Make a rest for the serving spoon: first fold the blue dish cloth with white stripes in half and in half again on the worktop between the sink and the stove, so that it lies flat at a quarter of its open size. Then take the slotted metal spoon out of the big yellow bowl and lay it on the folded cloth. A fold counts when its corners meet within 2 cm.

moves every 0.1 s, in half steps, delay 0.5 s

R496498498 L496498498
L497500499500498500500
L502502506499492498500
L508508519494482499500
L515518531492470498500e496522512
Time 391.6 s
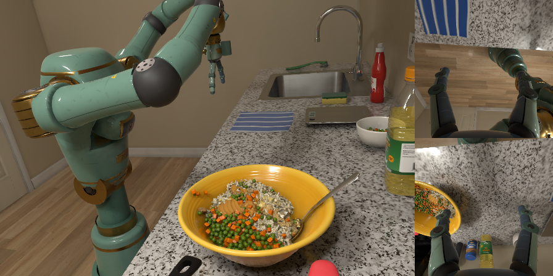C522 R501547444500600500529500596083t500451596i500549597e473530394 L499532514500600500471500404083t500550596i500451597e452511550

L522528541489458498500e493528514
L526540547487448499500
L531552551484440501500e500548519
L535566554483436504500
L537580550486434507500e510560512
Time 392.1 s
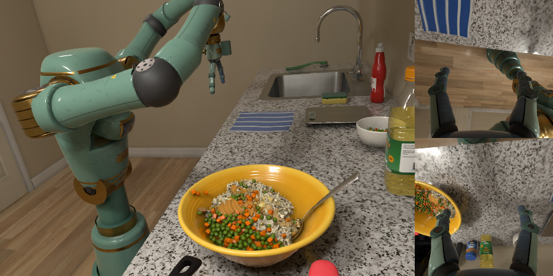C522 R501546444500600500529500596083t500451596i500549597e473530394 L501533517500600497480497402083t500550596i500451597e452513551

L541592540489432509500e520564506
L542598528493434512500e529564500
L542600513495440515500
L542600501500444514500e543560486
L541594490506450513500e547560481
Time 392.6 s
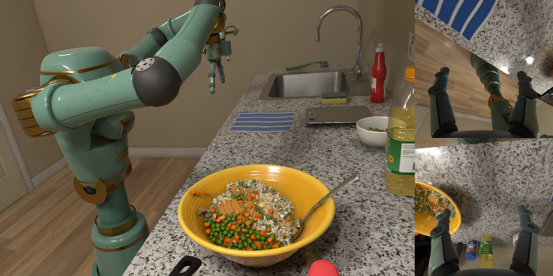C522 R501546444500600500529500596083t500450596i500549597e473530394 L510547530504599485532484407083t500550596i500451597e451524556

L538582482510456512500e548544475
L538568478513464508500e549528473
L536554479515470505500
L530542480517474503500e539514472
L523532485516480502500
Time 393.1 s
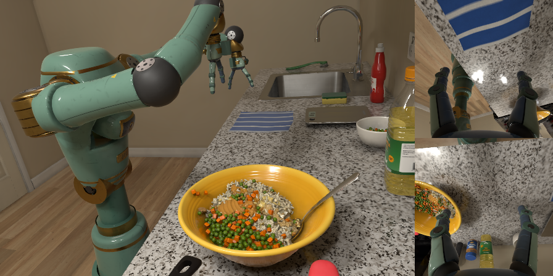C522 R501546444500600500529500596083t500450596i500549597e473530394 L522574535502598482579488440083t500550596i500451597e459540555

L517520489513486498500
L511512491509490499500e517502486
L504504495
L499498498502500499500
L496498498
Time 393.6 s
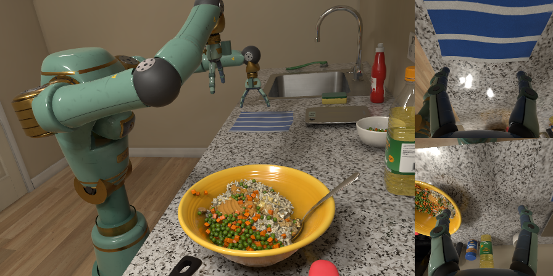C522 R501546444500600500529500596083t500450596i500549597e473530394 L532590530499600494594499466083t500550596i500451597e470548549

hold
hold
hold
hold
L494496499
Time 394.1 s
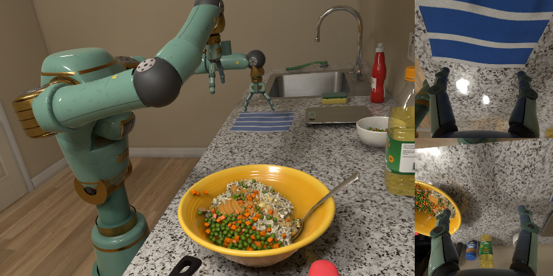C522 R501546444500600500529500596083t500450596i500549597e473530394 L535593529500600500596500471083t500550596i500451597e474548546

L493496497
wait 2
L496508501
L493520500
L493528500
L493532497
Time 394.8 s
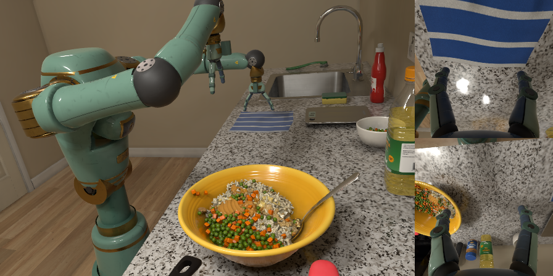C522 R501546444500600500529500596083t500450596i500549597e473530394 L535592529500600500596500471083t500550596i500451597e473548546

L493536497
L493536497
L492530498
L493524497
L493514497
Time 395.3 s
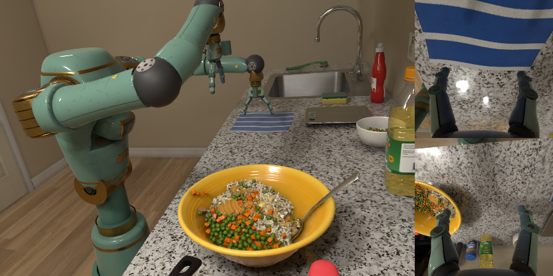C522 R501546444500600500529500596083t500450596i500549597e473530394 L534597529500600500596500471083t500550596i500451597e473549547

hold
hold
hold
L497502499
L499506498
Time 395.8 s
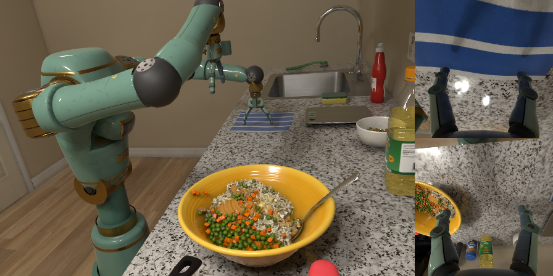C522 R501546444500600500529500596083t500450596i500549597e473530394 L533606529500600500596500471083t500550596i500451597e473551546

L499510498
L497512499
L497512499
L497508499
hold
hold
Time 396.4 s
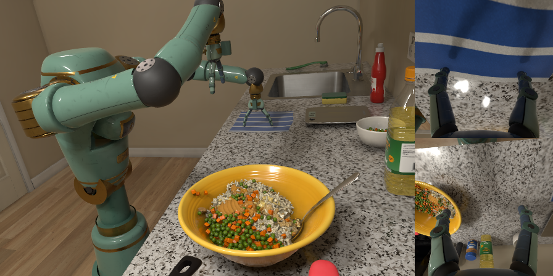C522 R501546444500600500529500596083t500450596i500549597e473530394 L533607529500600500596500471083t500550596i500451597e473552546

L498498497
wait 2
R497500495 L495498496
R497500488e495492489 L493498490
R496502479e490484478 L492498484
R495502470e486482471 L490498478
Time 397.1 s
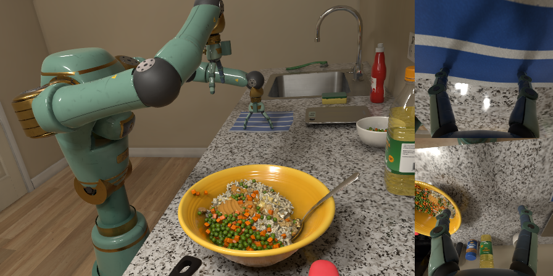C522 R501546444500600500529500596083t500450596i500549597e473530394 L533610529500600500596500471083t500550596i500451597e473553546

R495502463e484484468 L489498472
R497502459e483484466 L487498466
R498502453e479484464 L488498463
R496504450e478486462 L485498462
R498504449e477486465 L485498462
R500504450e476484468 L485498462
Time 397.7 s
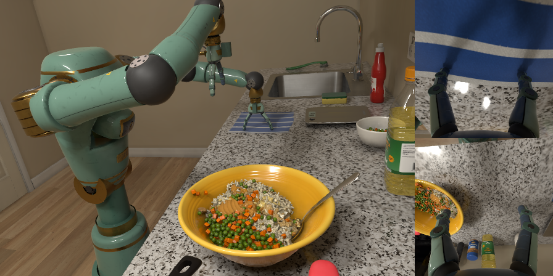C522 R501547440500600500529500596083t500450596i500549597e471528389 L532610526500600500596500471083t500550596i500451597e473553546

R500506452e477488472 L486500464
R499504455e476486475 L487500466
R498502461e480486480 L487498470
R498502468 L491498475
R499502477 L492498481
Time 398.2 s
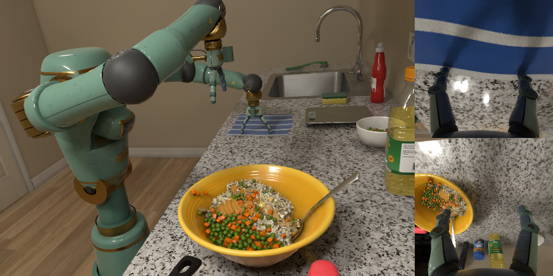C522 R501548428500600500529500596083t500450596i500549597e465523379 L529610516500600500596500471083t500550596i500450597e474553545

R499500484 L495498489
R496500491 L496498493
hold
hold
R497498499 Lt500499500
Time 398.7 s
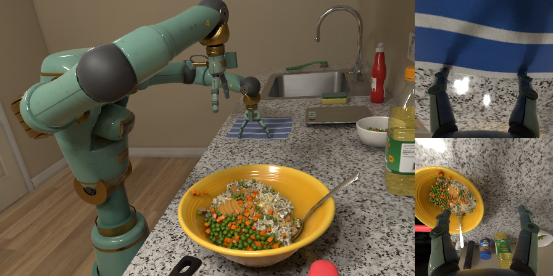C522 R502550417500600500529500596083t500450596i500549597e459520372 L527610508500600500596500471083t500550596i500450597e475555544

L497500499
R498500497 L497502499
R497500492 L497502499t500499501
R498504487 L497502495
R498506482 L495502489i500501501
R499510477 L492502481
R501512473 L491500475
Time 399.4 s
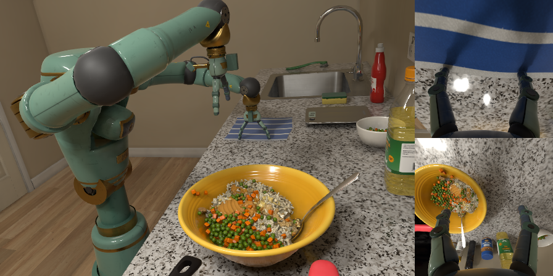C522 R502550415500600500529500596083t500450596i500549597e459521371 L526610507500600500596500471083t500550596i500450597e476555543

R504512469 L487502470
R504512466 L484502465i500502500
R503514465 L483502459
R503514465 L483504456t500499500i500502500
R501514466 L483504456
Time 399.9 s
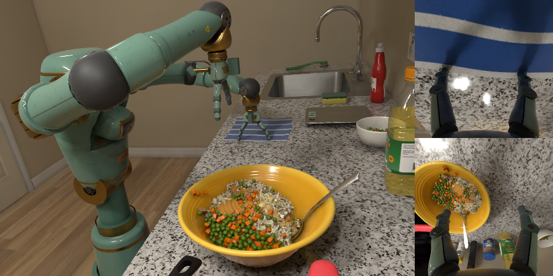C522 R503552411500600500529500596083t500450596i500549597e457522369 L526610504500600500596500471083t500550597i500450597e476555543

R501514466 L485502455
R501512468e491504489 L487502458i500502501
R500510471 L486502461
R499510477 L485502467t500498501
R500510481 L487500473
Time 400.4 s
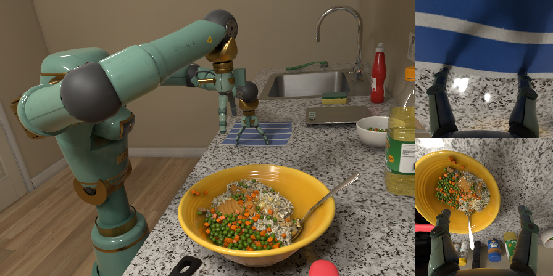C522 R505556402500600500529500596083t500450596i500549597e455525365 L523610495500600500596500471083t500550596i500450596e479557540

R500504486 L490500481
R499502491 L494502487
R498500497 L496502493
Lt500498501i500502502
hold
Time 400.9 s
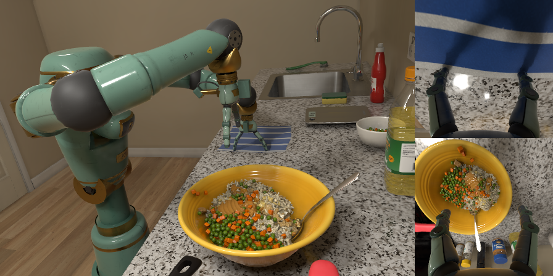C522 R506559394500600500529500596083t500450596i500549597e452527362 L520610485500600500596500471083t500550596i500450596e482559535

hold
Li500503501
hold
R496498501
hold
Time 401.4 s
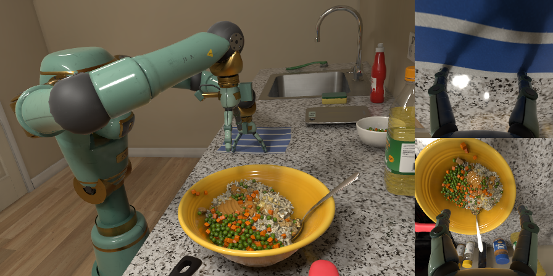C522 R506560393500600500529500596083t500450596i500549597e452528362 L519610483500600500596500471083t500550596i500450597e483560534

R496498501
Li500503500
hold
R497498499 Lt500498500
L496502498
L496502493
L494502487i500502501
L492502481t500498501
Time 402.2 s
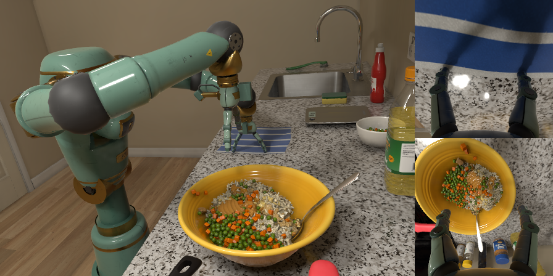C522 R506560393500600500529500596083t500450596i500549597e452527361 L519610482500600500596500471083t500550596i500450597e483560534

L490502473
L487502466i500503502
L485502459i500503502
L483502456
L481502453
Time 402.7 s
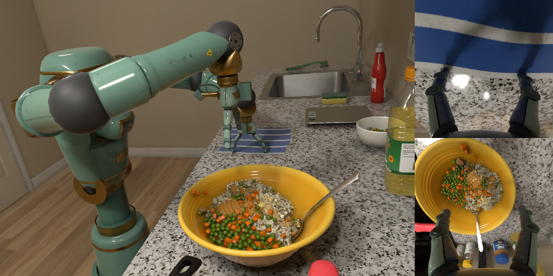C522 R506560393500600500529500596083t500450596i500549597e452527361 L519610481500600500596500471083t500550596i500451596e483560533

L480502448
L479502447e520508461
L481502445i500504502
L482502447t500498502
L480502448
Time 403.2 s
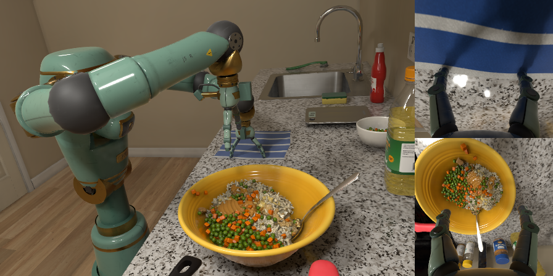C522 R506560393500600500529500596083t500450596i500549597e452527361 L516610472500600500596500471083t500550596i500450596e486562528

L480500451t500498501
L483502452
L485502455
L485502459i500503501
L487502466
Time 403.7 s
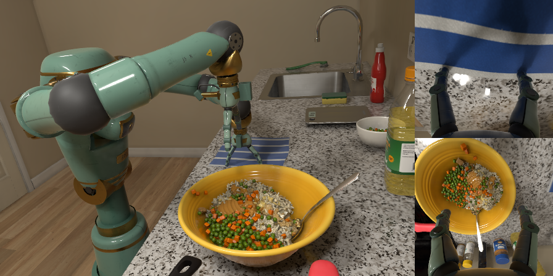C522 R506560393500600500529500596083t500450596i500549597e452528362 L512610459500600500596500471083t500550596i500450597e491564518

L487500470
L489500476t500499500i500503500
L492502484
L495502492i500501500
hold
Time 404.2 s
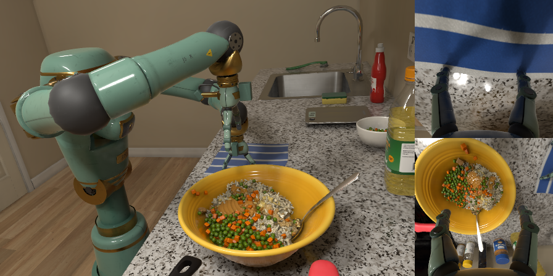C522 R506560393500600500529500596083t500450596i500549597e452528361 L509610446500600500596500471083t500549597i500451597e494567508

hold
Li500500501
Li500499500
Rt500508500i500488500 L497500499t500500499
R499498506500496500500t500512500 L497498499t500500499
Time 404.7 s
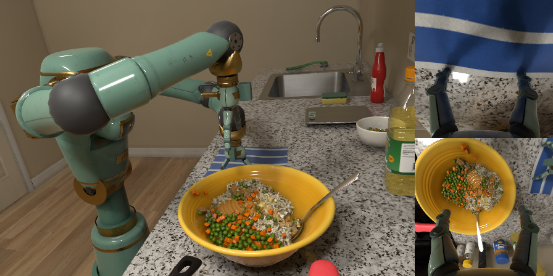C522 R506560393500600500529500596083t500450596i500549597e452528361 L507610441500600500596500471083t500549597i500453597e494567503

R501498509500492500500t500511499i500490499 L497492502t500501500
R504500514500488500500t500509499i500490499 L497486502
R505502518500484500500t500507500i500489500 L498480504
R507504522500480500500t500506500i500488500 L499476503
R510506527500474500500t500505500i500495500 L504474509i500499500
R512508533500470500500t500505500i500495500 L510474519
R512510537500466500500t500507500i500496500 L519474533
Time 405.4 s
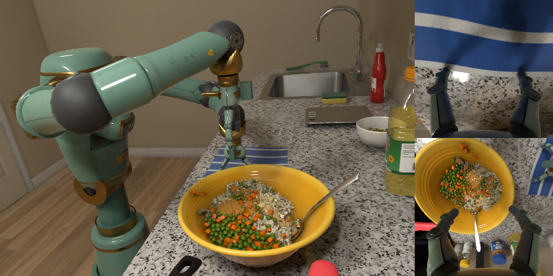C522 R506560394500600500525500597063t500463596i500536597e452528362 L507609441500600500596500471083t500550596i500451597e494567503

R516512540499464498500t500499501i500498500e525500527 L528476543
R516514540499464498500t500507499i500484496 L538478551
R516516540500462500500t500504500i500499500 L541482555
R517520541500462500500t500510498i500488497 L540488553
R519520543500462500500t500501500i500506501 L536492548
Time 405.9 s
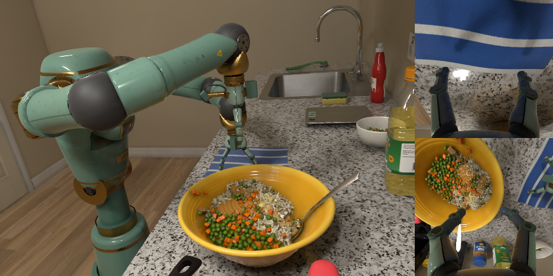C522 R509561401499600500502500600042t500472596i500525597e456528366 L509603444500600500596500471083t500550596i500450597e495564505

R519520543500464500500 L532496541
R520520545502464499500 L530498538
R521524546502462499500 L529498534
R521530546500462500500 L529498534
R521534546500462500500 L529498534
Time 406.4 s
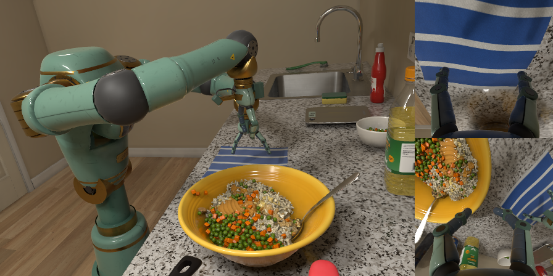C522 R514566411500600499468501595023t500480596i500515595e463530373 L519599457500600500596500471083t500550596i500450597e494560514

R522534548500462500500 L528498532
R518538546500462500500 L526500529
R515542541499462498500 L525502527
R512548533501464497500 L525502524
R509552528502466499500 L526502521
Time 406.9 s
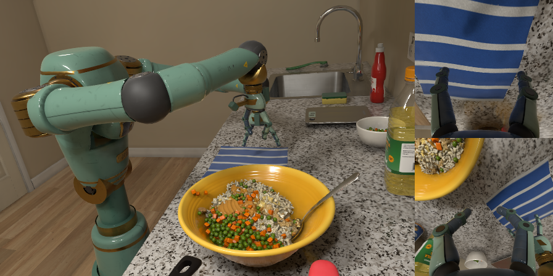C522 R521573424499600500437500578032t500478596i500521596e470534384 L528599467500600500596500471083t500550596i500450597e492558519

R507554522500468500500 L522504519
R505552518500472500500 L518504517
R502544513500476500500 L513504513
R503536508500482500500 L511504510
R501526504500486500500 L506502506
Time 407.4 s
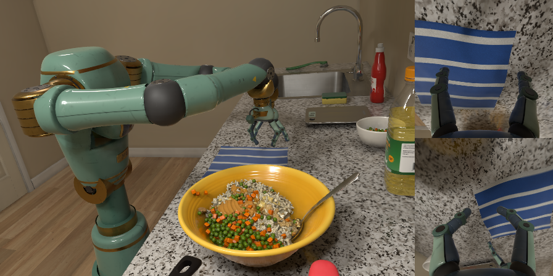C522 R526585435500600500415500552033t500478596i500522596e474540396 L536599475500600500596500471083t500550596i500450597e492557521

R499516503e502504513 L504500502
R497510499502496499500 L501500502
hold
R496498498
hold
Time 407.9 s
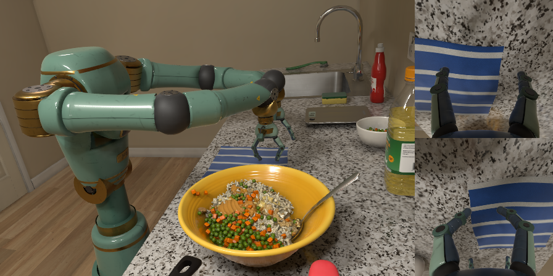C522 R528598439499600500405500532033t500478596i500522596e475547403 L541601479500600500596500471083t500550596i500450597e492557521

hold
hold
hold
R495498496
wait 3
R496500498 L497500499t500491500i500512500
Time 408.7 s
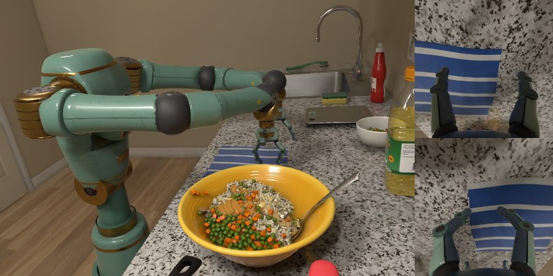C522 R528600440500600500404500529033t500478596i500522596e476548404 L541601480500600500596500471083t500550596i500450597e492557520

R496504498 L497504499t500488500
R496510498 L497508499t500489500i500510499
R496514501 L497512499t500491500i500509499
R496518501 L499516498t500493500i500510500
R496520498 L499518498t500494500i500511500
R496522498 L498518497t500495500i500511500
R496522498 L498516497t500494500i500504500
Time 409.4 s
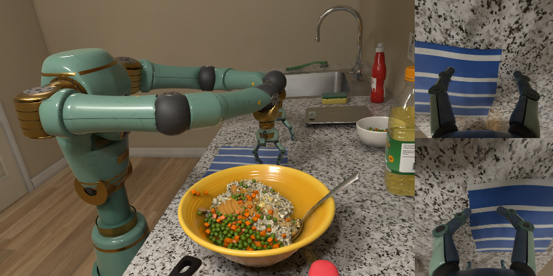C522 R528600439500600500404500529033t500478596i500522596e476548404 L541602480500600500596500471071t500542597i500460598e492558520

R496520498 L496516498t500493500i500504500
R496518498 L496514501t500496500i500501500
R496512498499500498500 L497510499t500495499i500515497
R496506498 L499506498t500497500i500502500
Lt500491498i500510497
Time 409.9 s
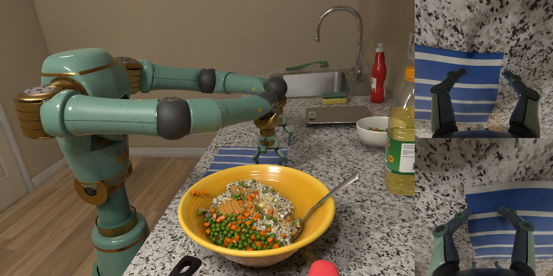C522 R528606439500600500404500529033t500478596i500522596e475551405 L542606480500600500596500471046t500531597i500474597e492559519

R494500499 Lt500489498i500510497
Lt500492499i500508498
Ri500500501 Lt500505501i500491502
Lt500509502
Lt500510502i500489502
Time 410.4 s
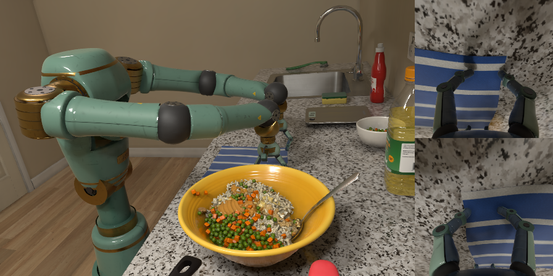C522 R528610439500600500404500529033t500478596i500522596e475554406 L542610479500600500596500471029t500523596i500483596e492561519

Rt500499501i500501501 Lt500507501i500493501
Li500494501
Lt500502500i500494501
hold
Li500494501
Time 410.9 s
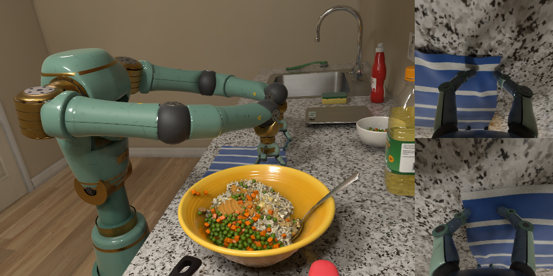C522 R528610439500600500404500529032t500478596i500521596e475554406 L542610479500600500596500471024t500519596i500484596e492561519

Rt500499500 L498502497t500498500
Ri500502500 L501502497
L505502497t500498500i500495502
L507502496t500498500i500496502
L507502496i500498502
L506504494i500501501
L504502495i500504501
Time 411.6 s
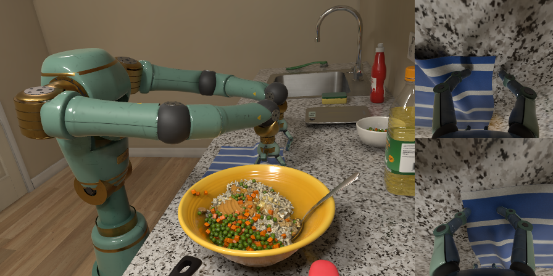C522 R528610439500600500404500529032t500478597i500521597e475554406 L542610479500600500596500471035t500524596i500478596e492561518

R496498498t500500499i500502501 L502500496i500506500
R496492498 L501494497t500501500i500508500
R496488498 L497488499i500509500
R494484499 L494484502
R494486499i500499499 L493484500i500502499
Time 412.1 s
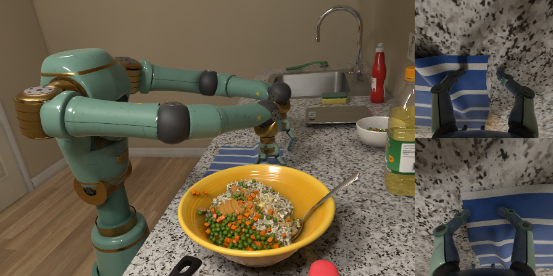C522 R528610439500600500404500529033t500478597i500521597e475554406 L544610479499600500596501471040t500522596i500471597e493561516

L493490500i500500499
R496496498t500500501
Li500499500
hold
hold
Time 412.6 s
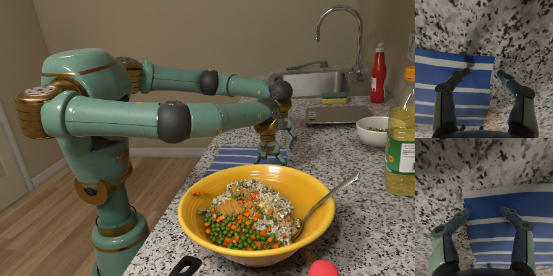C522 R528608439500600500404500529035t500478596i500523598e475553405 L545608478500600500596500471033t500522596i500479598e494560516

Rt500490500i500510500 L493496500t500510500i500489500
L489496502
R499500498501500502500 L488500503501500502500
R501502497502500503500i500504500 L485502503
R501504497 L488504500501500502500
R499504498t500499500 L494506499
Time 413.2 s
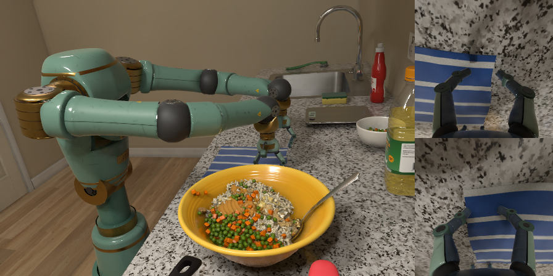C522 R528607439500600500404500529034t500477597i500522597e475553405 L544607479500600500596500471034t500523596i500478597e493560517

R497506499 L496508498
R496508498 L496508498
L497506499
R496502498
L497500499
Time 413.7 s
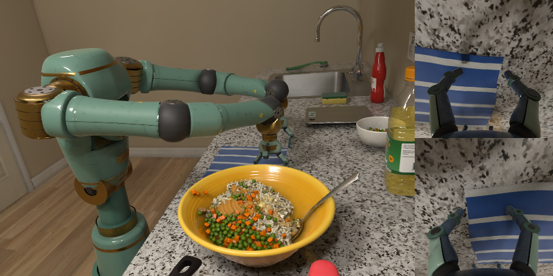C522 R529608439499600501404498529053t500468597i500532597e475553407 L542608479499600501596502471053t500532596i500468597e493560518

R494500499 L496500498
hold
hold
hold
Rt500505500i500495500 Lt500494500i500505500
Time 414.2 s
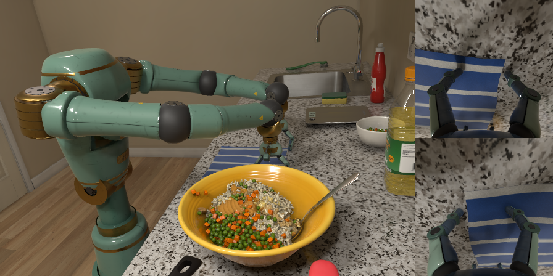C522 R529610439499600501404498529054t500467597i500532597e475554408 L542610479498600501596502471053t500532596i500468597e492561518

hold
Ri500495500 L497500499i500505500
Ri500495500 Li500505500
Ri500495500 Lt500498500i500505500
Rt500497500i500495500 Lt500497500i500505500
Ri500495500 Lt500495500i500505500
Ri500495500 Li500505500
Ri500495500 Lt500495500i500505500
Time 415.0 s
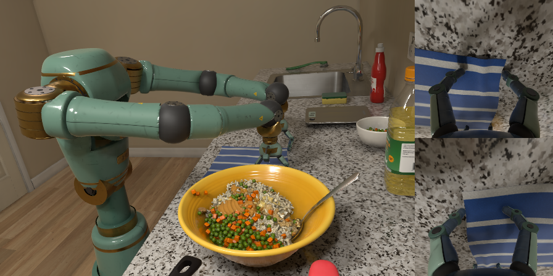C522 R529610439499600501404499529046t500471597i500528597e475554408 L542610479499600501596502471046t500529596i500472596e493561518

Ri500495500 Lt500495500i500505500
Ri500495500 Lt500495500
Ri500495500 Lt500495500i500505500
Rt500503500i500498500 Lt500495500
Rt500508499i500492498 Lt500495500i500504500
Rt500511499i500487496 Lt500495500i500504501
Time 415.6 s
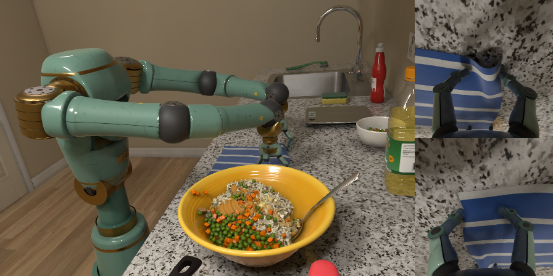C522 R529610439499600501404498529042t500469597i500521597e475554408 L542610479499600501596501471036t500525596i500478596e493561518

Rt500510498i500487496 Lt500494500i500504501
Rt500509499i500490497 Li500505500
Rt500507499i500493499 Lt500494500i500505500
Rt500502501i500503504 Lt500494500i500505500
Rt500502501i500503504 Li500505500
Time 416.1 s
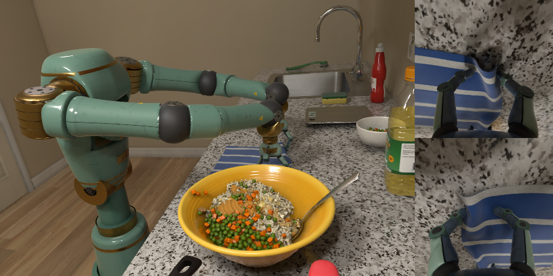C522 R529610439499600501404498529030t500474596i500515596e475554408 L542610479499600500596501471027t500521597i500483596e493561518

Rt500502501i500501503 Lt500494500i500505500
Rt500503501i500497501 Lt500494500i500505500
Rt500504501i500497501 Lt500494499i500505500
Rt500504500i500496500 Lt500493499i500505500
Rt500505500i500495500 Lt500494500i500505500
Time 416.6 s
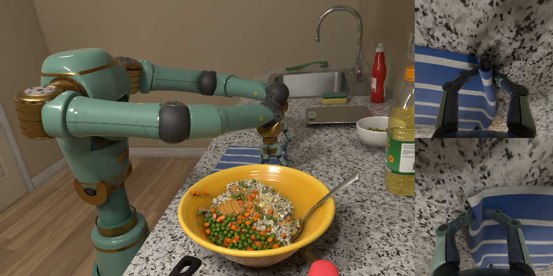C522 R529610439499600501404498529010t500484595i500505595e475554408 L542610479499600501596501471014t500514597i500489597e493561518

Rt500506500i500495500 Lt500495500i500505500
Lt500493499i500506499
Rt500507499 Lt500495498i500506498
Rt500506499i500497499 Lt500488494i500515492
Rt500509496i500489494 Lt500482489i500524484
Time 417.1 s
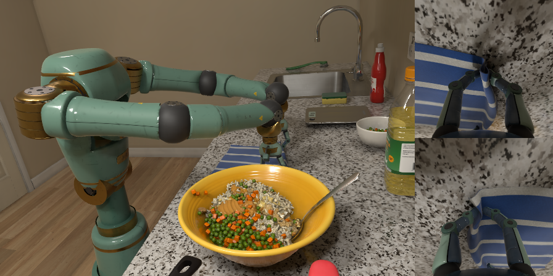C522 R529610439499600501404499529002t500489597i500502597e475554408 L542610479499600501596501471000t500506597i500495597e493561518

Rt500516492i500479487 Lt500478485i500529478
R494500499t500522487i500472478 L496502501
R494496499t500523486i500471477 L494498502
R493488500499500498500 L491492501499500498500
R488480500498500497500 L488484500498500497500
R482476502498500494500 L487478502497500492500
R479472504498502489500 L483476504498500489500
R476472506497502488500e499476472 L480476506497500488500
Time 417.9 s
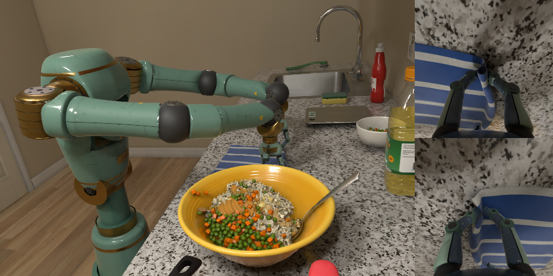C522 R529610439499600501404499529000t500491598i500501597e475554408 L542610479499600501596502471000t500505597i500495597e493561518

R472472509497502488500 L478476510497502488500
R471474510496502486500 L476476511496502486500
R468476509495500484500 L473478510495502484500
R466476510495500484500 L472478509495502484500
R467478512496502483500 L472480509495500484500
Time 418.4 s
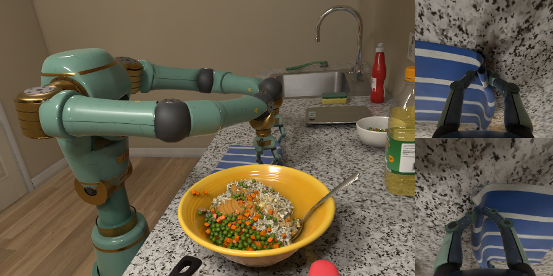C522 R526604440505600499405505529000t500491598i500501597e475551402 L539606480504600499596495471000t500505597i500495597e491560523

R471482510497502485500 L473484510495500484500
R474488508497502488500 L478488510496502486500t500478486
R479492504496500491500 L480492506498502489500
R485494503497500492500 L487496502500500493500
R491496501 L493498500
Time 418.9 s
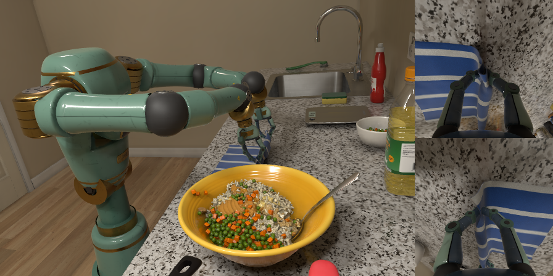C522 R519598443518598494406519530000t500491598i500501597e474545395 L533600483518598494593481470000t500505597i500495597e485557533

L496498498499500498500
hold
L497498499
hold
hold
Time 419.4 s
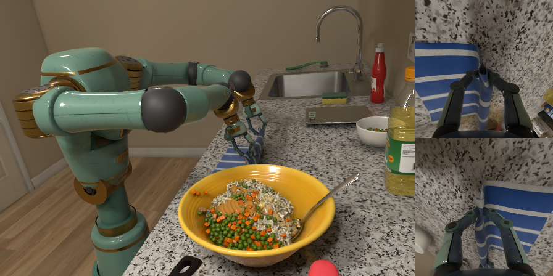C522 R514596445528596492409529530000t500492597i500500597e474543393 L529598485528596492591471470000t500505597i500495597e480555539

R494500499501500497500 L494498499501500497500
R491500501498500494500 L491498501499500496500
R483502504496500491500 L486500504497500492500
R476502506497502488500 L483502507497500488500
R472506509496502483500 L478504507496500483500
R471508510495500482500t500521487 L477506508495500482500
R471510510493500483500 L477506508495502482500
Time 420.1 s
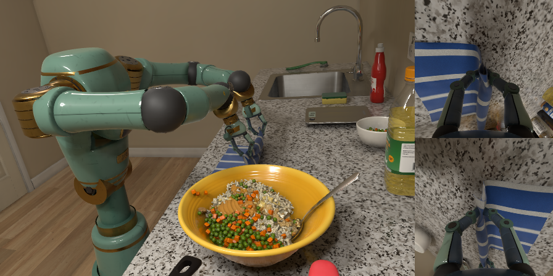C522 R514596445528596492409529530000t500492597i500500597e473542393 L529598485529595491591470470000t500505597i500495597e479555540

R472512509493502483500 L478508507495502482500
R474514508496502483500 L478510507496500483500
R474516508496500483500 L477512505496500483500
R474518508496500483500 L478516507496502483500
R476522506496502483500 L478518507495502484500
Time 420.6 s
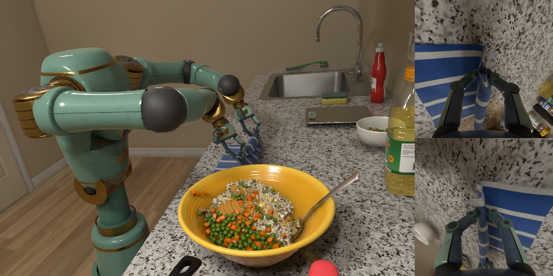C522 R508597447540591488414541529000t500493597i500500597e474542393 L525599487540591488586459471000t500505597i500495597e474554545

R478522507497502485500 L480518506495502484500
R482520505496500486500 L483514504496500486500
R487514502496500491500 L488510503499500491500
R491508501498500494500 L491506501499500496500
hold
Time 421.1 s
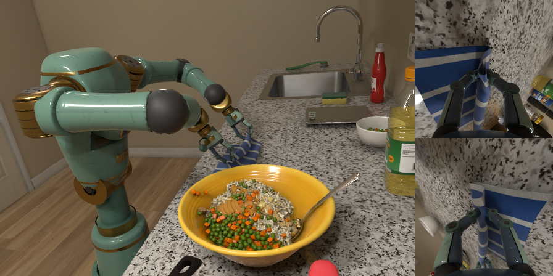C522 R502601449553583484422556528000t500493597i500500597e474545396 L520602489553583485578445472000t500505597i500495597e468553549

L496500501
R497498499
hold
hold
hold
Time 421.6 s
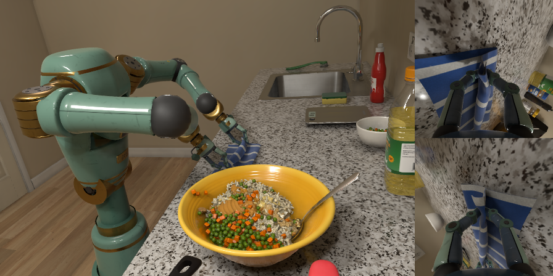C522 R499606450562577481428564527000t500493596i500500597e475549400 L517606490561577482572436473000t500505597i500495597e464553551

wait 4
L496498501
R494498499 L494498502
R491498501 L492498503
R489500502 L491498504
R489500502 L491498504
R491498501
L494498499
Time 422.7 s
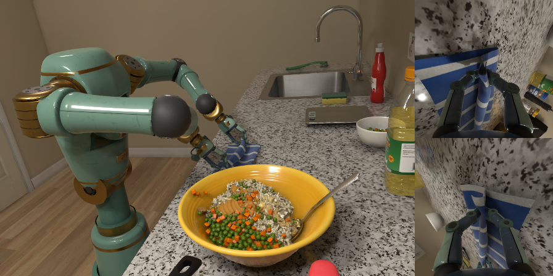C522 R499606450562576481428564527000t500493596i500500597e475549400 L516606490561577482572436473000t500505597i500495597e464552552

hold
R497498499
hold
Rt500520488i500473478 Lt500479486i500528479
R497498499501500502500t500513492i500482486 Lt500486491i500520487
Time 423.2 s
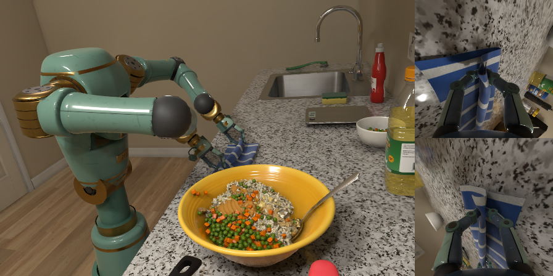C522 R497606451562576481428564527000t500493596i500500597e475549401 L515606491561577482572436473000t500505597i500495597e463551552

R496498501t500498498i500503497 L496498501t500502497i500501497
R493496500502500503500t500488500i500518499 L493496500501500502500t500514499i500486500
R491496501502500506500t500485501i500520500 L490496499502500506500t500515500i500483500
R491494501502500506500t500488501i500518501 L490496499502500506500t500513501i500484501
R491494501502500506500t500495500i500508500 L491496501502500506500t500505500i500492500
R490496499502500506500 L492496503503500505500t500501500i500498500
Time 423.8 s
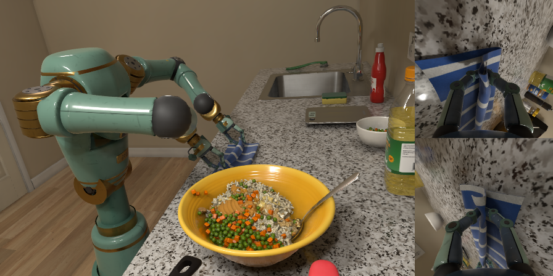C522 R497606451561577482428564527000t500493596i500501597e475549401 L515606491561577482572436473000t500506597i500496597e463551552

R491496501t500501500 L492496503503500505500
R493496500502500503500e501492502 L493496500
L494496499499500503500
R496498498501500502500
hold
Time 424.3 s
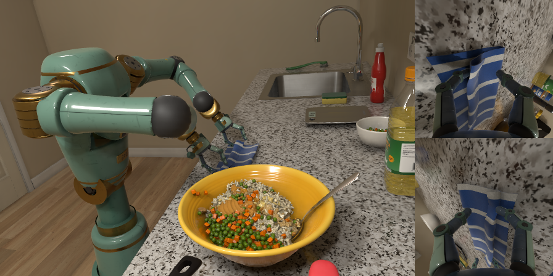C522 R495605452557580483425559528031t500479596i500520597e475549400 L513606492557580483575440472031t500521597i500479597e463551553

hold
R500498500501500504500 L496500498503500505500
R503500501502500511500 L498500497505500511500
R506502501507500517500 L498500494507500517500
R504502502508500523500 L497500492508500523500
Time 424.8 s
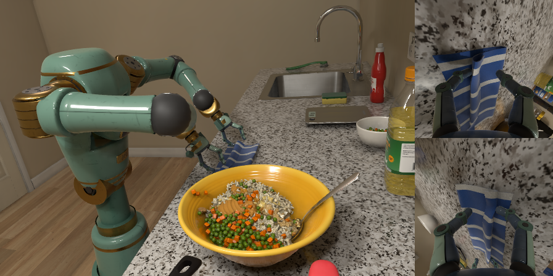C522 R494605452555582484423557528030t500480596i500520596e475548400 L512605492555582483577443472030t500521597i500480597e462550553

R504502502509500525500 L496502491508500526500
R504502502509500525500 L497502492508500526500
R502504503508500526500 L497502492508500526500e527506480
R502504506509500528500 L497502492508500526500
R501504504509500528500 L497502492509500525500
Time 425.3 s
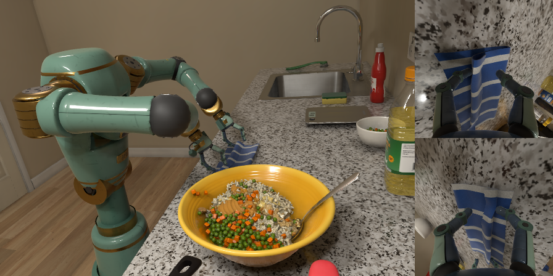C522 R495605453547587486418549530030t500480596i500520596e475548399 L512606491547587487582452470030t500521597i500480597e464551552

R502504503509500525500 L496502491509502525500
R501504504509500525500 L493504490508502526500
R496506505508500526500 L492504491508500526500
R494504506506500520500 L490502495507500522500
R492502505504500514500 L489502498504500514500
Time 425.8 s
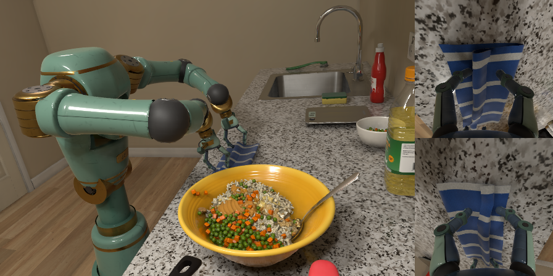C522 R496607454523597493409524533030t500480596i500520596e474549397 L511607490524597493591475468030t500521597i500480597e470553547

R491500504 L488500500503500508500
R491500501 L489498502
R488498500500500500500 L488498503
R487498502 L483500504
R485498503 L483500504
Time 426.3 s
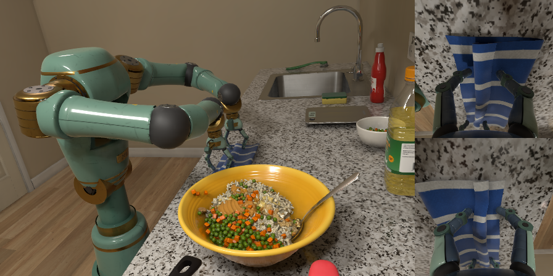C522 R496608456502600499406502534030t500480596i500520596e474553398 L510608488502600499594498466030t500521597i500480597e476556542

R483500504 L483498504
R483500504 L482498505
R483498504 L482498505
R484498505 L482498505
R484498505 L482498505
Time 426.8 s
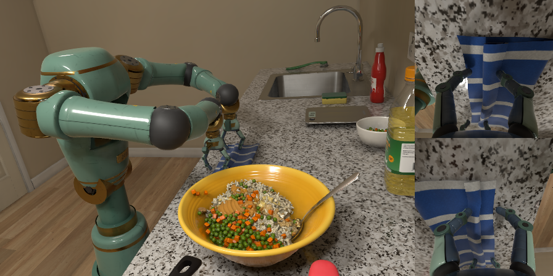C522 R493608457500600500406500534030t500480596i500520596e474553398 L507609489499600500594501466030t500521597i500480597e476556543

R485498503 L482498505
R485498503 L482498505
R485498503 L482498505
R483498504 L484500505
R483500504 L483500504
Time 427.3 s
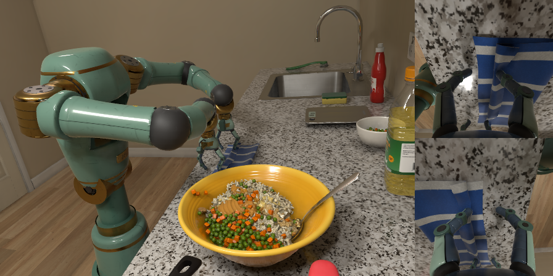C522 R490609458500600500406500534030t500480596i500520596e474554398 L503609490500600500594500466030t500521597i500480597e473555545

R483500504 L483498504
R485498503 L482498505
R485498503 L483498504
R488498503 L485498503
R491498501 L489498502
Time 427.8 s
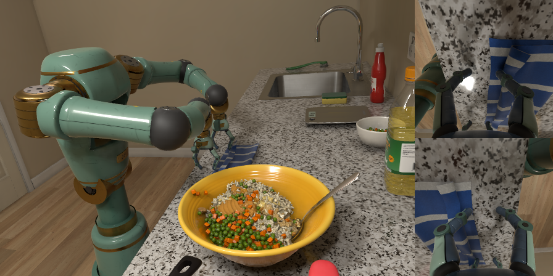C522 R486608459500600500406500534030t500480596i500520596e474554398 L499609492499600500594500466030t500521597i500480597e471554547

hold
hold
hold
R499496498
R501492497
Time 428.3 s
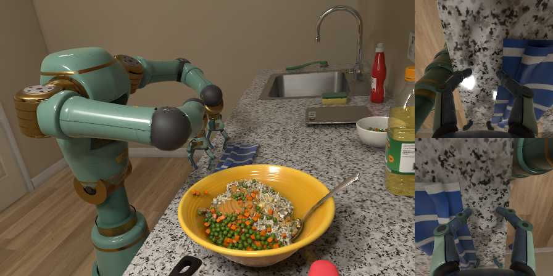C522 R483608460500600500406500534030t500480596i500520596e474554399 L495609493499600500594500466030t500521597i500480597e469553549

R502484496
R506478494
R509480492
R515484490
R518490488
R521494484
R523496485
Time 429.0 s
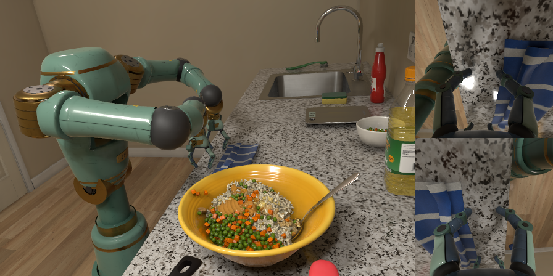C522 R483607460500600500406500534030t500480596i500520596e474553399 L495609493499600500594500466030t500521597i500480597e468553549

R525498486
R523500485
R522502486
R518506488
R515510490
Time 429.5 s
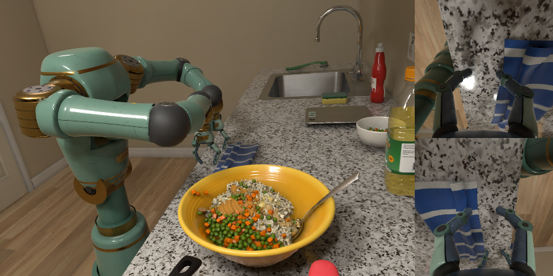C522 R488604457500600500406500534030t500480596i500520596e474551397 L495609493499600500594500466030t500521597i500480597e468553549

R510510493
R507506496
hold
hold
hold
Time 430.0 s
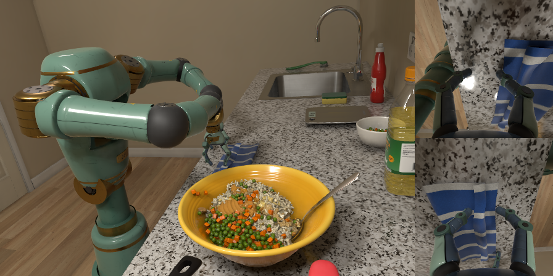C522 R495604454500600500406500534030t500480596i500520596e473551396 L495609493499600500594500466030t500521597i500480597e468553549

R495502492
R492506484
R490508481
R490510481
R488510486
R487508492
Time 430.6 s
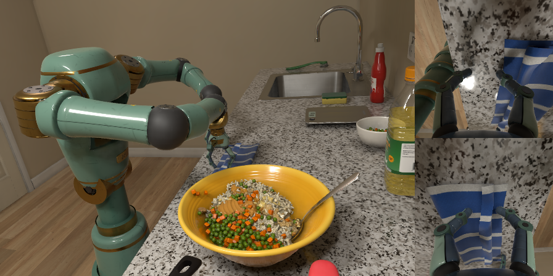C522 R497606453500600500406500534030t500480596i500520596e473552396 L495609493499600500594500466030t500521597i500480597e468552549

R486506497
R487502502
R483500504e501496502
R482500505
R482498505
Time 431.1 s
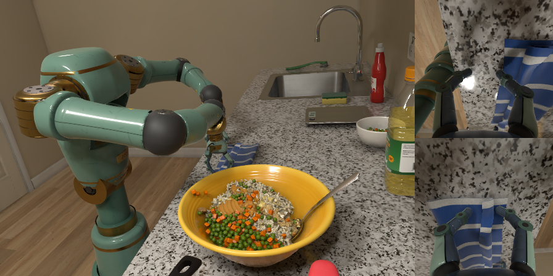C522 R495608449500600500406500534030t500480596i500520596e472554392 L495609493499600500594500466030t500521597i500480597e468552549

R483498504
R484496505
R486496507
R488494508
R489496509
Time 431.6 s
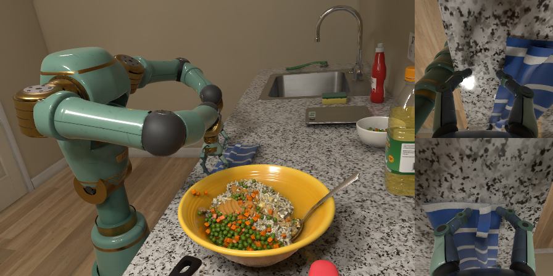C522 R492609450500600500406500534030t500479596i500520596e472553391 L495609493499600500594500466030t500521597i500480597e468552549

R489498509
R488498508
R492498505
R495500503
hold
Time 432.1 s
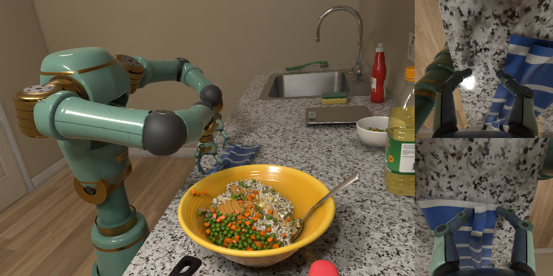C522 R489609452500600500406500534030t500480596i500520596e472554392 L495609493499600500594500466030t500521597i500480597e468552549

R497498499
hold
hold
hold
L498494497
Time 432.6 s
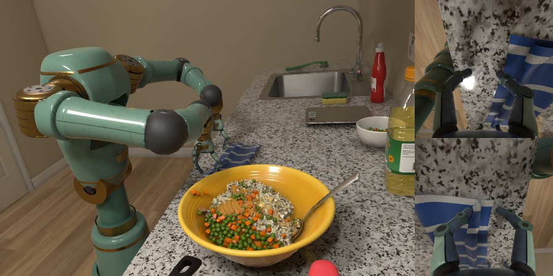C522 R487609454500600500406500534030t500480596i500520596e472554394 L495609493499600500594500466030t500521597i500480597e468552549

L499490496
L503486493
L506480491
L508480487
L512482485
L517486479
L519492474
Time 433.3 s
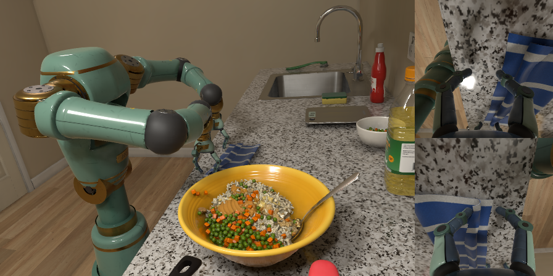C522 R487609454500600500406500534030t500480596i500520596e472554394 L495608493499600500594500466030t500521597i500480597e469552549

L521496470
L520496468
L521496467
L524496467
L525498469
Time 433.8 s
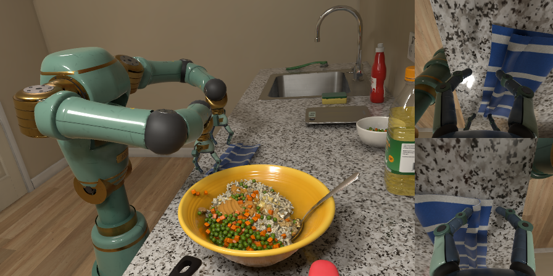C522 R487609454500600500406500534030t500480596i500520596e472554394 L499603489499600500594500466030t500521597i500480597e472553546

L525500472
L525504472
L526508474
L523514477
L517518482
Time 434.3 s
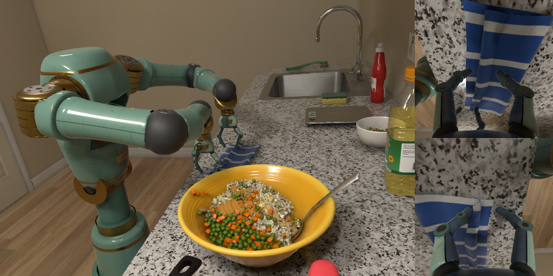C522 R487609454500600500406500534030t500480596i500520596e472554394 L506603481499600500594501466030t500521597i500480597e479557539

L508520490
L502518496
L499514498
L497508499
R494496499
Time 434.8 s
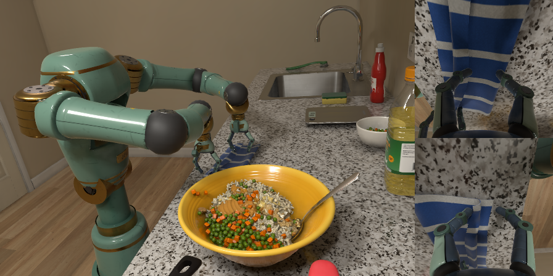C522 R487609454500600500406500534030t500480596i500520596e472554394 L513606474499600500594501466030t500521597i500480597e485560531

R490492499
R489490498
R487492499
R487492502 Lt500499500
R488494503 Li500499500
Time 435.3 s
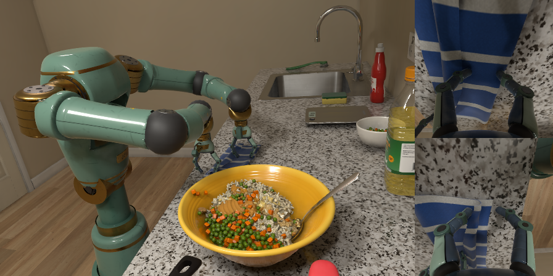C522 R487609454500600500406500534030t500480596i500520596e473554394 L514610474499600500594500466030t500521597i500480597e485563530

R486496504
R484498505
R488500503
R491500501
hold
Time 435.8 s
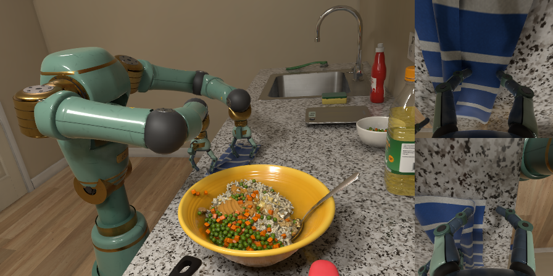C522 R484607454500600500406500534030t500480596i500520596e472553393 L514610474499600500594500466030t500521597i500480597e485563530

Lt500500499
hold
hold
hold
R497500499 Lt500500501
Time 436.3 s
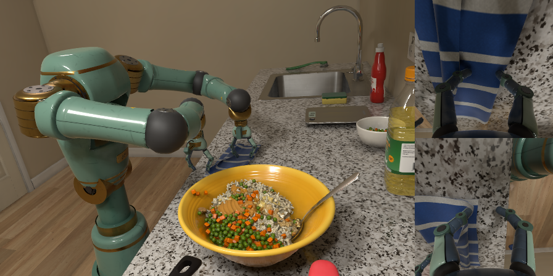C522 R482607455500600500406500534030t500480596i500520596e473553394 L514610474499600500594500466030t500520597i500480597e485563530

R497502502
R500502507
R502502511
R503502512
R503502512
R506502513
R510500515
R508500516
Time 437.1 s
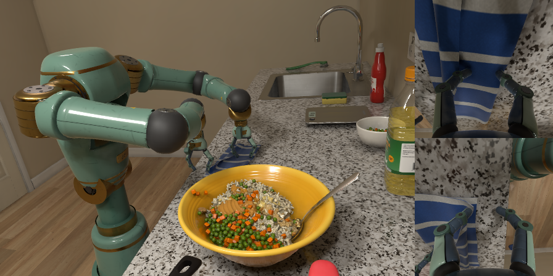C522 R482607457500600500406500534030t500480596i500520596e473554395 L514610474499600500594500466030t500520597i500480597e485563530

R508500516
R508500516
R507500514
R507500514 Lt500501500
R507500514 Li500500501
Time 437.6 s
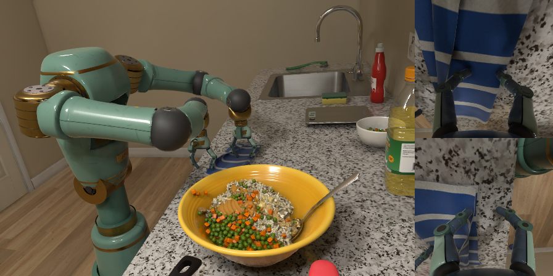C522 R485608461500600500406500534030t500480596i500520596e474554399 L514610474499600500594500466030t500520597i500480597e485563530

R507500514
R507498514 Lt500500499
R505498516
R505498516 Li500499500
R504498514 Lt500500501
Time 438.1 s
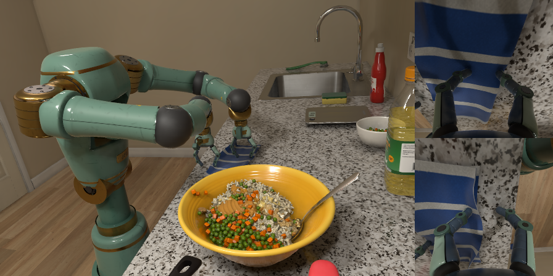C522 R487609465500600500406500534030t500480596i500520596e474555404 L514610474499600500594500466030t500521597i500480597e485563530

R503498512 Lt500500501
R503498508
Li500499500
R498498501
hold
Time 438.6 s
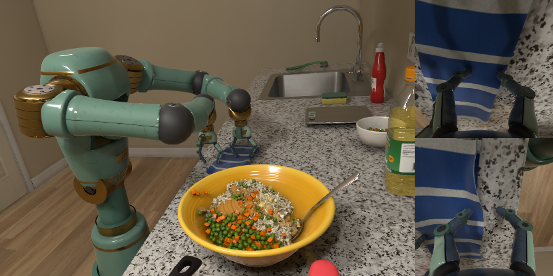C522 R490609470500600500406500534030t500480596i500520596e475555409 L514610474499600500594501466030t500521596i500480597e485563530

hold
hold
R497500495 Li500499500
R493500490
R490500485
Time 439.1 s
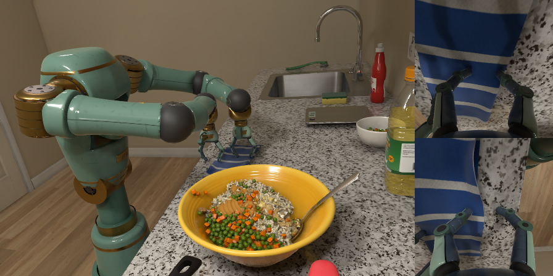C522 R490609471500600500406500534030t500480596i500520596e475555411 L514610474499600500594500466030t500521597i500480597e485563530

R488500482
R487500480
R486500478
R485500477
R483500478e499494477 Lt500500499
R483500478 Le503494498
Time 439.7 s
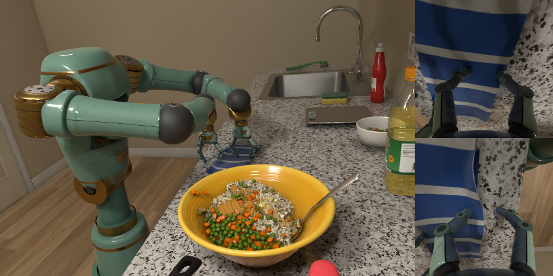C522 R489609469500600500406500534030t500480596i500520596e475555409 L514610474499600500594500466030t500521597i500480597e485563530

R483500478
R485500477
R485500477 Lt500500501
R486500478
R486500478 Li500500501
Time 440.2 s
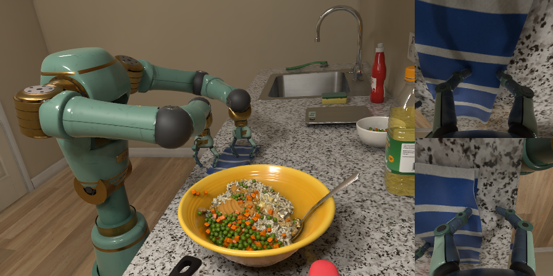C522 R486609464500600500406500534030t500480596i500520596e474555403 L514610474499600500594501466030t500521596i500480597e485563530

R489500483 Li500500501
R492500488 Li500501500
R494494494
R495486496
R497474495
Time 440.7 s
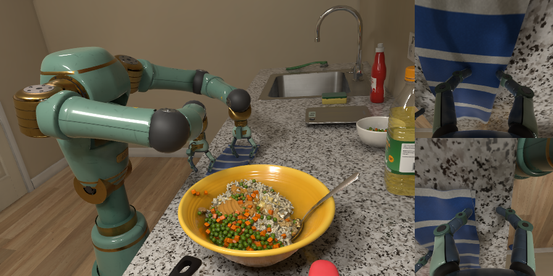C522 R483610458500600500406500534030t500479596i500520596e473554397 L514610474499600500594501466030t500521596i500479597e485562530

R497466492 Li500500499
R501466487
R506468484 Li500499500
R513470480
R517474475 Li500500501
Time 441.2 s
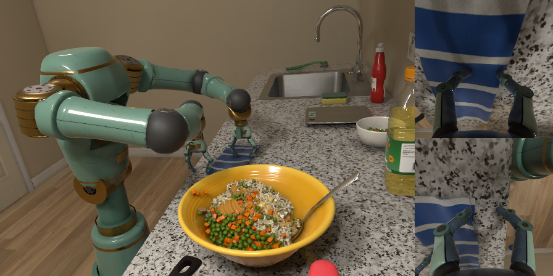C522 R482608456500600500406500534030t500479596i500520596e473554395 L514610474499600500594501466029t500520597i500480597e485562530

R515482478
R512490485 Lt500500499
R505494492
hold
hold
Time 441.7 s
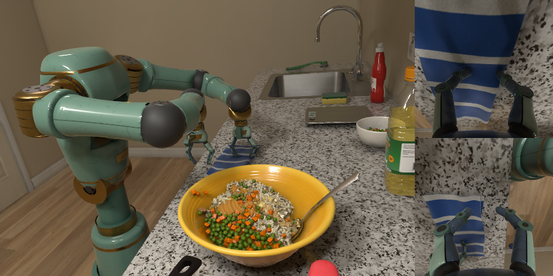C522 R484599452500600500406500534030t500479596i500520596e472549391 L514610474499600500594500466030t500520597i500480596e485562530

Lt500500501
Li500499500
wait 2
L497496499502498499500
L496492498502496499500
L496486498499494498500
L496480498499490498500
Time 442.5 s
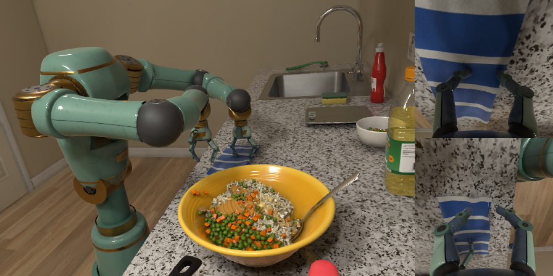C522 R486598449500600500406500534030t500479596i500520596e472547389 L514610474499600500594501466030t500520597i500480597e485562530

L494478499500482500500
L493480497500476500500
L493484497500470500500
L495488496500468500500
L496492498500478500500
hold
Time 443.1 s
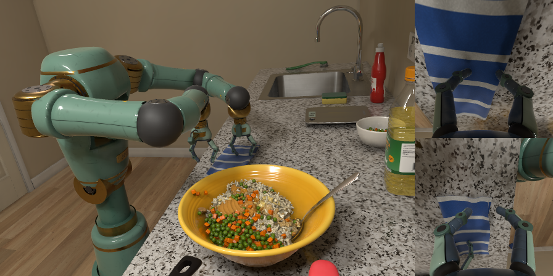C522 R486598449500600500406500534030t500479596i500520596e472547389 L514607474500600500596500471030t500520597i500479597e485561530

hold
hold
L493496497500484500500t500512500i500489500
L491494497500468500500t500521500i500479500
L488492496500462500500
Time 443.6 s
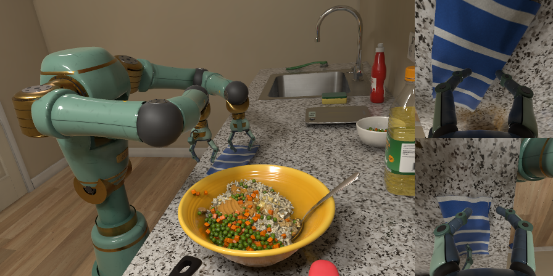C522 R486598449500600500406500534030t500479596i500520596e472547389 L513604473500600500600500494030t500520597i500479597e486560530

L488492496500462500500
L490494495500462500500
L490496495500462500500
L491498497500462500500
L491498497500464500500
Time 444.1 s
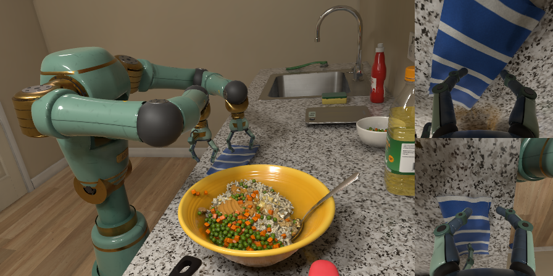C522 R486598449500600500406500534030t500479596i500520596e472547389 L513603473500600500600500506050t500531597i500470598e485561530

L491498497500464500500
L490500495500464500500
L490500495500464500500
L491500497500464500500
L492502498500464500500
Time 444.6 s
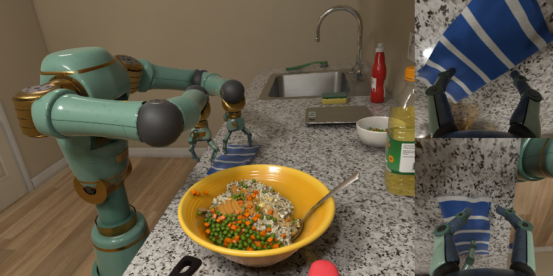C522 R486598449500600500406500534030t500479596i500520596e472547389 L510602472500600500591500541072t500541597i500459597e485561530

L491502497502464499500
L491502497502464499500
L491504497500466500500
L491506497500470500500
L491504497500474500500
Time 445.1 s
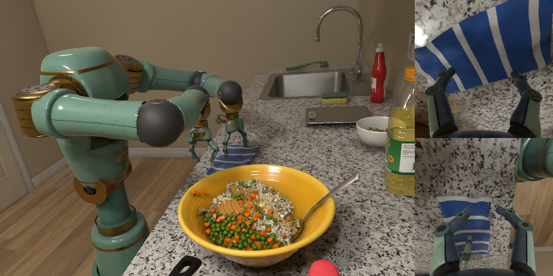C522 R486598449500600500406500534030t500479596i500520596e472547389 L509603471500600500573500569072t500541597i500459597e485563530

L493502497500480500500
L496500498500488500500
hold
hold
hold
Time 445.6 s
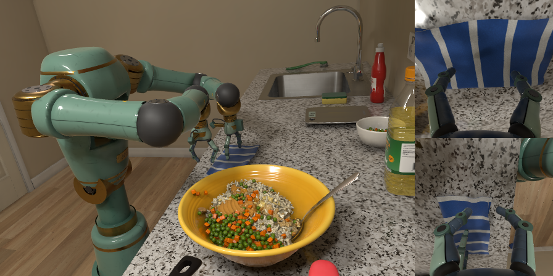C522 R486598449500600500406500534030t500479596i500520596e472547389 L507604471500600500548500588072t500541597i500459597e484565530

L496502498500498500500
L496508498500496500500e503498498
L498512497
L498512497
L496512498
L496512498
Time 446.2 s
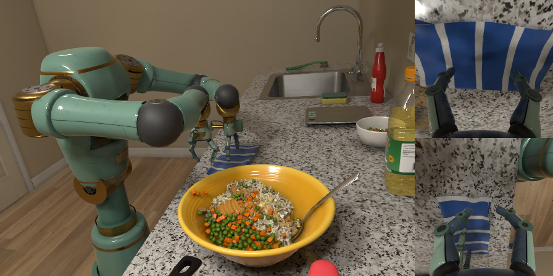C522 R486598449500600500406500534030t500479596i500520596e472547389 L506605471500600500539500592072t500541597i500459597e484565529

L496510498
L497508499
L497506499
hold
hold
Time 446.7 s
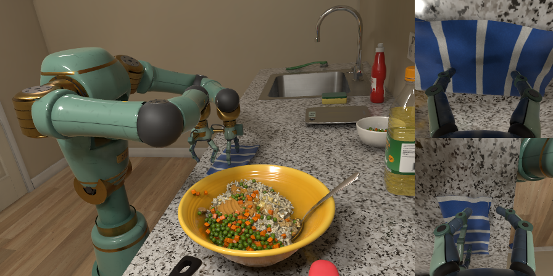C522 R486598449500600500406500534030t500479596i500520596e472547389 L506608470500600500537500593072t500541597i500459597e484566529

Lt500495500i500505500
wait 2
Lt500497500i500505500
Li500505500
Lt500497500i500505500
Lt500502500i500506500
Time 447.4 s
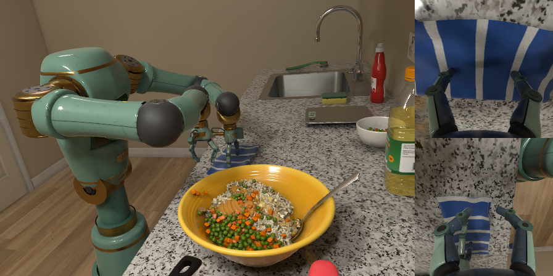C522 R486598449500600500406500534030t500479596i500520596e472547389 L506610470500600500537500593069t500540597i500460597e484567529

Li500506500
Li500506500
Li500506500
Li500506501
Li500506501
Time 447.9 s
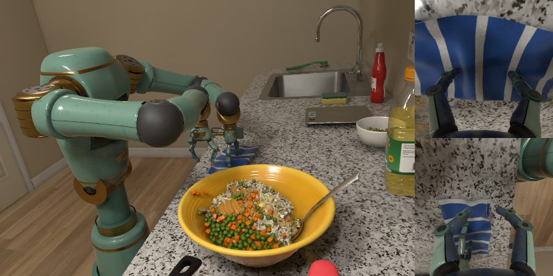C522 R486598449500600500406500534030t500479596i500520596e472547389 L506610470500600500537500593061t500537596i500465596e484567529

hold
Li500505500
Li500505500
Li500505500
Li500505500
Lt500498500i500501500
Lt500490500i500507499
Lt500486500i500514498
Lt500484499i500518496
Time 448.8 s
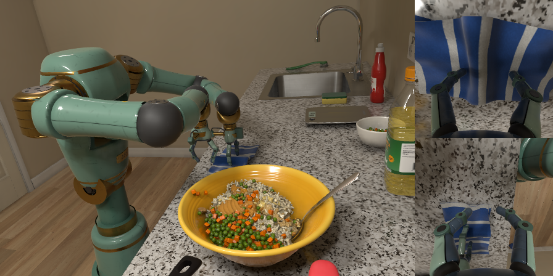C522 R486598449500600500406500534030t500479596i500520596e472547389 L506610470500600500537500593055t500539596i500473597e484567529

Lt500487499i500516496
Lt500487498i500513496
Lt500489498i500511497
Lt500491498i500509498
Lt500493499i500507499
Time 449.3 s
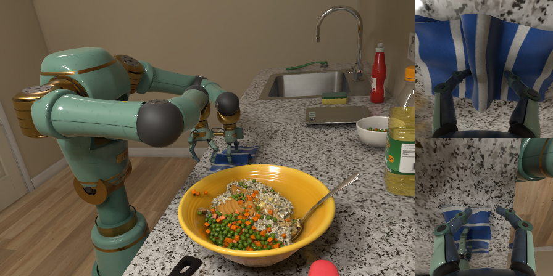C522 R486598449500600500406500534030t500479596i500520596e472547389 L506610470500600500537500593036t500530596i500483596e484567529

Lt500494499i500506499
Lt500494498i500506498
Lt500492498i500507498
Li500507497
Li500508497
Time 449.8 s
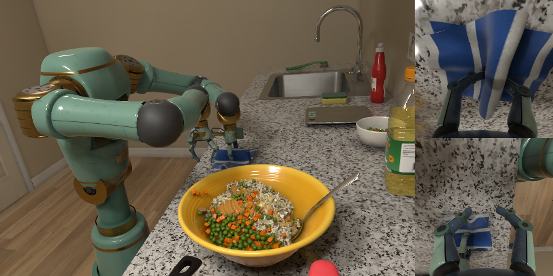C522 R486598449500600500406500534030t500479596i500520596e472547389 L506610470500600500537500593002t500513594i500500591e484567529

Lt500491497
Li500509496
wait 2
Lt500485493i500515490
Lt500483491i500518487
L499498498t500482491
L499494498i500518487
L497490499
L497484499497500499500
L497480499496500501500
L497478499
L497474499498500501500
L497472499497500502500
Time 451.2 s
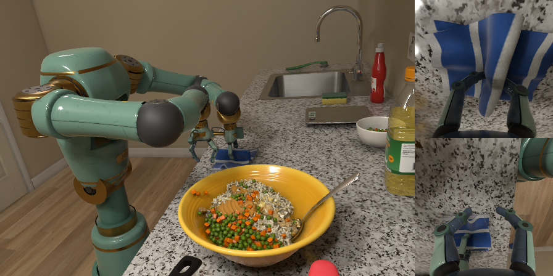C522 R486598449500600500406500534030t500479596i500520596e472547389 L506609470500600500537500593000t500512596i500501593e484566529

L496472501
L497472499496500501500
L499472498492500503500
L497472499489500505500
L497472499489500505500
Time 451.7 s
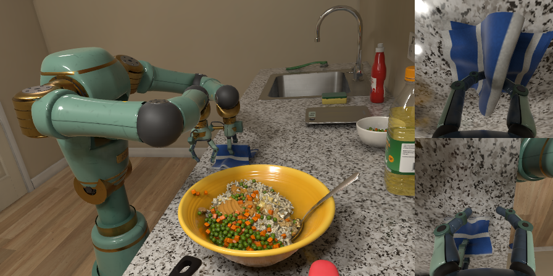C522 R486598449500600500406500534030t500479596i500520596e472547389 L506604470499600498537503593000t500512596i500501593e484565530

L497474499486500504500
L497474499486500504500
L497476499489500505500
L499478498491500504500
L498484497492500503500
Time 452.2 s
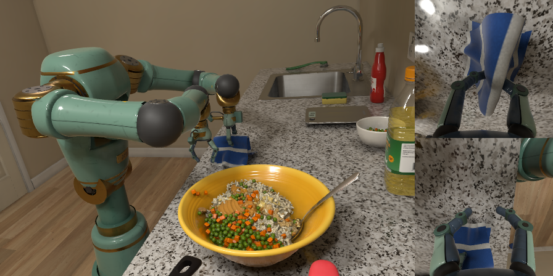C522 R486598449500600500406500534030t500479596i500520596e472547388 L506597470496600491537509593000t500512596i500501593e484562532

L496488498495500503500
L497494499497500502500
hold
L497498499
hold
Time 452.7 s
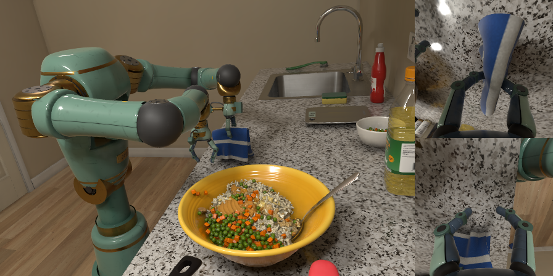C522 R486598449500600500406500534030t500479596i500520596e472547388 L506591470492598480536521591000t500512596i500501593e482560534

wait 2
L498498501
L499500503498500501500
L499502506496500501500
L500502507494500502500
L501504509491500504500
L503506512489500505500
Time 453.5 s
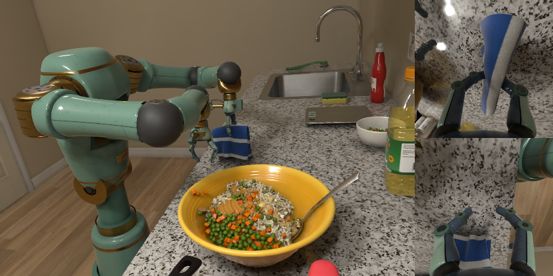C522 R486598449500600500406500534030t500479596i500520596e472547388 L506590470491597477536524590000t500512596i500501593e482559535

L504506517489500505500
L504508517489500505500i500519486
L504510517489500505500
L507510517488500503500
L507510517488500503500
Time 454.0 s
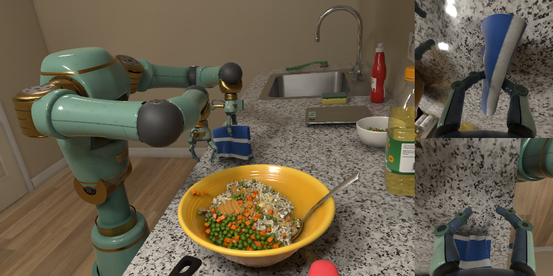C522 R486598449500600500406500534030t500479596i500520596e472547388 L507591472489596473535529589000t500512596i500501593e480559537

L506510520489500505500
L506512520489500505500
L507512522489500505500
L507514522489500505500
L506514520486500504500
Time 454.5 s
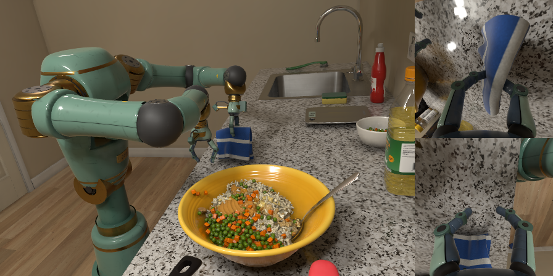C522 R486598449500600500406500534030t500479596i500520596e472547388 L509593476485592463534540585000t500512596i500501593e476559542

L506516520488500503500
L505516523489500505500
L505516523489500505500
L506516520491500504500
L506516520492500503500
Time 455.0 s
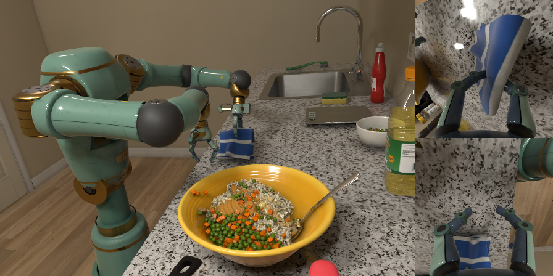C522 R486598449500600500406500534030t500479596i500520596e472547388 L511597482481586453532551580000t500512596i500501593e472558545

L506514520494500502500
L504512517496500501500
L503508512497500502500
L503504508
L501502504
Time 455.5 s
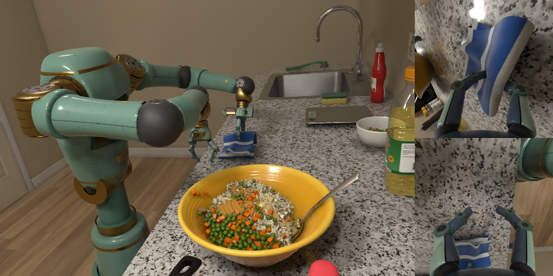C522 R486598449500600500406500534030t500479596i500520596e472547388 L513602488478580444530560574000t500512596i500501594e470559546

hold
hold
hold
L496498498
L495494496503500498500
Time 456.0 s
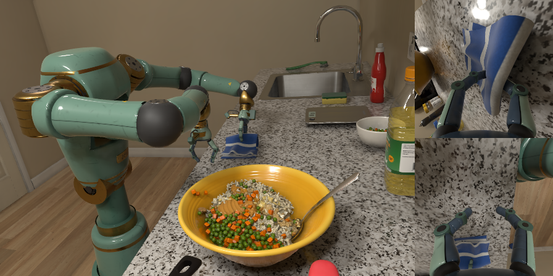C522 R486598449500600500406500534030t500479596i500520596e472547388 L515605492476577441528564571000t500512596i500501594e470560546

L495488492507500496500
L495484489511500495500
L493482486516500495500
L492480484519500492500
L491480482521500491500
L490480481521500491500
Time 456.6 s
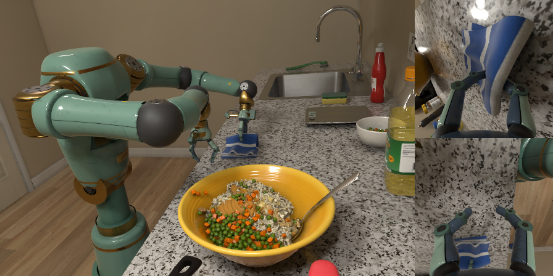C522 R486598449500600500406500534030t500479596i500520596e472547388 L515604492477578442529563572000t500512596i500501594e470560546

L490480481519500492500
L490480481521500491500
L487482480521500491500
L487482480521500491500
L490484481521500491500
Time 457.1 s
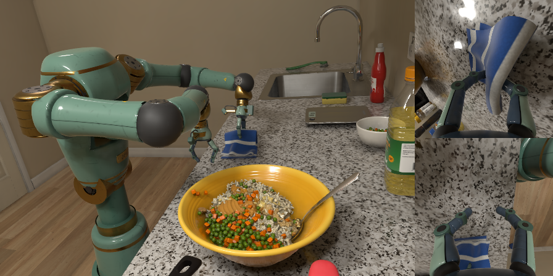C522 R486598449500600500406500534030t500479596i500520596e472547388 L514600488482587455532548581000t500512596i500501594e471558546

L490486478519500492500
L490488478519500492500
L489488476521500491500
L487490477521500491500
L487490477518500491500
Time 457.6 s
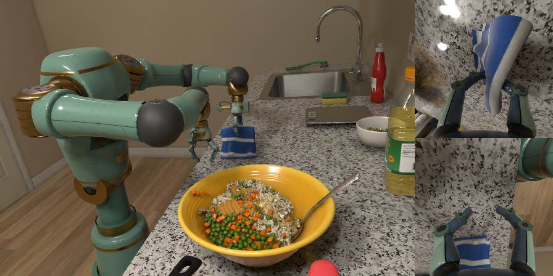C522 R486598449500600500406500534030t500479596i500520596e472547388 L512596484489595473535530589000t500512596i500501593e474557544

L487492477516500492500
L490494481513500494500
L491496487509500496500
L495496492506500498500
hold
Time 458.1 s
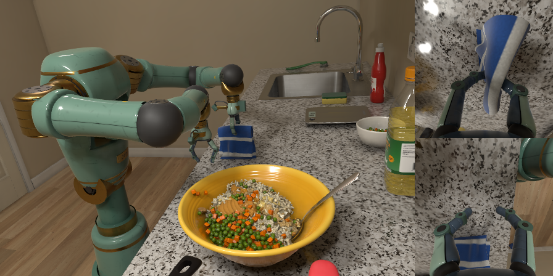C522 R486598449500600500406500534030t500479596i500520596e472547388 L510593478496599490537510592000t500512596i500501593e480559538

hold
hold
hold
hold
hold
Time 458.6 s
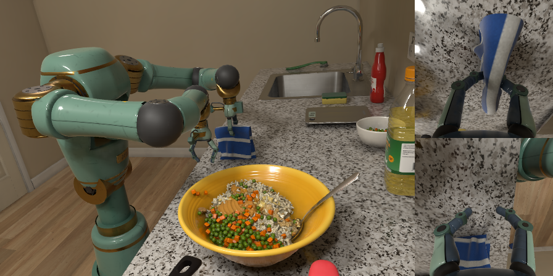C522 R486598449500600500406500534030t500479596i500520596e472547388 L508592475500600500537500593000t500512596i500501593e484560532

R498500501502500499500t500495500i500505500
R497502507506500498500t500483500i500517500
R496504512509500496500t500474500i500528500
R497506517512500497500t500479500
R495508525517500493500i500514499
R494512530522500493500t500495499
R494512530522500493500
R495512529522500493500
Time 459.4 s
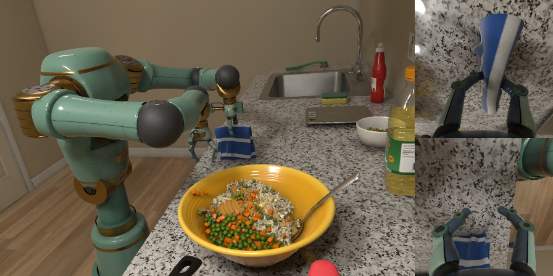C522 R486598450500600502406500534042t500473597i500526597e472548388 L508592475500600500537500593000t500512596i500501593e484560532

R495514532522500493500
R495514532522500493500
R495514532522500493500
R496514531522500493500
R495516532522500493500
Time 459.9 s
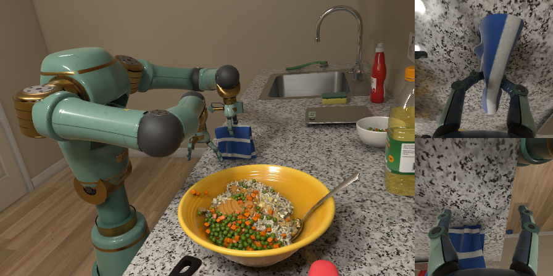C522 R486601457505598518406499533083t500451596i500549597e471553388 L508592475500600500537500593000t500512596i500501593e484560532

R495516532522500493500
R495516529520500494500
R496514524516500495500
R499510517511500495500
R499506510
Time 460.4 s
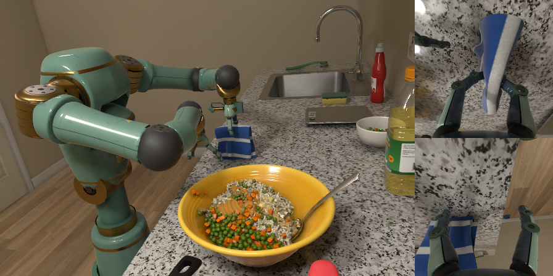C522 R485605467511592537406498533083t500451596i500549597e469560389 L508592475500600500537500593000t500512596i500501593e484560532

hold
R497498499502500499500
R497498499
hold
hold
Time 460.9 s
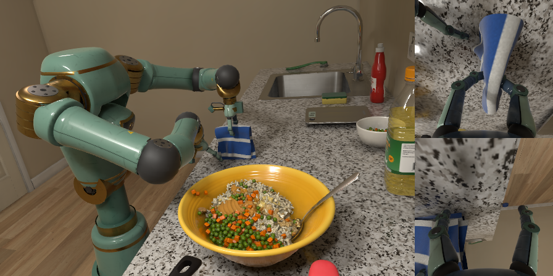C522 R485609474515585551406497533083t500451596i500549597e467567390 L508592475500600500537500593000t500512596i500501593e484560532

R499500503
R502500506
R503500508
R503500508
R504500509
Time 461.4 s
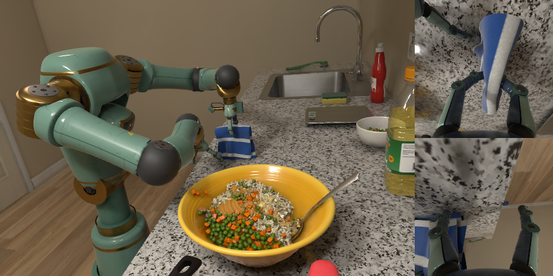C522 R485609475516584552406497533083t500451596i500549597e467568391 L508592475500600500537500593000t500512596i500501593e484560532

R503500512
R503500512
R502498511
R501498509
R500498507
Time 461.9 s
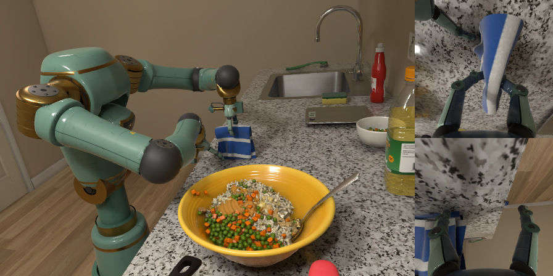C522 R486610477516584552406498533083t500451596i500549597e467568392 L508592475500600500537500593000t500512596i500501593e484560532

R499498506
hold
hold
R497498499 L496500498
L496504498
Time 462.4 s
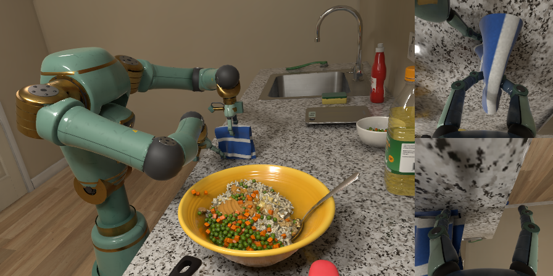C522 R488610480516584552406498533083t500451596i500549597e468568396 L508592475500600500537500593000t500512596i500501593e484560532

L497506499
L497506499
L497506499
L497506499
L497506499
L498506501
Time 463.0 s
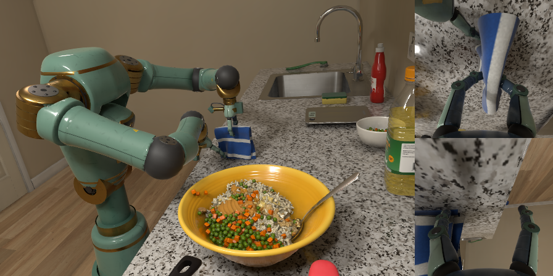C522 R488610481516584552406497533083t500451596i500549597e469568397 L508593475500600500537500593000t500512596i500501593e484560532

L498506501
L497504499
hold
L497500499
hold
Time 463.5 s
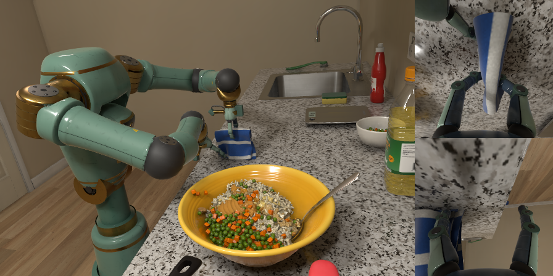C522 R488610481516584552406497533083t500451596i500549597e469568397 L508595475500600500537500593000t500512596i500501593e484561532

hold
hold
L497500499
L498502501497500499500
L499506503494500502500
L501508504491500504500
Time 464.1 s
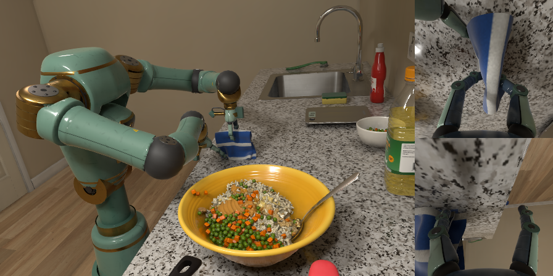C522 R488610481516584552406497533083t500451596i500549597e469568397 L508596475500600500537500593000t500512596i500501593e483561533

L502508506489500505500
L500508507489500505500
L500508507488500503500
L502510506486500504500
L503508508487500506500
L501506509489500505500
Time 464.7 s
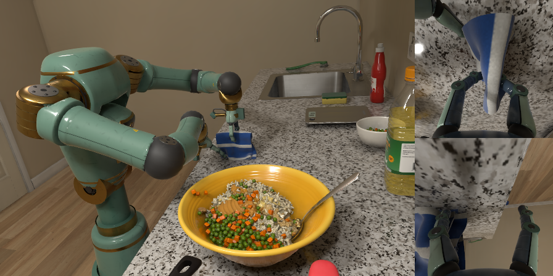C522 R488610481516584552406497533083t500451596i500549597e469568397 L509598476498600494537506593000t500512596i500501593e482562534

L500504507489500505500
L500504507491500504500
L499502506492500503500
L498500504
L498500501498500501500
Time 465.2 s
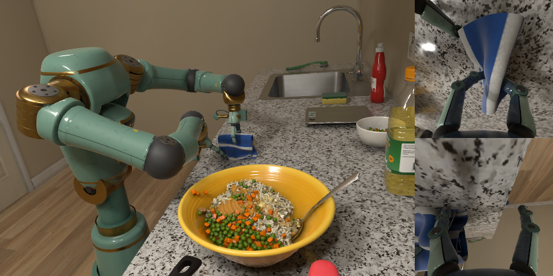C522 R488610481516584552406497533083t500451596i500549597e469568397 L510601478493598483536519591000t500512596i500501593e478561538

hold
hold
hold
L498498501498500501500
L499500503496500501500
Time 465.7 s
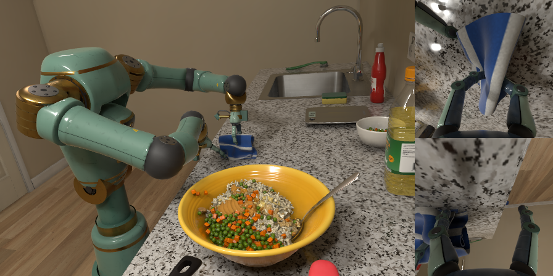C522 R488610481516584552406498533083t500451596i500549597e469568397 L510602480491597476536526590000t500512596i500501593e476561541

L501502504494500502500
L501502509491500504500
L503502512487500506500
L502502513486500504500
L502504513484500505500
L503504512486500507500
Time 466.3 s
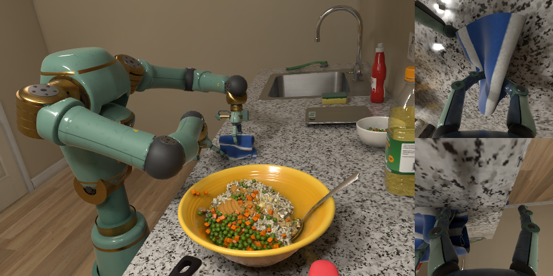C522 R488610481516584552406497533083t500451596i500549597e469568397 L510602480490596474535528589000t500512596i500501593e476561541

L503504512486500507500
L503504512484500505500
L503504512484500505500
L503504512484500505500
L502504511486500504500
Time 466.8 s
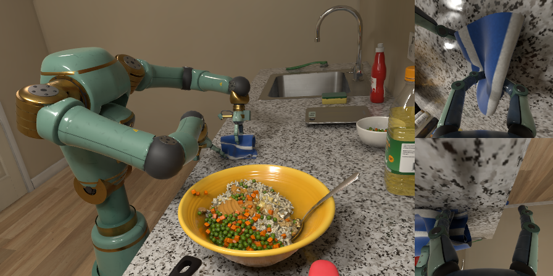C522 R488610481516584552406498533083t500451596i500549597e469568397 L512603484485591462534541585000t500512596i500501593e473560544

L501504509489500505500
L500502507492500503500
hold
L498498501498500501500
L497498499
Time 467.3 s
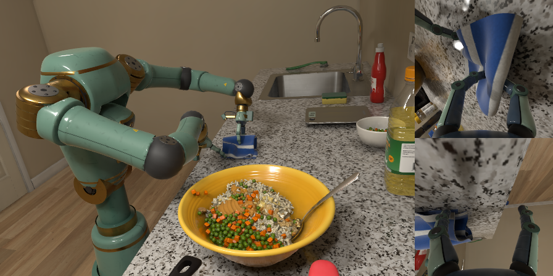C522 R488610481516584552406497533083t500451596i500549597e469568397 L513605487480584450531554578000t500512596i500501593e471560545

hold
hold
hold
L497498499t500485493i500516489
L498498504498500501500t500495497i500502498
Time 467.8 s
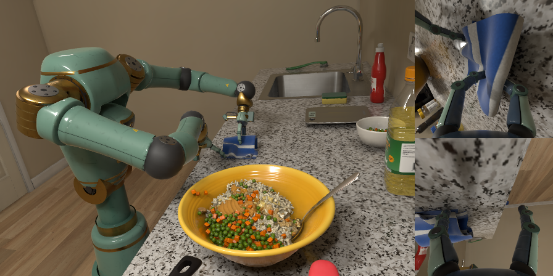C522 R488610481516584552406498533083t500451596i500549597e469568397 L514605489478581445530559575000t500512596i500501594e470560546

L500498507496500501500t500507500i500483503
L502496511496500501500t500511501i500477503
L504496517t500512501i500476502
L506498520t500506501i500487501
L507498522502500499500i500495500
L507498522504500499500
L507496522506500498500
L507496522505500497500
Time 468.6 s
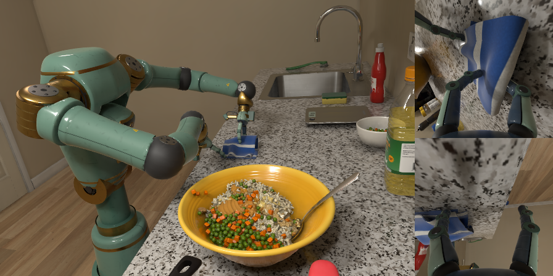C522 R488610481516584552406497533083t500451596i500549597e469568397 L514605490478579443529561574017t500517596i500490596e470560546

L507496522507500496500
L505496523509500496500
L503496519511500495500
L504496517511500495500
L503494512509500496500
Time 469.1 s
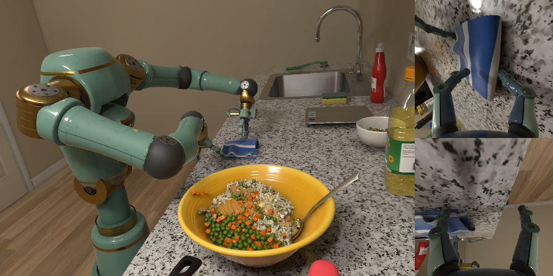C522 R488610481516584552406497533083t500451596i500549597e469568397 L516605496478581445530559575035t500523597i500477597e469559547

L501492509509500496500
L502490506511500495500
L502486506511500495500
L501486504509500496500
L499484503509500496500
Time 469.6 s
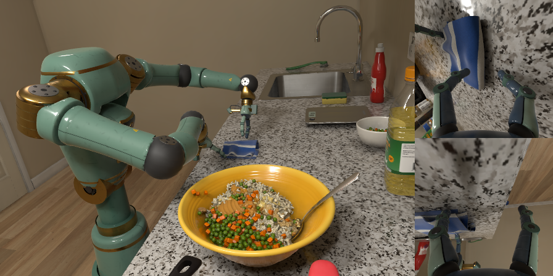C522 R488610481516584552406498533083t500451596i500549597e469568397 L519604502481586452532552580035t500523597i500477597e469557547

L497484499508500497500
L497486499507500496500
L497490499
L497492499502500499500
hold
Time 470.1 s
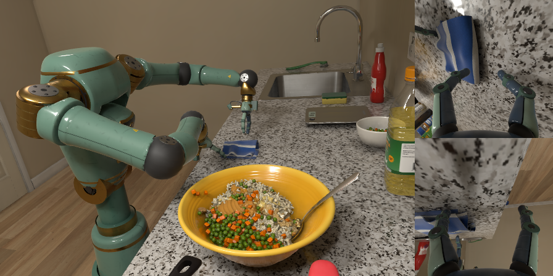C522 R488610481516584552406497533083t500451596i500549597e469568397 L520602504484590460533543584035t500523597i500477597e469556548

hold
hold
L497498495503500501500
L495498492506500498500
L491498487509498496500
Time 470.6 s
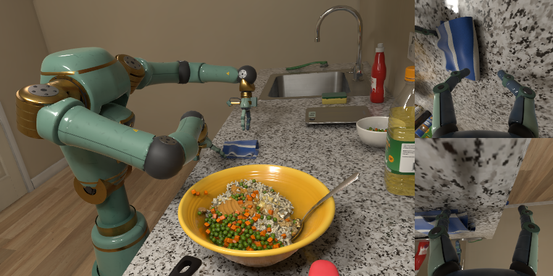C522 R488610481516584552406498533083t500451596i500549597e469568397 L520599505486593465534538586035t500523597i500477597e469555548

L490498481511498495500
L488498474514498493500
L487496470519498492500
L485496469523496492500
L485498469525496491500
L486498471524496489500
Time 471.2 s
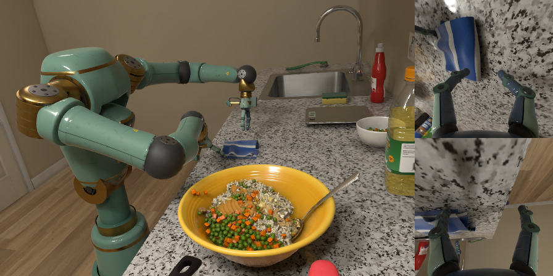C522 R488610481516584552406497533083t500451596i500549597e469568397 L519599504487594468534534588035t500523597i500477597e469555548

L487500473524496489500
L487504477519498492500
L489506479511498495500e516506485
L490512485
L493518490
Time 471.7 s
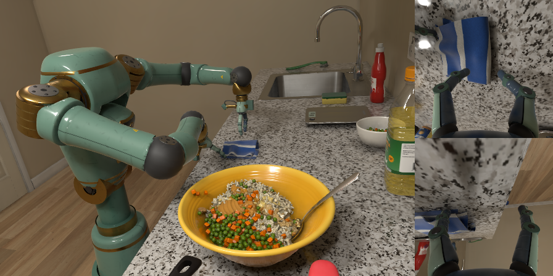C522 R488610481516584552406497533083t500451596i500549597e469568397 L517599497494599486534515593035t500523597i500477597e472556545

L495520496
L497518499
L497516499
L499514498
L496514498
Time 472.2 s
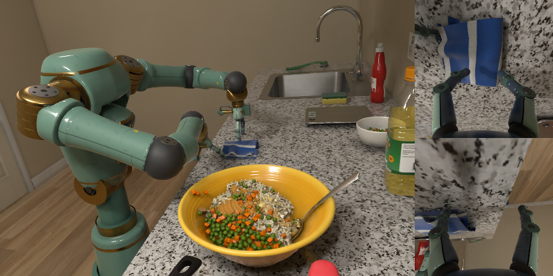C522 R488610481516584552406497533083t500451596i500549597e469569397 L515601491500600500532500595035t500523597i500477597e476559542

L496512498
L496508498
L497506499
L497504499
hold
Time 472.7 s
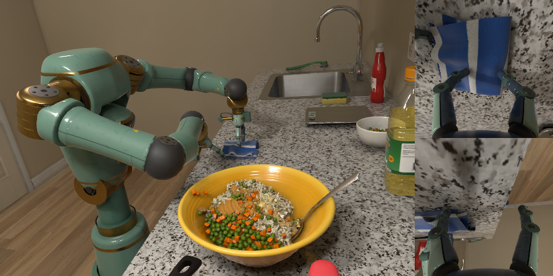C522 R488610481516584552406498533083t500451596i500549597e469569397 L515606491500600500532500595035t500523597i500477597e476560541

hold
hold
hold
L497494499
L497490499
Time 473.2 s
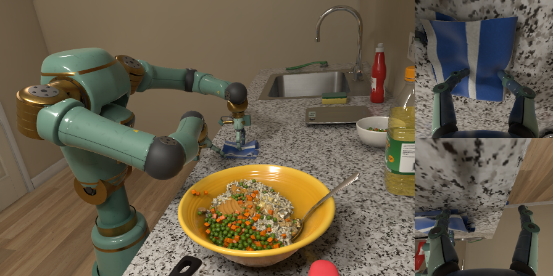C522 R488610481516584552406497533083t500451596i500549597e469569397 L514609491500600500532500595035t500523597i500477597e476561541

L496484498
L496480498
L494476499
L493476500
L487478502
L479480504
L474486508
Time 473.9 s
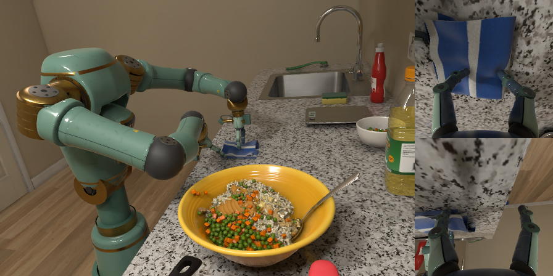C522 R488610481516584552406497533083t500451596i500549597e469569397 L514607491500600500532500595035t500523597i500477597e476561541

L472492509501500502500
L474494508
L474496505
L476500504
L479502504
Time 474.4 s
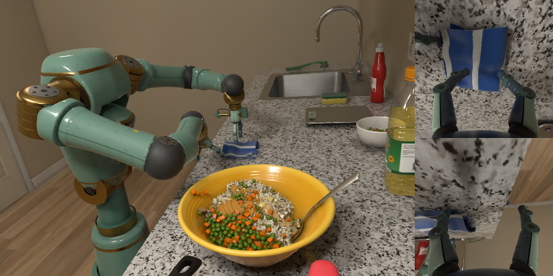C522 R488610481516584552406497533083t500451596i500549597e469569397 L512602491500600500532500595035t500523597i500477597e475558543

L483502504
L488500503
hold
hold
hold
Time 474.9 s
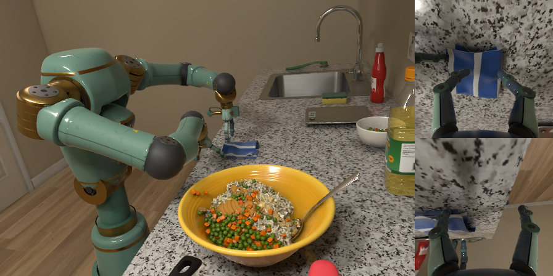C522 R488610481516584552406497533083t500451596i500549597e469569397 L506601493500600500532500595035t500523597i500477597e471556546

R496494498 L497498499t500512500i500488500
R496490498 L498500501t500517500i500482500
R497486499 L499500506i500485500
R499484503 L500500507500498500500
R499486510 L501502509
R502490518 L502502511500498500500
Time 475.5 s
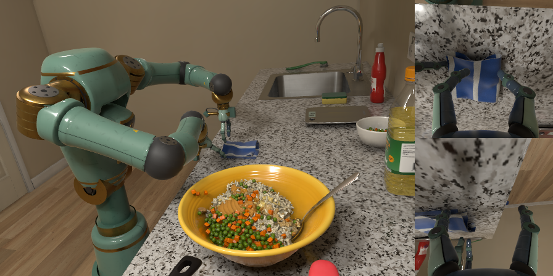C522 R488610481516584552406497533083t500451596i500549597e469569397 L503601494499600500532500595035t500523597i500477597e470555547

R503496522 L503502512
R501504521 L505502511501498497500
R499510513 L504502509501498497500
R499512506 L500502507500498500500
R498508501 L499500506
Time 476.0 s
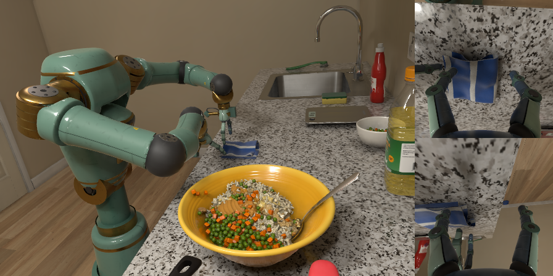C522 R488607482516584552406497533083t500451596i500549597e470567397 L504602496499600500531500595068t500540597i500461597e469555548

R497504499 L499498503500498500500
R497502499 L500500500
L498502501
L498506501
L498508501
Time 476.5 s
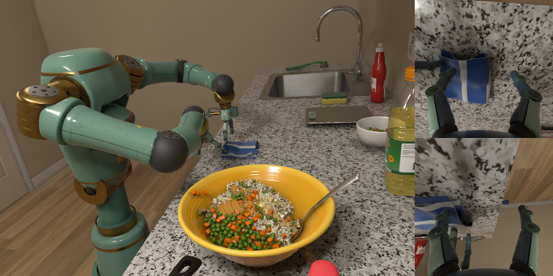C522 R489608486516584552406497533083t500451596i500549597e470568402 L505603499500600500529500596069t500540597i500460597e468554549

L499510498
L499512498
L497512499
L497510499
Rt500500501 L497508499
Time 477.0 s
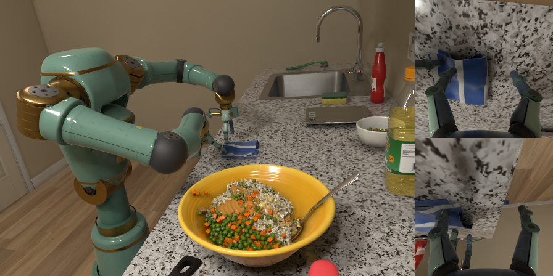C522 R489609486516584552406498533083t500450596i500549597e470568402 L506604500500600500529500596069t500540597i500460597e467553549

L497504499
hold
L497500499
hold
hold
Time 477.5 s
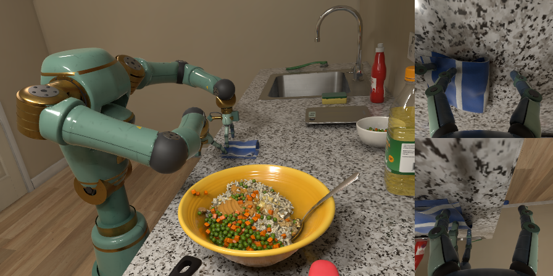C522 R489609486516584552406498533083t500450596i500549597e470568402 L506607500500600500529500596069t500540597i500460597e468555549

Rt500500499
L498496501
L499496506
L499498510
L502500513
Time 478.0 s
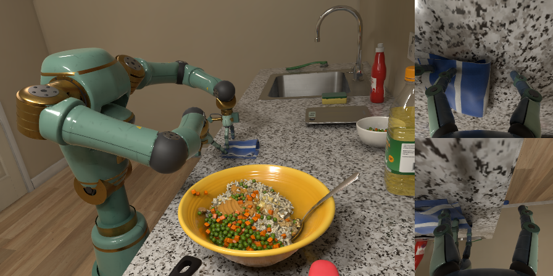C522 R489609486516584552406498533083t500450597i500549597e470568402 L506608500500600500529500596069t500540597i500460597e468555549

L504498514
L504498514
L503500515
Rt500501501 L503500515
L503500515
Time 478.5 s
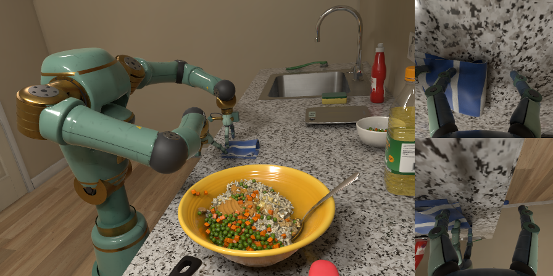C522 R489609487516584552406498533083t500450596i500549597e470568402 L506608502500600500529500596070t500540597i500460597e467554550

L503498515
L502498513
L502498513
L502498513
L502498513
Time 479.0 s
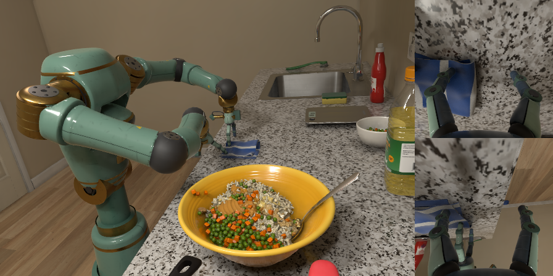C522 R489609487516584552406498533083t500450596i500549597e470568402 L508608506500600500529500596071t500540597i500459596e465552551

L502498513
L502498513
Rt500501500 L500498512
L500498507
L499496503
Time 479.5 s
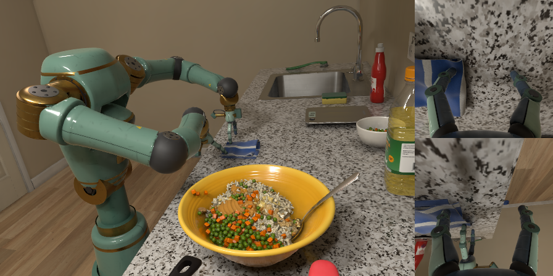C522 R489609486516584552406498533083t500450597i500549597e470568402 L509608510500600500529500596070t500540597i500460597e464551552

L499494503
L499490503
L502484503
L505478504
L507476500
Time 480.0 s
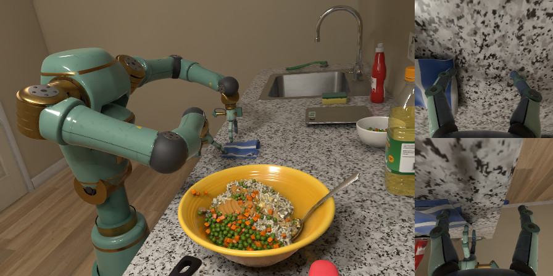C522 R489609486516584552406498533083t500451596i500549597e470568402 L510608513500600500529500596070t500540597i500460597e463550553

L508476495
L508478487
L508480483
L506486484
L501492487
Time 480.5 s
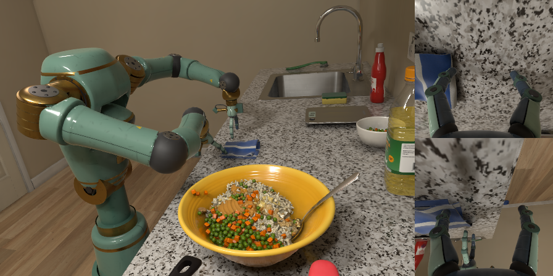C522 R489609486516584552406498533083t500451596i500549597e470568402 L511605514500600500529500596070t500540597i500460597e463549553

L499496491
L498496497
Rt500500501
Rt500499500
Rt500501500
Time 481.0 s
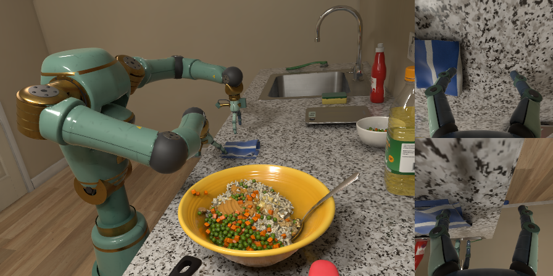C522 R489609486516584552406498533083t500451596i500549597e470568402 L514600511500600500529500596070t500540597i500460597e465550551

Rt500501499
hold
L499498496
L499498491
Rt500500501 L502498484
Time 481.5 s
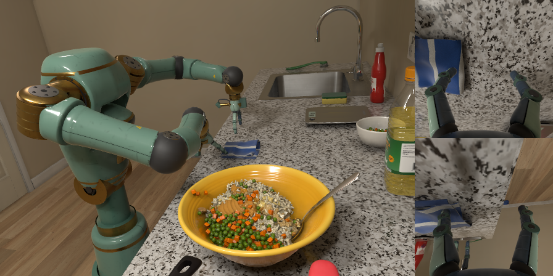C522 R489609487516584552406498533083t500450597i500549597e470568402 L514600510500600500529500596070t500540597i500460597e466550551

L505498478
L509498473
L509498470
L509498470
L511498469
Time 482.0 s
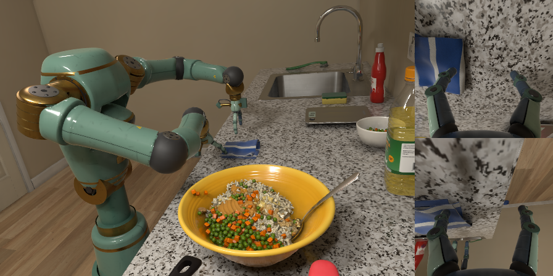C522 R489609487516584552406498533083t500450596i500549597e470568402 L514600509500600500529500596070t500540597i500460597e466551551

L512498471
L512500471
L512502471
L514504470
L514508470
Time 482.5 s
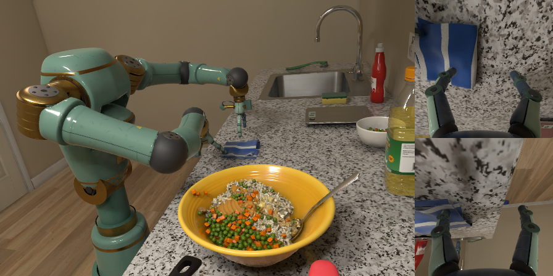C522 R489609486516584552406498533083t500450597i500549597e470568402 L517600502500600500529500596070t500540597i500460597e471555547

L513512472
L508514480
Rt500500499 L505516490
L502520496e505502492
L501522502
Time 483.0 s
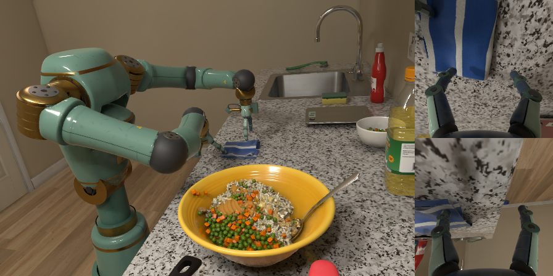C522 R489609486516584552406498533083t500450597i500549597e470568402 L522601495500600500529500596070t500540597i500460597e477559541

L499516503
L498510501
L498504501
Rt500500501 L498500504
Rt500501501 L500498507
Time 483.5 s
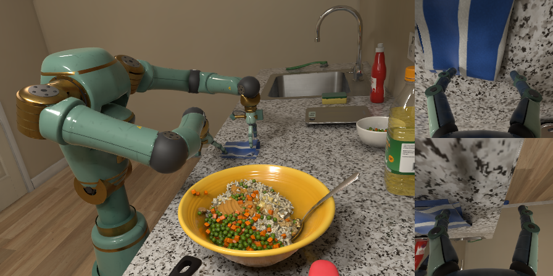C522 R489609486516584552406498533083t500450596i500549597e470568402 L524606491500600500529500596070t500540597i500460597e480562537

L502496511
Rt500502501 L503496515
L501498516
L502498518
L504498517
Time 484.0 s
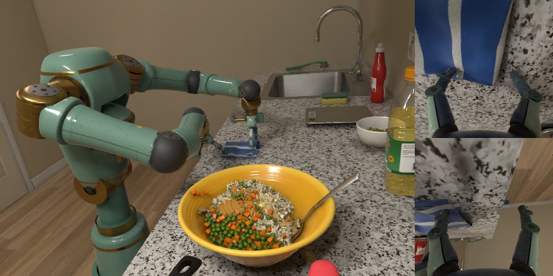C522 R489609486516584552406498533083t500450596i500549597e470568402 L525608492500600500529500596070t500540597i500460597e479562537

L504498517
L502496518
L503496519
L503498519
L502500518
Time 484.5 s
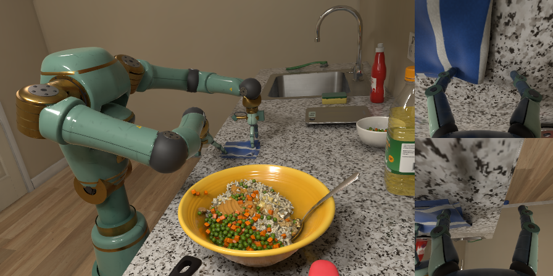C522 R489609486516584552406498533083t500451597i500549597e470568402 L526608497500600500529500596070t500540597i500460597e478561538

L501500516
L503498515
L503498512
L501498509
L499496506
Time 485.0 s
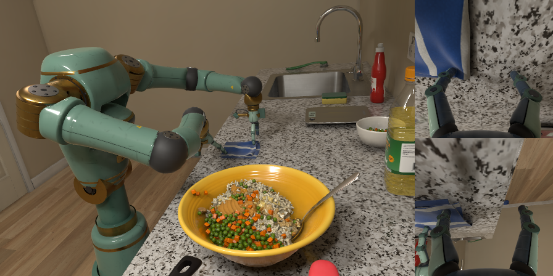C522 R489609486516584552406498533083t500451597i500549597e470568402 L527608502500600500529500596070t500540597i500460597e477560540

Rt500501500 L499490506
L496482505
L493472504
L487464502
L477464498
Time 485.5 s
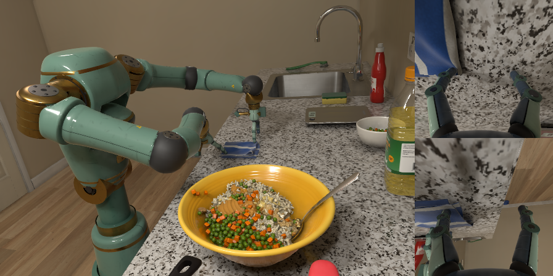C522 R489609486516584552406498533083t500451597i500549597e470568402 L528608506500600500529500596070t500540597i500460597e476560541

L470468494
L470476491
Rt500502501 L476486492
L484494494
hold
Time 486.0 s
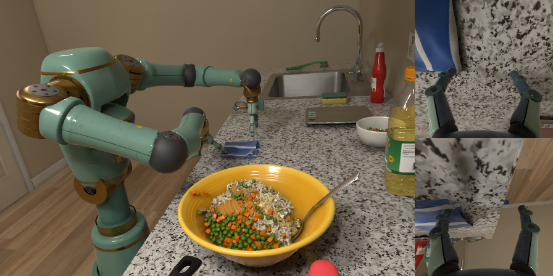C522 R489609486516584552406498533083t500451596i500549597e470568402 L527602507500600500529500596069t500540597i500460597e475557543

Rt500502501
hold
hold
R497496499
R497492499t500501500
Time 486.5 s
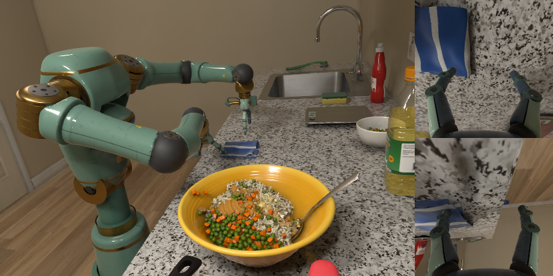C522 R489609486516584552406498533083t500452597i500549597e470568402 L522598505500600500529500596069t500540597i500460597e473555546

R497490499
R498488497t500499499
R498482497t500498499
R498478497t500498499
R497474495
R496470493t500499500
R496472493
R495476492
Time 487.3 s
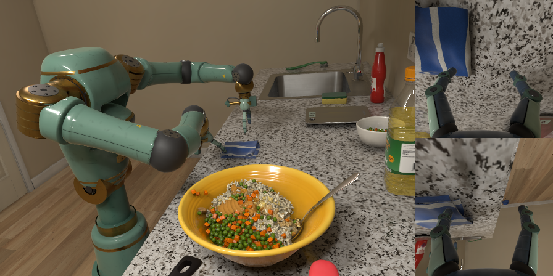C522 R489607486516584552406498533083t500453597i500549597e470567402 L522598505500600500529500596069t500540597i500460597e473555546

R494484494
hold
R497498499
hold
hold
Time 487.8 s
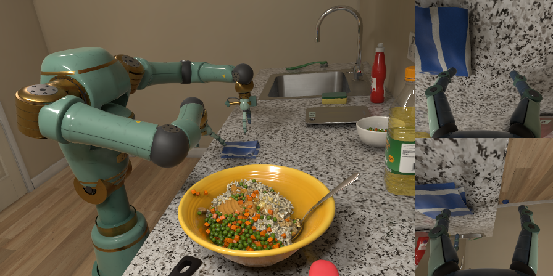C522 R489601485516584552406498533083t500450596i500549597e471564401 L522598505500600500529500596069t500540597i500460597e473555546

R497496495500502500500t500509500i500488500 L497496499500502500500
R499490491t500512500 L497494502500504500500
R499484484502506499500t500511500i500489500 L496492505500508500500
R499480477502508499500t500508499i500490499 L495488508500512500500
R501472468501512497500t500507500i500490500 L495484510500516500500
R503466460501514497500t500506500i500496500 L494482513500520500500
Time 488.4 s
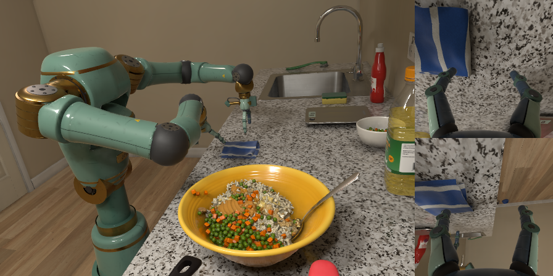C522 R488599485516584552406497533083t500451596i500549597e471563400 L522598505500600500529500596069t500540597i500460597e473555546

R503462450502518496500t500505500i500496500 L492482517502524499500
R505458442502520496500t500497500i500494499 L492480520502528499500
R506456436502522496500t500504500i500483497 L489482524500528500500
R508456432502522496500t500502500i500499500 L490484525500530500500
R513458432502524496500i500500501 L490486525500530500500
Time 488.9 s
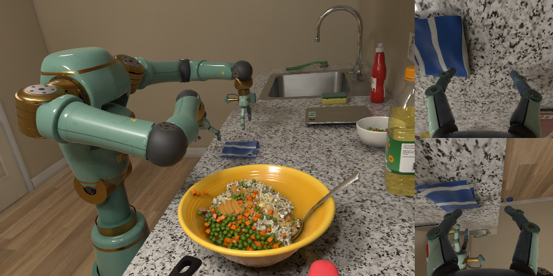C522 R489594479521583551408498540053t500467596i500530597e471561396 L521596508500600500539501592069t500540597i500460597e472553547

R514460431502524496500t500501500i500508501 L488488522500530500500
R517462431501522494500e474472450 L488490522500530500500
R516466430501522494500 L488490525500530500500
R518466429502524496500 L488490525500530500500
R519466427502524496500 L488490525500530500500
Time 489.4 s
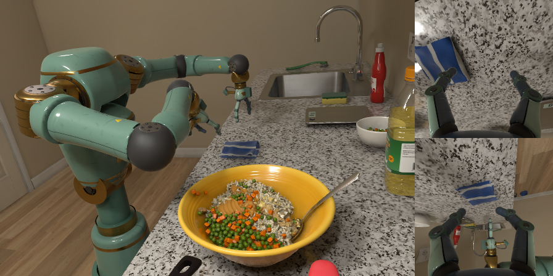C522 R492583463533581548418500557040t500471597i500522596e467556382 L519592514500600500561500579069t500540597i500460597e468549550

R521470426502524496500 L486492526500530500500
R522474428502522496500 L484494527500530500500
R522476428502522496500 L483494525500532500500
R524478427501524494500 L483494525500532500500
R525484429499524496500 L484492527502530499500
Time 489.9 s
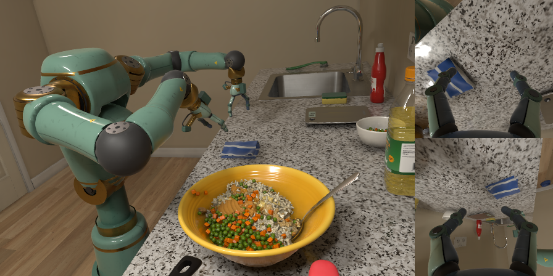C522 R498573444546579540432502574045t500472597i500528597e460550369 L517589521500600500581500559069t500540597i500460597e463546553

R528488429502524496500 L484492527502528499500
R529492428502524496500 L485494524500526500500
R531496430502522496500 L485496522499522498500
R532498431502522496500 L488496518500518500500
R534500432501524494500 L490498514500514500500
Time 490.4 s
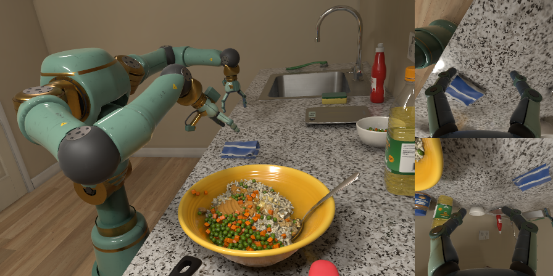C522 R505567425557577530450503586045t500472597i500528597e450547359 L513588528500600500594500533069t500540597i500460597e457541556

R536504431501524494500 L492500510500510500500
R536504431502524496500 L493498507
R539504432502522496500 L494498502500502500500
R539504432501522494500
R541506435501522494500 L499498498
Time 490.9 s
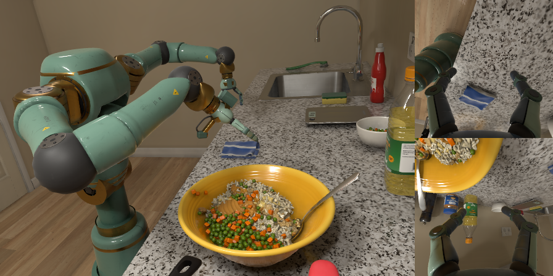C522 R514566406564574519469502595045t500472597i500528597e443547354 L510587534500600500599500513069t500540597i500460597e452536557

R539510439502522496500
R535510448502520496500e515498509
R530510454501516497500
R524508463501512497500
R517508472501510497500
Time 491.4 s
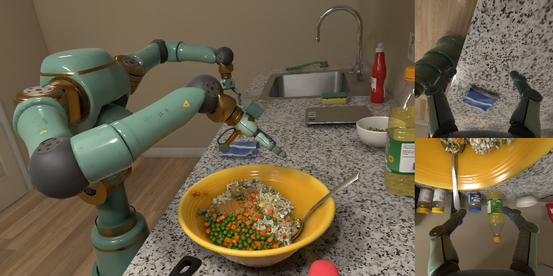C522 R526567388570571506490502600045t500472597i500528597e442548353 L509587535500600500600500509069t500540597i500460597e451535558

R510504482502508499500
R505502490
R501502494500502500500
hold
hold
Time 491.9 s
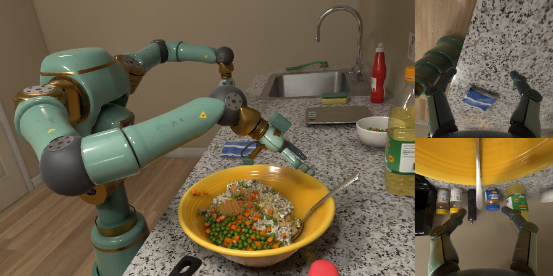C522 R535570375572569496505500600045t500472597i500528597e445548355 L510587535500600500600500509069t500540597i500460597e451535558

hold
R500500500t500505500i500495500
R504504499
R511512498t500505500i500495500
R515518497i500496500
R517520496t500510498i500486497
R519520497t500505499i500494499
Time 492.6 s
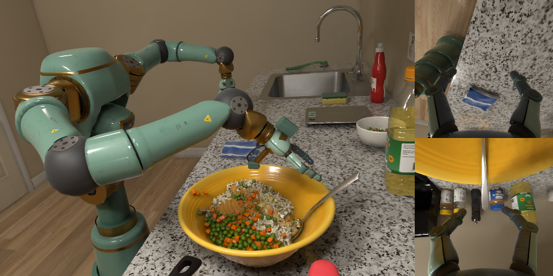C522 R537571373572569494508500600045t500472597i500528597e446549356 L510587535500600500600500509069t500540597i500460597e451535558

R521522496t500499500i500502501
R521522496
R519520497i500505501
R518518498
R511514498t500499500
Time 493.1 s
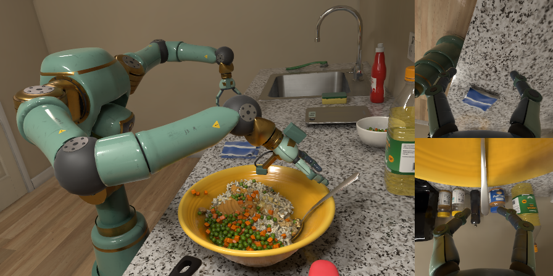C522 R540575373572569494508500600029t500480596i500519596e449550358 L510587535500600500600500509069t500540597i500460597e451535558

R505510497
hold
hold
hold
R498500501t500505500i500495500
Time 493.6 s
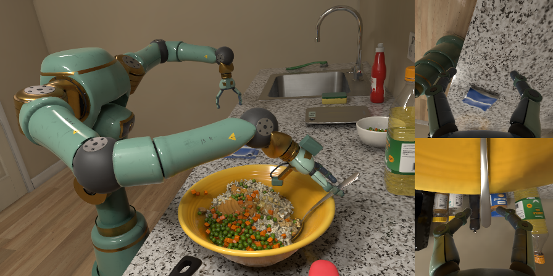C522 R547581373572569494508500600031t500479596i500521597e453553362 L510587535500600500600500509069t500540597i500460597e451535558

R499502503
Rt500505500i500495500
Rt500505500i500495500
Rt500505500i500495500
Rt500505500i500495500
Rt500505500i500495500
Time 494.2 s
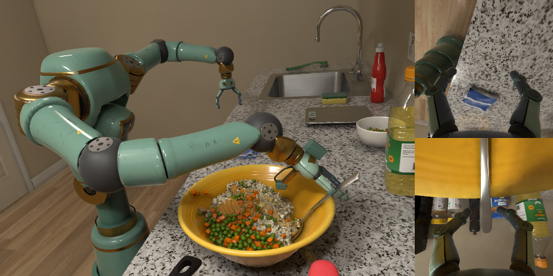C522 R548582372572569494508500600031t500479596i500521597e454553363 L510587535500600500600500509069t500540597i500460597e451535558

Rt500505500i500495500
Rt500505500i500495500
Rt500505500i500495500
Rt500505500i500494500
Rt500505500i500494500
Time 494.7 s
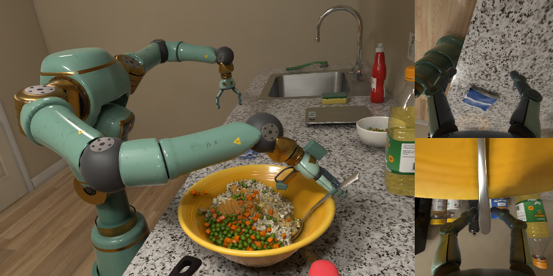C522 R548583373572569494508500600014t500488596i500513597e454554364 L510587535500600500600500509069t500540597i500460597e451535558

Rt500506497i500490495
Rt500515490i500477484
Rt500522481i500468469
Rt500518487i500474479
Rt500513492i500479486
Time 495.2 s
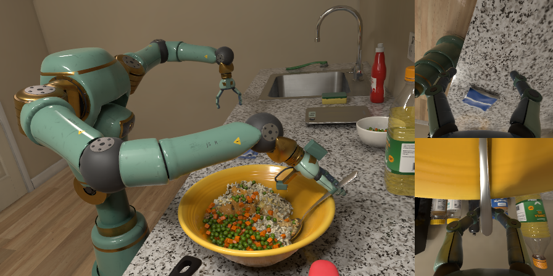C522 R548583373572569494508500600001t500495597i500507597e454554364 L510587535500600500600500509069t500540597i500460597e451535558

Rt500510495i500482489
hold
hold
Ri500481488
hold
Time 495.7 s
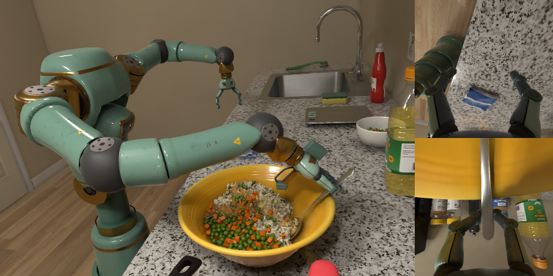C522 R548583373572569494508500600000t500499594i500504596e454554364 L510587535500600500600500509069t500540597i500460597e451535558

hold
hold
hold
hold
hold
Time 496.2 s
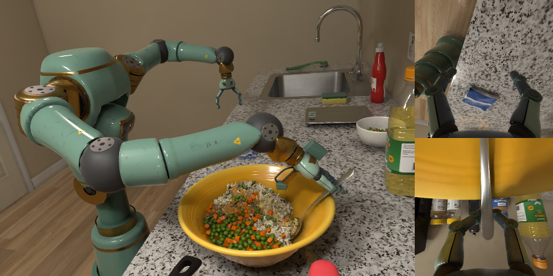C522 R548583373572569494508500600000t500498595i500504597e454554364 L510587535500600500600500509069t500540597i500460597e451535558

hold
hold
hold
hold
hold
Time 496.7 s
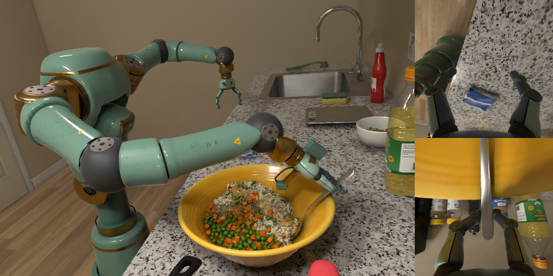C522 R548583373572569494508500600000t500498595i500504597e454554364 L510587535500600500600500509069t500540597i500460597e451535558

hold
hold
hold
hold
hold
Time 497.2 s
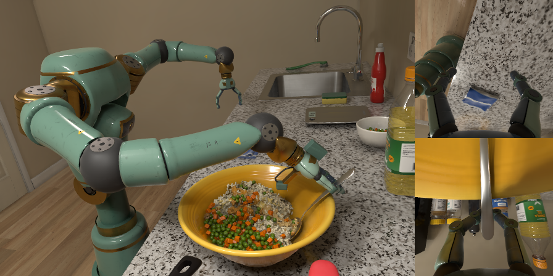C522 R548583373572569494508500600000t500498595i500504597e454554364 L510587535500600500600500509069t500540597i500460597e451535558

hold
hold
hold
hold
hold
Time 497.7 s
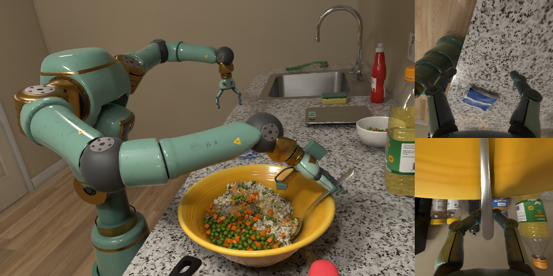C522 R548583373572569494508500600000t500498595i500504597e454554364 L510587535500600500600500509069t500540597i500460597e451535558

hold
hold
hold
hold
hold
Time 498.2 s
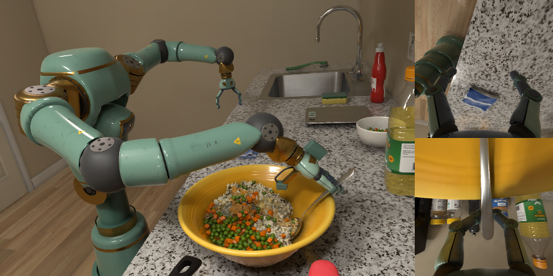C522 R548583373572569494508500600000t500498595i500504597e454554364 L510587535500600500600500509069t500540597i500460597e451535558

hold
hold
hold
hold
hold
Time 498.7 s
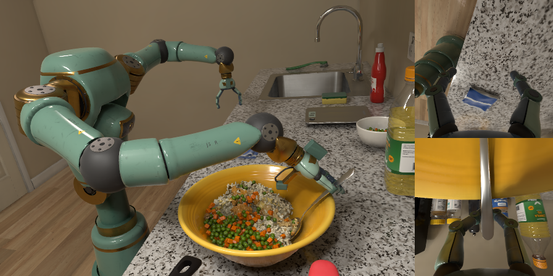C522 R548583373572569494508500600000t500498595i500504597e454554364 L510587535500600500600500509069t500540597i500460597e451535558

hold
hold
hold
hold
hold
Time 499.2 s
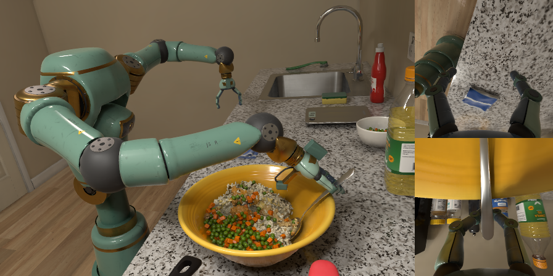C522 R548583373572569494508500600000t500498595i500504597e454554364 L510587535500600500600500509069t500540597i500460597e451535558

hold
hold
hold
hold
hold
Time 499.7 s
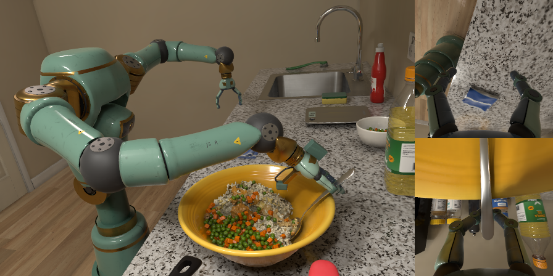C522 R548583373572569494508500600000t500498595i500504597e454554364 L510587535500600500600500509069t500540597i500460597e451535558

hold
hold
hold
hold
hold
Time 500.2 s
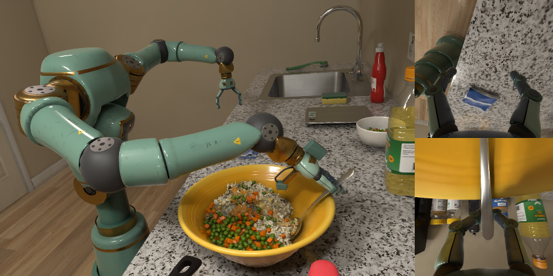C522 R548583373572569494508500600000t500498595i500504597e454554364 L510587535500600500600500509069t500540597i500460597e451535558

hold
hold
hold
hold
hold
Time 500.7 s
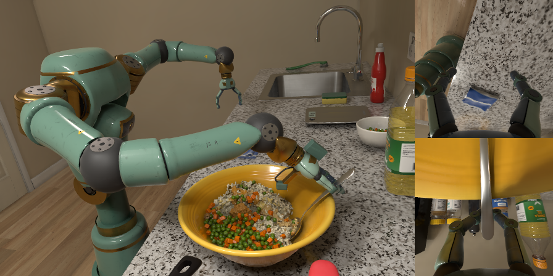C522 R548583373572569494508500600000t500498595i500504597e454554364 L510587535500600500600500509069t500540597i500460597e451535558

hold
hold
hold
hold
hold
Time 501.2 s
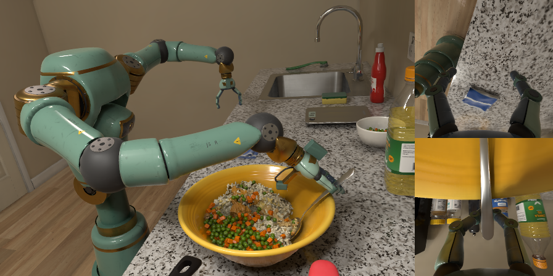C522 R548583373572569494508500600000t500498595i500504597e454554364 L510587535500600500600500509069t500540597i500460597e451535558

hold
hold
hold
hold
hold
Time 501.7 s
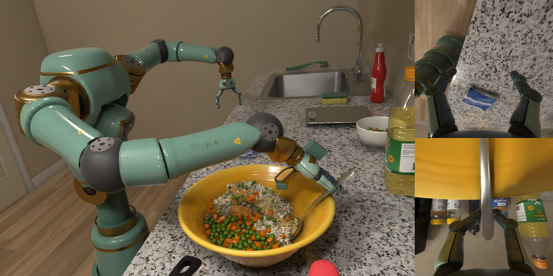C522 R548583373572569494508500600000t500498595i500504597e454554364 L510587535500600500600500509069t500540597i500460597e451535558

hold
hold
hold
hold
hold
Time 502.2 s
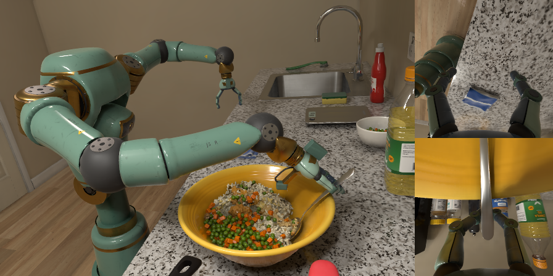C522 R548583373572569494508500600000t500498595i500504597e454554364 L510587535500600500600500509069t500540597i500460597e451535558

hold
hold
hold
hold
hold
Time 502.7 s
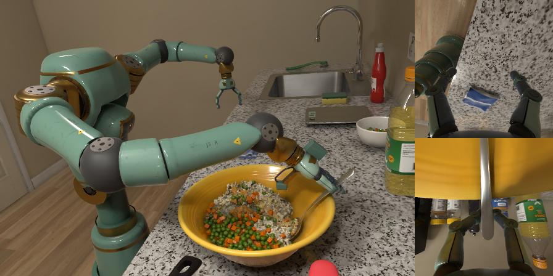C522 R548583373572569494508500600000t500498595i500504597e454554364 L510587535500600500600500509069t500540597i500460597e451535558

hold
hold
hold
hold
hold
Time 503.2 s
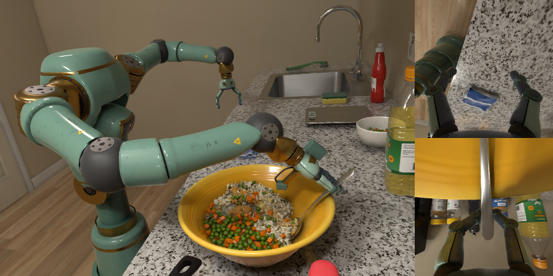C522 R548583373572569494508500600000t500498595i500504597e454554364 L510587535500600500600500509069t500540597i500460597e451535558

hold
hold
hold
hold
hold
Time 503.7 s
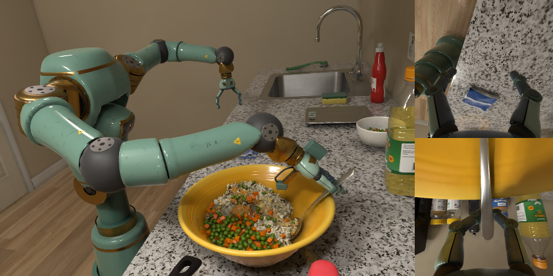C522 R548583373572569494508500600000t500498595i500504597e454554364 L510587535500600500600500509069t500540597i500460597e451535558

hold
hold
Rt500512493
Ri500480487
hold
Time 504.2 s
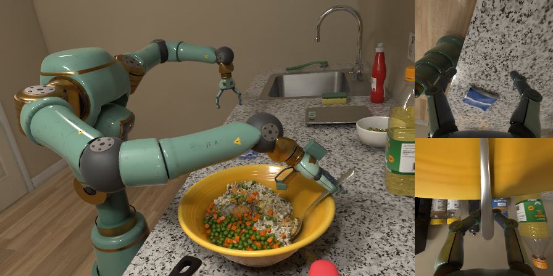C522 R548583373572569494508500600000t500498595i500504597e454554364 L510587535500600500600500509069t500540597i500460597e451535558

hold
hold
hold
hold
hold
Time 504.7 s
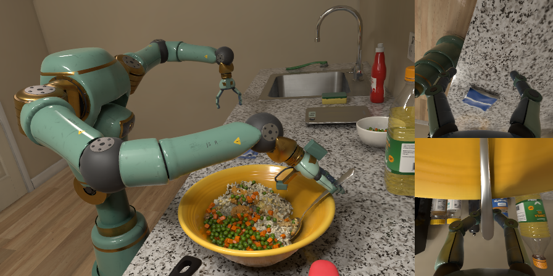C522 R548583373572569494508500600000t500498595i500504597e454554364 L510587535500600500600500509069t500540597i500460597e451535558

hold
hold
hold
hold
hold
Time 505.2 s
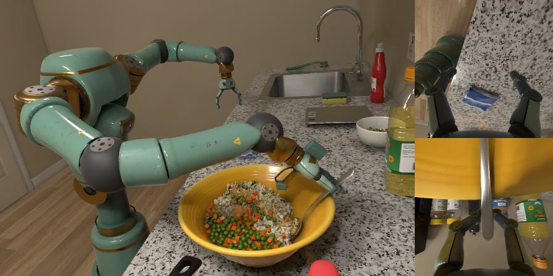C522 R548583373572569494508500600000t500498595i500504597e454554364 L510587535500600500600500509069t500540597i500460597e451535558

hold
hold
hold
hold
hold
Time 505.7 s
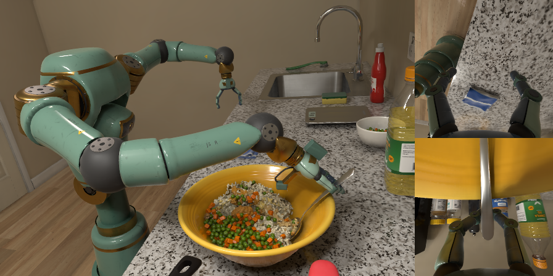C522 R548583373572569494508500600000t500498595i500504597e454554364 L510587535500600500600500509069t500540597i500460597e451535558

hold
hold
hold
hold
hold
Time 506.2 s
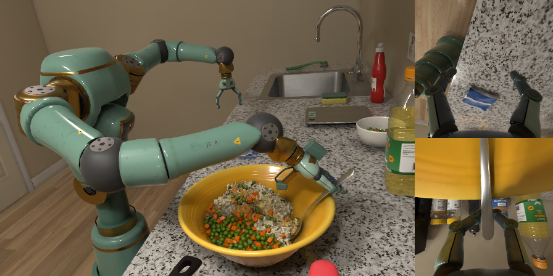C522 R548583373572569494508500600000t500498595i500504597e454554364 L510587535500600500600500509069t500540597i500460597e451535558

hold
hold
hold
hold
hold
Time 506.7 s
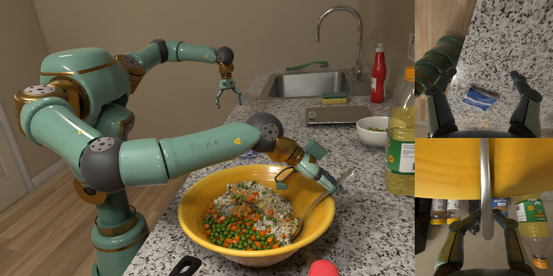C522 R548583373572569494508500600000t500498595i500504597e454554364 L510587535500600500600500509069t500540597i500460597e451535558

hold
hold
hold
hold
hold
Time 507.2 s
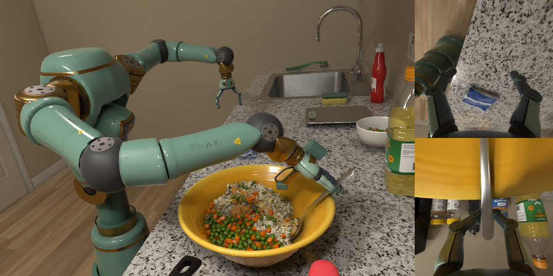C522 R548583373572569494508500600000t500498595i500504597e454554364 L510587535500600500600500509069t500540597i500460597e451535558

hold
hold
hold
hold
hold
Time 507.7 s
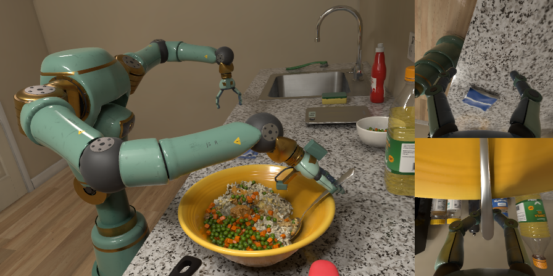C522 R548583373572569494508500600000t500498595i500504597e454554364 L510587535500600500600500509069t500540597i500460597e451535558

hold
hold
hold
Rt500513492i500479486
hold
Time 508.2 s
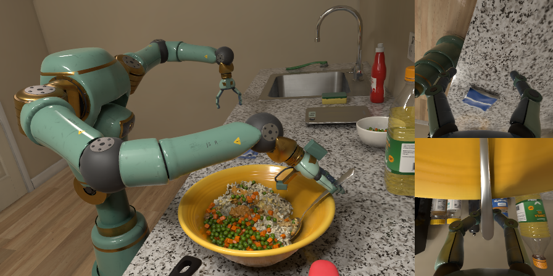C522 R548583373572569494508500600000t500498595i500504597e454554364 L510587535500600500600500509069t500540597i500460597e451535558

hold
hold
Rt500506496i500486491
Rt500494500i500501498
Rt500486501i500512500
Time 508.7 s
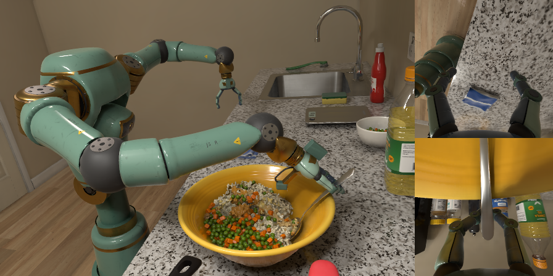C522 R548583373572569494508500600000t500498595i500504597e454554364 L510587535500600500600500509069t500540597i500460597e451535558

Rt500487501i500513501
hold
hold
hold
hold
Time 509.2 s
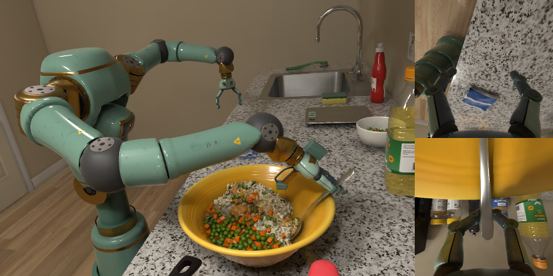C522 R548583373572569494508500600000t500496595i500504596e454554364 L510587535500600500600500509069t500540597i500460597e451535558

R494496499
hold
R493494500
R493494500
hold
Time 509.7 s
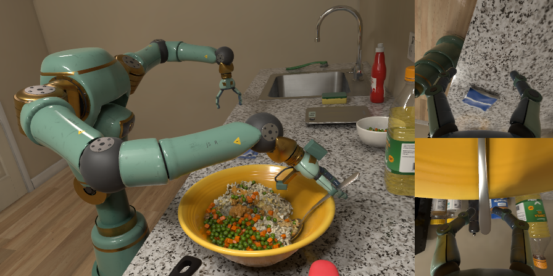C522 R548583373572569494508500600022t500483596i500516597e454554364 L510587535500600500600500509069t500540597i500460597e451535558

hold
hold
hold
hold
hold
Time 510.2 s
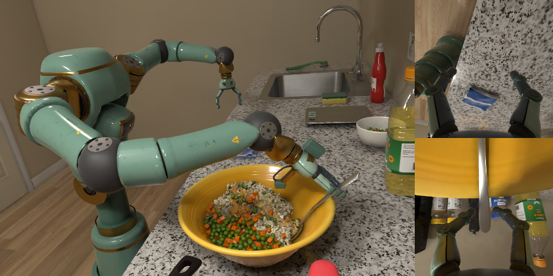C522 R547582373572569494508500600022t500483596i500516597e454553363 L510587535500600500600500509069t500540597i500460597e451535558

hold
hold
hold
hold
hold
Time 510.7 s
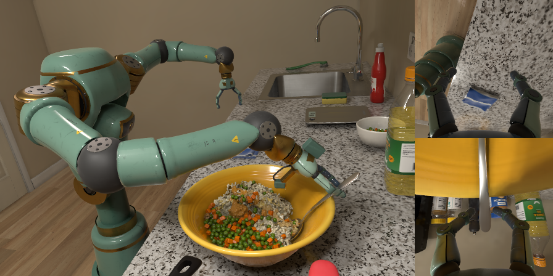C522 R547582373572569494508500600022t500483596i500516597e454553363 L510587535500600500600500509069t500540597i500460597e451535558

hold
hold
hold
hold
hold
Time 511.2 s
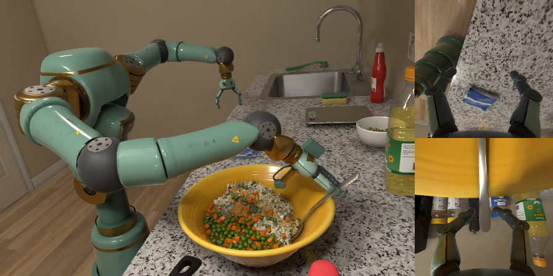C522 R547582373572569494508500600022t500483596i500516597e454553363 L510587535500600500600500509069t500540597i500460597e451535558

hold
hold
hold
hold
hold
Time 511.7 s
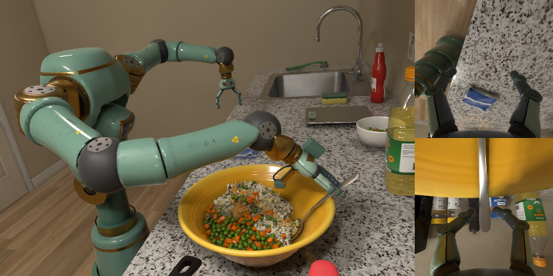C522 R547582373572569494508500600022t500483596i500516597e454553363 L510587535500600500600500509069t500540597i500460597e451535558

hold
hold
hold
hold
hold
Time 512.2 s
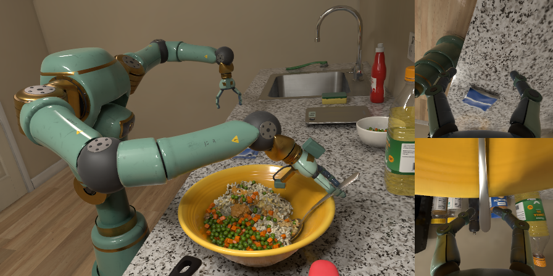C522 R547582373572569494508500600022t500483596i500516597e454553363 L510587535500600500600500509069t500540597i500460597e451535558

hold
hold
hold
hold
hold
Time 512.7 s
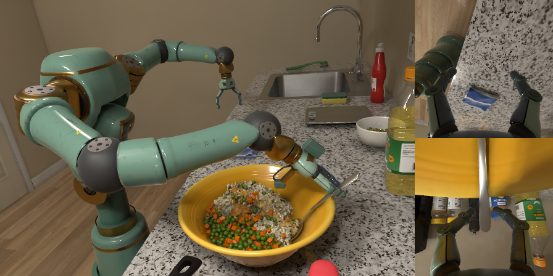C522 R547582373572569494508500600022t500483596i500516597e454553363 L510587535500600500600500509069t500540597i500460597e451535558

hold
hold
hold
hold
hold
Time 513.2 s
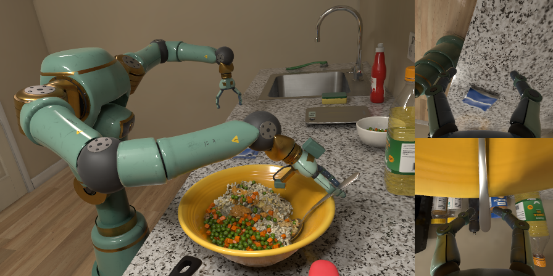C522 R547582373572569494508500600022t500483596i500516597e454553363 L510587535500600500600500509069t500540597i500460597e451535558

hold
hold
hold
hold
hold
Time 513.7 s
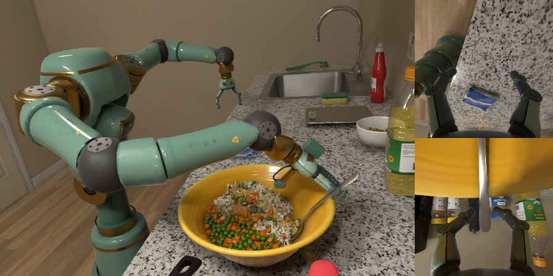C522 R547582373572569494508500600022t500483596i500516597e454553363 L510587535500600500600500509069t500540597i500460597e451535558

hold
hold
hold
hold
hold
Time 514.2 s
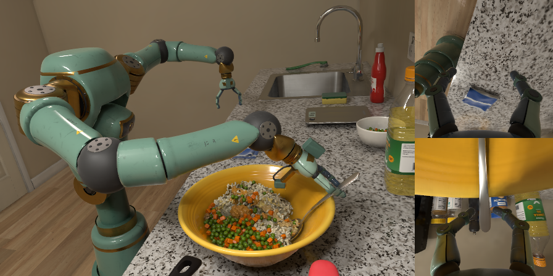C522 R547582373572569494508500600022t500483596i500516597e454553363 L510587535500600500600500509069t500540597i500460597e451535558

hold
hold
hold
hold
hold
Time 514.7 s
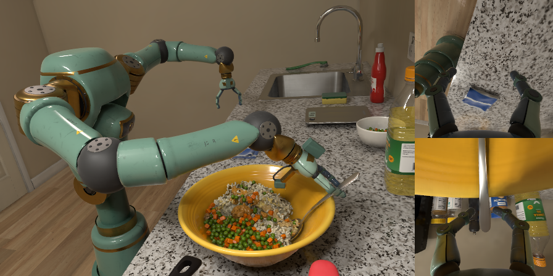C522 R547582373572569494508500600022t500483596i500516597e454553363 L510587535500600500600500509069t500540597i500460597e451535558

hold
hold
hold
hold
hold
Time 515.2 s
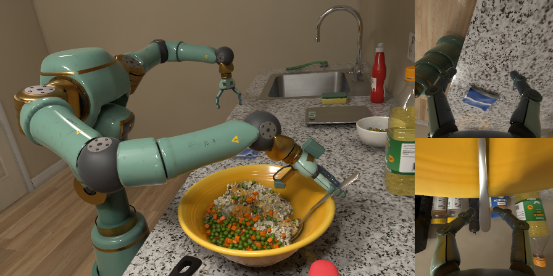C522 R547582373572569494508500600022t500483596i500516597e454553363 L510587535500600500600500509069t500540597i500460597e451535558

hold
hold
hold
hold
R496496501
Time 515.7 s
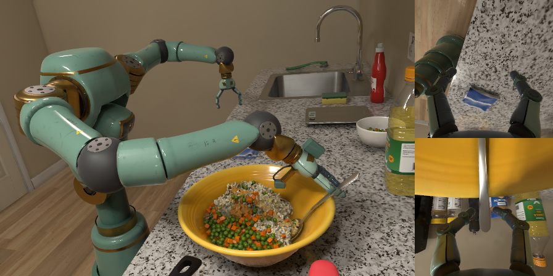C522 R547582373572569494508500600022t500483596i500516597e454553363 L510587535500600500600500509069t500540597i500460597e451535558

R493496500
R494496499
hold
hold
hold
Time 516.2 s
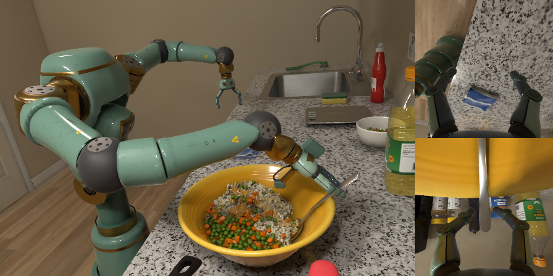C522 R547582373572569494508500600022t500483596i500516597e454553363 L510587535500600500600500509069t500540597i500460597e451535558

hold
hold
hold
hold
hold
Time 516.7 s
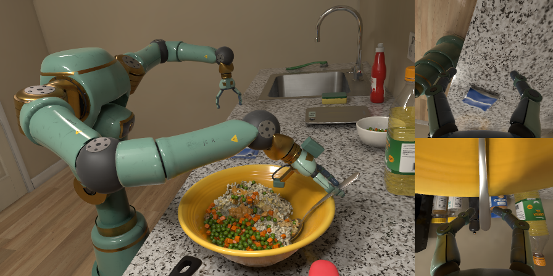C522 R547582373572569494508500600022t500483596i500516597e454553363 L510587535500600500600500509069t500540597i500460597e451535558

hold
hold
hold
hold
hold
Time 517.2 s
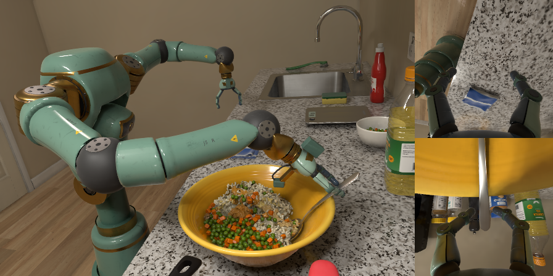C522 R547581373572569494508500600022t500483596i500516597e454553363 L510587535500600500600500509069t500540597i500460597e451535558

hold
hold
hold
hold
hold
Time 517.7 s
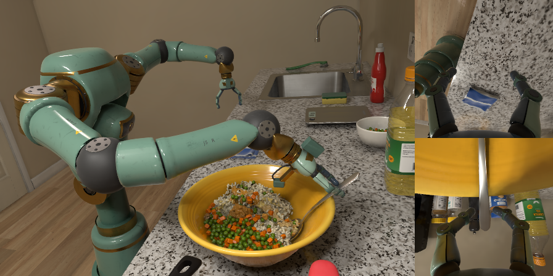C522 R547581373572569494508500600022t500483596i500516597e454553363 L510587535500600500600500509069t500540597i500460597e451535558

hold
hold
hold
hold
Rt500504500i500495500
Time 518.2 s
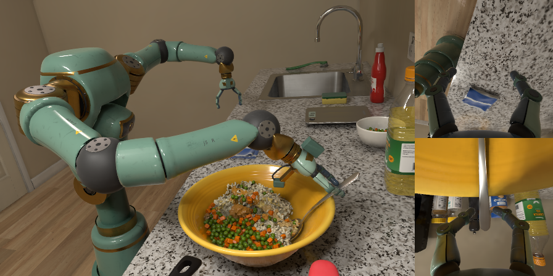C522 R547581373572569494508500600022t500483596i500516597e454553363 L510587535500600500600500509069t500540597i500460597e451535558

Rt500505500
Rt500505500i500495500
Rt500505500i500495500
Rt500505500i500495500
Rt500502499i500496498
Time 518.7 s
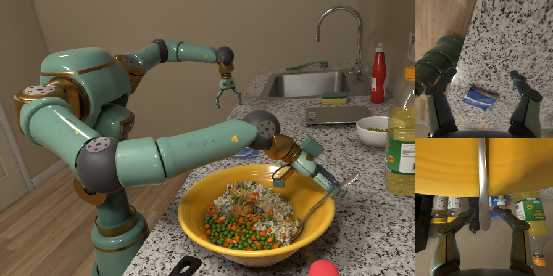C522 R547581373572569494508500600022t500483596i500516597e454553363 L510587535500600500600500509069t500540597i500460597e451535558

Rt500506497i500490495
Rt500509495i500484492
Ri500486494
Rt500505498i500492498
Rt500504499i500493497
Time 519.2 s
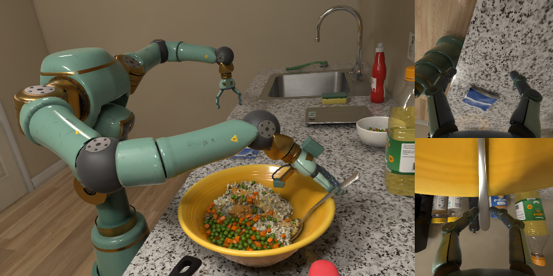C522 R547581373572569494508500600012t500489597i500512598e454553363 L510587535500600500600500509069t500540597i500460597e451535558

Rt500505498i500491496
hold
hold
hold
hold
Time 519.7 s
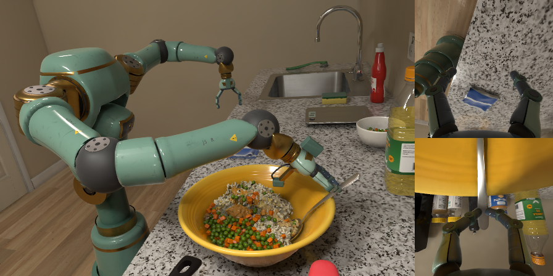C522 R547581373572569494508500600003t500493595i500507595e453553363 L509587535500600500600500509069t500540597i500460597e451535558

hold
hold
hold
hold
hold
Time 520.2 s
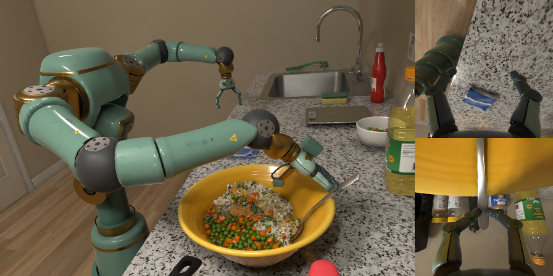C522 R547581373572569494508500600003t500493595i500507595e454553363 L510587535500600500600500509069t500540597i500460597e451535558

hold
hold
hold
hold
hold
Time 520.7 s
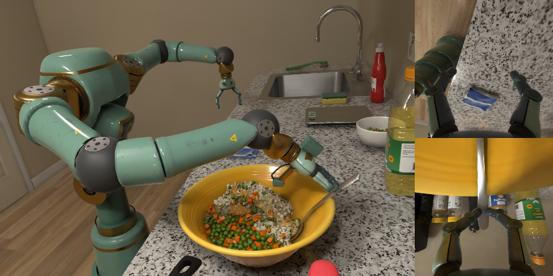C522 R547581373572569494508500600003t500493595i500507595e454553363 L510587535500600500600500509069t500540597i500460597e451535558

hold
hold
hold
hold
hold
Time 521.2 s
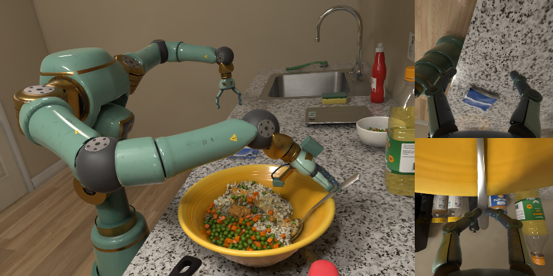C522 R547581373572569494508500600003t500493595i500507595e454553363 L510587535500600500600500509069t500540597i500460597e451535558

hold
hold
hold
hold
hold
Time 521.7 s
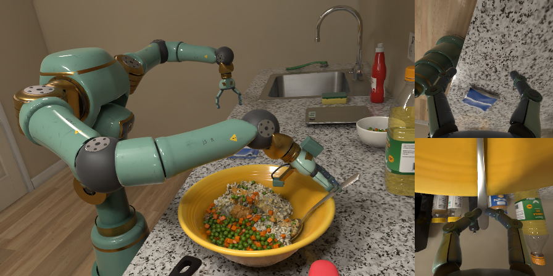C522 R547581373572569494508500600003t500493595i500507595e454553363 L510587535500600500600500509069t500540597i500460597e451535558

hold
hold
hold
hold
hold
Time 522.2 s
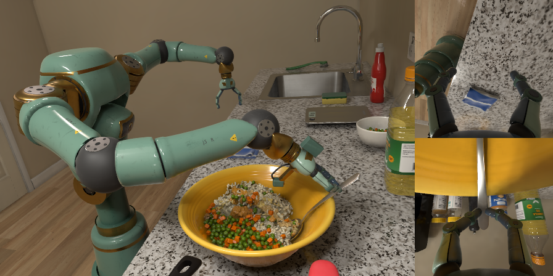C522 R547581373572569494508500600003t500493595i500507595e454553363 L510587535500600500600500509069t500540597i500460597e451535558

hold
hold
hold
hold
hold
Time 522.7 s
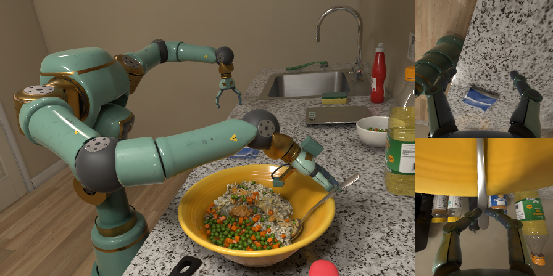C522 R547581373572569494508500600003t500493595i500507595e454553363 L510587535500600500600500509069t500540597i500460597e451535558

hold
hold
hold
hold
hold
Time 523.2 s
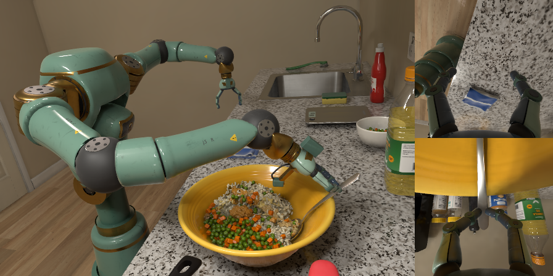C522 R547581373572569494508500600003t500493595i500507595e454553363 L510587535500600500600500509069t500540597i500460597e451535558

hold
hold
hold
hold
hold
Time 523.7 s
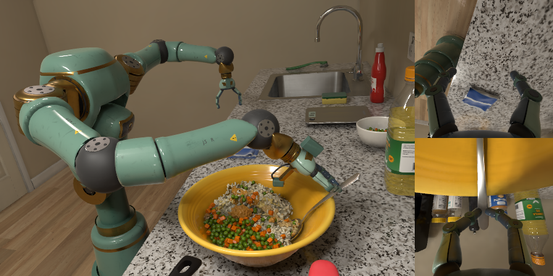C522 R547581373572569494508500600003t500493595i500507595e454553363 L510587535500600500600500509069t500540597i500460597e451535558

hold
hold
Rt500506498i500490496
Rt500504498i500492496
Rt500499500i500499499
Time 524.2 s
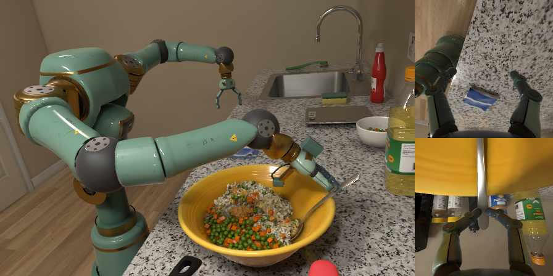C522 R547581373572569494508500600003t500493595i500507595e454553363 L510587535500600500600500509069t500540597i500460597e451535558

Rt500493501i500507501
Rt500491502i500509502
Rt500490502i500510502
hold
Rt500499500i500502500
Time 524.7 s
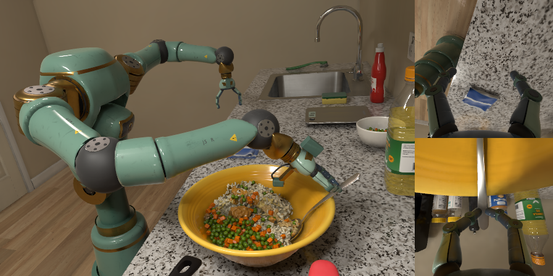C522 R547581373572569494508500600003t500493595i500507595e454553363 L509587535500600500600500509069t500540597i500460597e451535558

hold
R497500499
R501502502t500501500
R503502501
hold
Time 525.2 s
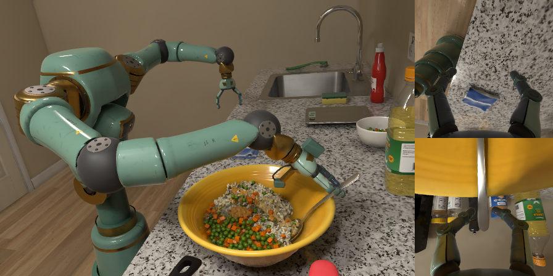C522 R547582373572569494508500600022t500483596i500516597e454553363 L510587535500600500600500509069t500540597i500460597e451535558

hold
hold
hold
hold
hold
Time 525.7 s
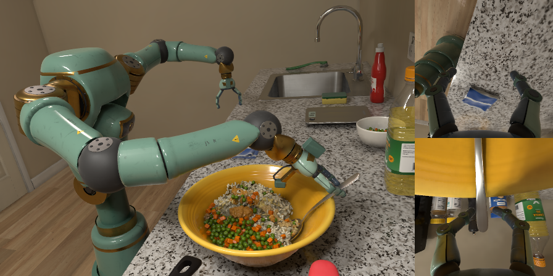C522 R548582373572569494508500600022t500484596i500516596e454553363 L510587535500600500600500509069t500540597i500460597e451535558

hold
hold
hold
hold
hold
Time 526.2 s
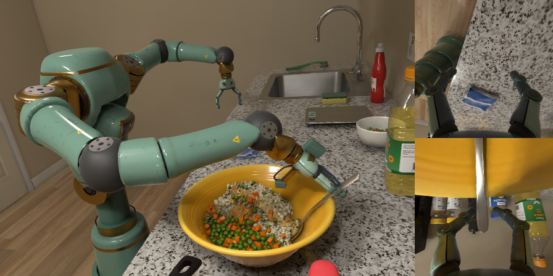C522 R548582373572569494508500600021t500484596i500516596e454553363 L510587535500600500600500509069t500540597i500460597e451535558

hold
hold
hold
hold
hold
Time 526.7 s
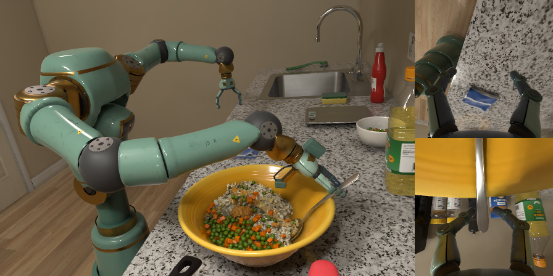C522 R548582373572569494508500600021t500484596i500516596e454553363 L510587535500600500600500509069t500540597i500460597e451535558

hold
hold
hold
hold
hold
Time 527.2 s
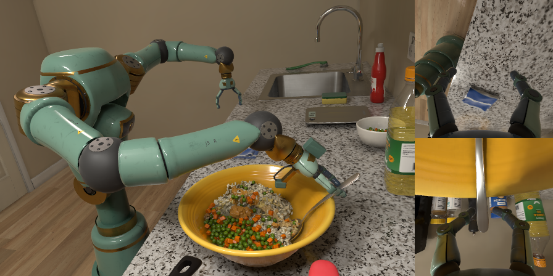C522 R548582373572569494508500600021t500484596i500516596e454553363 L510587535500600500600500509069t500540597i500460597e451535558

hold
hold
hold
hold
Rt500505500i500496500
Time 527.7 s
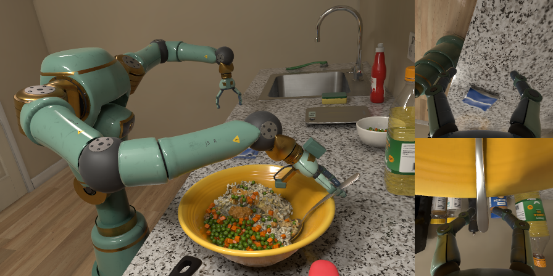C522 R548582373572569494508500600021t500484596i500516596e454553363 L510587535500600500600500509069t500540597i500460597e451535558

hold
Rt500505500i500496500
Rt500505500i500496500
Rt500505500i500496500
Rt500500499i500497500
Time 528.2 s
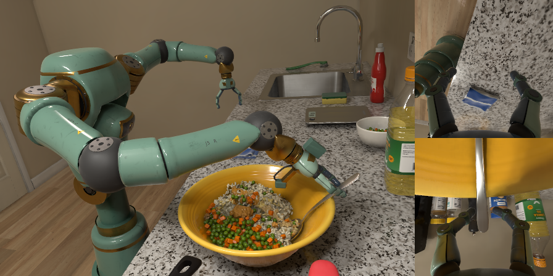C522 R548582373572569494508500600021t500484596i500516596e454553363 L510587535500600500600500509069t500540597i500460597e451535558

Rt500503498i500494498
Rt500507497i500489495
Rt500509496i500488494
Rt500508497i500490495
hold
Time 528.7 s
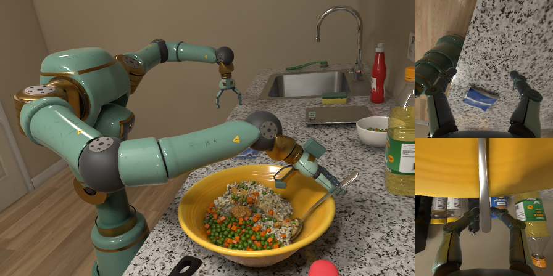C522 R548582373572569494508500600010t500491597i500511597e454553363 L510587535500600500600500509069t500540597i500460597e451535558

hold
Rt500500502i500501503
Rt500501502
Ri500499502
Rt500503500i500496500
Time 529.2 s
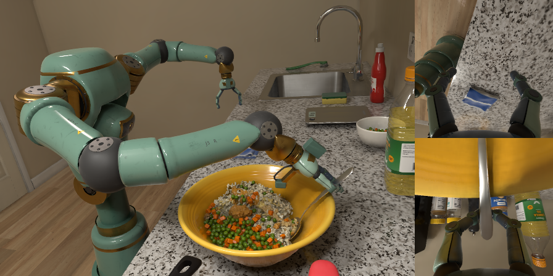C522 R548582373572569494508500600000t500496594i500504594e454553363 L510587535500600500600500509069t500540597i500460597e451535558

Rt500504498i500494497
Rt500508496i500488494
Rt500510494i500486492
hold
hold
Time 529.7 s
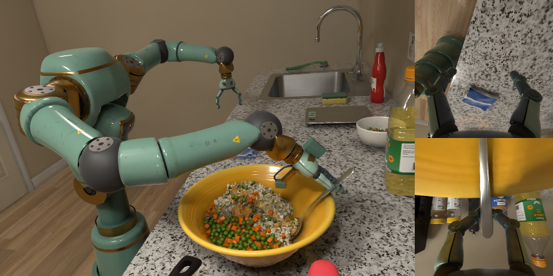C522 R548582373572569494508500600000t500496597i500506597e454553363 L510587535500600500600500509069t500540597i500460597e451535558

hold
hold
hold
hold
hold
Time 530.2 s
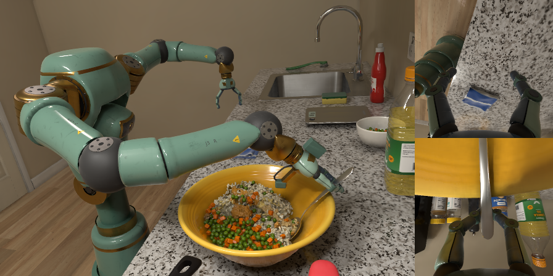C522 R548582373572569494508500600000t500498596i500504596e454553363 L510587535500600500600500509069t500540597i500460597e451535558

hold
hold
hold
hold
hold
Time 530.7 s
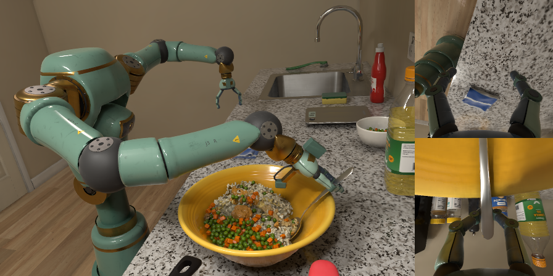C522 R548582373572569494508500600000t500498596i500504596e454553363 L510587535500600500600500509069t500540597i500460597e451535558

hold
hold
Rt500506497i500490495
Rt500492503i500504502
Rt500474506i500524505
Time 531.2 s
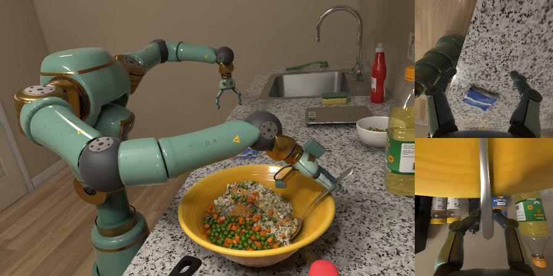C522 R548582373572569494508500600000t500498596i500504596e454553363 L510587535500600500600500509069t500540597i500460597e451535558

Rt500460502i500539502
Rt500464497i500539498
Rt500477495i500526495
hold
hold
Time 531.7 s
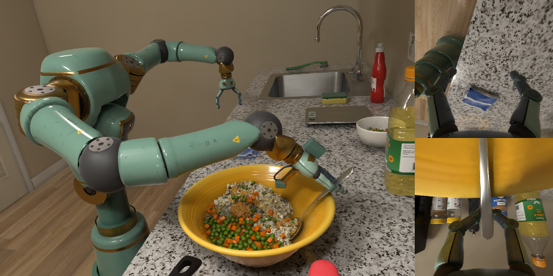C522 R548582373572569494508500600000t500496597i500504597e454553363 L510587535500600500600500509069t500540597i500460597e451535558

hold
Ri500501500
hold
hold
Rt500505500i500492500
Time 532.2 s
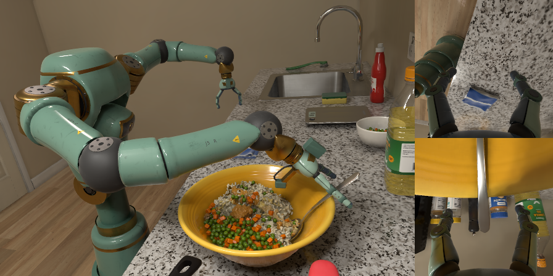C522 R548582373572569494508500600083t500452597i500547597e454553363 L510587535500600500600500509069t500540597i500460597e451535558

Rt500512496i500488496
Rt500511495i500489494
Rt500510492i500487489
Rt500512491i500489491
Rt500512493i500490494
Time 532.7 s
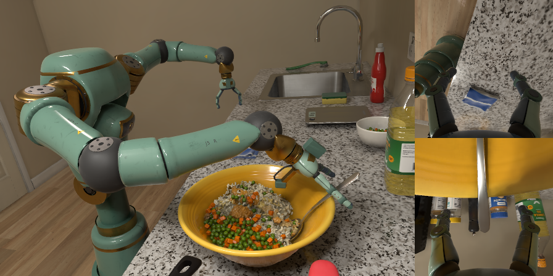C522 R548582373572569494508500600083t500450597i500550597e454553363 L510587535500600500600500509069t500540597i500460597e451535558

Rt500509495i500490497
Rt500508498i500490499
Rt500510499i500499499
Rt500510498i500498498
Rt500501500i500498499
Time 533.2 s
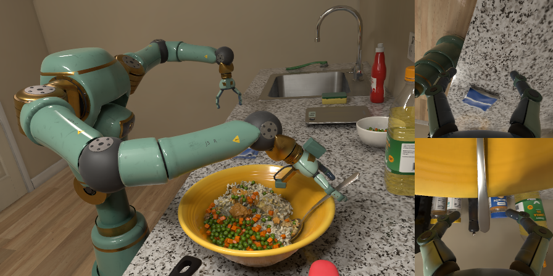C522 R548582373572569494508500600051t500468589i500529588e454553363 L510587535500600500600500509069t500540597i500460597e451535558

Rt500499499i500493498
Rt500499500i500493499
Rt500502499
Rt500499501i500501501
Rt500499501i500503502
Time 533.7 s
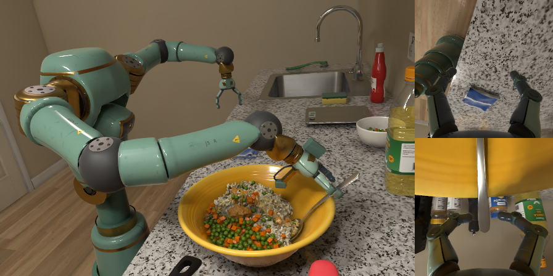C522 R548582373572569494508500600026t500484584i500521584e454553363 L510587535500600500600500509069t500540597i500460597e451535558

Rt500499501
hold
hold
hold
hold
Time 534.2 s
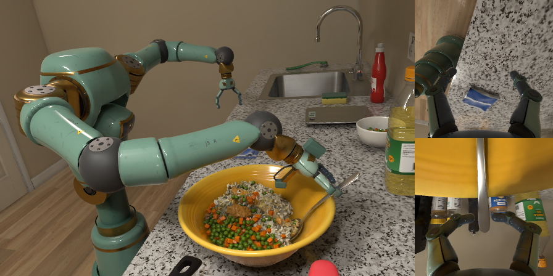C522 R548582373572569494508500600019t500484583i500514583e454553363 L510587535500600500600500509069t500540597i500460597e451535558

hold
hold
hold
hold
hold
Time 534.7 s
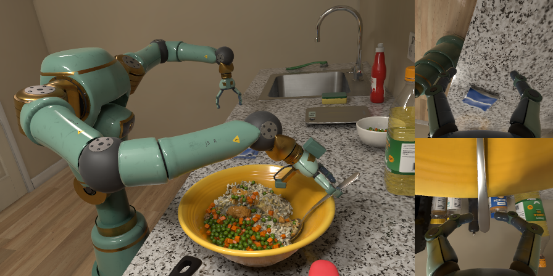C522 R548582373572569494508500600023t500483584i500517585e454553363 L510587535500600500600500509069t500540597i500460597e451535558

hold
hold
hold
hold
hold
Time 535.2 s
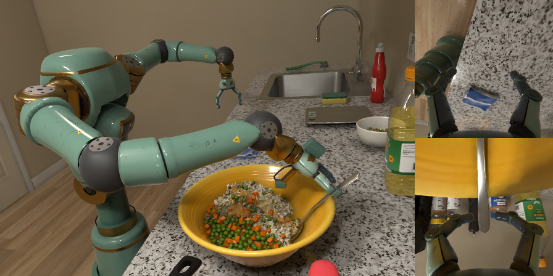C522 R548582373572569494508500600023t500483584i500517585e454553363 L510587535500600500600500509069t500540597i500460597e451535558

hold
hold
hold
hold
hold
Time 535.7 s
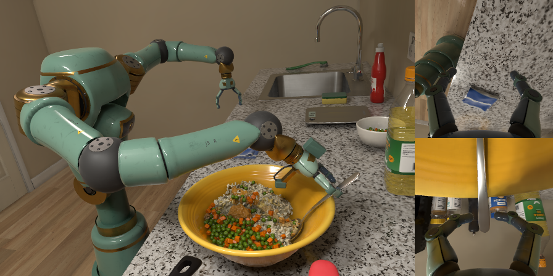C522 R548582373572569494508500600023t500483584i500517585e454553363 L510587535500600500600500509069t500540597i500460597e451535558

hold
hold
hold
hold
hold
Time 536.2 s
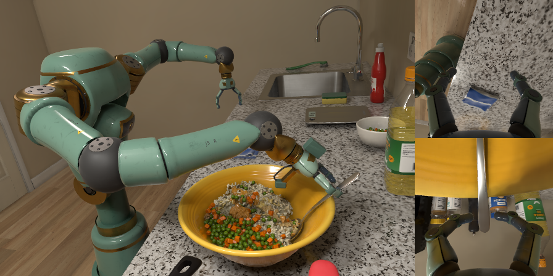C522 R548582373572569494508500600023t500483584i500517585e454553363 L510587535500600500600500509069t500540597i500460597e451535558

hold
hold
hold
hold
hold
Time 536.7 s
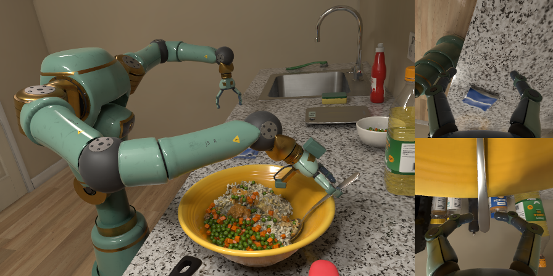C522 R548582373572569494508500600023t500483584i500517585e454553363 L510587535500600500600500509069t500540597i500460597e451535558

hold
hold
hold
hold
hold
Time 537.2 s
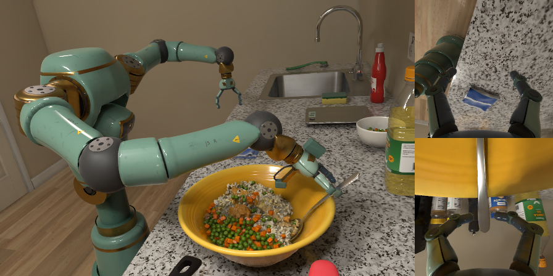C522 R548582373572569494508500600023t500483584i500517585e454553363 L510587535500600500600500509069t500540597i500460597e451535558

R499502498
R502504499
R504506499
R503504498
R500502500
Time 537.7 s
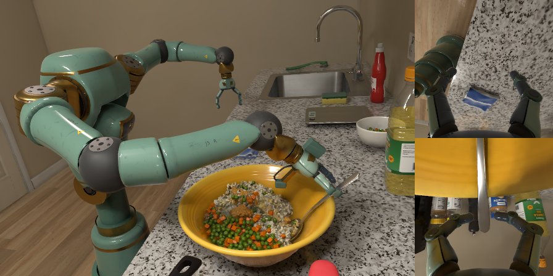C522 R548582373572569494508500600023t500483584i500517585e454553363 L510587535500600500600500509069t500540597i500460597e451535558

hold
R497498499
hold
hold
hold
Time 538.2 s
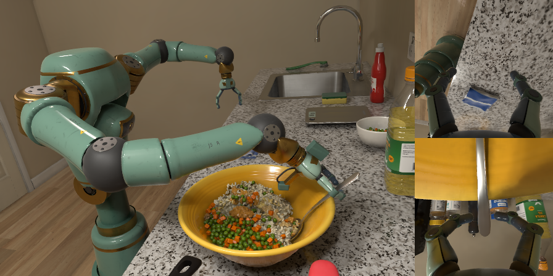C522 R549583373572569494508500600023t500483584i500517585e455554365 L510587535500600500600500509069t500540597i500460597e451535558

hold
hold
hold
hold
hold
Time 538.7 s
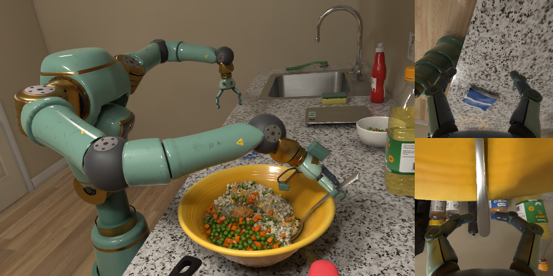C522 R549583373572569494508500600023t500483584i500517585e455554365 L510587535500600500600500509069t500540597i500460597e451535558

hold
hold
hold
hold
hold
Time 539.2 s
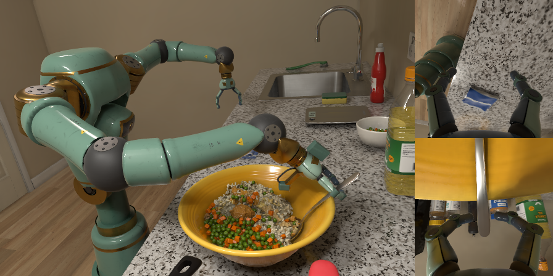C522 R549583373572569494508500600023t500483584i500517585e455554365 L510587535500600500600500509069t500540597i500460597e451535558

hold
hold
hold
hold
hold
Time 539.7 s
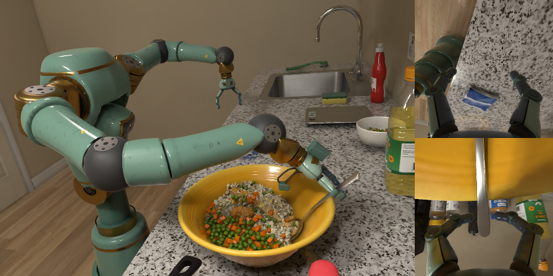C522 R549583373572569494508500600023t500483584i500517585e455554365 L510587535500600500600500509069t500540597i500460597e451535558

hold
hold
hold
hold
hold
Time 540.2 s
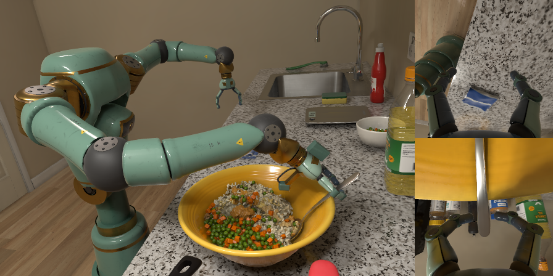C522 R549583373572569494508500600023t500483584i500517585e455554365 L510587535500600500600500509069t500540597i500460597e451535558

Rt500505500i500496500
Rt500506500i500495500
Ri500495500
Rt500503500i500495500
Ri500495500
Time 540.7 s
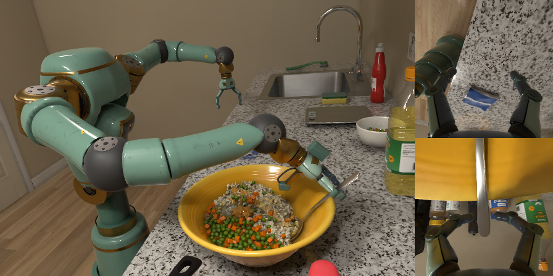C522 R549583373572569494508500600023t500483584i500517585e455554365 L510587535500600500600500509069t500540597i500460597e451535558

Rt500498500i500499499
Rt500500498i500496497
Rt500502497i500495496
Rt500504498i500494497
Ri500495499
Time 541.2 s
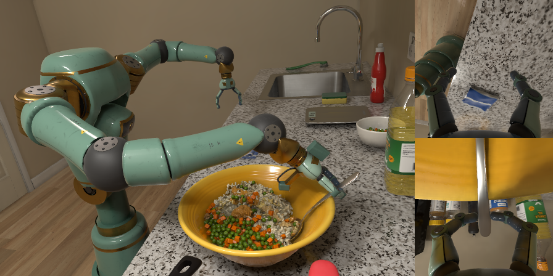C522 R549583373572569494508500600013t500488584i500512585e455554365 L510587535500600500600500509069t500540597i500460597e451535558

hold
hold
hold
hold
hold
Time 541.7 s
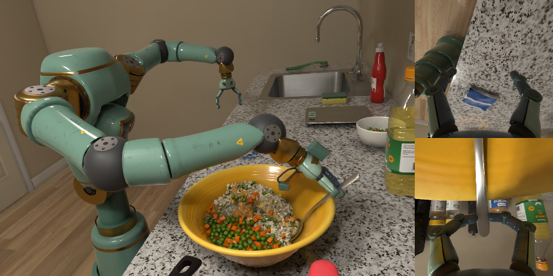C522 R549583373572569494508500600010t500488583i500509583e455554365 L510587535500600500600500509069t500540597i500460597e451535558

hold
hold
hold
hold
hold
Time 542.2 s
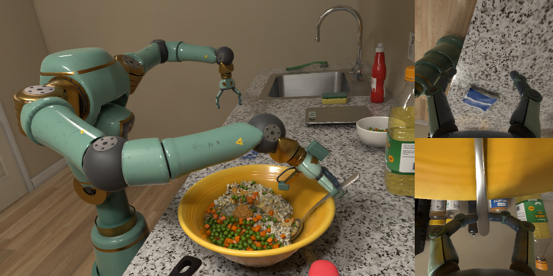C522 R549583373572569494508500600010t500488583i500509584e455554365 L510587535500600500600500509069t500540597i500460597e451535558

hold
hold
hold
hold
hold
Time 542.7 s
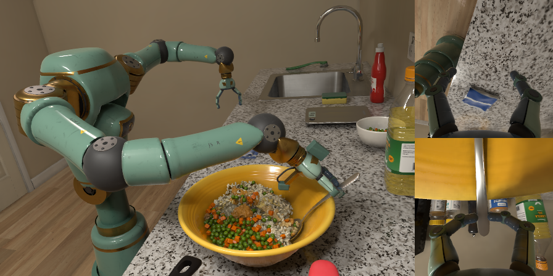C522 R549583373572569494508500600010t500488583i500509584e455554365 L510587535500600500600500509069t500540597i500460597e451535558

hold
hold
hold
hold
hold
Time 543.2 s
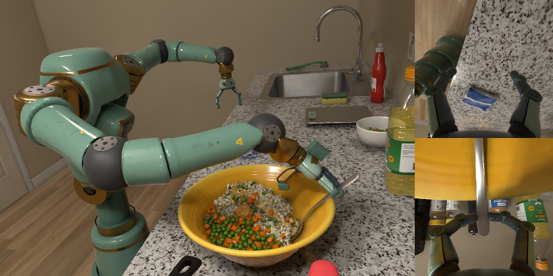C522 R549583373572569494508500600010t500488583i500509584e455554365 L510587535500600500600500509069t500540597i500460597e451535558

hold
hold
hold
hold
hold
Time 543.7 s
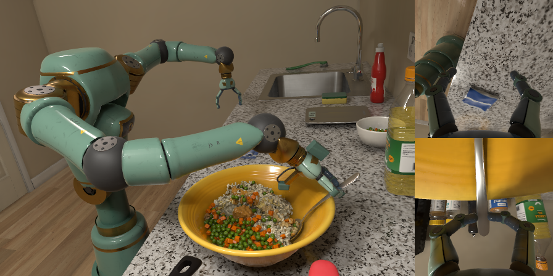C522 R549583373572569494508500600010t500488583i500509584e455554365 L510587535500600500600500509069t500540597i500460597e451535558

hold
hold
hold
hold
hold
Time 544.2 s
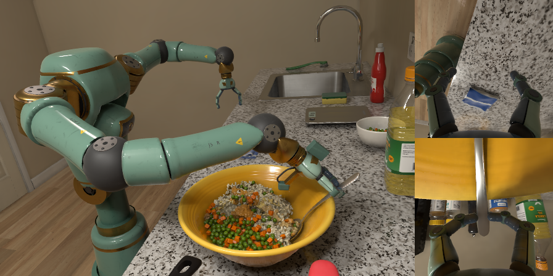C522 R549583373572569494508500600010t500488583i500509584e455554365 L510587535500600500600500509069t500540597i500460597e451535558

hold
hold
hold
hold
hold
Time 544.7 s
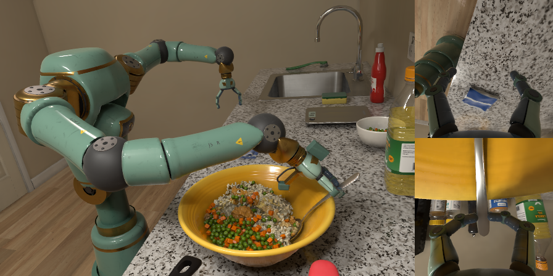C522 R549583373572569494508500600010t500488583i500509584e455554365 L510587535500600500600500509069t500540597i500460597e451535558

hold
hold
hold
hold
hold
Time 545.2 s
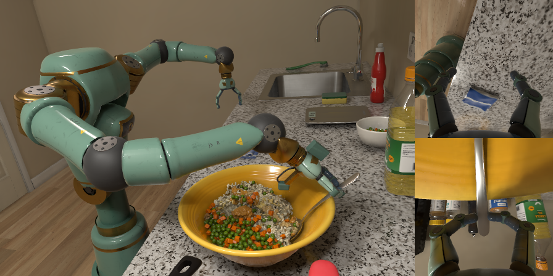C522 R549583373572569494508500600010t500488583i500509584e455554365 L510587535500600500600500509069t500540597i500460597e451535558

hold
hold
hold
hold
hold
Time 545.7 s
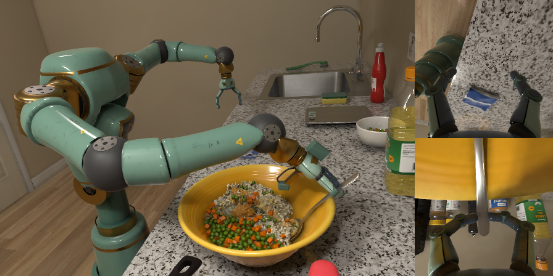C522 R549583373572569494508500600010t500488583i500509584e455554365 L510587535500600500600500509069t500540597i500460597e451535558

hold
hold
hold
hold
hold
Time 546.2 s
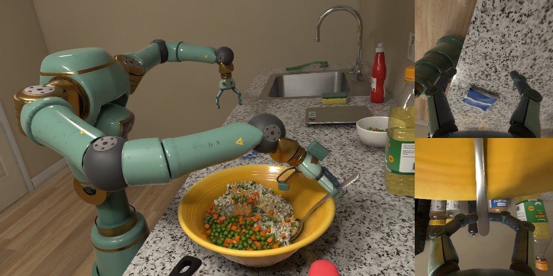C522 R549583373572569494508500600010t500488583i500509584e455554365 L510587535500600500600500509069t500540597i500460597e451535558

hold
hold
hold
hold
hold
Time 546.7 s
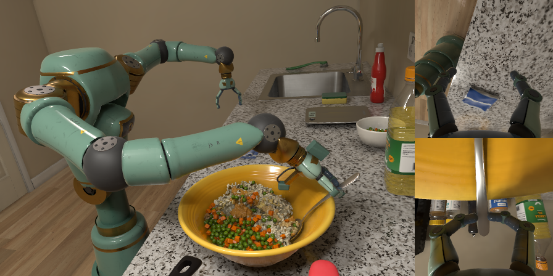C522 R549583373572569494508500600010t500488583i500509584e455554365 L510587535500600500600500509069t500540597i500460597e451535558

hold
hold
hold
hold
hold
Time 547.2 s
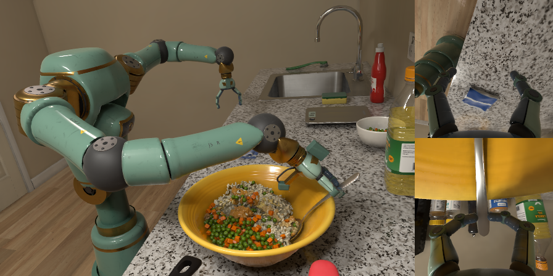C522 R549583373572569494508500600010t500488583i500509584e455554365 L510587535500600500600500509069t500540597i500460597e451535558

hold
hold
hold
hold
hold
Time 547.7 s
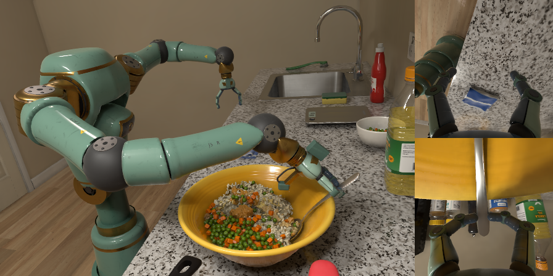C522 R549583373572569494508500600010t500488583i500509584e455554365 L510587535500600500600500509069t500540597i500460597e451535558

hold
hold
hold
hold
hold
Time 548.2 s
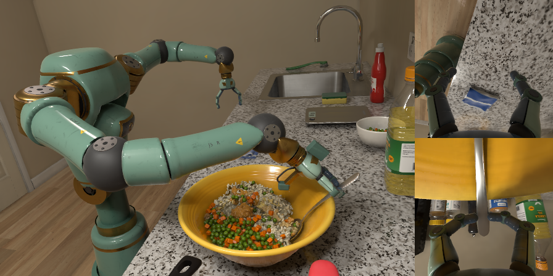C522 R549583373572569494508500600010t500488583i500509584e455554365 L510587535500600500600500509069t500540597i500460597e451535558

hold
hold
hold
hold
hold
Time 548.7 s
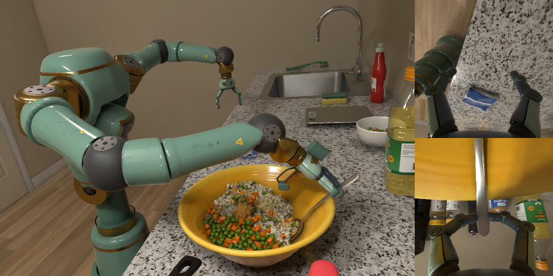C522 R549583373572569494508500600010t500488583i500509584e455554365 L510587535500600500600500509069t500540597i500460597e451535558

hold
R497498499499500498500
R497498499501500497500
R494496499499500496500
R493492500500500493500t500504498i500494498
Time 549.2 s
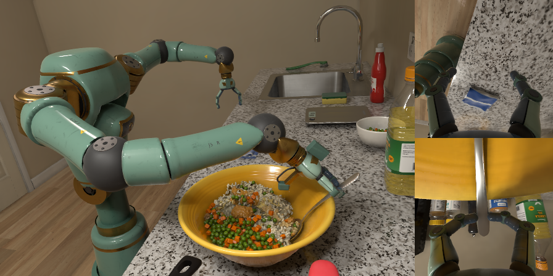C522 R549583373572569494508500600010t500488583i500509584e455554365 L510587535500600500600500509069t500540597i500460597e451535558

R493490500500500493500t500506497i500492496
R493490500500500493500
R493490500498500494500t500508496i500490494
R493490500498500494500
R494492499499500496500t500509495i500488493
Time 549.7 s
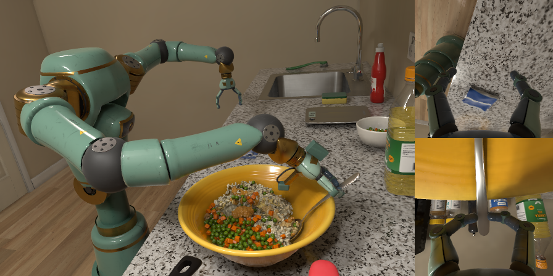C522 R549583373573568494509500600010t500488584i500509584e455554364 L510587535500600500600500509069t500540597i500460597e451535558

R494494499501500497500t500509494i500487491
R496496498
Rt500510493i500485490
hold
hold
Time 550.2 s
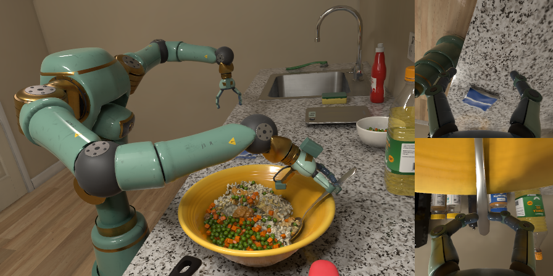C522 R548581373577563493509500600010t500489584i500509585e453554362 L510587535500600500600500509069t500540597i500460597e451535558

hold
hold
hold
hold
hold
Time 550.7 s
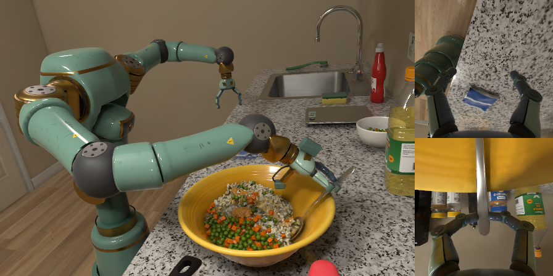C522 R548580373578563493509500600009t500489584i500509585e452554362 L510587535500600500600500509069t500540597i500460597e451535558

hold
hold
hold
hold
hold
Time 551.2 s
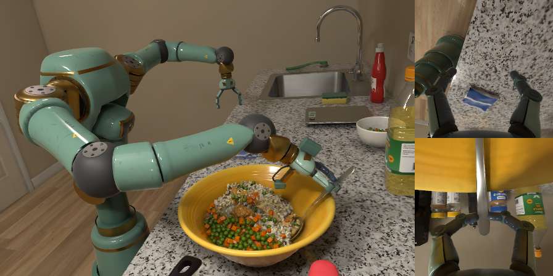C522 R548580373578563493509500600009t500489584i500509585e452554362 L510587535500600500600500509069t500540597i500460597e451535558

hold
hold
hold
hold
hold
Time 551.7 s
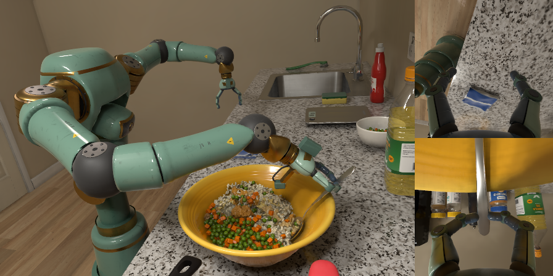C522 R548580373578563493509500600009t500489584i500509585e452554362 L510587535500600500600500509069t500540597i500460597e451535558

hold
hold
hold
hold
hold
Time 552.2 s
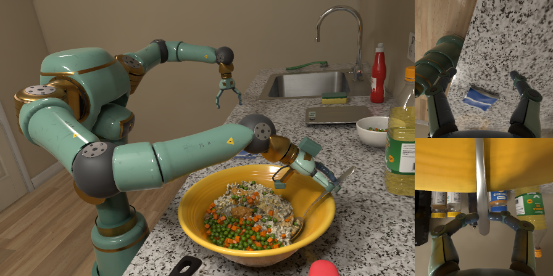C522 R548580373578563493509500600009t500489584i500509585e452554362 L510587535500600500600500509069t500540597i500460597e451535558

hold
hold
hold
hold
hold
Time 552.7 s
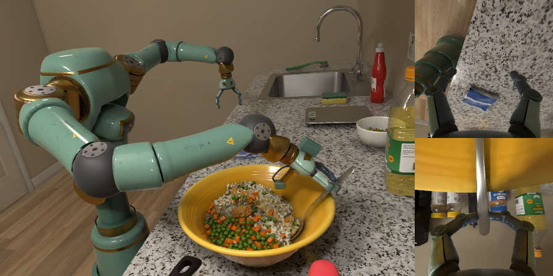C522 R548580373578563493509500600009t500489584i500509585e452554362 L510587535500600500600500509069t500540597i500460597e451535558

hold
hold
hold
hold
hold
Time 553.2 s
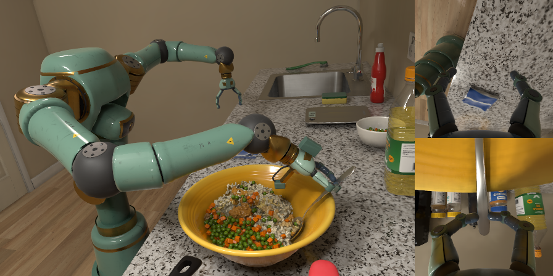C522 R548580373578563493509500600009t500489584i500509585e452554362 L510587535500600500600500509069t500540597i500460597e451535558

hold
hold
hold
hold
hold
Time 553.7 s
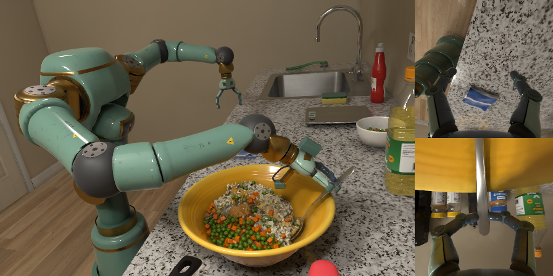C522 R548580373578563493509500600009t500489584i500509585e452554362 L510587535500600500600500509069t500540597i500460597e451535558

hold
hold
hold
hold
hold
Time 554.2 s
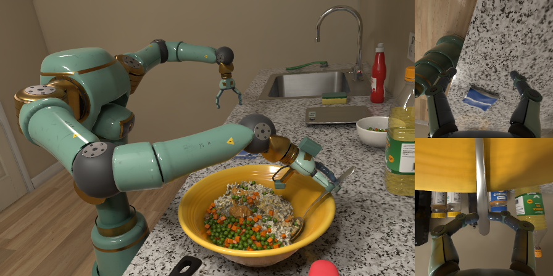C522 R548580373578563493509500600009t500489584i500509585e452554362 L510587535500600500600500509069t500540597i500460597e451535558

hold
hold
hold
hold
hold
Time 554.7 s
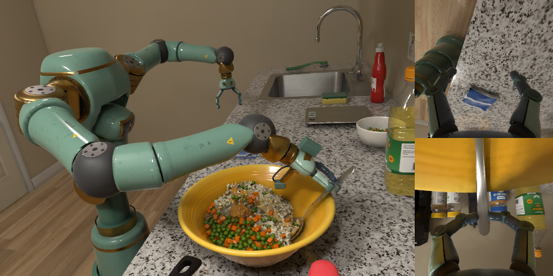C522 R548580373578563493509500600009t500489584i500509585e452554362 L510587535500600500600500509069t500540597i500460597e451535558

hold
hold
hold
hold
hold
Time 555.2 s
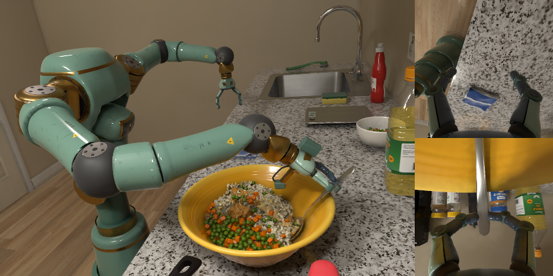C522 R548580373578563493509500600009t500489584i500509585e452554362 L510587535500600500600500509069t500540597i500460597e451535558

hold
hold
hold
hold
hold
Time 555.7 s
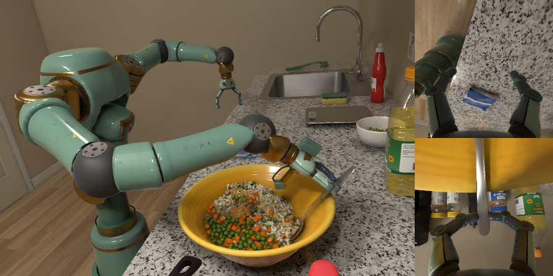C522 R548580373578563493509500600009t500489584i500509585e452554362 L510587535500600500600500509069t500540597i500460597e451535558

hold
hold
hold
R496498501501500497500
R496496501
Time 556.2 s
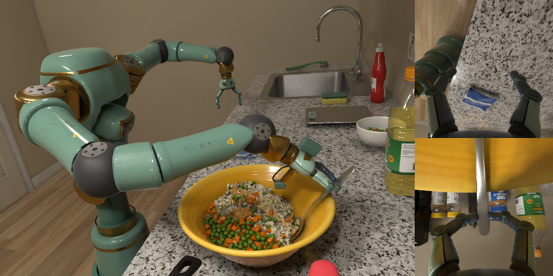C522 R548580373578563493509500600009t500489584i500509585e452554362 L510587535500600500600500509069t500540597i500460597e451535558

R494494499499500496500
R493494500498500494500
R491494501500500493500
R488490500499500491500
R487486499500500488500
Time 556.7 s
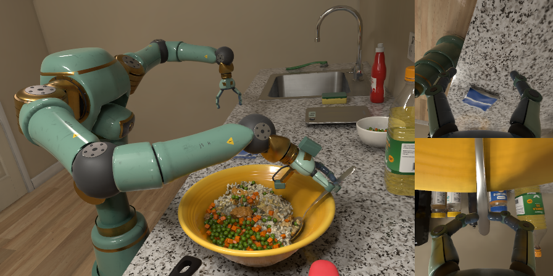C522 R547580373578562493509500600009t500489584i500509585e452555362 L510587535500600500600500509069t500540597i500460597e451535558

R486486500498500487500
R486486500498500487500
R486484500498500487500
R486482500500500486500
R484482501499500484500
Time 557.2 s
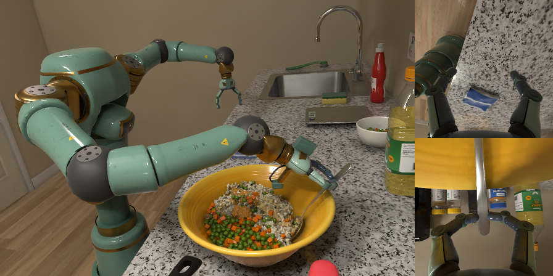C522 R546579373581558493509500600009t500489584i500509585e450555360 L510587535500600500600500509069t500540597i500460597e451535558

R483480499497500485500
R483480499498500487500
R484478501498500487500
R482478502498500487500
R482476502500500486500
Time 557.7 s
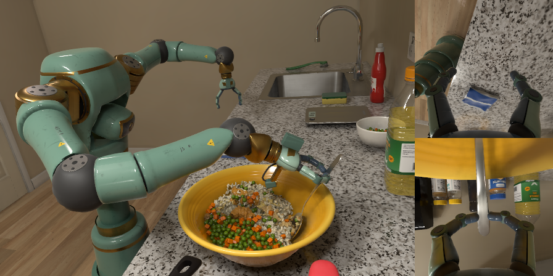C522 R543575374588548493509500600009t500489584i500509585e445557357 L510587535500600500600500509069t500540597i500460597e451535558

R481474500500500486500
R481474500498500487500
R479474501498500487500t500508495i500486490
R479472501498500487500
R479472501500500488500
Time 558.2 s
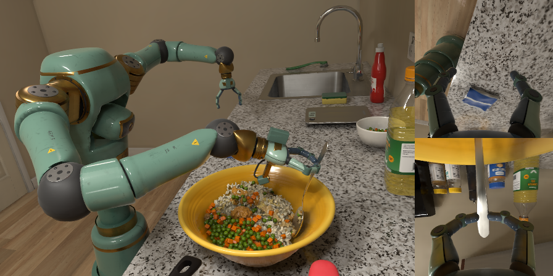C522 R539569374593536492509500600009t500489584i500509585e440559355 L510587535500600500600500509069t500540597i500460597e451535558

R481474500500500488500
R484476501498500489500e491492494
R488480500499500491500
R491484501
R493488500501500497500
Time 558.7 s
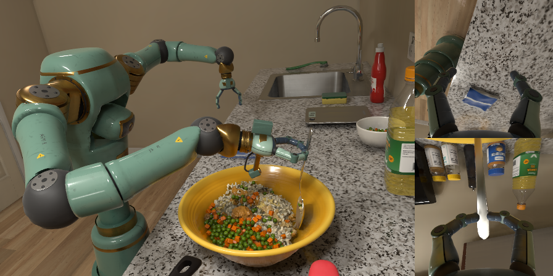C522 R535562374597524492509500600008t500490584i500508585e436560353 L510587535500600500600500509069t500540597i500460597e451535558

R493492500
R494496499499500498500
hold
hold
hold
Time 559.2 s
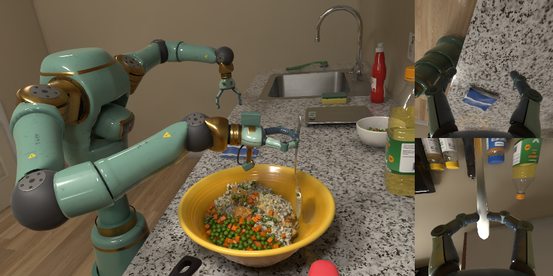C522 R532557375598516491509500600008t500490584i500508585e433559351 L510587535500600500600500509069t500540597i500460597e451535558

hold
hold
hold
hold
hold
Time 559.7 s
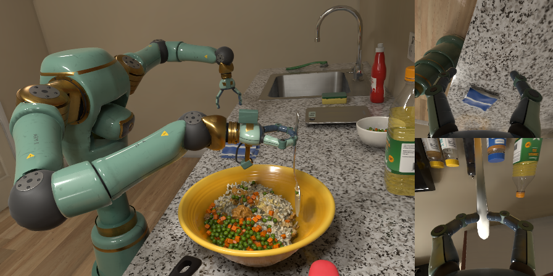C522 R531556375598515491509500600008t500490584i500508585e432558351 L510587535500600500600500509069t500540597i500460597e451535558

hold
hold
hold
hold
hold
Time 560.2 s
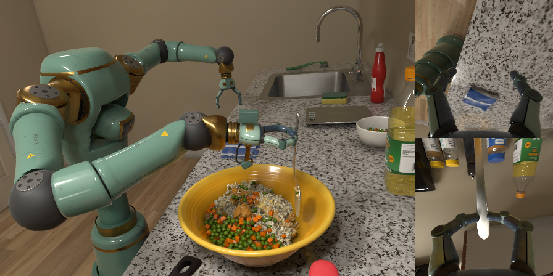C522 R531556375598515491509500600008t500490584i500508585e432558351 L510587535500600500600500509069t500540597i500460597e451535558

hold
hold
hold
hold
hold
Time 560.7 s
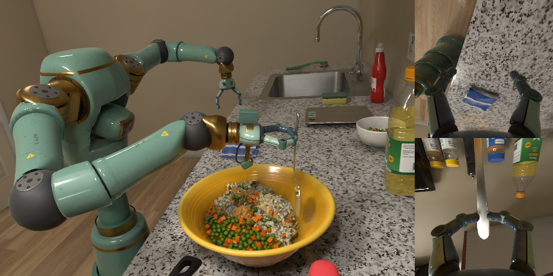C522 R531556375598515491509500600008t500490584i500508585e432558351 L510587535500600500600500509069t500540597i500460597e451535558

hold
hold
hold
hold
hold
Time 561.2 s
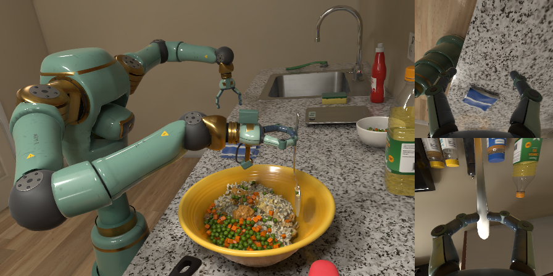C522 R531556375598515491509500600008t500490584i500508585e432558351 L510587535500600500600500509069t500540597i500460597e451535558

hold
hold
hold
hold
hold
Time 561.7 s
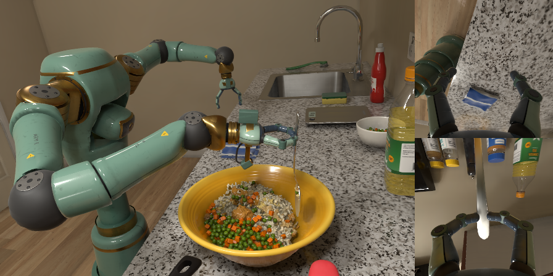C522 R531556375598515491509500600008t500490584i500508585e432558351 L510587535500600500600500509069t500540597i500460597e451535558

hold
hold
hold
hold
hold
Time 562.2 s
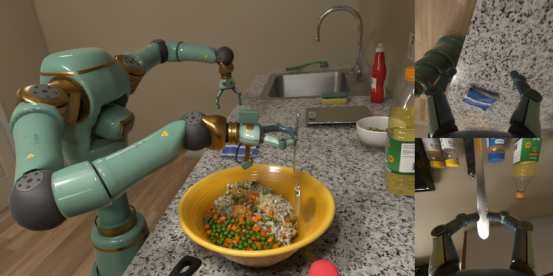C522 R531556375598515491509500600008t500490584i500508585e432558351 L510587535500600500600500509069t500540597i500460597e451535558

hold
hold
hold
hold
hold
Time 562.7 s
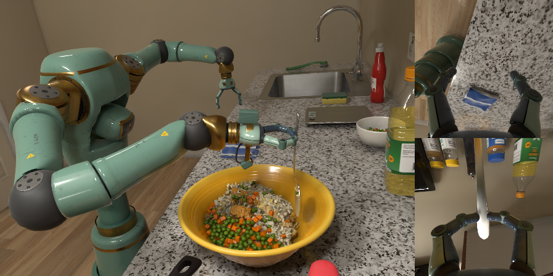C522 R531556375598515491509500600008t500490584i500508585e432558351 L510587535500600500600500509069t500540597i500460597e451535558

hold
Ri500486488
hold
hold
hold
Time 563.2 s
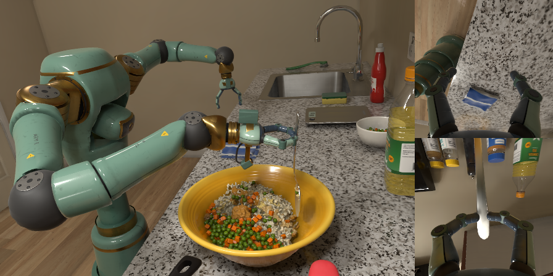C522 R531556375598515491509500600008t500490584i500508585e432558351 L510587535500600500600500509069t500540597i500460597e451535558

hold
hold
hold
hold
hold
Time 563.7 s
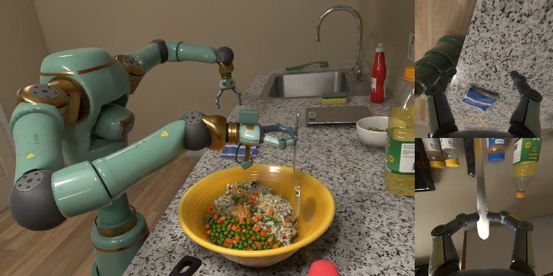C522 R531556375598515491509500600008t500490584i500508585e432558351 L510587535500600500600500509069t500540597i500460597e451535558

hold
hold
hold
hold
hold
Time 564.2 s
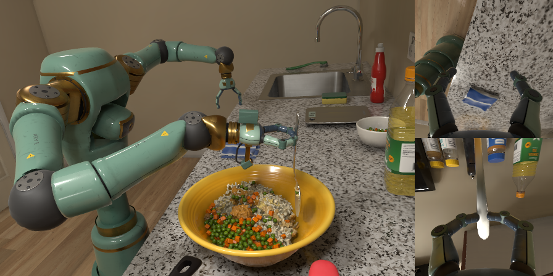C522 R531556375598515491509500600008t500490584i500508585e432558351 L510587535500600500600500509069t500540597i500460597e451535558

hold
hold
hold
hold
hold
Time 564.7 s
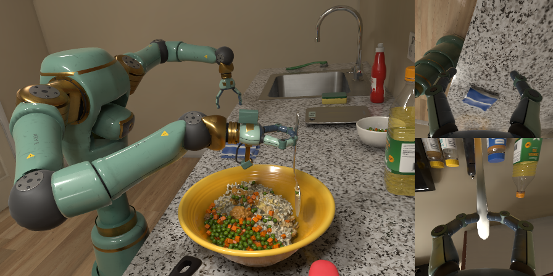C522 R531556375598515491509500600008t500490584i500508585e432558351 L510587535500600500600500509069t500540597i500460597e451535558

hold
hold
hold
hold
hold
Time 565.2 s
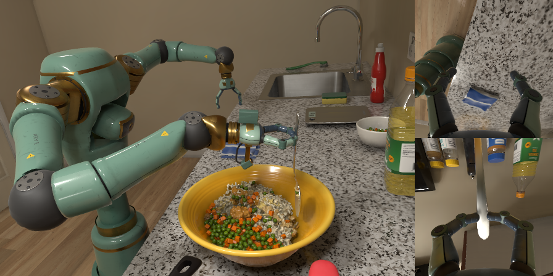C522 R531556375598515491509500600008t500490584i500508585e432558351 L510587535500600500600500509069t500540597i500460597e451535558

hold
hold
hold
hold
hold
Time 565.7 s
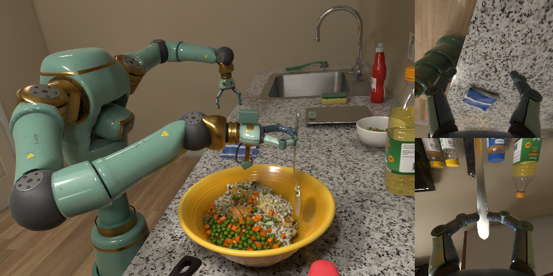C522 R531556375598515491509500600008t500490584i500508585e432558351 L510587535500600500600500509069t500540597i500460597e451535558

hold
hold
hold
hold
hold
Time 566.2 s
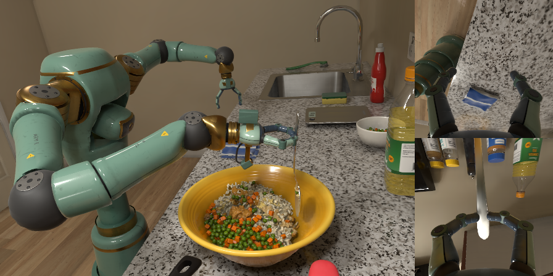C522 R531556375598515491509500600008t500490584i500508585e432558351 L510587535500600500600500509069t500540597i500460597e451535558

hold
hold
hold
hold
hold
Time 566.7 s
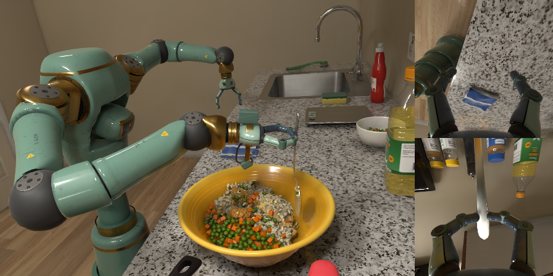C522 R531556375598515491509500600008t500490584i500508585e432558351 L510587535500600500600500509069t500540597i500460597e451535558

hold
hold
hold
hold
hold
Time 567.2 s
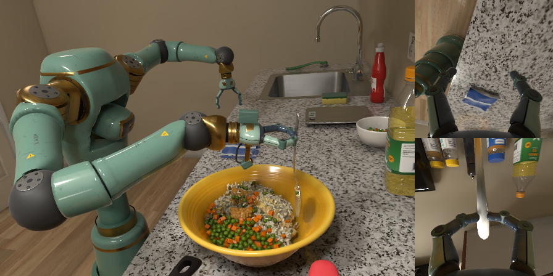C522 R531556375598515491509500600008t500490584i500508585e432558351 L510587535500600500600500509069t500540597i500460597e451535558

hold
hold
hold
hold
hold
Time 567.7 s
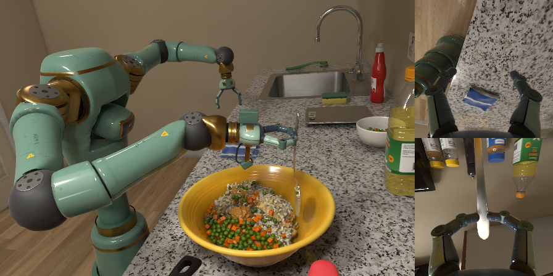C522 R531556375598515491509500600008t500490584i500508585e432558351 L510587535500600500600500509069t500540597i500460597e451535558

hold
hold
hold
hold
hold
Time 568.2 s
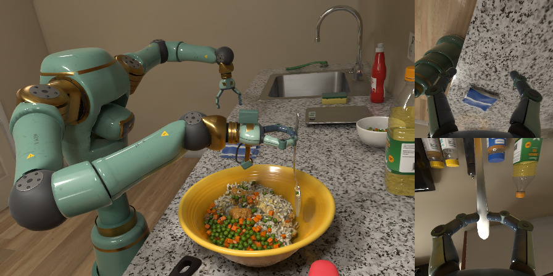C522 R531556375598515491509500600008t500490584i500508585e432558351 L510587535500600500600500509069t500540597i500460597e451535558

hold
hold
hold
hold
hold
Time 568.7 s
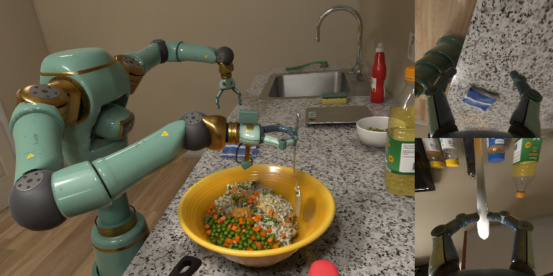C522 R531556375598515491509500600008t500490584i500508585e432558351 L510587535500600500600500509069t500540597i500460597e451535558

hold
hold
hold
hold
hold
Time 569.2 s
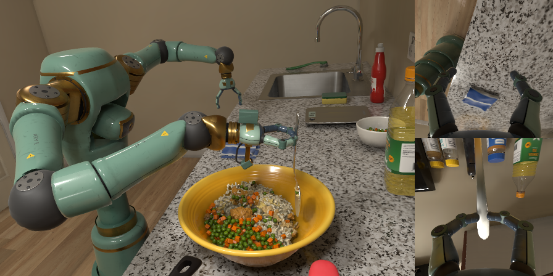C522 R531556375598515491509500600008t500490584i500508585e432558351 L510587535500600500600500509069t500540597i500460597e451535558

hold
hold
hold
hold
hold
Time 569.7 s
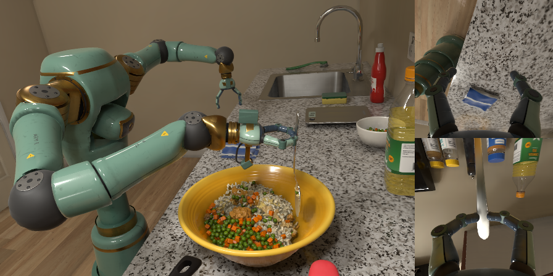C522 R531556375598515491509500600008t500490584i500508585e432558351 L510587535500600500600500509069t500540597i500460597e451535558

hold
hold
hold
hold
hold
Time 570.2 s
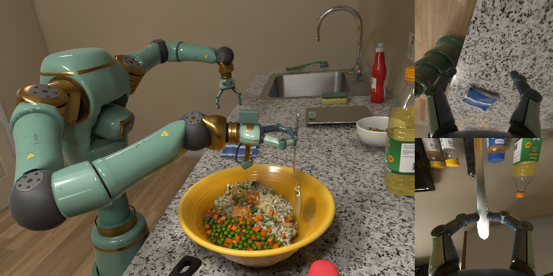C522 R531556375598515491509500600008t500490584i500508585e432558351 L510587535500600500600500509069t500540597i500460597e451535558

hold
hold
hold
R498498501501500502500
R498498501501500504500t500508496
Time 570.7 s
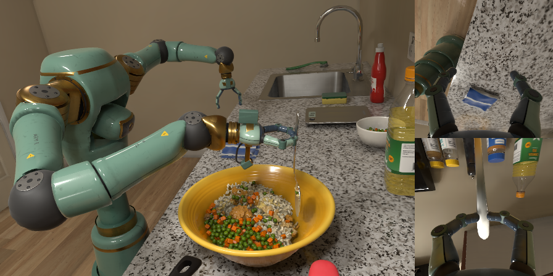C522 R531556375598515491509500600008t500490584i500508585e432558351 L510587535500600500600500509069t500540597i500460597e451535558

R497496499501500509500
R499496498500500512500
R500494500502500513500t500509495i500485488
R501494502502500518500t500511492i500486490
R500494500502500518500
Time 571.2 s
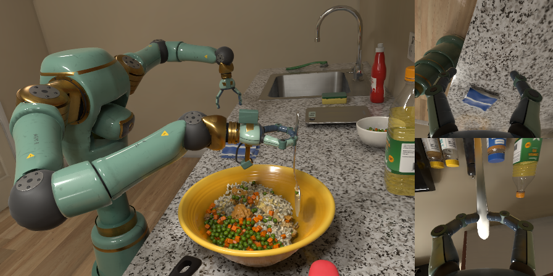C522 R531556375598516491509500600008t500490584i500508585e433558351 L510587535500600500600500509069t500540597i500460597e451535558

R500494500502500518500t500511491i500491496
R501492502502500518500t500509494i500492499
R501492502502500518500
R500494500502500518500t500510493i500490497
R500494500502500518500t500512491i500488493
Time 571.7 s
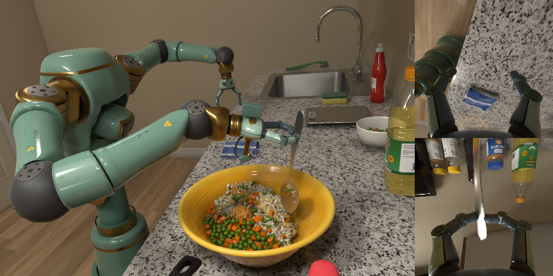C522 R532555375596527492509500600005t500488586i500505581e435554351 L510587535500600500600500509069t500540597i500460597e451535558

R500494500502500518500t500513489i500487491
R501494502503500515500t500514489i500486490
R500494500501500509500t500514488i500485489
R497496499499500506500
R496498498499500503500t500514487i500484488
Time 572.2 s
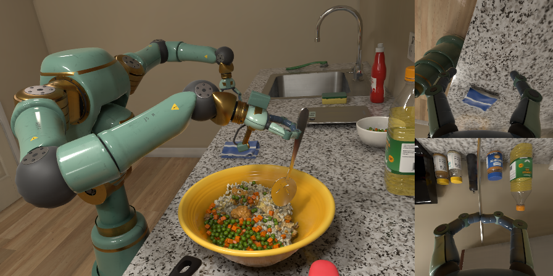C522 R533554375590543492509500600000t500492585i500501581e438549352 L510587535500600500600500509069t500540597i500460597e451535558

hold
hold
hold
hold
hold
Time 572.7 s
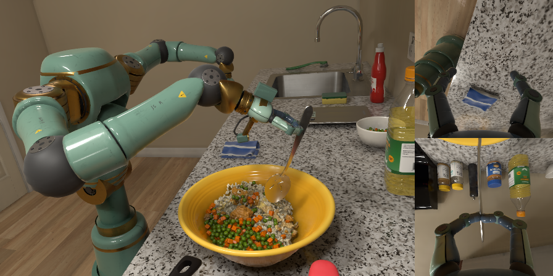C522 R533554375585553493509500600000t500493585i500502582e441547353 L510587535500600500600500509069t500540597i500460597e451535558

hold
hold
hold
hold
hold
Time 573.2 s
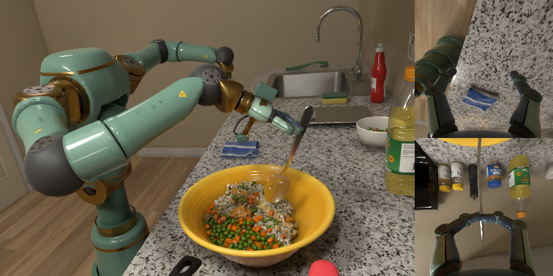C522 R533554375584553493509500600000t500493585i500502582e441546353 L510587535500600500600500509069t500540597i500460597e451535558

hold
hold
hold
hold
hold
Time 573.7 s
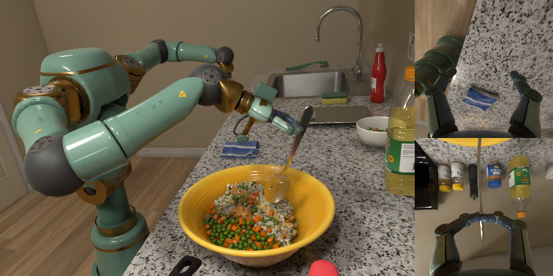C522 R533554375584553493509500600000t500493585i500502582e441546353 L510587535500600500600500509069t500540597i500460597e451535558

hold
hold
hold
hold
hold
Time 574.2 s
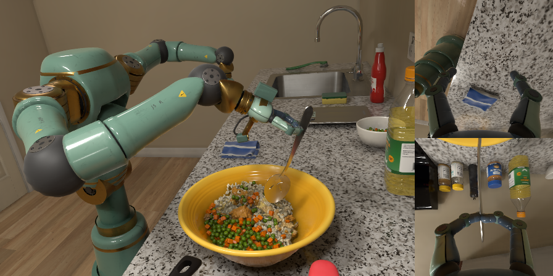C522 R533554375584553493509500600000t500493585i500502582e441546353 L510587535500600500600500509069t500540597i500460597e451535558

hold
hold
hold
hold
hold
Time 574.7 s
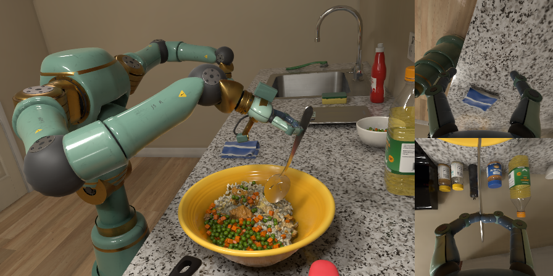C522 R533554375584553493509500600000t500493585i500502582e441546353 L510587535500600500600500509069t500540597i500460597e451535558

hold
hold
hold
hold
hold
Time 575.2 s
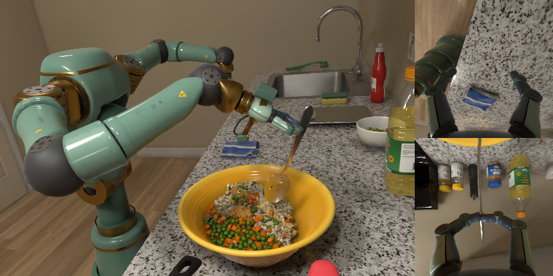C522 R533554375584553493509500600000t500493585i500502582e441546353 L510587535500600500600500509069t500540597i500460597e451535558

hold
hold
hold
hold
Rt500514488i500484487
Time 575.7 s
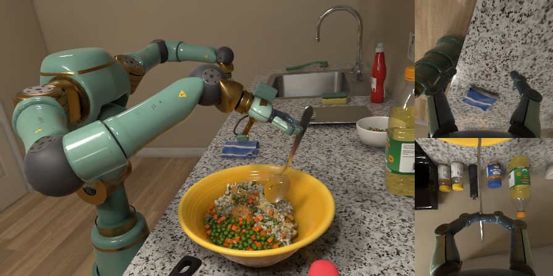C522 R533554375584553493509500600000t500493585i500502582e441546353 L510587535500600500600500509069t500540597i500460597e451535558

hold
hold
hold
hold
hold
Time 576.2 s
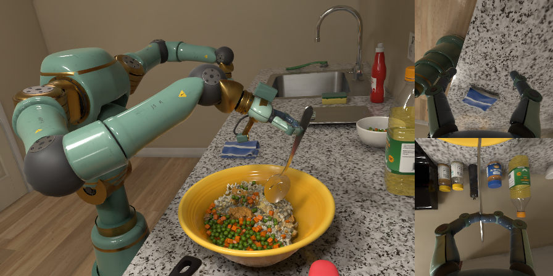C522 R533554375584553493509500600000t500493585i500502582e441546353 L510587535500600500600500509069t500540597i500460597e451535558

hold
hold
hold
hold
hold
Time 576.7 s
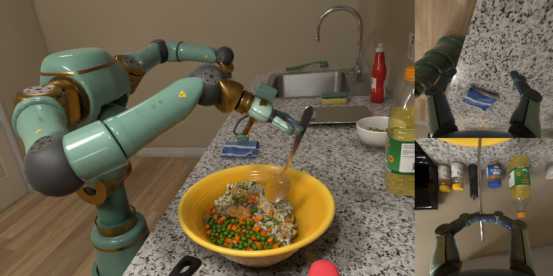C522 R533554375584553493509500600000t500493585i500502582e441546353 L510587535500600500600500509069t500540597i500460597e451535558

hold
hold
hold
hold
hold
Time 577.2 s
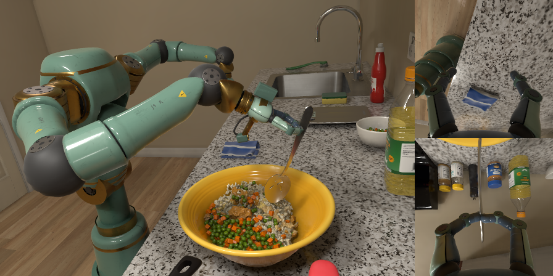C522 R533554375584553493509500600000t500493585i500502582e441546353 L510587535500600500600500509069t500540597i500460597e451535558

hold
hold
hold
hold
hold
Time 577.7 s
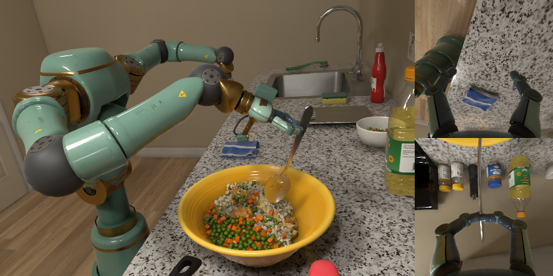C522 R533554375584553493509500600000t500493585i500502582e441546353 L510587535500600500600500509069t500540597i500460597e451535558

hold
hold
hold
hold
hold
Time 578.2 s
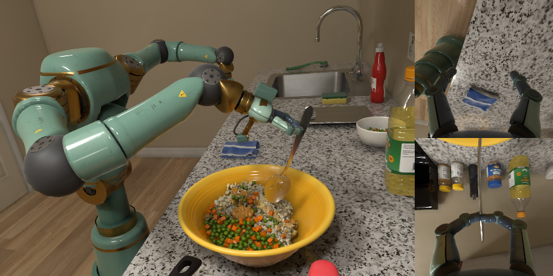C522 R533554375584553493509500600000t500493585i500502582e441546353 L510587535500600500600500509069t500540597i500460597e451535558

hold
hold
hold
hold
hold
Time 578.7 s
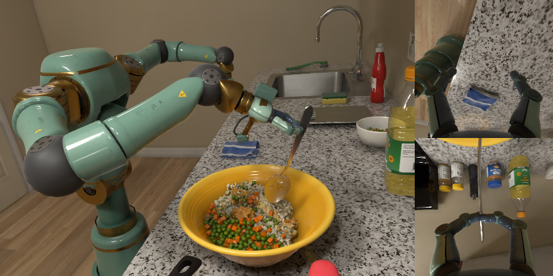C522 R533554375584553493509500600000t500493585i500502582e441546353 L510587535500600500600500509069t500540597i500460597e451535558

hold
hold
hold
hold
hold
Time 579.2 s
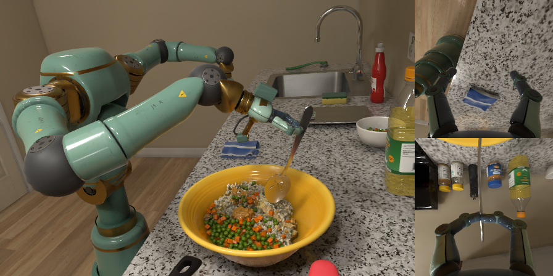C522 R533554375584553493509500600000t500493585i500502582e441546353 L510587535500600500600500509069t500540597i500460597e451535558

hold
hold
hold
hold
hold
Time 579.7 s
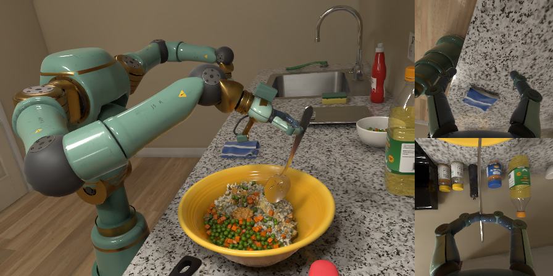C522 R533554375584553493509500600000t500493585i500502582e441546353 L510587535500600500600500509069t500540597i500460597e451535558

hold
hold
hold
hold
hold
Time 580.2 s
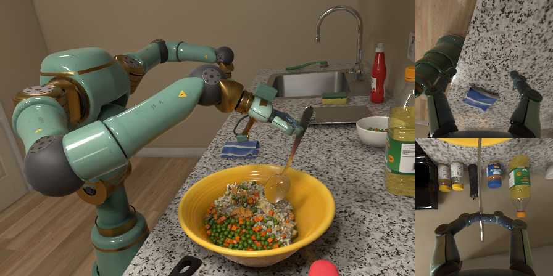C522 R533554375584553493509500600000t500493585i500502582e441546353 L510587535500600500600500509069t500540597i500460597e451535558

hold
hold
hold
hold
hold
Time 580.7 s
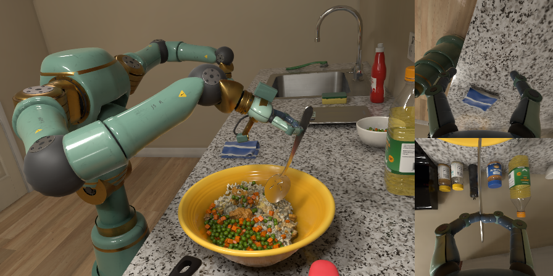C522 R533554375584553493509500600000t500493585i500502582e441546353 L510587535500600500600500509069t500540597i500460597e451535558

hold
hold
hold
hold
hold
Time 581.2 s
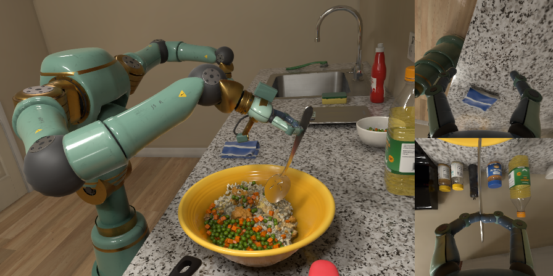C522 R533554375584553493509500600000t500493585i500502582e441546353 L510587535500600500600500509069t500540597i500460597e451535558

hold
hold
Ri500484486
hold
hold
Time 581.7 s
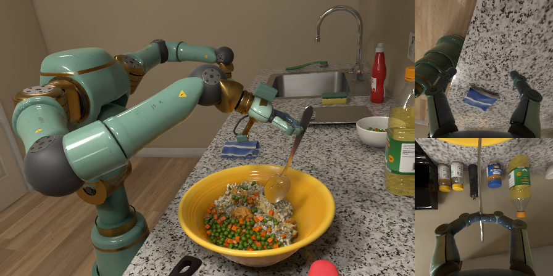C522 R533554375584553493509500600000t500493585i500502582e441546353 L510587535500600500600500509069t500540597i500460597e451535558

hold
hold
hold
hold
hold
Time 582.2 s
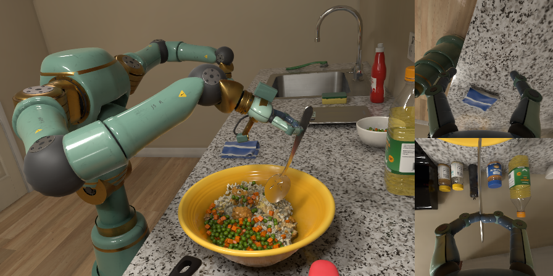C522 R533554375584553493509500600000t500493585i500502582e441546353 L510587535500600500600500509069t500540597i500460597e451535558

hold
hold
hold
hold
hold
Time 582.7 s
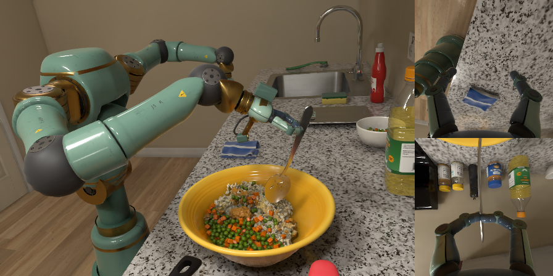C522 R533554375584553493509500600000t500493585i500501582e441546353 L510587535500600500600500509069t500540597i500460597e451535558

hold
hold
hold
hold
hold
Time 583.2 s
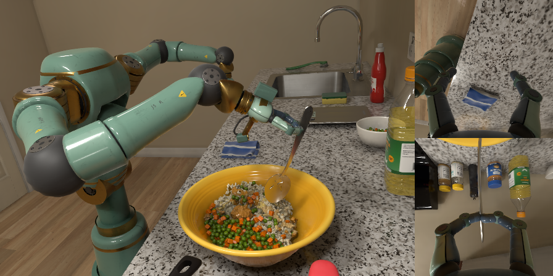C522 R533554375584553493509500600000t500493585i500502582e441546353 L510587535500600500600500509069t500540597i500460597e451535558

hold
hold
hold
hold
hold
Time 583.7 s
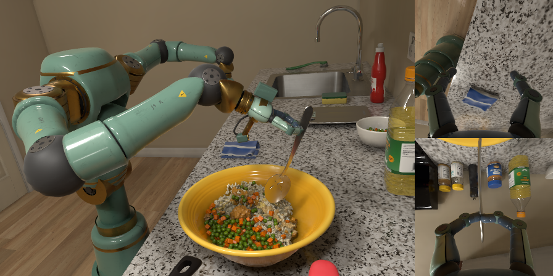C522 R533554375584553493509500600000t500493585i500502582e441546353 L510587535500600500600500509069t500540597i500460597e451535558

hold
hold
hold
hold
hold
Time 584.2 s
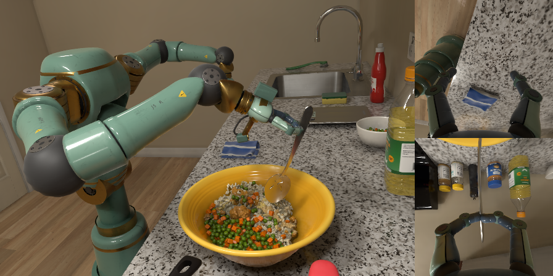C522 R533554375584553493509500600000t500493585i500501582e441546353 L510587535500600500600500509069t500540597i500460597e451535558

hold
hold
hold
hold
hold
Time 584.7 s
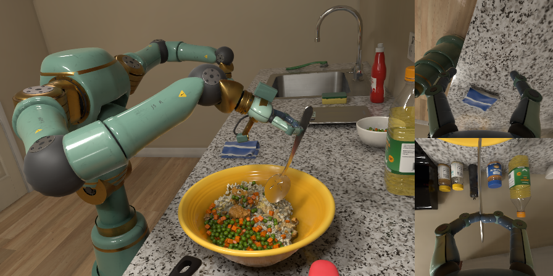C522 R533554375584553493509500600000t500493585i500501582e441546353 L510587535500600500600500509069t500540597i500460597e451535558

hold
hold
hold
hold
hold
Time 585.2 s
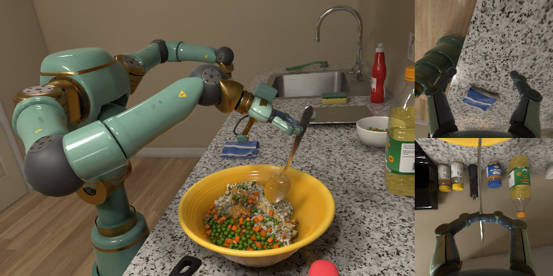C522 R533554375584553493509500600000t500493585i500501582e441546353 L510587535500600500600500509069t500540597i500460597e451535558

hold
hold
hold
hold
hold
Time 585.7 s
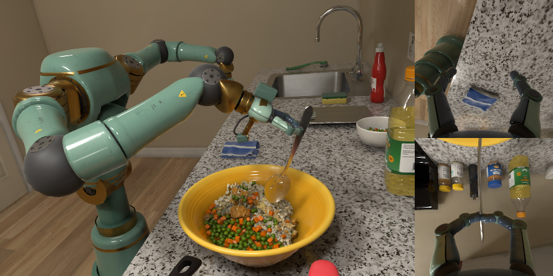C522 R533554375584553493509500600000t500493585i500501582e441546353 L510587535500600500600500509069t500540597i500460597e451535558

hold
hold
hold
hold
hold
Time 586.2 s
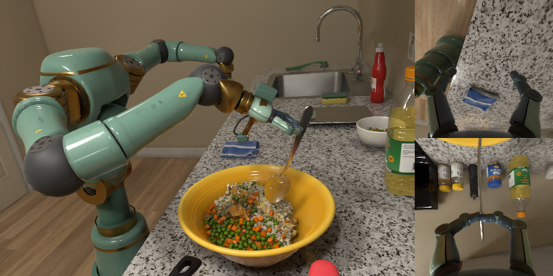C522 R533554375584553493509500600000t500493585i500501582e441546353 L510587535500600500600500509069t500540597i500460597e451535558

hold
hold
hold
hold
hold
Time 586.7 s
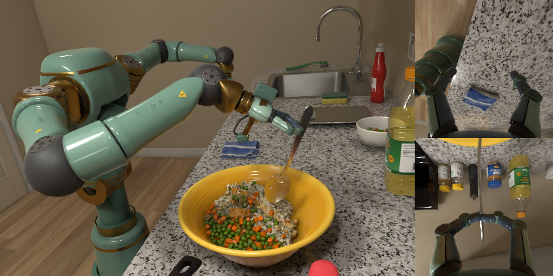C522 R533554375584553493509500600000t500493585i500501582e441546353 L510587535500600500600500509069t500540597i500460597e451535558

hold
hold
hold
hold
hold
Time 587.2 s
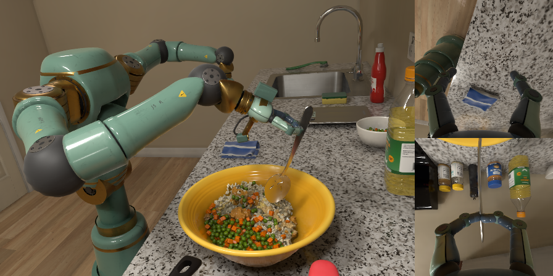C522 R533554375584553493509500600000t500493585i500501582e441546353 L510587535500600500600500509069t500540597i500460597e451535558

hold
hold
hold
hold
hold
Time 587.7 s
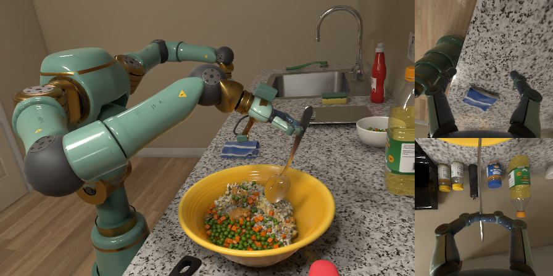C522 R533554375584553493509500600000t500493585i500501582e441546353 L510587535500600500600500509069t500540597i500460597e451535558

hold
hold
hold
hold
hold
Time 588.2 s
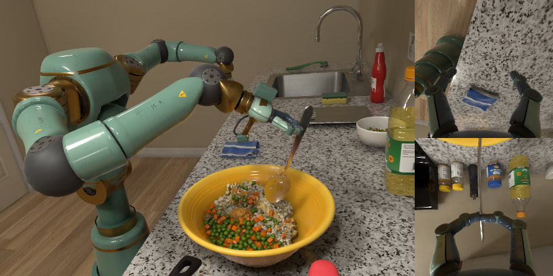C522 R533554375584553493509500600000t500493585i500501582e441546353 L510587535500600500600500509069t500540597i500460597e451535558

hold
hold
hold
hold
hold
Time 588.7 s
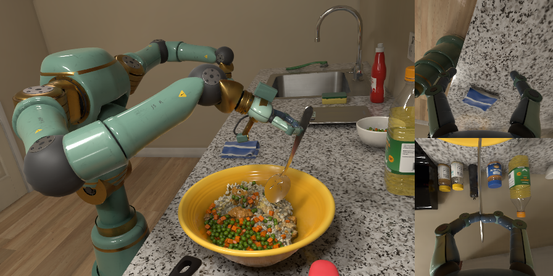C522 R533554375584553493509500600000t500493585i500501582e441546353 L510587535500600500600500509069t500540597i500460597e451535558

hold
hold
hold
hold
hold
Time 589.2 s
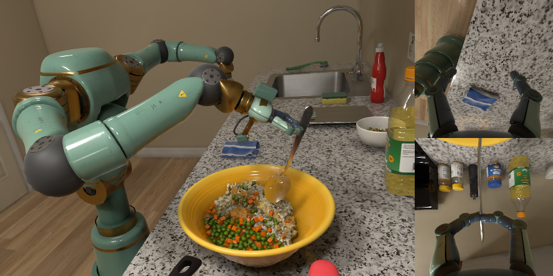C522 R533554375584553493509500600000t500493585i500501582e441546353 L510587535500600500600500509069t500540597i500460597e451535558

hold
hold
hold
hold
hold
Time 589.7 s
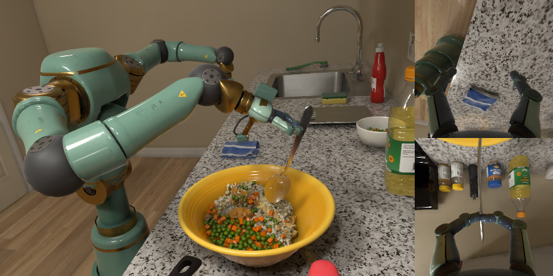C522 R533554375584553493509500600000t500493585i500501582e441546353 L510587535500600500600500509069t500540597i500460597e451535558

hold
hold
hold
hold
hold
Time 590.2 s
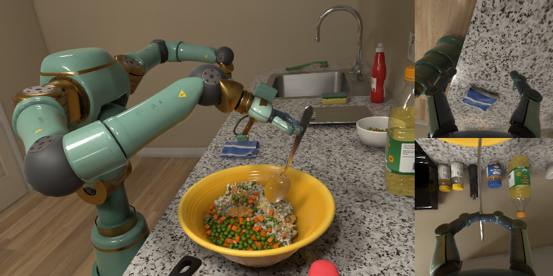C522 R533554375584553493509500600000t500493585i500501582e441546353 L510587535500600500600500509069t500540597i500460597e451535558

hold
hold
hold
hold
hold
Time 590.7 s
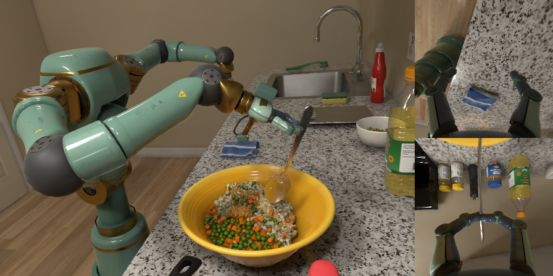C522 R533554375584553493509500600000t500493585i500501582e441546353 L510587535500600500600500509069t500540597i500460597e451535558

hold
Rt500514489i500483485
hold
hold
hold
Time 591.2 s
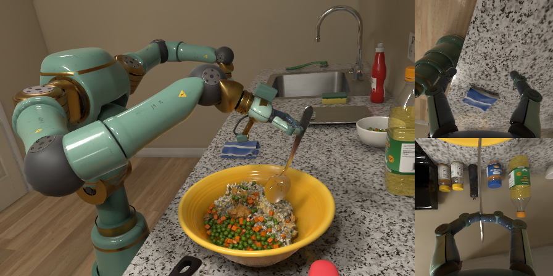C522 R533554375584553493509500600000t500493585i500501582e441546353 L510587535500600500600500509069t500540597i500460597e451535558

hold
hold
hold
hold
hold
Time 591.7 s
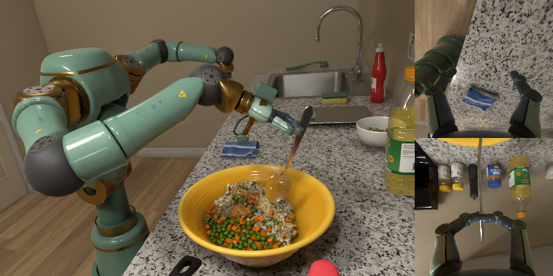C522 R533554375584553493509500600000t500493586i500501582e441546353 L510587535500600500600500509069t500540597i500460597e451535558

hold
hold
hold
hold
hold
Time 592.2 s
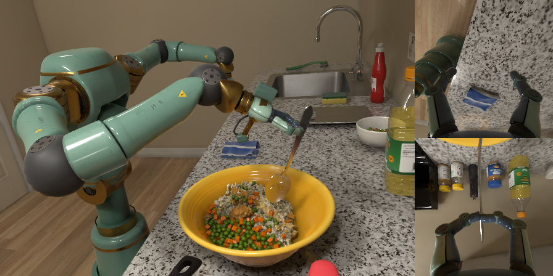C522 R533554375584553493509500600000t500493586i500501582e441546353 L510587535500600500600500509069t500540597i500460597e451535558

hold
hold
hold
hold
hold
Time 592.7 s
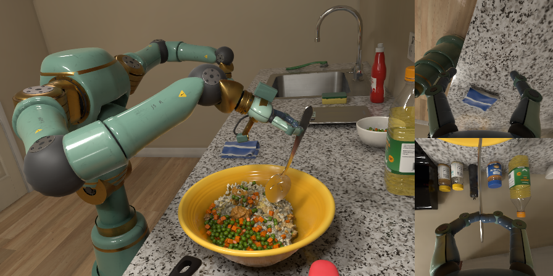C522 R533554375584553493509500600000t500493586i500501582e441546353 L510587535500600500600500509069t500540597i500460597e451535558

hold
hold
hold
hold
hold
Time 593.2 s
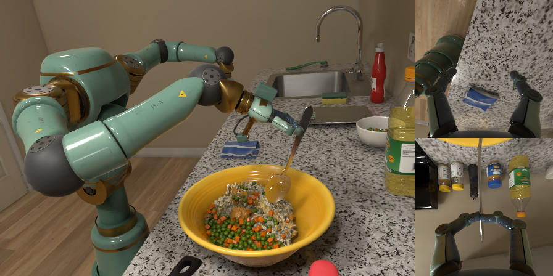C522 R533554375584553493509500600000t500493586i500501582e441546353 L510587535500600500600500509069t500540597i500460597e451535558

hold
hold
hold
hold
hold
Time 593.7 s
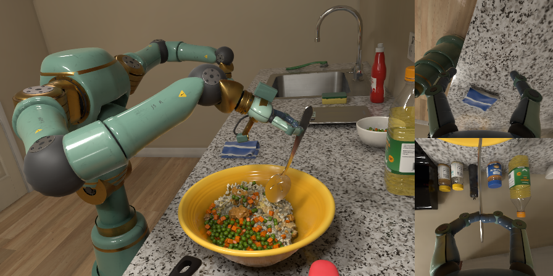C522 R533554375584553493509500600000t500493586i500501582e441546353 L510587535500600500600500509069t500540597i500460597e451535558

Rt500514487i500484486
hold
hold
hold
hold
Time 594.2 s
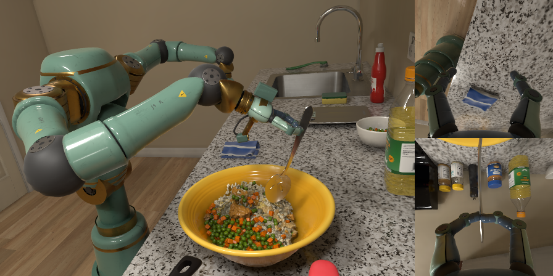C522 R533554375584553493509500600000t500493586i500501582e441546353 L510587535500600500600500509069t500540597i500460597e451535558

hold
hold
hold
hold
hold
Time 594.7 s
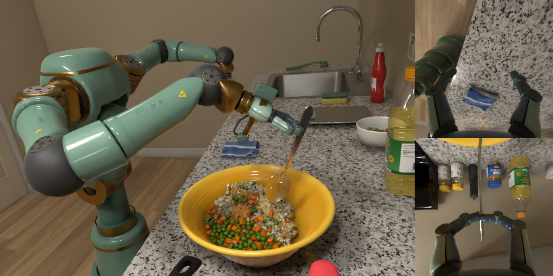C522 R533554375584553493509500600000t500493586i500501582e441546353 L510587535500600500600500509069t500540597i500460597e451535558

hold
hold
hold
hold
hold
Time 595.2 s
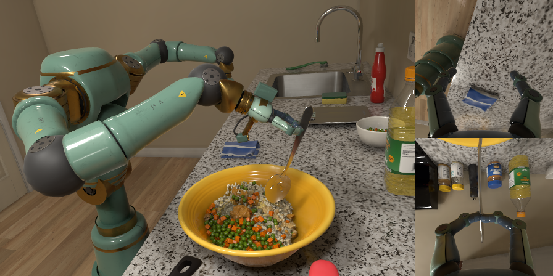C522 R533554375584553493509500600000t500493586i500501582e441546353 L510587535500600500600500509069t500540597i500460597e451535558

hold
hold
hold
hold
hold
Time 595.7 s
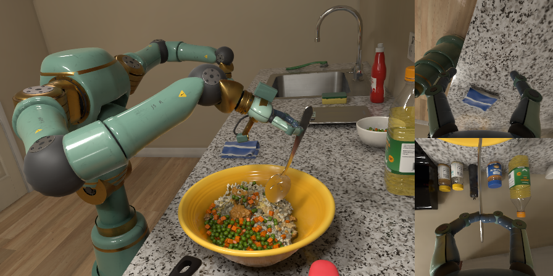C522 R533554375584553493509500600000t500493586i500501582e441546353 L510587535500600500600500509069t500540597i500460597e451535558

hold
hold
hold
hold
hold
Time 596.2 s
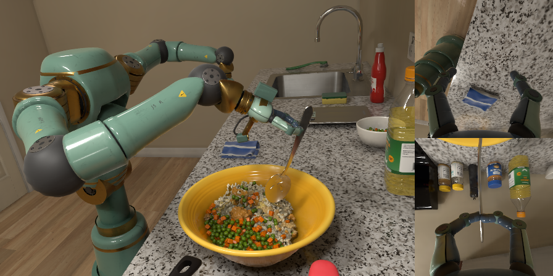C522 R533554375584553493509500600000t500493586i500501582e441546353 L510587535500600500600500509069t500540597i500460597e451535558

hold
hold
hold
hold
hold
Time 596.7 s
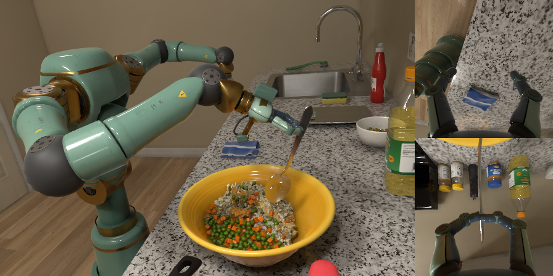C522 R533554375584553493509500600000t500493586i500501582e441546353 L510587535500600500600500509069t500540597i500460597e451535558

hold
hold
hold
hold
hold
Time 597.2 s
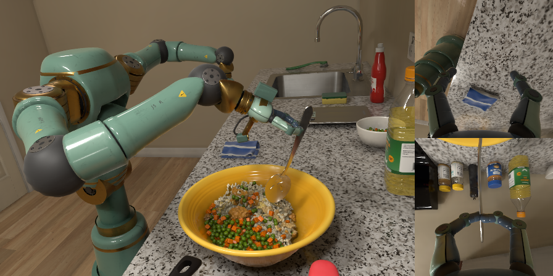C522 R533554375584553493509500600000t500493586i500501582e441546353 L510587535500600500600500509069t500540597i500460597e451535558

hold
hold
hold
hold
hold
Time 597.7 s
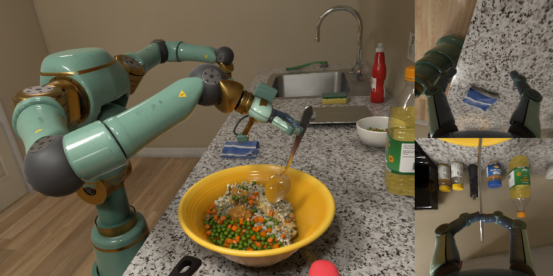C522 R533554375584553493509500600000t500493586i500501582e441546353 L510587535500600500600500509069t500540597i500460597e451535558

hold
hold
hold
hold
hold
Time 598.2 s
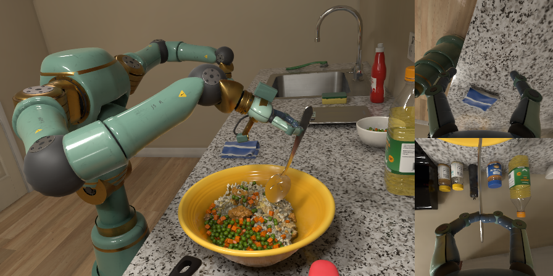C522 R533554375584553493509500600000t500493586i500501582e441546353 L510587535500600500600500509069t500540597i500460597e451535558

hold
hold
hold
hold
hold
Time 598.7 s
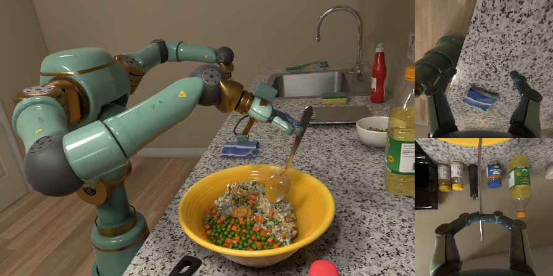C522 R533554375584553493509500600000t500493586i500501582e441546353 L510587535500600500600500509069t500540597i500460597e451535558

hold
hold
hold
hold
hold
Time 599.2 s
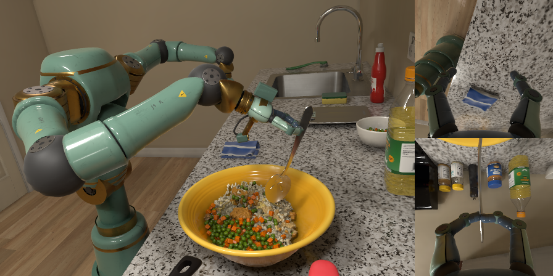C522 R533554375584553493509500600000t500493586i500501582e441546353 L510587535500600500600500509069t500540597i500460597e451535558

hold
hold
hold
hold
hold
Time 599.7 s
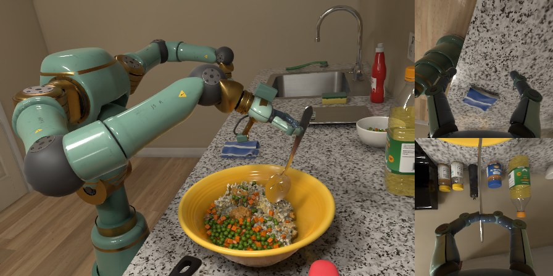C522 R533554375584553493509500600000t500493586i500501582e441546353 L510587535500600500600500509069t500540597i500460597e451535558

hold
hold
hold
hold
hold
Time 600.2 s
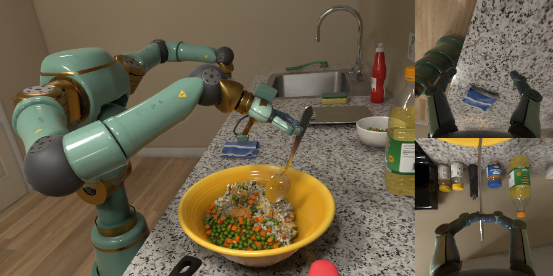C522 R533554375584553493509500600000t500493586i500501582e441546353 L510587535500600500600500509069t500540597i500460597e451535558

hold
hold
hold
hold
hold
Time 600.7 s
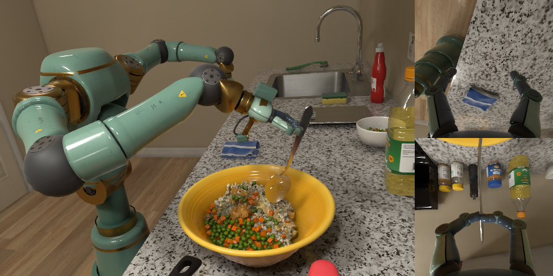C522 R533554375584553493509500600000t500493586i500501582e441546353 L510587535500600500600500509069t500540597i500460597e451535558

hold
Rt500515486i500484487
hold
hold
hold
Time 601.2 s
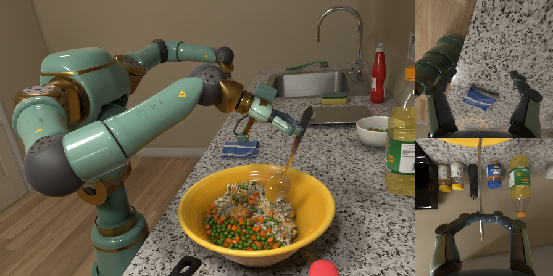C522 R533554375584553493509500600000t500493586i500501582e441546353 L510587535500600500600500509069t500540597i500460597e451535558

hold
hold
hold
hold
hold
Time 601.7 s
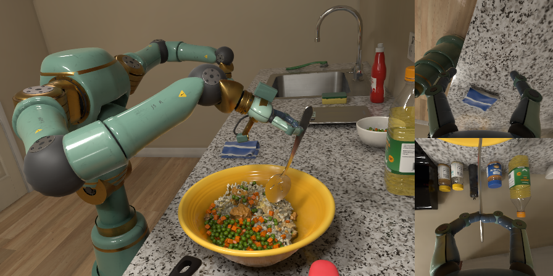C522 R533554375584553493509500600000t500493586i500501582e441546353 L510587535500600500600500509069t500540597i500460597e451535558

hold
hold
hold
hold
hold
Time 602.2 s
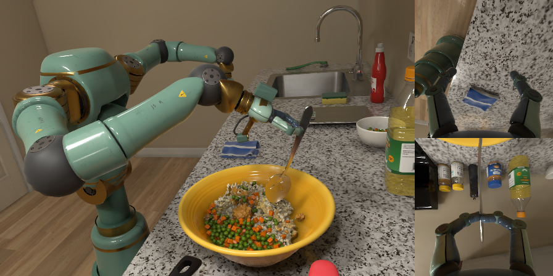C522 R533554375584553493509500600000t500493586i500501582e441546353 L510587535500600500600500509069t500540597i500460597e451535558

hold
hold
hold
hold
hold
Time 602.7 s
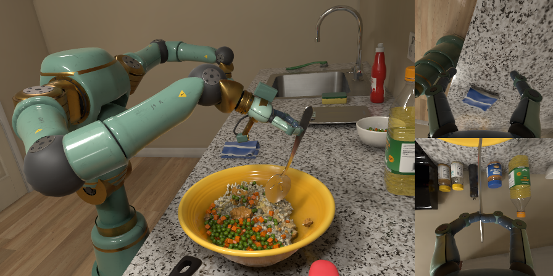C522 R533554375584553493509500600000t500493586i500501582e441546353 L510587535500600500600500509069t500540597i500460597e451535558

hold
hold
hold
hold
hold
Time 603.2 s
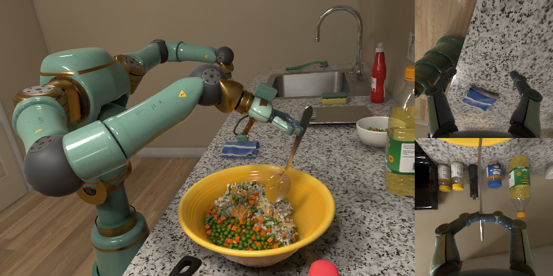C522 R533554375584553493509500600000t500493586i500501582e441546353 L510587535500600500600500509069t500540597i500460597e451535558

hold
hold
hold
hold
hold
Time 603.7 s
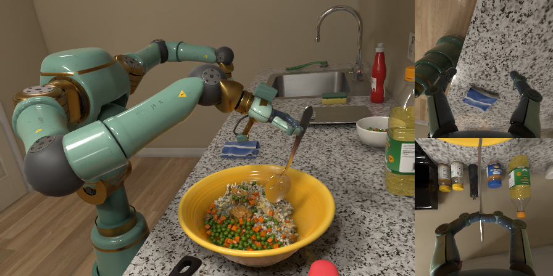C522 R533554375584553493509500600000t500493586i500501582e441546353 L510587535500600500600500509069t500540597i500460597e451535558

hold
hold
hold
hold
hold
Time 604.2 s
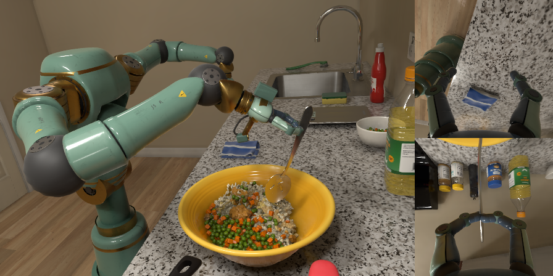C522 R533554375584553493509500600000t500493586i500501582e441546353 L510587535500600500600500509069t500540597i500460597e451535558

hold
hold
hold
hold
hold
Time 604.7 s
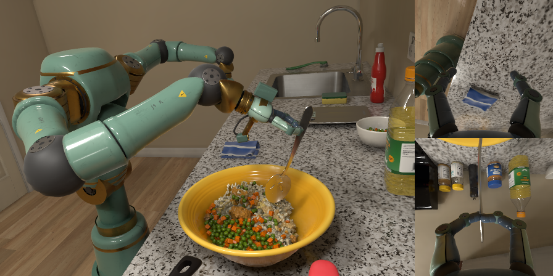C522 R533554375584553493509500600000t500493586i500501582e441546353 L510587535500600500600500509069t500540597i500460597e451535558

hold
hold
hold
hold
hold
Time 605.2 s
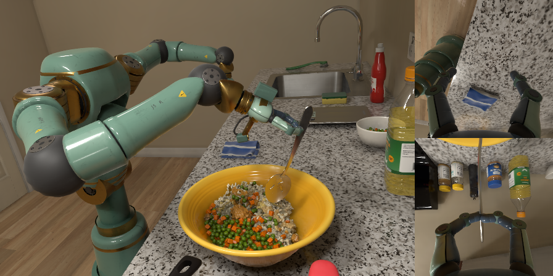C522 R533554375584553493509500600000t500493586i500501582e441546353 L510587535500600500600500509069t500540597i500460597e451535558

hold
hold
hold
hold
hold
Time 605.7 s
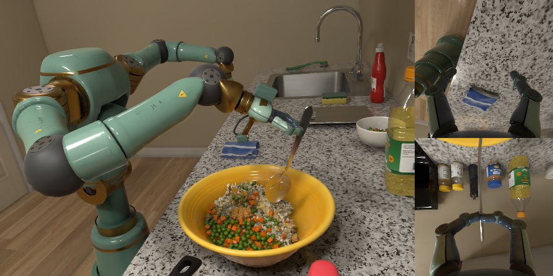C522 R533554375584553493509500600000t500493586i500501582e441546353 L510587535500600500600500509069t500540597i500460597e451535558

hold
hold
hold
hold
hold
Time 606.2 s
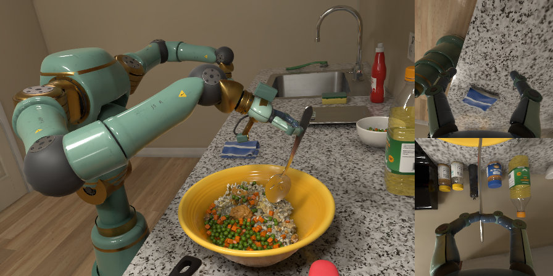C522 R533554375584553493509500600000t500493586i500501582e441546353 L510587535500600500600500509069t500540597i500460597e451535558

hold
hold
hold
hold
hold
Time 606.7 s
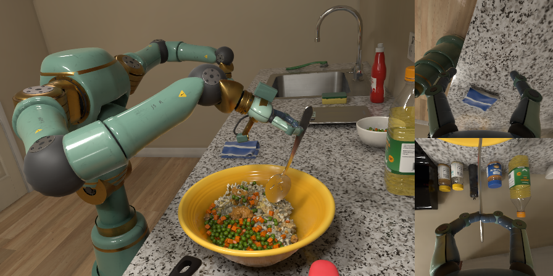C522 R533554375584553493509500600000t500493586i500501582e441546353 L510587535500600500600500509069t500540597i500460597e451535558

hold
hold
hold
hold
hold
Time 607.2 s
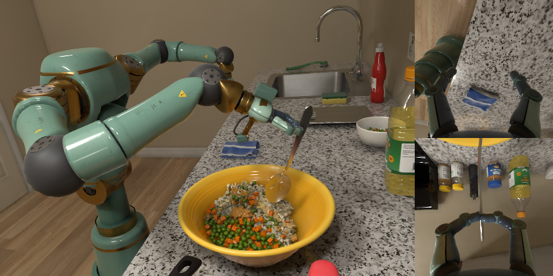C522 R533554375584553493509500600000t500493586i500501582e441546353 L510587535500600500600500509069t500540597i500460597e451535558

hold
hold
hold
hold
hold
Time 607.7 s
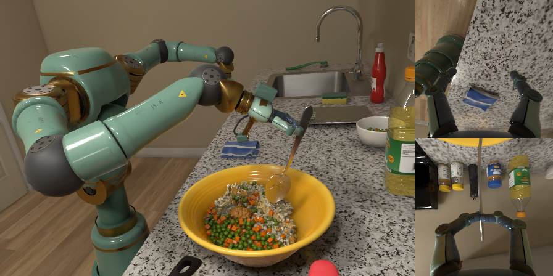C522 R533554375584553493509500600000t500493586i500501582e441546353 L510587535500600500600500509069t500540597i500460597e451535558

hold
hold
hold
hold
hold
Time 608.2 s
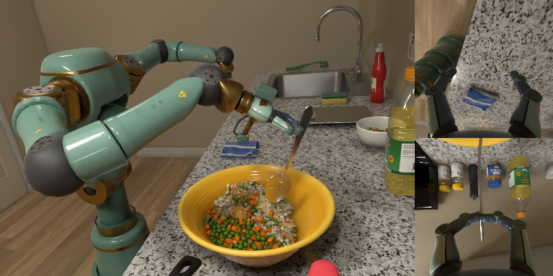C522 R533554375584553493509500600000t500493586i500501582e441546353 L510587535500600500600500509069t500540597i500460597e451535558

hold
hold
hold
hold
hold
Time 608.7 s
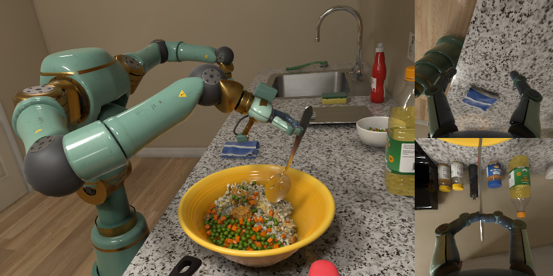C522 R533554375584553493509500600000t500493586i500501582e441546353 L510587535500600500600500509069t500540597i500460597e451535558

hold
hold
hold
hold
hold
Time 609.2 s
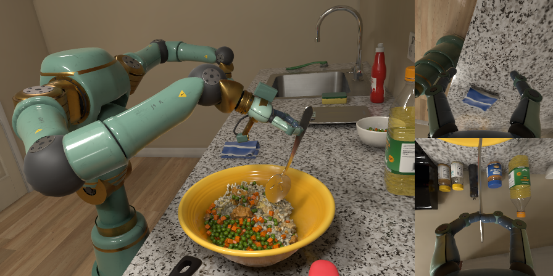C522 R533554375584553493509500600000t500493586i500501582e441546353 L510587535500600500600500509069t500540597i500460597e451535558

hold
hold
hold
hold
Ri500484488
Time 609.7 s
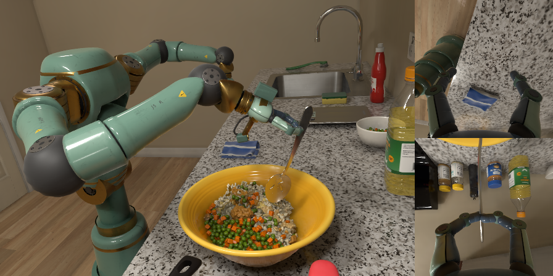C522 R533554375584553493509500600000t500493586i500501582e441546353 L510587535500600500600500509069t500540597i500460597e451535558

hold
hold
hold
hold
hold
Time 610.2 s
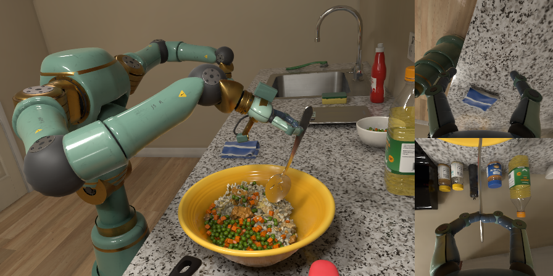C522 R533554375584553493509500600000t500493586i500501582e441546353 L510587535500600500600500509069t500540597i500460597e451535558

hold
hold
hold
hold
hold
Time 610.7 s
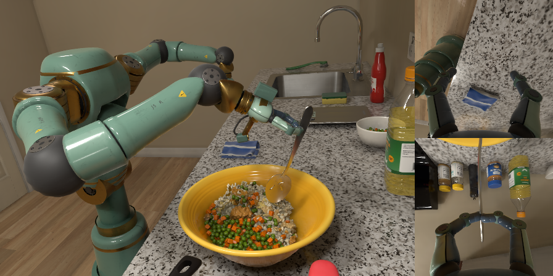C522 R533554375584553493509500600000t500493586i500501582e441546353 L510587535500600500600500509069t500540597i500460597e451535558

hold
hold
hold
hold
hold
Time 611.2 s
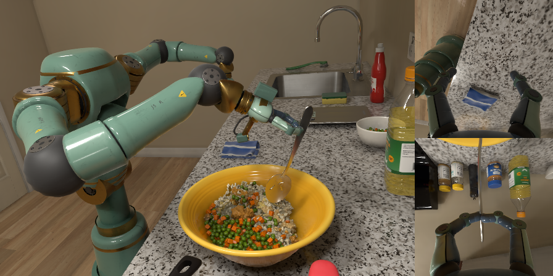C522 R533554375584553493509500600000t500493586i500501582e441546353 L510587535500600500600500509069t500540597i500460597e451535558

hold
hold
hold
hold
hold
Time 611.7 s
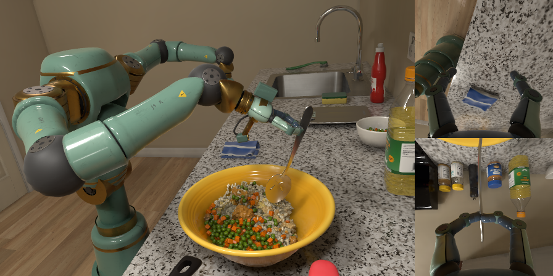C522 R533554375584553493509500600000t500493586i500501582e441546353 L510587535500600500600500509069t500540597i500460597e451535558

hold
hold
hold
hold
hold
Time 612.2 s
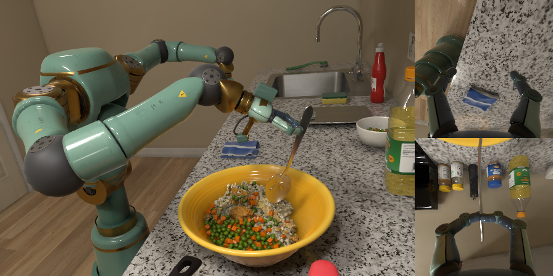C522 R533554375584553493509500600000t500493586i500501582e441546353 L510587535500600500600500509069t500540597i500460597e451535558

hold
hold
hold
hold
hold
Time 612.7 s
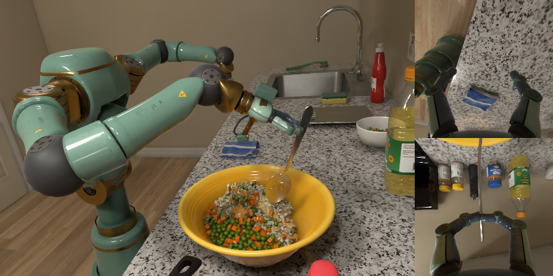C522 R533554375584553493509500600000t500493586i500501582e441546353 L510587535500600500600500509069t500540597i500460597e451535558

hold
hold
hold
R496494501
R495490503501498497500
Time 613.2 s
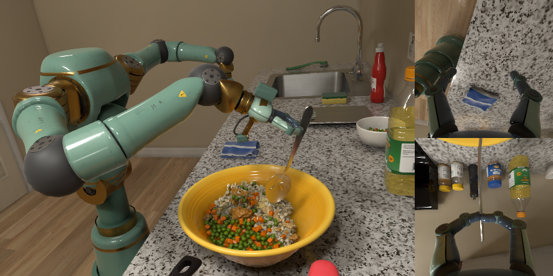C522 R533554375584553493509500600000t500493586i500501582e441546353 L510587535500600500600500509069t500540597i500460597e451535558

R493484504499498496500
R493478504498496494500
R490470507497496492500
R487466509496494491500
R484462513495492489500
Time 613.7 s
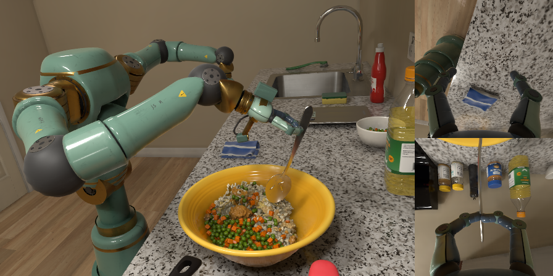C522 R533553375584553493509500600000t500493586i500501582e441546353 L510587535500600500600500509069t500540597i500460597e451535558

R482458516494490487500
R480462525494488487500
R481470534494486487500
R484482541495486489500
R486492545496484491500
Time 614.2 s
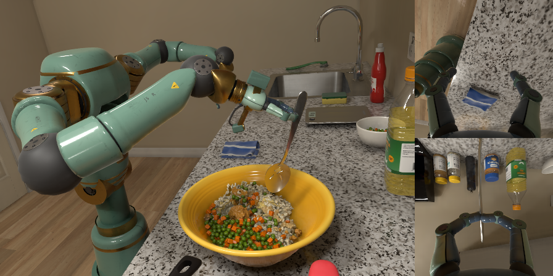C522 R532547377588548495505502600000t500493586i500501582e440545352 L510587535500600500600500509069t500540597i500460597e451535558

R487496554497480492500
R488496563497476492500
R489496571497474492500
R490498576499474491500
R489498581499472491500e523502514
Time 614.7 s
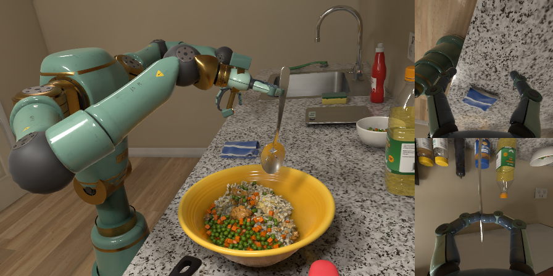C522 R528539385593537503494507600000t500493586i500501582e438544351 L509587535500600500600500509069t500540597i500460597e451535558

R487498583501470490500
R485500584501470490500
R485504584502470492500
R487514585503470493500
R487524585501470494500
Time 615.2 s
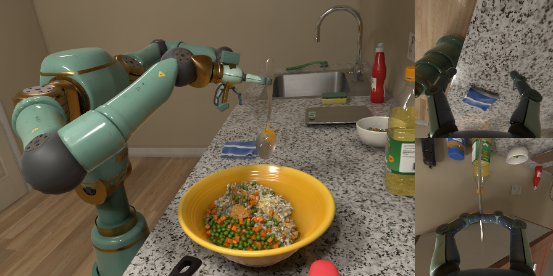C522 R525538403593531522474510596000t500493586i500501582e441546353 L510587535500600500600500509069t500540597i500460597e451535558

R485532584502470496500
R485538584502472496500
R484540585502472496500
R481540584502472496500
R480538580503474493500t500514486i500484486
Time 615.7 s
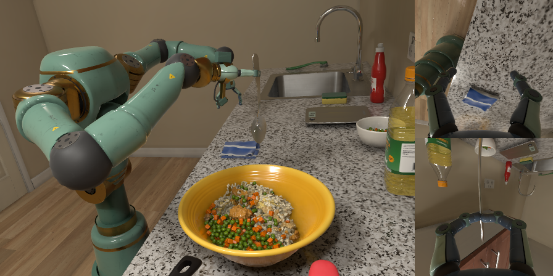C522 R522540426585523547449512585000t500493586i500501582e449548358 L510587535500600500600500509069t500540597i500460597e451534558

R478532576502474492500
R477528575502474489500
R479526574503474486500
R478524572502474484500
R474522567501476483500
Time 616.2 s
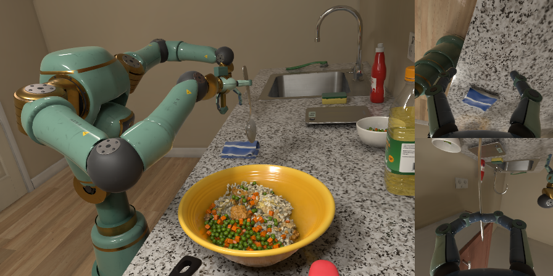C522 R518550450570520568429513569000t500493586i500502582e457556367 L510587535500600500600500509069t500540597i500460597e451534558

R472522564501476483500
R471522562500476481500
R470520553497478478500
R469520544496478476500
R472522530496480476500
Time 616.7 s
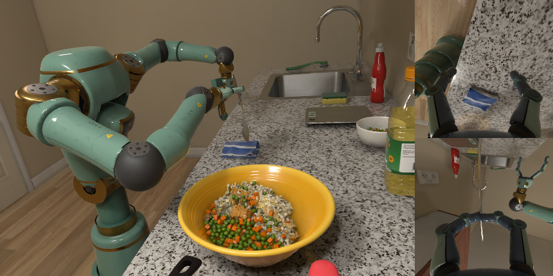C522 R513558470554511584416521551000t500493586i500502582e463562378 L510587535500600500600500509069t500540597i500460597e451534558

R475522516494482476500
R476520506492482474500
R475520502492484474500
R478518500493486478500
R480514499492488481500t500513488i500483484
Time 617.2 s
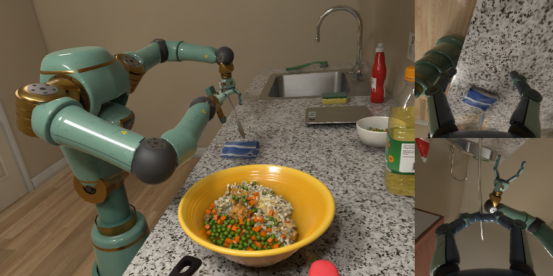C522 R505564486536504593413537532000t500493586i500502582e467565387 L510587535500600500600500509069t500540597i500460597e451534558

R483510497493490483500
R486508497497492488500
R491506497497494492500
R493502497498496494500
R494500499
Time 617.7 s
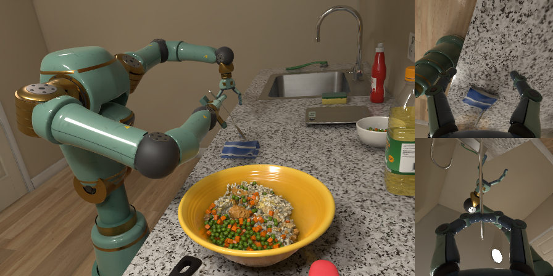C522 R499570489522503598420557516000t500494585i500502583e468562388 L510587535500600500600500509069t500540597i500460597e451534558

hold
hold
hold
hold
Rt500513489i500483482
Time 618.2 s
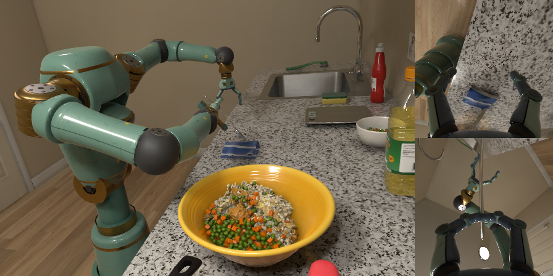C522 R496572488515505599426566508000t500494585i500502583e468561387 L510587535500600500600500509069t500540597i500460597e451534558

hold
hold
hold
hold
hold
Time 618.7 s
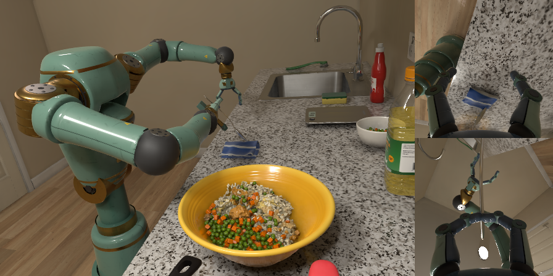C522 R496572489515505599426566508000t500494585i500502583e468561387 L510587535500600500600500509069t500540597i500460597e451534558

hold
hold
hold
hold
hold
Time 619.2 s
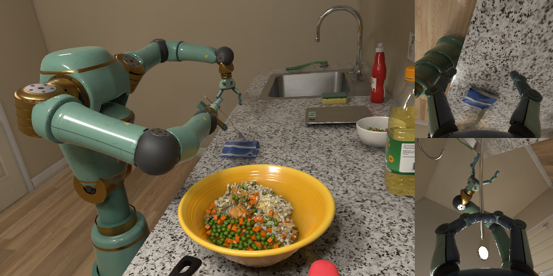C522 R496572489515505599426566508000t500493585i500502583e468561387 L510587535500600500600500509069t500540597i500460597e451534558

Rt500513490i500483481
hold
hold
hold
hold
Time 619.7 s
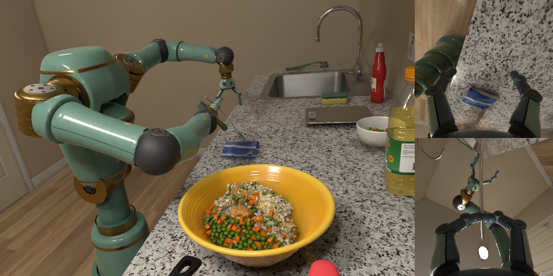C522 R496572489515505599426566508000t500493585i500502583e468561387 L510587535500600500600500509069t500540597i500460597e451534558

Rt500514487i500484487
Rt500514488
hold
Ri500483485
hold
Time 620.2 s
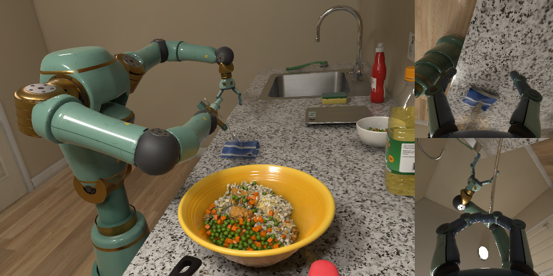C522 R496572489515505599426566508000t500494585i500500581e468561387 L510587535500600500600500509069t500540597i500460597e451534558

hold
hold
hold
hold
hold
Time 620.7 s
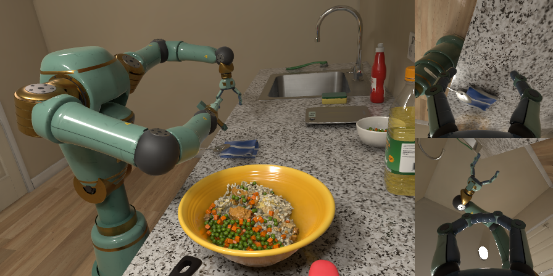C522 R496572489515505599426566508000t500496584i500501583e468561387 L510587535500600500600500509069t500540597i500460597e451534558

hold
hold
hold
hold
hold
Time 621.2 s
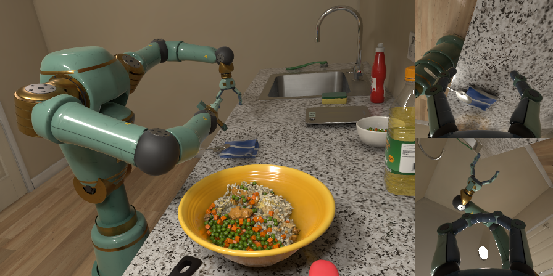C522 R496572489515505599426566508000t500496584i500501583e468561387 L510587535500600500600500509069t500540597i500460597e451534558

hold
hold
hold
hold
hold
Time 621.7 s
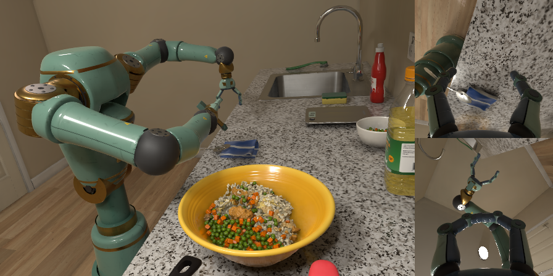C522 R496572489515505599426566508000t500496584i500501583e468561387 L510587535500600500600500509069t500540597i500460597e451534558

hold
hold
hold
hold
hold
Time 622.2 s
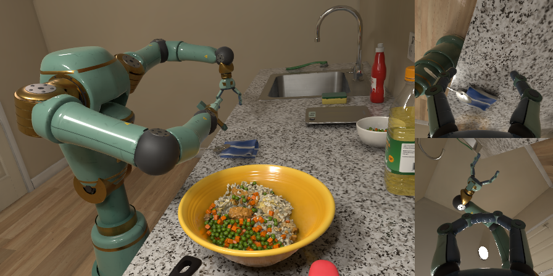C522 R496572489515505599426566508000t500496584i500501583e468561387 L510587535500600500600500509069t500540597i500460597e451534558

hold
hold
hold
hold
hold
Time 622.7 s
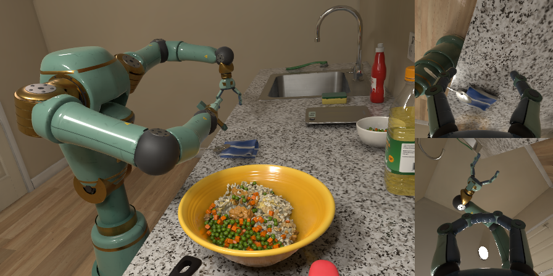C522 R496572489515505599426566508000t500496584i500501583e468561387 L510587535500600500600500509069t500540597i500460597e451534558

hold
hold
hold
hold
hold
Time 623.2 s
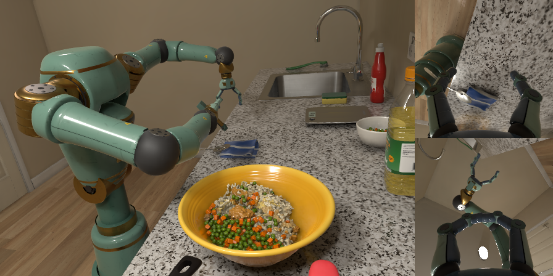C522 R496572489515505599426566508000t500496584i500501583e468561387 L510587535500600500600500509069t500540597i500460597e451534558

hold
hold
hold
hold
hold
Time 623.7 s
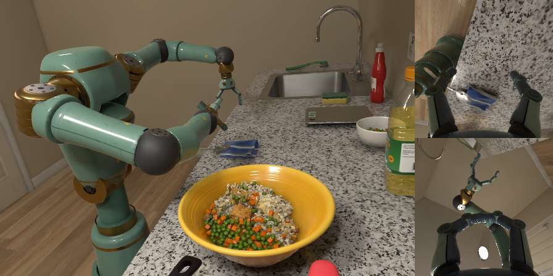C522 R496572489515505599426566508000t500496584i500501583e468561387 L510587535500600500600500509069t500540597i500460597e451534558

hold
hold
hold
hold
hold
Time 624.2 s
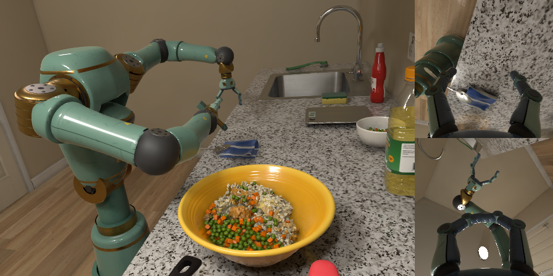C522 R496572489515505599426566508000t500496584i500501583e468561387 L510587535500600500600500509069t500540597i500460597e451534558

hold
hold
hold
hold
hold
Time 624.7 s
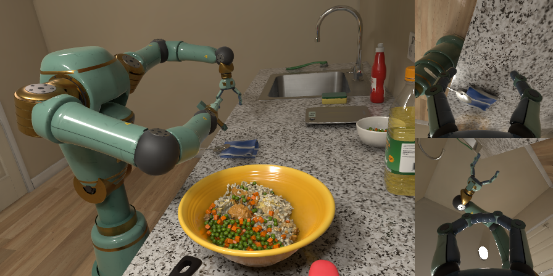C522 R496572489515505599426566508000t500496584i500501583e468561387 L510587535500600500600500509069t500540597i500460597e451534558

hold
hold
hold
hold
hold
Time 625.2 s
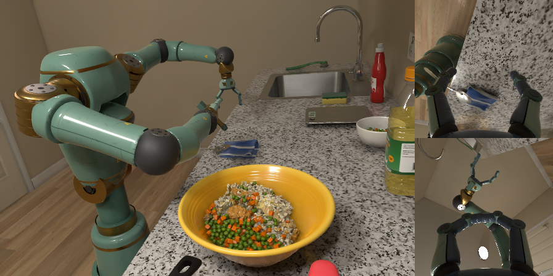C522 R496572489515505599426566508000t500496584i500501583e468561387 L510587535500600500600500509069t500540597i500460597e451534558

hold
hold
hold
hold
hold
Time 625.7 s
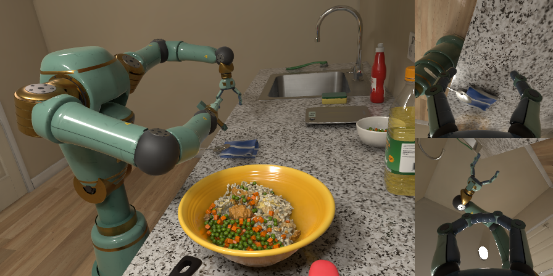C522 R496572489515505599426566508000t500496584i500501583e468561387 L510587535500600500600500509069t500540597i500460597e451534558

hold
hold
hold
hold
hold
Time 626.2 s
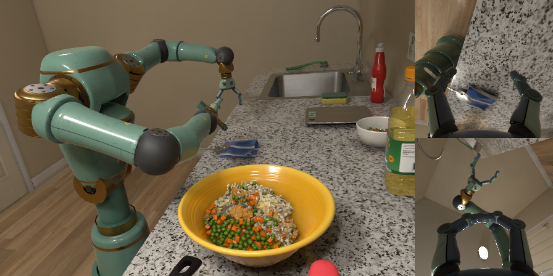C522 R496572489515505599426566508000t500496584i500501583e468561387 L510587535500600500600500509069t500540597i500460597e451534558

hold
hold
hold
hold
hold
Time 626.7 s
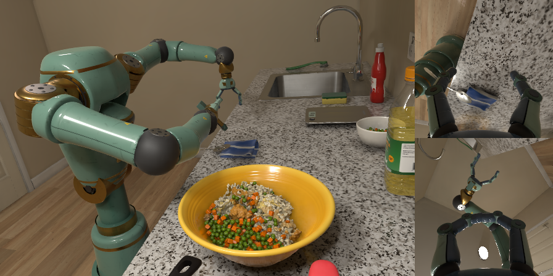C522 R496572489515505599426566508000t500496584i500501583e468561387 L510587535500600500600500509069t500540597i500460597e451534558

hold
hold
hold
hold
hold
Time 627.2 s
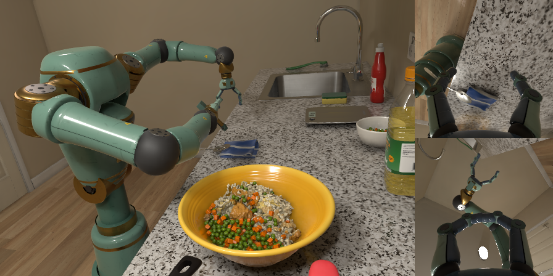C522 R496572489515505599426566508000t500496584i500501583e468561387 L510587535500600500600500509069t500540597i500460597e451534558

hold
hold
hold
hold
hold
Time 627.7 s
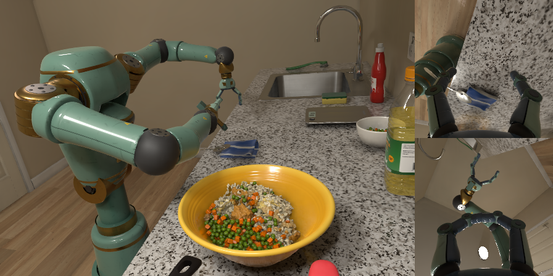C522 R496572489515505599426566508000t500496584i500501583e468561387 L510587535500600500600500509069t500540597i500460597e451534558

hold
hold
hold
hold
hold
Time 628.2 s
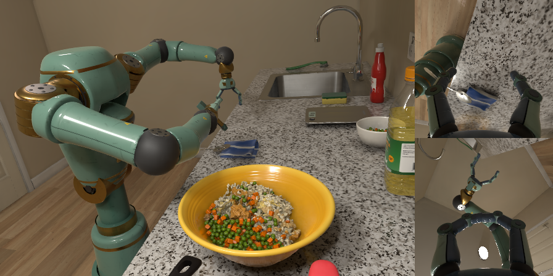C522 R496572489515505599426566508000t500496584i500501583e468561387 L510587535500600500600500509069t500540597i500460597e451534558

hold
hold
hold
hold
hold
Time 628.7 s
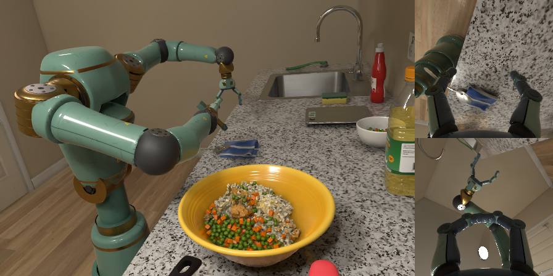C522 R496572489515505599426566508000t500496584i500501583e468561387 L510587535500600500600500509069t500540597i500460597e451534558

hold
hold
hold
hold
hold
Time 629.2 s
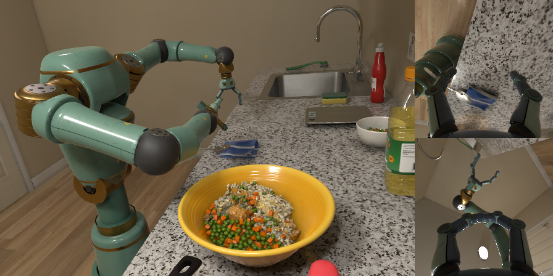C522 R496572489515505599426566508000t500496584i500501583e468561387 L510587535500600500600500509069t500540597i500460597e451534558

hold
hold
hold
hold
hold
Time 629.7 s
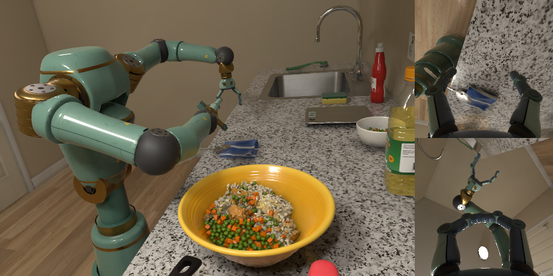C522 R496572489515505599426566508000t500496584i500501583e468561387 L510587535500600500600500509069t500540597i500460597e451534558

hold
hold
hold
hold
hold
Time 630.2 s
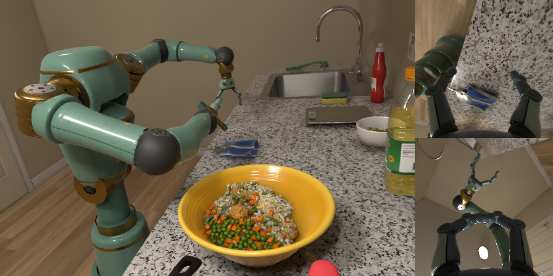C522 R496572489515505599426566508000t500496584i500501583e468561387 L510587535500600500600500509069t500540597i500460597e451534558

hold
hold
hold
hold
hold
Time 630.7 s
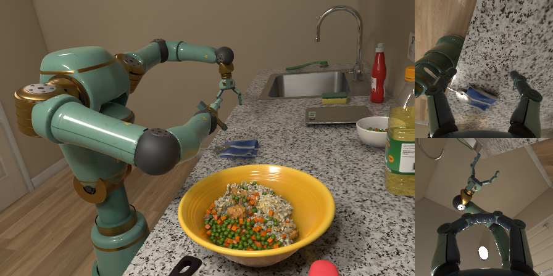C522 R496572489515505599426566508000t500496584i500501583e468561387 L510587535500600500600500509069t500540597i500460597e451534558

hold
hold
hold
hold
hold
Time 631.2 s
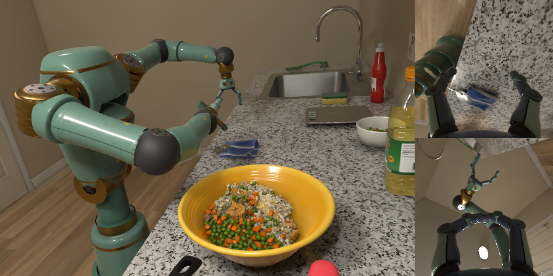C522 R496572489515505599426566508000t500496584i500501583e468561387 L510587535500600500600500509069t500540597i500460597e451534558

hold
hold
hold
hold
hold
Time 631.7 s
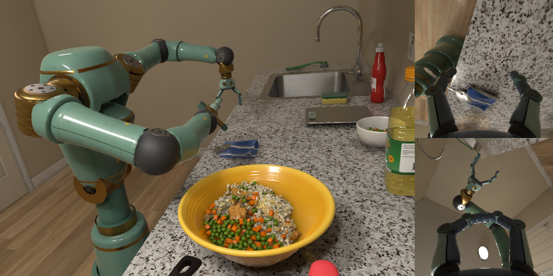C522 R496572489515505599426566508000t500496584i500501583e468561387 L510587535500600500600500509069t500540597i500460597e451534558

hold
hold
hold
hold
hold
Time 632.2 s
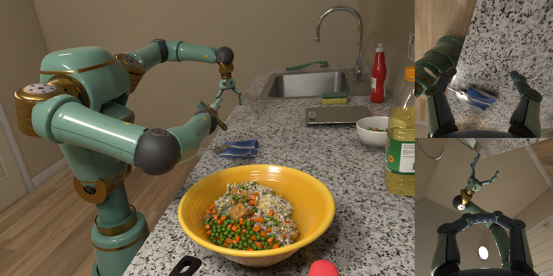C522 R496572489515505599426566508000t500496584i500501583e468561387 L510587535500600500600500509069t500540597i500460597e451534558

hold
hold
hold
hold
hold
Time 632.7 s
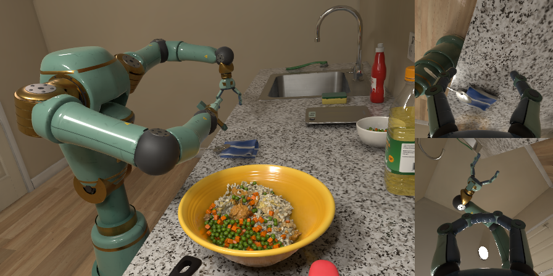C522 R496572489515505599426566508000t500496584i500501583e468561387 L510587535500600500600500509069t500540597i500460597e451534558

hold
hold
hold
hold
hold
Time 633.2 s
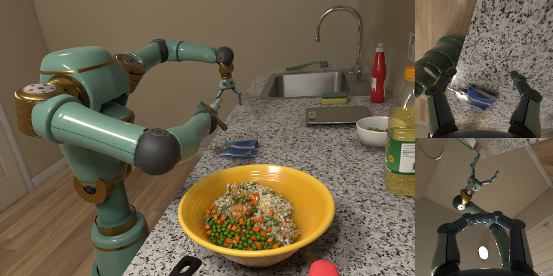C522 R496572489515505599426566508000t500496584i500501583e468561387 L510587535500600500600500509069t500540597i500460597e451534558

hold
hold
hold
hold
hold
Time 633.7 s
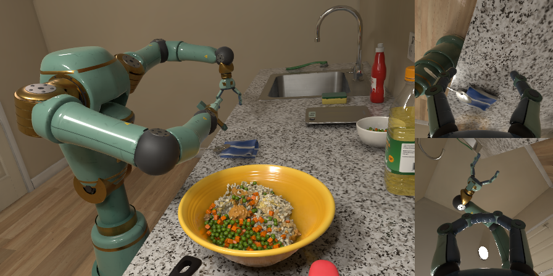C522 R496572489515505599426566508000t500496584i500501583e468561387 L510587535500600500600500509069t500540597i500460597e451534558

hold
hold
hold
hold
hold
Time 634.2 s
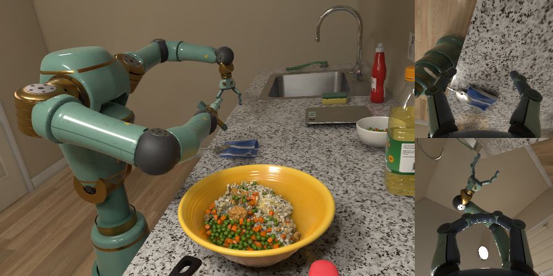C522 R496572489515505599426566508000t500496584i500501583e468561387 L510587535500600500600500509069t500540597i500460597e451534558

hold
hold
hold
hold
hold
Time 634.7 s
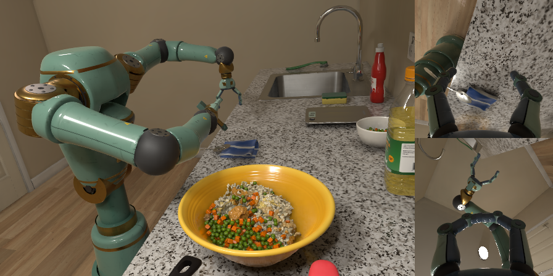C522 R496572489515505599426566508000t500496584i500501583e468561387 L510587535500600500600500509069t500540597i500460597e451534558

hold
hold
hold
hold
hold
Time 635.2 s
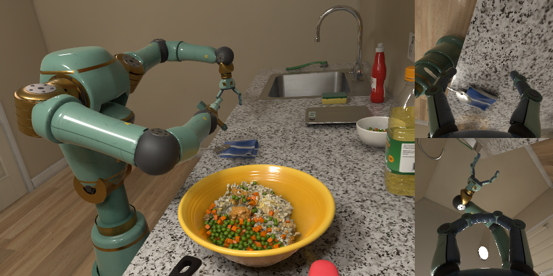C522 R496572489515505599426566508000t500496584i500501583e468561387 L510587535500600500600500509069t500540597i500460597e451534558

hold
hold
hold
hold
hold
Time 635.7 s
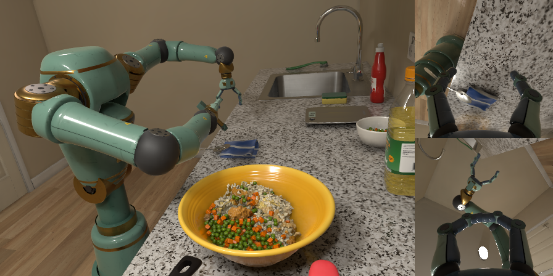C522 R496572489515505599426566508000t500496584i500501583e468561387 L510587535500600500600500509069t500540597i500460597e451534558

hold
hold
hold
hold
hold
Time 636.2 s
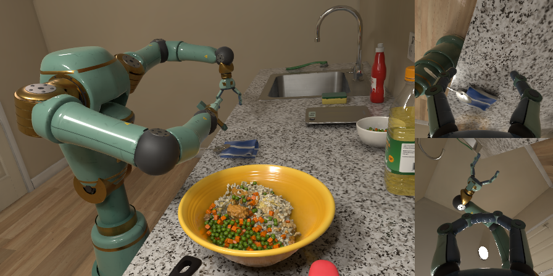C522 R496572489515505599426566508000t500496584i500501583e468561387 L510587535500600500600500509069t500540597i500460597e451534558

hold
hold
hold
hold
hold
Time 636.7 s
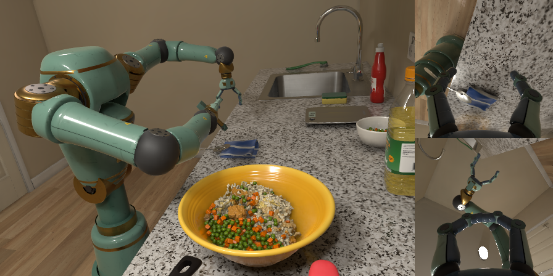C522 R496572489515505599426566508000t500496584i500501583e468561387 L510587535500600500600500509069t500540597i500460597e451534558

hold
hold
hold
hold
hold
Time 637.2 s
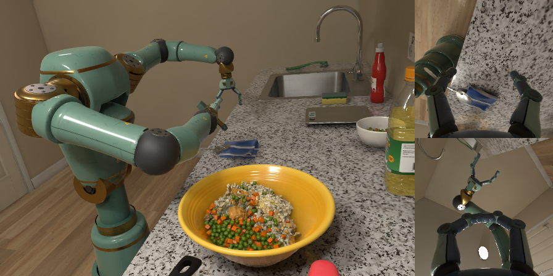C522 R496572489515505599426566508000t500496584i500501583e468561387 L510587535500600500600500509069t500540597i500460597e451534558

hold
hold
hold
hold
hold
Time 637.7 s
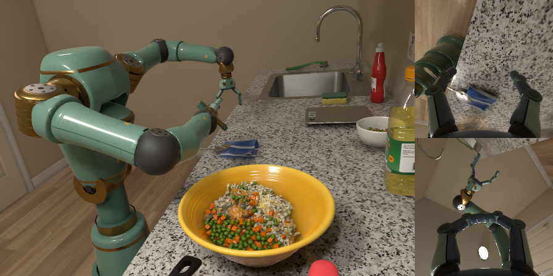C522 R496572489515505599426566508000t500496584i500501583e468561387 L510587535500600500600500509069t500540597i500460597e451534558

hold
hold
hold
hold
hold
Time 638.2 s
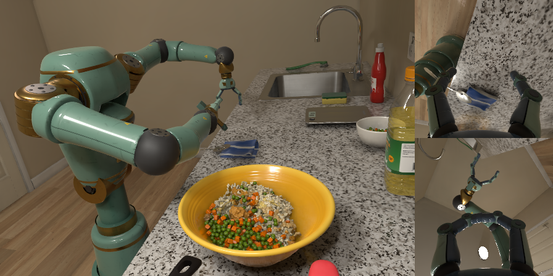C522 R496572489515505599426566508000t500496584i500501583e468561387 L510587535500600500600500509069t500540597i500460597e451534558

hold
R499498498t500512490i500483486 L494498499498500501500t500493500i500507500
R502500496497504499500t500503504i500493502 L491498501497498502500t500488500i500512500e498508501
R506500494496506501500t500481515i500524517 L487498502493496504500i500512500
R509498492494510499500t500457511i500543514 L482498502490494507500t500494500i500505500
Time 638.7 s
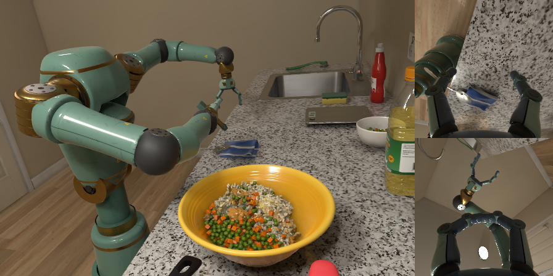C522 R496572489515505599426566508000t500496584i500501583e468561387 L510587535500600500600500509069t500540597i500460597e451534558

R512498490493514500500t500459505i500546507 L478500503487490509500t500497500i500504500
R516500487491516501500i500531498 L474502505483488511500t500503500i500508499
R518500484489518502500 L469502504479486516500t500503500i500502500
R518500481488522503500 L464502504476486518500t500499499
R521500477488524503500 L464504504473484518500t500499499i500499500
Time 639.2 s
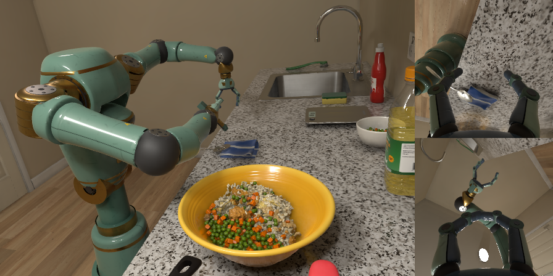C522 R497573488518507598426566509000t500492592i500503590e468561387 L508587535498600497599502511050t500530597i500470597e450535558

R521500474489524505500 L463506502473484518500t500493499i500511498
R520500472488524508500 L465508501474484519500t500498500i500499500
R519500471489524509500 L467510500474484519500
R515498471489524509500 L468512499474482519500i500494501
R512498471490524511500 L470512498474482519500
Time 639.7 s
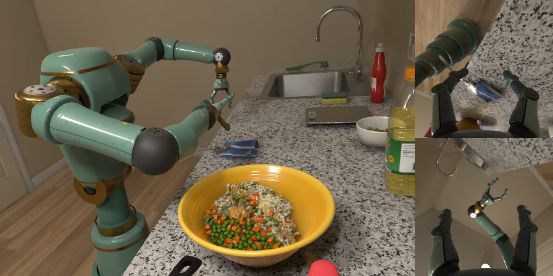C522 R503573485533516593427567514083t500451597i500549597e468560385 L501588536487597479597517520044t500530597i500475597e446532558

R509500470493524514500 L472512497474484519500
R508502468493524514500e497498492 L472514494473484518500
R504502469494524516500 L474516493473484518500
R501504468495524518500 L474518493474484519500
R498504468496522519500 L473522491474484519500
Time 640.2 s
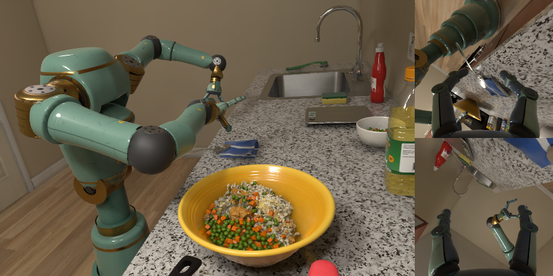C522 R509574477551528582427564524083t500450597i500549597e467557382 L493591536477585454588539528041t500526596i500474597e443531559

R496504469496522519500 L473526489475484516500
R492504469497522521500 L472532487475484516500
R489506469498522523500 L473536484476486518500
R486506468496522524500 L474538481476486518500
R482506469498522525500 L474538479476484518500
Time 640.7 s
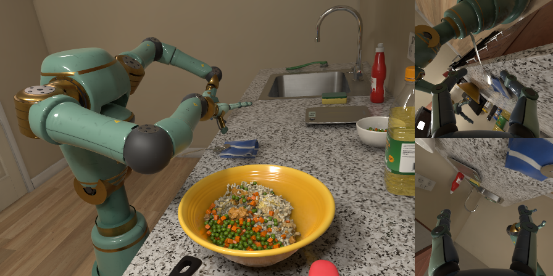C522 R512575469562541567425555537083t500450597i500549597e466556380 L486595535472567431575560528042t500527596i500474597e444533559

R480506470500522526500 L474538479475484516500
R477506472500522526500 L477534479475484516500
R472506473500522529500 L482530480476484518500
R469506475501522528500 L484526479476486518500
R467506476501520528500 L489522479480488513500
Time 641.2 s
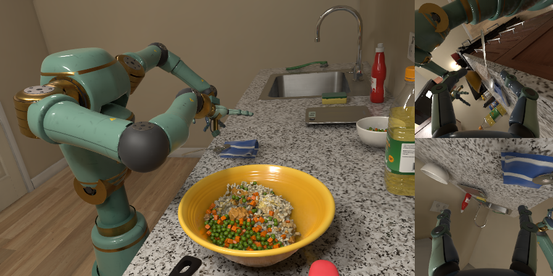C522 R510577461564556552424540551083t500450597i500549597e466553377 L480603531475544414560577521042t500527596i500474597e448538558

R467506476503520529500 L492516477485490510500
R468502480503518527500 L496510479488492508500
R470502486503514522500 L497508481490494507500
R475502490502510518500 L497506485493496504500
R480500492503508515500 L497504488495498503500
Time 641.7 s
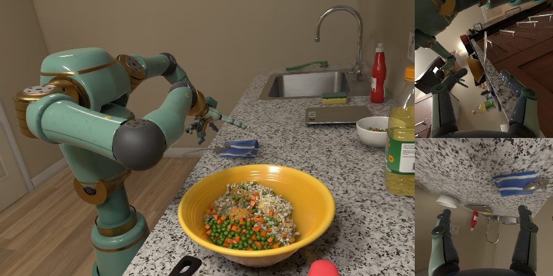C522 R504579453558572539428522566083t500450597i500549597e464552375 L475612526483519403544589509042t500527596i500474597e455548556

R485500495502506511500 L497500492497498502500
R490500499502504506500 L498498494
L498498497498500501500
hold
hold
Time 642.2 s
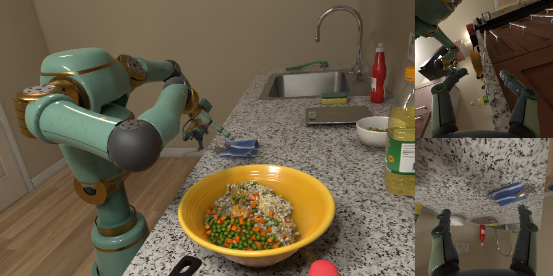C522 R497581449545583533436505576083t500450597i500549597e463551373 L474615521489507401537593502042t500527596i500474597e457554555

hold
R496498498
hold
hold
hold
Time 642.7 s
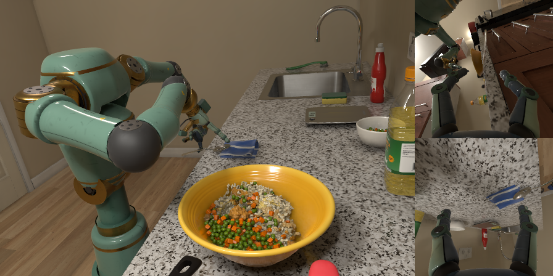C522 R495581448542585533438500578083t500450597i500549597e463551373 L474616519490504401536593500042t500527596i500474597e457555554

hold
hold
hold
hold
hold
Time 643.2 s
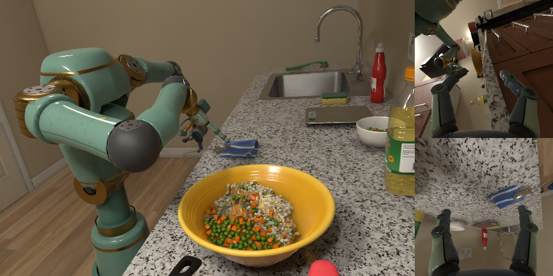C522 R495581448542585533438500578083t500450597i500549597e463551373 L474616519490504401536593500042t500527596i500474597e457555554

hold
hold
hold
hold
hold
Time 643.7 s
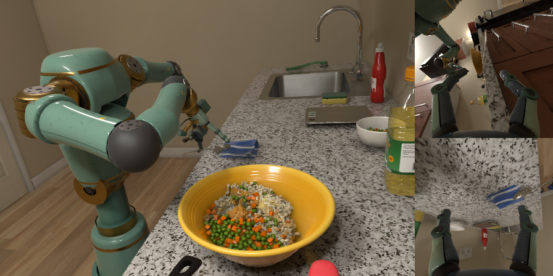C522 R495581448542585533438500578083t500450597i500549597e463551373 L474616519490504401536593500042t500527596i500474597e457555554

hold
hold
hold
hold
hold
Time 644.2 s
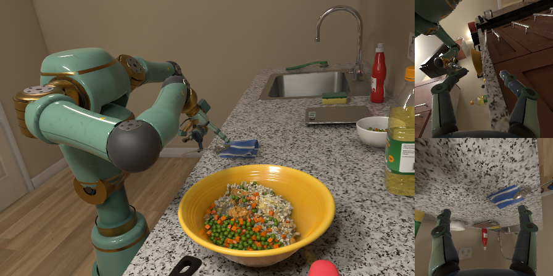C522 R495581448542585533438500578083t500450597i500549597e463551373 L474616519490504401536593500042t500527596i500474597e457555554

hold
hold
hold
hold
hold
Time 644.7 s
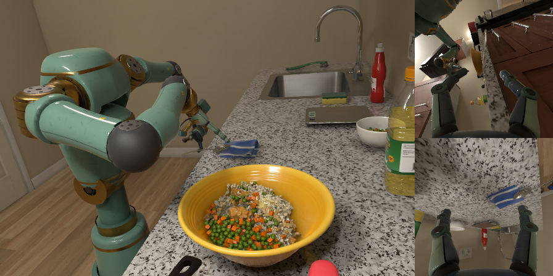C522 R495581448542585533438500578083t500450597i500549597e463551373 L474616519490504401536593500042t500527596i500474597e457555554

hold
hold
hold
hold
hold
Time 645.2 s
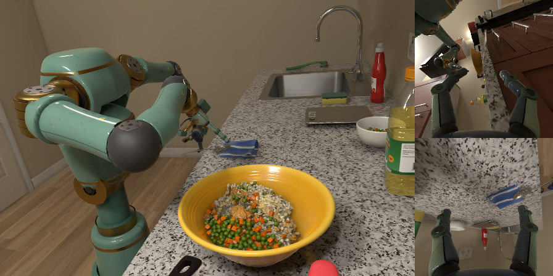C522 R495581448542585533438500578083t500450597i500549597e463551373 L474616519490504401536593500042t500527596i500474597e457555554

hold
hold
hold
hold
hold
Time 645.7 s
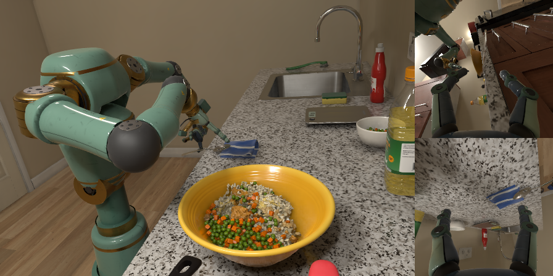C522 R495581448542585533438500578083t500450597i500549597e463551373 L474616519490504401536593500042t500527596i500474597e457555554

hold
hold
hold
hold
hold
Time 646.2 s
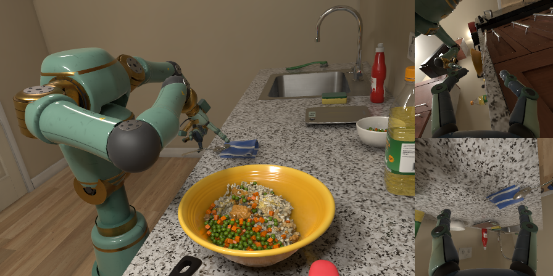C522 R495581448542585533438500578083t500450597i500549597e463551373 L474616519490504401536593500042t500527596i500474597e457555554

hold
hold
hold
hold
hold
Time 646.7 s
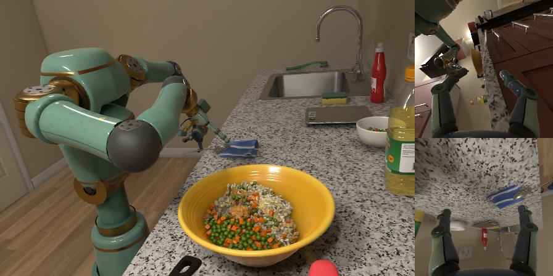C522 R495581448542585533438500578083t500450597i500549597e463551373 L474616519490504401536593500042t500527596i500474597e457555554

hold
hold
hold
hold
hold
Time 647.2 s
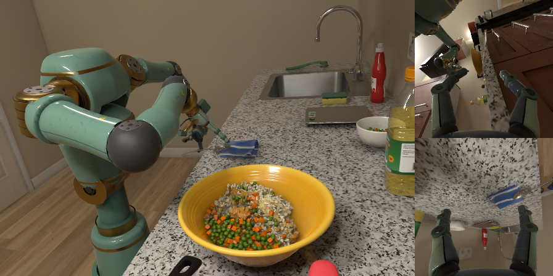C522 R495581448542585533438500578083t500450597i500549597e463551373 L474616519490504401536593500042t500527596i500474597e457555554

hold
hold
hold
hold
hold
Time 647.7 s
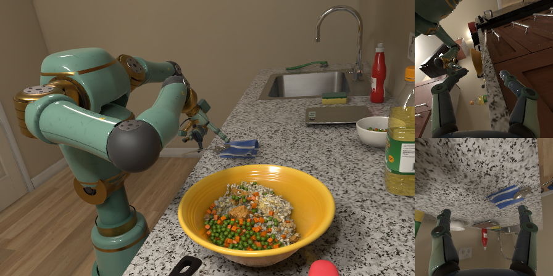C522 R495581448542585533438500578083t500450597i500549597e463551373 L474616519490504401536593500042t500527596i500474597e457555554

hold
hold
hold
hold
hold
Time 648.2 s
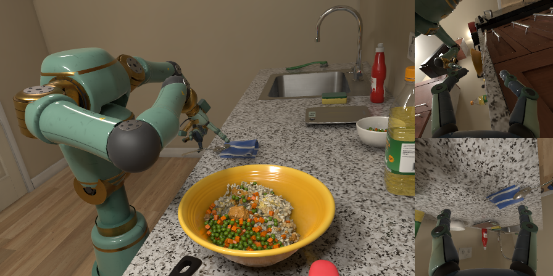C522 R495581448542585533438500578083t500450597i500549597e463551373 L474616519490504401536593500042t500527596i500474597e457555554

hold
hold
hold
hold
hold
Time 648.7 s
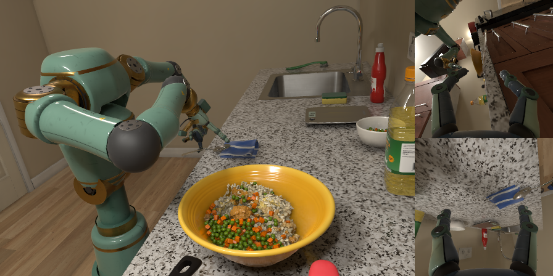C522 R495581448542585533438500578083t500450597i500549597e463551373 L474616519490504401536593500042t500527596i500474597e457555554

hold
hold
hold
hold
hold
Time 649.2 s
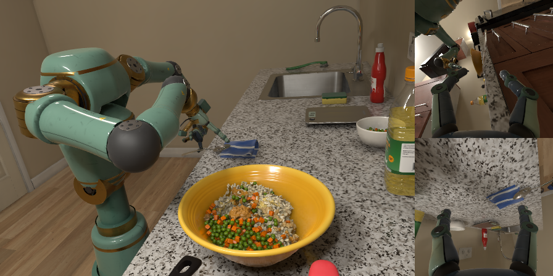C522 R495581448542585533438500578083t500450597i500549597e463551373 L474616519490504401536593500042t500527596i500474597e457555554

hold
hold
hold
L498498494t500498500i500502500
L498500489t500495500i500505500
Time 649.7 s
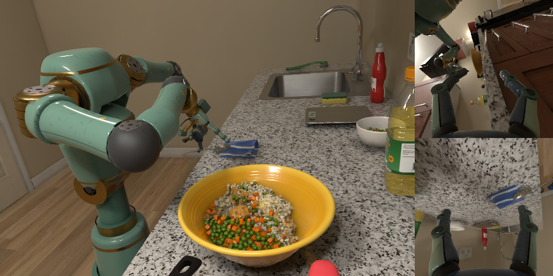C522 R495581448542585533438500578083t500450597i500549597e463551373 L474616519490504401536593500042t500527596i500474597e457555554

L497500481
L495498474t500495500i500505500
L495498474t500499500i500502500
L496498472t500493499i500510498
L496498472t500498500i500503500
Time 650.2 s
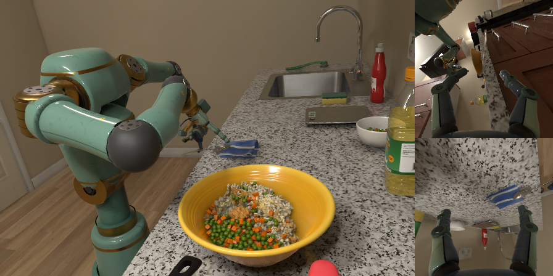C522 R495581448542585533438500578083t500450597i500549597e463551373 L474616519490504401536593500041t500526596i500474597e457555554

L496500472t500493498i500511497
L496500472t500501501i500498501
L496500472
L496500479t500503501i500495501
L497500488
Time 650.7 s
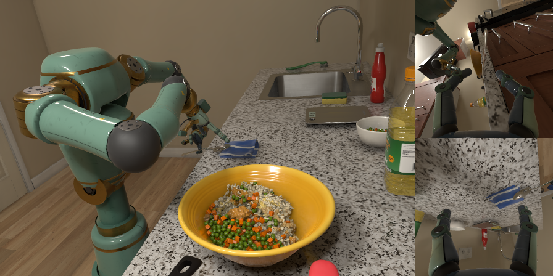C522 R495581448542585533438500578083t500450597i500549597e463551373 L474616513490504401536593500028t500520596i500481597e457554554

L496498493
hold
hold
hold
hold
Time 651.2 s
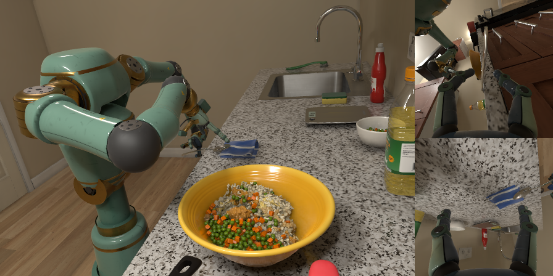C522 R495581448542585533438500578083t500450597i500549597e463551373 L474616506490504401536593500024t500518597i500483597e458555554

hold
hold
hold
hold
hold
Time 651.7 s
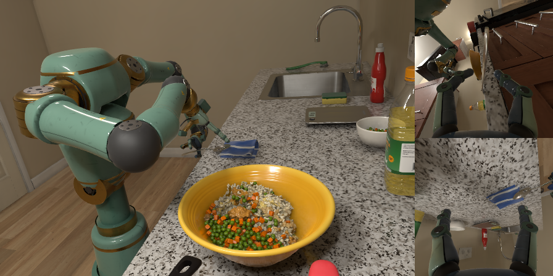C522 R495581448542585533438500578083t500450597i500549597e463551373 L473616506490504401536593500026t500519596i500482597e458555554

hold
hold
hold
hold
hold
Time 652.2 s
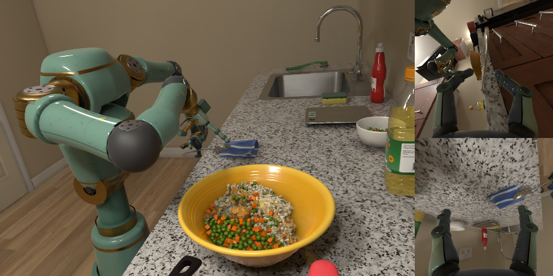C522 R495581448542585533438500578083t500450597i500549597e463551373 L474616506490504401536593500026t500519596i500482597e458555554

hold
hold
hold
hold
hold
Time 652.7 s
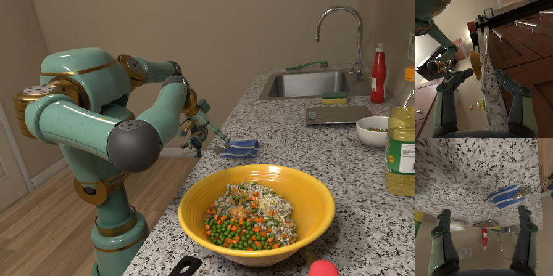C522 R495581448542585533438500578083t500450597i500549597e463551373 L474616506490504401536593500026t500519596i500482597e458555554

hold
hold
hold
hold
hold
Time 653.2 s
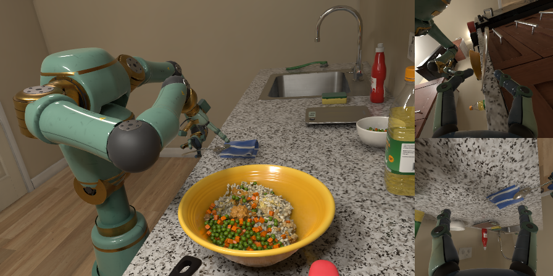C522 R495581448542585533438500578083t500450597i500549597e463551373 L474616506490504401536593500026t500519596i500482597e458555554

hold
hold
hold
hold
hold
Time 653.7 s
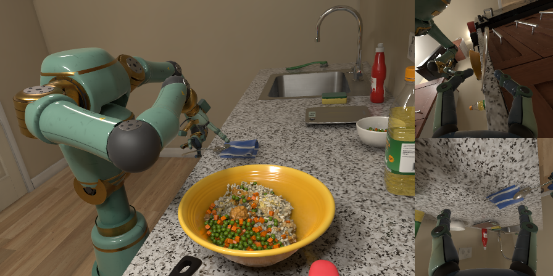C522 R495581448542585533438500578083t500450597i500549597e463551373 L474616506490504401536593500026t500519596i500482597e458555554

hold
hold
hold
hold
hold
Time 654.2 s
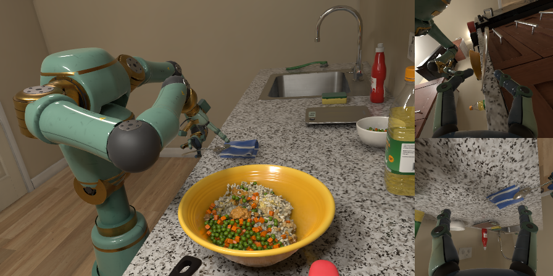C522 R495581448542585533438500578083t500450597i500549597e463551373 L474616506490504401536593500026t500519596i500482597e458555554

Lt500495500i500505500
L497498499
L497498502t500495500
Lt500495500i500505500
L497498499t500495500i500505500
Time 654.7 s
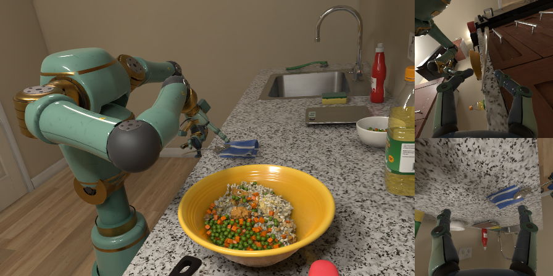C522 R495581448542585533438500578083t500450597i500549597e463551373 L474616506490504401536593500026t500519596i500482597e458555554

Lt500495500i500505500
Lt500495500i500505500
Lt500495500i500505500
Lt500495500i500505500
Lt500496500i500505500
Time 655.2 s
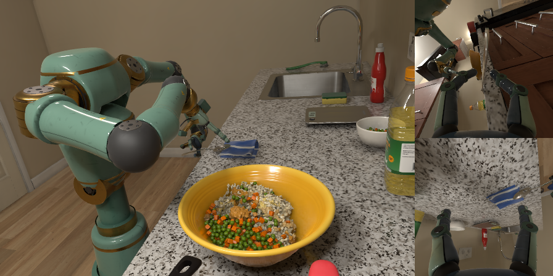C522 R495581448542585533438500578083t500450597i500549597e463551373 L473616506490504401536593500014t500512596i500487597e458555554

Lt500498499i500502499
Lt500495497i500509496
Lt500491494i500515491
Lt500490495
Lt500490495
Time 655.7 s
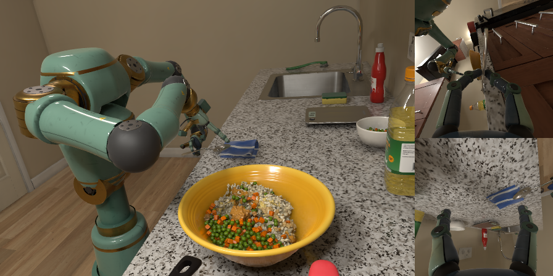C522 R495581448542585533438500578083t500450597i500549597e463551373 L473616506490504401536593500001t500505597i500493597e458555554

Li500513493
hold
hold
hold
hold
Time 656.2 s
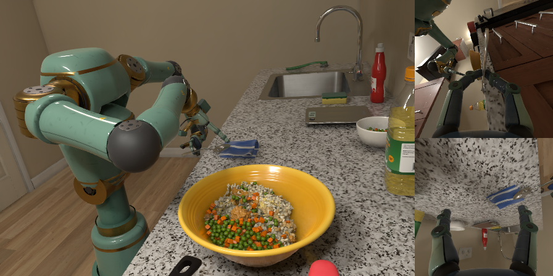C522 R495581448542585533438500578083t500450597i500549597e463551373 L473616506490504401536593500000t500504596i500495596e458555554

Lt500488494i500516491
Lt500483489i500524483
Lt500481487i500526481
hold
hold
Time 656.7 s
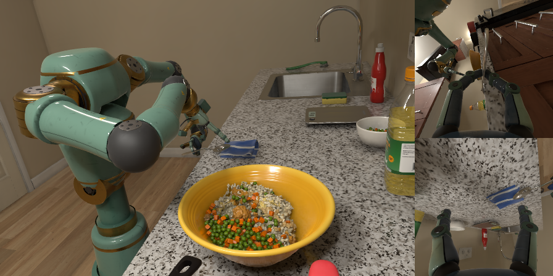C522 R495581448542585533438500578083t500450597i500549597e463551373 L473616506490504401536593500000t500504596i500495596e458555554

Lt500482488i500526480
hold
hold
hold
hold
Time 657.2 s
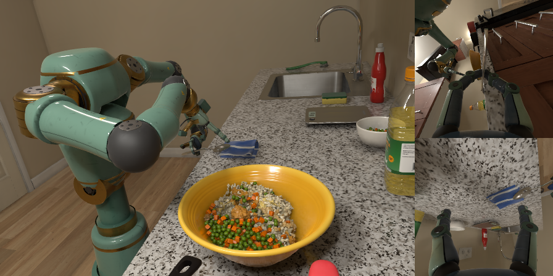C522 R495581448542585533438500578083t500450597i500549597e463551373 L473616506490504401536593500000t500503596i500495596e458555554

hold
hold
hold
hold
hold
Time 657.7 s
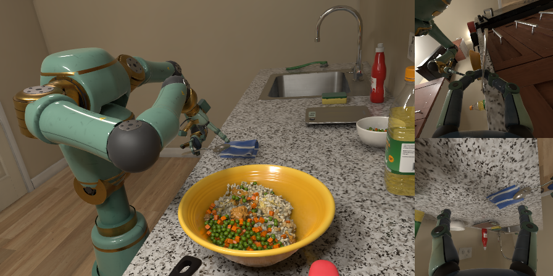C522 R495581448542585533438500578083t500450597i500549597e463551373 L473616506490504401536593500000t500503596i500496596e458555554

hold
hold
hold
hold
hold
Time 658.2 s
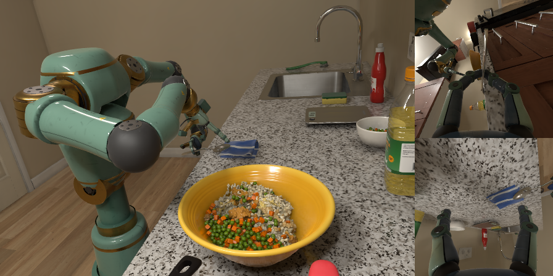C522 R495581448542585533438500578083t500450597i500549597e463551373 L473616506490504401536593500000t500503596i500496596e458555554

hold
hold
hold
hold
hold
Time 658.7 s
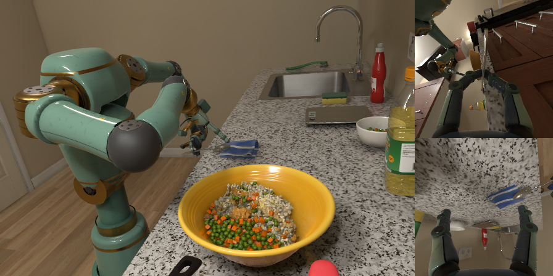C522 R495581448542585533438500578083t500450597i500549597e463551373 L473616506490504401536593500000t500503596i500496596e458555554

hold
hold
hold
hold
hold
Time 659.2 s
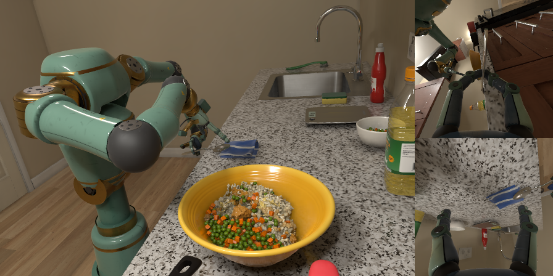C522 R495581448542585533438500578083t500450597i500549597e463551373 L473616506490504401536593500000t500503596i500496596e458555554

hold
hold
hold
hold
hold
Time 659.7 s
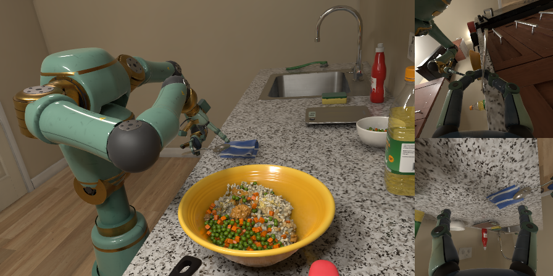C522 R495581448542585533438500578083t500450597i500549597e463551373 L473616506490504401536593500000t500503596i500496596e458555554

hold
L499496498
L499494498
L497490499
L497486499
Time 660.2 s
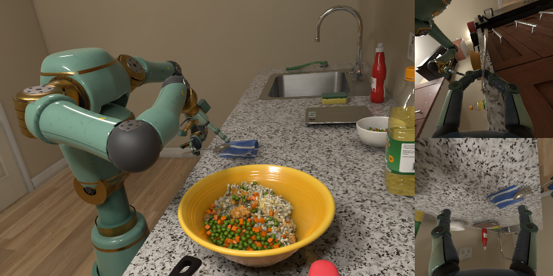C522 R495581448542585533438500578083t500450597i500549597e463551373 L473616506490504401536593500000t500503596i500496596e458555554

L499482498
L498482497
L496482498
L497482499
L499484498
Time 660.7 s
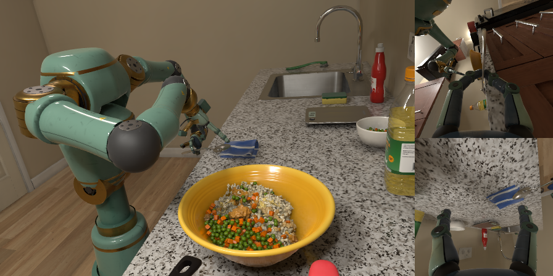C522 R495581448542585533438500578083t500450597i500549597e463551373 L473615506490504401536593500000t500503596i500496596e457554554

L499486498
L499488498
L499490498
hold
hold
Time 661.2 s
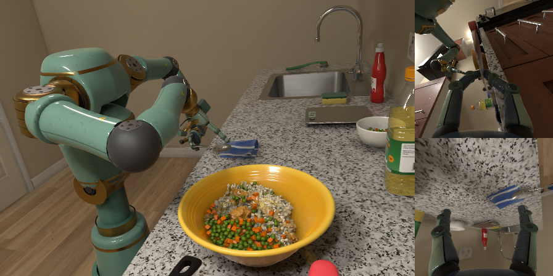C522 R495581448542585533438500578083t500450597i500549597e463551373 L473611506490504401536593500000t500503596i500495596e456550556

hold
hold
hold
hold
hold
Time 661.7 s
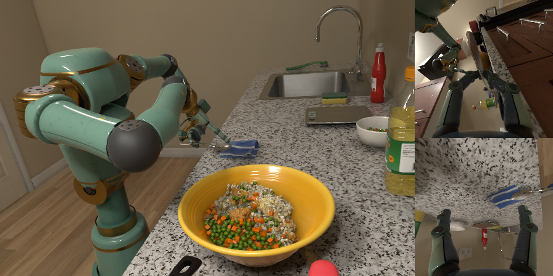C522 R495581448542585533438500578083t500450597i500549597e463551373 L474608506489504401536593500000t500503596i500495596e455548556

hold
hold
hold
hold
hold
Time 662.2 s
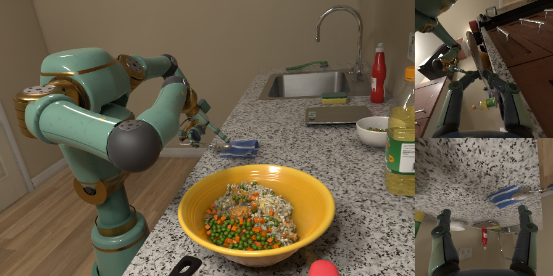C522 R495581448542585533438500578083t500450597i500549597e463551373 L474609506490504401536593500000t500503596i500495596e455548556

hold
hold
hold
hold
hold
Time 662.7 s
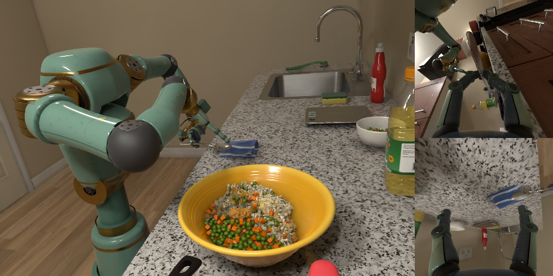C522 R495581448542585533438500578083t500450597i500549597e463551373 L474609506490504401536593500000t500503596i500495596e455548556

hold
hold
hold
hold
hold
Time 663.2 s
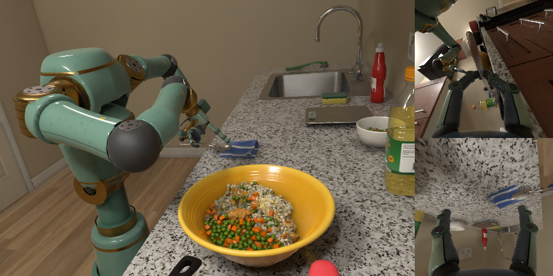C522 R495581448542585533438500578083t500450597i500549597e463551373 L474609506490504401536593500000t500503596i500495596e455548556

hold
hold
hold
hold
hold
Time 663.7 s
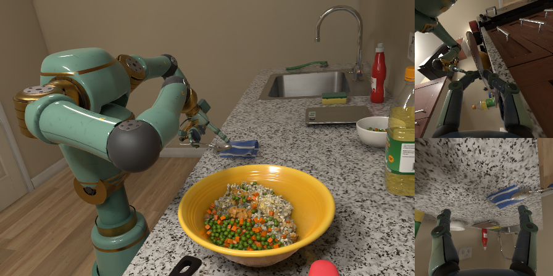C522 R495581448542585533438500578083t500450597i500549597e463551373 L474609506490504401536593500000t500503596i500495596e455548556

hold
hold
hold
hold
hold
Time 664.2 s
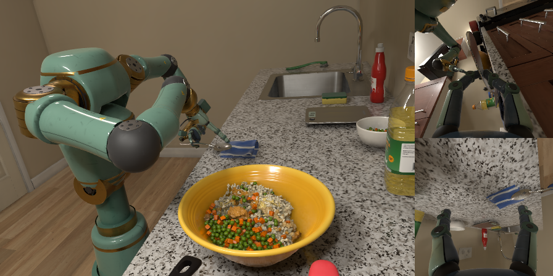C522 R495581448542585533438500578083t500450597i500549597e463551373 L474609506490504401536593500000t500503596i500495596e455548556

hold
hold
hold
hold
hold
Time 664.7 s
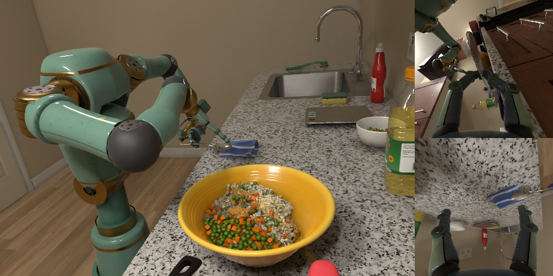C522 R495581448542585533438500578083t500450597i500549597e463551373 L474609506490504401536593500000t500503596i500495596e455548556

hold
hold
hold
hold
hold
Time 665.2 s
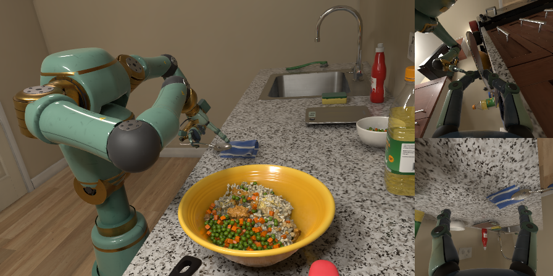C522 R495581448542585533438500578083t500450597i500549597e463551373 L474609506490504401536593500000t500503596i500495596e455548556

hold
hold
hold
hold
hold
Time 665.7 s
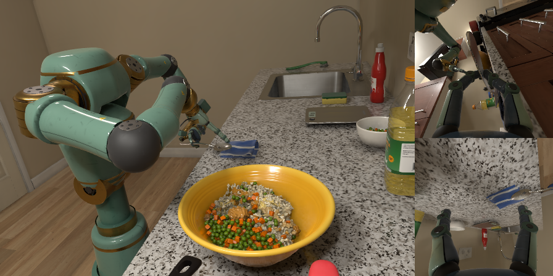C522 R495581448542585533438500578083t500450597i500549597e463551373 L474609506490504401536593500000t500503596i500495596e455548556

hold
hold
hold
hold
hold
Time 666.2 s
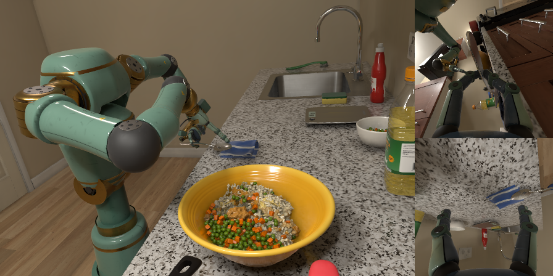C522 R495581448542585533438500578083t500450597i500549597e463551373 L474609506490504401536593500000t500503596i500495596e455548556

hold
hold
hold
hold
hold
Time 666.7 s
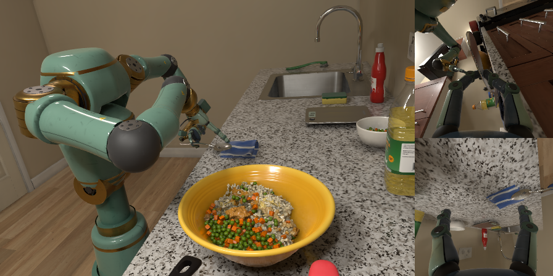C522 R495581448542585533438500578083t500450597i500549597e463551373 L474609506490504401536593500000t500503596i500495596e455548556

hold
hold
hold
hold
hold
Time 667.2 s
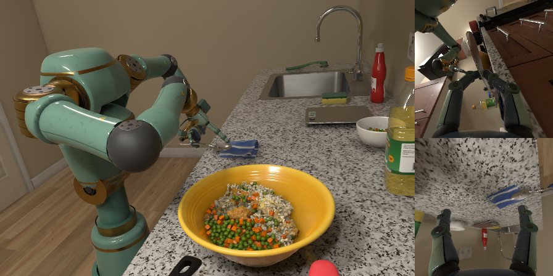C522 R495581448542585533438500578083t500450597i500549597e463551373 L474609506490504401536593500000t500503596i500495596e455548556

Lt500483489i500527479
hold
hold
L497496499
L497492499
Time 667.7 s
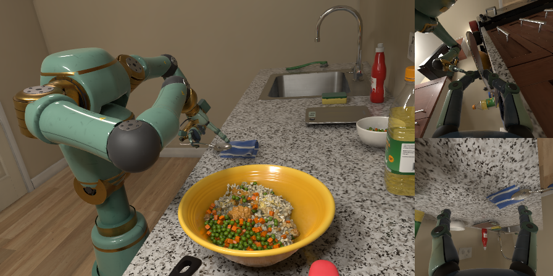C522 R495581448542585533438500578083t500450597i500549597e463551373 L474609506490504401536593500000t500503596i500495596e455548556

L497488499
L499484498
L498484497
L498484497
L499482498
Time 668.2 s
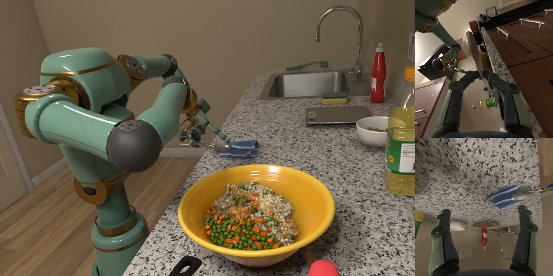C522 R495581448542585533438500578083t500450597i500549597e463551373 L474608506490504401536593500000t500503596i500496596e455548556

L499482498
L499488498
L498492497
hold
L497496499
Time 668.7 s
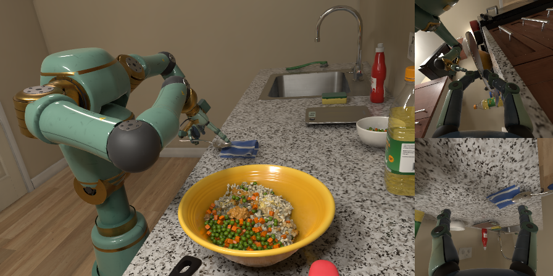C522 R495581448542585533438500578083t500450597i500549597e463551373 L474605506490504401536593500000t500503596i500496596e453546557

hold
hold
hold
hold
hold
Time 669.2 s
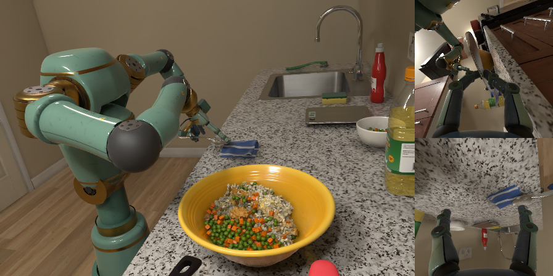C522 R495581448542585533438500578083t500450597i500549597e463551373 L474602505490504401536593500000t500503596i500496596e452544557

hold
hold
hold
hold
hold
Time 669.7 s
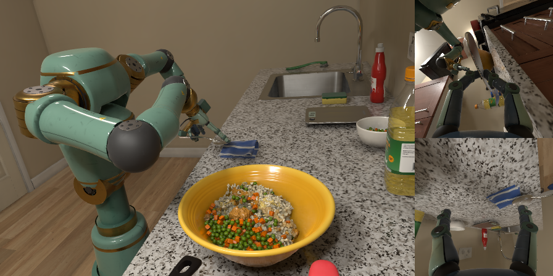C522 R495581448542585533438500578083t500450597i500549597e463551373 L474602506490504401536593500000t500503596i500496596e452544558

hold
hold
hold
hold
hold
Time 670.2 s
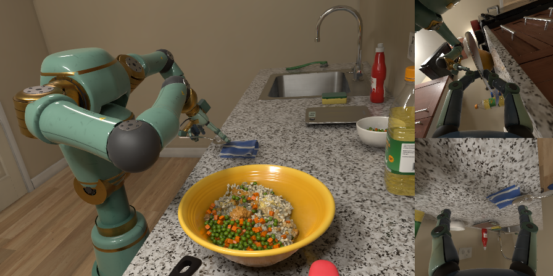C522 R495581448542585533438500578083t500450597i500549597e463551373 L474602506490504401536593500000t500503596i500496596e452544557

hold
hold
hold
hold
hold
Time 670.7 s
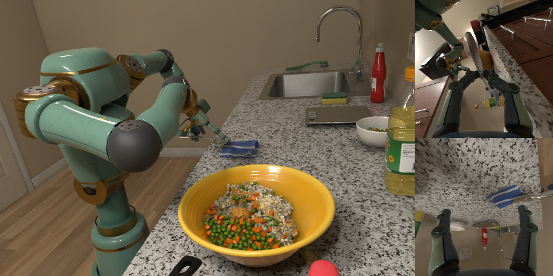C522 R495581448542585533438500578083t500450597i500549597e463551373 L474602506490504401536593500000t500503596i500496596e452544557

hold
hold
hold
hold
hold
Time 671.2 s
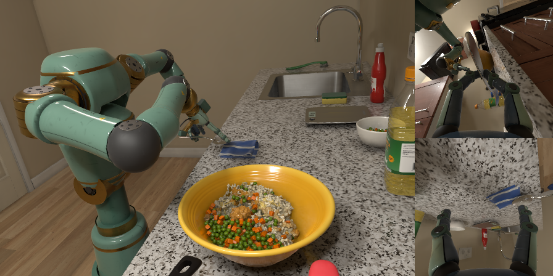C522 R495581448542585533438500578083t500450597i500549597e463551373 L474602506490504401536593500000t500503596i500496596e452544557

hold
hold
hold
hold
hold
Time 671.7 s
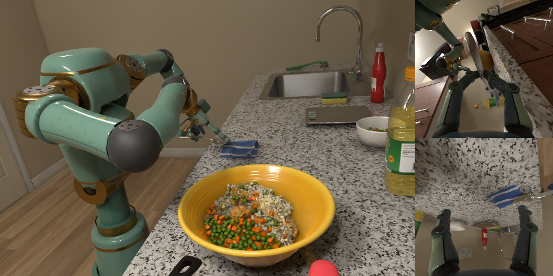C522 R495581448542585533438500578083t500450597i500549597e463551373 L474602506490504401536593500000t500503596i500496596e452544557

hold
hold
hold
hold
hold
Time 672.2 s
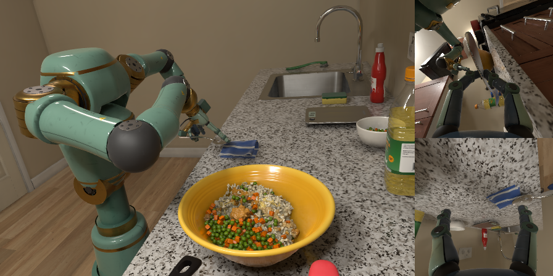C522 R495581448542585533438500578083t500450597i500549597e463551373 L474602506490504401536593500000t500503596i500496596e452544557

hold
hold
hold
hold
hold
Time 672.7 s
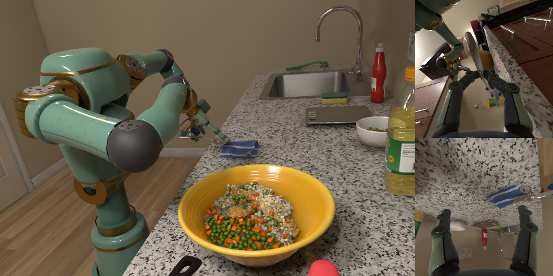C522 R495581448542585533438500578083t500450597i500549597e463551373 L474602506490504401536593500000t500503596i500496596e452544557

hold
hold
hold
hold
hold
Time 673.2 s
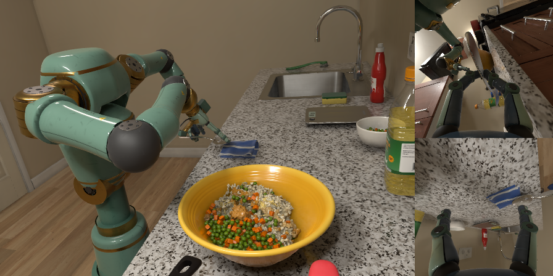C522 R495581448542585533438500578083t500450597i500549597e463551373 L474602506490504401536593500000t500503596i500496596e452544557

hold
hold
hold
hold
hold
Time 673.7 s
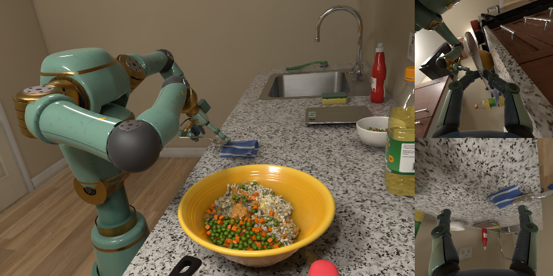C522 R495581448542585533438500578083t500450597i500549597e463551373 L474602506490504401536593500000t500503596i500496596e452544557

hold
hold
hold
hold
hold
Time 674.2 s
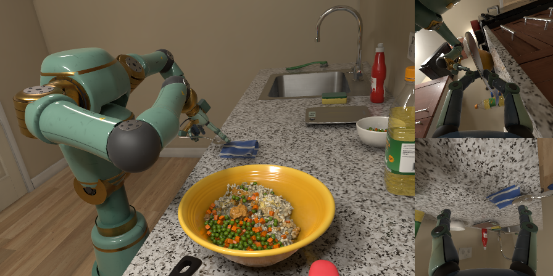C522 R495581448542585533438500578083t500450597i500549597e463551373 L474602506490504401536593500000t500503596i500496596e452544557

hold
hold
L499498498
L501498497502500499500
L505496497503502498500
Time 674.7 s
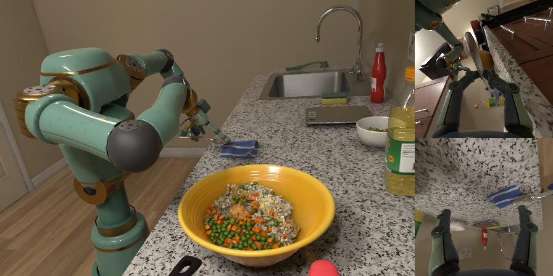C522 R495581448542585533438500578083t500450597i500549597e463551373 L474602506490504401536593500000t500503596i500496596e452544557

L508494497503504498500
L512494500505504497500
L514494500507506496500
L520492501508510495500
L523492502510512493500
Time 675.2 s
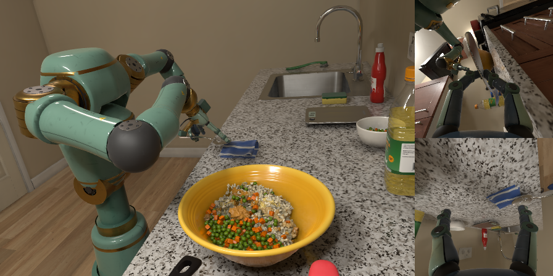C522 R495581448542585533438500578083t500450597i500549597e463551373 L474602506490505401536593501000t500503596i500496596e452544558

L523492502509514492500
L522492500509514492500
L523494502509514492500
L524494504509514492500
L524494504511514491500
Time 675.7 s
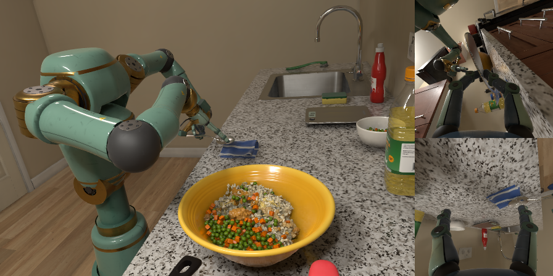C522 R495581448542585533438500578083t500450597i500549597e463551373 L478601506484510402539592503000t500503596i500496596e452543557

L524494504511514491500
L524496504510516489500
L524496504508516490500
L523498502508516490500
L523498502510516489500
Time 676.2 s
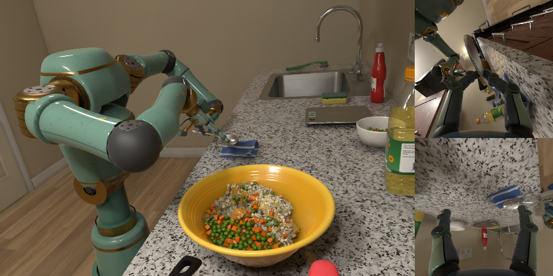C522 R495581448542585533438500578083t500450597i500549597e463551373 L485600507473520406546589506000t500503596i500496596e455545557

L524498504510516489500
L522498505507516488500
L521498503507518488500
L521498503507518488500
L517498503507516488500
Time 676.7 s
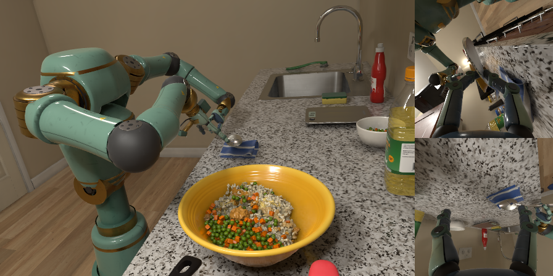C522 R495581448542585533438500578083t500450597i500549597e463551373 L492600508462531413554584506000t500503596i500496596e459547555

L512500504505512490500e521502489
L508500502505510492500
L507498500503508493500
L502500499502506496500
L500498500
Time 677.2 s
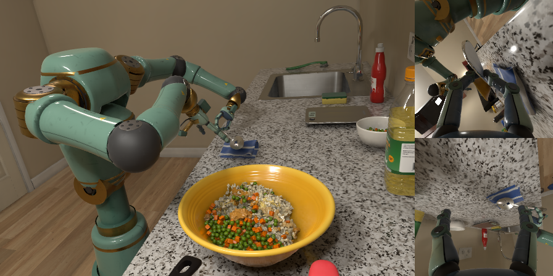C522 R495581448542585533438500578083t500450597i500549597e463551373 L499600510453542422563577503000t500503596i500496596e464551552

hold
hold
hold
hold
hold
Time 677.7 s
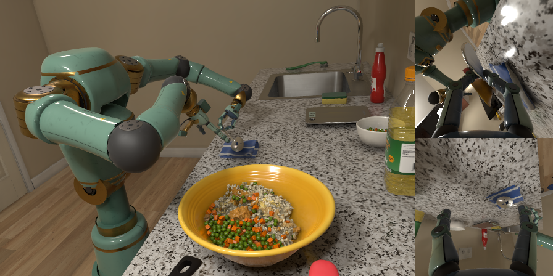C522 R495581448542585533438500578083t500450597i500549597e463551373 L501600511449548429568573500000t500503596i500496596e467551550

hold
hold
hold
hold
hold
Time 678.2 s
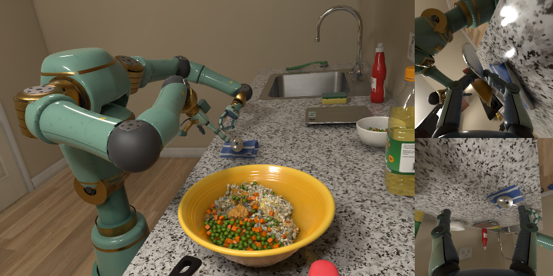C522 R495581448542585533438500578083t500450597i500549597e463551373 L502600511449548429568573500000t500503596i500496596e467551550

hold
hold
hold
hold
hold
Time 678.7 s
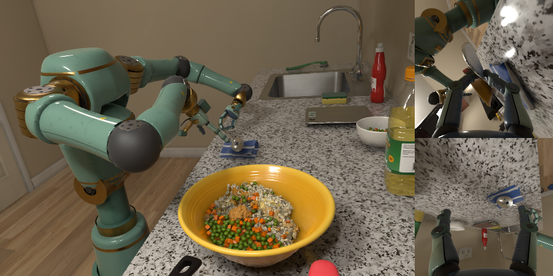C522 R495581448542585533438500578083t500450597i500549597e463551373 L502600511449548429568573500000t500503596i500496596e467551550

hold
hold
hold
hold
hold
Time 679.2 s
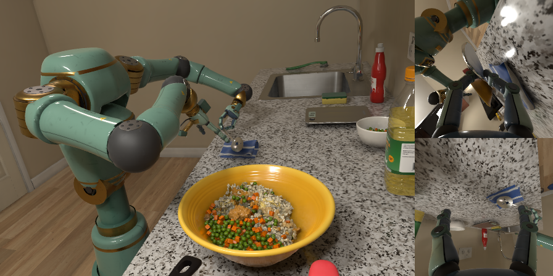C522 R495581448542585533438500578083t500450597i500549597e463551373 L502600511449548429568573500000t500503596i500496596e467551550

hold
hold
hold
hold
hold
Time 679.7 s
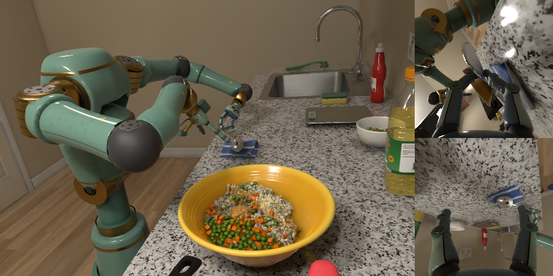C522 R495581448542585533438500578083t500450597i500549597e463551373 L502600511449548429568573500000t500503596i500496596e467551550

Lt500483490i500527478
hold
hold
hold
hold
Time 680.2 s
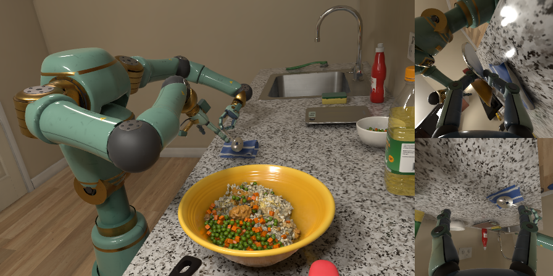C522 R495581448542585533438500578083t500450597i500549597e463551373 L502600511449548429568573500000t500503596i500496596e467551550

hold
hold
hold
hold
hold
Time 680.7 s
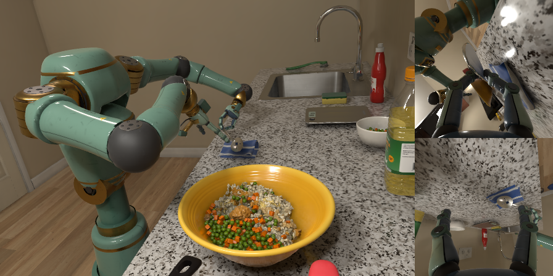C522 R495581448542585533438500578083t500450597i500549597e463551373 L502600511449548429568573500000t500503596i500496596e467551550

hold
hold
hold
hold
hold
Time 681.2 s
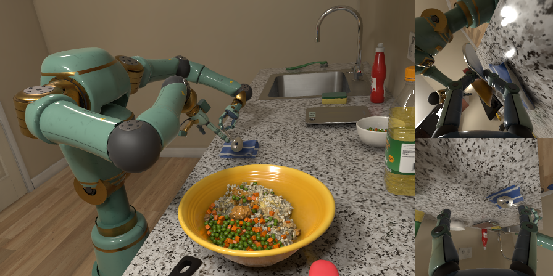C522 R495581448542585533438500578083t500450597i500549597e463551373 L502600511449548429568573500000t500503596i500496596e467551550

hold
hold
hold
hold
hold
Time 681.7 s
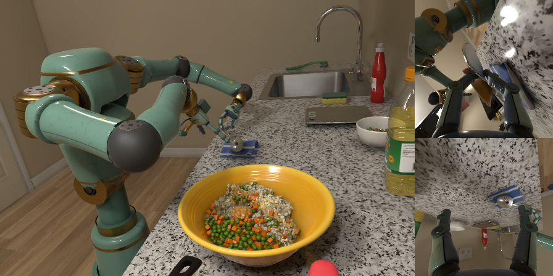C522 R495581448542585533438500578083t500450597i500549597e463551373 L502600511449548429568573500000t500503596i500496596e467551550

hold
hold
hold
hold
hold
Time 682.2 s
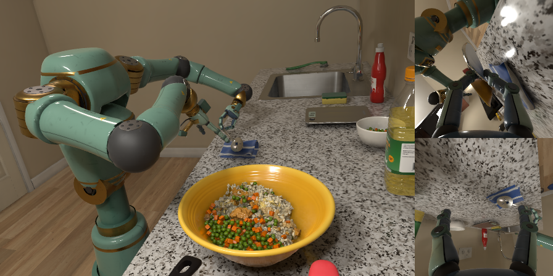C522 R495581448542585533438500578083t500450597i500549597e463551373 L502600511449548429568573500000t500503596i500496596e467551550

hold
hold
hold
hold
hold
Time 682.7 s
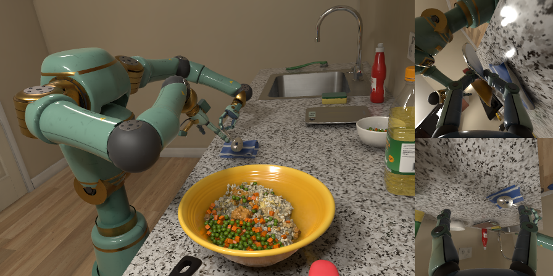C522 R495581448542585533438500578083t500450597i500549597e463551373 L502600511449548429568573500000t500503596i500496596e467551550

hold
hold
hold
hold
hold
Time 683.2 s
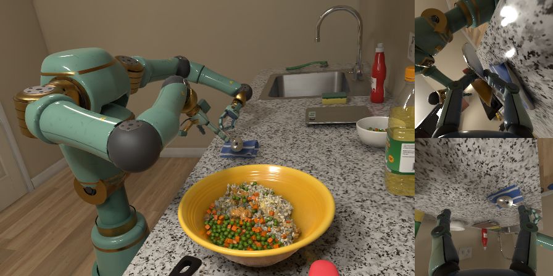C522 R495581448542585533438500578083t500450597i500549597e463551373 L502600511449548429568573500000t500503596i500496596e467551550

hold
hold
hold
hold
hold
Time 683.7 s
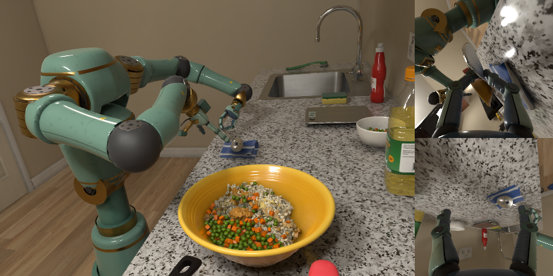C522 R495581448542585533438500578083t500450597i500549597e463551373 L502600511449548429568573500000t500503596i500496596e467551550

hold
hold
hold
hold
hold
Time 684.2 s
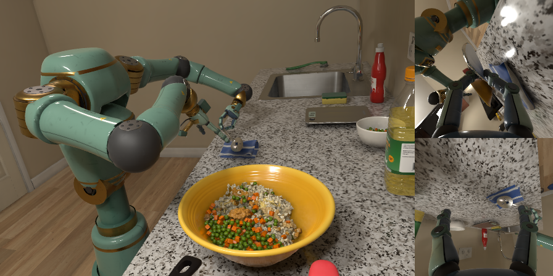C522 R495581448542585533438500578083t500450597i500549597e463551373 L502600511449548429568573500000t500503596i500496596e467551550

hold
hold
hold
hold
hold
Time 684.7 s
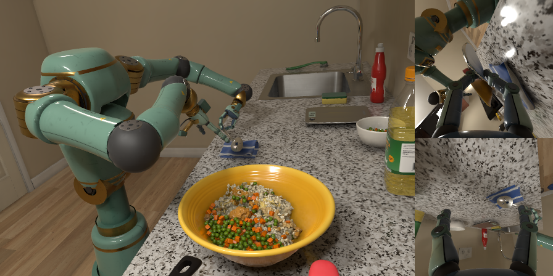C522 R495581448542585533438500578083t500450597i500549597e463551373 L502600511449548429568573500000t500503596i500496596e467551550

hold
hold
hold
hold
hold
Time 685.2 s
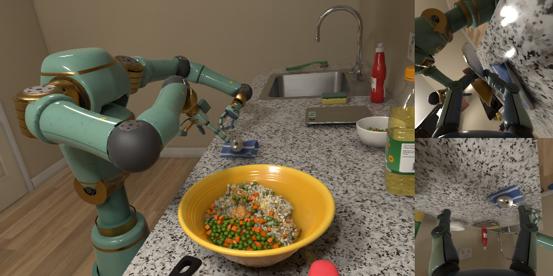C522 R495581448542585533438500578083t500450597i500549597e463551373 L502600511449548429568573500000t500503596i500496596e467551550

hold
Lt500482489i500527479
hold
hold
hold
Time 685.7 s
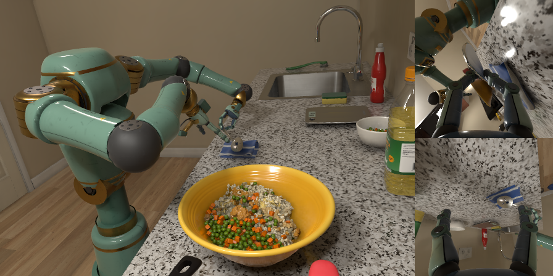C522 R495581448542585533438500578083t500450597i500549597e463551373 L502600511449548429568573500000t500503596i500496596e467551550

hold
hold
hold
hold
hold
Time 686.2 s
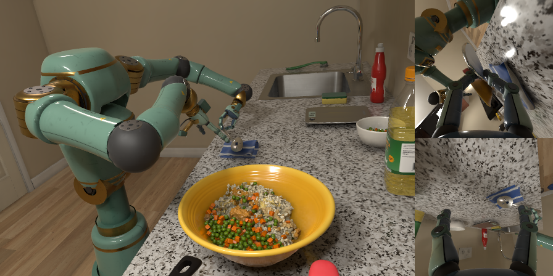C522 R495581448542585533438500578083t500450597i500549597e463551373 L502600511449548429568573500000t500503596i500495596e467551550

hold
hold
hold
hold
hold
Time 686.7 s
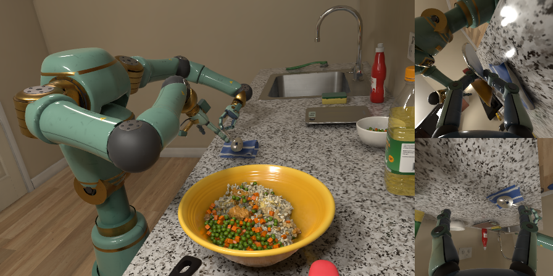C522 R495581448542585533438500578083t500450597i500549597e463551373 L502600511449548429568573500000t500503596i500495596e467551550

hold
hold
hold
hold
hold
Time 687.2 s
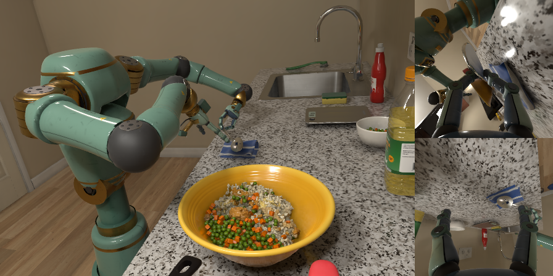C522 R495581448542585533438500578083t500450597i500549597e463551373 L502600511449548429568573500000t500503596i500495596e467551550

hold
hold
L499500498499502498500
L499502498
L497504499499500496500
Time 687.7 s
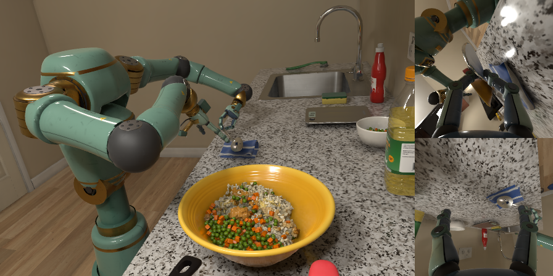C522 R495581448542585533438500578083t500450597i500549597e463551373 L502600511449548429568573500000t500503596i500495596e467551550

L497506499497500492500
L498508501495500492500
L498508501495500492500
L497510499496500491500
L499510498496500491500
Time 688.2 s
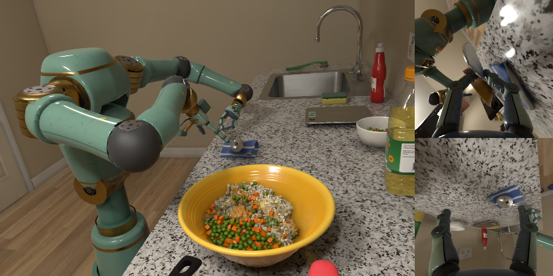C522 R495581448542585533438500578083t500450597i500549597e463551373 L502601511448548429569573499000t500503596i500495596e468551550

L499510498496500491500
L499508498496500491500
L499508498496500493500
L499506498497500495500
L497504499498500494500
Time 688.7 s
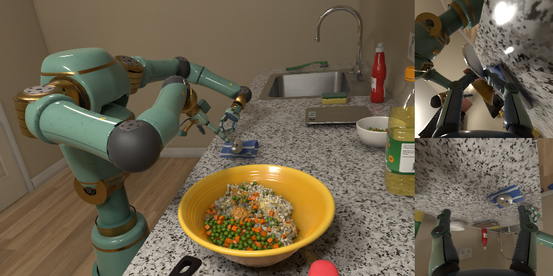C522 R495581448542585533438500578083t500450597i500549597e463551373 L502603511452549427574567497000t500503596i500495596e467552550

hold
hold
hold
hold
hold
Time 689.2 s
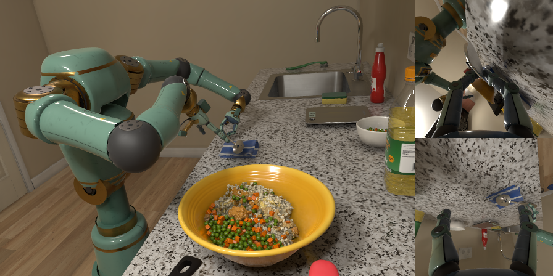C522 R495581448542585533438500578083t500450597i500549597e463551373 L503606511455550426578562494000t500503596i500495596e467552550

hold
hold
hold
hold
hold
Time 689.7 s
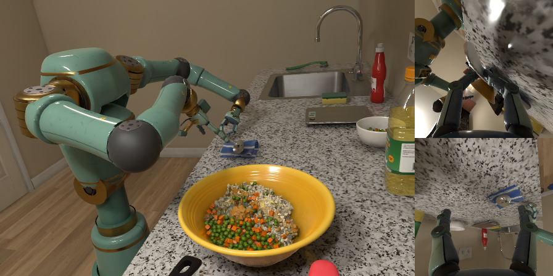C522 R495581448542585533438500578083t500450597i500549597e463551373 L502607511456550425579560494000t500503596i500495596e467552550

hold
hold
hold
hold
hold
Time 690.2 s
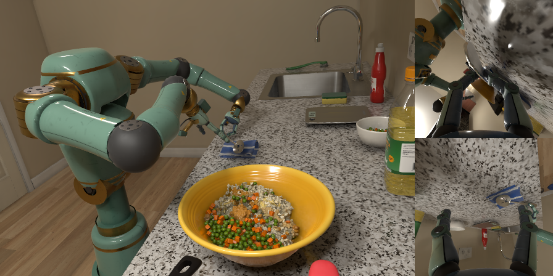C522 R495581448542585533438500578083t500450597i500549597e463551373 L502607511456550425579560494000t500503596i500495596e467552550

hold
hold
hold
hold
hold
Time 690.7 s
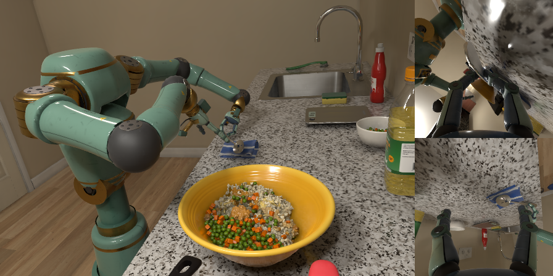C522 R495581448542585533438500578083t500450597i500549597e463551373 L502607511456550426579560494000t500503596i500495596e467552550

hold
hold
hold
hold
hold
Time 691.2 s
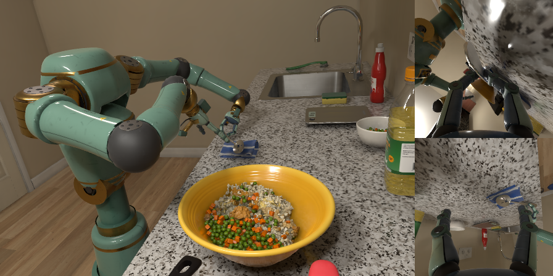C522 R495581448542585533438500578083t500450597i500549597e463551373 L502607511456550426579560494000t500503596i500495596e467552550

hold
hold
hold
hold
Lt500483489i500526481
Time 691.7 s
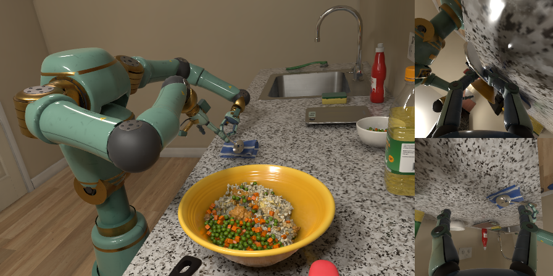C522 R495581448542585533438500578083t500450597i500549597e463551373 L502607511456550426579560494000t500503596i500495596e467552550

Lt500491495i500514492
Lt500501500i500500501
Lt500502500i500498500
Lt500504500i500496500
Lt500509500i500492499
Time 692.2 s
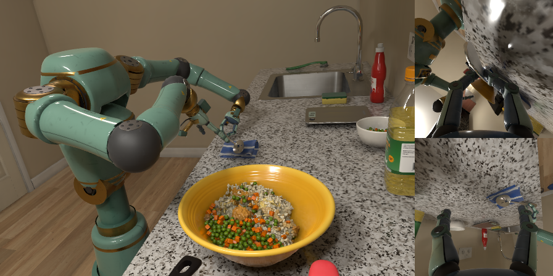C522 R495581448542585533438500578083t500450597i500549597e463551373 L502607511456550425579560494000t500503596i500495596e467552550

Lt500510499i500491499
Li500495500
Lt500502500
hold
Li500501500
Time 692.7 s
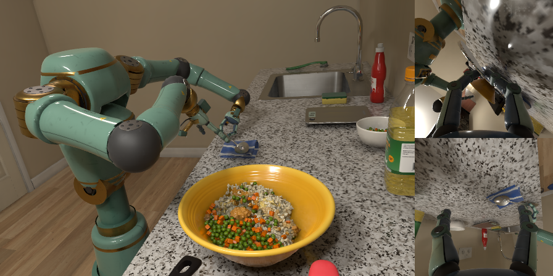C522 R495581448542585533438500578083t500450597i500549597e463551373 L502607511456550425579560494003t500506597i500492597e467552550

Lt500499500
hold
hold
hold
hold
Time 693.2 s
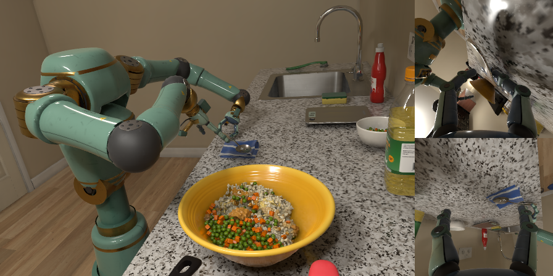C522 R495581448542585533438500578083t500450597i500549597e463551373 L502607511456550425579560494019t500515596i500485597e467552550

hold
hold
hold
hold
hold
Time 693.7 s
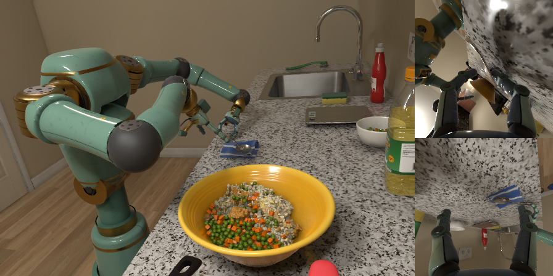C522 R495581448542585533438500578083t500450597i500549597e463551373 L502607511456550425579560494018t500515596i500486597e467552550

hold
hold
hold
hold
hold
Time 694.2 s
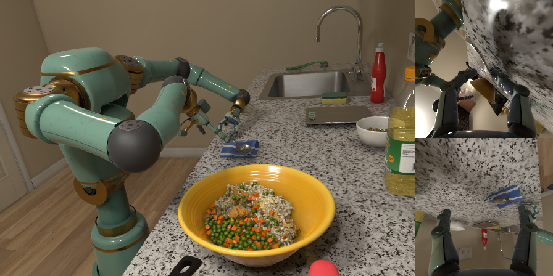C522 R495581448542585533438500578083t500450597i500549597e463551373 L502607511456550425579560494018t500515596i500486597e467552550

hold
hold
hold
hold
hold
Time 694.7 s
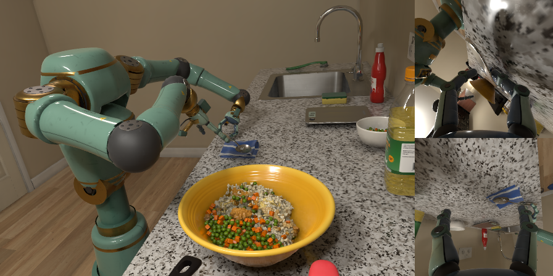C522 R495581448542585533438500578083t500450597i500549597e463551373 L502607511456550425579560494018t500515596i500486597e467552550

hold
hold
hold
hold
hold
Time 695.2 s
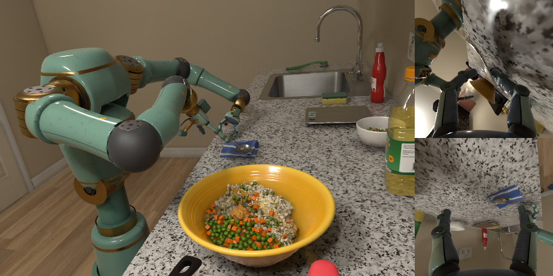C522 R495581448542585533438500578083t500450597i500549597e463551373 L502607511456550425579560494018t500515596i500486597e467552550

hold
hold
hold
hold
hold
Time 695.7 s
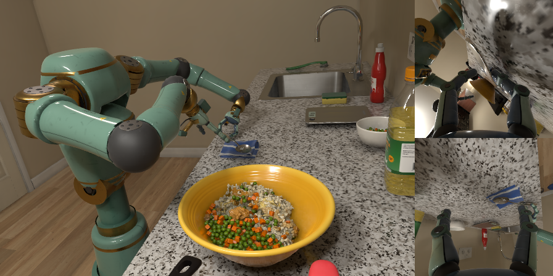C522 R495581448542585533438500578083t500450597i500549597e463551373 L502607511456550425579560494018t500515596i500486597e467552550

hold
hold
hold
hold
hold
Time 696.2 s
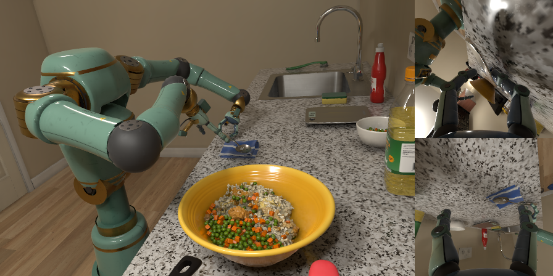C522 R495581448542585533438500578083t500450597i500549597e463551373 L502607511456550425579560494018t500515596i500486597e467552550

hold
hold
hold
hold
hold
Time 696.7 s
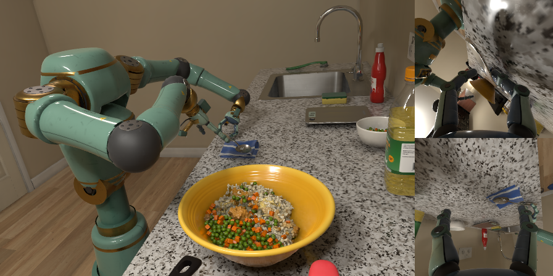C522 R495581448542585533438500578083t500450597i500549597e463551373 L502607511456550425579560494018t500515596i500486597e467552550

hold
hold
hold
hold
hold
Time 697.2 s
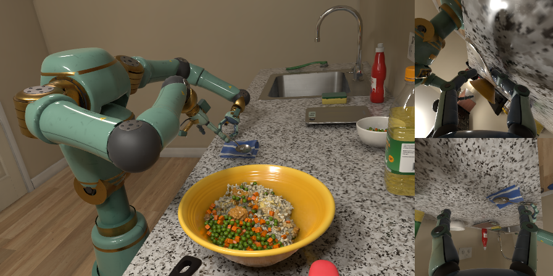C522 R495581448542585533438500578083t500450597i500549597e463551373 L502607511456550425579560494018t500515596i500486597e467552550

hold
hold
hold
hold
hold
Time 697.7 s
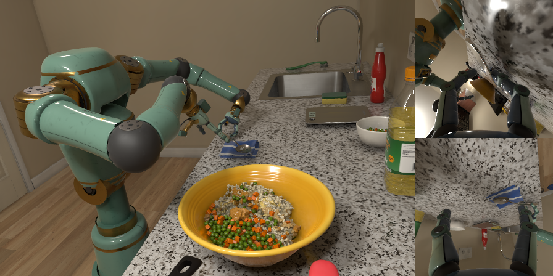C522 R495581448542585533438500578083t500450597i500549597e463551373 L502607511456550425579560494018t500515596i500486597e467552550

hold
hold
hold
hold
hold
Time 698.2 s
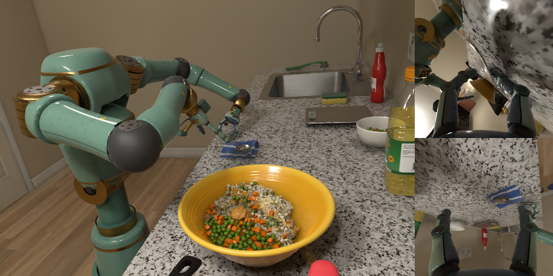C522 R495581448542585533438500578083t500450597i500549597e463551373 L502607511456550425579560494018t500515596i500486597e467552550

hold
hold
L497500499503502498500t500506500i500493500
L498500497506502494500t500507500i500492500
L498498497511502491500t500506500
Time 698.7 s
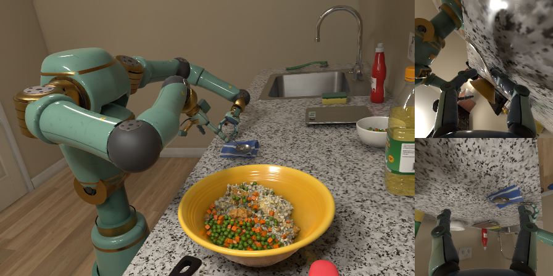C522 R495581448542585533438500578083t500450597i500549597e463551373 L502607511456550425579560494018t500515596i500486597e467552550

L498498497517502486500
L498498497521502481500
L498498497523504480500
L499498496523504480500
L501500497523504480500
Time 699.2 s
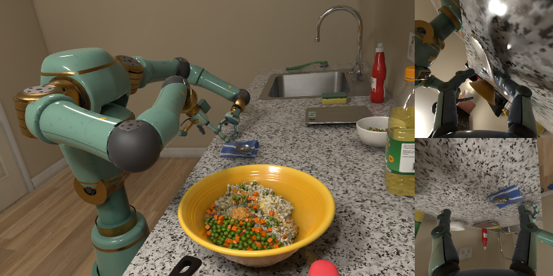C522 R495581448542585533438500578083t500450597i500549597e463551373 L502607511456553427580559495027t500519596i500482597e467552550

L499500498523504480500
L499500498523504480500
L501500497522504483500
L502500499519502485500
L500498500514502488500
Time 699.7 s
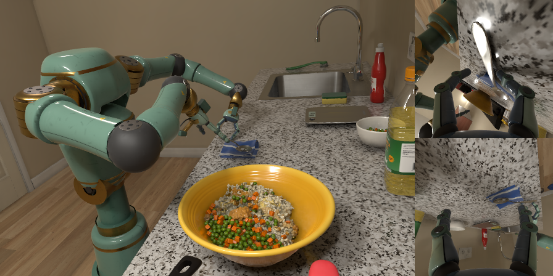C522 R495581448542585533438500578083t500450597i500549597e463551373 L503607511464571440589546502033t500522596i500478597e463548553

L497498499509502492500
hold
hold
hold
hold
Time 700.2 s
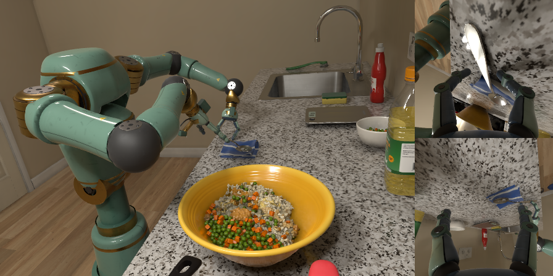C522 R495581448542585533438500578083t500450597i500549597e463551373 L504608511475587457595530507032t500522596i500478597e461546554

hold
hold
hold
hold
hold
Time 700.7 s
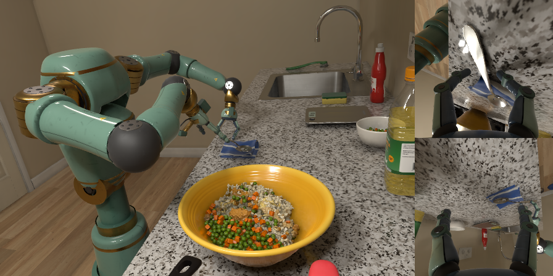C522 R495581448542585533438500578083t500450597i500549597e463551373 L504608511478589461596527507032t500522596i500478597e461546554

hold
hold
hold
hold
hold
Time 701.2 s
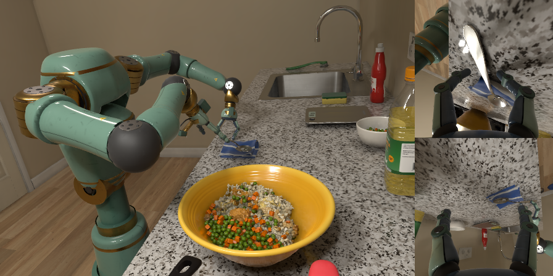C522 R495581448542585533438500578083t500450597i500549597e463551373 L504608511478589461596527507032t500522596i500478597e461546554

hold
hold
hold
hold
hold
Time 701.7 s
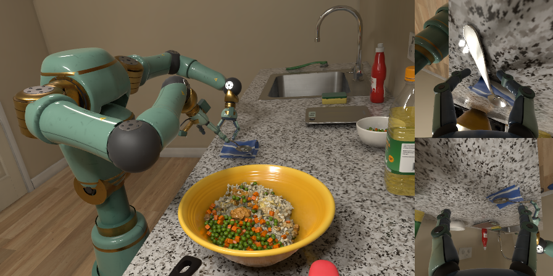C522 R495581448542585533438500578083t500450597i500549597e463551373 L504608511478589461596527507032t500522596i500478597e461546554

hold
hold
hold
hold
hold
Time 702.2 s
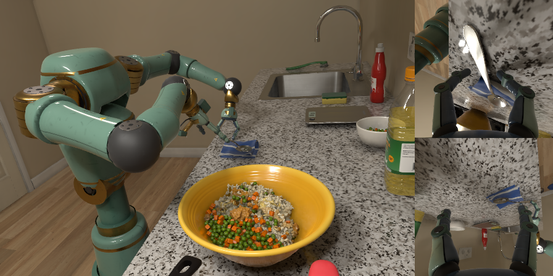C522 R495581448542585533438500578083t500450597i500549597e463551373 L504608511478589461596527507032t500522596i500478597e461546554

hold
hold
hold
hold
hold
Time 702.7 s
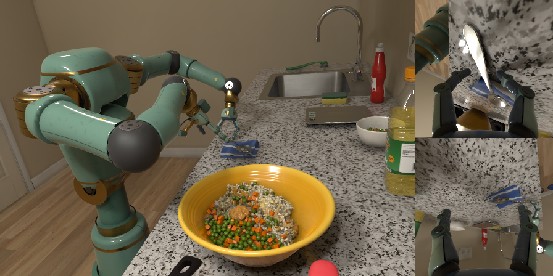C522 R495581448542585533438500578083t500450597i500549597e463551373 L504608511478589461596527507032t500522596i500478597e461546554

hold
hold
hold
hold
hold
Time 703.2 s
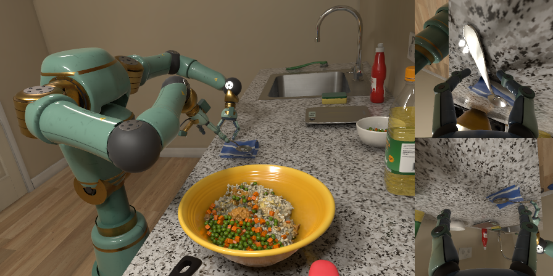C522 R495581448542585533438500578083t500450597i500549597e463551373 L504608511478589461596527507032t500522596i500478597e461546554

hold
hold
hold
hold
hold
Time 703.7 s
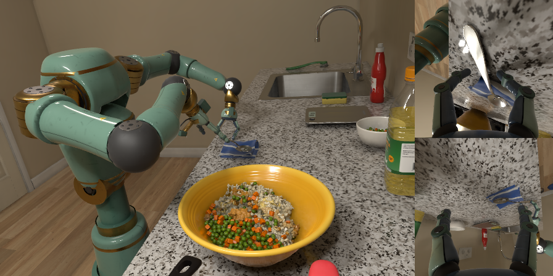C522 R495581448542585533438500578083t500450597i500549597e463551373 L504608511478589461596527507032t500522596i500478597e461546554

hold
hold
hold
hold
hold
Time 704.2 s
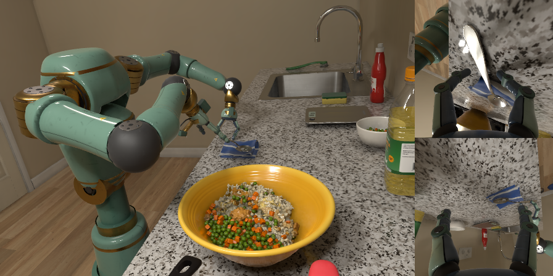C522 R495581448542585533438500578083t500450597i500549597e463551373 L504608511478589461596527507032t500522596i500478597e461546554

hold
hold
hold
hold
hold
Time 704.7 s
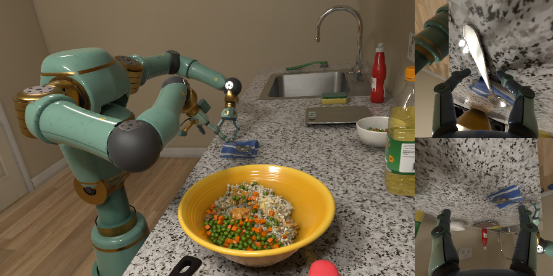C522 R495581448542585533438500578083t500450597i500549597e463551373 L504608511478589461596527507032t500522596i500478597e461546554

hold
hold
hold
hold
hold
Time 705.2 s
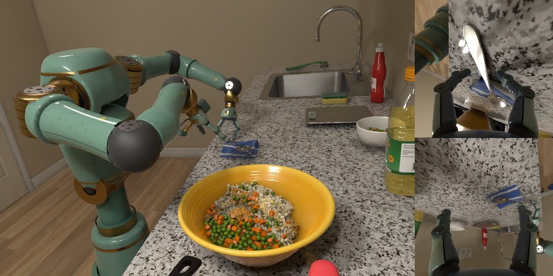C522 R495581448542585533438500578083t500450597i500549597e463551373 L504608511478589461596527507032t500522596i500478597e461546554

hold
hold
hold
L497496499t500509500i500491500
L497490499502500499500
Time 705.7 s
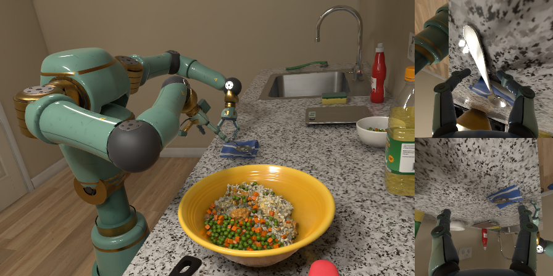C522 R495581448542585533438500578083t500450597i500549597e463551373 L504608511478589461596527507032t500522596i500478597e461546554

L497482499i500493500
L497476499502500499500
L498470501503500498500
L501464504503500498500
L502462506505500497500
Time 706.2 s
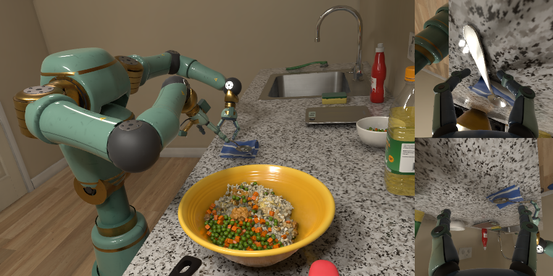C522 R495581448542585533438500578083t500450597i500549597e463551373 L504608511478589461596527507036t500524596i500477597e460546554

L500460507506500494500
L499460510507500493500
L500460514508500495500
L500460519508498495500
L501460523510500493500
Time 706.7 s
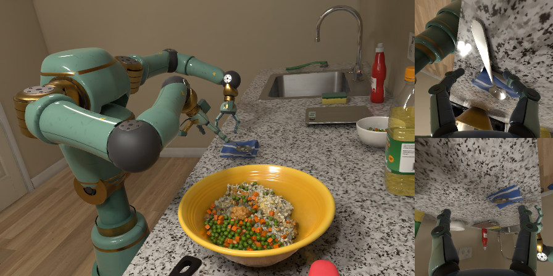C522 R495581448542585533438500578083t500450597i500549597e463551373 L504602512479590463596526508050t500531596i500470597e459544555

L503460527510500493500
L503460529507500493500
L503458534507500493500
L504458538510500493500
L506460542510500493500
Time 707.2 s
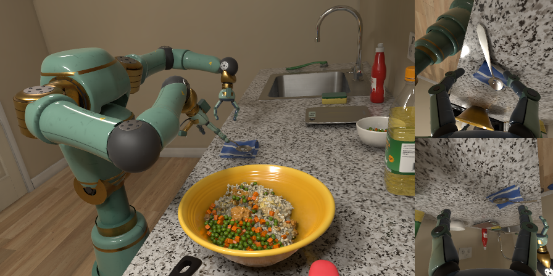C522 R495581448542585533438500578083t500450597i500549597e463551373 L505592516484594469597520510050t500531596i500470597e455541557

L507462543508500495500
L505464540508500495500
L500470533507500496500
L498478523504500495500
L499486513
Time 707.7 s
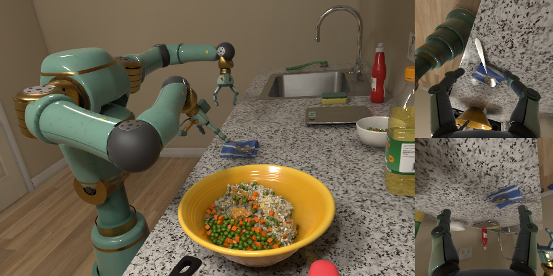C522 R495581448542585533438500578083t500450597i500549597e463551373 L506581525490597477599513511050t500531596i500470597e451539558

L499492506502500499500
hold
hold
hold
hold
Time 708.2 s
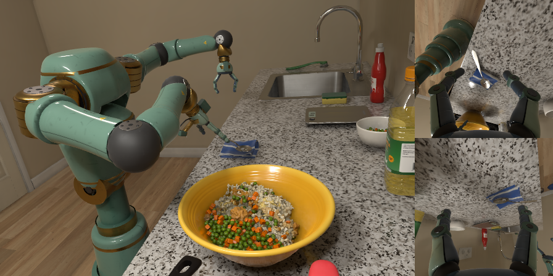C522 R495581448542585533438500578083t500450597i500549597e463551373 L508573535495598483599508512050t500531596i500470597e449537558

hold
hold
hold
hold
hold
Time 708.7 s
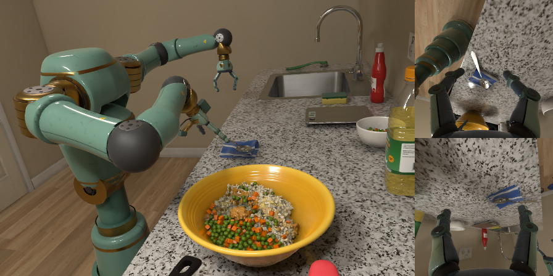C522 R495581448542585533438500578083t500450597i500549597e463551373 L508572536495598483599507512050t500531596i500470597e449537558

hold
hold
hold
hold
hold
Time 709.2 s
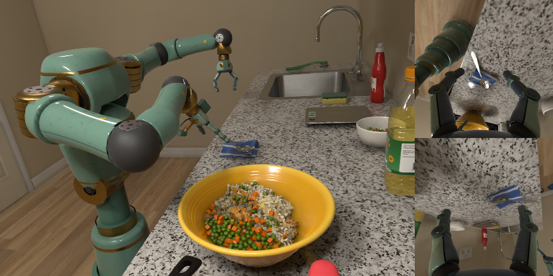C522 R495581448542585533438500578083t500450597i500549597e463551373 L508572536495598483599507512050t500531596i500470597e449537558

hold
hold
hold
hold
hold
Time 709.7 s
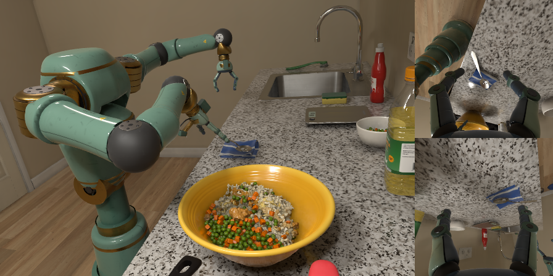C522 R495581448542585533438500578083t500450597i500549597e463551373 L508572536495598483599507512050t500531596i500470597e449537558

hold
hold
hold
hold
hold
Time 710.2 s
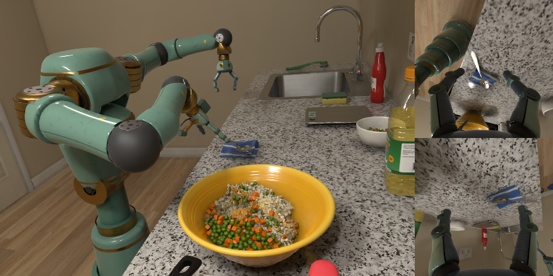C522 R495581448542585533438500578083t500450597i500549597e463551373 L508572536495598483599507512050t500531596i500470597e449537558

hold
hold
hold
hold
hold
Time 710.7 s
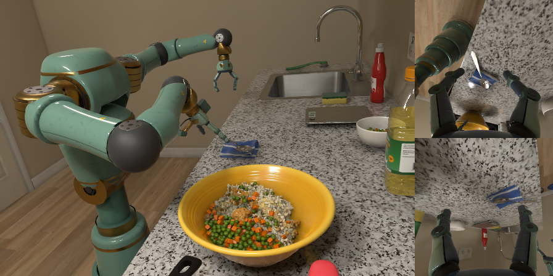C522 R495581448542585533438500578083t500450597i500549597e463551373 L508572536495598483599507512050t500531596i500470597e449537558

hold
hold
hold
hold
hold
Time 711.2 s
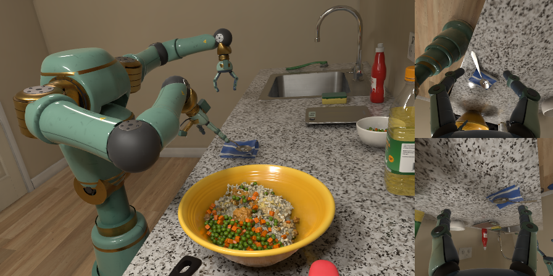C522 R495581448542585533438500578083t500450597i500549597e463551373 L508572536495598483599507512050t500531596i500470597e449537558

hold
hold
hold
hold
hold
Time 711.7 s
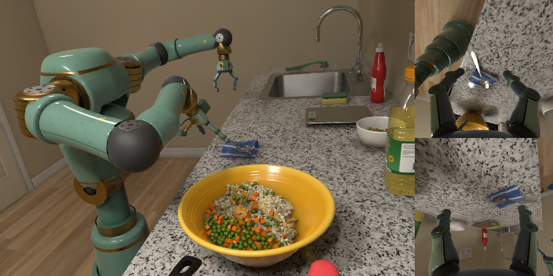C522 R495581448542585533438500578083t500450597i500549597e463551373 L508572536495598483599507512050t500531596i500470597e449537558

hold
hold
hold
hold
hold
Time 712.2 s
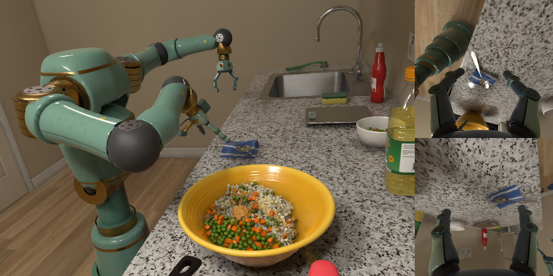C522 R495581448542585533438500578083t500450597i500549597e463551373 L508572536495598483599507512050t500531596i500470597e449537558

hold
hold
hold
hold
hold
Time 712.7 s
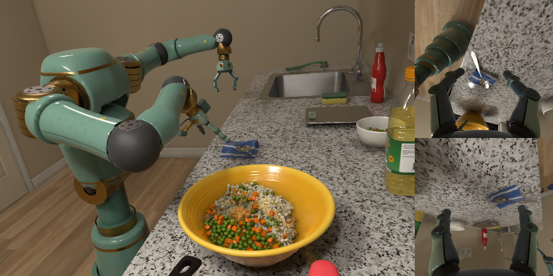C522 R495581448542585533438500578083t500450597i500549597e463551373 L508572536495598483599507512050t500531596i500470597e449537558

hold
hold
hold
hold
hold
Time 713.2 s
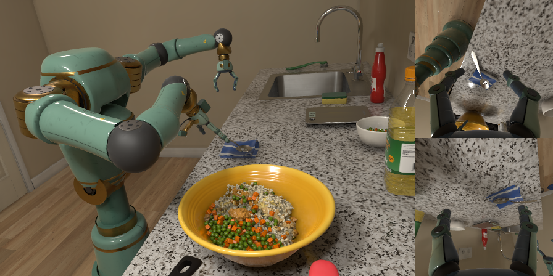C522 R495581448542585533438500578083t500450597i500549597e463551373 L508572536495598483599507512050t500531596i500470597e449537558

hold
hold
hold
hold
hold
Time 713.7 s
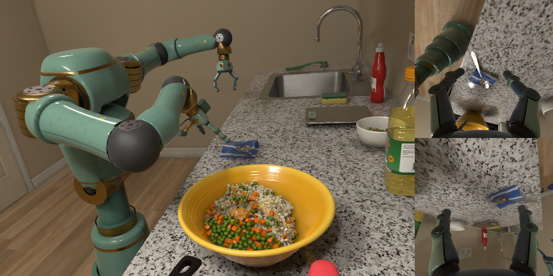C522 R495581448542585533438500578083t500450597i500549597e463551373 L508572536495598483599507512050t500531596i500470597e449537558

hold
hold
hold
hold
hold
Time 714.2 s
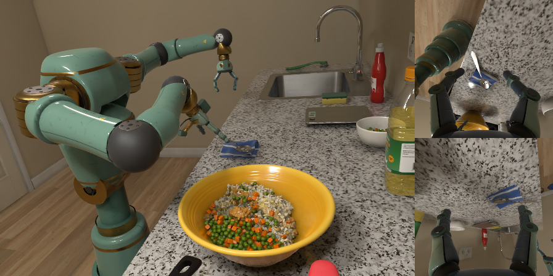C522 R495581448542585533438500578083t500450597i500549597e463551373 L508572536495598483599507512050t500531596i500470597e449537558

hold
hold
hold
hold
hold
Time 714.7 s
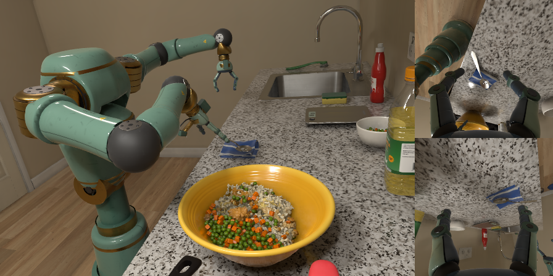C522 R495581448542585533438500578083t500450597i500549597e463551373 L508572536495598483599507512050t500531596i500470597e449537558

hold
hold
hold
hold
hold
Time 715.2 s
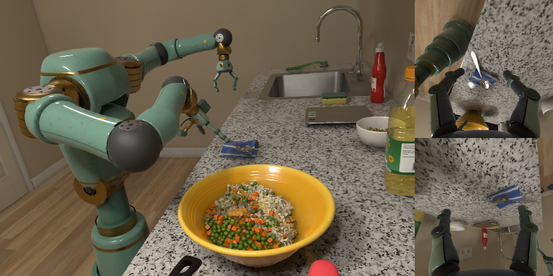C522 R495581448542585533438500578083t500450597i500549597e463551373 L508572536495598483599507512050t500531596i500470597e449537558

hold
hold
hold
hold
hold
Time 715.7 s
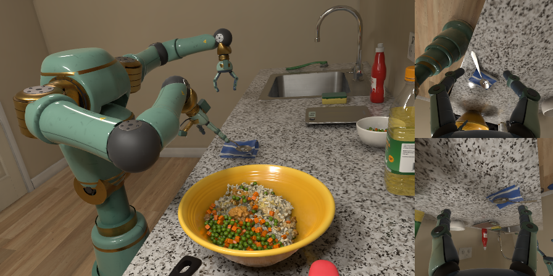C522 R495581448542585533438500578083t500450597i500549597e463551373 L508572536495598483599507512050t500531596i500470597e449537558

hold
hold
hold
hold
hold
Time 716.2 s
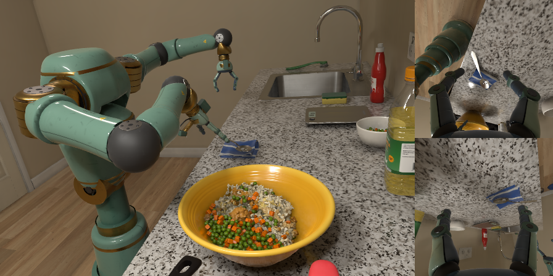C522 R495581448542585533438500578083t500450597i500549597e463551373 L508572536495598483599507512050t500531596i500470597e449537558

hold
hold
hold
hold
hold
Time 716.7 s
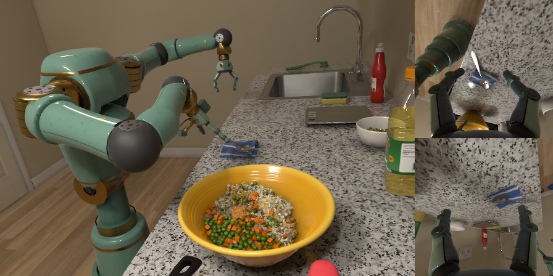C522 R495581448542585533438500578083t500450597i500549597e463551373 L508572536495598483599507512050t500531596i500470597e449537558

hold
hold
hold
hold
hold
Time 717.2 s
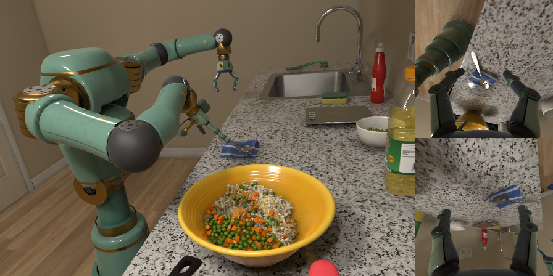C522 R495581448542585533438500578083t500450597i500549597e463551373 L508572536495598483599507512050t500531596i500470597e449537558

hold
hold
hold
hold
hold
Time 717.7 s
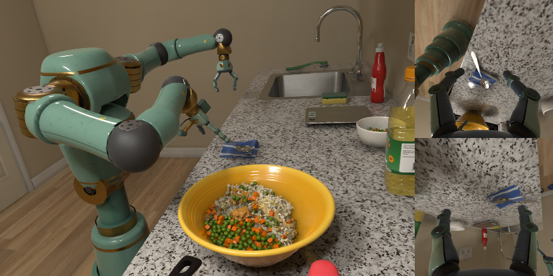C522 R495581448542585533438500578083t500450597i500549597e463551373 L508572536495598483599507512050t500531596i500470597e449537558

hold
hold
hold
hold
hold
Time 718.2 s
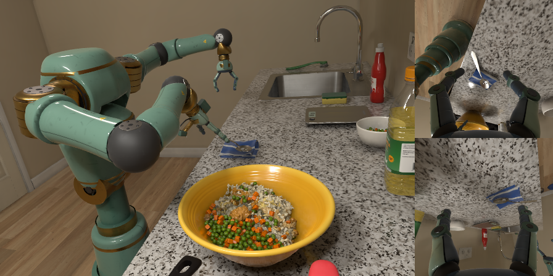C522 R495581448542585533438500578083t500450597i500549597e463551373 L508572536495598483599507512050t500531596i500470597e449537558

done
